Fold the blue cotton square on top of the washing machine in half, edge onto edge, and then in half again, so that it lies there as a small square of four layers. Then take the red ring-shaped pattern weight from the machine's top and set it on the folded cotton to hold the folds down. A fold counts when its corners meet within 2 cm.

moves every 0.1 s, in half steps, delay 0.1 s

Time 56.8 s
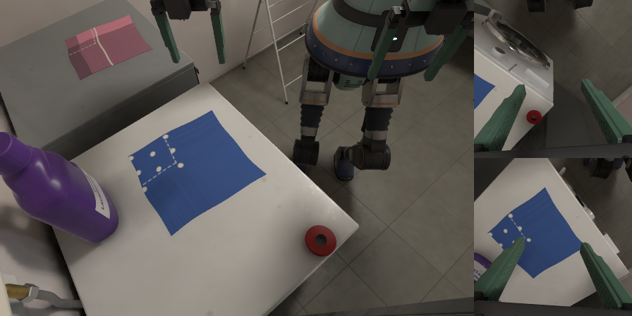C558 R474587358500600500599500486080e474541428 L564588341500600500599500487080e631541362

hold
L492506488496484504500
L483518468492460512500
L473530450489438520500
L465538440488424527500
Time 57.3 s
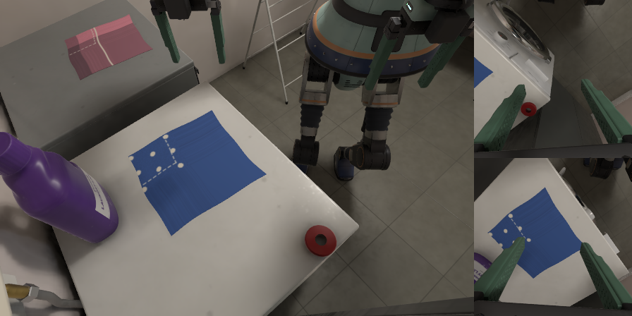C558 R474587358500600500599500486080e474541428 L562591336495600495600506507080e632541361

L464542436491416533500
L464546436496416537500e511508491
L462550435499418540500e507510493
L461552434502420542500e503514491
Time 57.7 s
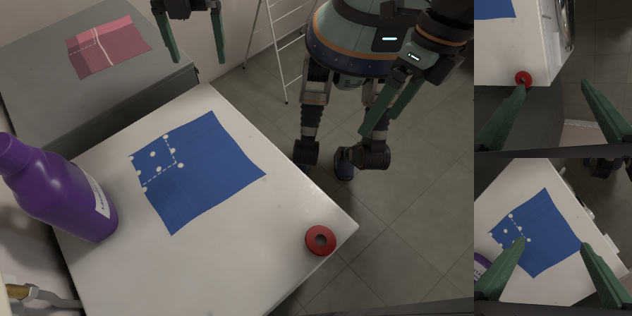C558 R474587358500600500599500486080e474541428 L554601322477596481572529563080e634544359

L462556435505422545500
L461556436507424548500
L461560436512426552500
L462564435516428556500
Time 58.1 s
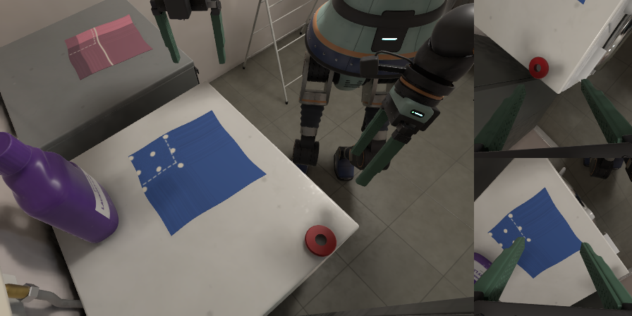C558 R474587358500600500599500486080e474541428 L545613308461586467512540591080e633548357

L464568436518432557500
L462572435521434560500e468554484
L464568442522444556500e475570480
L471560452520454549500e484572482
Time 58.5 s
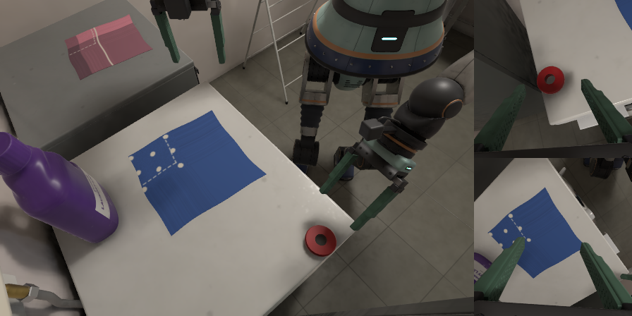C558 R474587358500600500599500486080e474541428 L537628293447572455452518586080e628558354

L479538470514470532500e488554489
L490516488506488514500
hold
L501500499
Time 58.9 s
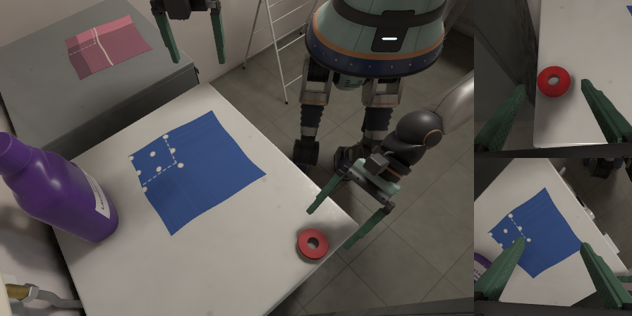C558 R474587358500600500599500486080e474541428 L534635288442565451435500576080e625569351

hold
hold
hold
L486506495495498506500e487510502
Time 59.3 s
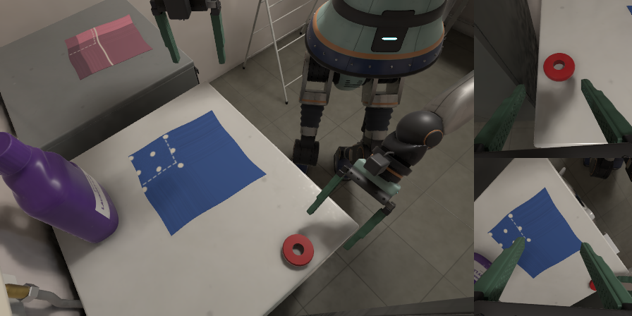C558 R474587358500600500599500486080e474541428 L534635288442565451435500576080e625569351

L468514490489496512500e475526504
L458520486488496513500e470548503
L457522479489496512500e473566505
L458528475492496509500e462574511
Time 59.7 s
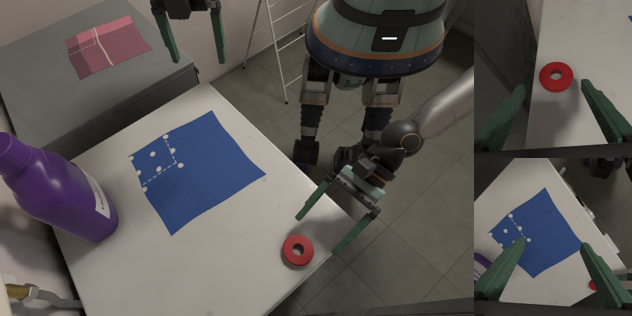C558 R474587358500600500599500486080e474541428 L527638285438556445433500575080e621575351

L461530472493498507500e456578521
L471522476e461566524
L484516479497498503500e470554524
L492510488
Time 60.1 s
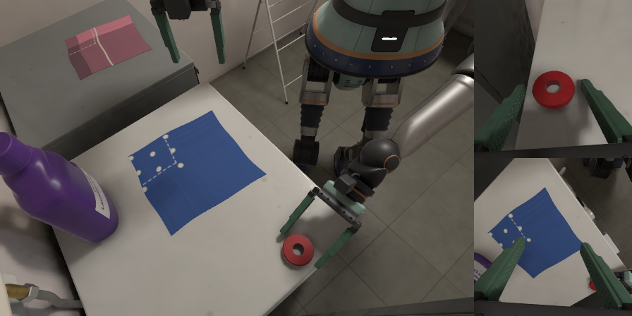C558 R474587358500600500599500486080e474541428 L520643280437551442432500574080e613590355

hold
hold
hold
L500500500500500500496
hold
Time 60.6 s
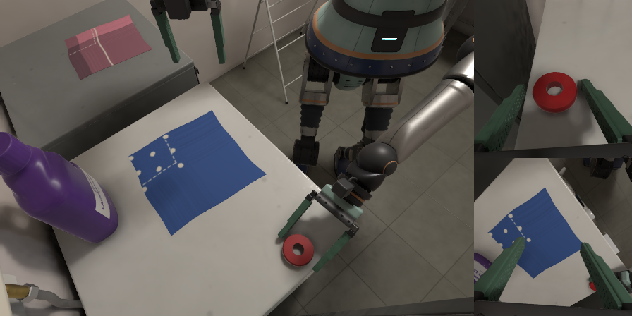C558 R474587358500600500599500486080e474541428 L519644279437551441432500573080e611595357

L501500499500500500496
hold
L500500500501500499496
hold
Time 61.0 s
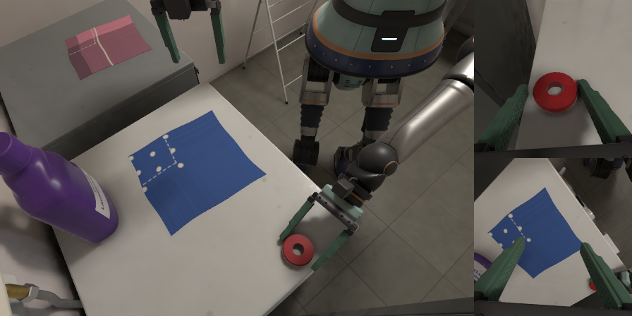C558 R474587358500600500599500486080e474541428 L519644279437551441432500573072e611595357

L500500500500500500496
hold
L500500500500500500496
hold
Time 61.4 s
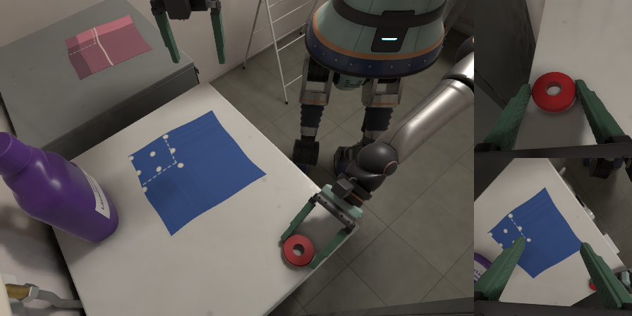C558 R474587358500600500599500486080e474541428 L519645279437551442432500573064e610595357

L500500500500500500496
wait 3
L495476514500502500500e515476487
L487454534500504500500e532458478
L475452562500508500500e530456479
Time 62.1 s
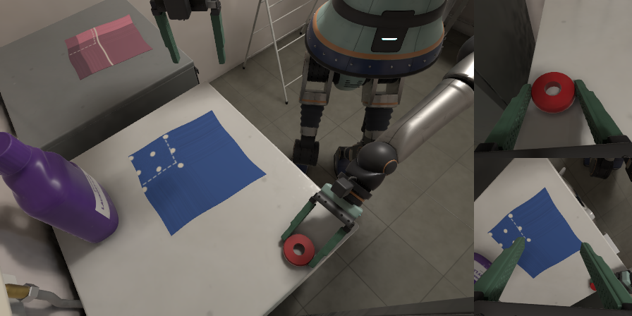C558 R474587358500600500599500486080e474541428 L519643280437552442432500574062e612593356

L466466586500512500500
L464478595500514500500
L465486596500514500500
L465492596501512501500
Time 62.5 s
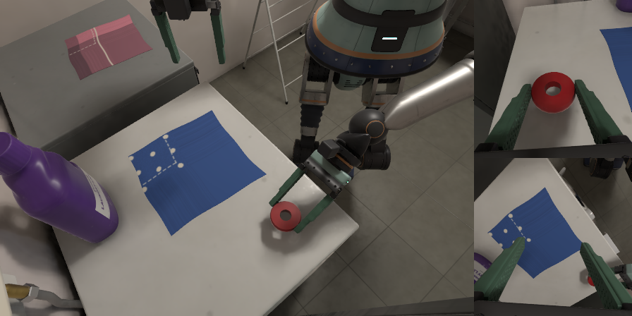C558 R474587358500600500599500486080e474541428 L512635297433552447438501579062e617585353

L461498598501512501500e490496505
L461504601500514500500
L463506599500514500500
L464510595500512500500
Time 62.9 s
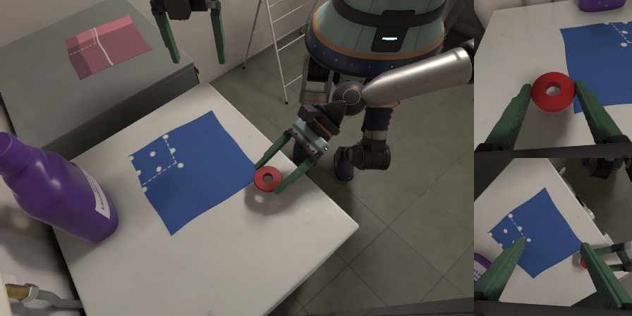C558 R474587358500600500599500486080e474541428 L504635318428552454446500584062e616584353

L467518592499512501500e476516514
L472526577500510503500
L479530557501508501500
L488518530
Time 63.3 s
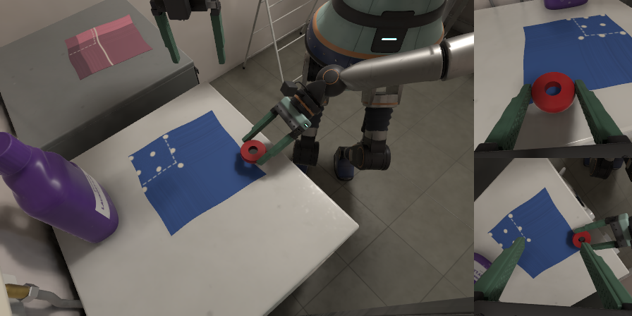C558 R474587358500600500599500486080e474542428 L497639338424551460454500589062e611589356

hold
hold
hold
hold
L504506501
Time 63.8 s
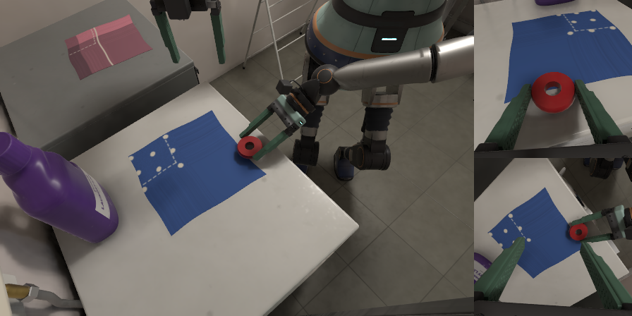C558 R474587358500600500599500486080e474542428 L495642342423551462455500589062e609591357

L506512503
L504512504
L501506501
L500502500
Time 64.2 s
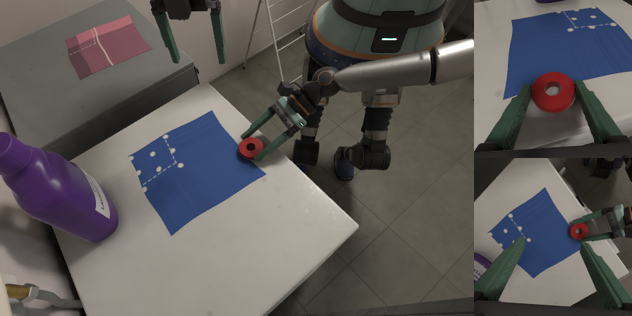C558 R474587358500600500599500486080e474542428 L496644342423551462455500589062e610593357

hold
hold
hold
L501502501
L501504501
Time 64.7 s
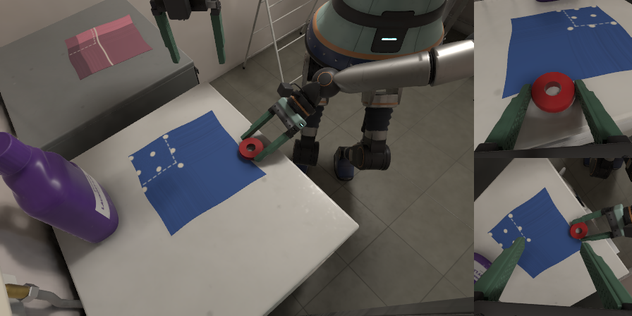C558 R474587358500600500599500486080e474542428 L496644342423551462455500589062e610593357

hold
hold
R496504510500518500493 L500502500500500500516
R494508519500538500500
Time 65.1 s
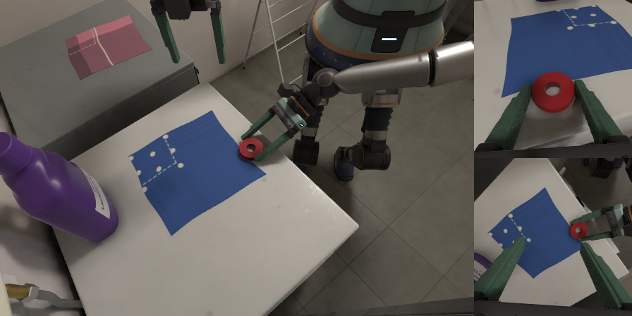C558 R474587358500600500599500485080e474542428 L496645342423551462455500589062e610593357

R491512524500552500493
R488516527500560500493 L501498501
R488520527500562500493 L512490505
R488524527501562499493 L524480512
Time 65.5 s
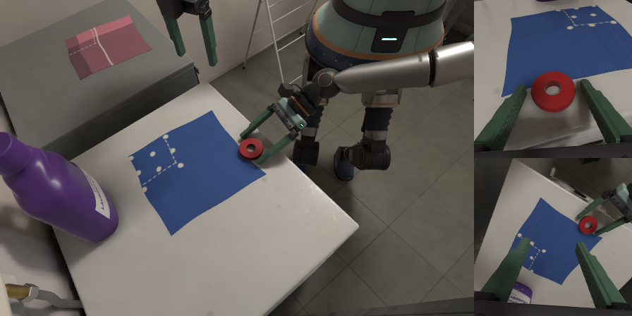C558 R472590364500600499584500446064e473543433 L497645342423551462455500589078e610594357

R490528526501562499493 L540466521e533470479
R488534524500564500493 L552454526
R488542522500562500493 L573450519
R488550519501564501493 L595452504501500499500e582452467
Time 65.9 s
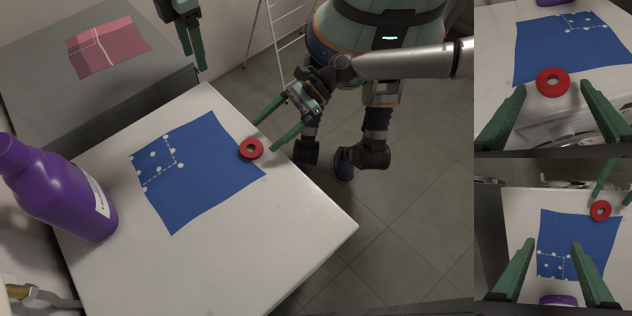C558 R469597369500600499550499413050e470546439 L507636347423551462455500589078e617588353

R491558516501562501493 L607456493503498494500
R493568513500560500500e495514514 L610462490504496493500
R496576507500552500500e495512506 L611468489505496491500
R497578500500542500500e493514499 L613476487505496491500
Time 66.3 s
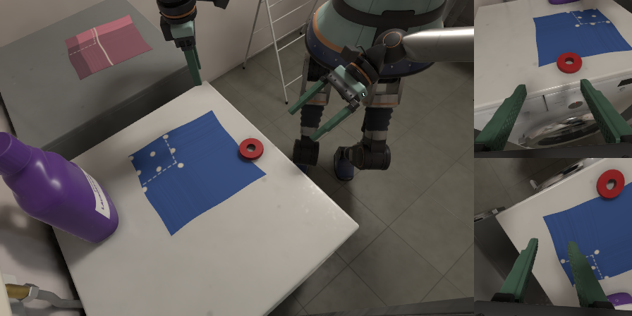C558 R468611372500600500506500400043e469550444 L530627346426554461454500589078e637578347

R498580493500532500500 L614482486505496488500
R498576490500522500500 L611486486507494487500e597456516
R498568487500514500500 L600492486505494488500e587464521
R500552489500510500500 L577498490505496491500e572478520
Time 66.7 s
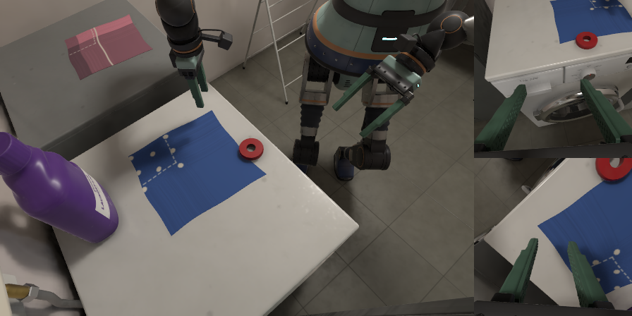C558 R467628371500600500484500401043e467554441 L555623343432561461450500587078e660568348

R498528493 L544500494e539486514
L515502498
hold
L500500500
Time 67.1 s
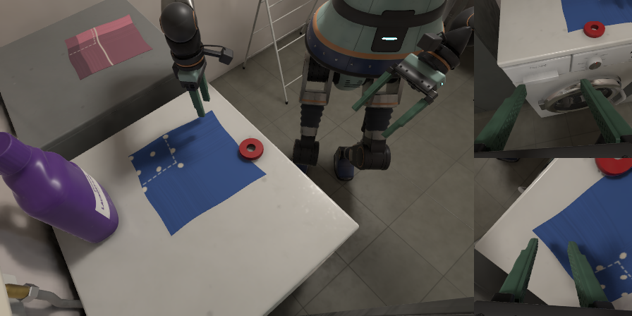C558 R467634370500600500481500402043e465557439 L563623342434564461449500586078e670565351

R503504500
R504532496
R507560493
R505560494
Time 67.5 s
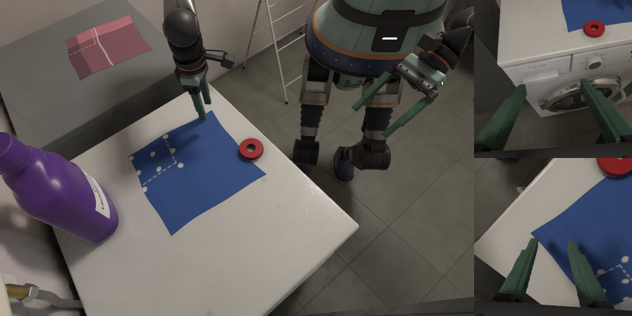C558 R467638369500600500481500402043e465558438 L563623342434564461449500586078e669565351

R501542499
R500522500
R500510500
R500506500
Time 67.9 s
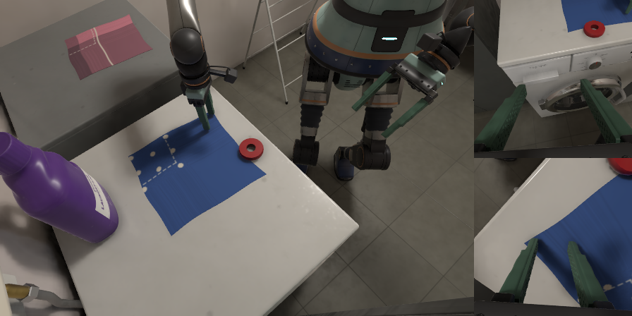C558 R468646369500600500481500402043e463562436 L563623342434564461449500586078e669565351

R501506499
R501506499
R500506500
hold
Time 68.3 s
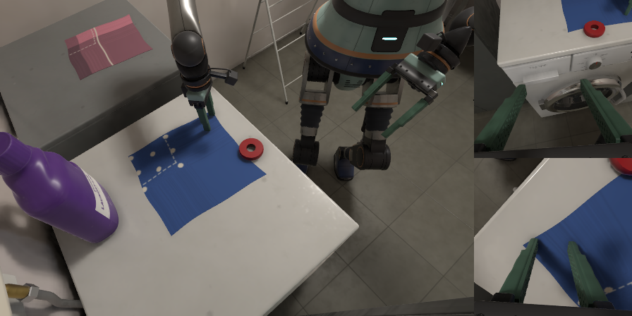C558 R468648369500600500481500402043e463563435 L563623342434564461449500586078e669565351

hold
R500504500
R500506500
hold
R499508501
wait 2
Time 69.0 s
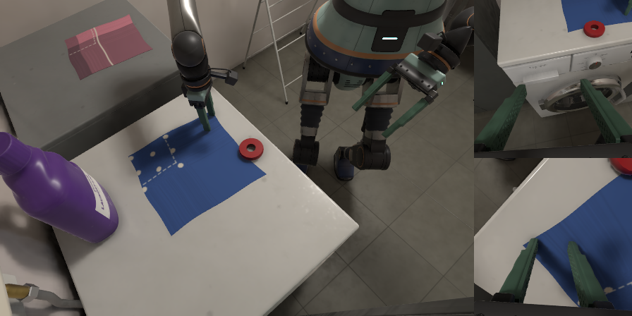C558 R468648368500600500481500402043e463563435 L563623342434564461449500586078e669565351

R499508499500500500493
R498508493
R498508490500500500493
R497508489
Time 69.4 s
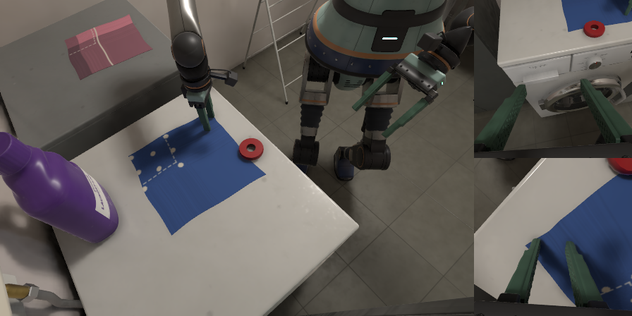C558 R468648367500600500482500402032e463563434 L563623342434564461449500586078e669565351

R497508489499500499493
R497506489
R497506489500500500493
R498508487
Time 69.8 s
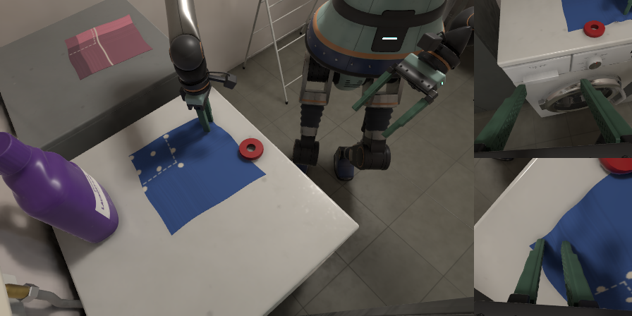C558 R467648365500600500482500402019e463563433 L563623342434564461449500586078e669565351

R498508490500500500493
hold
R499508499500500500497
hold
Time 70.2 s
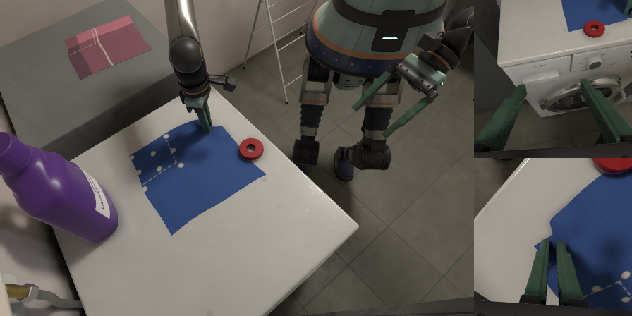C558 R467648363500600500482500402006e463562430 L563623342434564461449500586078e669565351

R499508501501500499497
hold
R500508503500500500500
hold
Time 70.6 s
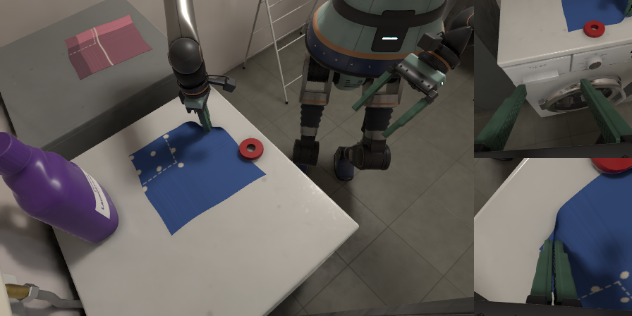C558 R467648363500600500482500402002e463562430 L563623342434564461449500586078e669565351

hold
hold
R499492501492500500500
R499484504486500501500
R500488503489500500500
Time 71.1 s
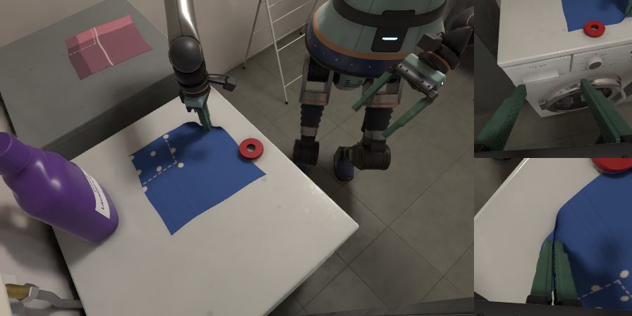C558 R467647363500600497482497402002e463564433 L563623342434564461449500586078e669565351

hold
R500500500
R500500500
hold
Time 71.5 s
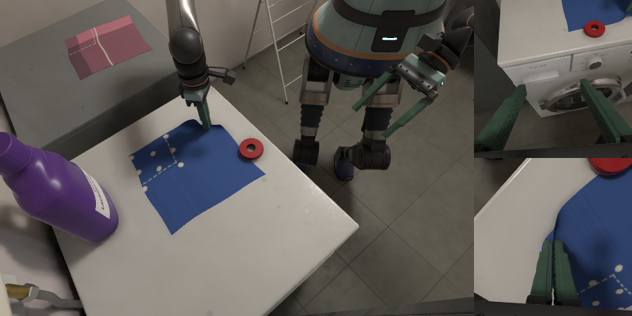C558 R467645364499600492482492402002e463565437 L563623342434564461449500586078e669565351

hold
Re493530507
Re489554512
R497500500e490562507
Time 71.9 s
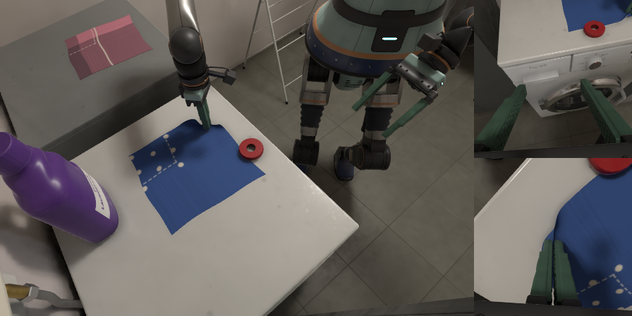C558 R467645364500600492482492402002e462568437 L563623342434564461449500586078e669565351

Re493558507
Re496546504
Re497532503
hold
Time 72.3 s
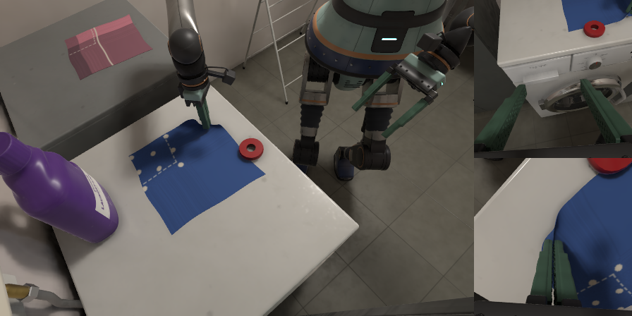C558 R467645363500600492482492402002e460580439 L563623342434564461449500586078e670565351

hold
hold
hold
R495496493510500501500e502584472
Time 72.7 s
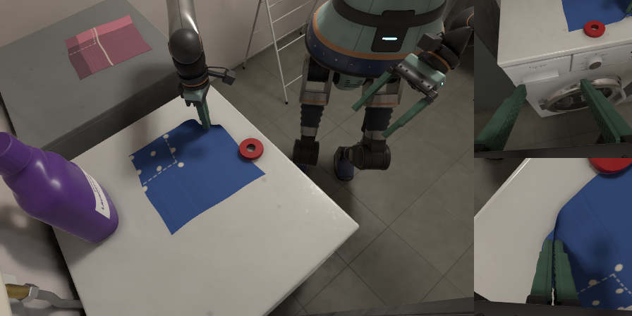C558 R467646364500600492482492402002e460581439 L563623342434564461449500586078e669565351

R492492488520500499500e509630437
R497490483524500498500e517602417
R499490483525500499500e517550420
R501488479525500499500e514510423
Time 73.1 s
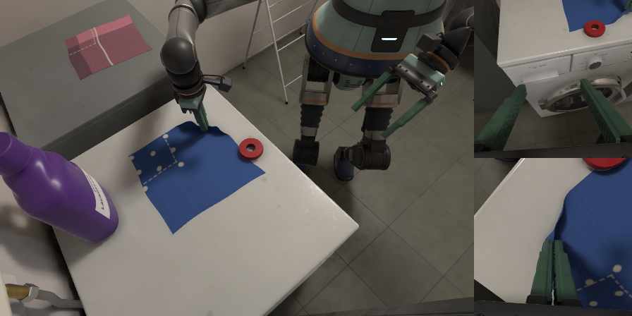C558 R466644361501600506481506402002e462600429 L563623342434564461449500586078e669565351

R499488477524500498500e509478432
R499490475523498499500e506456438
R499488475521500501500e509448437
R498486473521500501500e515448440
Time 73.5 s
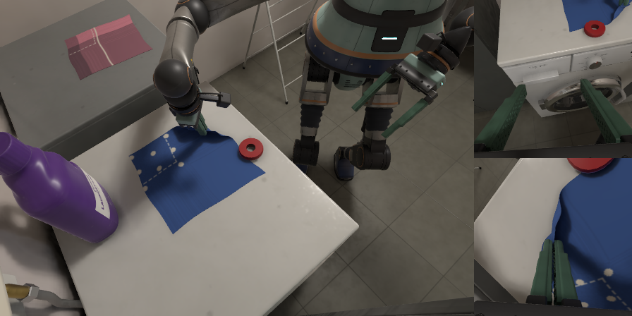C558 R466641356502597525482525405002e464597413 L563623342434564461449500586078e669565351

R495484468521500503500e524448430
R496484458523498505500e538446415
R501486443524486512500e563450397 Le500502500
R507488433525468520500e585464391
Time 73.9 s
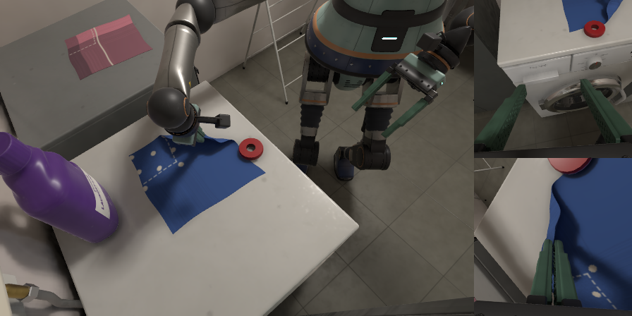C558 R465638347499591541483541410002e470585397 L563623342434564461449500586078e669565351

R517490429528448523500e605478393
R524494430530434520500
R530500441525430515500
R534506455514432508500e533490479
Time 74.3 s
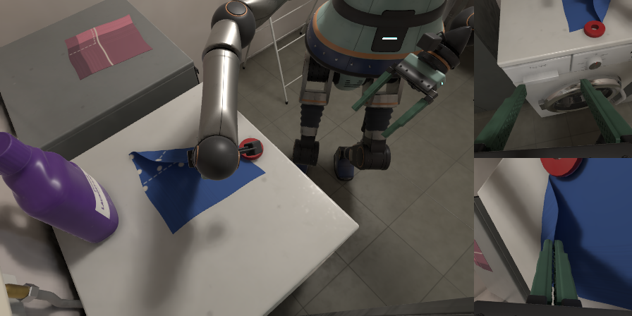C558 R470635332467579552510558419002e492581373 L563623342434564461449500586078e669565351

R530508468504436501500e493472507
R530506476499442499500
R526502483501454496500
R524496486507464493500
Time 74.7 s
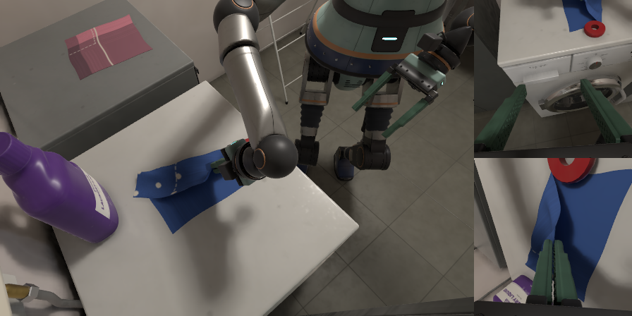C558 R476636325444576534543561434002e494576373 L563623342434564461449500586078e670565351

R519490491510470493500
R520488494510474495500
R518488498510476495500
R518490501510476495500
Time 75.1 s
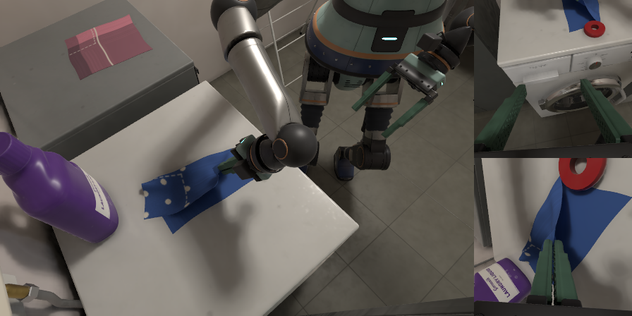C558 R481634323441576526559563450002e493574374 L563623342434564461449500586078e669565351

R519494506508476497500
R517496511508478497500
R516496512508480497500
R515498514508480497500
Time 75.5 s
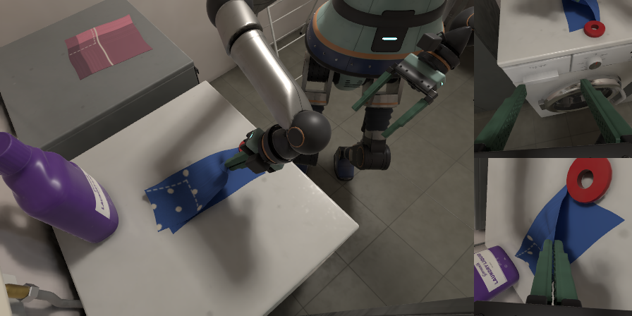C558 R485632325439576521568564465002e492571375 L563623342434564461449500586078e669565351

R513502515508482497500
R512502519508486497500e492488509
R508502515507492498500e496488507
R503502506504496498500
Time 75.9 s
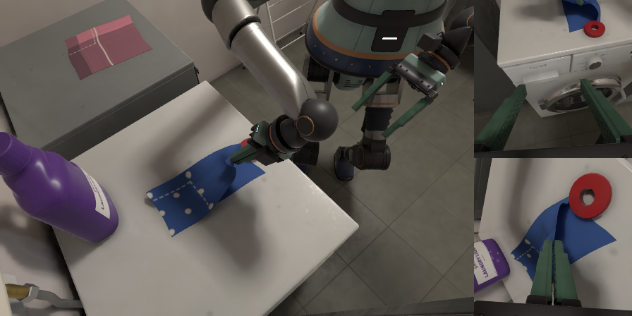C558 R488632328438576518573565478002e489570377 L563623342434564461449500586078e669565351

hold
hold
hold
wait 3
R504506501
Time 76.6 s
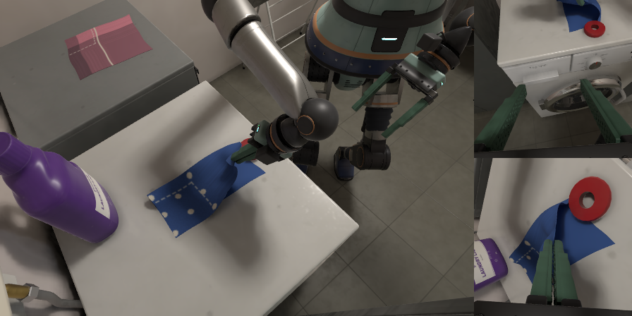C558 R488633329438576518574564479002e489569377 L563623342434564461449500586078e669565351

R510514501
R513520501
R514522499
R514524499
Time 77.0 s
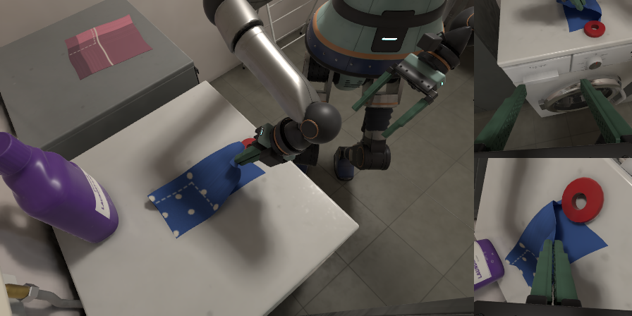C558 R490636329438576518574565479002e490570376 L563623342434564461449500586078e669565351

R514524499
R516524501499500499500
R516522501
R513518501
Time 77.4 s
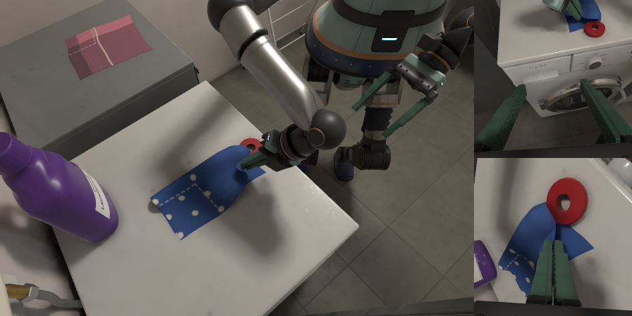C558 R493641329438577518574564479002e492573375 L563623342434564461449500586078e669565351

R511514500
R506508500
hold
hold
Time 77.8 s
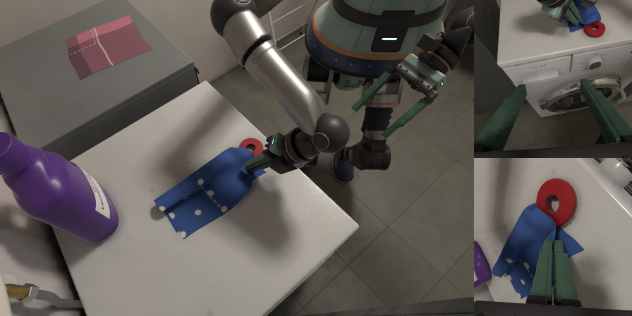C558 R495644329438577517574564479002e493574374 L563623342434564461449500586078e669565351

R500500500
hold
R497498500
R487492502
R477484504499500501500
R470478505
R468478505
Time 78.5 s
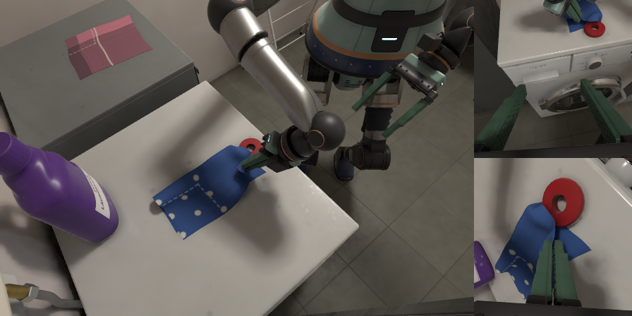C558 R492642329438577517574564479002e491573375 L563623342434564461449500586078e669565351

R468478505
R468478505
R472482504
R480486504
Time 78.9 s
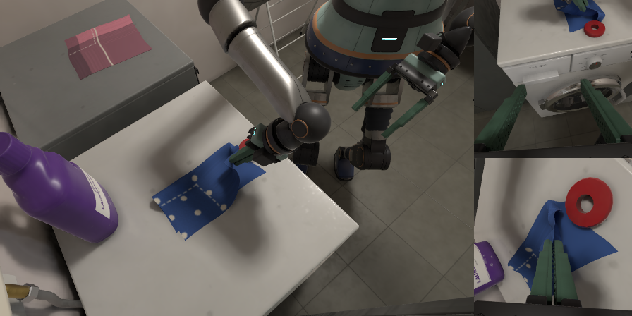C558 R485637330438577517574564479002e487571379 L563623342434564461449500586078e669565351

R490494502
hold
R500500500
hold
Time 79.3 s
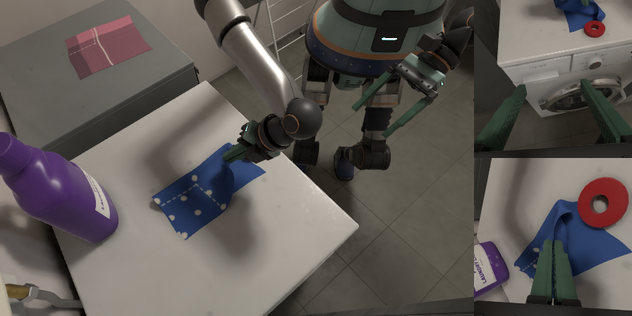C558 R482635331438576517573564479002e485570380 L563623342434564461449500586078e669565351

R504500498
R514504497
R524508495
R530514495503498500500
R532520495
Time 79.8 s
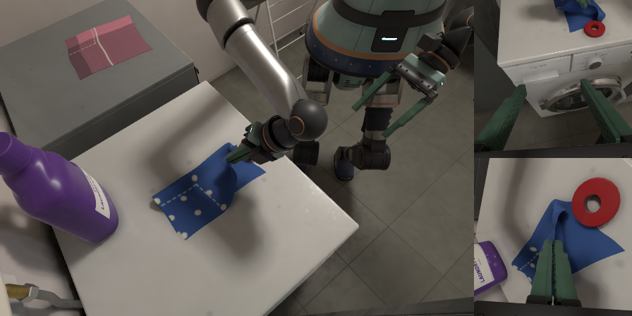C558 R485636330438576517573564479002e487571379 L563623342434564461449500586078e669565351

R530524497
R524526498
R517526499
R510520501
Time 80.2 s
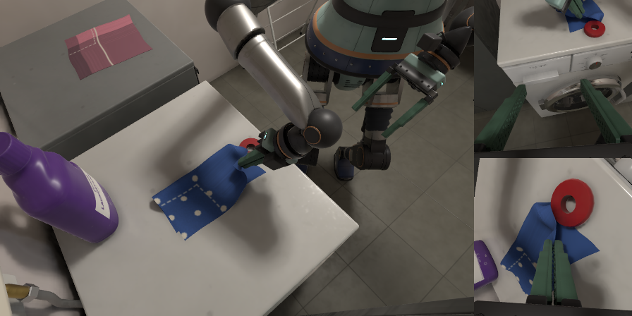C558 R492641329438576517574565480002e491573375 L563623342434564461449500586078e669565351

R504510501
hold
hold
R500500500500500500524
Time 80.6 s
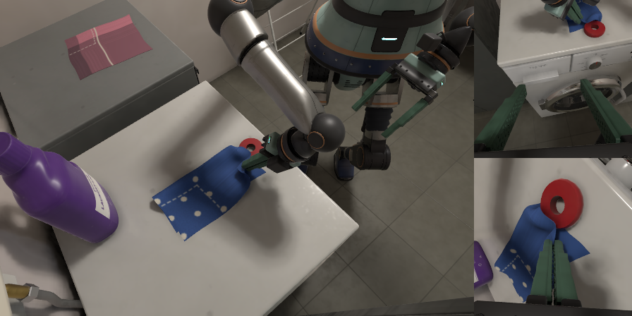C558 R493644330438576517574565480002e492575374 L563623342434564461449500586078e669565351

hold
hold
hold
hold
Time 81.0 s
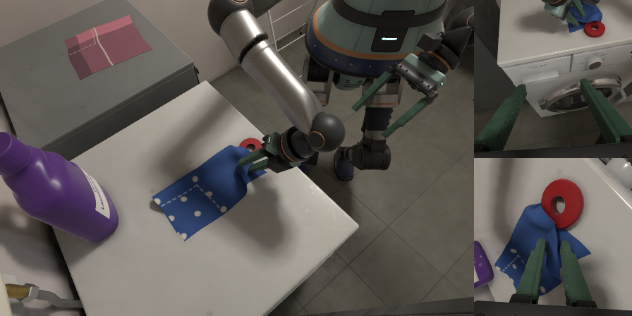C558 R493643330438576517573565480025e492574374 L563623342434564461449500586078e669565351

hold
R504506498497500486500
R517508497487500455500
R527508495480500430500
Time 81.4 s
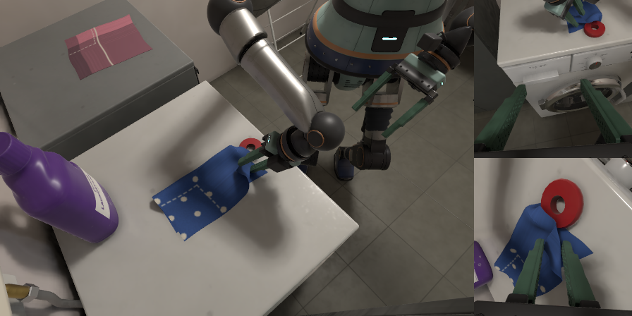C558 R493643329441579517576562479026e490574375 L563623342434564461449500586078e669565351

R531508493479500420500
R534504490479500429500
R531502490486502454500
R529500492495502476500
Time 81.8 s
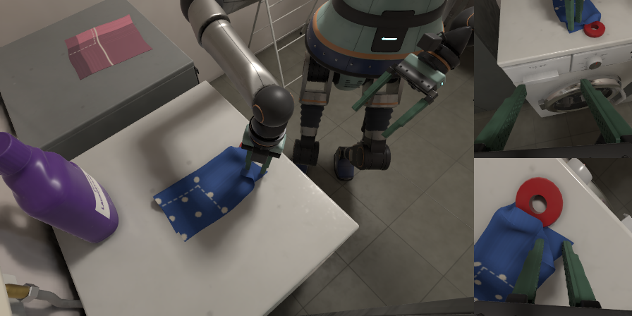C558 R500645328489599503596511474026e475577390 L563623342434564461449500586078e670565351

R529498492498500490500
R524486492e508486491
R511456491499502501500
R484438479497512503500
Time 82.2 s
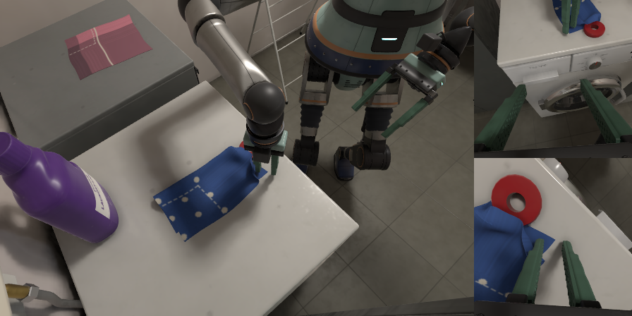C558 R506644326501600500596499473026e475577391 L563623342434564461449500586078e669565351

R440450458495530506500
R409470440493544510500
R397486429490550510500
R398500430488550510500
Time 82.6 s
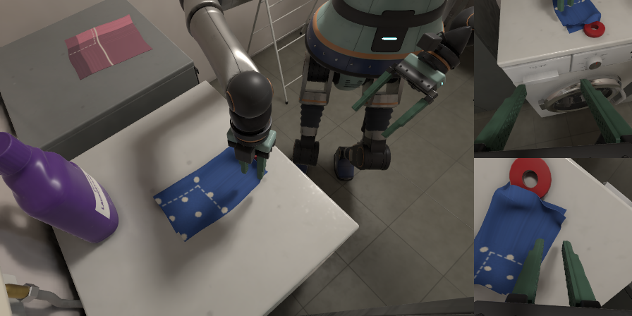C558 R495633318496600496589502454026e477573388 L563623342434564461449500586078e669565351

R396510430488550510500
R401518433486546509500
R416524444488538508500
R438522458490528507500
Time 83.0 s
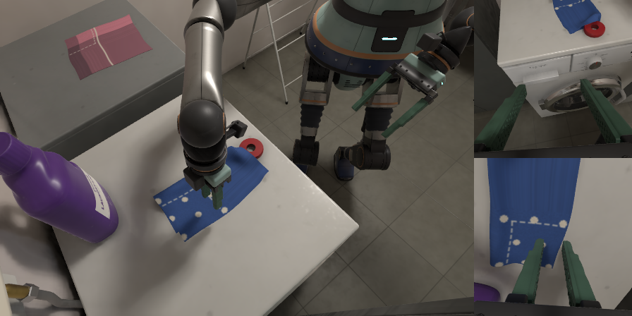C558 R473634303487599491566502425026e485576380 L563623342434564461449500586078e669565351

R471512478
R493504493
R499502499499500501500
hold
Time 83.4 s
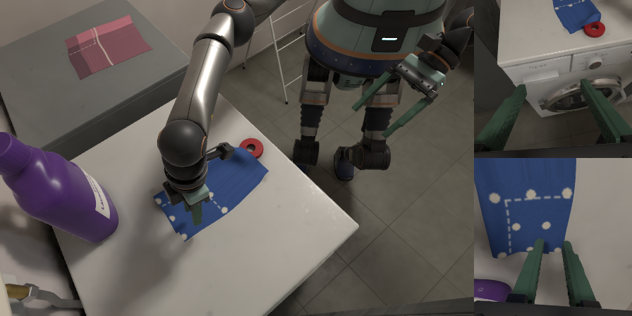C558 R464637298483598489556500417026e492579374 L563623342434564461449500586078e669565351

R501506501500500500522
R506516503503500500500
R509526503506502500500
R513528504507502501500
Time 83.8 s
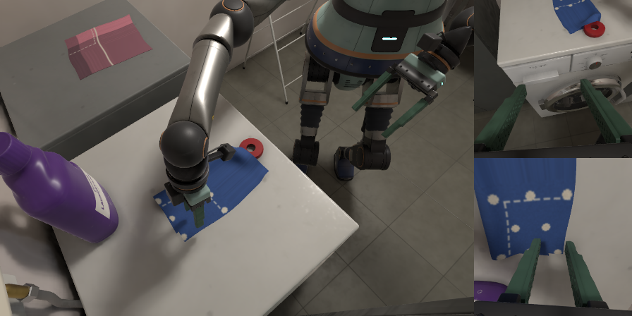C558 R465639298483598489556500417040e492580374 L563623342434564461449500586078e669565351

R511528502
R504528501
R501526501501500501500
R500516500
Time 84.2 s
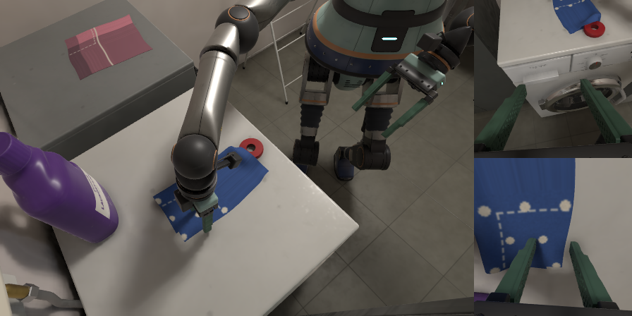C558 R467645298482598492555503417048e494583372 L563623342434564461449500586078e669565351

hold
R500506500
hold
R500504500
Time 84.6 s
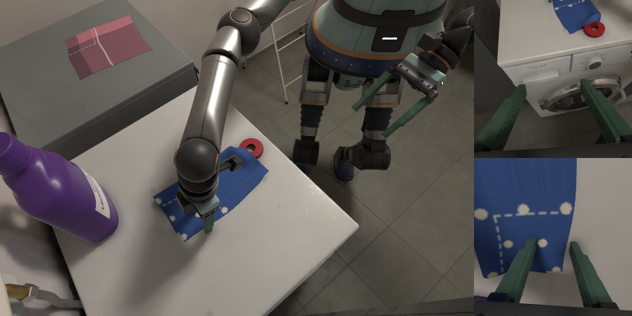C558 R467647298482598493555504417048e494584372 L563623342434564461449500586078e669565351

hold
hold
R499504501500500500493
R496504504
R493504510501500499493
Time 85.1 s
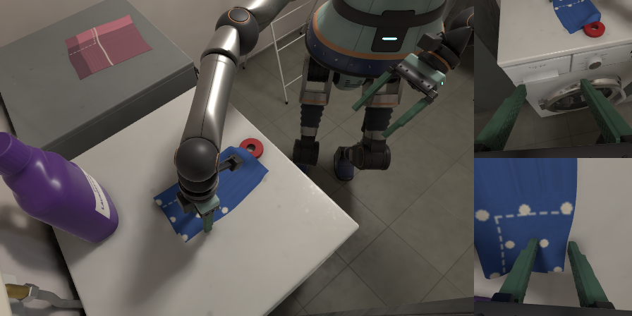C558 R467647299482598493555504417041e494583372 L563623342434564461449500586078e669565351

R491504513
R491504513500500500493
R489504512
R490504510500500500493
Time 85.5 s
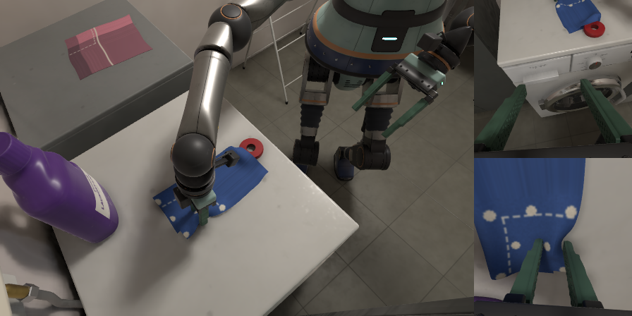C558 R465647301482598493555504417029e490583375 L563623342434564461449500586078e669565351

R492504512
R493504510500500500493
hold
R499504501499500499494
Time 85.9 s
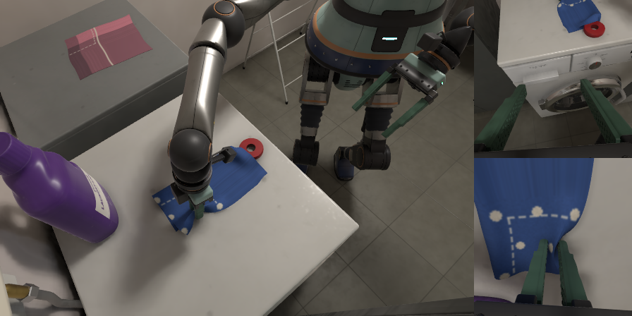C558 R464647303482598493555504417015e487582377 L563623342434564461449500586078e669565351

hold
R500504500501500499497
hold
R501504499500500500497
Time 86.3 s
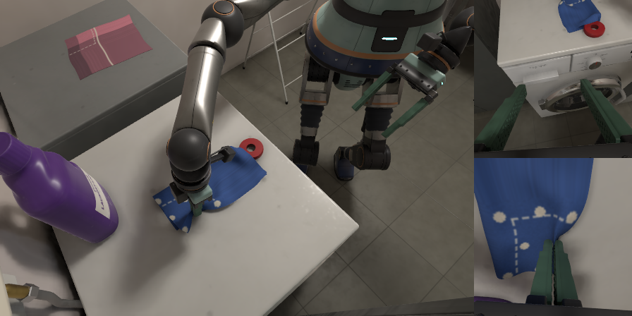C558 R464647303482598493555504417002e487582378 L563623342434564461449500586078e669565351

hold
hold
R499494501
R497484503
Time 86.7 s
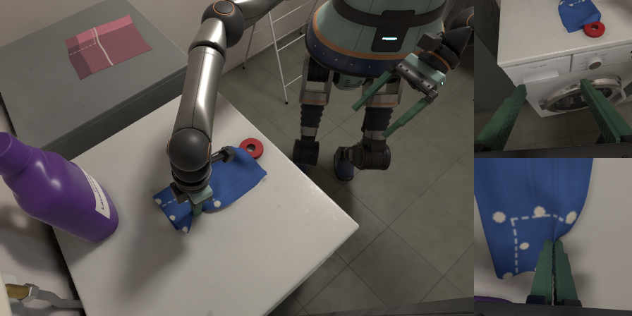C558 R464646303482598493555504417002e487582378 L563623342434564461449500586078e669565351

R495474506
R493470510
R489470515
R488474516
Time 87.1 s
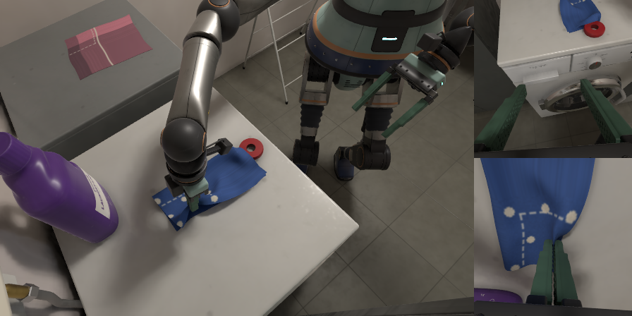C558 R462641305482598493555504417002e485580379 L563623342434564461449500586078e669565351

R485484519
R485494519
R488506513
R492514506
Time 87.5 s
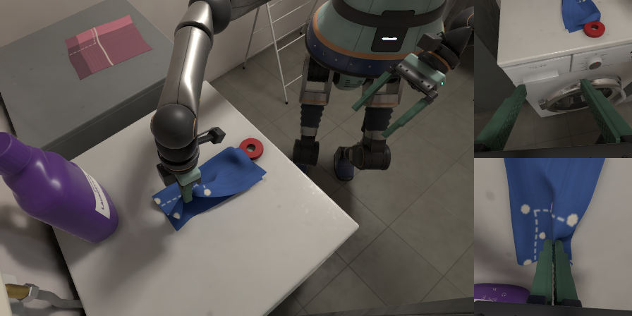C558 R459638309482598493555504417002e481578383 L563623342434564461449500586078e669565351

R499520499
R503520494
R505516494
R504512496
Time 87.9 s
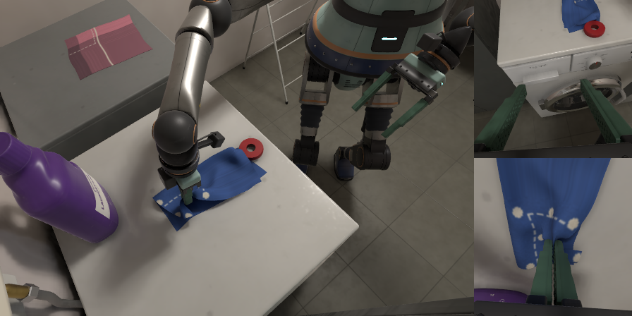C558 R459642309482598493555504417002e481579383 L563623342434564461449500586078e669565351

hold
R500504500
hold
hold
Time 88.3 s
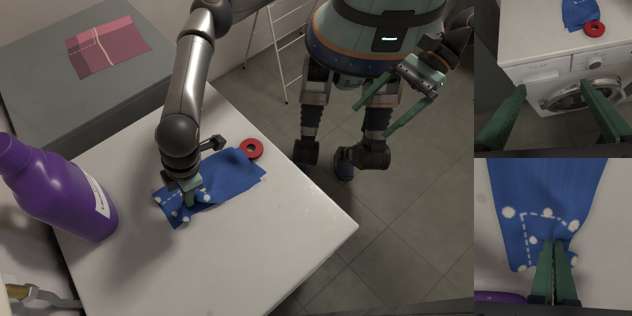C558 R459643308482598493555504417002e481580383 L563623342434564461449500586078e669565351

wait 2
R496502502484498488500
R493504505468496479500
R492506506467496477500
R496506502475498483500
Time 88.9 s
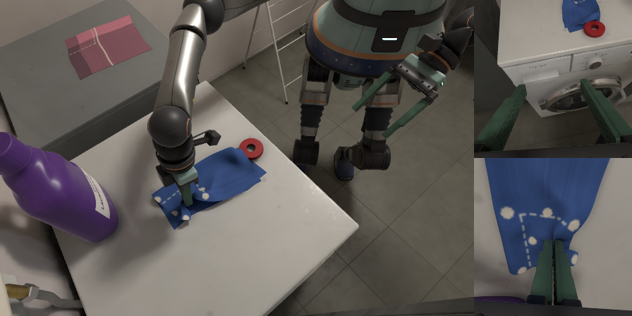C558 R459644309490598482556490418002e475581390 L563623342434564461449500586078e669565351

R500504500487498491500
hold
hold
R500502500
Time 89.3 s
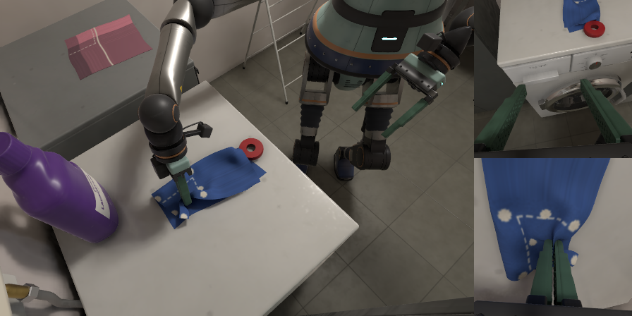C558 R458645309498595470556476421002e470583398 L563623342434564461449500586078e669565351

hold
hold
R505498494499502499540
R508496488499502499540
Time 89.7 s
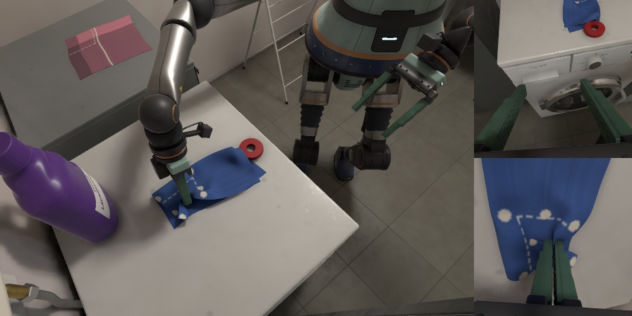C558 R458645309498595470556476421002e470583397 L563623342434564461449500586078e669565351

R511496485500500500540
R511496485501500499539
R509496484
R509496484
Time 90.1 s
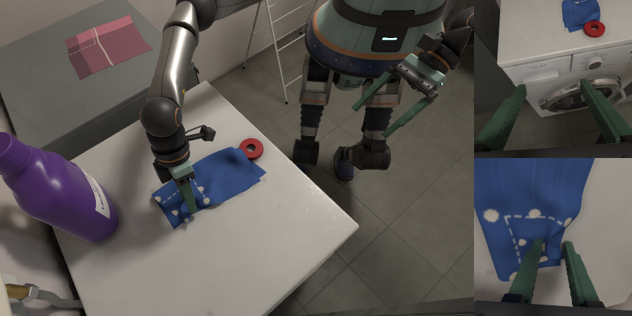C558 R460644306499595470555475420035e472583395 L563623342434564461449500586078e669565351

hold
hold
R500500500
hold
R500500500500500503493
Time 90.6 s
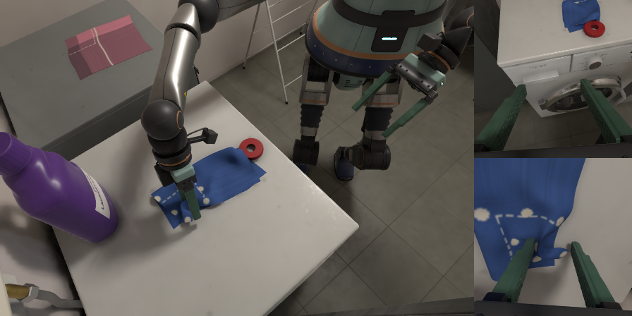C558 R462644304499595470555475420052e473583393 L563623342434564461449500586078e669565351

R500504506509500508500
R498506511516502515500
R496506510520502516493
R493506510519502515500
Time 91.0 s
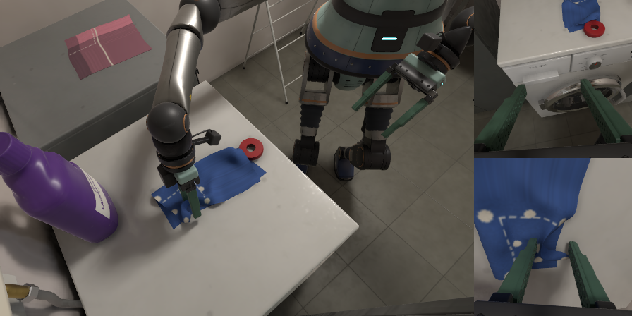C558 R461644305493597476556484419045e474582391 L563623342434564461449500586078e669565351

R489506500513502515493
R481504491508502515500
R480502484502500513493
R479500481495500512500
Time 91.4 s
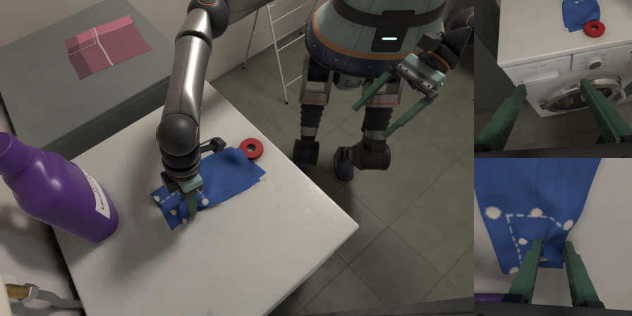C558 R459645305482597486556499417031e480581384 L563623342434564461449500586078e669565351

R479498478492500512500
R481498479493500510500
R488500486495500506500
hold
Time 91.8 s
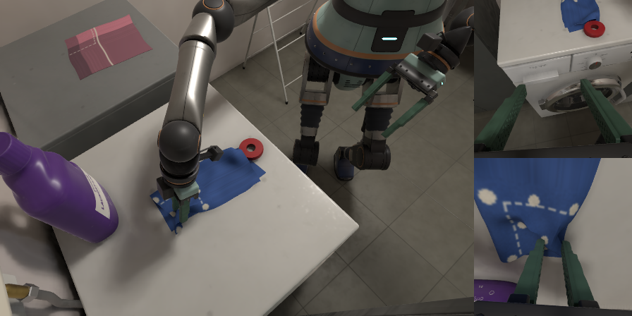C558 R454645301474595483556500417024e482582382 L563623342434564461449500586078e669565351

hold
hold
R506494503501500499536
R512488505504502496500
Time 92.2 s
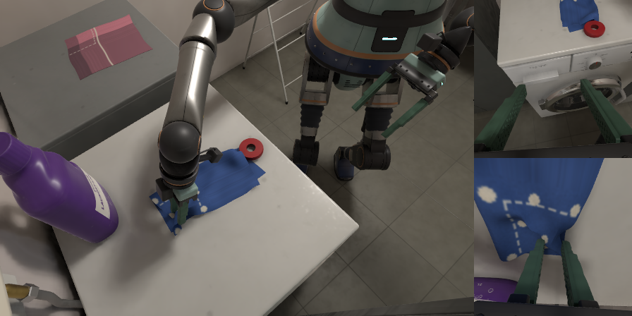C558 R454645300473594481556500417024e482582382 L563623342434564461449500586078e669565351

R517480508505502494500
R520470511507500490500
R520460513508500488500
R520456513507500490500
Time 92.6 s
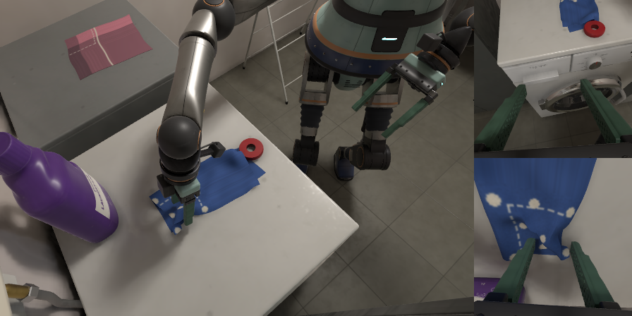C558 R457641302477596485555500417055e482580382 L563623342434564461449500586078e669565351

R513472509504500493500
R503490506503500497500
hold
hold
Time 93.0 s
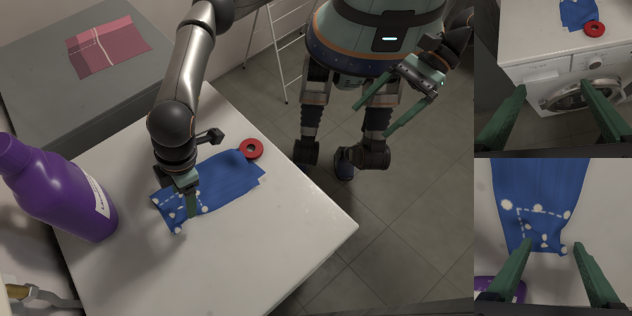C558 R460634304483598488555500417060e483577382 L563623342434564461449500586078e669565351

R524502509504500496493
R550502519505500491500
R567502524507500490493
R576502530509498487493
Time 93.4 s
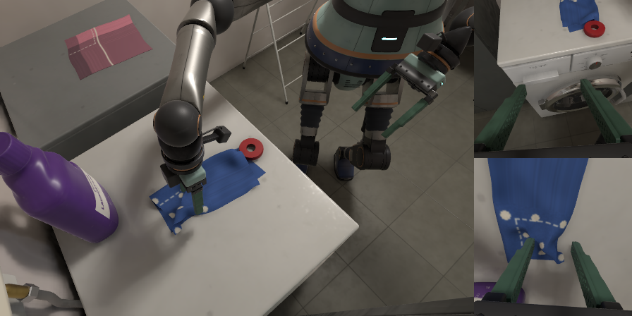C558 R465635306486599491555500417053e481577383 L563623342434564461449500586078e669565351

R583506531509500487493
R583510531508500488493e491496513
R580518531507500490493e493496507
R577524528505500491493
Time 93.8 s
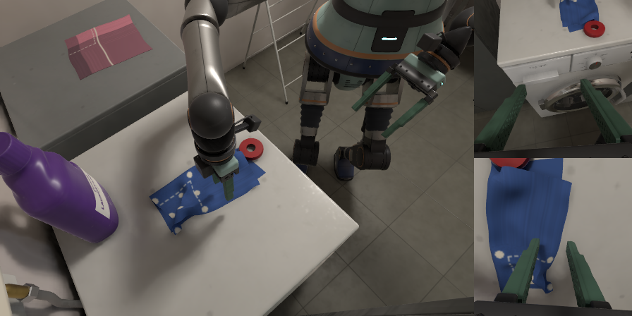C558 R483636313494600496556500417039e479576386 L563623342434564461449500586078e669565351

R566526523504500493493
R550524517504500493493
R529514510503500497493
R510504504501500499493
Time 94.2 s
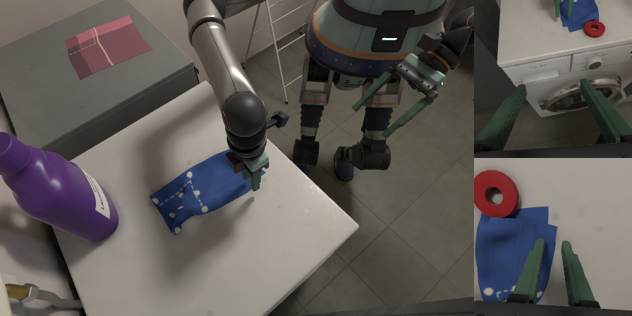C558 R497642318500600500555500417025e478577387 L563623342434564461449500586078e669565351

R500500500500500500493
R499500499500500500493
R500500500500500500495
R500500500500500500496
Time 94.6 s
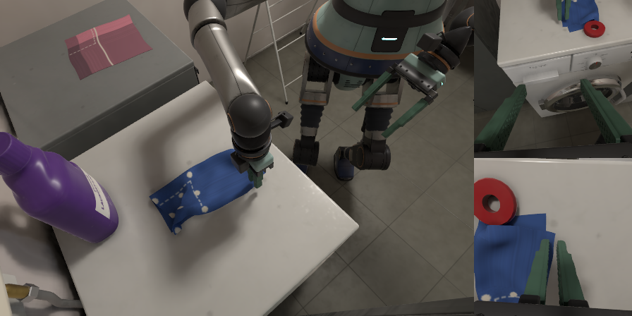C558 R498642318500600500555500417011e478577386 L563623342434564461449500586078e669565351

R500500500500500500497
R500502500
R503510500
R507518501
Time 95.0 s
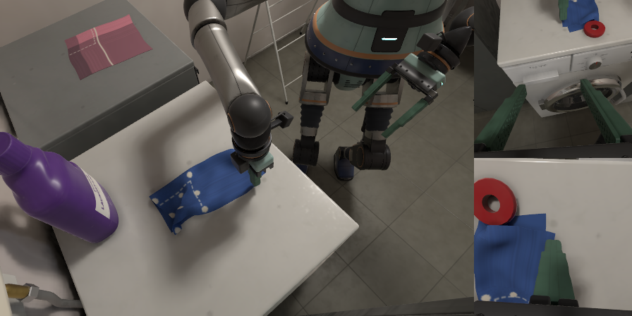C558 R498642318500600500555500417000e478578386 L563623342434564461449500586078e669565351

R504520501
R501518501
R500512500
hold
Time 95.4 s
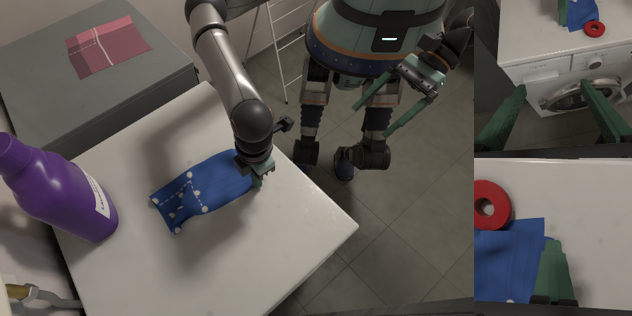C558 R499646318500600500555500417000e478579386 L563623342434564461449500586078e669565351

R500502500
R500502500
hold
hold
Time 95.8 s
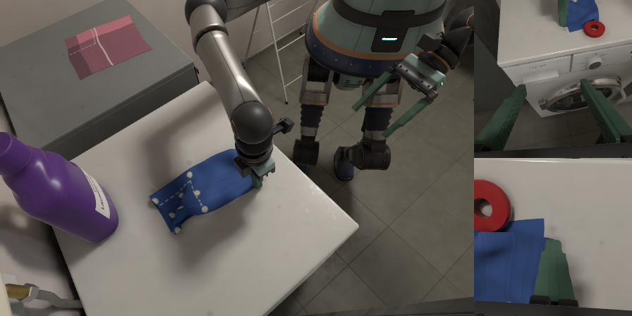C558 R499647318500600500555500417000e478580386 L563623342434564461449500586078e669565351

hold
R500502500
hold
R500504500
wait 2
R501504501
R504504504
R509502508
R513502509
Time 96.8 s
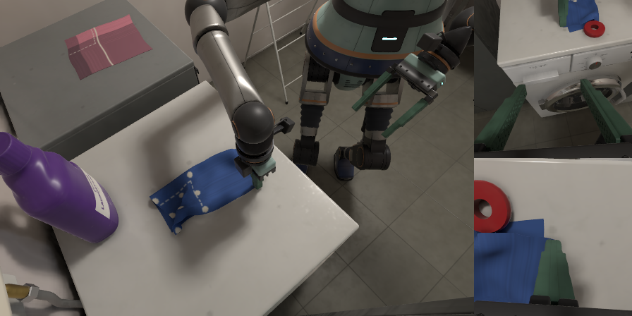C558 R500647319499600500556500417000e478580386 L563623342434564461449500586078e669565351

R513502509
R512502511
R512502511
R515502511
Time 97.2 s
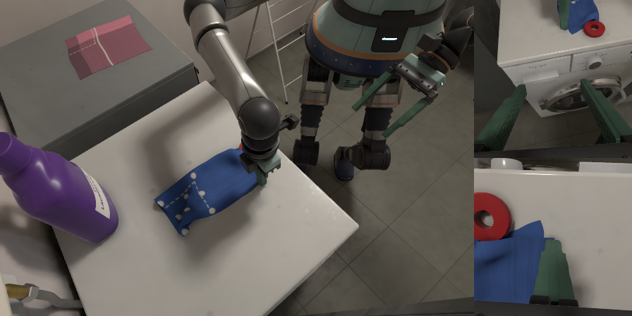C558 R502647321499600500555500417000e477579387 L563623342434564461449500586078e669565351

R513502509
R512502508
R507502507
hold
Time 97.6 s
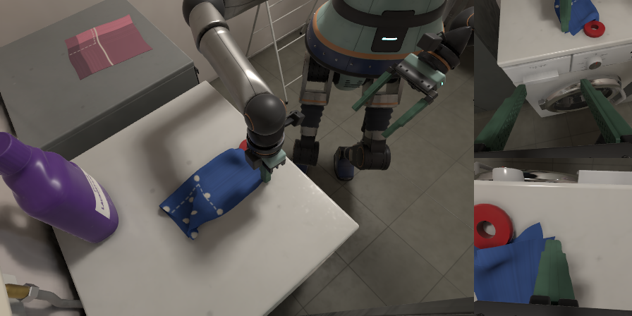C558 R505647323499600500556500417000e477579388 L563623342434564461449500586078e669565351

hold
hold
R500492500 L500500500500500500493
R499482499
R484464491
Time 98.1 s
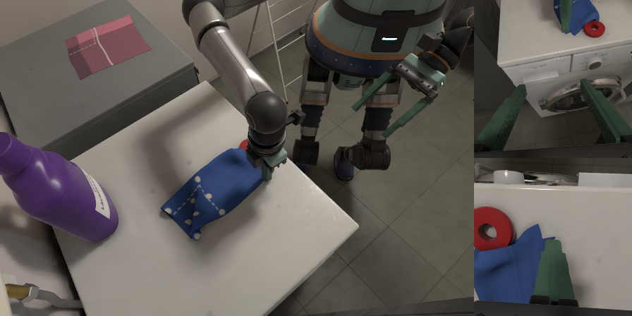C558 R505647323500600500556500417000e477579388 L563623342434564461449500586078e669565351

R464456483499500501500 L494500497
R442462471496498504500 L470504488
R425470460493498507500 L441510481500498500493
R416484455493500510500 L418518473500498500493e414508483
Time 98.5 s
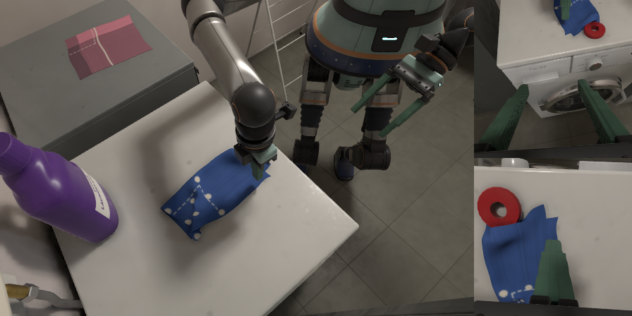C558 R498639319498600499556500417000e477576388 L560623341434564461449500586071e667566350

R416492452492500512500 L407522468499498499493
R416496452491500513500 L404524468499498499493
R415500451489500515500 L403526470500498500493
R418506451488500519500 L405530470501498501493e411526505
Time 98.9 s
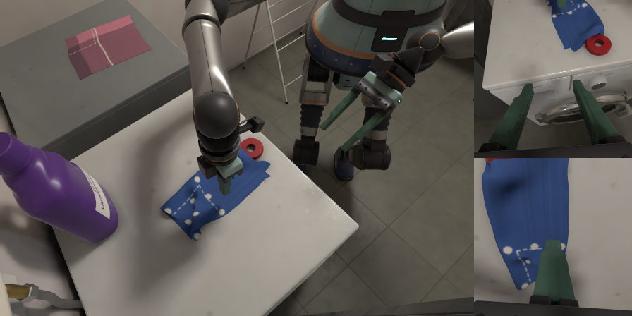C558 R479636309491599493556499417000e480576385 L540628335435565460448501585057e647569347

R418510451487500520500 L404534468500498500493e407530512
R428514457487500520500 L407538468499500501493e410538517
R444514467486500517500 L410542471499500501493e412542525
R470508480492500512500 L424538473499498501493e423542527
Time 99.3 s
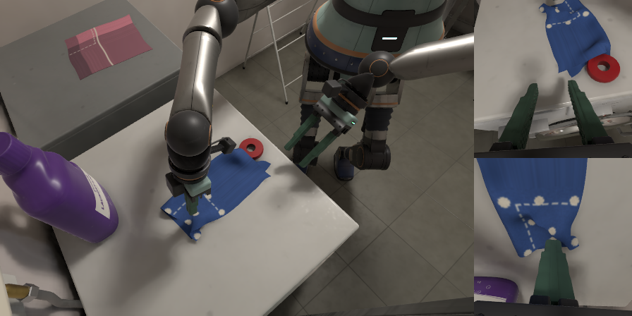C558 R462637299477596485556500417000e485578380 L519635328436565459447500585043e626576349

L441530481499498501493e440534526
L467518488500500500493
L491506495500500500493
R500498500 L501500499499500501493
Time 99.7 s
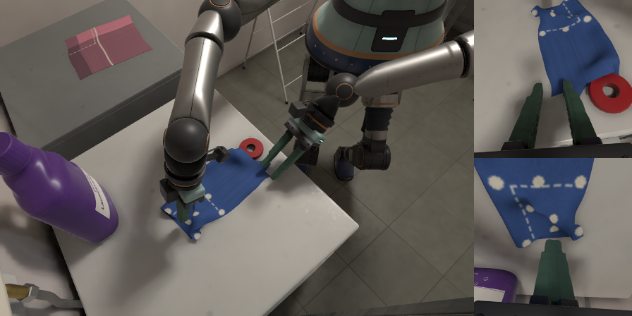C558 R458639297473594481556500417000e485579379 L506642324436565459446500584029e613583355

L501500501499500501493
L500500500500500500493
L499500499500500500493
L499500499500500500494
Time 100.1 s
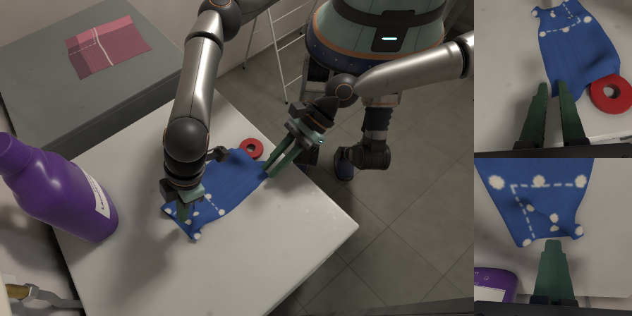C558 R458638297472594481556500417000e485579379 L506642324436564459446500584015e613583355

L500502500500500500496
L501500501500500500497
L500502500
L500510494
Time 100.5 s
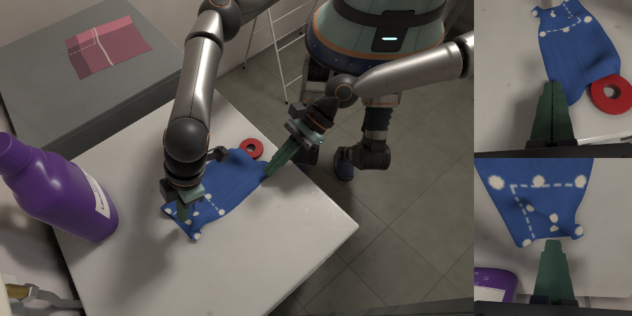C558 R458638297472594481556500417000e485579379 L506642324435564459446500584000e613583355

L500520494
L500518497
L500514500
L500510500
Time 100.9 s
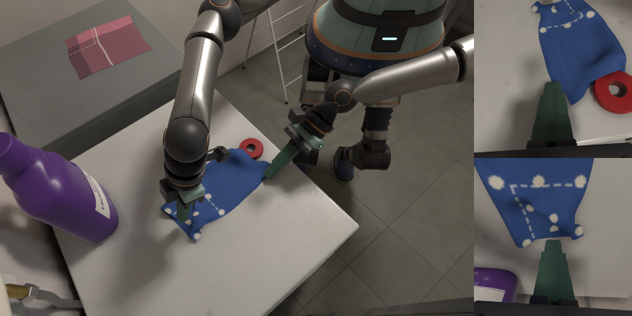C558 R458638297472594481556500417000e485579379 L506645323435564459446500584000e613585355

hold
hold
L500506500
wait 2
R497510492499502501500
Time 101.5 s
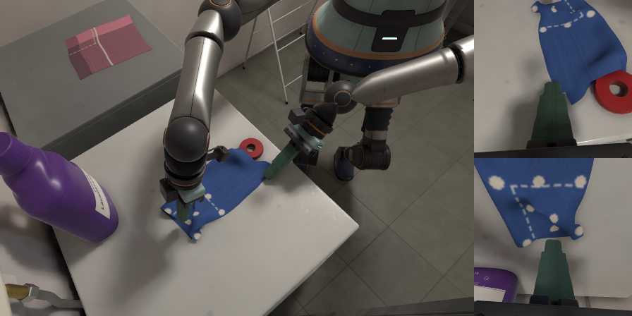C558 R458638297472594481556500417000e485579379 L506645323435564458446500584000e613586355

R492524479497502503500
R494534478497500503500
R498536485
R498526490
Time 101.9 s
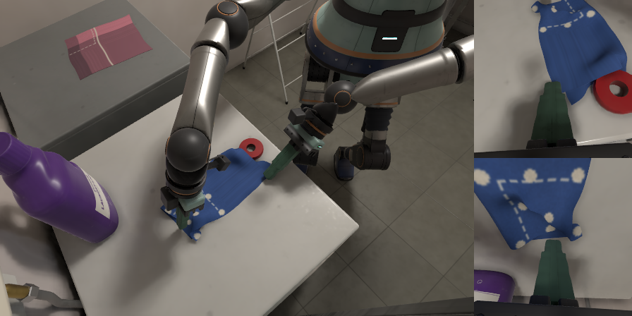C558 R457643294471594480556500417000e489582375 L506645323435564458446500584000e613586355

R498514496
hold
R500504500
hold
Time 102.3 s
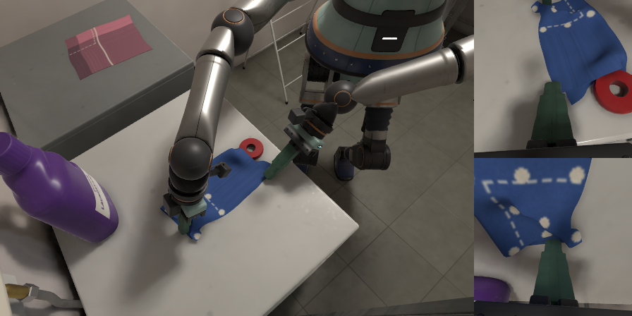C558 R457646293471593480556499417000e491584374 L506645323435564458446500584000e613586355

hold
R497504500
R493504499500500500500
R487504499499500501500
R484504499
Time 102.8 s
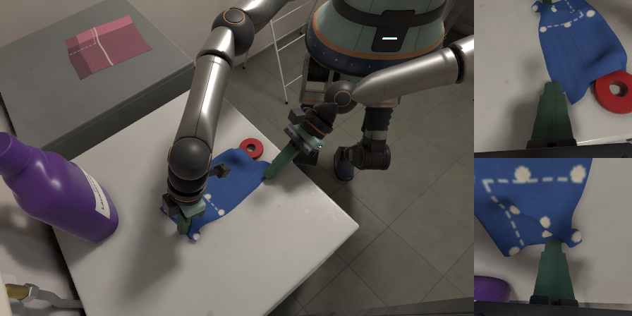C558 R456646292470593479556499417000e491585374 L506645323435564458446500584000e613586355

R482504499
R483504498499500501500
R483504498
R482504499500500503500
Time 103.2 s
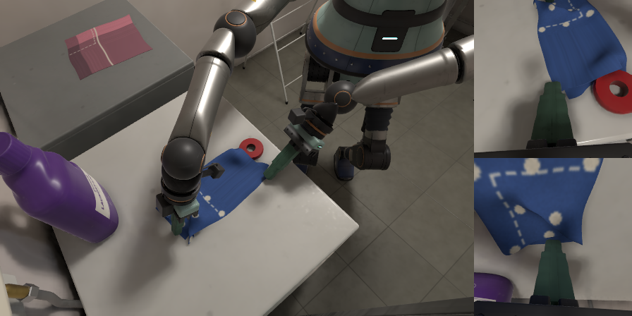C558 R453646292469593478556499417000e492585373 L506645323435564458446500584000e613586355

R484504499500500503500
R484504499
R490504499499500501500
hold
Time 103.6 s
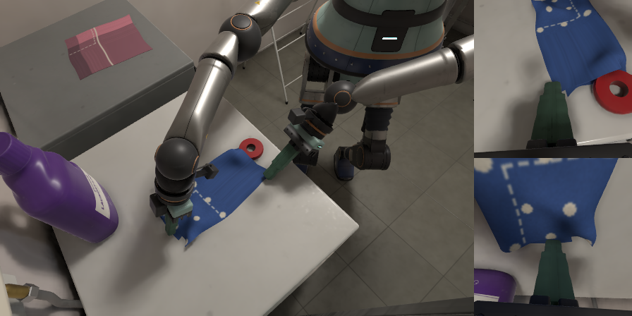C558 R450646292468592478556499417000e495586372 L506645323435564458446500584000e613586355

R497504500
hold
hold
R499494499500500500540
R501486499501496499540
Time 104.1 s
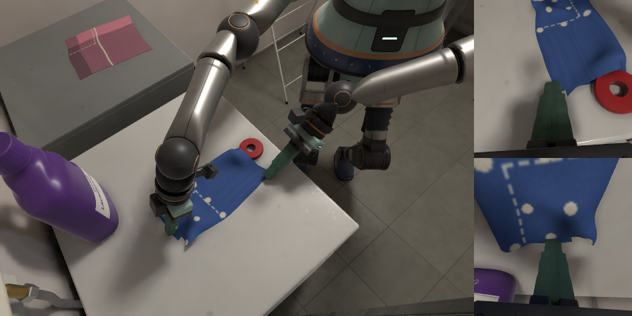C558 R450646292468592478556499417000e494586372 L506645323435564458446500584000e613586355

R511482491503478497540
R522482485506460497536
R518490487504464498500
R511498491501480499500
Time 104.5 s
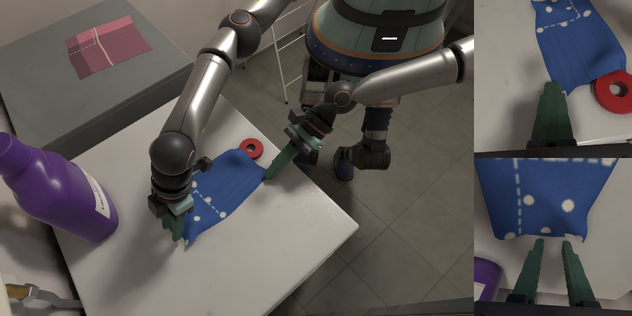C558 R453642290474593475571500429030e495585372 L506645323435564458446500584000e613586355

R504502496501490499500
R504502496501490499500
R507502495501490499500
R504500496500490500500
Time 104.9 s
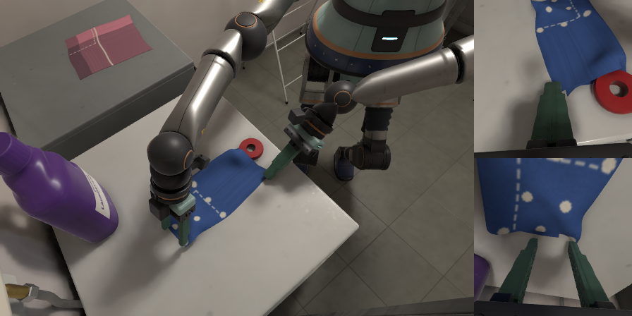C558 R454642289478594473577500437044e498585370 L506645323435564458446500584000e613586355

R504500496500490500500e511502494
R506500497500490500500e521502489
R510502495501490499500e515502492
R507502495500490500500e504500498
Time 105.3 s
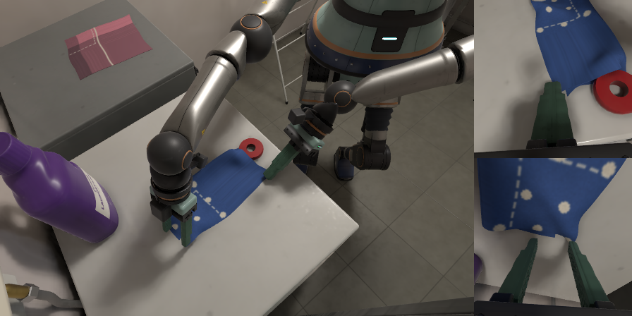C558 R455642288480594472582500443044e500585369 L506645323435564458446500584000e613586355

R503500497500490500500e499498501
Re497498500
hold
hold
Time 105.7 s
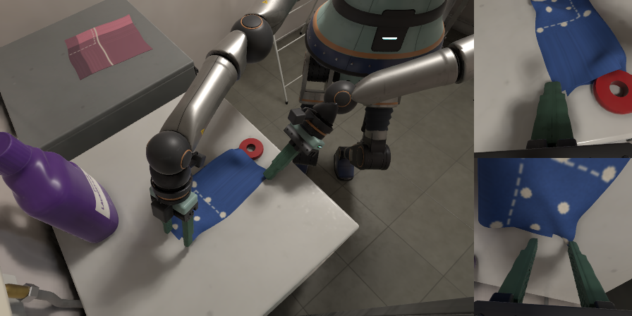C558 R456642288482594471585500447044e501585368 L506645323435564458446500584000e613586355

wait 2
R500502500
R501512499
R503520500
R503520500500500497500
R501512501
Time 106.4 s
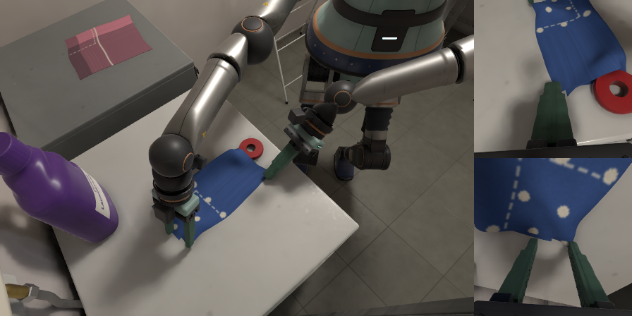C558 R456645288482594471585500447044e501586368 L506645323435564458446500584000e613586355

R499506501500500500497
hold
hold
R500500500
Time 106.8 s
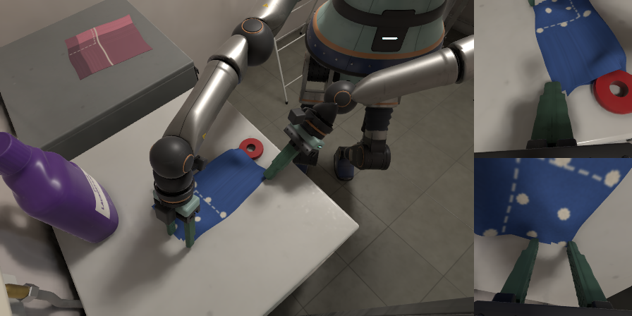C558 R456646288482594471585500447041e501587368 L506645323435564458446500584000e613586355

hold
hold
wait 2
R499502499
R499504499
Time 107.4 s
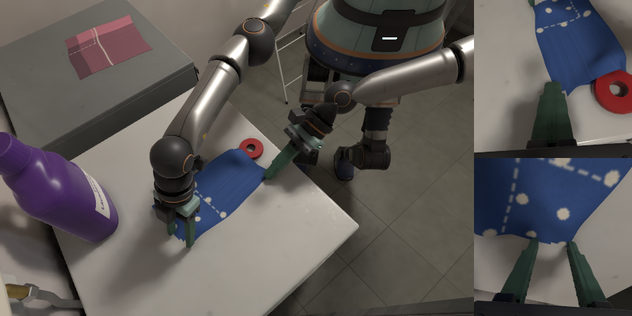C558 R457646288482594471585500447041e501587368 L506645323435564458446500584000e613586355

R500506500
hold
R500504500
hold
hold
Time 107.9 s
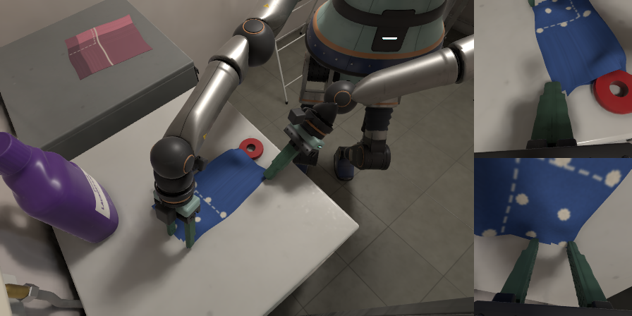C558 R456646288482594471585500447041e501587368 L506645323435564458446500584000e613586355

R497504500500500500493
R494504503
R489506506500500500493
R489506506501500499493
R488504508501500499493
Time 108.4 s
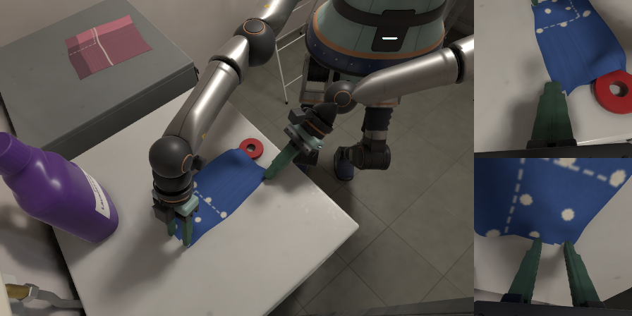C558 R455646289482594471585500447031e501587368 L506645323435564458446500584000e613586355

R492506503500500500493
R496506502500502500493
hold
hold
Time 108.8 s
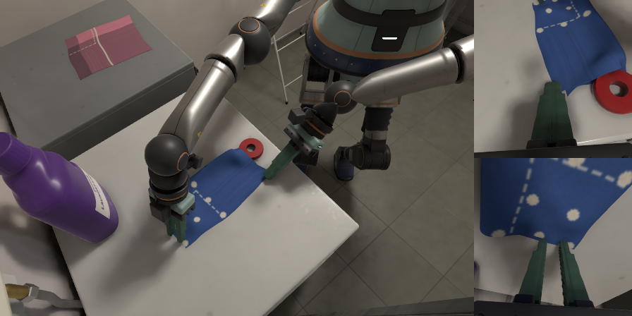C558 R454646290482594471585500447017e500587369 L506645323435564458446500584000e613586355

R506502497501500501523e489498506
R510500495503500503500e485496508
R511500494502500504500
R511500494502500504500
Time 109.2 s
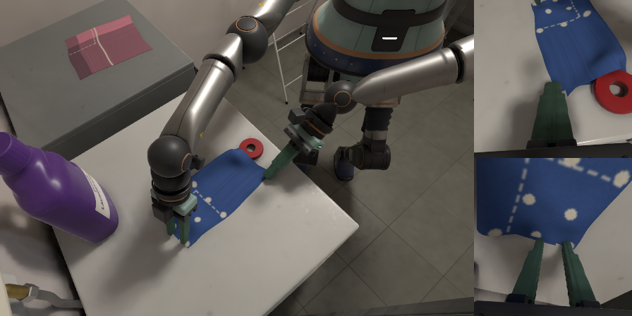C558 R455646289481594472585501447031e498587370 L506645323435564458446500584000e613586355

Re517502491
R501502499501502501500e517502491
Re517502491
hold
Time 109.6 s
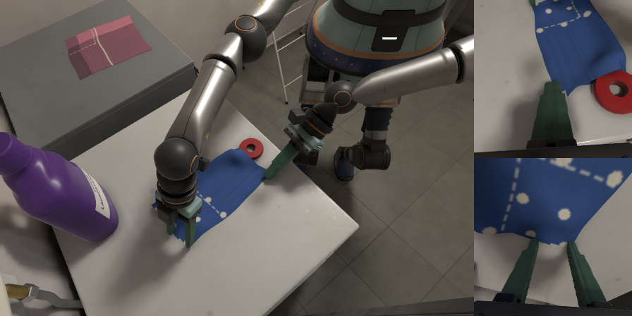C558 R456646288478594473584504446040e499587369 L506645323435564458446500584000e613586355

hold
hold
R500506500
R500508500
R500510500
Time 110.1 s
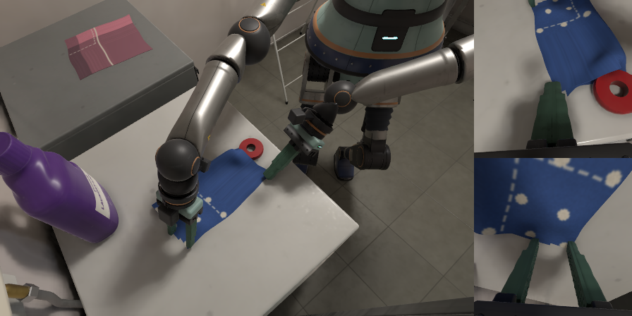C558 R456646288478594473584504446040e499587369 L506645323435564458446500584000e613586355

R500512500
hold
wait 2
R499504499
R500504500
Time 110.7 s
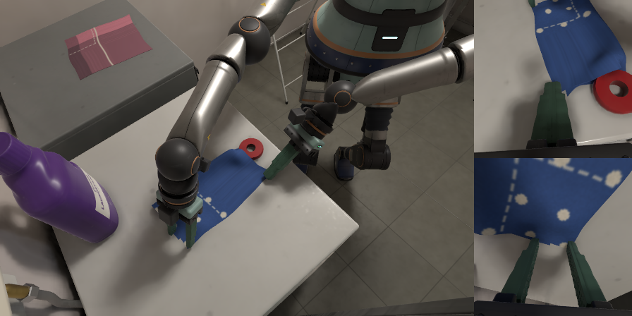C558 R456646288479594473584504446040e499587369 L506645323435564458446500584000e613586355

R499502499500498497500
R497502500497498494500
hold
R497502500499500499500
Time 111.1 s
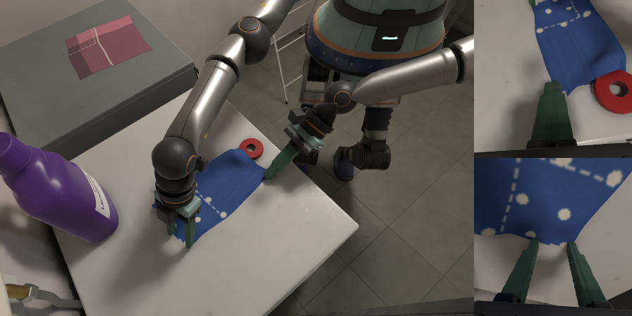C558 R456646288481594471585501447040e499587369 L506645323435564458446500584000e613586355

Re504502498
Re507502495
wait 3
R500506500
R500508500
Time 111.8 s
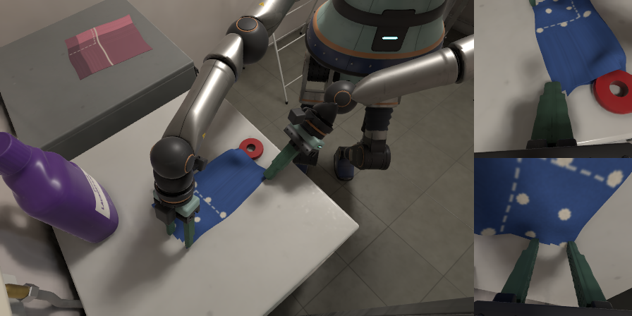C558 R456646288481594471585501447040e498587370 L506645323435564458446500584000e613586355

R500510500
hold
hold
hold
R500512500
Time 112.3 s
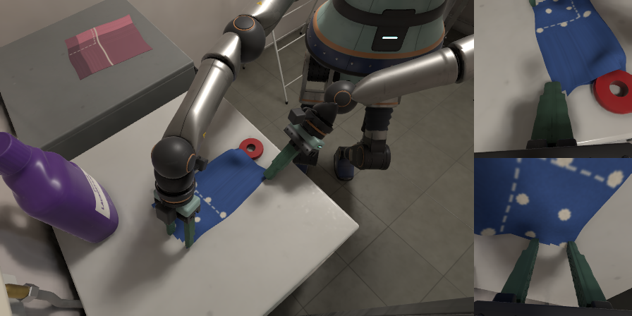C558 R456646288481594471585501447040e497587370 L506645323435564458446500584000e613586355

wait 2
R497498497496500499500
R499496499493498499500
R497498500492496500500
R497500497494494503500
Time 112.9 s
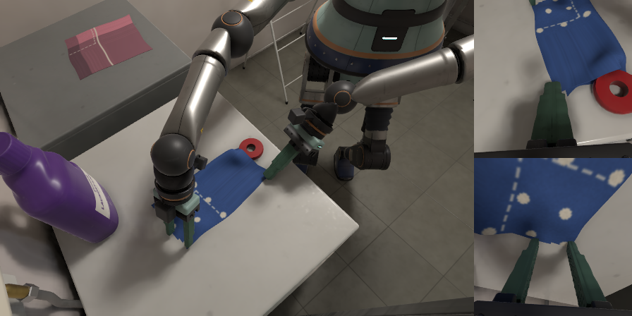C558 R456646288481593468585499448040e491586374 L506645323435564458446500584000e613586355

R497500497499494501500
hold
R500502500
hold
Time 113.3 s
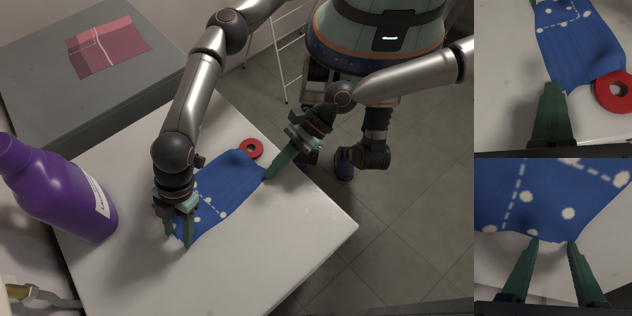C558 R455646288481592466587500451040e488586376 L506645323435564458446500584000e613586355

hold
R500504500
R500508500
R499510499
R500512500
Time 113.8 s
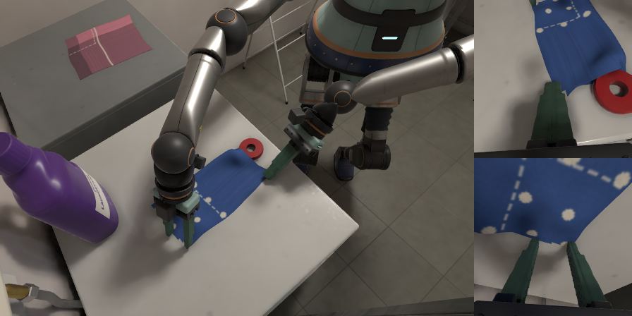C558 R455646288481592466587500451040e488586376 L506645323435564458446500584000e613586355

R500514500
hold
hold
R500512500
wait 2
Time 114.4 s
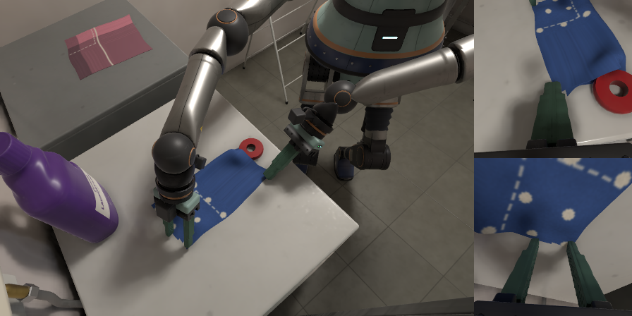C558 R455646288480592466587500450040e488586376 L506645323435564458446500584000e613586355

hold
R500512500501500501500
R499512501503502503500
R499512501503502503500
R499512501503502503500
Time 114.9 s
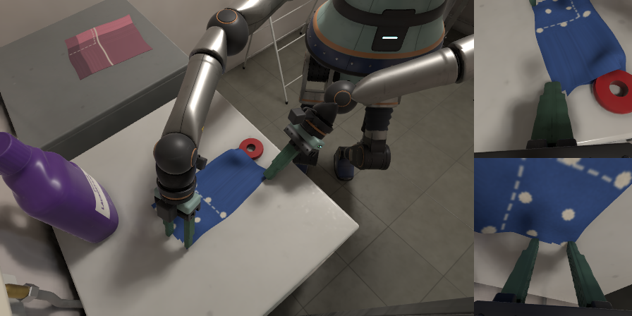C558 R455646288479592466587501450040e489586376 L506645323435564458446500584000e613586355

hold
R499514501
hold
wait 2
R500514500501498499500
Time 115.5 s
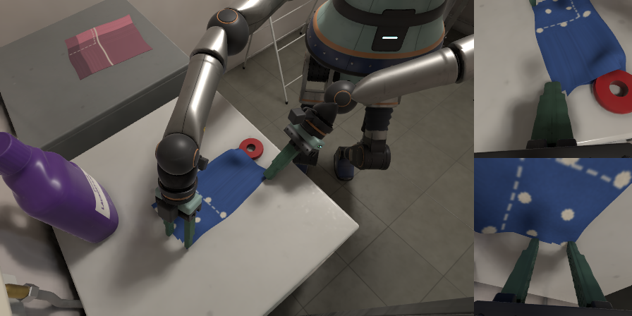C558 R455646288478592466586502449040e489586376 L506645323435564458446500584000e613586355

hold
R499512501501500499500
hold
hold
R496512502503500500493
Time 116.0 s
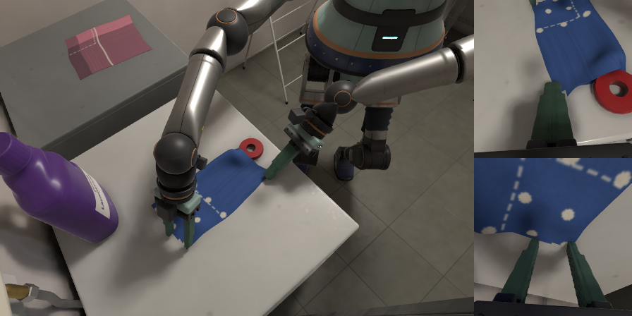C558 R455646288479592466586501450040e488586376 L506645323435564458446500584000e613586355

R493514505
R490514507500500500493
R486512509
R488514508503500500493
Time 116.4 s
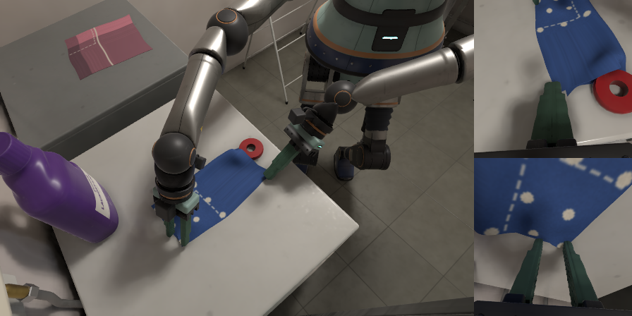C558 R454646288479592466586501450028e488586377 L506645323435564458446500584000e613586355

hold
R497512503503500500496
hold
hold
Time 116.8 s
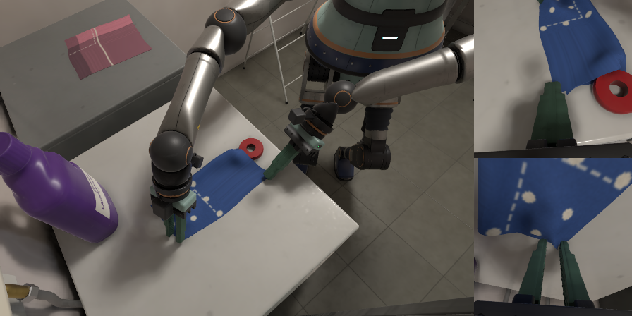C558 R453646289479592466586501450018e487586377 L506645323435564458446500584000e613586355

R497500500
R499498501
R500490500
R501480501501504501500
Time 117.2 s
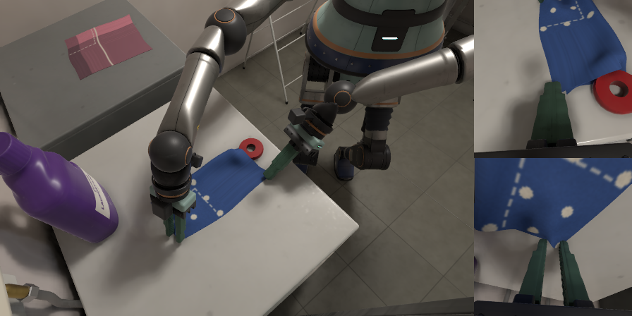C558 R453646289479592467586501450017e488586377 L506645323435564458446500584000e613586355

R516474506507524507500
R529474513513544512500
R523484510510534510500
R507496504
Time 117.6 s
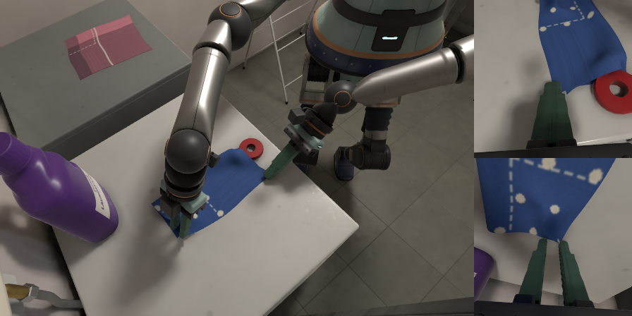C558 R457640291468592477574509434017e490582375 L506645323435564458446500584000e613586355

hold
hold
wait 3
R499504499
hold
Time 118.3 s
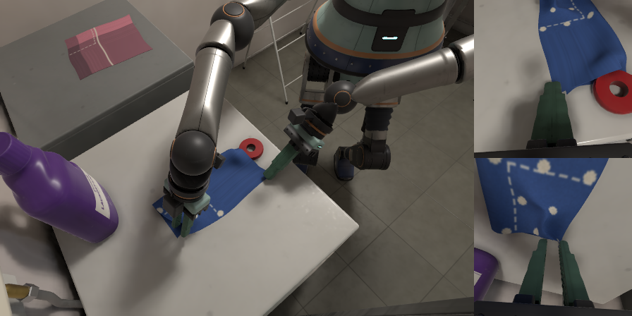C558 R457640291467592479573510432017e491581374 L506645323435564458446500584000e613586355

hold
hold
R500504497500506503493
R498506496500516506500
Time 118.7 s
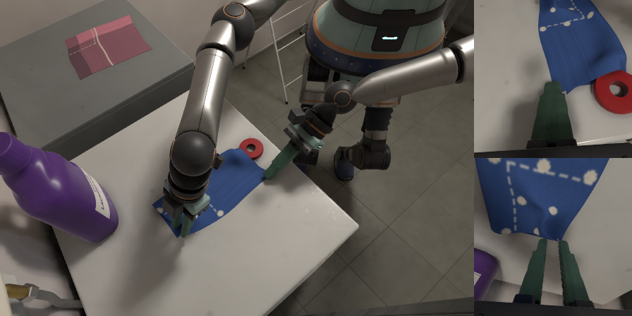C558 R457640291467592479572510432017e492582374 L506645323435564458446500584000e613586355

R498510496499524510495
R496510496498526511500
R494512495498522511503
R497516494497518509500
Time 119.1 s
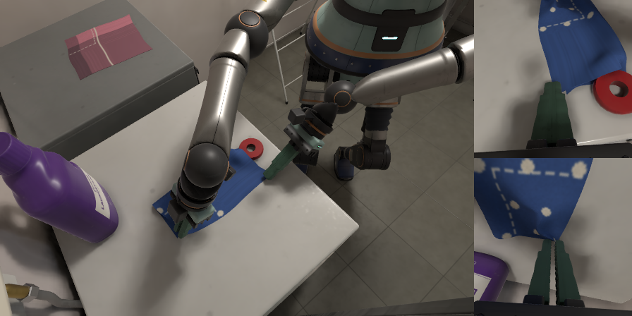C558 R457642290457589484559514420006e498584370 L506645323435564458446500584000e613586355

R498520496497512506500
R499520499
R499518501
R499512501
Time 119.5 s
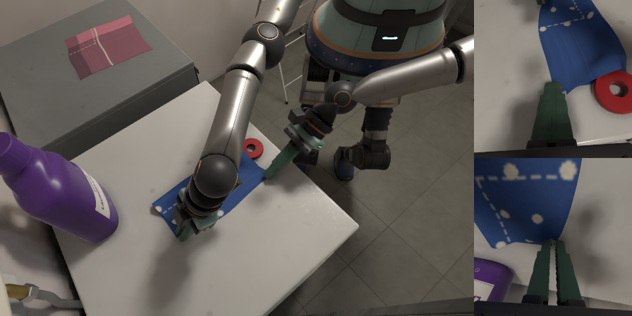C558 R456645290453587486552514416007e506588366 L506645323435564458446500584000e613586355

hold
R500510500
R500508500
hold
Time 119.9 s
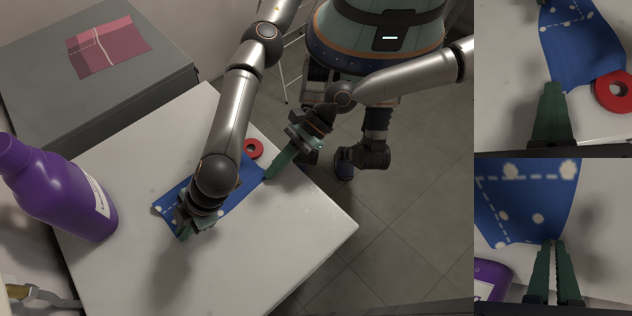C558 R456645290453587485552514416007e506588366 L506645323435564458446500584000e613586355

hold
R499498499500500500540e524506492
R497492500501500499540e535504486
R500480500501498499540e493488502
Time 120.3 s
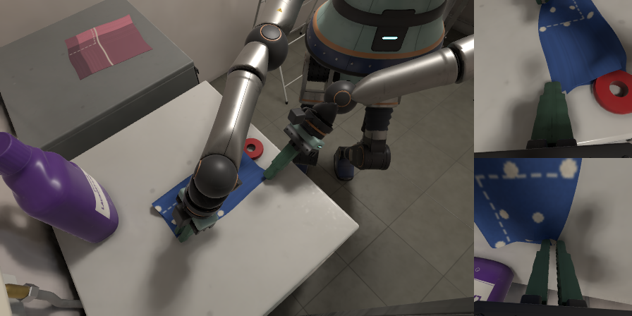C558 R456645290453587486552514416013e508588365 L506645323435564458446500584000e613586355

R499472501501498499540e458474516
R497470509497498489533
R503472517494498478500
R504472525490496472500
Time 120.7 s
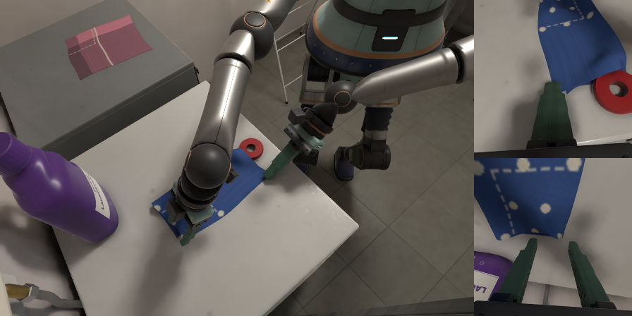C558 R456639291458590484554510417049e501584368 L506645323435564458446500584000e613586355

R505480518492496479500
R502492507
hold
hold
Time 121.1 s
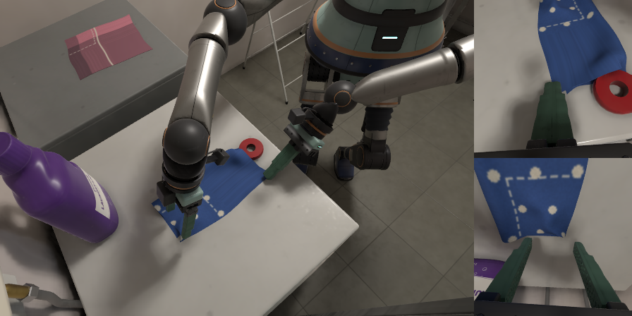C558 R457636294469593480556501417060e488580376 L506645323435564458446500584000e613586355

R507498528504500493492 L504490501
R519496556509500484500 L509474505
R524494577513500480500 L513464509
R530498588516500477500 L522466515
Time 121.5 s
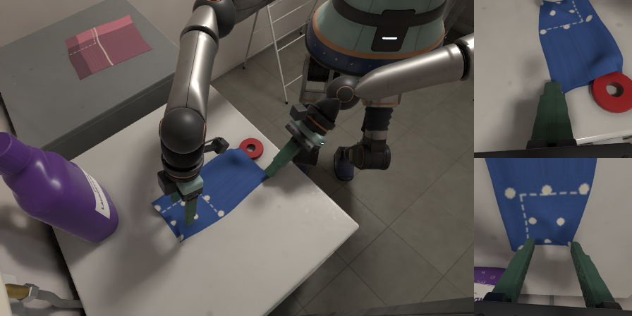C558 R460635302476596484556500417052e483578381 L507641324435564459446500584000e614584354

R532502592517500475500 L525470515
R532506589517500475500 L522478515
R527510580516500477500 L513490509
R521512563512500481500
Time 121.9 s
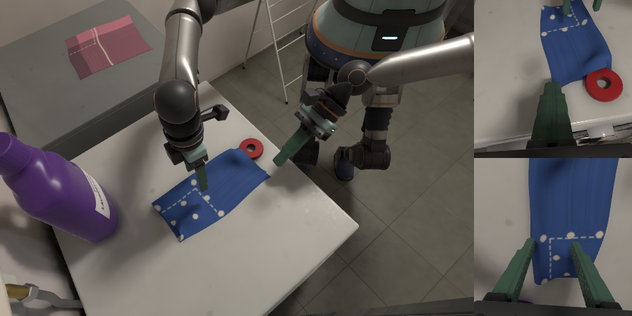C558 R466636321493600496556500417052e472578394 L512636327435564458446500584000e619579352

R513508536 L500500500
R505502513503500497500
hold
hold
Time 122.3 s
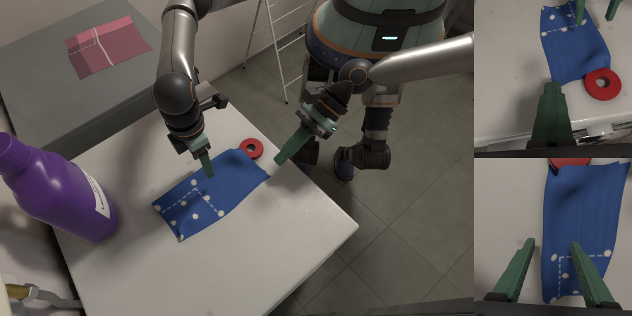C558 R469638328500600500556500417052e469579399 L512636327435564459446500584000e620578351

R501518496501500499500
R504534493
R503538494
R501530499500502500500
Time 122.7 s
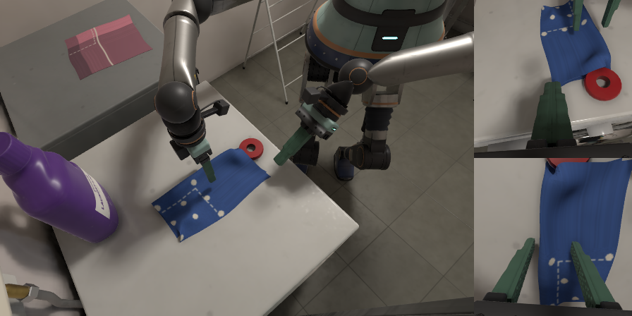C558 R469642327500600500557500418052e470581398 L512636327436564459446500584000e620578351

R501520499
R501512499
R500506500
hold
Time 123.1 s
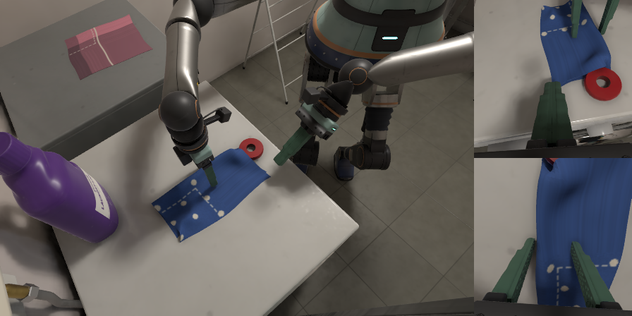C558 R469646326500600500556500417052e470582398 L512636327435564459446500584000e620578351

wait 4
R500498500
hold
hold
hold
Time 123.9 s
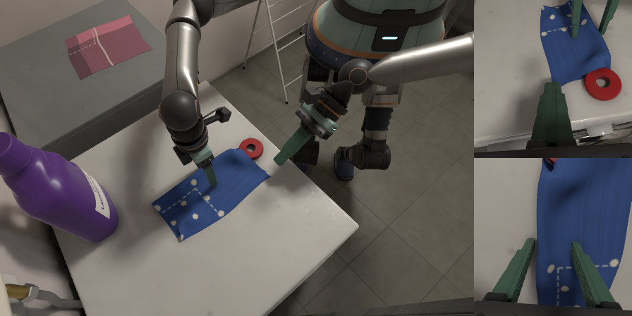C558 R469646326500600500556500417052e470582398 L512636327435564459446500584000e620578351

R496500504500500500493
R495500509
R493500510500498500493
R493500510500498500493
R492500512500500500493
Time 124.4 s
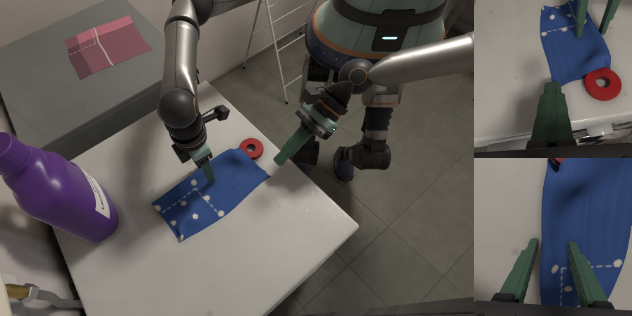C558 R468646328500600500556500417042e469582399 L512636327435564459446500584000e620578351

R493500510500500500493
R497500506500500500493
R499500501500500500493
R499500501500500500493
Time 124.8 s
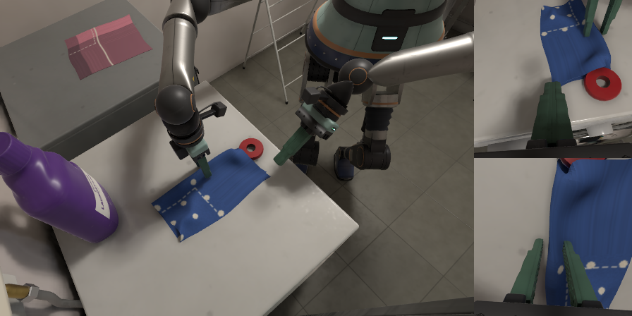C558 R467646330500600500556500417028e468582401 L512636327435564459446500584000e620578351

R500500500500500500493
R500500500500500500493
R500500500500500500495
hold
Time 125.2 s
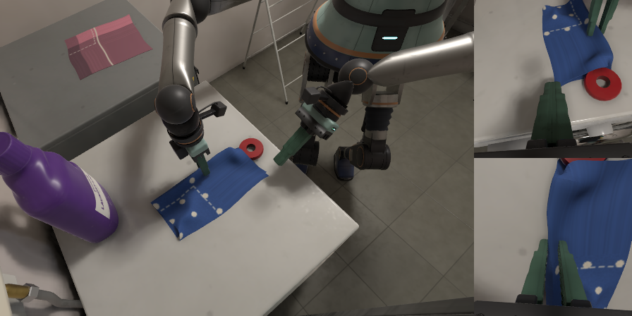C558 R467646330500600500556500417014e468582401 L512636327435564459446500584000e620578351

hold
R499500501501500501496
R497500503
R497500506499500501497
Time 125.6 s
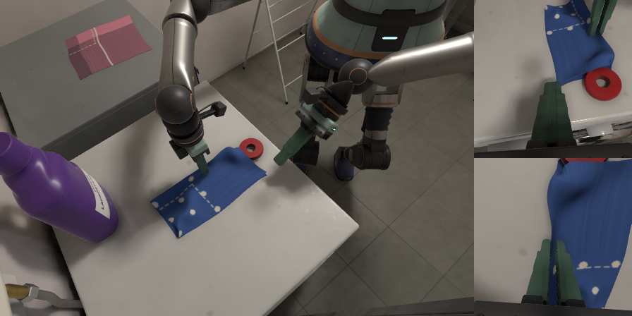C558 R467646330500600501556500417006e468582401 L512636327435564459446500584000e620578351

R497500506
R497500503500502500505
hold
hold
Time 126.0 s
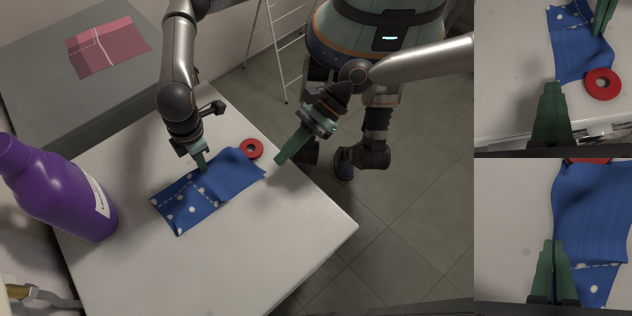C558 R466646331500600500556500417004e467582402 L512636327435564459446500584000e620578351

R500500500500498500497
hold
R500502500500500500505
hold
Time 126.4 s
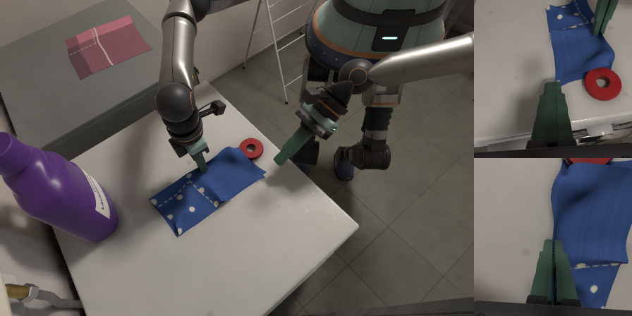C558 R466646331500600500557500418002e467582402 L512636327435564459446500584000e620578351

R500500500
R500500500500500500540
R500500500500500500540
R500500500500500500535
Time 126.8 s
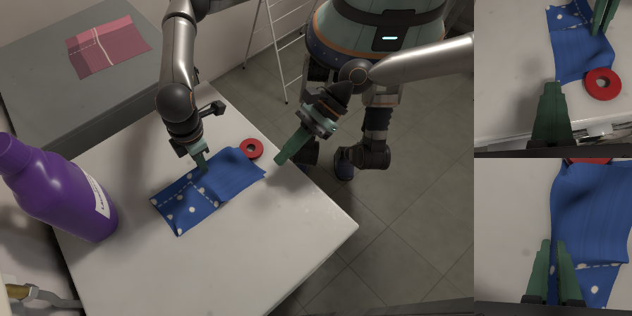C558 R466646331500600500556500417013e467582402 L512636327435564459446500584000e620578351

hold
hold
hold
hold
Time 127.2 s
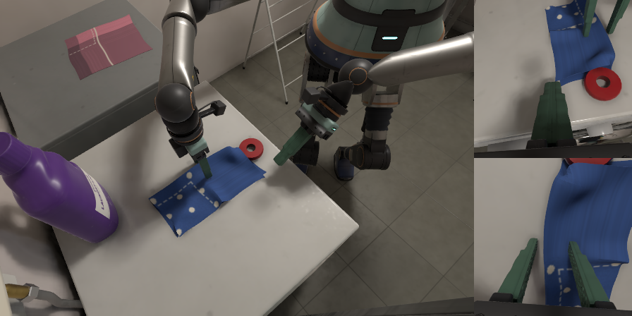C558 R466646331500600500556500417048e467582402 L512636327435564459446500584000e620578351

R500498500
R500494500
R500484500
R503476500
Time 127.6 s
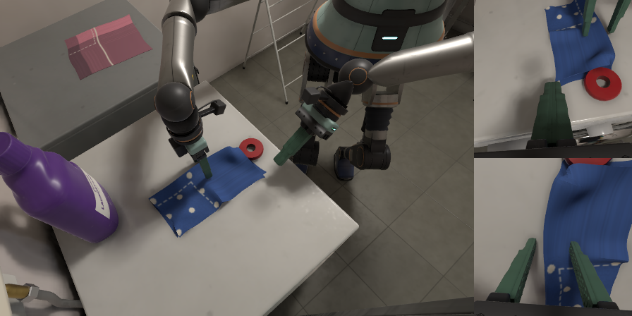C558 R466645331500600500556500417048e467582402 L512636327435564459446500584000e620578351

R510472504
R520472508
R540474518e494484519
R556480525
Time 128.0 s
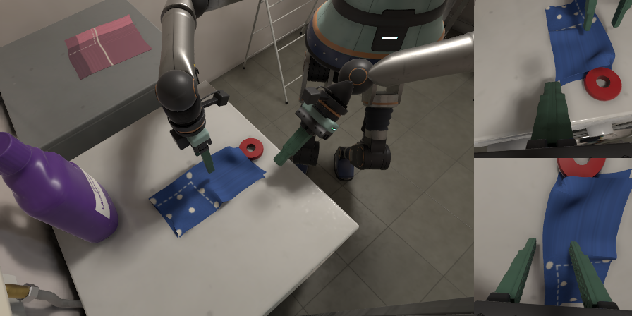C558 R470639332500600500556500417048e467581403 L512636327435564459446500584000e620578351

R558490526
R546500521
R524502512
hold
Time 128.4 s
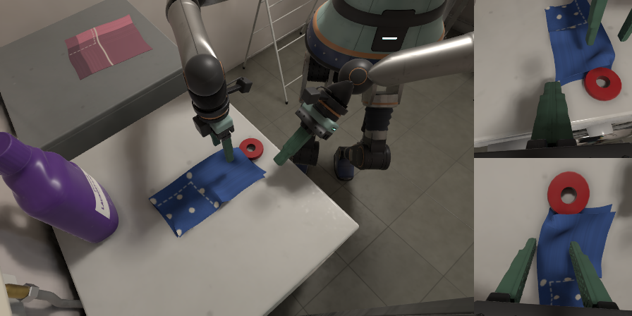C558 R481638337499600500556500417048e465579407 L512636327435564459446500584000e620578351

hold
hold
R503518506
R506534508
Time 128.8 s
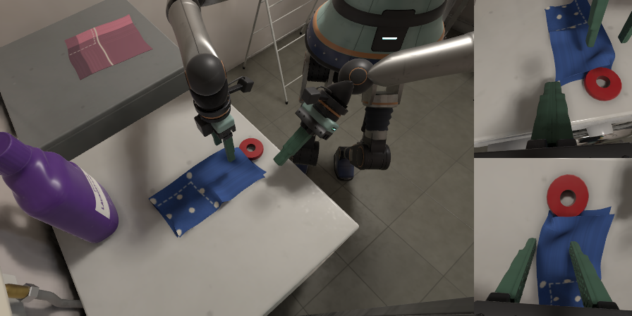C558 R481638338500600500556500417048e465579407 L512636327435564459446500584000e620578351

R505536507
R503528506
R500520503
R500514500
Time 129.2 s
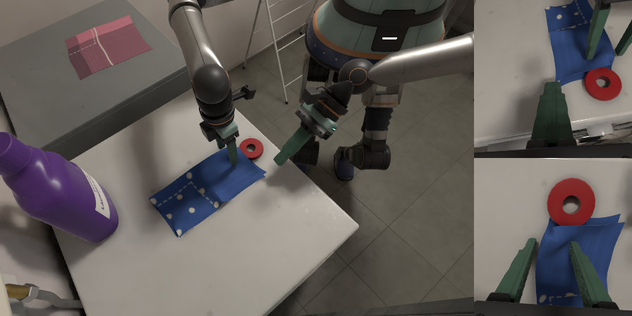C558 R482645339500600500556500417048e465581408 L512636327435564459446500584000e620578351

R500506500
hold
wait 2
R499500501500500497493
R496500504
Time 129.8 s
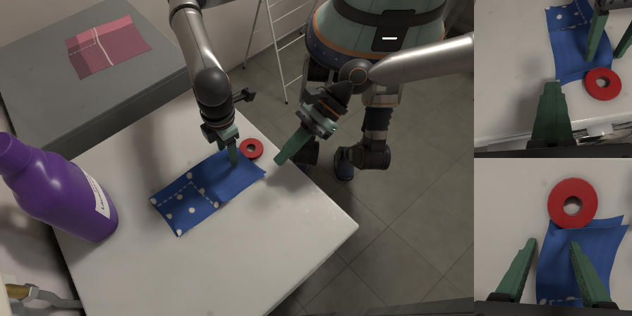C558 R482646339500600500556500417048e465582408 L512636327435564459446500584000e620578351

R495500506500500500500
R497500506500500500493
R497500506
R496500504500500500493
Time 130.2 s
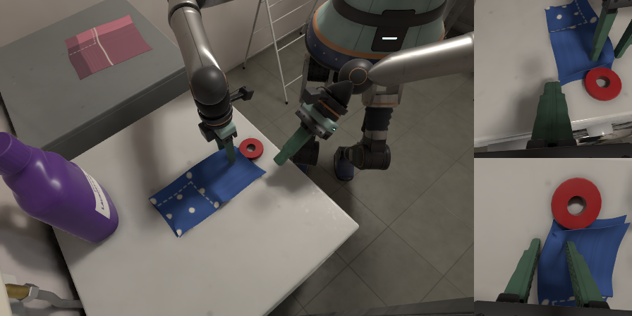C558 R481646340501600500556500417034e464582410 L512636327435564459446500584000e620578351

R495500506
R497500506500500500493
R497500503
R499500501500500500493
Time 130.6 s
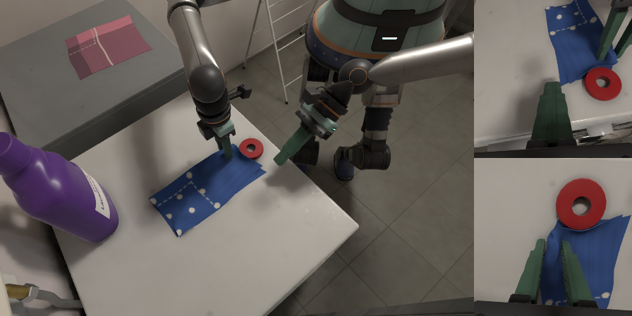C558 R480646341501600500556499417020e464582411 L512636327435564459446500584000e620578351

R500500500
R500500500500500500495
hold
hold
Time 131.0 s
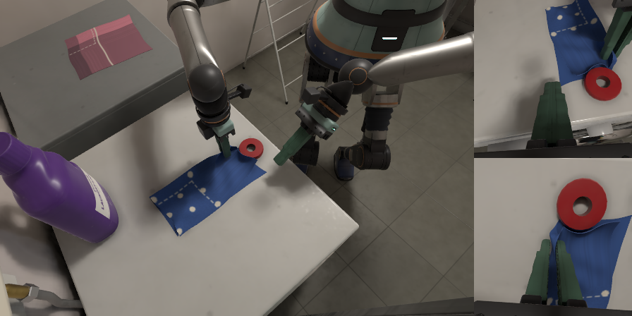C558 R480646341501600500556499417006e464582411 L512636327435564459446500584000e620578352

hold
R500500500500500500525
R501500499
R504502496
R504502493500500503500
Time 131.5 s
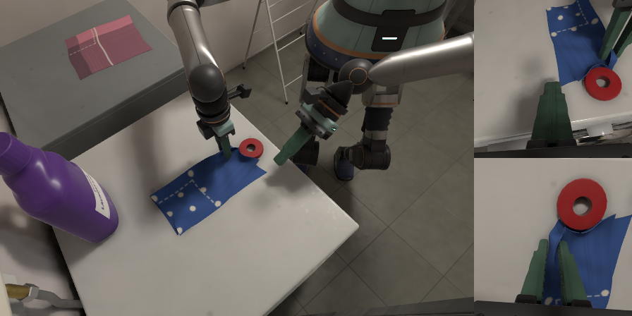C558 R480646341501600500556499417020e464582411 L512636327435564459446500584000e620578351

R503500494
R504500496
R504500496
hold
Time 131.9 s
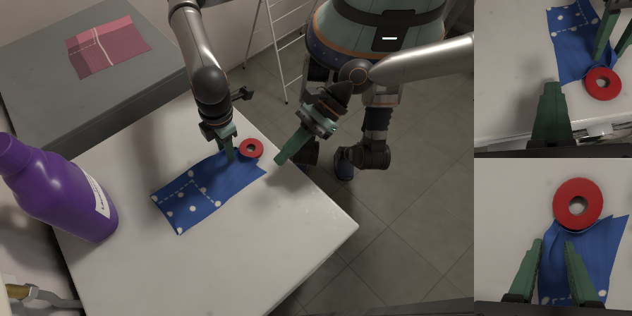C558 R481646340500600500556500417031e464582410 L512636327435564459446500584000e620578352

hold
hold
hold
R500490500500500500509 L516496504
R501476499500504500500 L532490510
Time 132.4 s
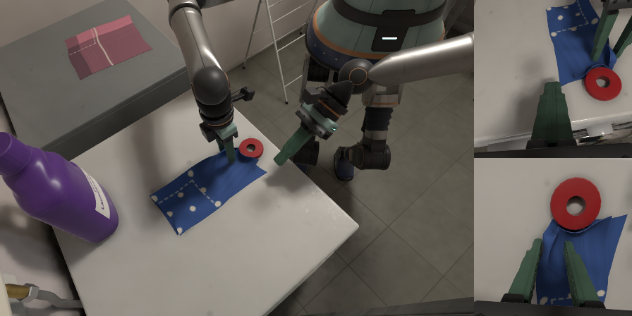C558 R481646340500600500556500417032e464582409 L513636327436564459446500584000e620578351

R508460497500528500500 L543486515e538476489
R515452492500554500500 L544488517
R528462488500576500500 L542488514
R538478483501588499500e512486473 L536490511
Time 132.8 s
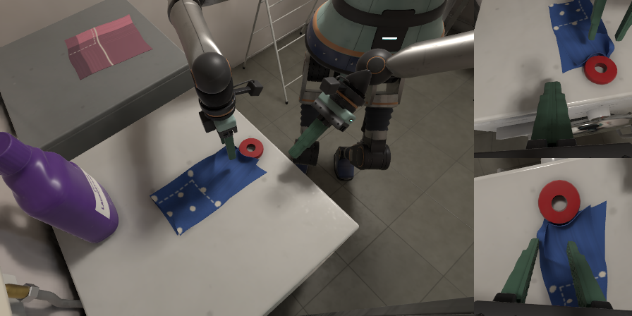C558 R484637339500600499530500405040e465580408 L522633330435564458446500584000e628575349

R543490483503594500500e513488471 L521494506501500499500
R545494484501596501500e514490470
R546500488500596500500
R545504490500592500500
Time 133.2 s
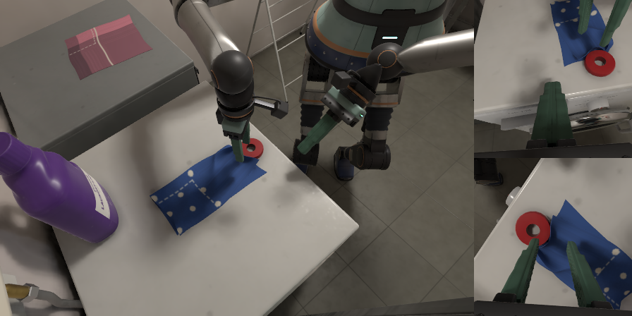C558 R494635335500600500460500408040e468577402 L526632331436565459446500584000e632573348

R538506492500580500500
R528506493500564500500
R517504497500536500500
hold
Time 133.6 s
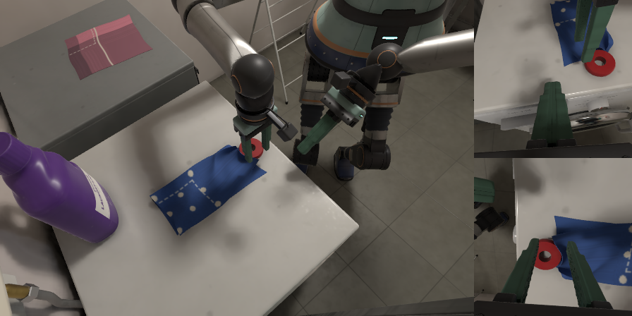C558 R501636333500600500419500442040e470577398 L526632331436565459446500584000e632573348

hold
hold
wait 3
R499520499499502499500
R500538497
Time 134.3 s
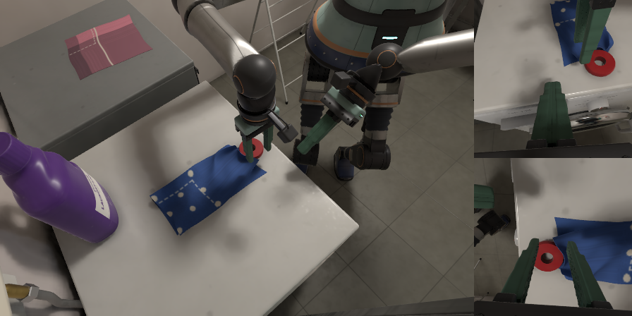C558 R501636333500600500418500443040e470577397 L526632331436565459446500584000e632573348

R500540497
R500532497
R500522500
R500512500
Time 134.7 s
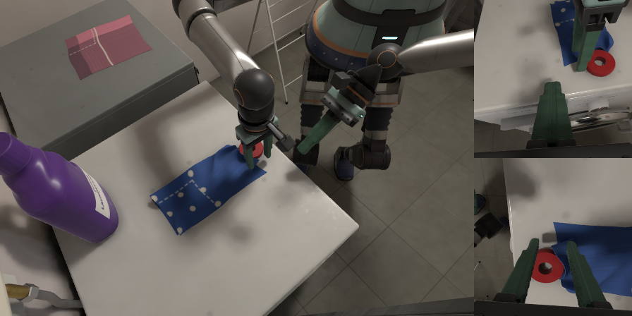C558 R501644333500600500417500444040e470580397 L526632331436565459446500584000e632573348

R500504500
R500502500
R500500500501500499500
R500500500
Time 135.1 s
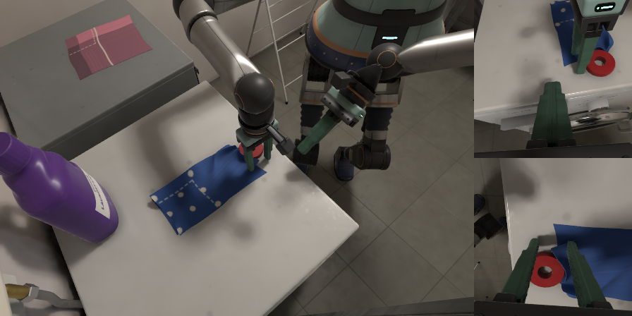C558 R501646333500600500417500444040e470581397 L526632331436565459446500584000e632573348

hold
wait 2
R500500500500500500493
R499500499
R494500497
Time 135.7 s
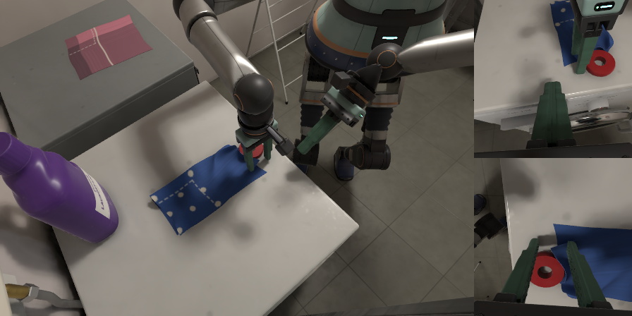C558 R501646333501600500417501444038e470581397 L526632331436565459446500584000e632573348

R494500497499500501493
R494500497
R496500496500500500493
R494500495
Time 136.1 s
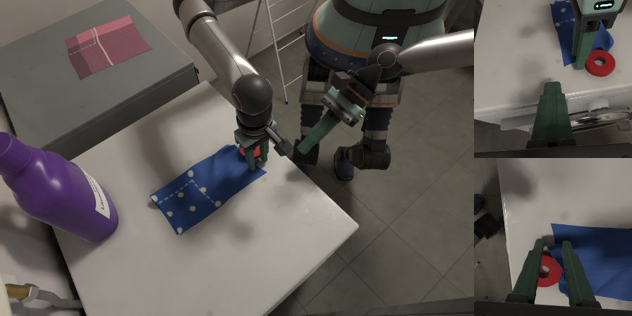C558 R500646332500600500417500444026e470581397 L526632331436565459446500584000e632573348

R494500497500498500493
R493500499
R493500499499500501496
R493500499
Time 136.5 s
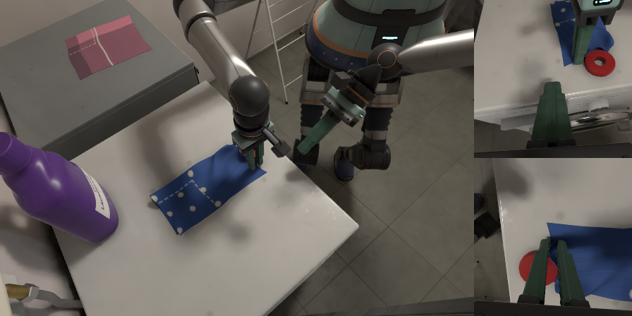C558 R499646331500600500418500443012e470581397 L526632331436565459446500584000e632573348

R497500500500500500497
hold
hold
hold
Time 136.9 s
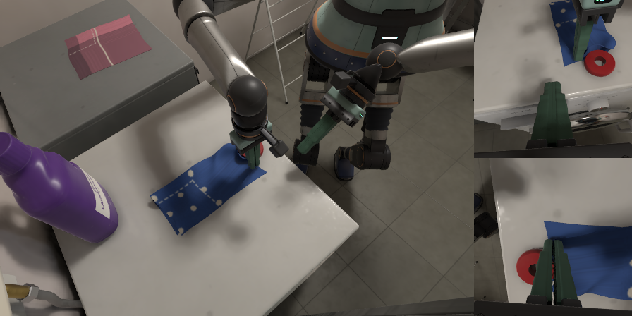C558 R498646331500600499418500443002e470581397 L526632331436565459446500584000e632573348

R501500499500500500497
R504498493
R508496488
R512496484e512490481
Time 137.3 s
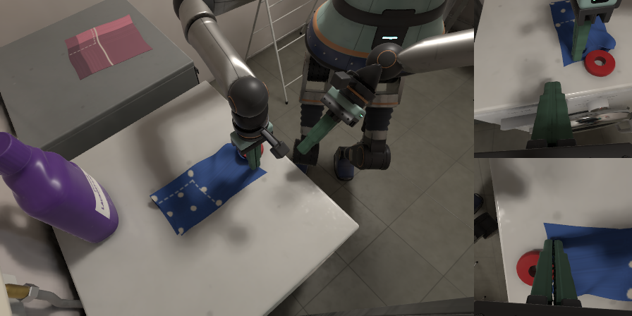C558 R499646330500600500417500443002e470581397 L526632331436565459446500584000e632573348

R512498481
R512500481500502500500
R511504485
hold
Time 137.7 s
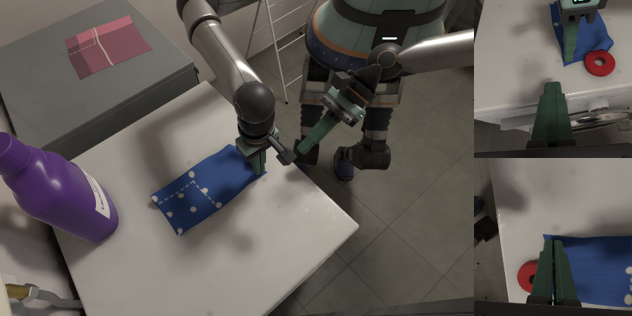C558 R501645327500600500417500444002e473580393 L526632331436565459446500584000e632573348

hold
hold
hold
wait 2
R501500501500500500524
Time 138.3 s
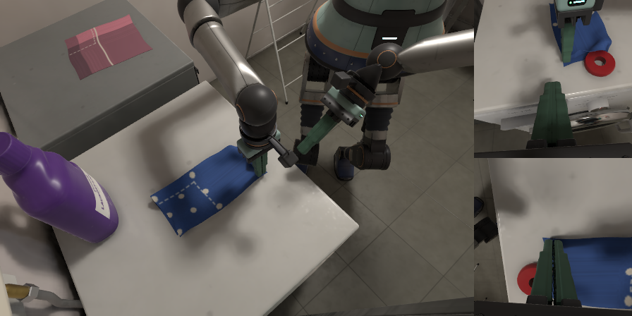C558 R502646326500600500417500444002e474580392 L526632331436565459446500584000e632573348

R504498501501498499500
R509498505
R512500508
R515500511
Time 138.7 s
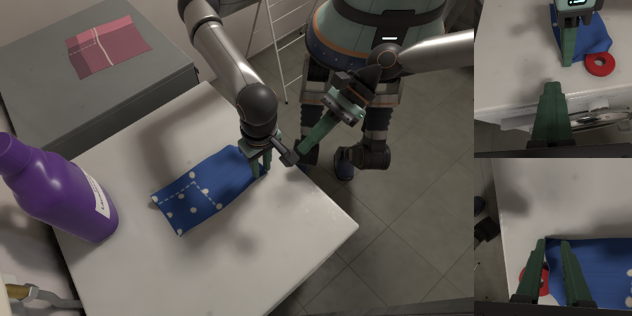C558 R503645327501600500418501443026e474580392 L526632331436565459446500584000e632573348

R516498512
R516496512
R517496511
R516490509
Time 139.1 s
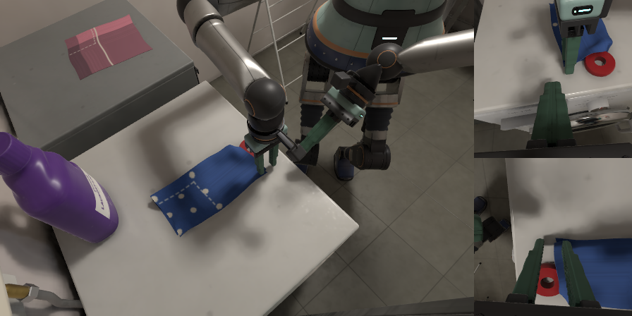C558 R506645329501600500418501443026e473580392 L526632331436565459446500584000e632573348

R512480508
R499460501
R489448498
R491464497
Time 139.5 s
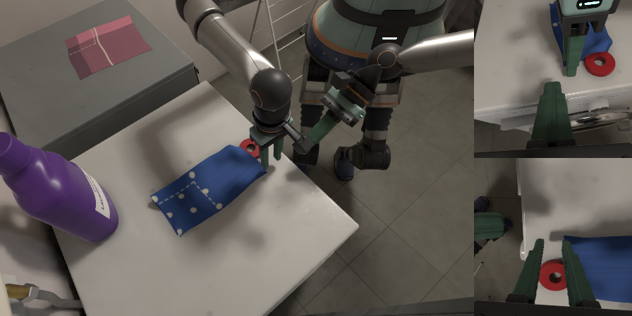C558 R508640330501600500418500443026e473578393 L526632331436565459446500584000e632573348

R496488499
R499500499501500501500
hold
hold
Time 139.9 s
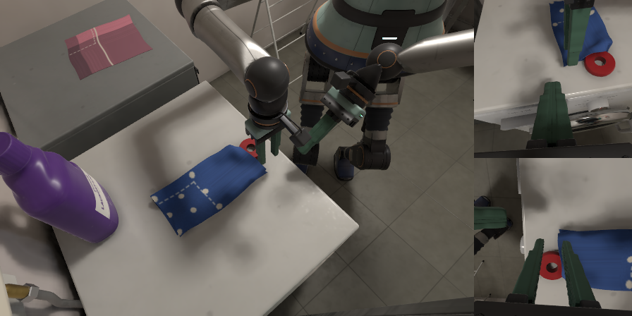C558 R507635330500600500418501443026e473576393 L526632331436565459446500584000e632573348

R467494491497512500522 L516494501
R433488481494524500500 L534488502
R409486475492530500500 L544482500
R396486471492534500500 L548482501
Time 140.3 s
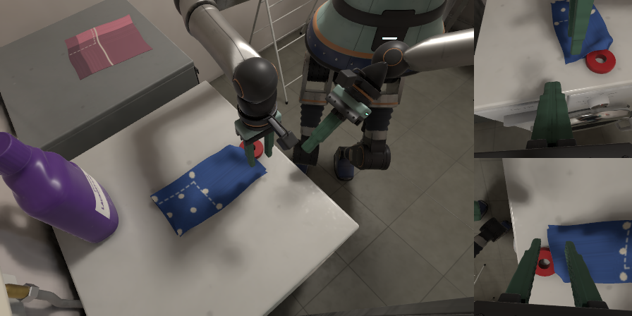C558 R500634328500600499413499451039e472576395 L529630332436565459446500584000e636572347

R390490469492536500500 L547482503e548480498
R388494467492538500500 L543484501e543478501
R390498469490538499500 L531490502
R390502469490538499500 L520494499
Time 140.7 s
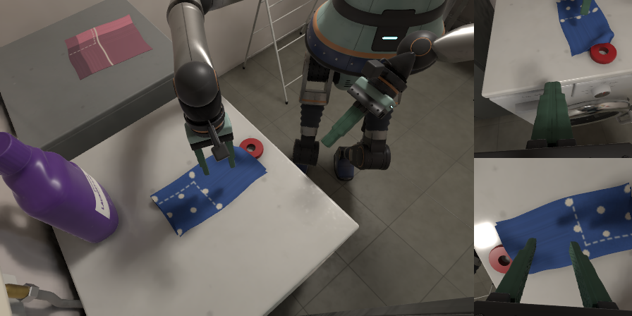C558 R476632322499600492403498477048e470577397 L540626332436564459446500584000e646568347

R390506469490536499500 L508496500
R393508469490536499500
R413508474491530497500
R431508477493522499500
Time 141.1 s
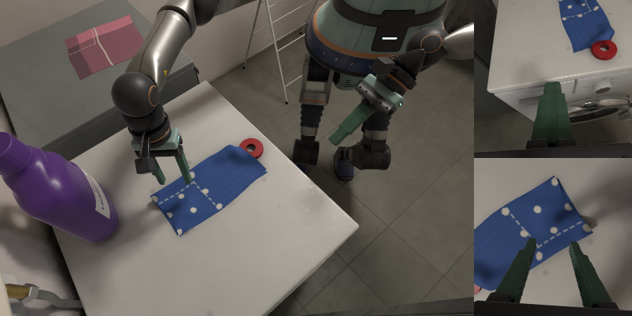C558 R452633315498599486400499505048e474578392 L542626332436565459446500584000e649567347

R456506483496514502500
R483504492
hold
R499500499499500501500
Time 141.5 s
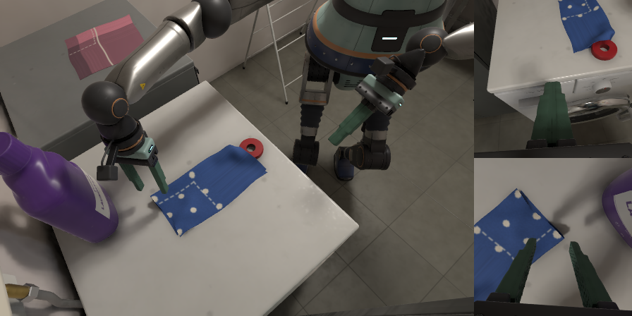C558 R441634312497599483401500516048e481579383 L542626332436565459446500584000e649567347

hold
hold
R500518497500500500506
R494548497
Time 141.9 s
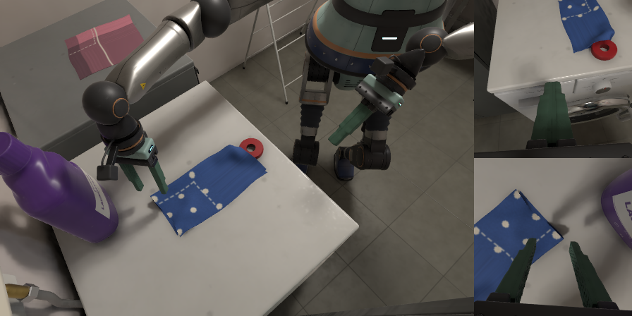C558 R441634312497598482401500517048e480579384 L542626332436565459446500584000e649567347

R494564497501502499500
R496554499
R500534500
R500518500
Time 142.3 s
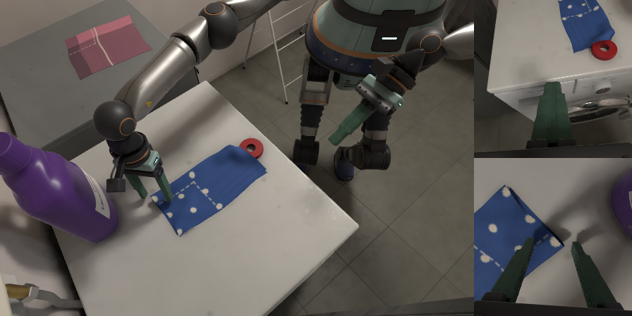C558 R440645312497599483402500517054e484585380 L542626332436565459446500584000e649567347

R499510501
R500510500
hold
hold
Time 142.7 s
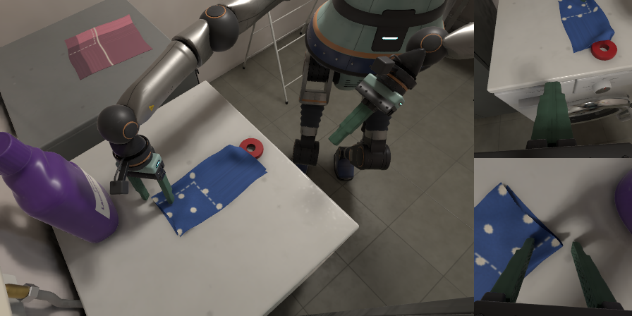C558 R440647312497598483402501517054e484586380 L542625332436565459446500584000e649567347

hold
hold
R503508500501500501493
R508508497
R511508497501500501493 L499500499
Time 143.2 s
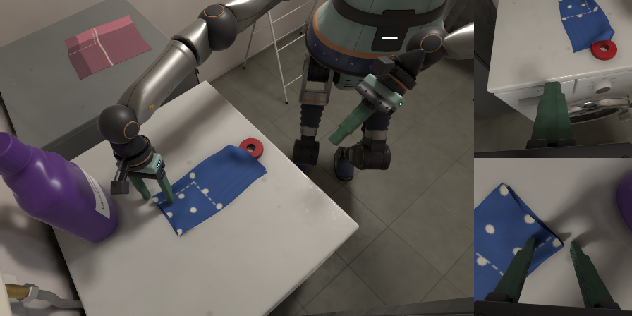C558 R441647312498598483402501517047e483586381 L542626332436565459446500584000e649567347

R514508497501500501493
R515508498501500501493
R514508499500500500493
R515508498500498500493
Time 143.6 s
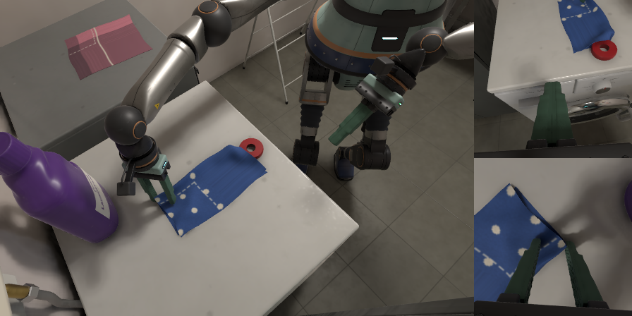C558 R444647311497598483402500518032e480585384 L542625332436565459446500584000e649567347

R515508498501498501493
R513508498501500501493
R506510500500500500493
R501510501500500500493
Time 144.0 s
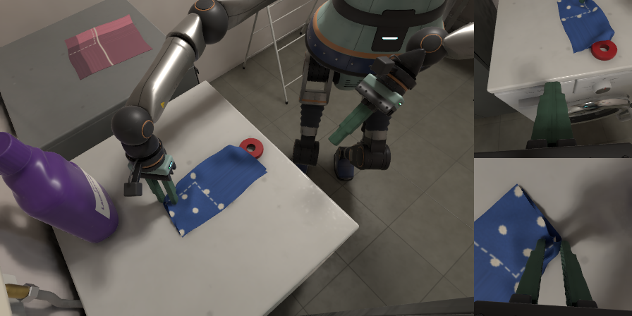C558 R447647311497598482401500517018e478585386 L542625332436565459446500584000e649567347

R499510501503500500493
R499510501503500500494
R499510501501500501496
R497510503501500501497
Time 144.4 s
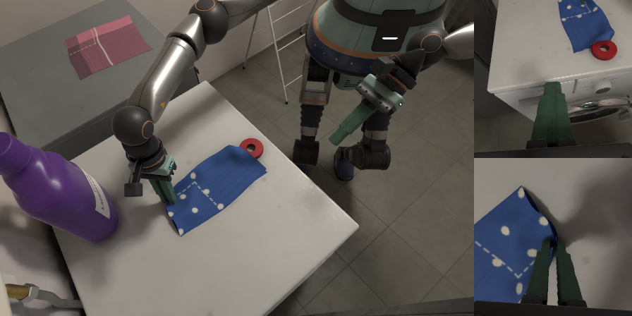C558 R447647311497598482401500517006e478585386 L542625332436565459446500584000e649567347

hold
R499510501500500500497
hold
hold
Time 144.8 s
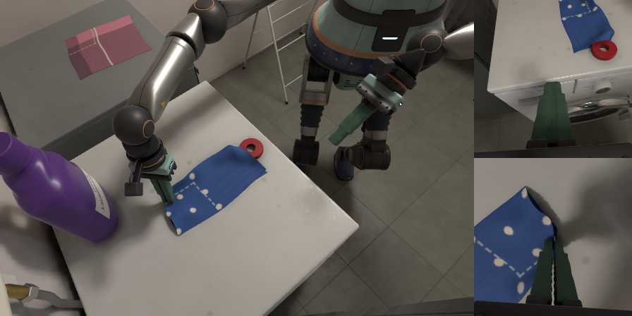C558 R447647311497598482401500517003e478585387 L542625332436565459446500584000e649567347

R499510501503500500500
hold
R500502500
R499498501512500505500
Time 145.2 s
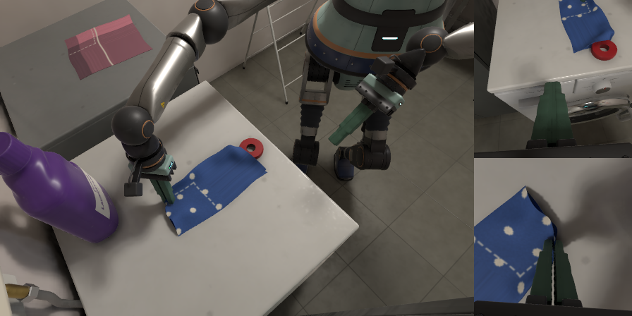C558 R447647311497598482401500517002e478585386 L542625332436565459446500584000e649567347

R500496503519500509500
R503494503520500511500
R504490504519502509500 L500500500
R510482504516502515500e529490478
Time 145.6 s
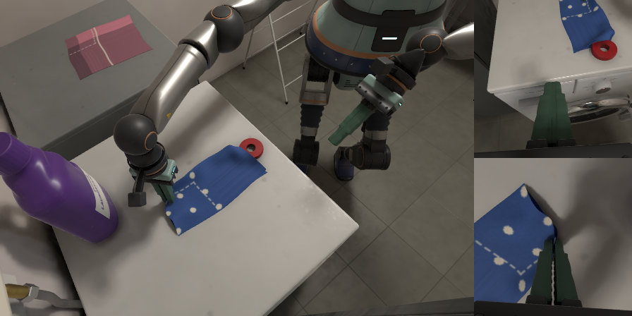C558 R447646311492600495402493517002e487585378 L542626332436565459446500584000e649567347

R514476502515500522500e485484510
R517472502511500526500
R527472498507500528500
R532476497504500528500
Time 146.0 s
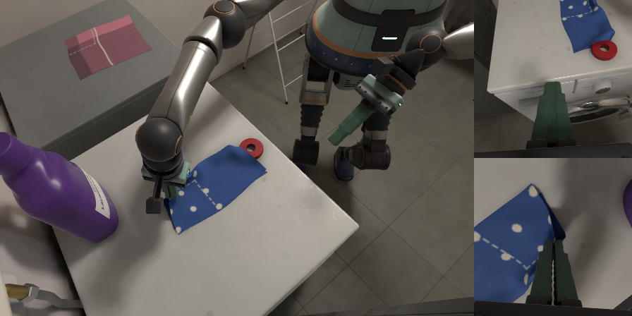C558 R451640311475597504405474516002e488582377 L542626332436565459446500584000e649567347

R535480497504498528500
R537486499504494528500 L500500500
R542490498504488528500
R543492501502478521500
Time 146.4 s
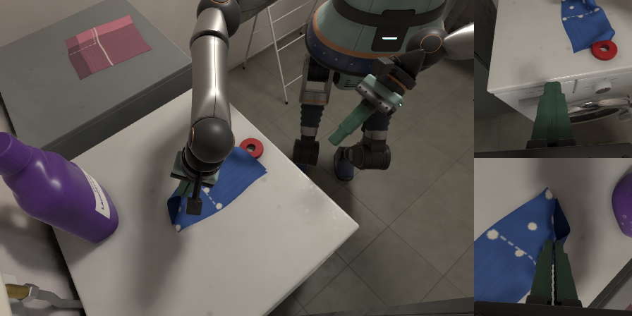C558 R459636311454588505412453512002e485578379 L542626332436565459446500584000e649567347

R544496505502468515500
R543500510501460514500
R543498515499450510500
R542496525499438504500
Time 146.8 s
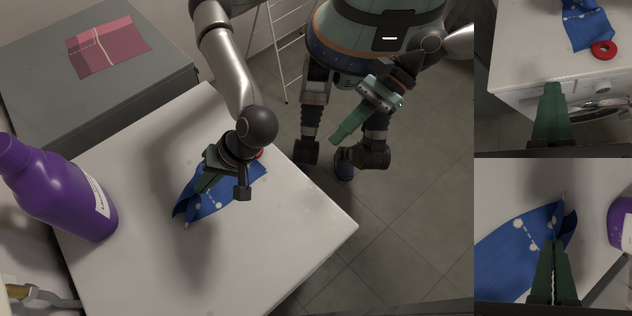C558 R469635312443582491419442489002e481576383 L542626332436565459446500584000e649567347

R542496537499430501500
R540498545501426501500
R536500552504424501500
R534500564506422503500
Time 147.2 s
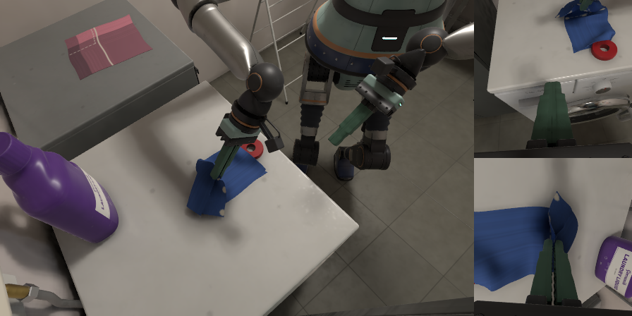C558 R477634320454580463437440450002e469575400 L542626332436565459446500584000e649567347

R531502572506426505500
R531504570505438507500
R531506564505450507500
R526510560505462507500
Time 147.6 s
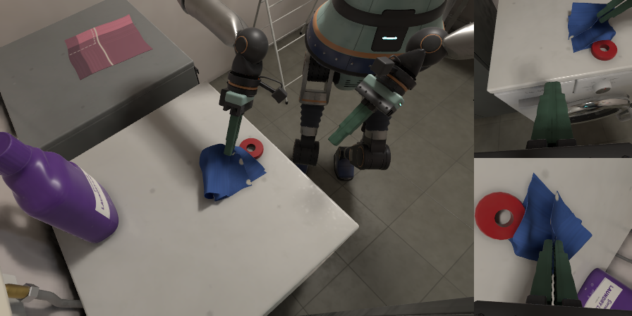C558 R484635336474580446473441424002e461580425 L542626332436565459446500584000e649567347

R522510550503472506500
R512506528502486504500
R505502507501496501500
R500502500
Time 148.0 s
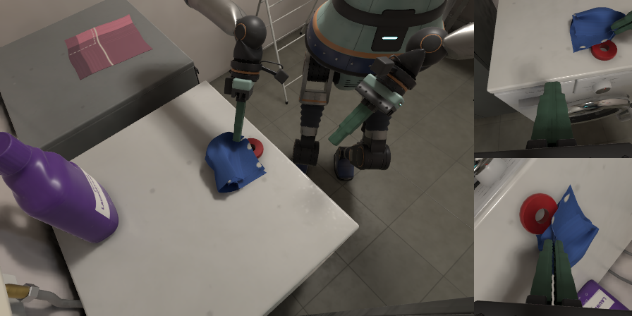C558 R488636344480580444489441420002e460584437 L542626332436565459446500584000e649567347

hold
hold
R498508496
R497516492
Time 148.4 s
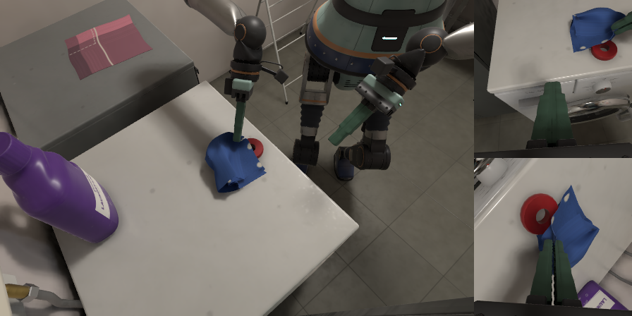C558 R488637344481581444489442420002e460583437 L542626332436565459446500584000e649567347

R495518490
R495516490
R494514492
R497512494
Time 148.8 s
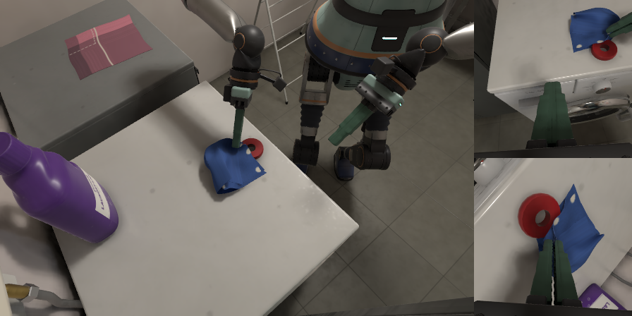C558 R487640342480581444489442419002e460583435 L542626332436565459446500584000e649567347

R500506497
hold
hold
R506502503
R510504504
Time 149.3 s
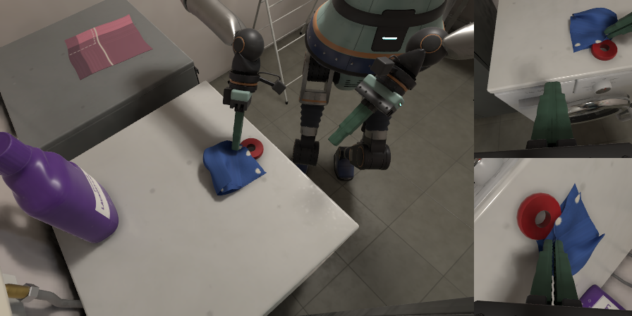C558 R487642341481581444489442420002e460583434 L542626332436565459446500584000e649567347

R509504503
hold
hold
hold
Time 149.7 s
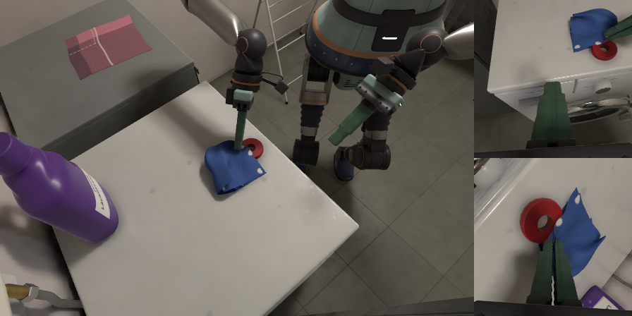C558 R489642342480581444489442420002e460583434 L542626332436565459446500584000e649567347

R500500500
R500500500500500500526
hold
hold
hold
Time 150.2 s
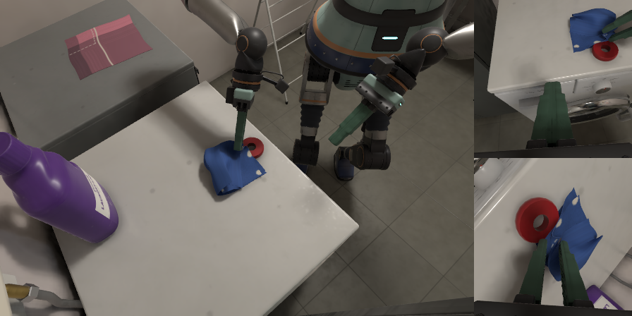C558 R489641341480580443490441420021e460583434 L542625332436565459446500584000e649567347

hold
hold
R497512506504500498500
R501508517513500495500
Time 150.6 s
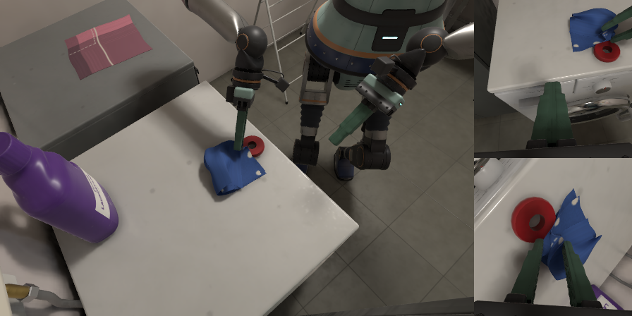C558 R489640342481580443489441420028e460583434 L542626332436565459446500584000e649567347

R503500530524500492500
R505484532536500490500
R507464528542500487500
R505448515549500483500e506460443
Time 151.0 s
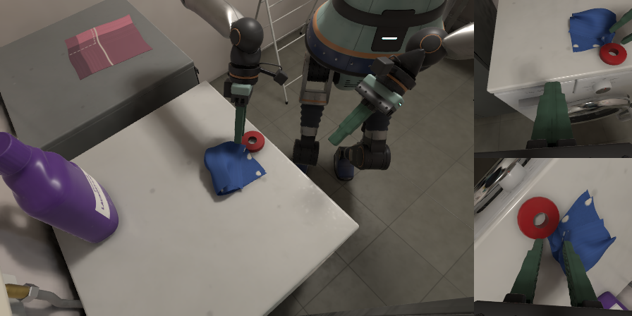C558 R490638348487591461486460410028e460582433 L542626332436565459446500584000e649567347

R501438499549506480500
R497442465535534483500
R495460435521562486500
R491480421512574490500
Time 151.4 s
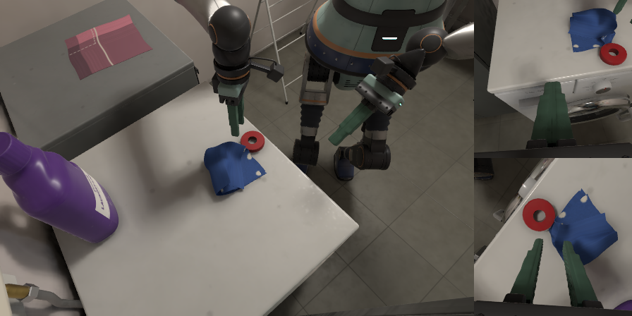C558 R490626344497600491466490407028e463573418 L542626332436565459446500584000e649567347

R491496418510578493500
R492508430508570494500e537484431
R494514445506554497500
R493508469503530500500
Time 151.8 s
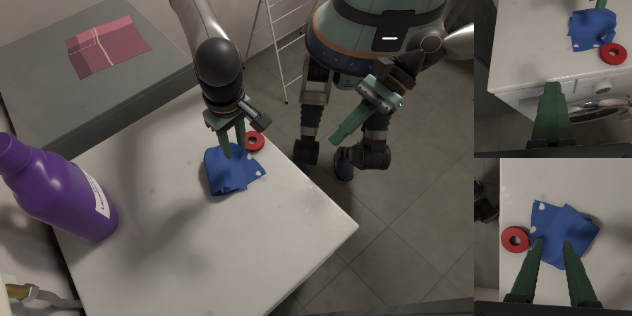C558 R488626328501600500422500438028e471568399 L542626332436565459446500584000e649567347

hold
hold
hold
R505502491497528500493 L469502501500500503500
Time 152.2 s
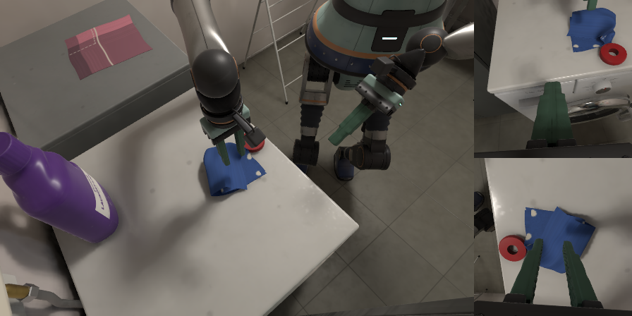C558 R487626326500600501417501444028e473568395 L542626332436565459446500584000e649567347

R511504483497558500500 L438506502497500506500
R512506478499576499493 L417512502496500507500e424526503
R513510477499588499500 L407518501496498507500e415528509
R515514478499594499494 L404526501496498507500e410540515
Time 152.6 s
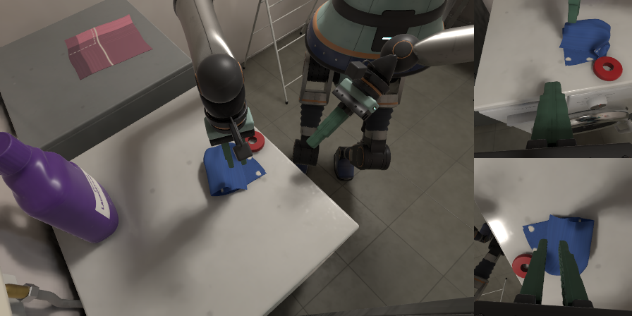C558 R490627322501600499401501486016e475568393 L528627332433561458446500584000e638571347

R513518480498594496500 L404530498496500507500e416544520
R515532478497594494497 L406536495496502507500e419550526
R512544481498592493500 L413540493495500506500e425550531
R509552484498582493497e503514494 L426544494495500506500e433550534
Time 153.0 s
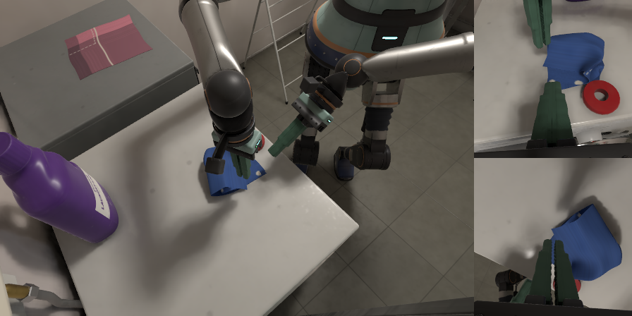C558 R493633317502600496416504554004e477568390 L507635331431557456446499584000e619580352

R507552487500564494500e504514493 L445538495
R507532493498536496500e500512497 L472522495
L491508497500500503500
R500500500
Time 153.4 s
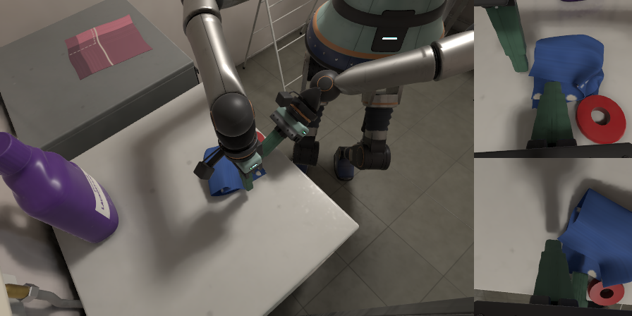C558 R494642315504600493444508582000e478572388 L497641330430555455446500584000e608588358

hold
L500502500
L497508497499500499500
L497514494
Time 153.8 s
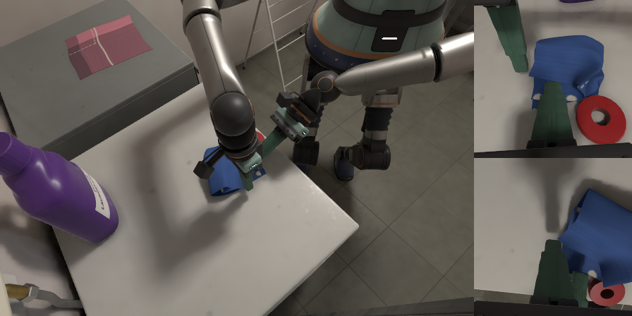C558 R494642315504600493443508582000e477572388 L497641330429554455446499584000e608589358

L498512496
L499508499
L499504501
L499504501
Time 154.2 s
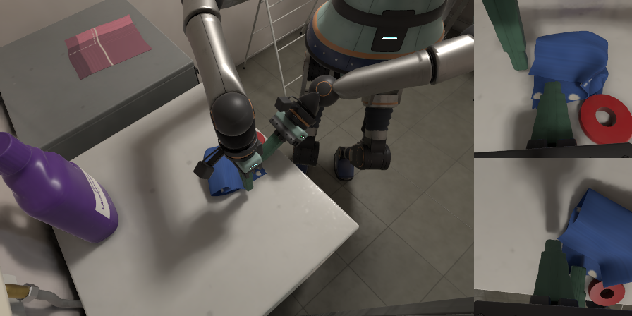C558 R494642315504600493443508582000e477572388 L497644329429554455446500584000e607591359

hold
hold
hold
hold
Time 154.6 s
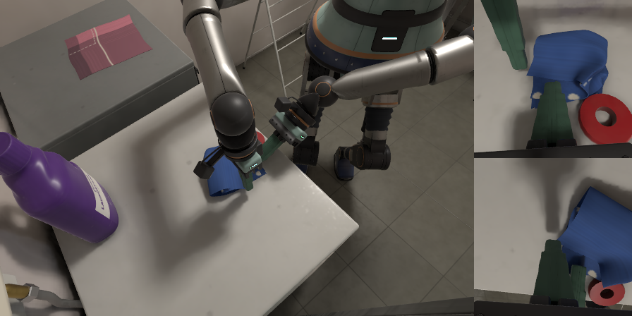C558 R494642315504600493443508582000e477572388 L496644329429554455446500584000e607591359

L501502501
L501504501
L501504499
L500504497
L500504500
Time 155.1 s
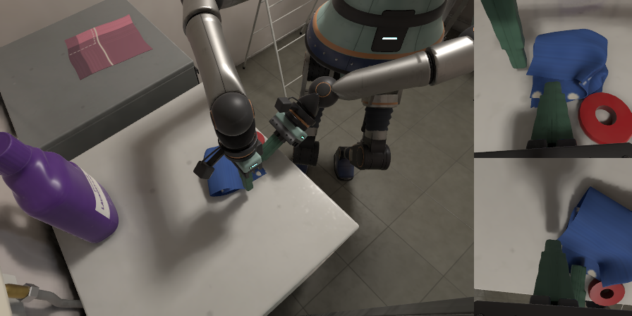C558 R494642315504600493443508582000e477572388 L497644330429554455446500584000e607591359

hold
L500504500
L500504500501500499500
hold
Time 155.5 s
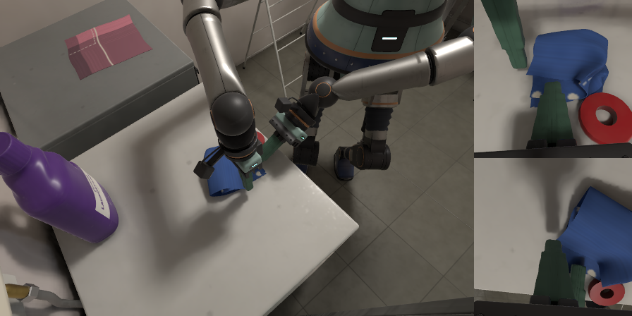C558 R494642315504600493443508582000e477572388 L497644329429554454446500584000e607592359

hold
hold
R497508500501502501500
R494522500
R494528500501502499500
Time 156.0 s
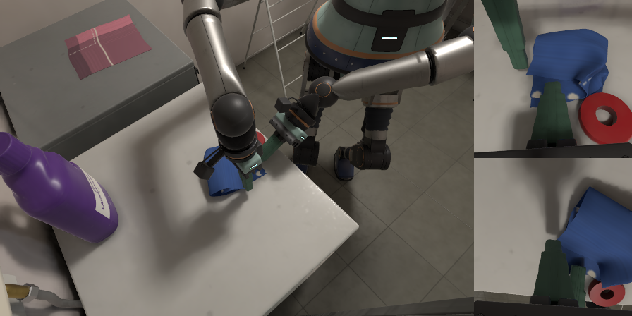C558 R494643315503600494444507582000e477572388 L497644329429554455446500584000e607591359

R496518502
R499506499
R500504500
R500504500
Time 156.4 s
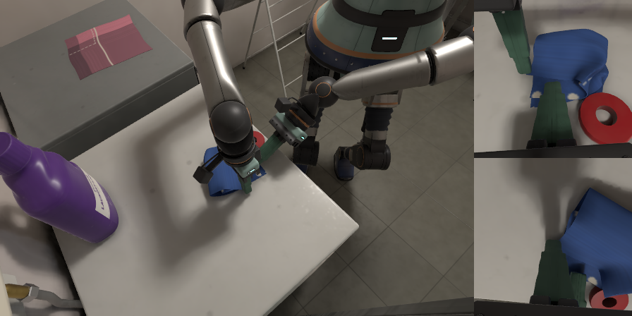C558 R493646315504600494444507583000e477574388 L497644329429554455446500584000e607591359

hold
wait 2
R500502500
R501506501
R503508503
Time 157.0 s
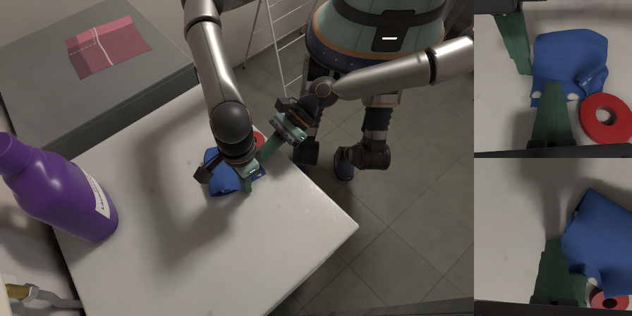C558 R493647315504600494444507583000e477574388 L497644329429554455446500584000e607591359

R501508501
hold
R500506500
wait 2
R501506501
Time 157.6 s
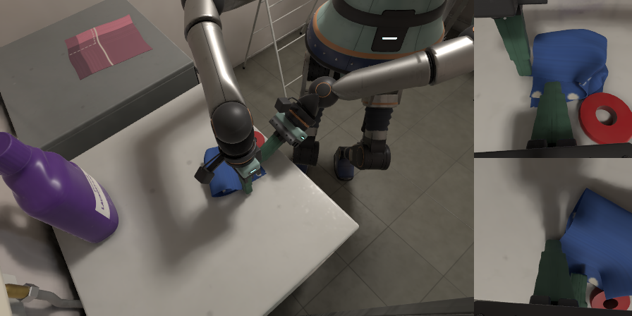C558 R494647315504600494444507583000e477574388 L497644330429554455446500584000e607591359

R509504503
R514504505
R519504509
R520504511
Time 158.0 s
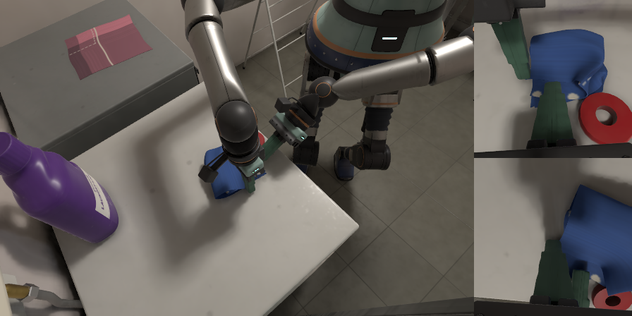C558 R496647316504600494444507583000e477574388 L497644330429554455446500584000e607591359

R522504512
R517504511
R510504507
hold
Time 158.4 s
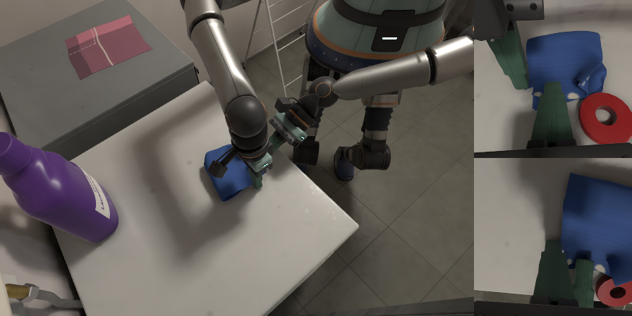C558 R500647318504600494444507583000e477573389 L497644330429554455446500584000e607591359

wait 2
R501504501
R507504507
R513504509
R516504512501500501500
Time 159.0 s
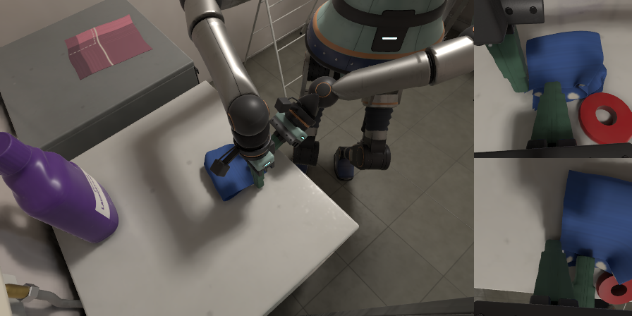C558 R501647319504600494444507583000e476573389 L497644330429554455446500584000e607591359

R515504514
R513504515
R512504514
R509504511
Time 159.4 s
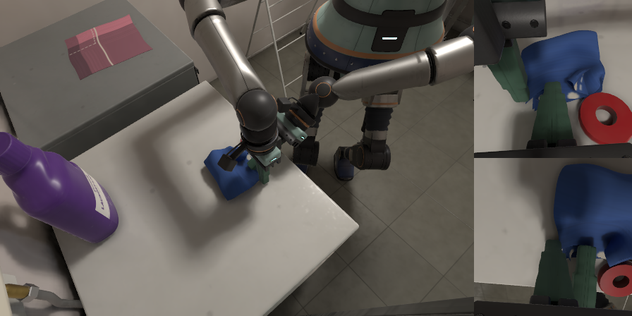C558 R504647322503600494444507583000e476573390 L497644330429554455446500584000e607591359

R505504510
hold
hold
R501504501
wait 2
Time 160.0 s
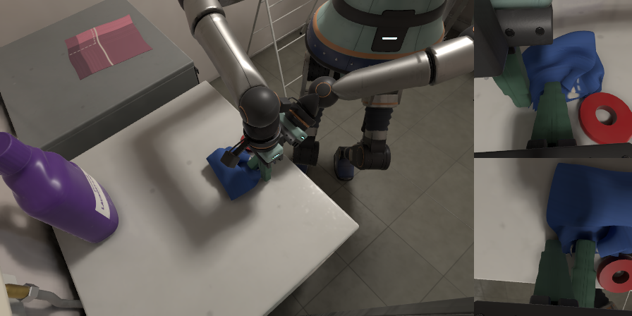C558 R505647323503600494444507583000e475572391 L497644330429554455446500584000e607591359

hold
hold
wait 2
R500490500500500500540
R500476500
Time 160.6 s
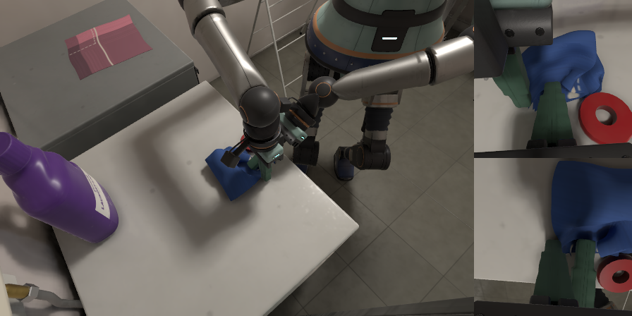C558 R505647323503600494444507583000e475572391 L497644330429554455446500584000e607591359

R494456497501500499500
R486440495504498498500
R470430503504498501500
R455428513506500503500
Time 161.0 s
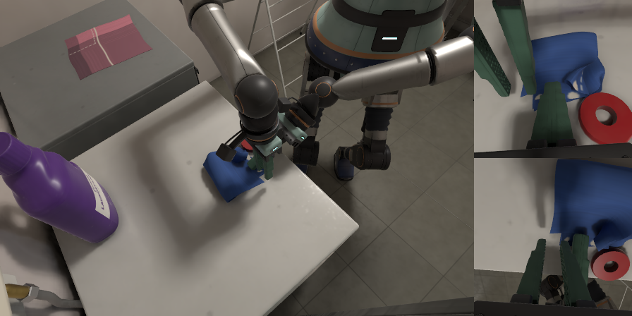C558 R503638323504600495444506583025e475570392 L497644330429554455446500584000e607591359

R438446532507500504500
R430472546506500505500
R440490553
R455498548
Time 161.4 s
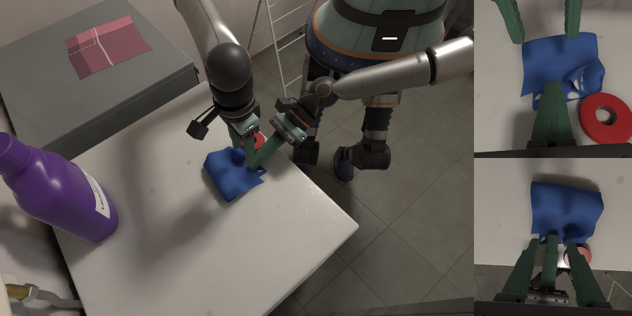C558 R491626329501600499444501583040e472567399 L497644330429554455446500584000e607591359

R476500529503500500500
hold
R500502500501500501500
R500502500 L500504500
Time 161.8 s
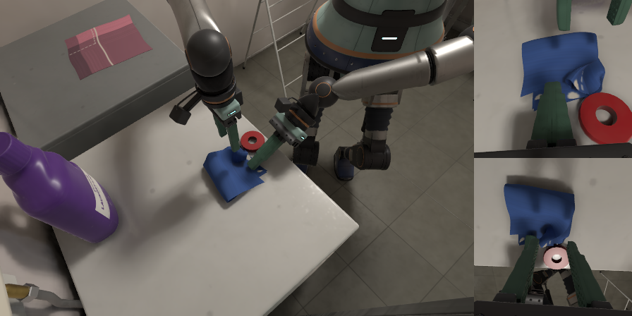C558 R485626336501600500444500583040e468568405 L497644329429554455446500584000e607591359

R501502499500504500497
R508506500500530500497e503492497
R517512499500558503500
R521518501500570503500
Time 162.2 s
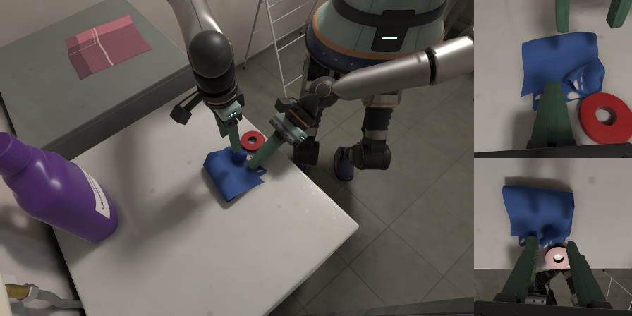C558 R486627336500600501452500588040e468567405 L497644330429554455446500584000e607591359

R521528501500570500500
R518536501500562500500
R516536501500550500500
R510524501500528500500
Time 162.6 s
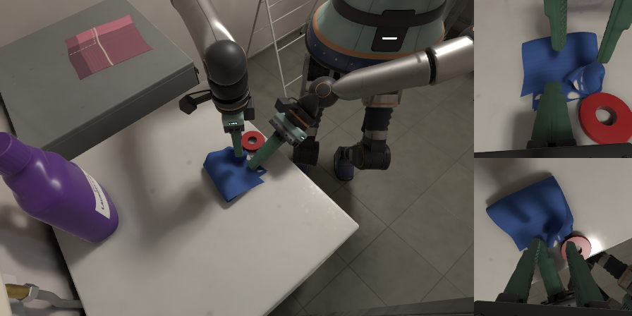C558 R490632336499600500501500600037e468568404 L497644330429554455446500584000e607591359

hold
hold
hold
R497514500501500499500
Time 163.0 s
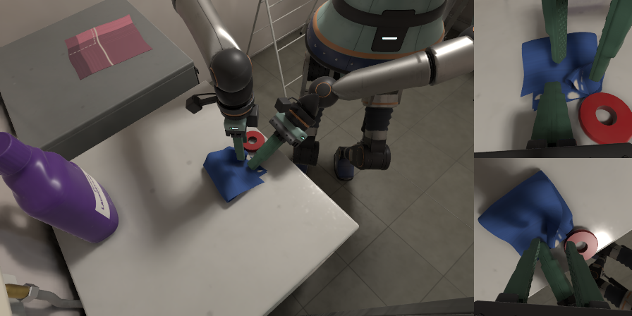C558 R491635336499600500513500599037e468569403 L497644330429554455446500584000e607591359

R497528500500500497500
R500530500
R500522500
R500514500
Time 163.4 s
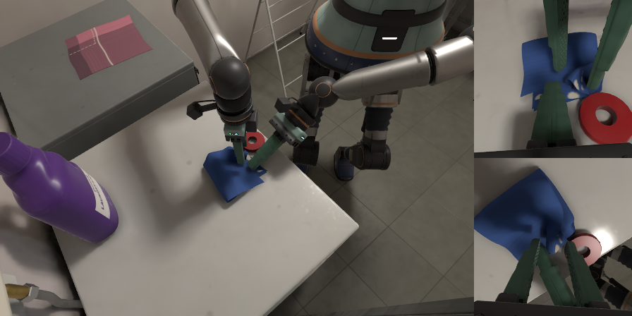C558 R491640336500600500513500599037e468570403 L497644330429554455446500584000e607591359

R500508500
R500504500
hold
hold
R500500500500500500493
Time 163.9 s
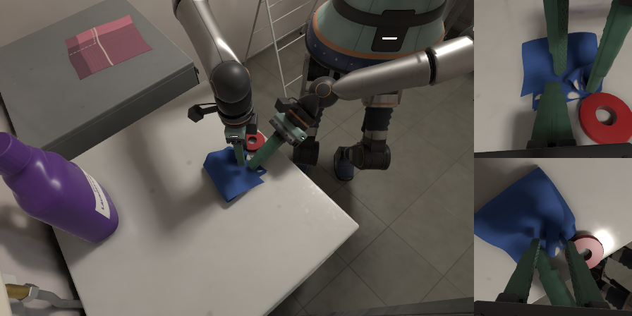C558 R491642336500600500513500599037e468571403 L497644330429554455446500584000e607591359

hold
R499500499500500500493
R499502499500500500493
R500502500500500500493
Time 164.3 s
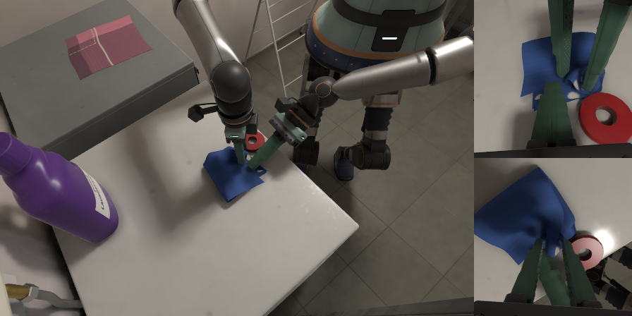C558 R491642336500600500513500599028e468571403 L497644330429554455446500584000e607591359

R500500500500500500493
R500500500500500500493
R500500500501500499494
R500500500501500499495
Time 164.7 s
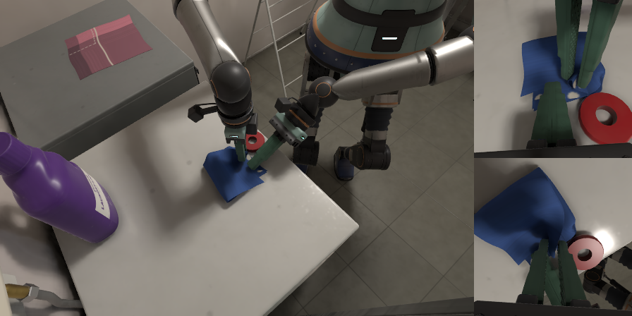C558 R491642336500600500513500599014e468571403 L497644330429554455446500584000e607591359

R500500500500500500497
R499500499500500500497
hold
hold
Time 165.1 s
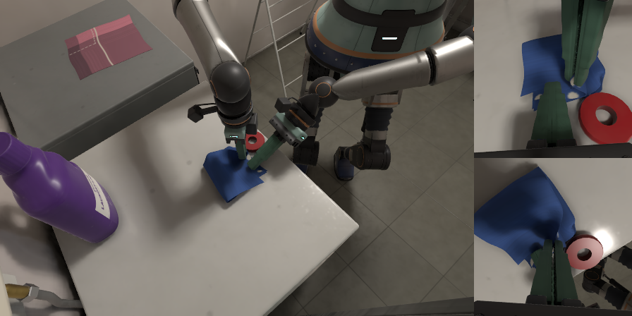C558 R491642336501600500513500599002e468571403 L497644330429554455446500584000e607591359

hold
R500494503497488500497
R499486510490472499500
R496484516486462495500
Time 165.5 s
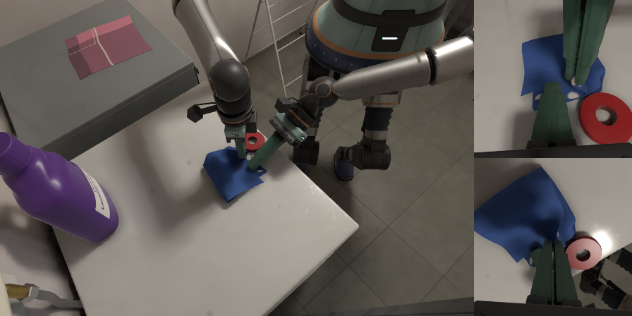C558 R491641337501600499506501600002e468571404 L497644330429554455446500584000e607591359

R491486519484454494500e479506555
R488492522481444494500
R488498524477440495500
R487506523476446497500
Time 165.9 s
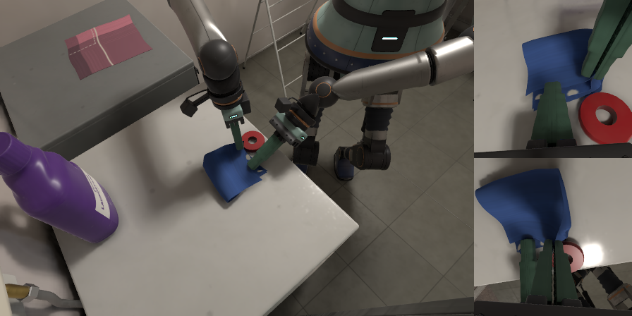C558 R489638341508599487469515594002e463573415 L497644330429554455446500584000e607591359

R488510519477456495500
R493508510486474498500
R497504503496490499500
R500500500500498500500
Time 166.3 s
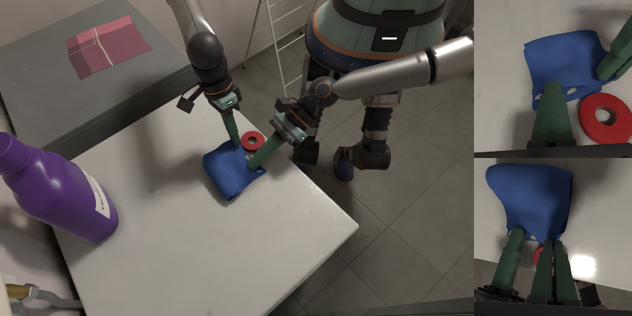C558 R487640345515596477446528580002e461579428 L497644330429554455446500584000e607591359

hold
hold
hold
hold
L504490501
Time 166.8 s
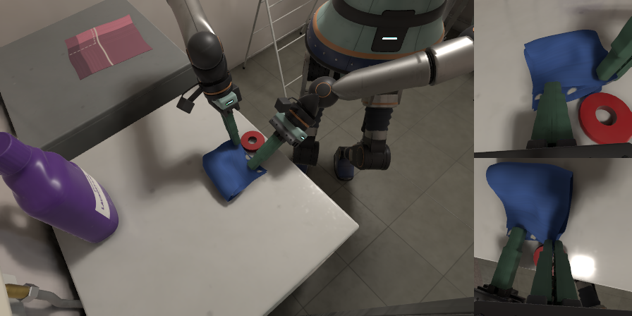C558 R488640345515596477446528580002e460579428 L497644330429554455446500584000e607591359

L510482504
L516486501
L520496499
L515508498
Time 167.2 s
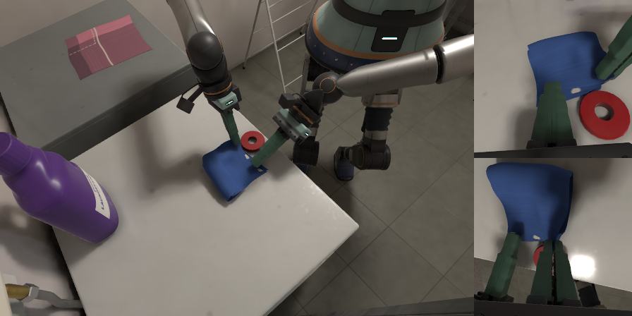C558 R487640345515596477446528580002e461579428 L499642330430555455446500584000e609590357

L511516497
hold
L501504499
hold
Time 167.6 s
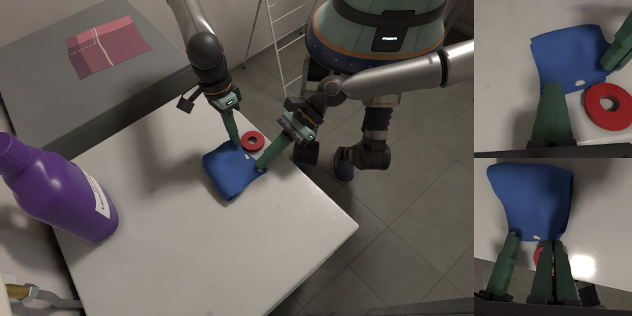C558 R487640345515596477446528580002e460579428 L501644329429555455446500584000e612591356

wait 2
L499502501
L499504501
L500504500
L500504500
hold
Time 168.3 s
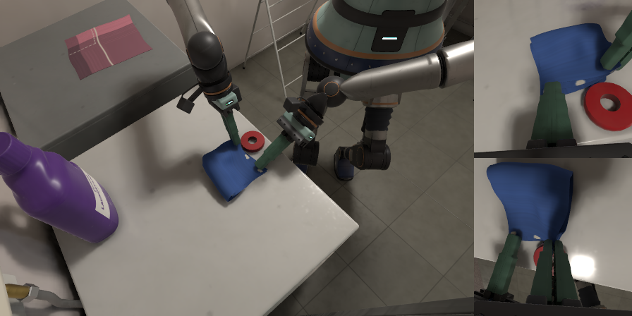C558 R488640345515596477446528580002e460579428 L501645330429554455446500584000e612591356

L500504500
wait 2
R495490493508506497500
R495478485520512494500
R494474478527518492500
R492474473530522495500
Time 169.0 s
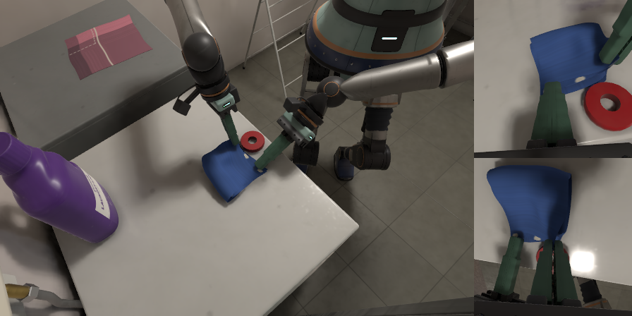C558 R487637343517597483450523584002e461577423 L501645330429554455446500584000e612591356

R492480473528522496500
R492486473525520499500
R494492483514512499500
hold
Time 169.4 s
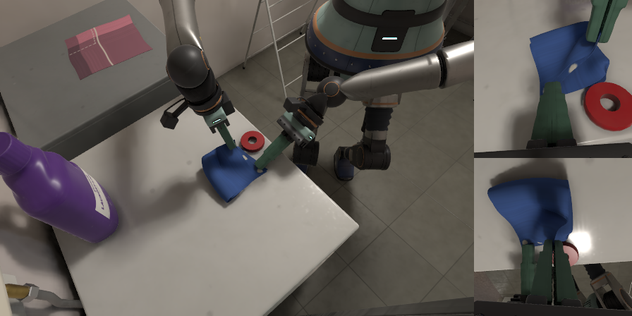C558 R485633338519598501466506594002e466572408 L501645330429554455446500584000e612591356

R500500500500500500500
hold
hold
hold
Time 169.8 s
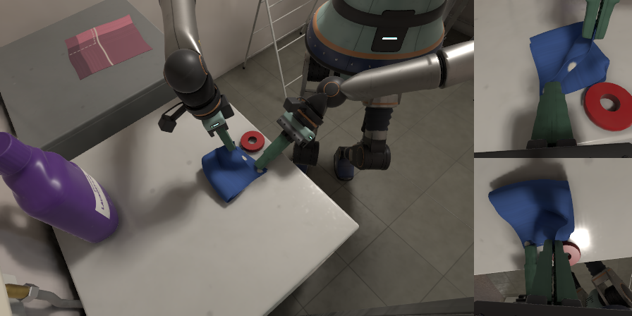C558 R485632337519598502467504594002e467571407 L501645330429554455446500584000e612592356

L506488505501502499528
L510474512501506499500
L505470527499516501500
L496478540499526504500
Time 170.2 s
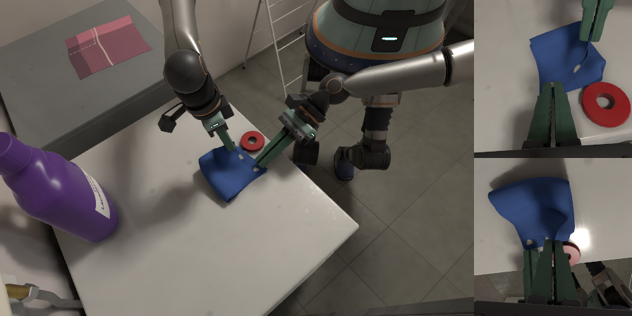C558 R485632337519598502467504594002e467571407 L502642331429555456448500585008e613589355

L479486543497534509500
L463496542496536510500
L460506534497532509500
L460508526500528506500
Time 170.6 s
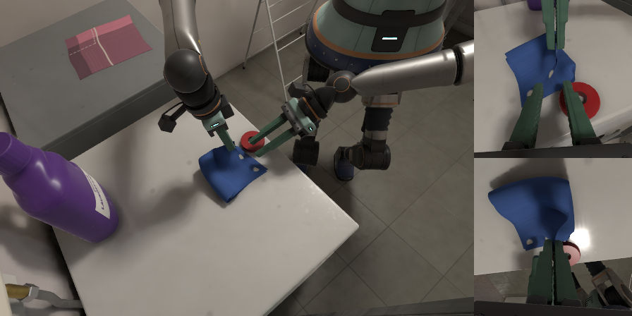C558 R485632337519598502467504594002e467571407 L498639340418550473469500595028e615588353

L471506514500518503500e472490515
L485504505499508501500e486500509
L494504500e493502505
Le499500501
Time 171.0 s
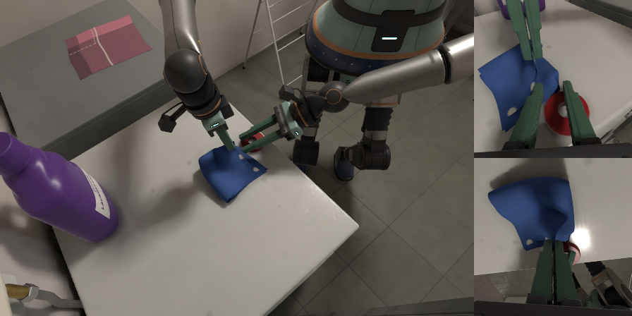C558 R485632337519598502467504594002e467571407 L492640343413548485483500599028e610587356

L500502500
hold
L499500499
L489504498500502500500e490506507
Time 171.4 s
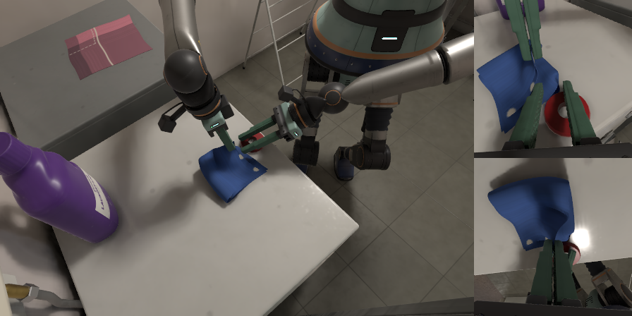C558 R485632337519598502467504594002e467571407 L491641343413547485483500599028e610587357

L476508499499502501500e481518515
L469506501497500503500e485556516
L476510497500498500500e498584517
L493514493e500560511
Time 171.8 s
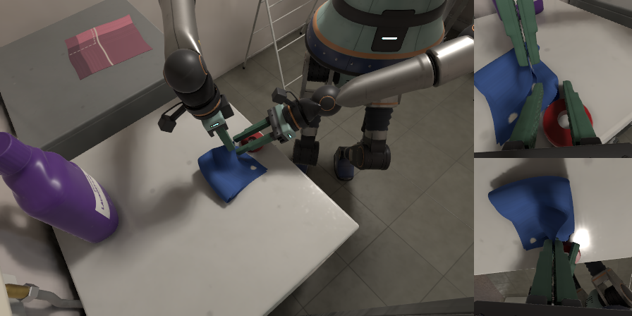C558 R485632337519598502467504594002e467571407 L487641343413546485484500599028e607593359

Le502522504
hold
hold
hold
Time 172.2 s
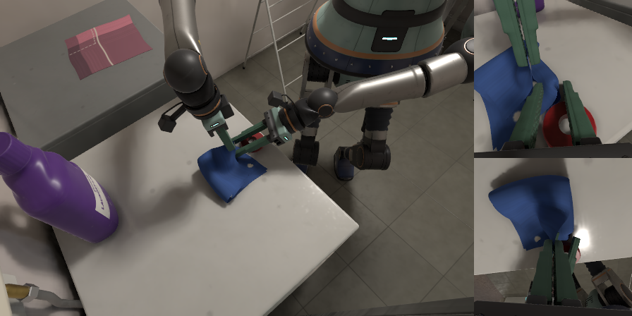C558 R485632337519598502467504594002e467571407 L486643343413547485483500599028e607601361

hold
L500500500500500500493
L499500499
L499500499500500500493
L500500497
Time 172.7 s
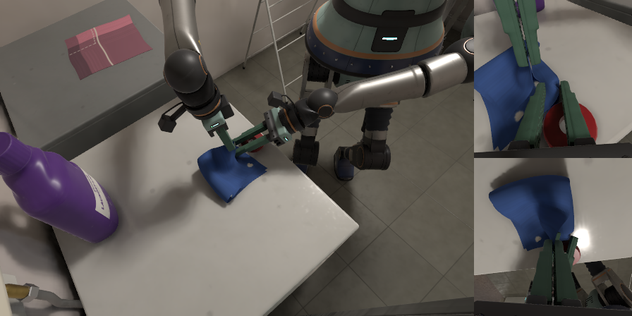C558 R485632337519598502467504594002e467571407 L486643342413547485483500599017e607601361

L501500496499500501494
L501500496
L500500497500500500497
L498500496
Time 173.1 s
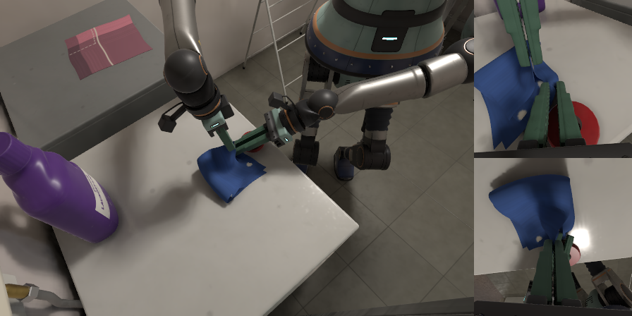C558 R485632337519598502467504594002e467571407 L486643342413547485483500599006e607601361

L500500497500500500497
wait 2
L500502500
L500502500500500500497
hold
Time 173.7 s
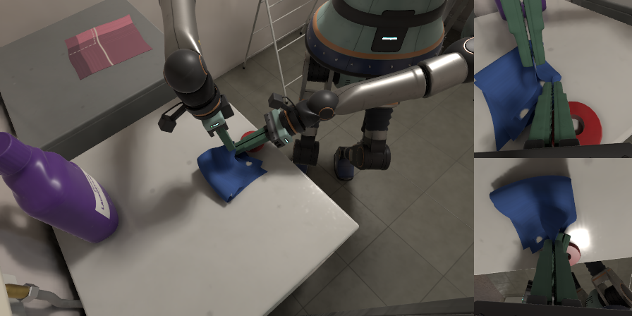C558 R485632337519598502467504594002e467571407 L486643341413547485483500599002e607600361

hold
L500496500501502499500
L503490500e501496496
L501484501e504498496
L501484501
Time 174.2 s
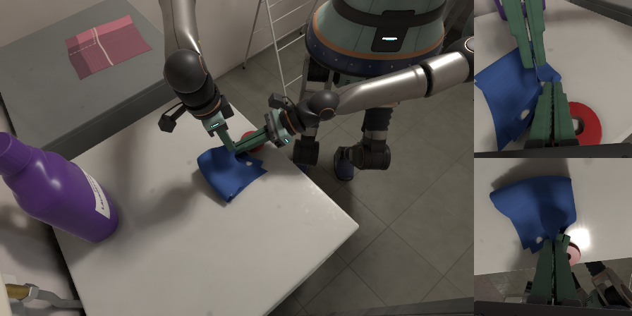C558 R485632337519598502467504594002e467571407 L486642341413547486484500599002e607600360

L500484500
L500484500
L501490501
hold
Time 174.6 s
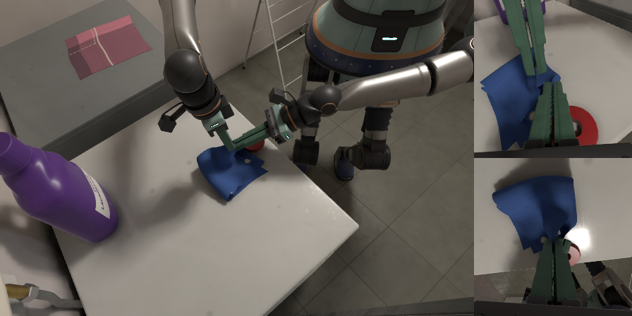C558 R485632337519598502467504594002e467571407 L486639341413547486484500599002e608599359

hold
hold
L499500504489504498500
L499502510476510497500
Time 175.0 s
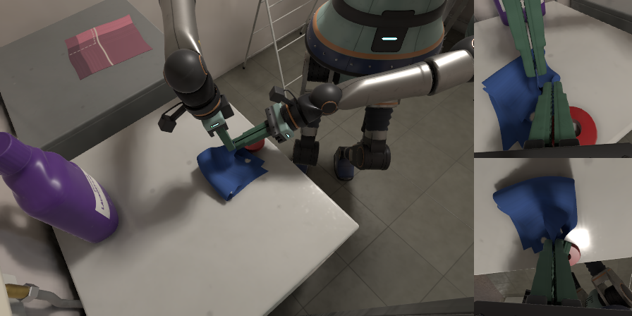C558 R485632337519598502467504594002e467571407 L486638342413547486485501599002e608598359

L498504514470516497500
L498508517469518496500
L498510520470516494500
L496510519474514495500
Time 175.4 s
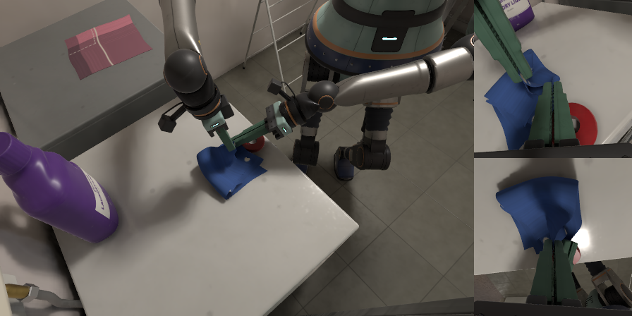C558 R485632337519598502467504594002e467571407 L486640345413547485496524597002e608597359

L498506511484508496500
hold
hold
hold
L502500504499502501522
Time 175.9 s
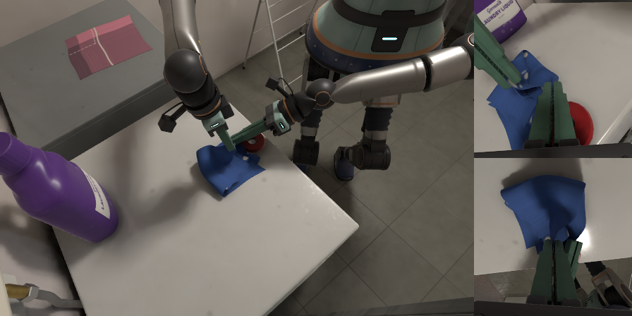C558 R485632337519598502467504594002e467571407 L485641347413547485501533594002e607597360

L502500507
L502498507
L503496508
L507494510
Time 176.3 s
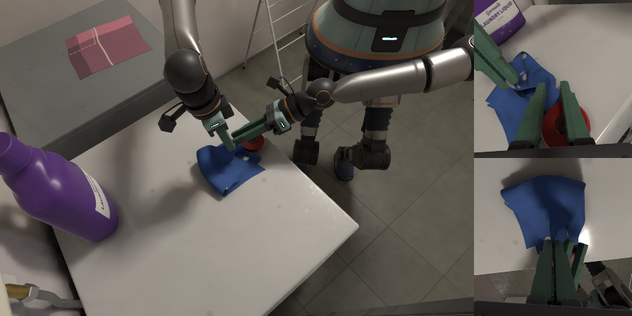C558 R485632337519598502467504594002e467571407 L486641348413547485502533594024e608598359

L516492506503500500500
L526484505507496501500
L531480504511494502500
L521486503e524496486
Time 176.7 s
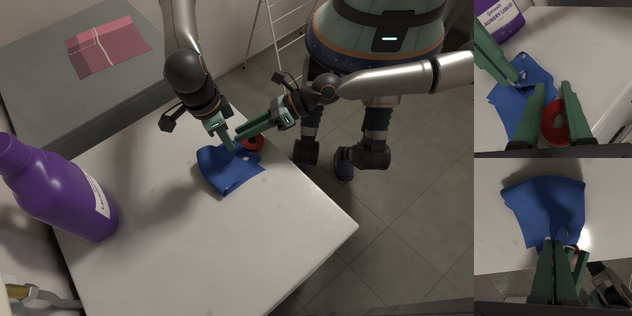C558 R485632337519598502467504594002e467572407 L489638349413547485501531595024e612599357

L507494501
hold
hold
L510502504516490501540
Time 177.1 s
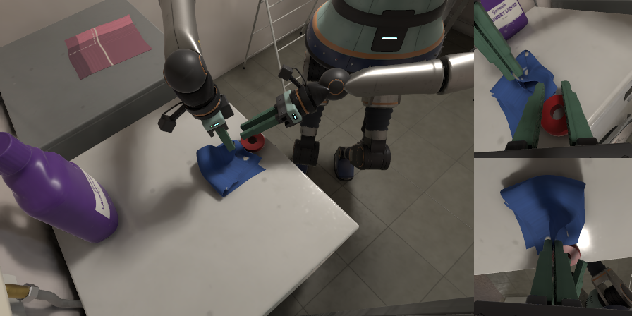C558 R485632337519598502467504594002e467571407 L492636350413547486499528596024e615598355

L520502508530482503540
L524506506535474503540
L524510503535468500540
L521514501528464499533e502538513
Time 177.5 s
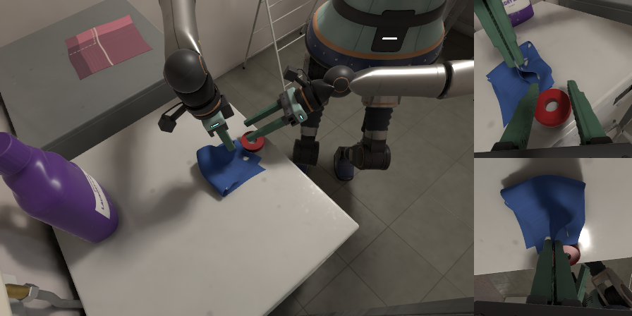C558 R485632337519598502467504594002e467571407 L496637351414548484487510599045e618605355

L515516495517464497500
L508514494504468496500
L507514493497474494500
L504508496496484496500
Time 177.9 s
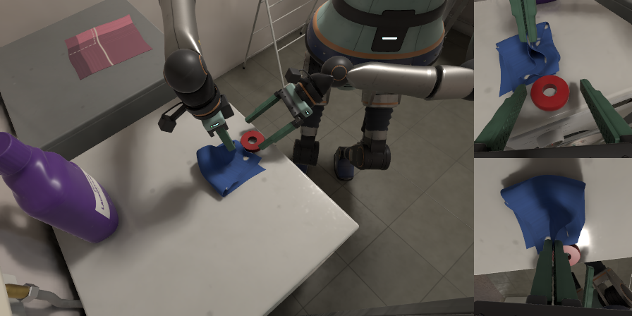C558 R485632337519598502467504594002e467571407 L499640350421553469461497592078e617612359

hold
hold
L491512497
L484520494499502501500
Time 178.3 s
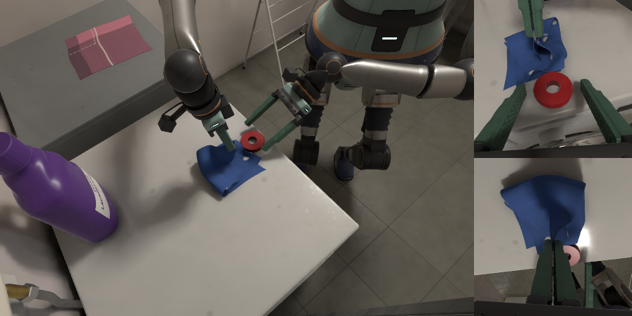C558 R485632337519598502467504594002e467571407 L500641350425553462455500589078e616613360

L484518491
L488510492
L491504497
L497502500
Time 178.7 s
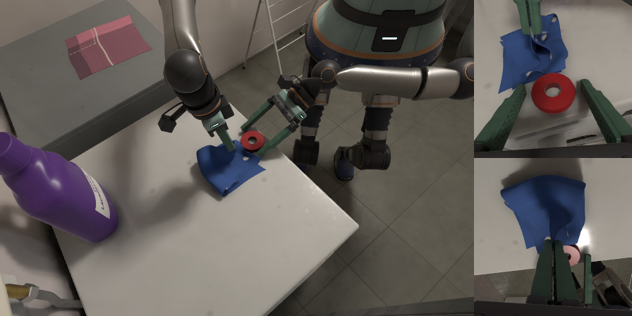C558 R485632337519598502467504594002e467571407 L497645348424553462455500590078e613614362

hold
hold
L500500500500500500497
hold
L500500500500500500497
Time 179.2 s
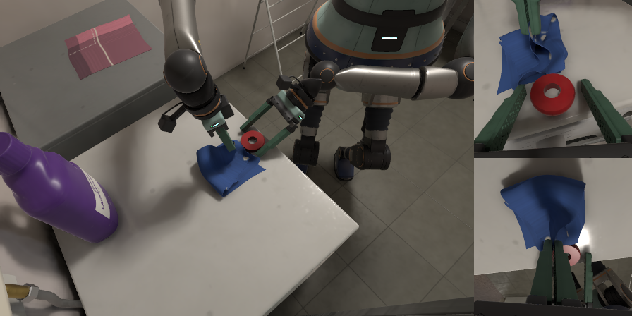C558 R485632337519598502467504594002e467571407 L496645348424553462456500590078e613614362

L500500500500500500497
hold
L500500500500500500497
hold
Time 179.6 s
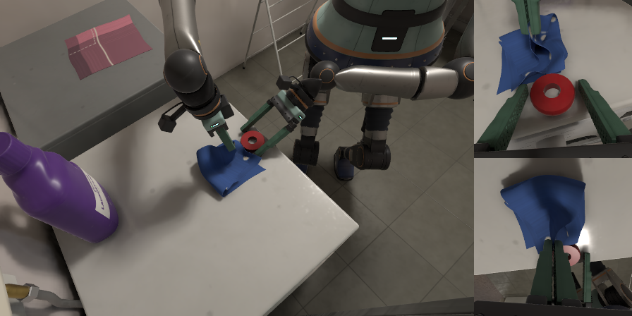C558 R485632337519598502467504594002e467571407 L496645348424553462456500590072e613614362

L500500500500500500497
hold
L501500499500500500497
hold
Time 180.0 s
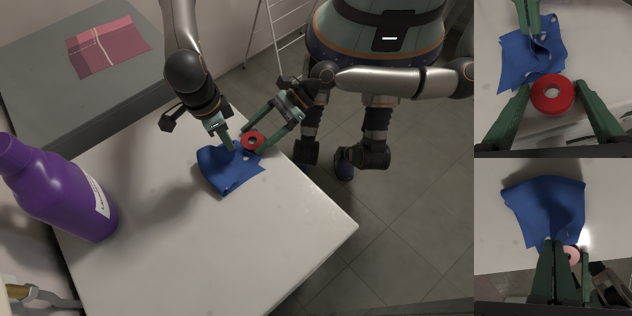C558 R485632337519598502467504594002e467571407 L496645348424553462456500590066e613614362

L500500500500500500497
hold
L500500500500500500497
L500500500500500500497
L500500500500500500497
L500500500500500500497
L500500500500500500497
L500500500500500500497
L500500500500500500497
L500500500500500500497
L501498499500502500497
L514486497500508500497
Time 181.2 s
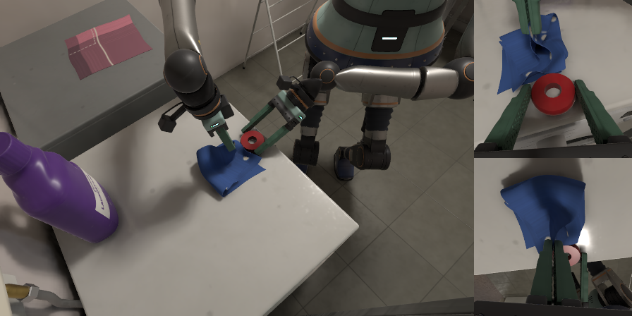C558 R485632337519598502467504594002e467571407 L497645348424553462456500590062e613614362

L528474490499514499497
L542476479500524500497
L548486468500530500500
L541494459500532500497
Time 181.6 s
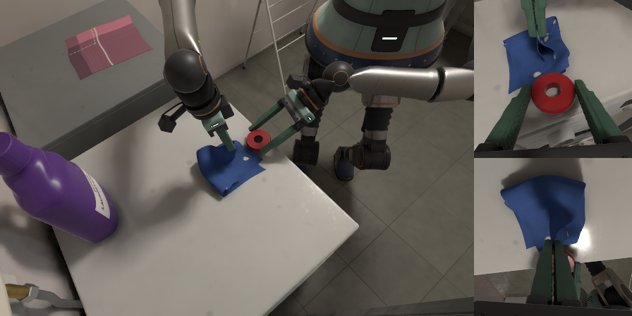C558 R485632337519598502467504594002e467571407 L502642346421553471466500594062e621611356

L528498455500532500497
L518500451500528500497e518464484
L508500450499522501497e503494497
L501504452499520501500
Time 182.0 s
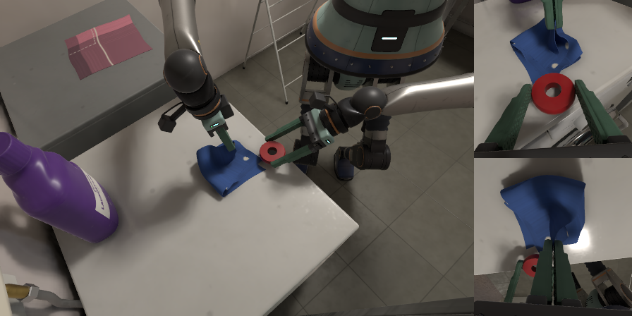C558 R485632337519598502467504594002e467571407 L509641336416554490488500599062e630601350

L490508458499520501500
L480512468500520500500
L484510485
L493502496497504500500
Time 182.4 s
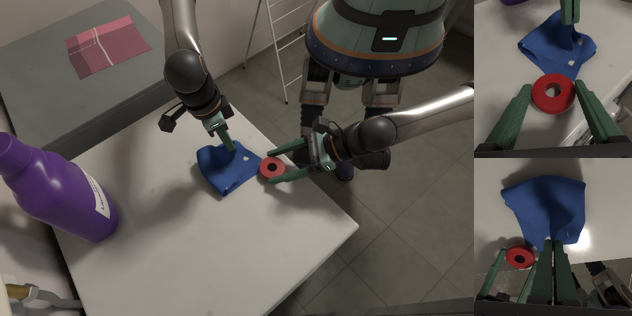C558 R485632337519598502467504594002e467571407 L507643327415553504504499600062e623606354

L500498500
hold
L500500500
L500504500501502501500
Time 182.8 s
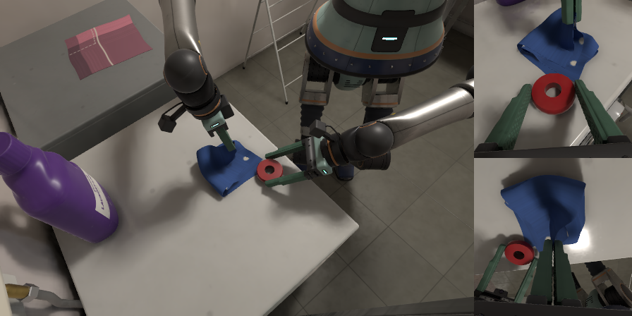C558 R485632337519598502467504594002e467571407 L506643327416553504506501600062e621607355

L501508501
L501508501
hold
hold
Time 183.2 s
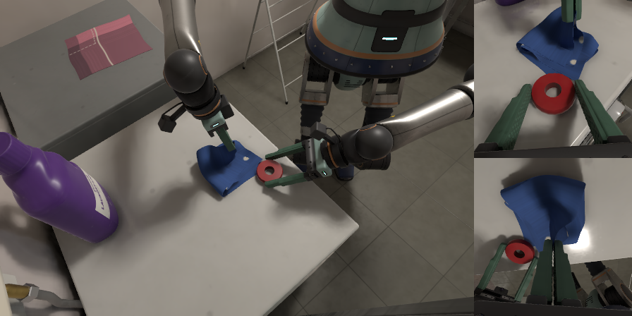C558 R485632337519598502467504594002e467571407 L506644327415552505506500600062e621608355

hold
L501508499500500497513
L501510499
hold
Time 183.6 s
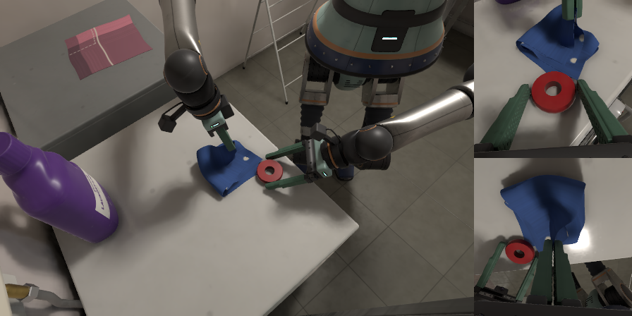C558 R485632337519598502467504594002e467571407 L506645327415553505506500600072e621608355

hold
L508498497
L517490497
L524478498500498500500
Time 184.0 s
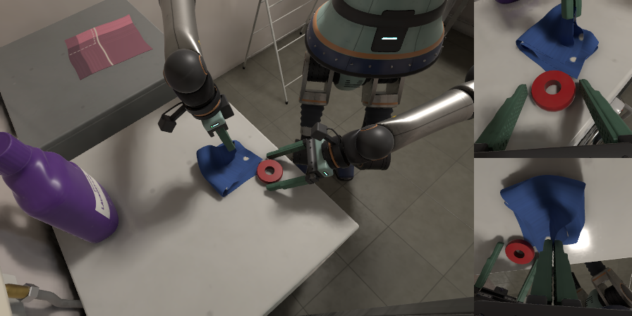C558 R485632337519598502467504594002e467571407 L508645326416553505506500600075e622608355

L525472499500496500500
L517482499
L506494500
hold
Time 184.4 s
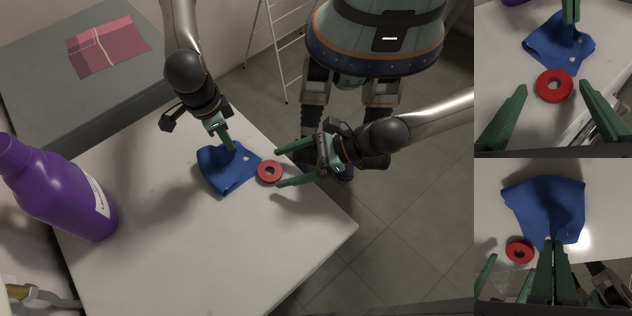C558 R485632337519598502467504594002e467571407 L512640326416553503504500600075e628605351

hold
L501496514501498499460
L502494527500494497460
L501492534500492494460
L501494540501490493460
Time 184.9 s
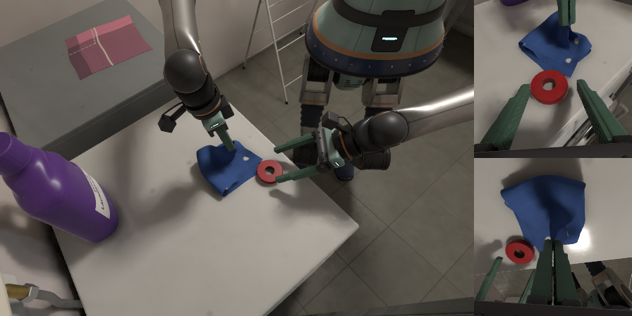C558 R485632337519598502467504594002e467571407 L512640329416554502502500600063e630603350

L494498541501490490460
L484502537501490487460
L473506532501492487464
L467510524501492487500e451476515
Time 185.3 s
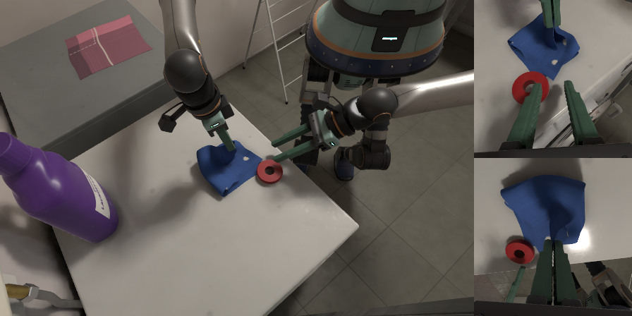C558 R485632337519598502467504594002e467571407 L511639337420560496494500600027e628594349

L465516514501492487500e447482519
L465520508502492489500
L470522503503494491500
L477518501500496494500
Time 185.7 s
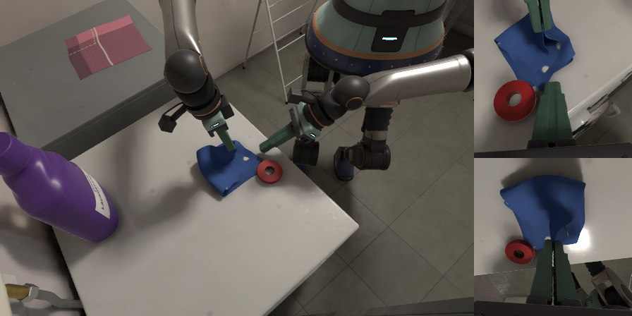C558 R485632337519598502467504594002e467572407 L503643341427568492488500599000e617591353

L489512500
L497504500500500500500
hold
hold
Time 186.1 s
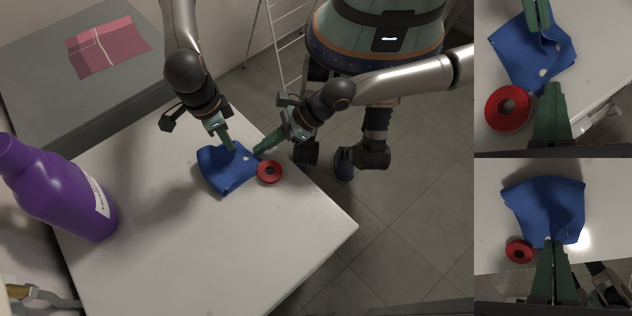C558 R485632337519598502467504594002e467572407 L500645341429570491487500599000e613592355

hold
L493502505501488496500
L486504509501478493500
L482502508500484494500
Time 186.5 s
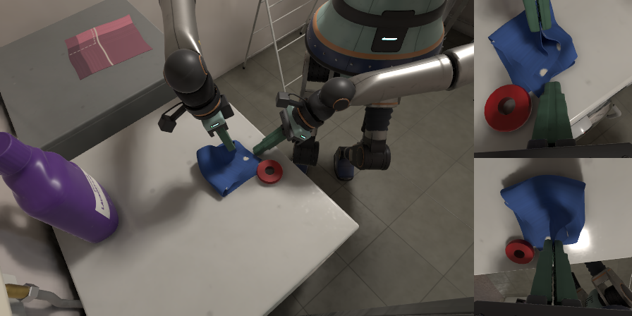C558 R485632337519598502467504594002e467572407 L500645341430570489483499599000e612591356

L483502501
L483500498499500501500e489534512
L486500495499500504500e499560510
L494502492e502544507
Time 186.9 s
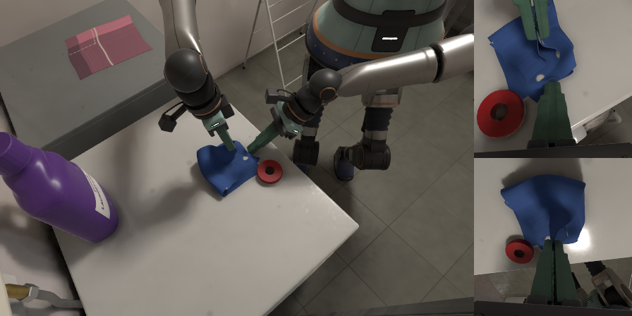C558 R485632337519598502467504594002e467571407 L496645342432572484477500597000e607593359

L500502494
hold
hold
L510502507
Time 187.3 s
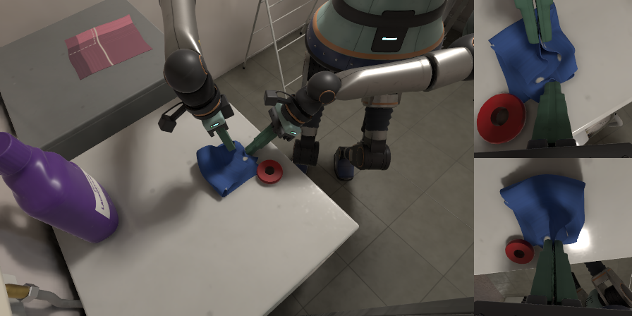C558 R485632337519598502467504594002e467572407 L495646341431571483476500597000e607598360

L519500512
L516500509
hold
hold
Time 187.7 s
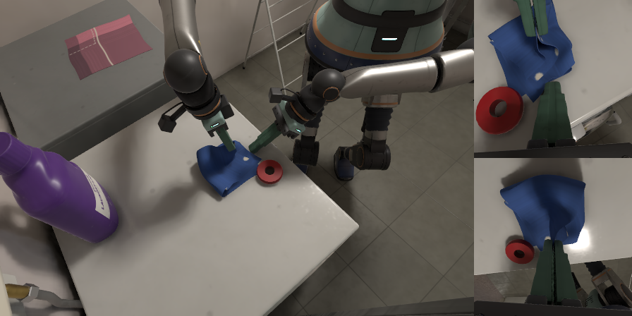C558 R485632337519598502467504594002e467572407 L498646343431570483476500597000e610598358

hold
hold
L503494503517482508518
L504488504536462517500
L506486503549450521500
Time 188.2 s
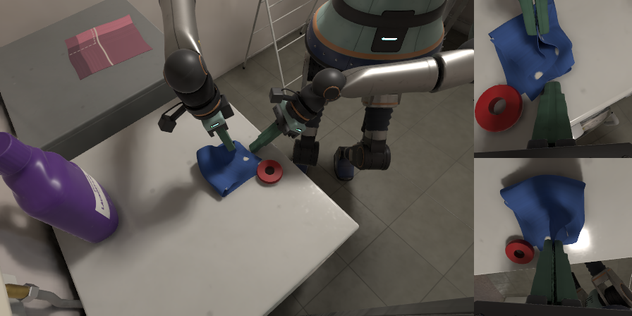C558 R485632337519598502467504594002e467572407 L498645343431570483471494596000e611599358

L503486503558442526500
L499492501562440527500
L496498499565442527500
L493502496566442529500
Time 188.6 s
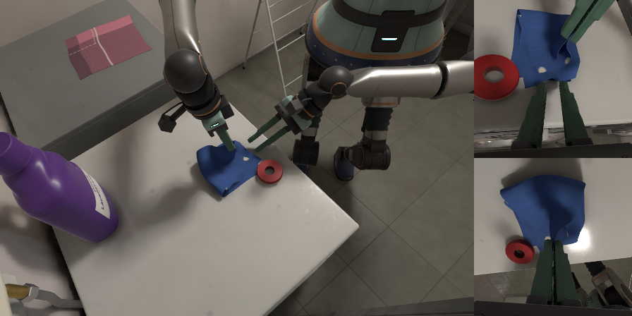C558 R485632337519598502467504594002e467572407 L499642344425564481442452565018e615606358

L490502493565444527500
L487502493557454523500
L487504493545464520500
L493504496526480513500
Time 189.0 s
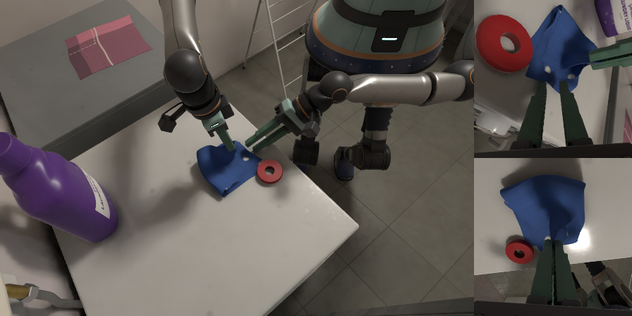C558 R485632337519598502467504594002e467572407 L497643342421558479439421509018e614617363

hold
L499504499500498500500
hold
hold
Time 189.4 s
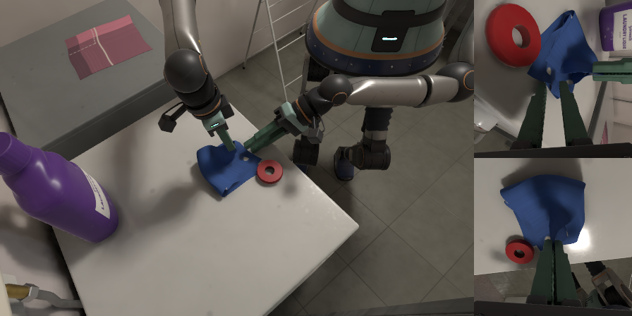C558 R485632337519598502467504594002e467572407 L496643342420556478444417493018e614620365

L495502506499502499500
L490502510
L489502506e491488497
L493502496e495482493
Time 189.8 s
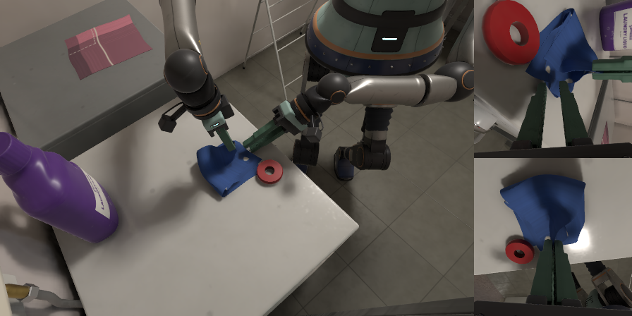C558 R485632337519598502467504594002e467572407 L495643343420556478444418494018e613620365

L494502489e495482493
L494502486e500486494
L494498489493504507500e505498494
L493496490488508516500
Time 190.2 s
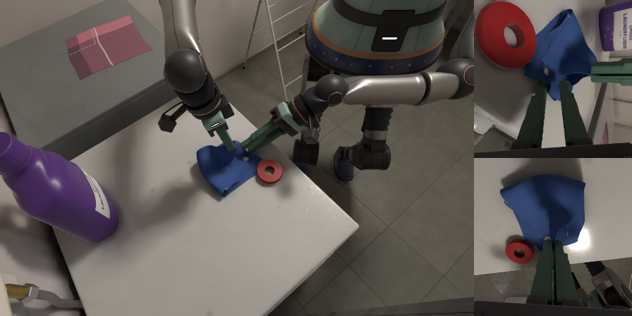C558 R485632337519598502467504594002e467571407 L494643342420556478444418494018e612616364

L490494496481514518500
L490494499479516514500
L493498499486512509500
L499500499
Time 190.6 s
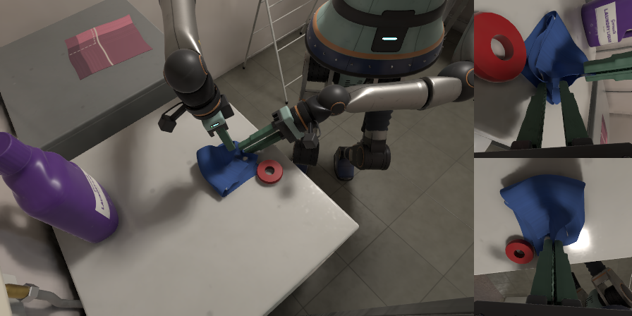C558 R485632337519598502467504594002e467571407 L492642340413544480453412509018e615618363

hold
hold
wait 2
L496500507501502501500
L492500514502506504500
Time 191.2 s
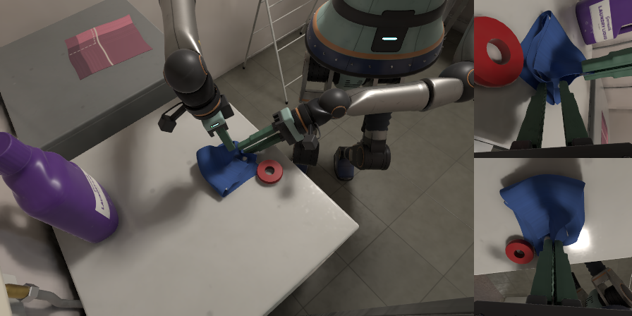C558 R485632337519598502467504594002e467571407 L491642340411542481455411512018e615618363

L488502519500512503500
L488502516499514501500
L485500513500512503500
L483500512500508503500
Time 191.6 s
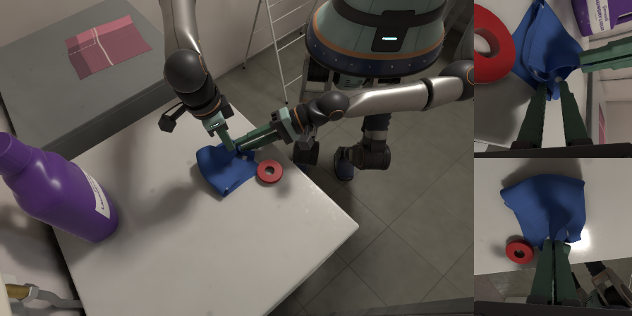C558 R485632337519598502467504594002e467571407 L489642343409541487458411515018e614616362

L485500510500506500500
L488500508500506500500
L492500506
hold
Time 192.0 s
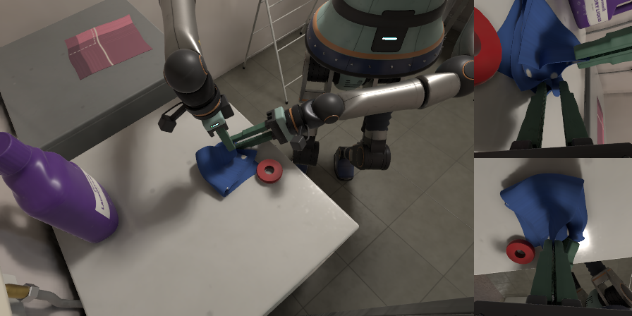C558 R485632337519598502467504594002e467571407 L486642346408539493460410517018e611613363

hold
hold
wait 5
L494502500500500503500
L489502503499500504500
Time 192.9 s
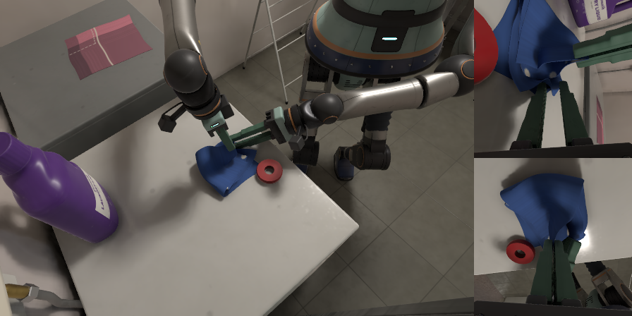C558 R485632337519598502467504594002e467571407 L485642346408539493460410518018e611613363

L488504508e489494506
L488504508e486488503
L490504507e490484499
L493504510e493484496
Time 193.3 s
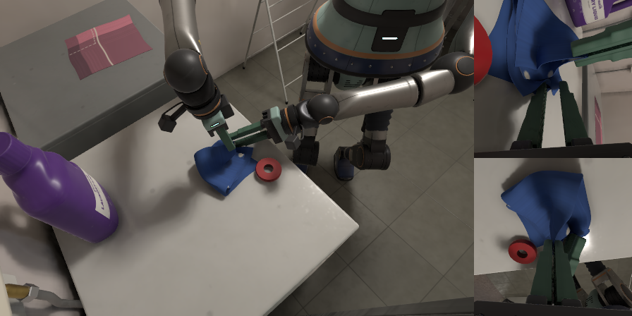C558 R485632337519598502467504594002e467571407 L483642347407537493462409518018e609612364

Le496490499
L497504506
L499504504501500499500
hold
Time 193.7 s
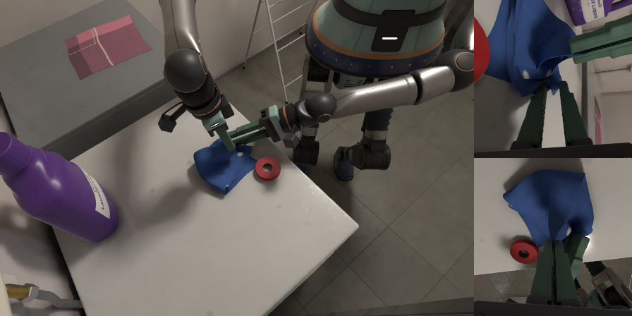C558 R485632337519598502467504594002e467571407 L482642348407537492462409518018e608610364

hold
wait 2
R495502512488492495500
R491502522477486490500
R488502527471482490500
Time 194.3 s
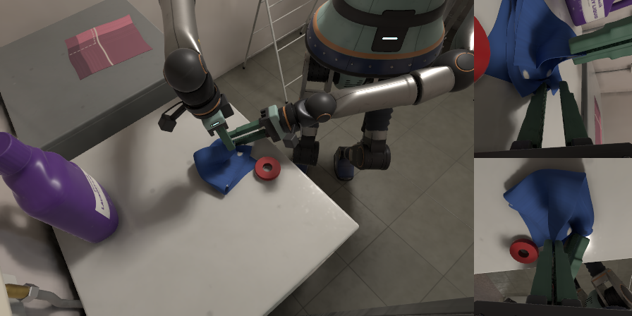C558 R485632338520598500465508593002e465572409 L482642348407537492462409518018e608610364

R490502523474482492500
R493502513486488495500
R497500506496496499500
R500500500
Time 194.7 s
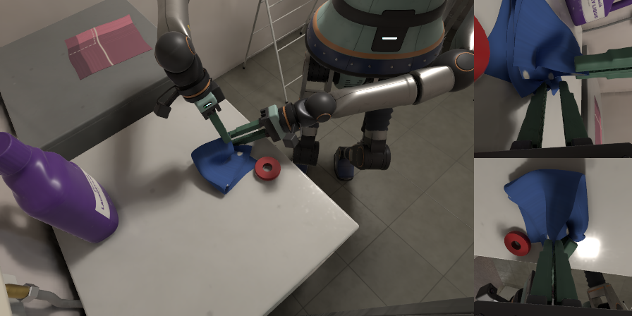C558 R483633343527595486455526586002e461577422 L482642348408537492462409518018e608610364

hold
hold
R500502500499500499520
R500500497
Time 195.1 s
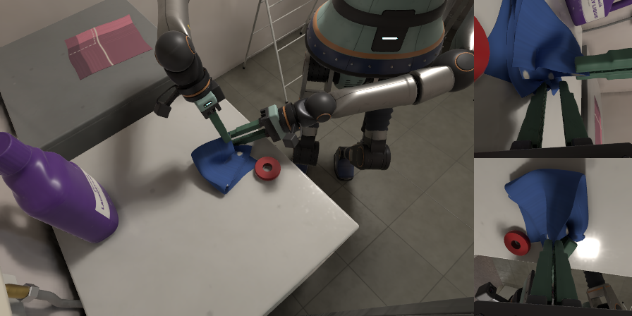C558 R483633343527595485455526586002e461577423 L482642348407537492462409518018e608610364

R500496497501498501500
R503490497503498503500
R505478494507496501500
R508468494513490501500
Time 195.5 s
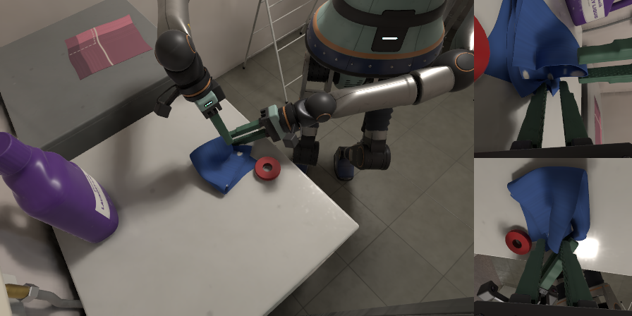C558 R483631342526596487454524585022e461577422 L482642348407537492462409518018e608610364

R517466494521486501500
R525470496527484498500
R520482496518490498500
R507494498506496500500
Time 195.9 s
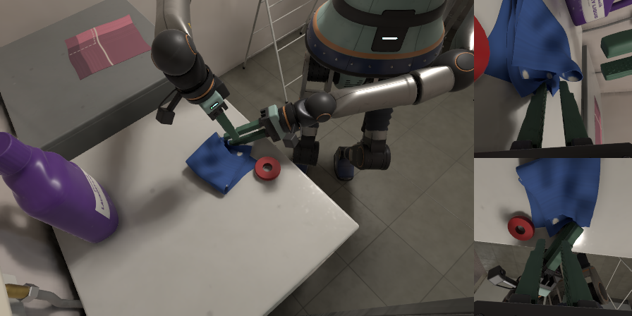C558 R487624341527596505446511583022e465572410 L482642348407537492462409518018e608610364

hold
hold
hold
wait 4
R503504500501498499478
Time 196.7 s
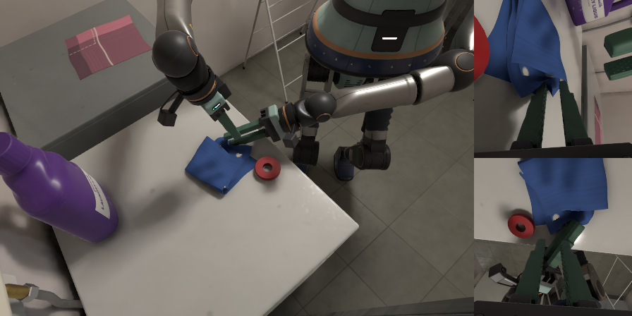C558 R488624341527596506445511583022e466571408 L482642348407537492462409518018e608610364

R520518499507488498500
R535532497511476500500
R537546499508474500500
R526554502504480498500
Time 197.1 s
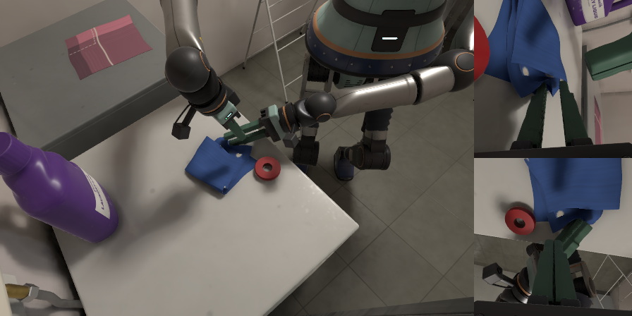C558 R493629340527595514435507576000e468571404 L482642348407537492462409518018e608610364

R516552504501486499500
R509540505500492500500
R502522504
R499508501
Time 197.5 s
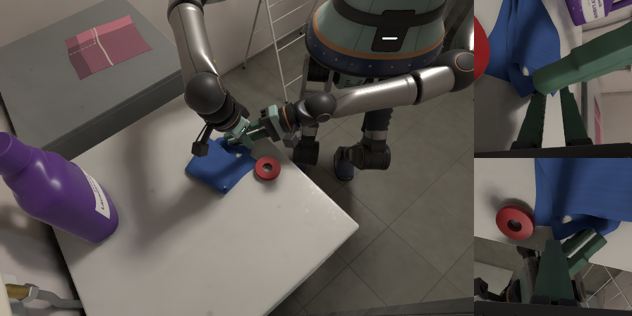C558 R496639341525595518429506570000e469574401 L482642348407537492462409518018e608610364

hold
R500500500
hold
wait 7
R500512500499500499500e500494503
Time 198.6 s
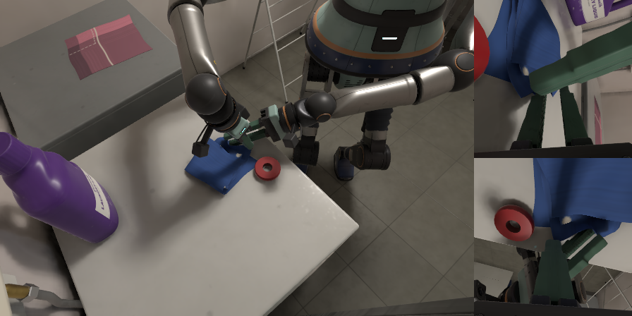C558 R496639341525595518429506570000e469575401 L482642348407537492462409518018e608610364

R500524503e499498504
R503526506e497508503
R505524507
R504518504
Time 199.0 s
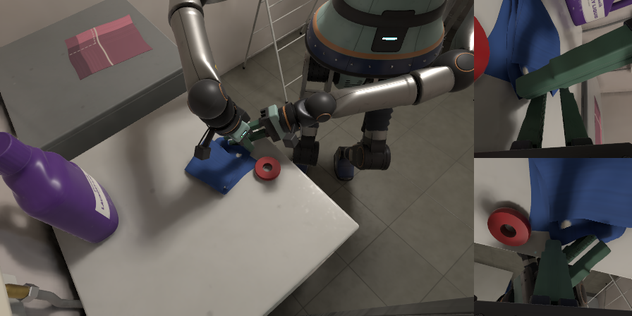C558 R496644342526595517429507570000e468575401 L482642348408537492462409518018e608610364

R503514503
hold
hold
hold
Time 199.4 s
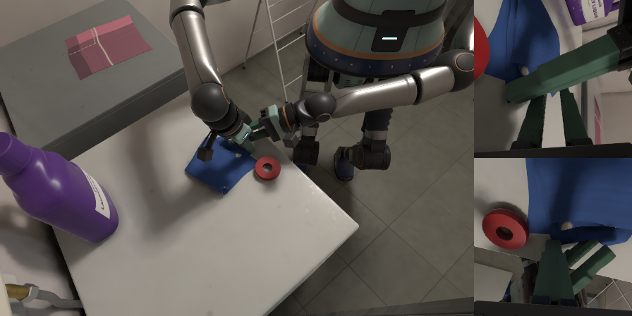C558 R497646343526595517429507570000e468576402 L482642348407537492462409518018e608610364

hold
R499502499
hold
R500504500
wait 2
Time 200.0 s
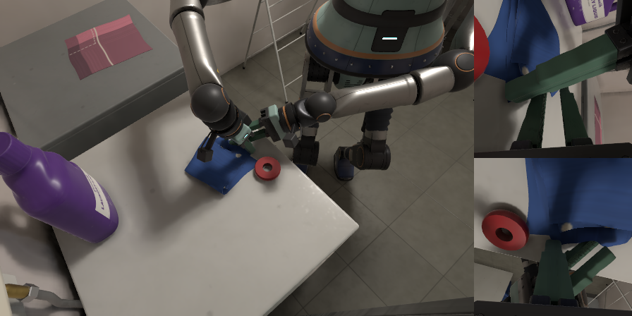C558 R497646343526595517429507570000e468576402 L482642348407537492462409518018e608610364

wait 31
R500502500
hold
R500504500
R500504500
R500504500
hold
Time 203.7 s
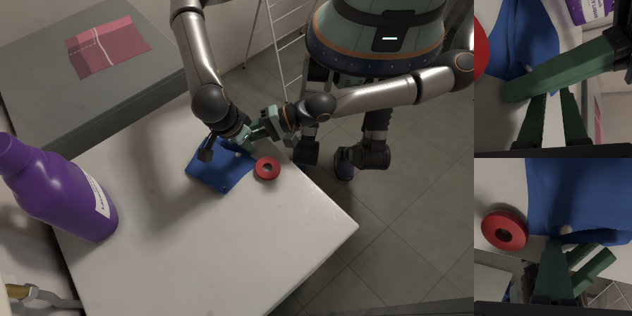C558 R497647343526595517429507570000e468576402 L482642348407537492462409518018e608610364

hold
hold
R504504496501504501500
R510504490503508503500
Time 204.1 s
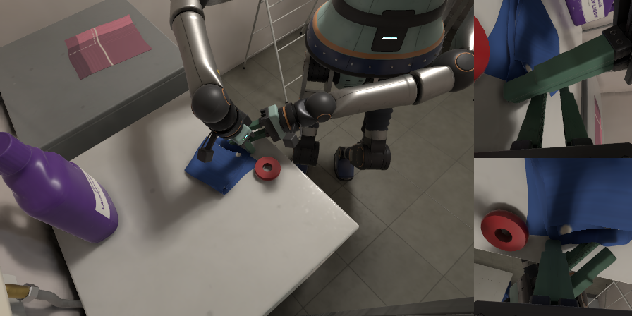C558 R497647343526595517429507570000e468577402 L482642348407537492462409518018e608610364

R512504487504512504500
R511504488503514503500
R511504488504514501500
R512504487504514501500
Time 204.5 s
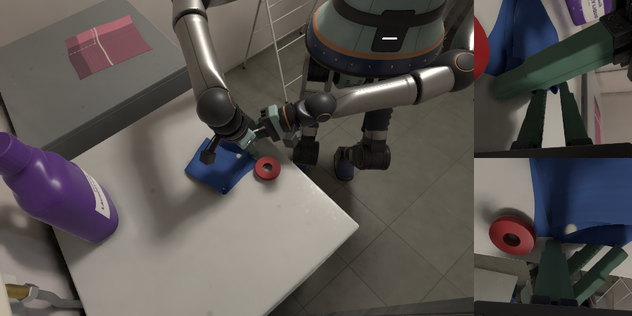C558 R499647340525595517435504576000e470576399 L482642348407537492462409518018e608610364

R514504488503512503500
R512504490503512503500
R508504491
R504504496501504499500
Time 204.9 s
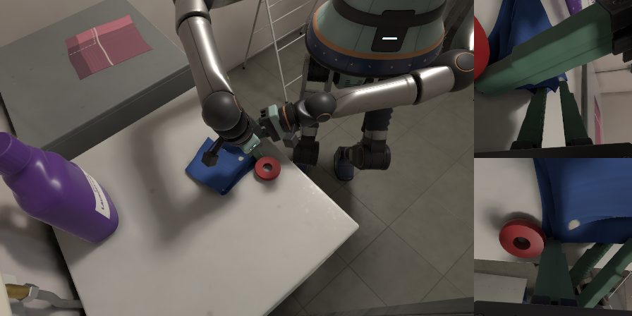C558 R501647338525595517442500581000e471576396 L482642348407537492462409518018e608610364

hold
R500504500500500500500
hold
R501504499500502500500
R505504494501506501500
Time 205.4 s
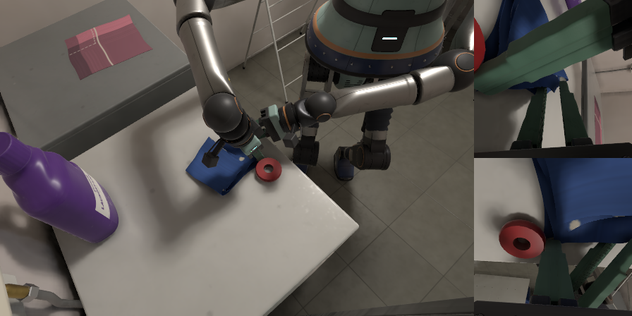C558 R502647337525595517443500582000e472576395 L482642348407537492462409518018e608610364

R510504490503510503500
R511504488503512503500
R511504488503512500500
R511504488503510500500
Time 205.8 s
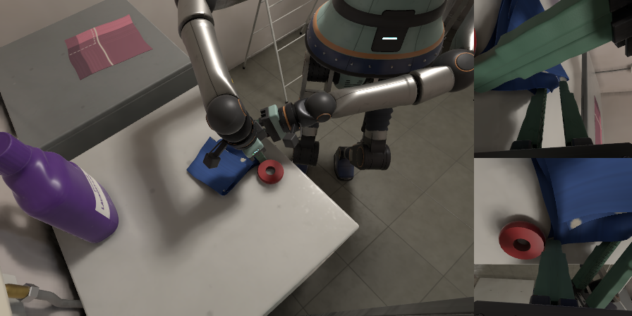C558 R503647336525595517449498586000e473576394 L482642348408537492462409518018e608610364

R509504487503510503500
R511504488503512503500
R510504490501510501500
R505504494
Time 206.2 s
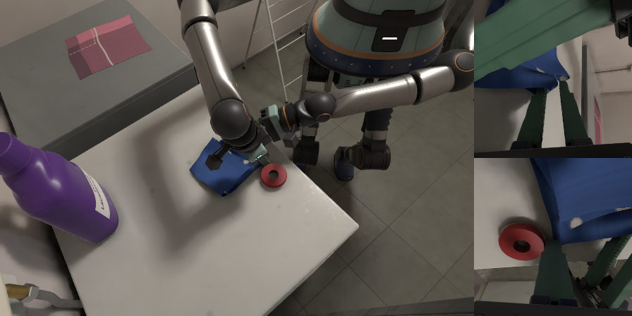C558 R506647333525595517456495590000e475575391 L482642348408537492462409518018e608610364

hold
hold
hold
R500496500
R501494501501496499500
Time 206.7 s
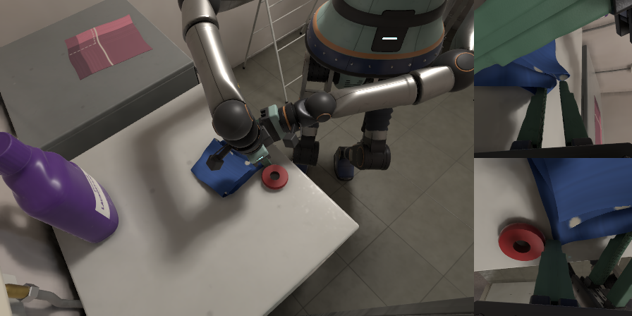C558 R506647333525595517458495590000e475575390 L482642348408537492462409518018e608610364

R500494508500472497500
R498498514497446497500
R496500519496436496500
R498500520496438496500
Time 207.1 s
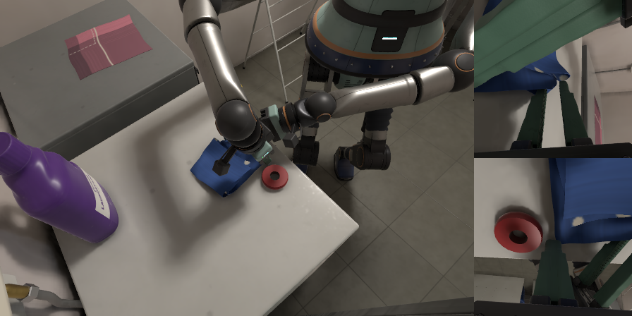C558 R506646335521595523435497576000e476575390 L482642348407537492462409518018e608610364

R499500513497462497500
R499502504
hold
hold
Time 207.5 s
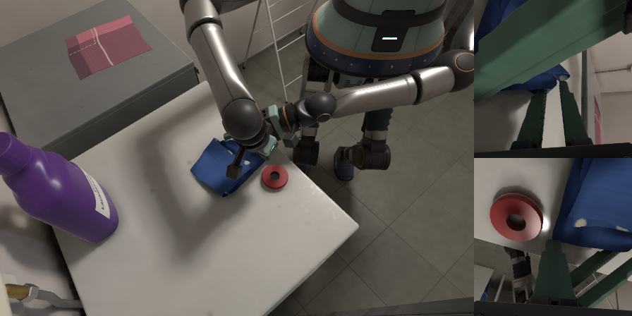C558 R506646337517595525419499558000e476576389 L482642348407537492462409518018e608610364

hold
R499502501
R497506506501500499500
R499508504
R499506501
R500506500
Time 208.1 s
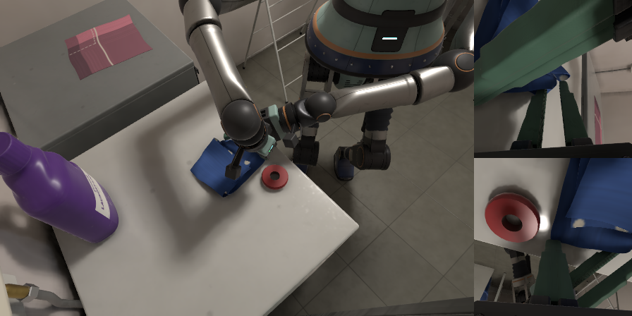C558 R505647338518595526419499559000e476576390 L482642348408537492462409518018e608610364

hold
R500504500
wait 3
R497504497500502503500
R495502493502506504500
R494502492502508504500
R494504492500510503500
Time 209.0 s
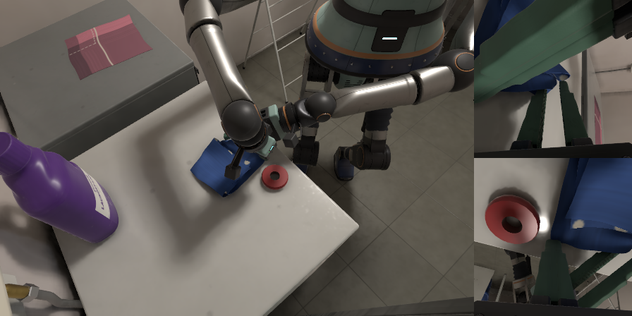C558 R505647337517595526420498560000e476576389 L482642348407537492462409518018e608610364

R494504492500510503500
R494504492503508503500
R494504492503508503500
R493504493501508501500
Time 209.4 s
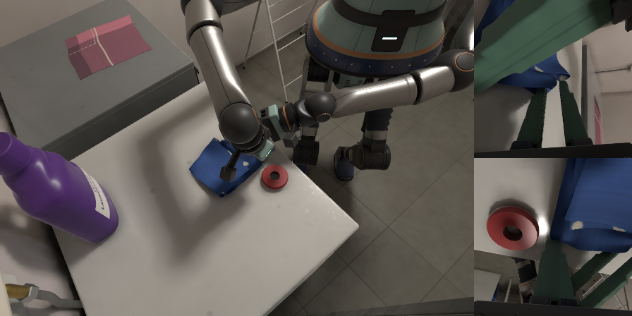C558 R504647336517595526425496565000e477576388 L482642348408537492462409518018e608610364

R496504496501506501500
hold
hold
hold
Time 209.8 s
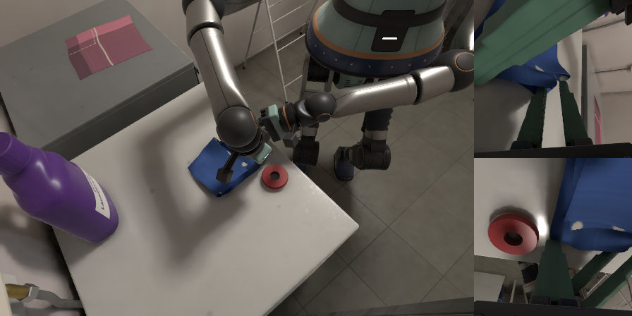C558 R503647335517595526427494569000e477576387 L482642348407537492462409518018e608610364

R503504503 L504506504
R507504507 L509506508
R512504511 L512506511
R515504514 L515506511
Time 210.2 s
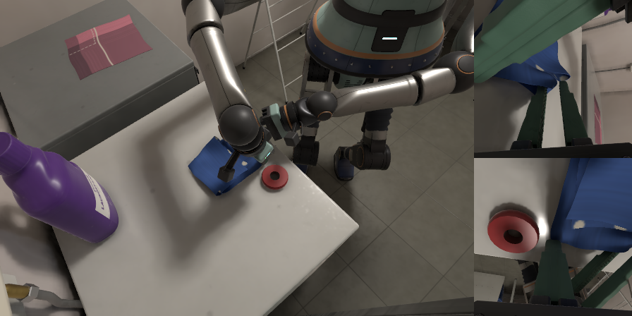C558 R504647335517595526427494569000e477576388 L483642349407537492462409518017e609611364

R513504512 L515506511
R512504511500500500500 L513504509
L510502504
L508500500
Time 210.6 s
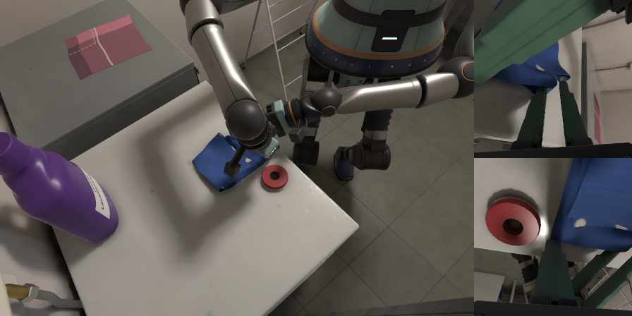C558 R507647338517595526427494569000e476576389 L486642352407537492462409518018e612614363

L514498497
L523498496e522502488
L530498497e531506485
L534500496e535510486
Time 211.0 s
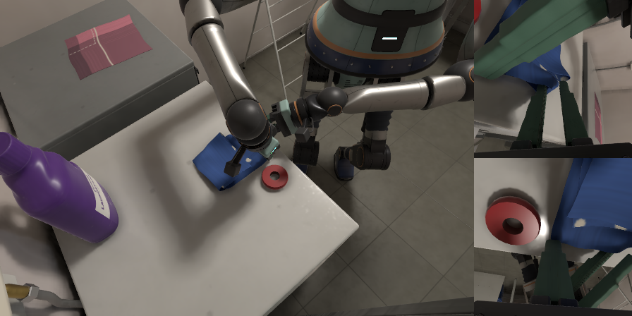C558 R507647338517595526428494569000e476576389 L490642351408538492461409518018e616615361

L535498494e536510487
L535496494e536506487
R501498501 L527494495e529502489
R501490501 L520494494e519498491
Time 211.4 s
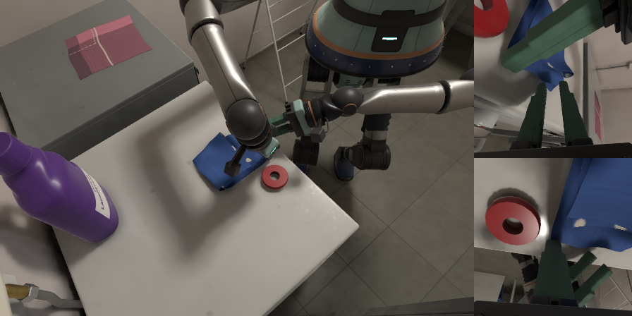C558 R507647338517595526428494569000e476576389 L498641350408538492462409518018e624617358

R499478499 L510496495e511496494
R494470497 Le504498498
R496478499
hold
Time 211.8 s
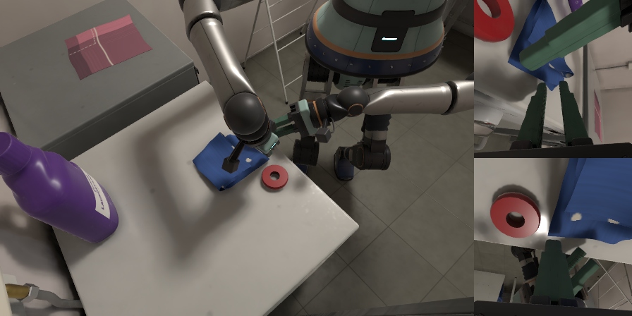C558 R506642338517595526428494569000e476574390 L499640349408538492462409518018e626617357

hold
hold
R486478501491480497540 L500500500500500500482
R472458501483456495540
R460458501477442492540
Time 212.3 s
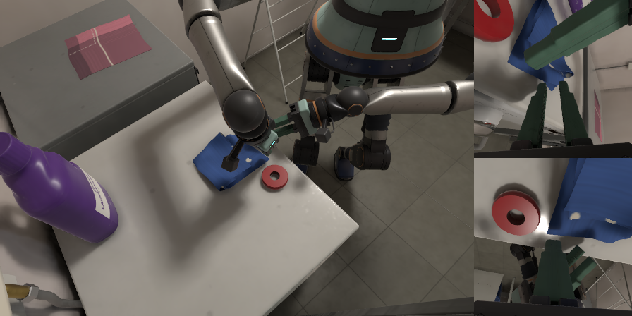C558 R505640338516596525424496564002e475573391 L499640349408538492462409518014e626617357

R455470505476434494540 L501502499
R449482508477430495540 L510504490503496500500
R451492509479428497540 L518504481508492500500
R449496510480426501534e480500539 L523504475511488500500
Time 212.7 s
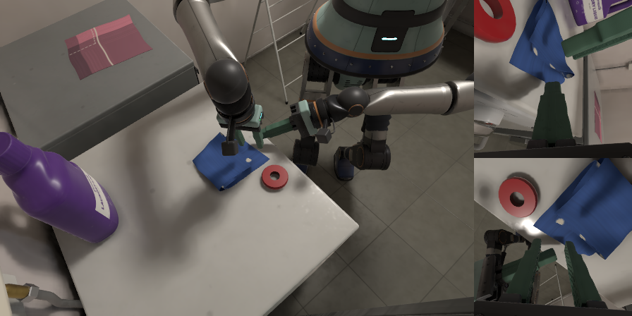C558 R496633339511598514403508521038e470572399 L500641348408538492461409516000e627618357

R450498513482428502500 L526506472513488498500
R450500516483428503500 L529506469513488498500
R450500516486428506500 L529506469511488500500
R455500516489438506500 L524506474510488501500e520508499
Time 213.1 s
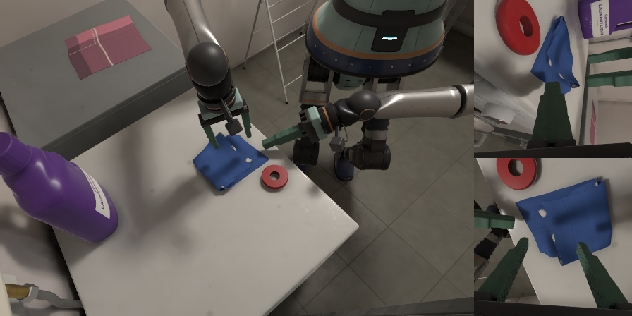C558 R484632342505600505407506465072e465574408 L506642342409540487459409504000e632620357

R465498514493450505500 L520504478508490500500e514504499
R479500508497470503500 L511502488e508502500
hold
hold
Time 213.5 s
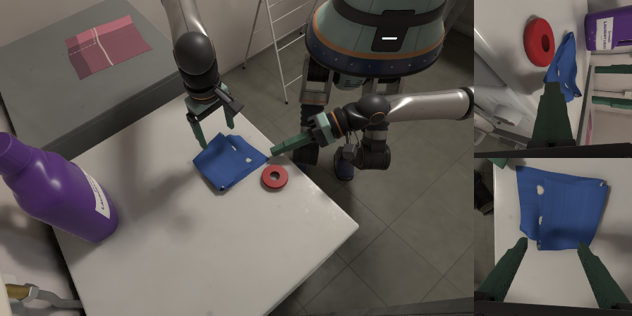C558 R477632344500600500426500433072e463575415 L510642338410541483460409496000e635622357

hold
R503514503500502500500 L489498498500490497500
R502530504500506500500 L479498494501480496500
R500540506500508500500 L473500494501476496500
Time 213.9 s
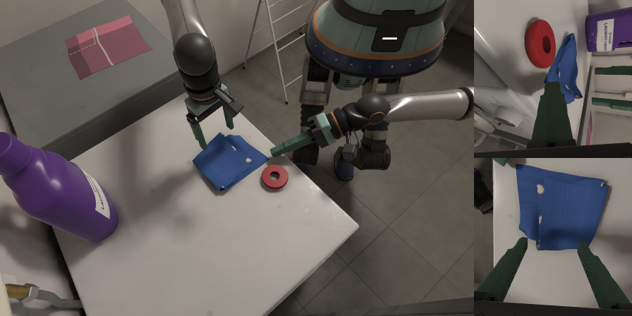C558 R477633344500600500426500433072e463576415 L509642337411541481459409495000e634623358

R502544504500508500500 L477502492501478496500
R500540503 L486504495501486499500
R499534501500502500500 L496504499
R500524500 L500506500
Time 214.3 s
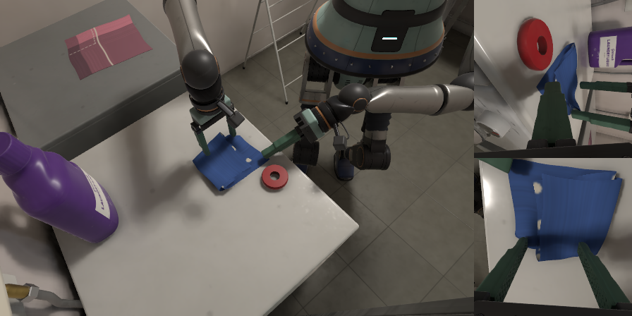C558 R477642345500600500423500437072e463578415 L505643336416544469458410488000e626627364

R500516500 L500504500
R500510500
hold
R500500500
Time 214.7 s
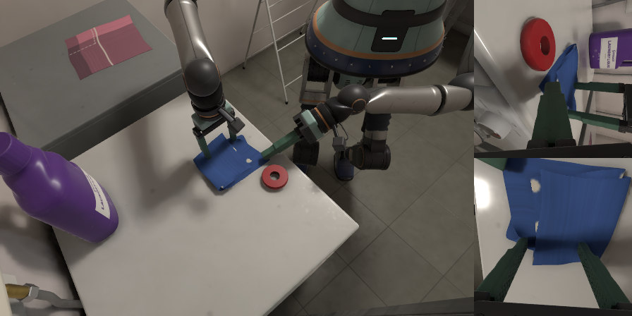C558 R477646345500600500422500437072e463579415 L505644336416544468458410488000e626628365

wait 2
R500504500
R500508500
R500510500
R500510500
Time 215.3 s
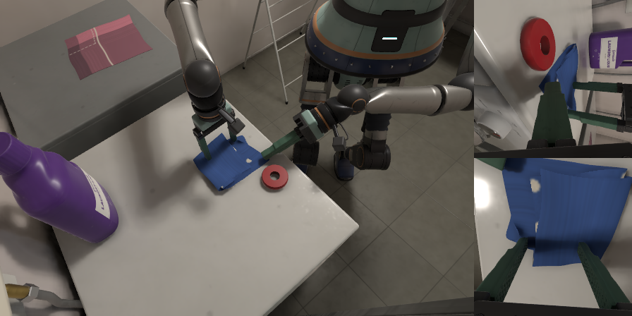C558 R477647345500600500422500437072e463579415 L505644336416544468458410488000e626628365

R500512500
hold
hold
hold
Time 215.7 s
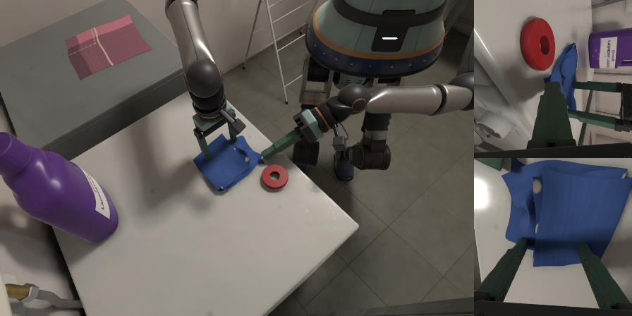C558 R477647345499600499422499437072e463579415 L505643336416543468458410488000e626628365

hold
R499510501501500499500
R499510501500500500500
R500512500499500501500
R500510500
hold
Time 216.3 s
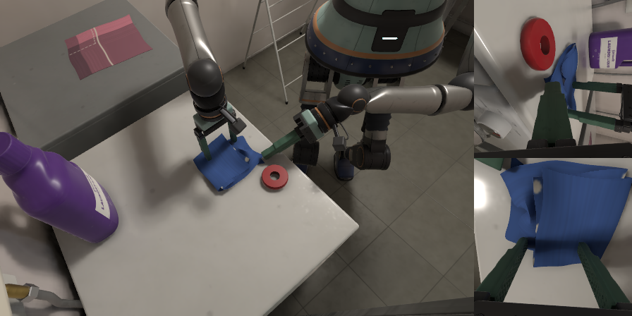C558 R477647345498600498422498437072e463579415 L505643336416543468458410488000e626628365

hold
hold
L499494499
L497488500e497488492
L485490510
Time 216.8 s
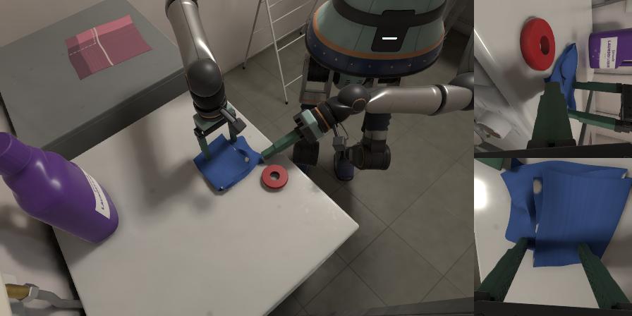C558 R477647345498600499422498437072e463579415 L505643336416543468458410488000e626628364

L478500518500500497500
R499510501 L482510513
L493512505
L500512500
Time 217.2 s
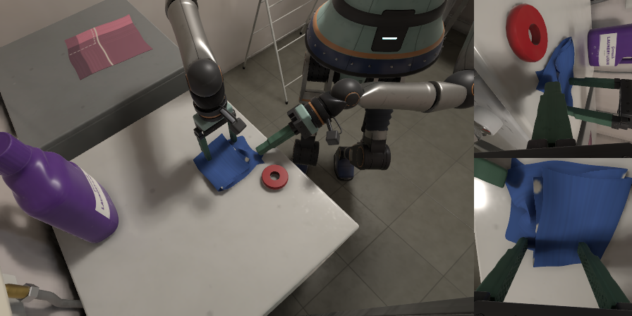C558 R477647345498600499422498437072e463579415 L501642339416544468457410488000e622626365

L501508499
L500506497
hold
hold
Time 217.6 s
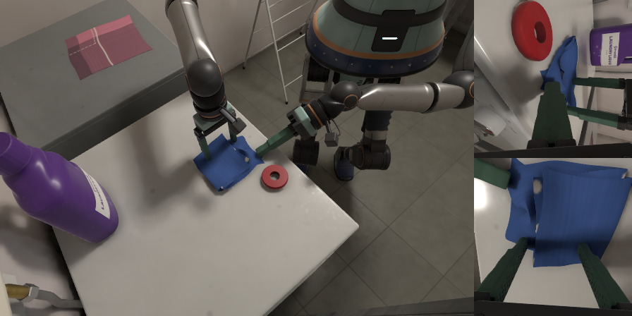C558 R477647345499600498422498437072e463579416 L502644339416544468457410488000e622627366

hold
hold
L500502500
hold
L499504499
L499504499
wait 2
L501504499
L504504493
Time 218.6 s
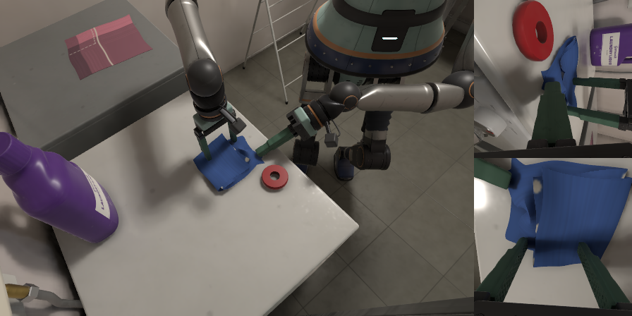C558 R477647345499600498422498437072e463579416 L501644339416544468457410488000e622627366

L507504490
L507504487
L507504487
L507504487
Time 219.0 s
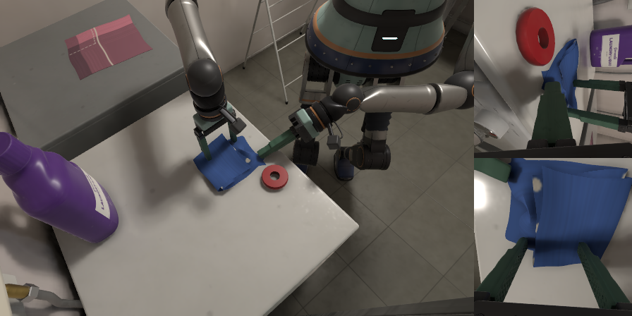C558 R477647345499600498422498437072e463579416 L503644337416544468458410488000e623627365

L507504487
L507504487
L505504488
hold
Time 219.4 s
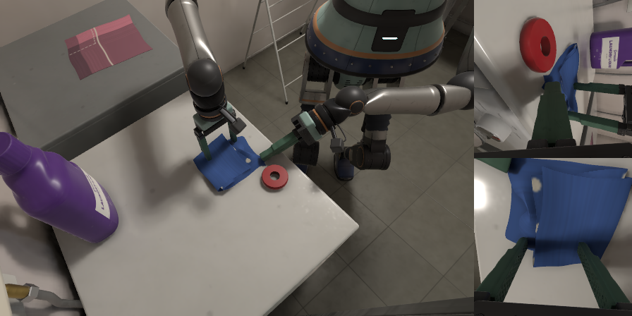C558 R477647345499600498422498437072e463579416 L504644335416544469458410488000e625627364

hold
hold
L503504494
L504504493
L507504490
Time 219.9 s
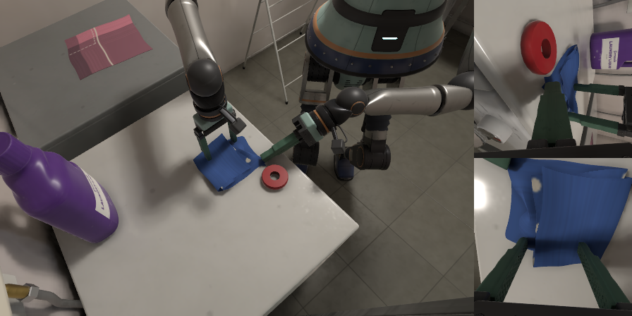C558 R477647345499600498422498437072e463579416 L504644335416544469458410488000e625627364

L507504490
L507504490
L507504490
L505504491
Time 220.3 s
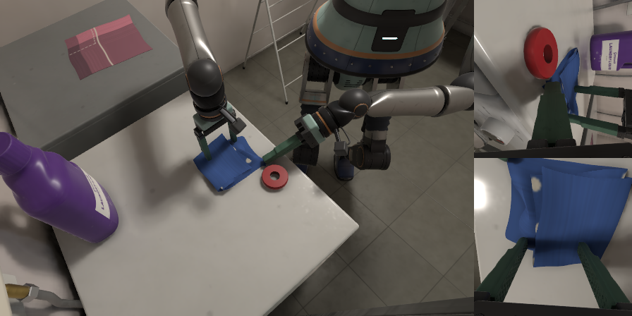C558 R477647345499600498422498437072e463579416 L506644333416544469458410488000e626626363

L503504494
hold
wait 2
L498504496
L496504496
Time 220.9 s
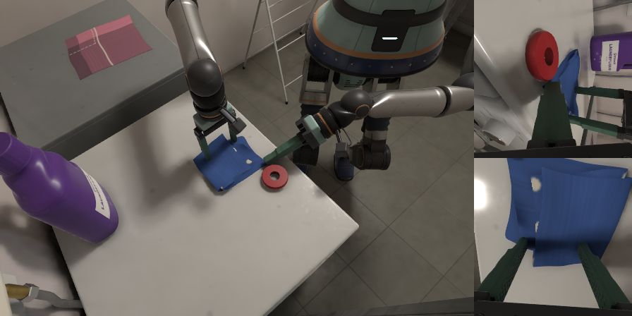C558 R477647345499600498422498437072e463579416 L506644333416544469458410488000e627626363

L494504495
L496504496
hold
hold
R500498500
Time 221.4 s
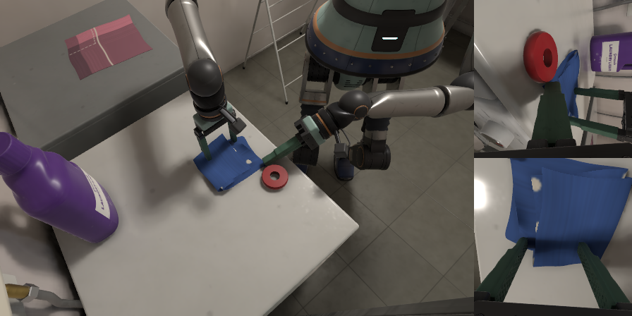C558 R477647345499600498422498437072e463579416 L505644332416544468457410488000e626626363

R499492501
R500476500
R500458500500504500500
R500454500501528499500
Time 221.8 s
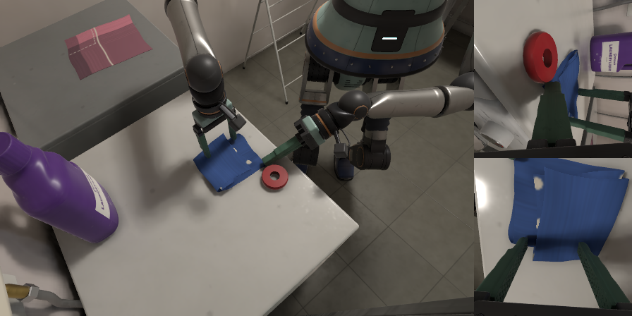C558 R477643346498600499422498437072e463579416 L505644332416544468457410488000e626626363

R499460501504554496500
R499470504508574494500
R499478507510586493500
R499486507510592495500
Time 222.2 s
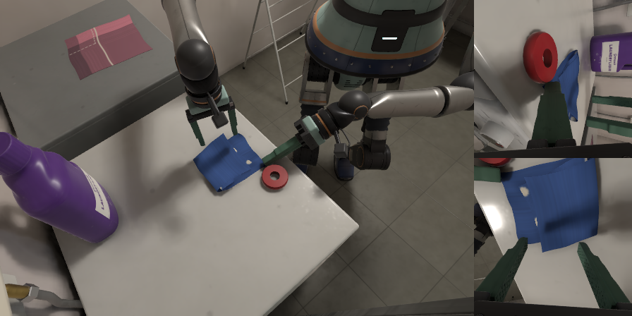C558 R477635346502600502403502477072e463577415 L505644332416544468457410488000e626626363

R499494507511594497500e501492499
R499498507513592498500
R496496507511590500500
R496498507511580500500
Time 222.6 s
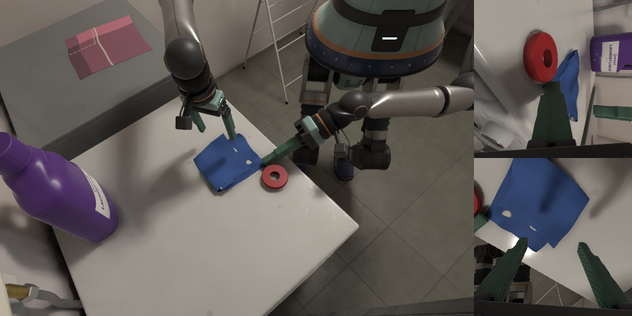C558 R477633348508599507411504546072e463576415 L505644332416544468457410488000e626626363

R497500506508564500500
R500502503506536500500
hold
hold
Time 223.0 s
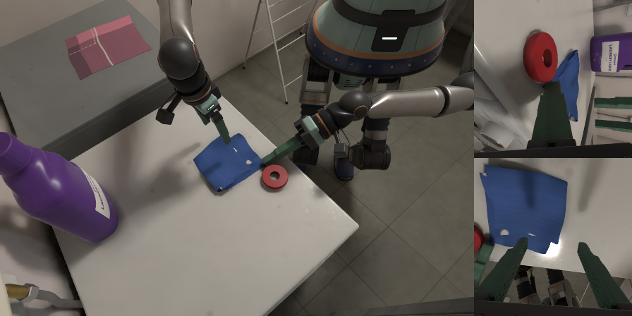C558 R476633349511599508436501576072e463577415 L505644332416544468457410488000e626626363

R496500507488502495460 L499498499
R493500513474506487460 L499492501
R492502517464508483460 L494486516500504500500
R494502516461508480465 L488486533500508500500
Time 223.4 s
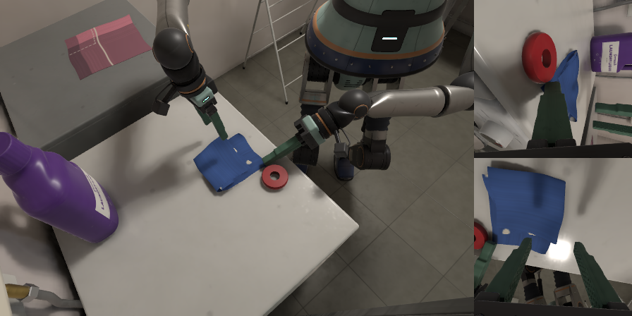C558 R475633351517598495438515577056e461579423 L505644333416544469457410488000e626626363

R496504513460506479500 L483490544500510500500
R496504510459506476500 L475492548501510501500
R499506507459508476500 L466494545500510500500
R500510503459508476500e519532580 L461498543500508500500
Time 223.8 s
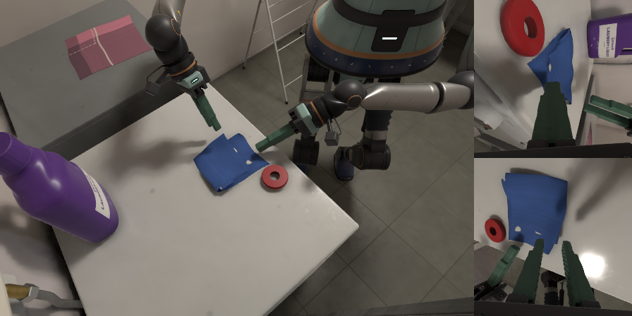C558 R475634354532588465447547571026e461585444 L501641342414544475457410491000e623625364

R503518500458506475500 L456500538500508500500
R507526495459506476500 L457504534500508500500e464486510
R507528495467506480500 L472512521e476492508
R505522494472504483500 L486520509
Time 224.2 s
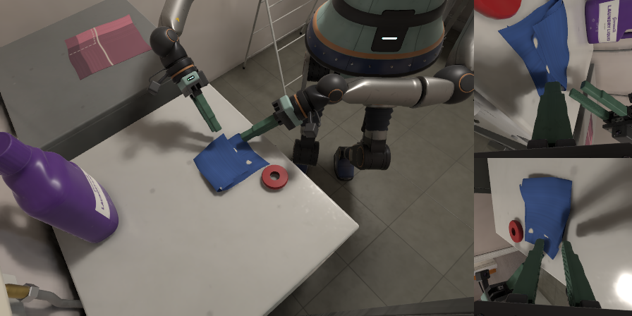C558 R476639354543567439462575554026e465591459 L491642350413544480456410494000e615623367

R503514497484502491500 L496516504
L499506501
R500500500500500500500
R500500500 L500500500500502500500
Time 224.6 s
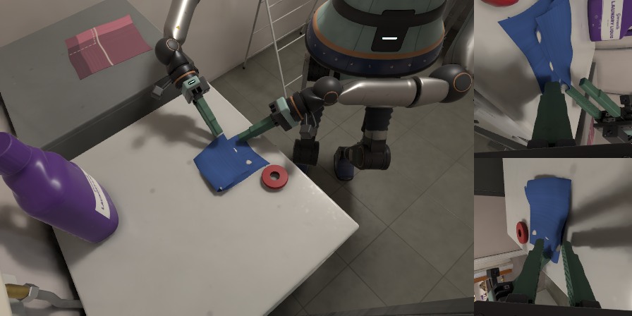C558 R476642353546557432467582547026e466594462 L490644351413544480456410494000e614624368

hold
L501500499500500500500
hold
hold
L500502500
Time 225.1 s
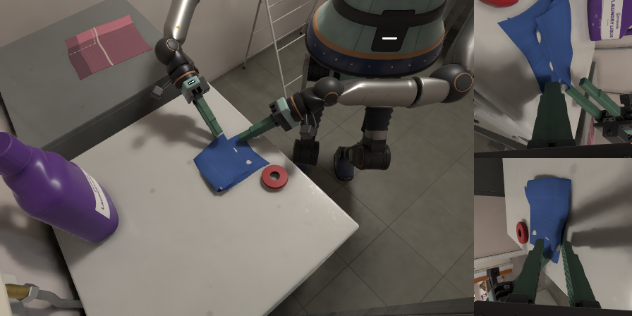C558 R476642353546558432467582547026e466594462 L490644351412544481456410494000e614624368

hold
L500504500
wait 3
R501506499 L500506500
R504510493500502497500
R507508487 L500504500
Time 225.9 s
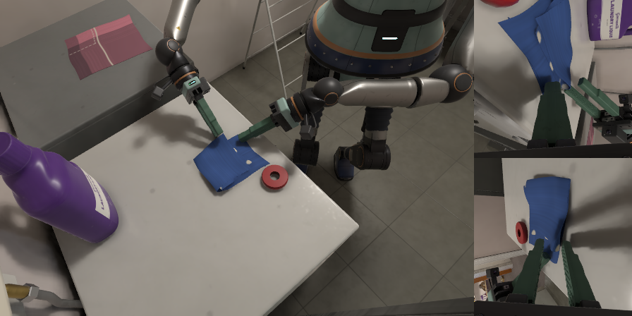C558 R477642353546558432467582547026e466594462 L490644351412544481457410494000e614624368

R508504486
R509502487
R508500488
R504500493
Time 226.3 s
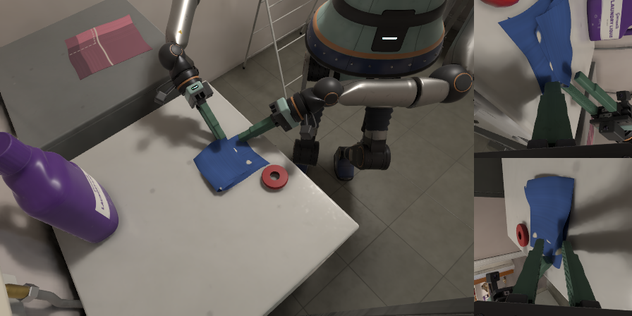C558 R478643350546557432468582547026e465593459 L490644351412544481457410494000e614624368

hold
hold
R500500500500500500495
hold
R500500500500500500495
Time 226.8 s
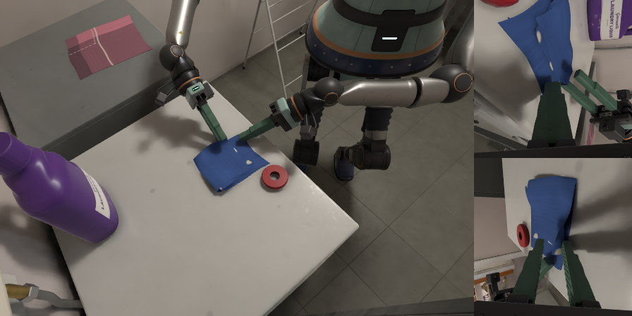C558 R479643349546557432468582547022e465593458 L490644351412544481457410494000e614624368

hold
R500502500500500500495
hold
R500500500500500500497
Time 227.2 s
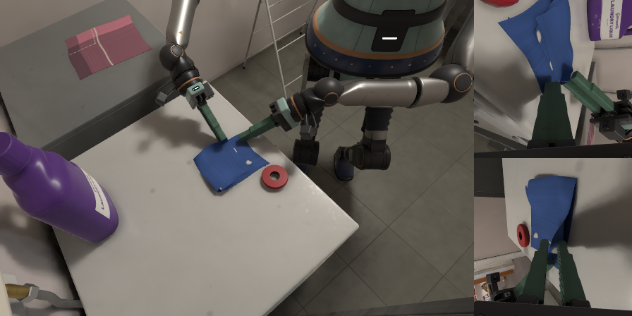C558 R479643349546557432468582547012e465593458 L490644351412544481457410494000e614624368

hold
R500500500500500500497
hold
R499500499500500500497
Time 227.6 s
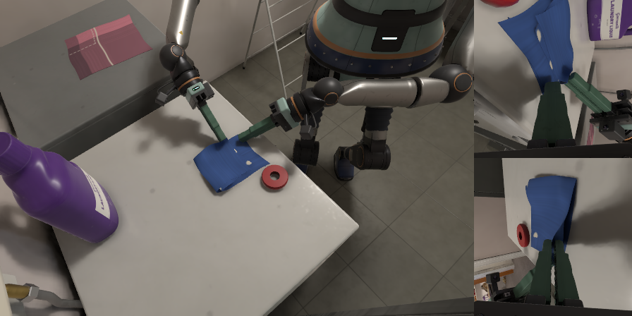C558 R479643349546557432468582547002e465593458 L490644351412544481457410494000e614624368

hold
R500500500
R500500500500500500505
hold
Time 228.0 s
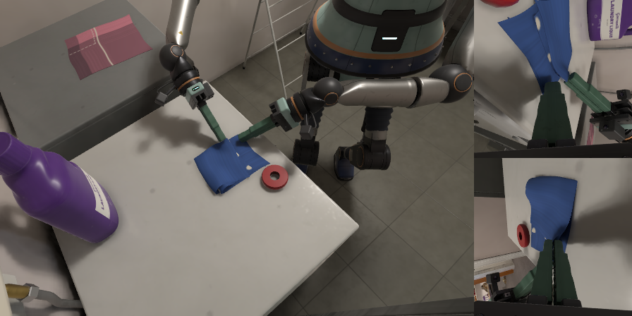C558 R479643349546557432468582547002e465593458 L490644351412544481457410494000e614624368

hold
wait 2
R500492500
R501484501501498501500
R504478504
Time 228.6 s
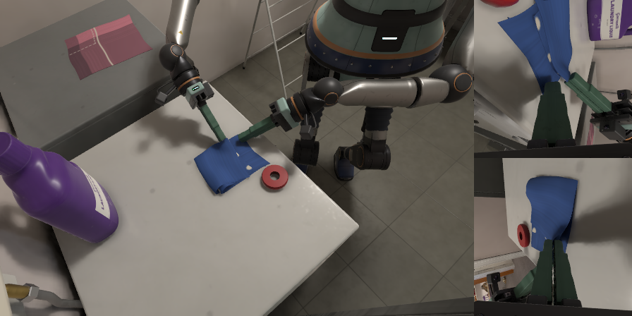C558 R479642349546557432468582547002e465593459 L490644351412544481457410494000e614624368

R509474505500498503500
R512476508497498503500
R516478509497496503500
R520484511497496503500
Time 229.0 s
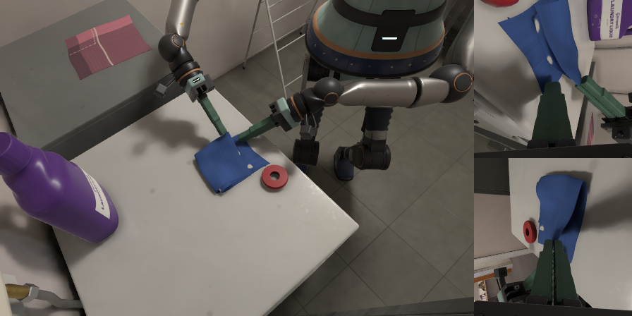C558 R481637350546558432466582547002e466593461 L490644351412544481457410494000e614624368

R522488512497496503500
R522492512
R522496512499498501500
R517500511
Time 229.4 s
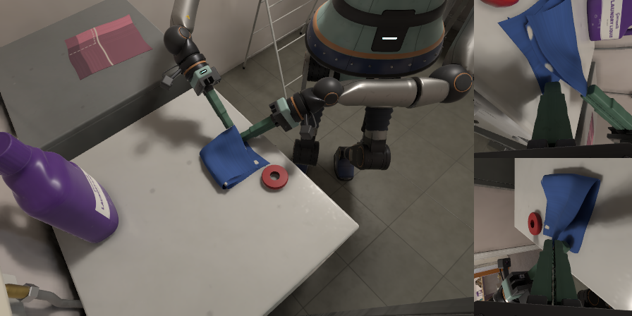C558 R485634353546557433463582544002e467593464 L490644351412544481457410494000e614624368

R512500508e506510511
R507500504
hold
hold
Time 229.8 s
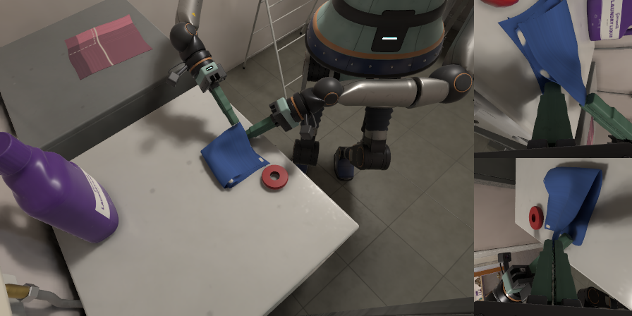C558 R488634355546557432462582544002e468594466 L490644351412544481457410494000e614624368

hold
hold
hold
hold
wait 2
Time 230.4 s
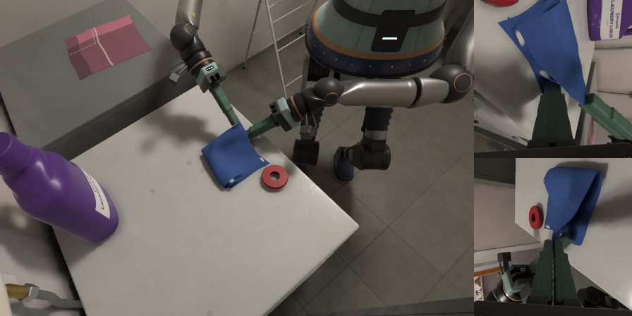C558 R488634355546557433463582544002e468594466 L490644351412544481457410494000e614624368

hold
hold
hold
hold
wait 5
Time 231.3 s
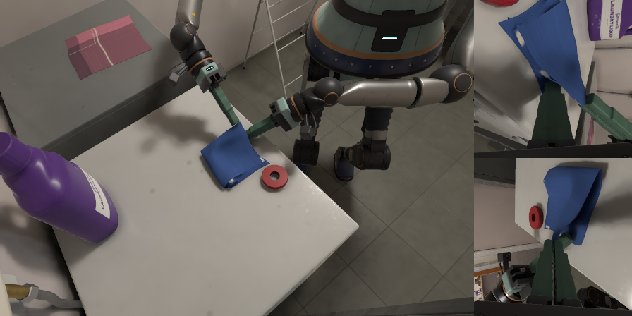C558 R488634355547557433462582544002e468594466 L490644351412544481457410494000e614624368

hold
hold
hold
hold
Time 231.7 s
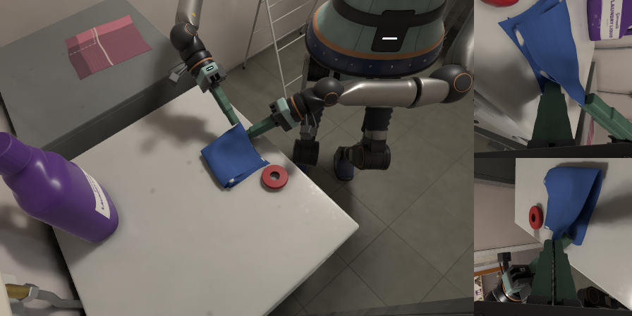C558 R488634355546557433462582544002e468594466 L490644351412544481457410494000e614624368

hold
hold
hold
hold
hold
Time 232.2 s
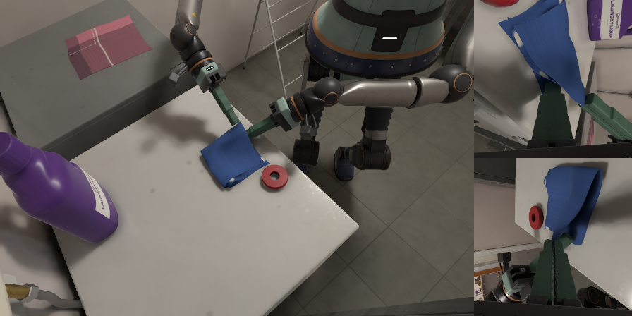C558 R488634355547557433462582544002e468594466 L490644351412544481457410494000e614624368

hold
hold
hold
hold
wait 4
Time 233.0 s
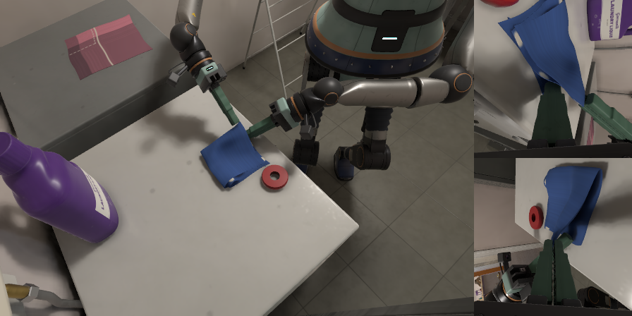C558 R488634355547557433462582544002e468594466 L490644351412544481457410494000e614624368

hold
hold
hold
hold
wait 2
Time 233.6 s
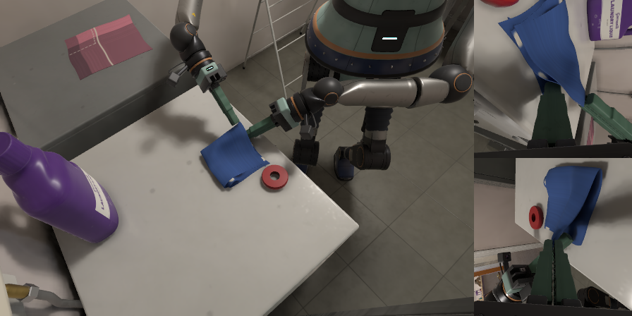C558 R488634355546557433462582544002e468594466 L490644351412544481457410494000e614624368

hold
hold
hold
hold
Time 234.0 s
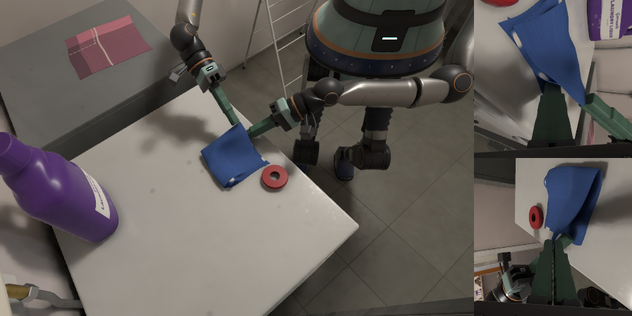C558 R488634355546557433462582544002e468594466 L490644351412544481457410494000e614624368

hold
hold
hold
hold
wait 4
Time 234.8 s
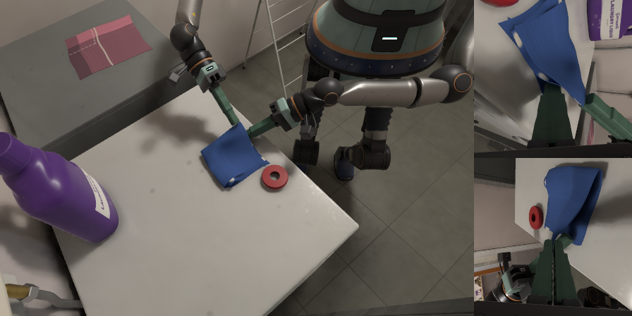C558 R488634355546557433462582544002e468594466 L490644351412544481457410494000e614624368

hold
hold
hold
hold
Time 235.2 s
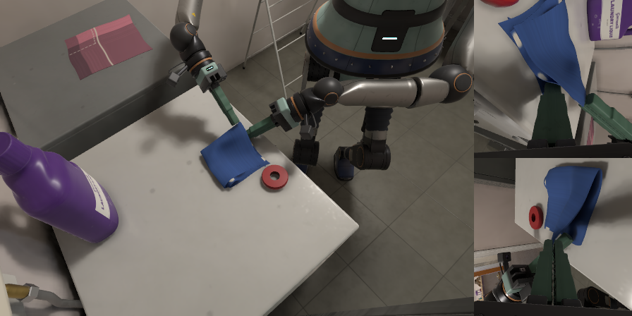C558 R488634355546557433462582544002e468594466 L490644351412544481457410494000e614624368

hold
L500502500
L503500500
R499502501500500503500 L514498502
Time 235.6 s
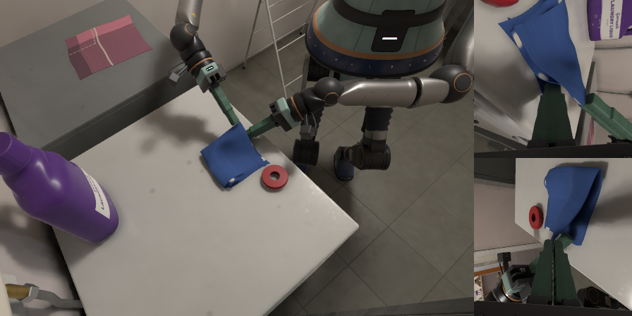C558 R488634355547557433462582544002e468594466 L490644351412544481456410494000e614624368

L526498505
R500504503 L533494509
R499508504 L537492507
R497514506 L537490504
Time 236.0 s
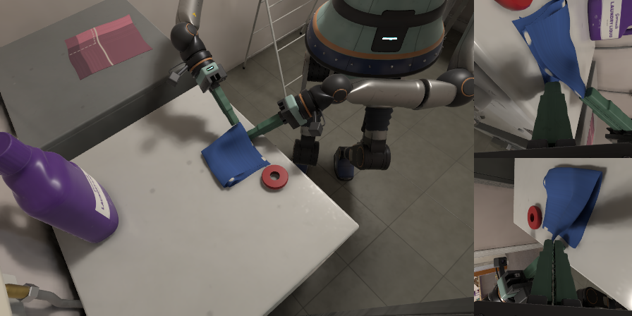C558 R488635355546558433461581544002e468594466 L496644352412544480456410494000e619626367

R496518507500502497500 L535486500e532502486
R496522507501504496500 L530484497e528496485
R496522507503504497500 L521484498e519494488
R497520506 L511486497
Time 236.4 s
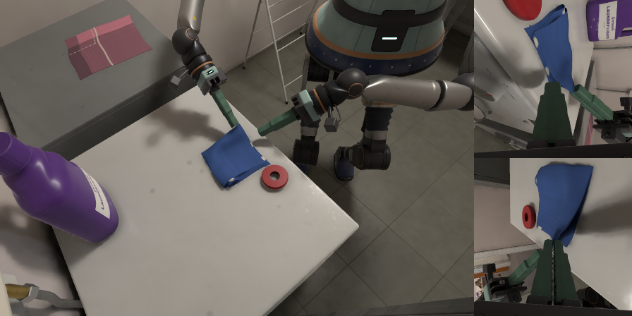C558 R487639357546557432464582545002e469595468 L504640352412544480456410494000e626628364

R499518504 L507490495
R499514501 L503494497
R500508500
R500504500
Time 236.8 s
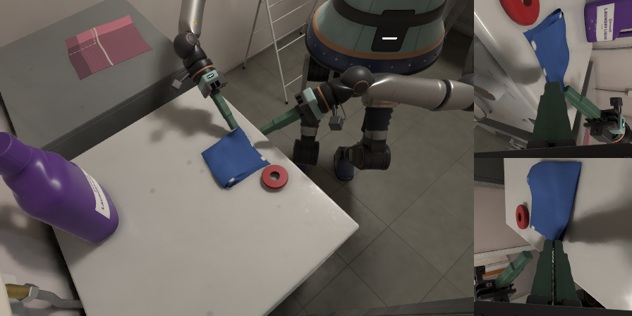C558 R487642357546558432464582545002e469595468 L505639351412544481456410494000e628627363

hold
hold
hold
hold
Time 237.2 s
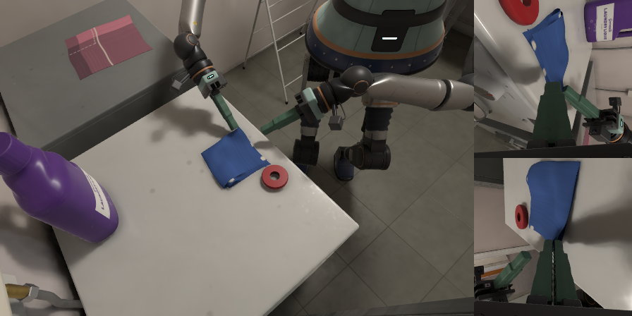C558 R487643357546558432464582545002e469595468 L505638351412544481456410494000e628627363

hold
hold
hold
hold
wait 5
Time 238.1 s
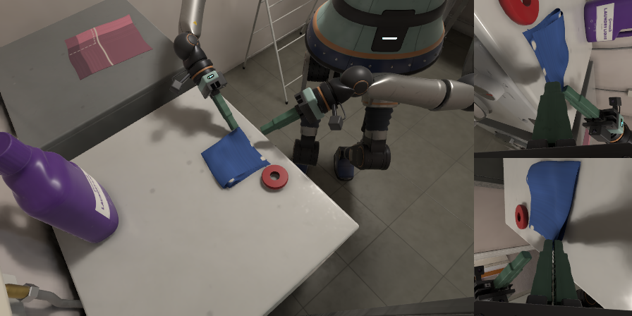C558 R487643357546558432464582545002e469595468 L505638351412544481456410494000e628627363

hold
hold
hold
hold
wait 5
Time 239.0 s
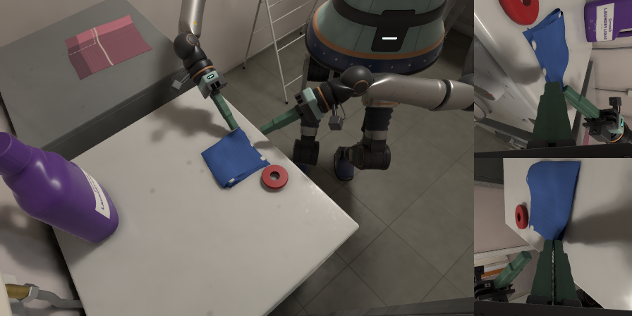C558 R487643357546558432464582545002e469595468 L505638351412544481456410494000e628627363

hold
hold
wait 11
R503500500
R506500497
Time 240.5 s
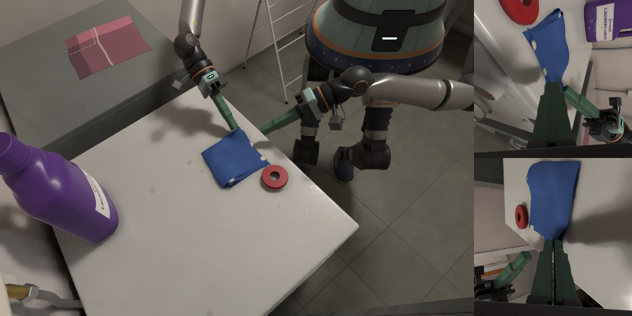C558 R487643357546558432464582545002e469595468 L505638351412544481456410494000e628627363

R506500497
R504500498
hold
hold
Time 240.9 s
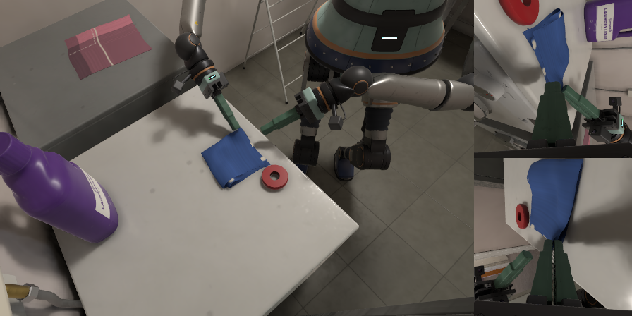C558 R488643357546558432464582545002e469595467 L505638351412544481456410494000e628627363

hold
hold
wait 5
R500500500500500500512
hold
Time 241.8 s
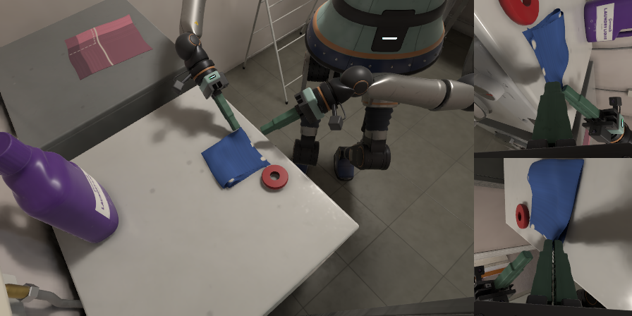C558 R488643357546558432464582545002e469595467 L505638351412544481456410494000e628627363

hold
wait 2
R500502500
R499502501
R495502509
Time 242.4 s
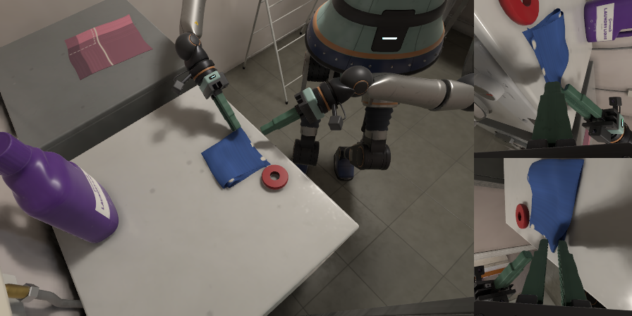C558 R488643357546558432464582545014e469595467 L505638351412544481456410494000e628627363

R491500513
R488492519
R485480522504500501500
R489458517519496515500e496480499
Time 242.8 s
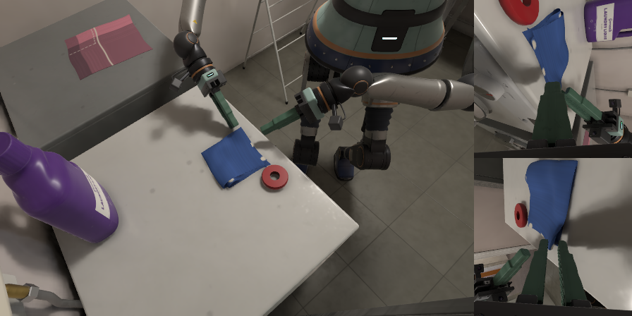C558 R486642360546558432464582545014e470595470 L505638351412544481456410494000e628627363

R493440510535492530500e478464468
R500444500540490537500e467464442
R505460491534490534500
R505478491519492521500
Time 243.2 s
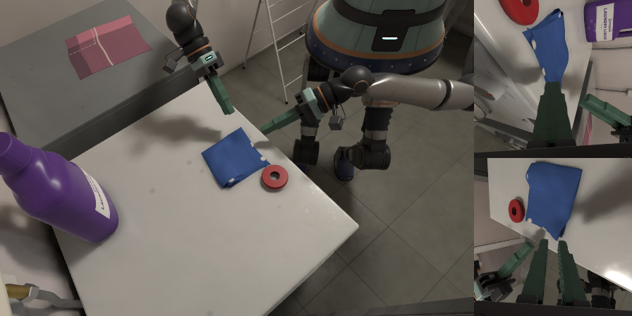C558 R484631362536578448448563559014e467589464 L505638351412544481456410494000e628626363

R501492496
L500500500
hold
R503500497499498501540 L503498500
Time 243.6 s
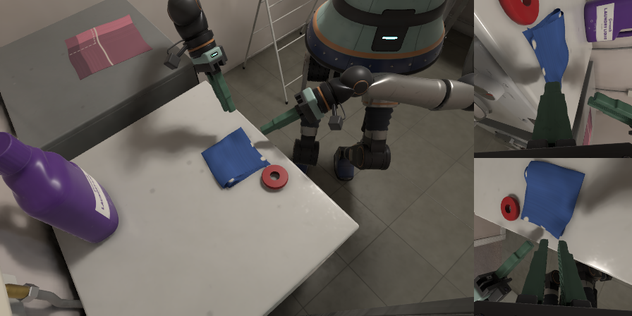C558 R485628361530585456441552562014e464587458 L505639351412544481456410494000e628626363

R509498487500488508540 L521490503493504499500
R519498474503478517540 L540480507484508496500
R528498461505470524540 L557474504477512495500
R531498455505462527540 L564470502471514493500e561474467
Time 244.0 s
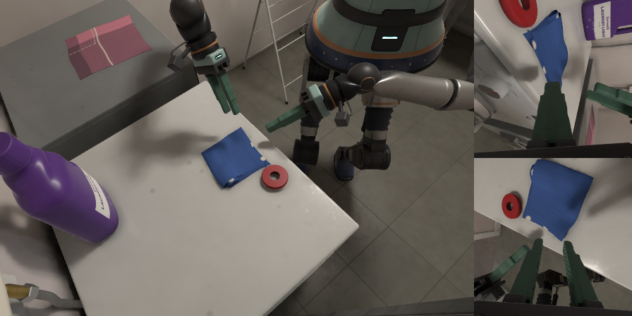C558 R487628358528587460433548556034e462586452 L510636352412544481455411500000e632626361

R531498452505460527538 L569472496467516491500e565464465
R531498452505460527500 L572476493464516489500e570456466
R532498454507458525500 L573478489461516486500
R532500454508458521500 L570480489460518482500
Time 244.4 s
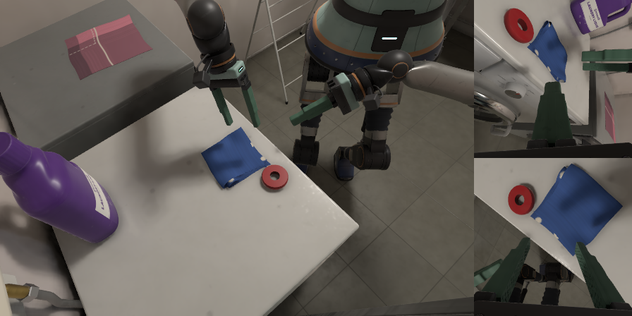C558 R494628348520594471411530535070e460582432 L525630352413545479451417527000e646619354

R532504454509458519500 L569482488458518477500
R532506454509458519500 L573484486455518475500e553428481
R531510455511458518500 L573484483455518472500e553422484
R531516455511458518500 L571486482454518468500e548422490
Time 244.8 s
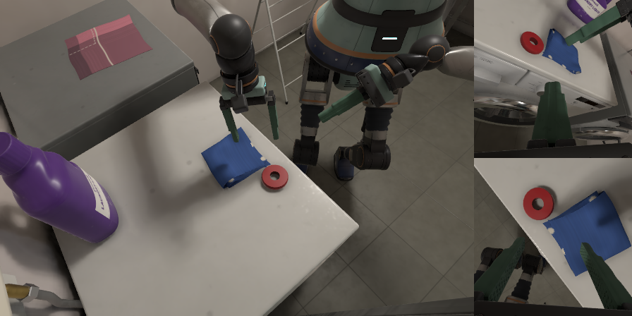C558 R501628337512598483401513505080e464578412 L541626349418551475445440558000e659606349

R531522455510458515500 L570490480453520465500e542420496
R530524456512460514500 L570492478452520464500
R524522462512466511500 L559496478458518466500
R519516471507474507500 L543498483469514471500
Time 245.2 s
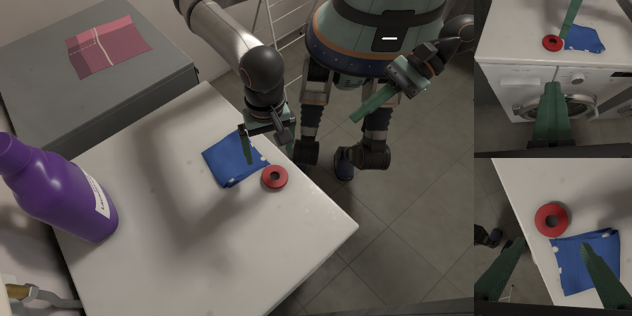C558 R508632327503600496404502474080e473576393 L557623344428560465445481581000e669589348

R511510485504486504500 L525498491484508482500
L508498497
hold
L499500499500500500500
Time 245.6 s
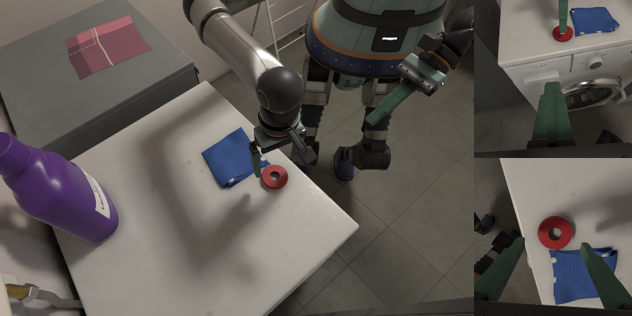C558 R511635323500600500407500462080e478576387 L563623342434564461449500586000e672583349

R499500499
hold
R498502496
R497506494
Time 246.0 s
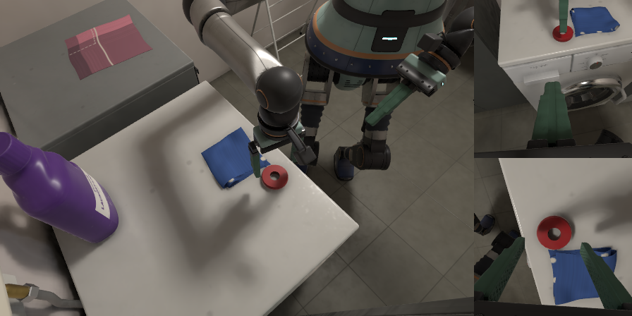C558 R510635323500600500407500462080e478576387 L563623342434564461449500586000e672583349

R498510493500498500500
R498516493
R498522496
R500526500
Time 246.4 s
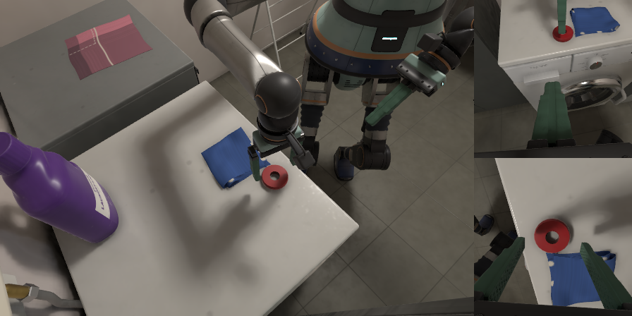C558 R510637322500600500408500462080e478577386 L563623342434564461449500586000e672583349

R501530501
R500534500
R500532500
R500524500
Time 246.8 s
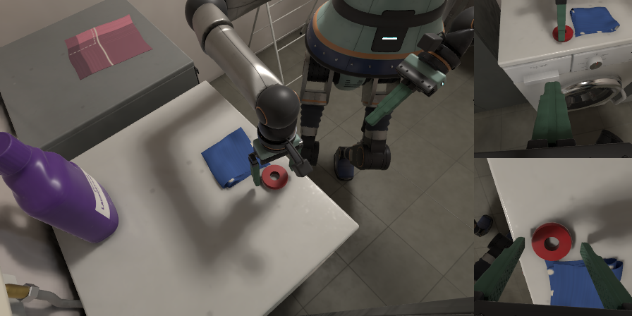C558 R510644322500600500408500462080e478580386 L563623342434564461449500586000e672583349

R500514500
hold
hold
hold
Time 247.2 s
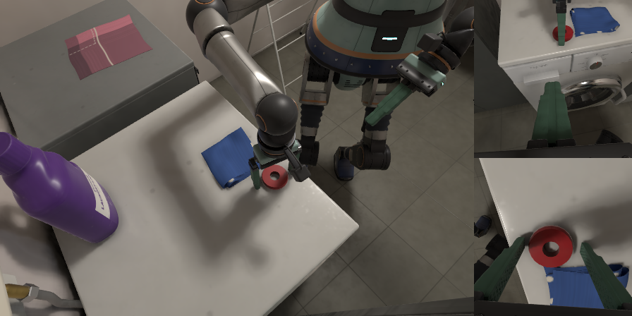C558 R510647322500600500408500462080e478582386 L563623342434564461449500586000e672583349

R500498500499500499497
hold
R500500500500500500497
hold
R500500500500500500497
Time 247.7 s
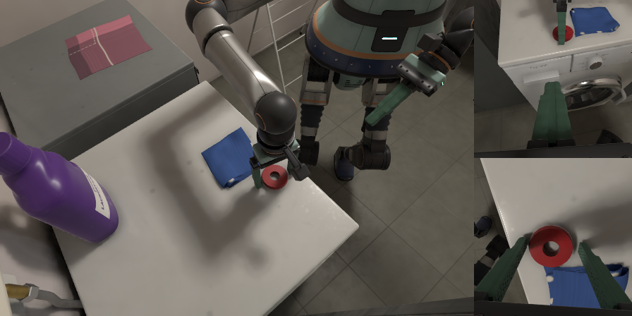C558 R510647322500600500408500462075e478582386 L563623342434564461449500586000e672583349

hold
R500500500500500500497
hold
R500500500500500500497
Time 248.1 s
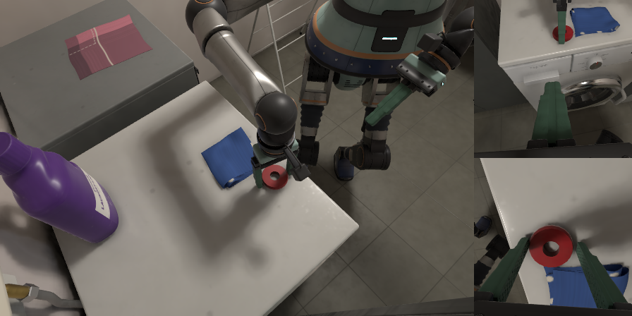C558 R510647322500600500408500462069e478582386 L563623342434564461449500586000e672583349

hold
R500500500500500500497
hold
R500500500500500500497
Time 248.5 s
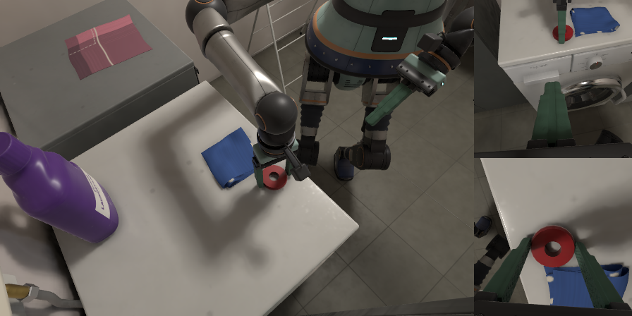C558 R510647322500600500408500461064e478582386 L563623342434564461449500586000e672583349

hold
R500500500500500500497
R500500500500500500497
R500500500500500500497
R500500500500500500497
R500500500500500500497
R500488500500500500497
R500466500500500500497
R492446506500514500497
R475444518500538500497 L501500501
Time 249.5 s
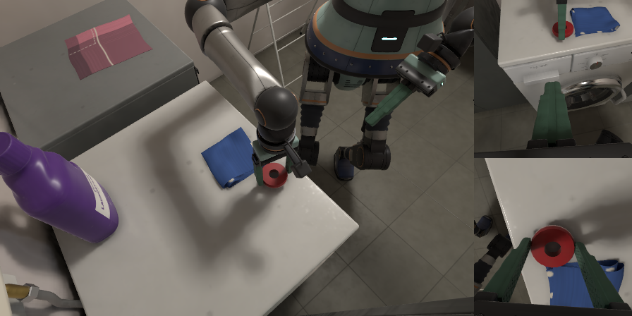C558 R510642322500600500407500463063e478580386 L563623342434564461449500586000e672583349

R459454527501558501500e476476535
R452470534501570501500e472482542
R448486539501578501500
R446496537500580500500
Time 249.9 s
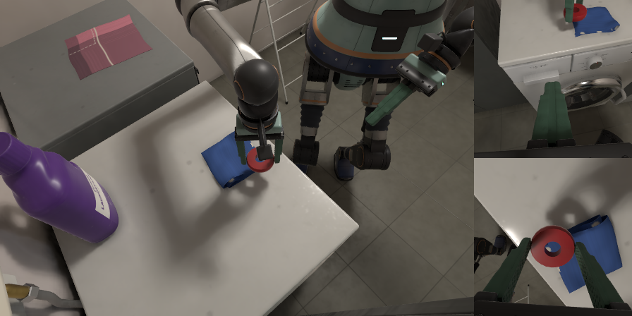C558 R501634328500600500400500508064e473576393 L563623342434564461449500586000e672583349

R445504536500580500500
R446512537503578500500
R457524531503562500500
R479536516500532500500
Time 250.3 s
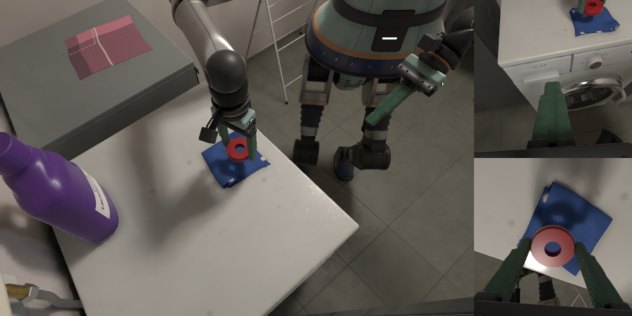C558 R489636337500600500422500563064e467578404 L563623342434564461449500586000e672583349

R493538505500510500500
R499530501
R500522500
R500516500500500500497
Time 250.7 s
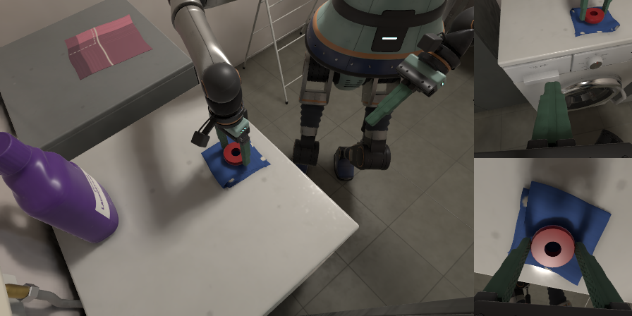C558 R487644338500600500428500569063e466580406 L563623342434564461449500586000e672583349

R501508499500500500497
R500502500500500500497
R500498500499500501497
R500498500499500501497
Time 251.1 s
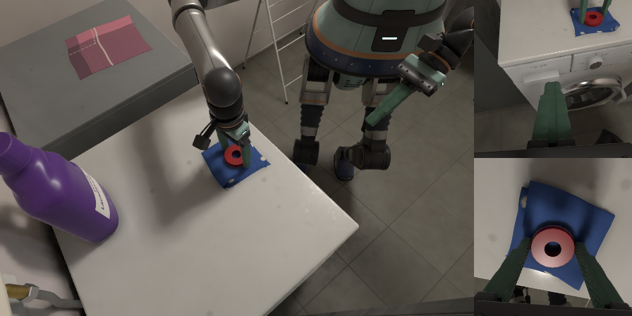C558 R487646338500600500428500569063e466581406 L563623342434564461449500586000e672583349

R500498500500500500500
hold
hold
R500502500
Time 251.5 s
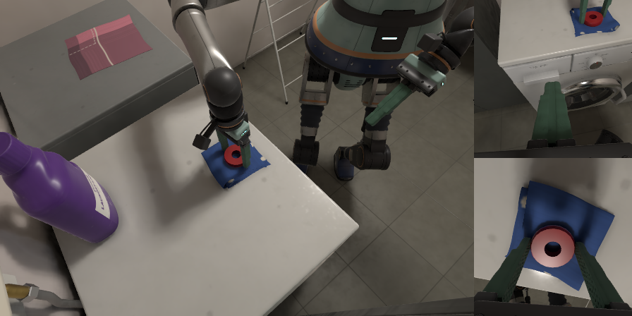C558 R487646338500600500428500569063e466581406 L563623342434564461449500586000e672583349

R500504500
R500504500
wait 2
R500498500
hold
R500500500500500500497
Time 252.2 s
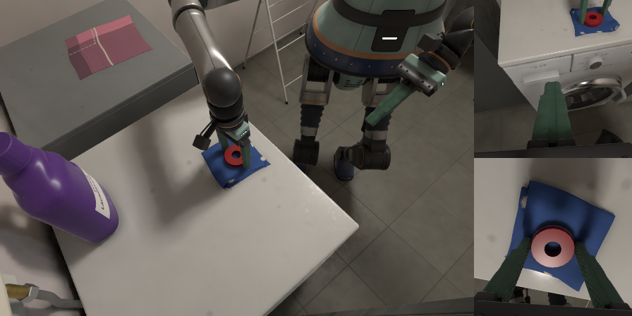C558 R487646338500600500428500569063e466581406 L563623342434564461449500586000e672583349

hold
R500498500
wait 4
R500500500500500500513
hold
hold
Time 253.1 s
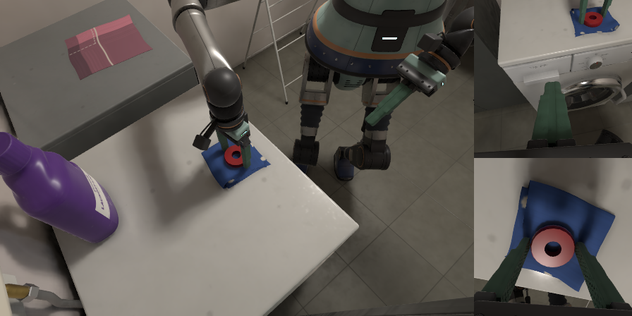C558 R487646338500600500428500569070e466581406 L563623342434564461449500586000e672583349

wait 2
R500502500
R500496500
R500482500
R500462500
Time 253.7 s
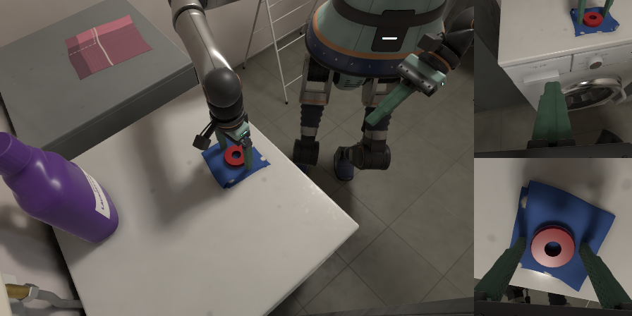C558 R487646338500600500428500569076e466581406 L563623342434564461449500586000e672583349

R500442500
R499422507
R499410516
R497408530
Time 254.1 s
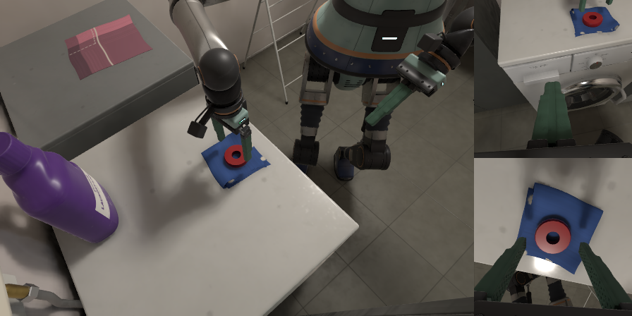C558 R487634338500600500428500569076e466578407 L563623342434564461449500586000e672583349

R497412544501500501500
R496424548
R496438543
R497460530
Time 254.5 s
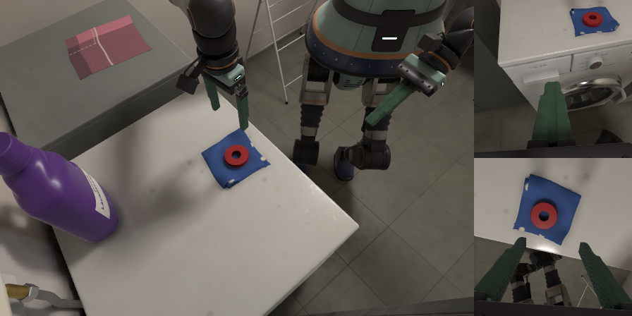C558 R486614347500600499428500570076e464574412 L563623342434564461449500586000e672583349

R499484513
hold
hold
R500500500
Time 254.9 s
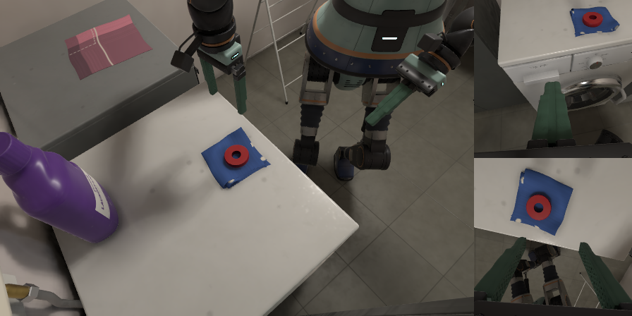C558 R486609351500600500428500570076e464573414 L563623342434564461449500586000e672583349

R500504500500500500497
R506522503500504500500
R512546505500508500497
R516564506500510500497
R516576506501512499497e495514514
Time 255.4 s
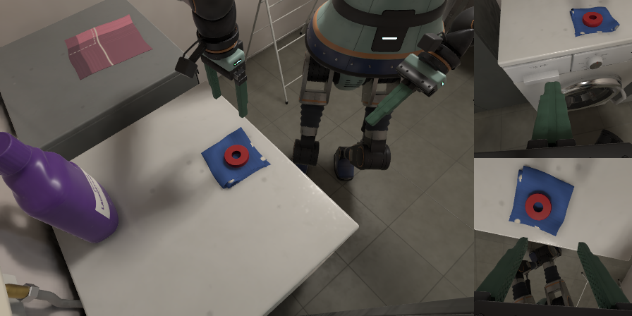C558 R487614351500600500430500572072e463575415 L563623342434564461449500586000e672583349

R513580507501512499497
R510576507499510499497
R506566505499506499497
R503556503500504500497
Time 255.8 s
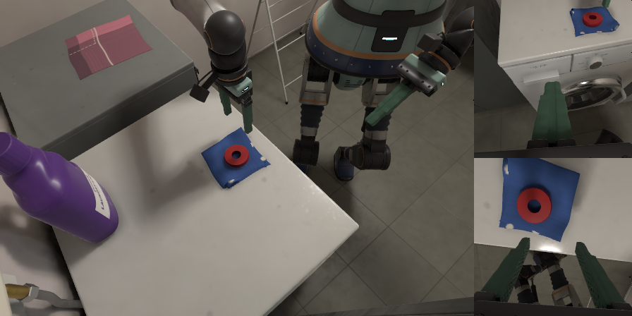C558 R490631353500600500436500577066e462579418 L563623342434564461449500586000e672583349

R501544501500502500497
R501534501500500500497
R499528507500500500497
R496524510500500500497
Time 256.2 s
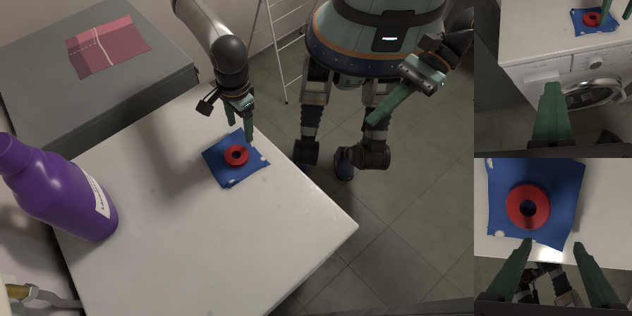C558 R490642353500600501438500578060e462581419 L563623342434564461449500586000e672583349

R495520509500500500497
R497516506500500500497
R499512504500500500497
R499508501500500500497
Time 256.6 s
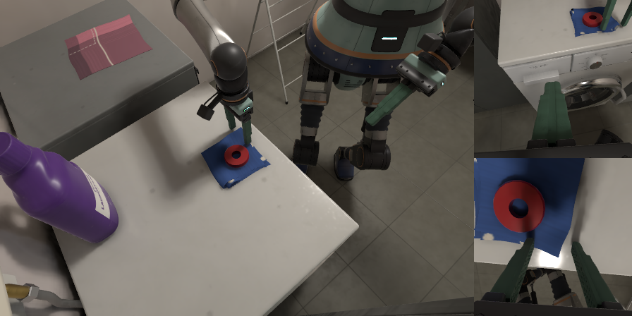C558 R490646355500600501438500578054e461582420 L563623342434564461449500586000e672583349

R499504501500500500497
R499502501500500500497
R499502501500500500497
R500502500500500500497
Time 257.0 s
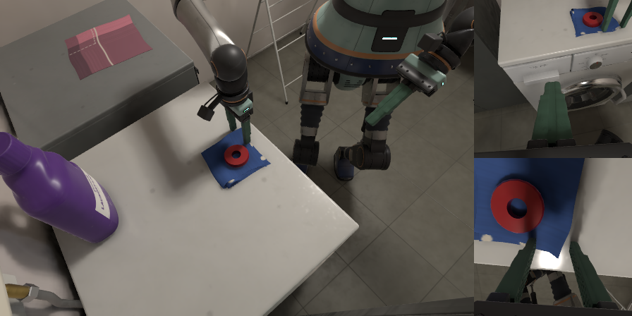C558 R490647355500600500438500578048e461583421 L563623342434564461449500586000e672583349

R500502500500500500497
R499502501501500501497
R499502501501500501497
R500502500500500500497
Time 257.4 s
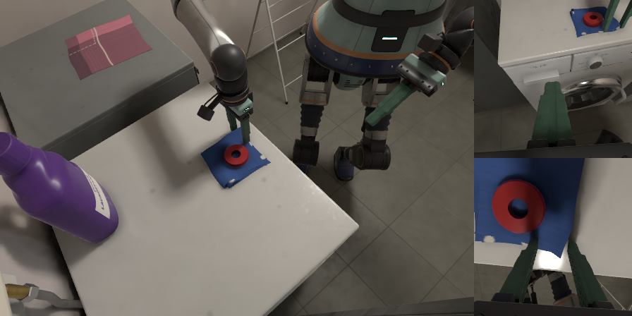C558 R490647355500600500438500578042e461583421 L563623342434564461449500586000e672583349

R500502500500500500497
R499502501500500500497
R499502501501500501497
R499502501501502501497
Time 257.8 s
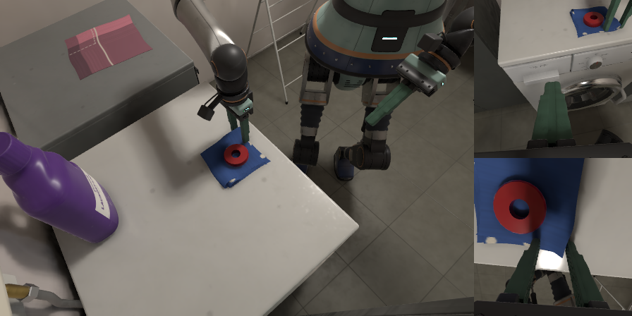C558 R490647355500600500438501578037e461583421 L563623342434564461449500586000e672583349

R500502500501502499497
R500502500501500499497
R499502501500500500497
R499502501501500501497
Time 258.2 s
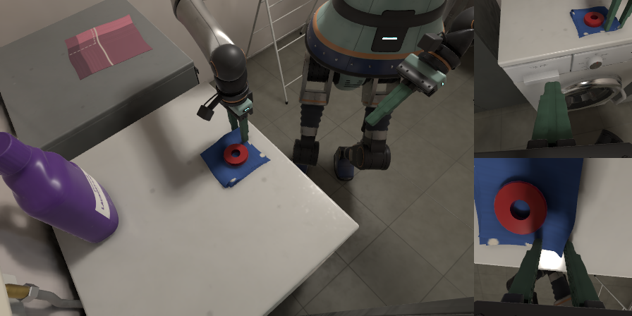C558 R490647355501600500438500579031e461583421 L563623342434564461449500586000e672583349

R499502501501500501519
R500498500
R500492500
R501482499
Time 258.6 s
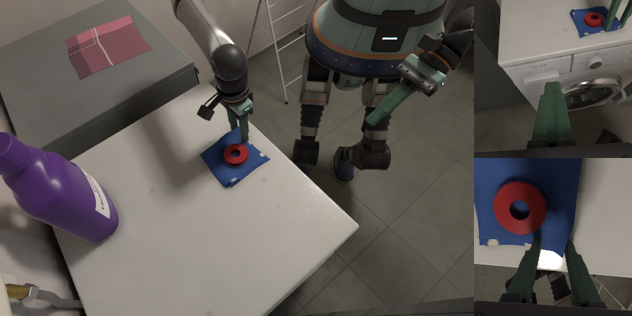C558 R489647355500600500438500579038e461583421 L563623342434564461449500586000e672583349

R500468500
R500460500
R500456500
R500470500
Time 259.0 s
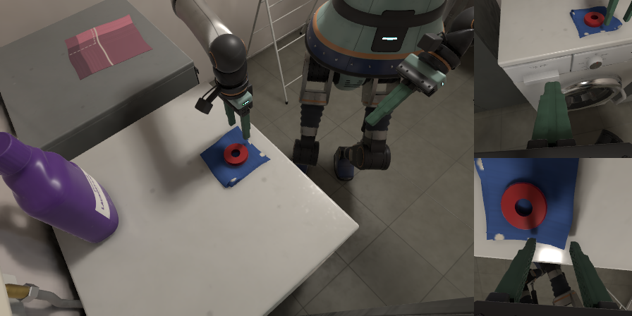C558 R490641355500600500438500579049e461581421 L563623342434564461449500586000e672583349

R500488500
hold
hold
R485506516
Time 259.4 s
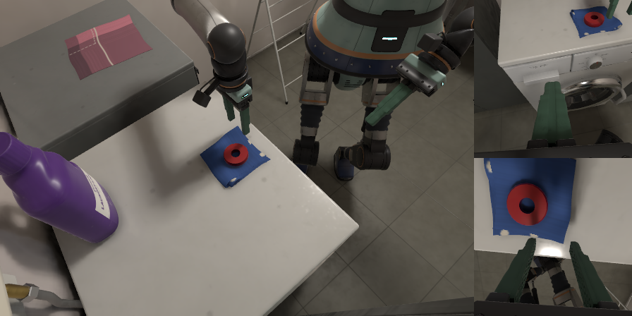C558 R490637355500600500438500579049e461581421 L563623342434564461449500586000e672583349

R470512532
R470518535
R481522526
R489524515
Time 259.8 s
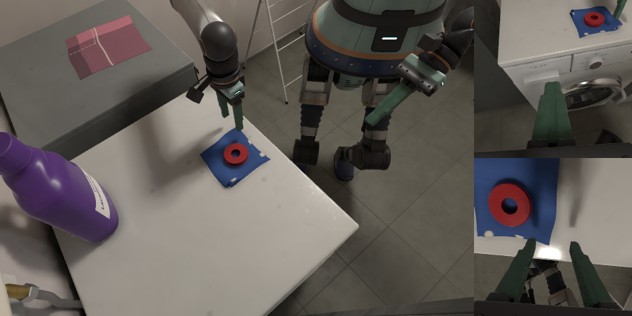C558 R485639361500600500438500579049e460582428 L563623342434564461449500586000e672583349

R495526509
R497524506
R497520503
R497516503
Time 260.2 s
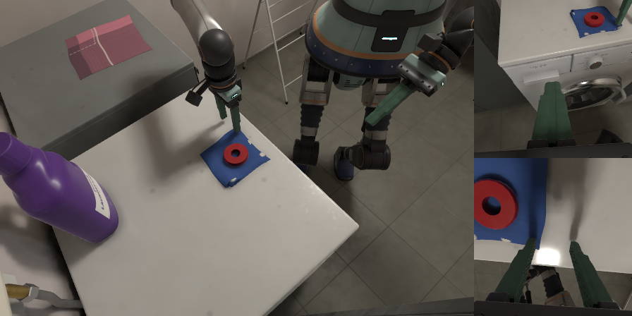C558 R483644363500600500438500579049e460583431 L563623342434564461449500586000e672583349

R499512501
R499508501
R500504500
hold
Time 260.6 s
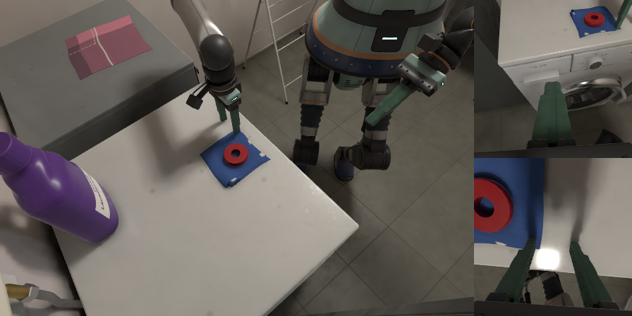C558 R483647364500600500438500578049e460584431 L563623342434564461449500586000e672583349

R500504500500500500500
hold
hold
hold
R499496501
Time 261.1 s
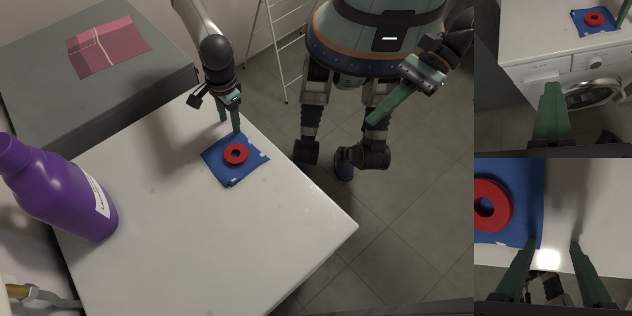C558 R483647363500600500438500579049e460584431 L563623342434564461449500586000e672583349

R499486501
R500472500
R500458500
R499444501
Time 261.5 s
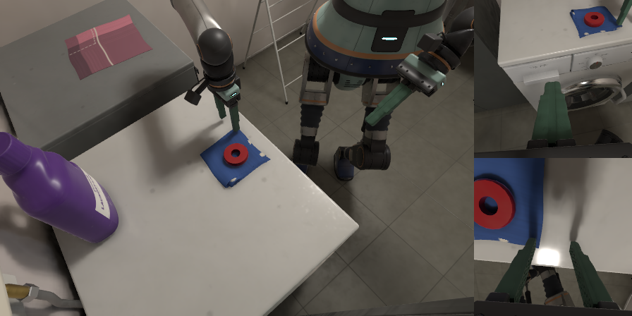C558 R483643364500600500438500579049e460583432 L563623342434564461449500586000e672583349

R499440504
R497460503
R499486501
hold
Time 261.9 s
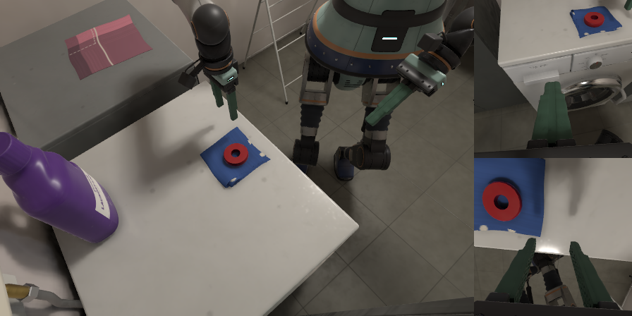C558 R482633364500600500438500579049e460582432 L563623342434564461449500586000e672583349

hold
R493488513497500497530 L500500500500500500540
R487472526491500495500 L500500500500500500540
R483460536486500492500 L500500500500500500540
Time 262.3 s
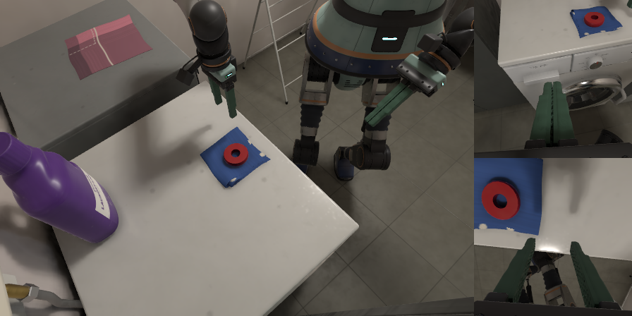C558 R481631366502600498438502579055e460582433 L563623342434564461449500586005e672583349

R480454539484500491500 L500500500500500500540
R477452542485500489500 L500500500500500500540
R480454542485498489500e512524558 L500500500500500500540e499500499
R482460537487500491500 L500500500500500500534
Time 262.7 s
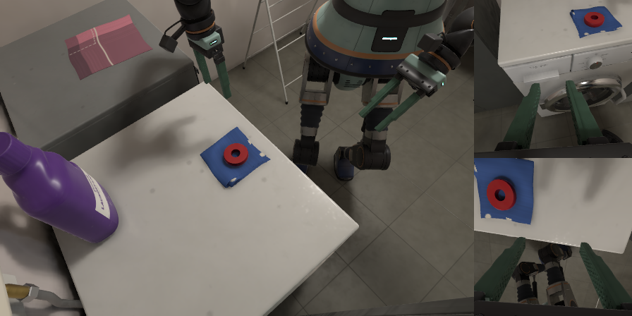C558 R477621375509599486439516577079e461584448 L563623342434564461449500586041e672583349

R485470527490500493500
R492484514496500496500
hold
R500500500
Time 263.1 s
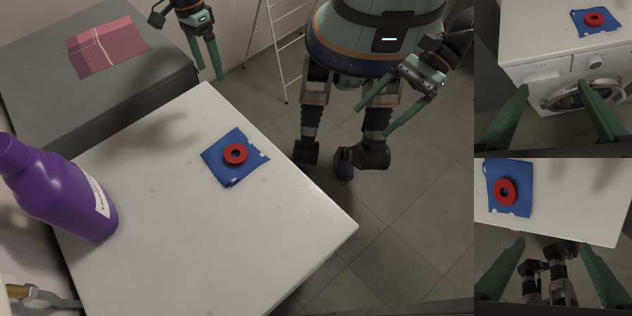C558 R475615380513597480440524576079e464588456 L563623342434564461449500586070e672583349

hold
hold
hold
hold
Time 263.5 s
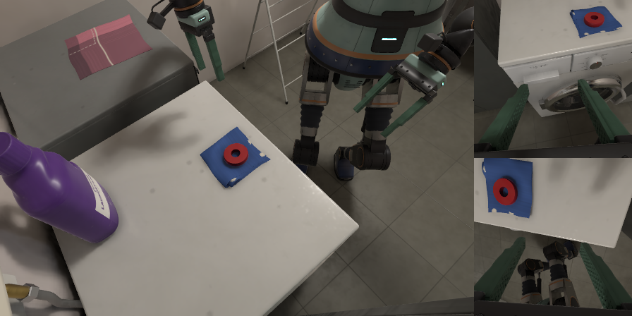C558 R475615380513597480440524576079e464588456 L563623342434564461449500586070e672583349

hold
hold
hold
hold
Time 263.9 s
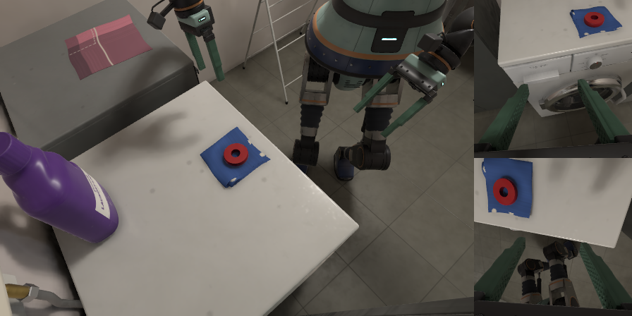C558 R475615380513597480440524576079e463588456 L563623342434564461449500586070e672583349

done
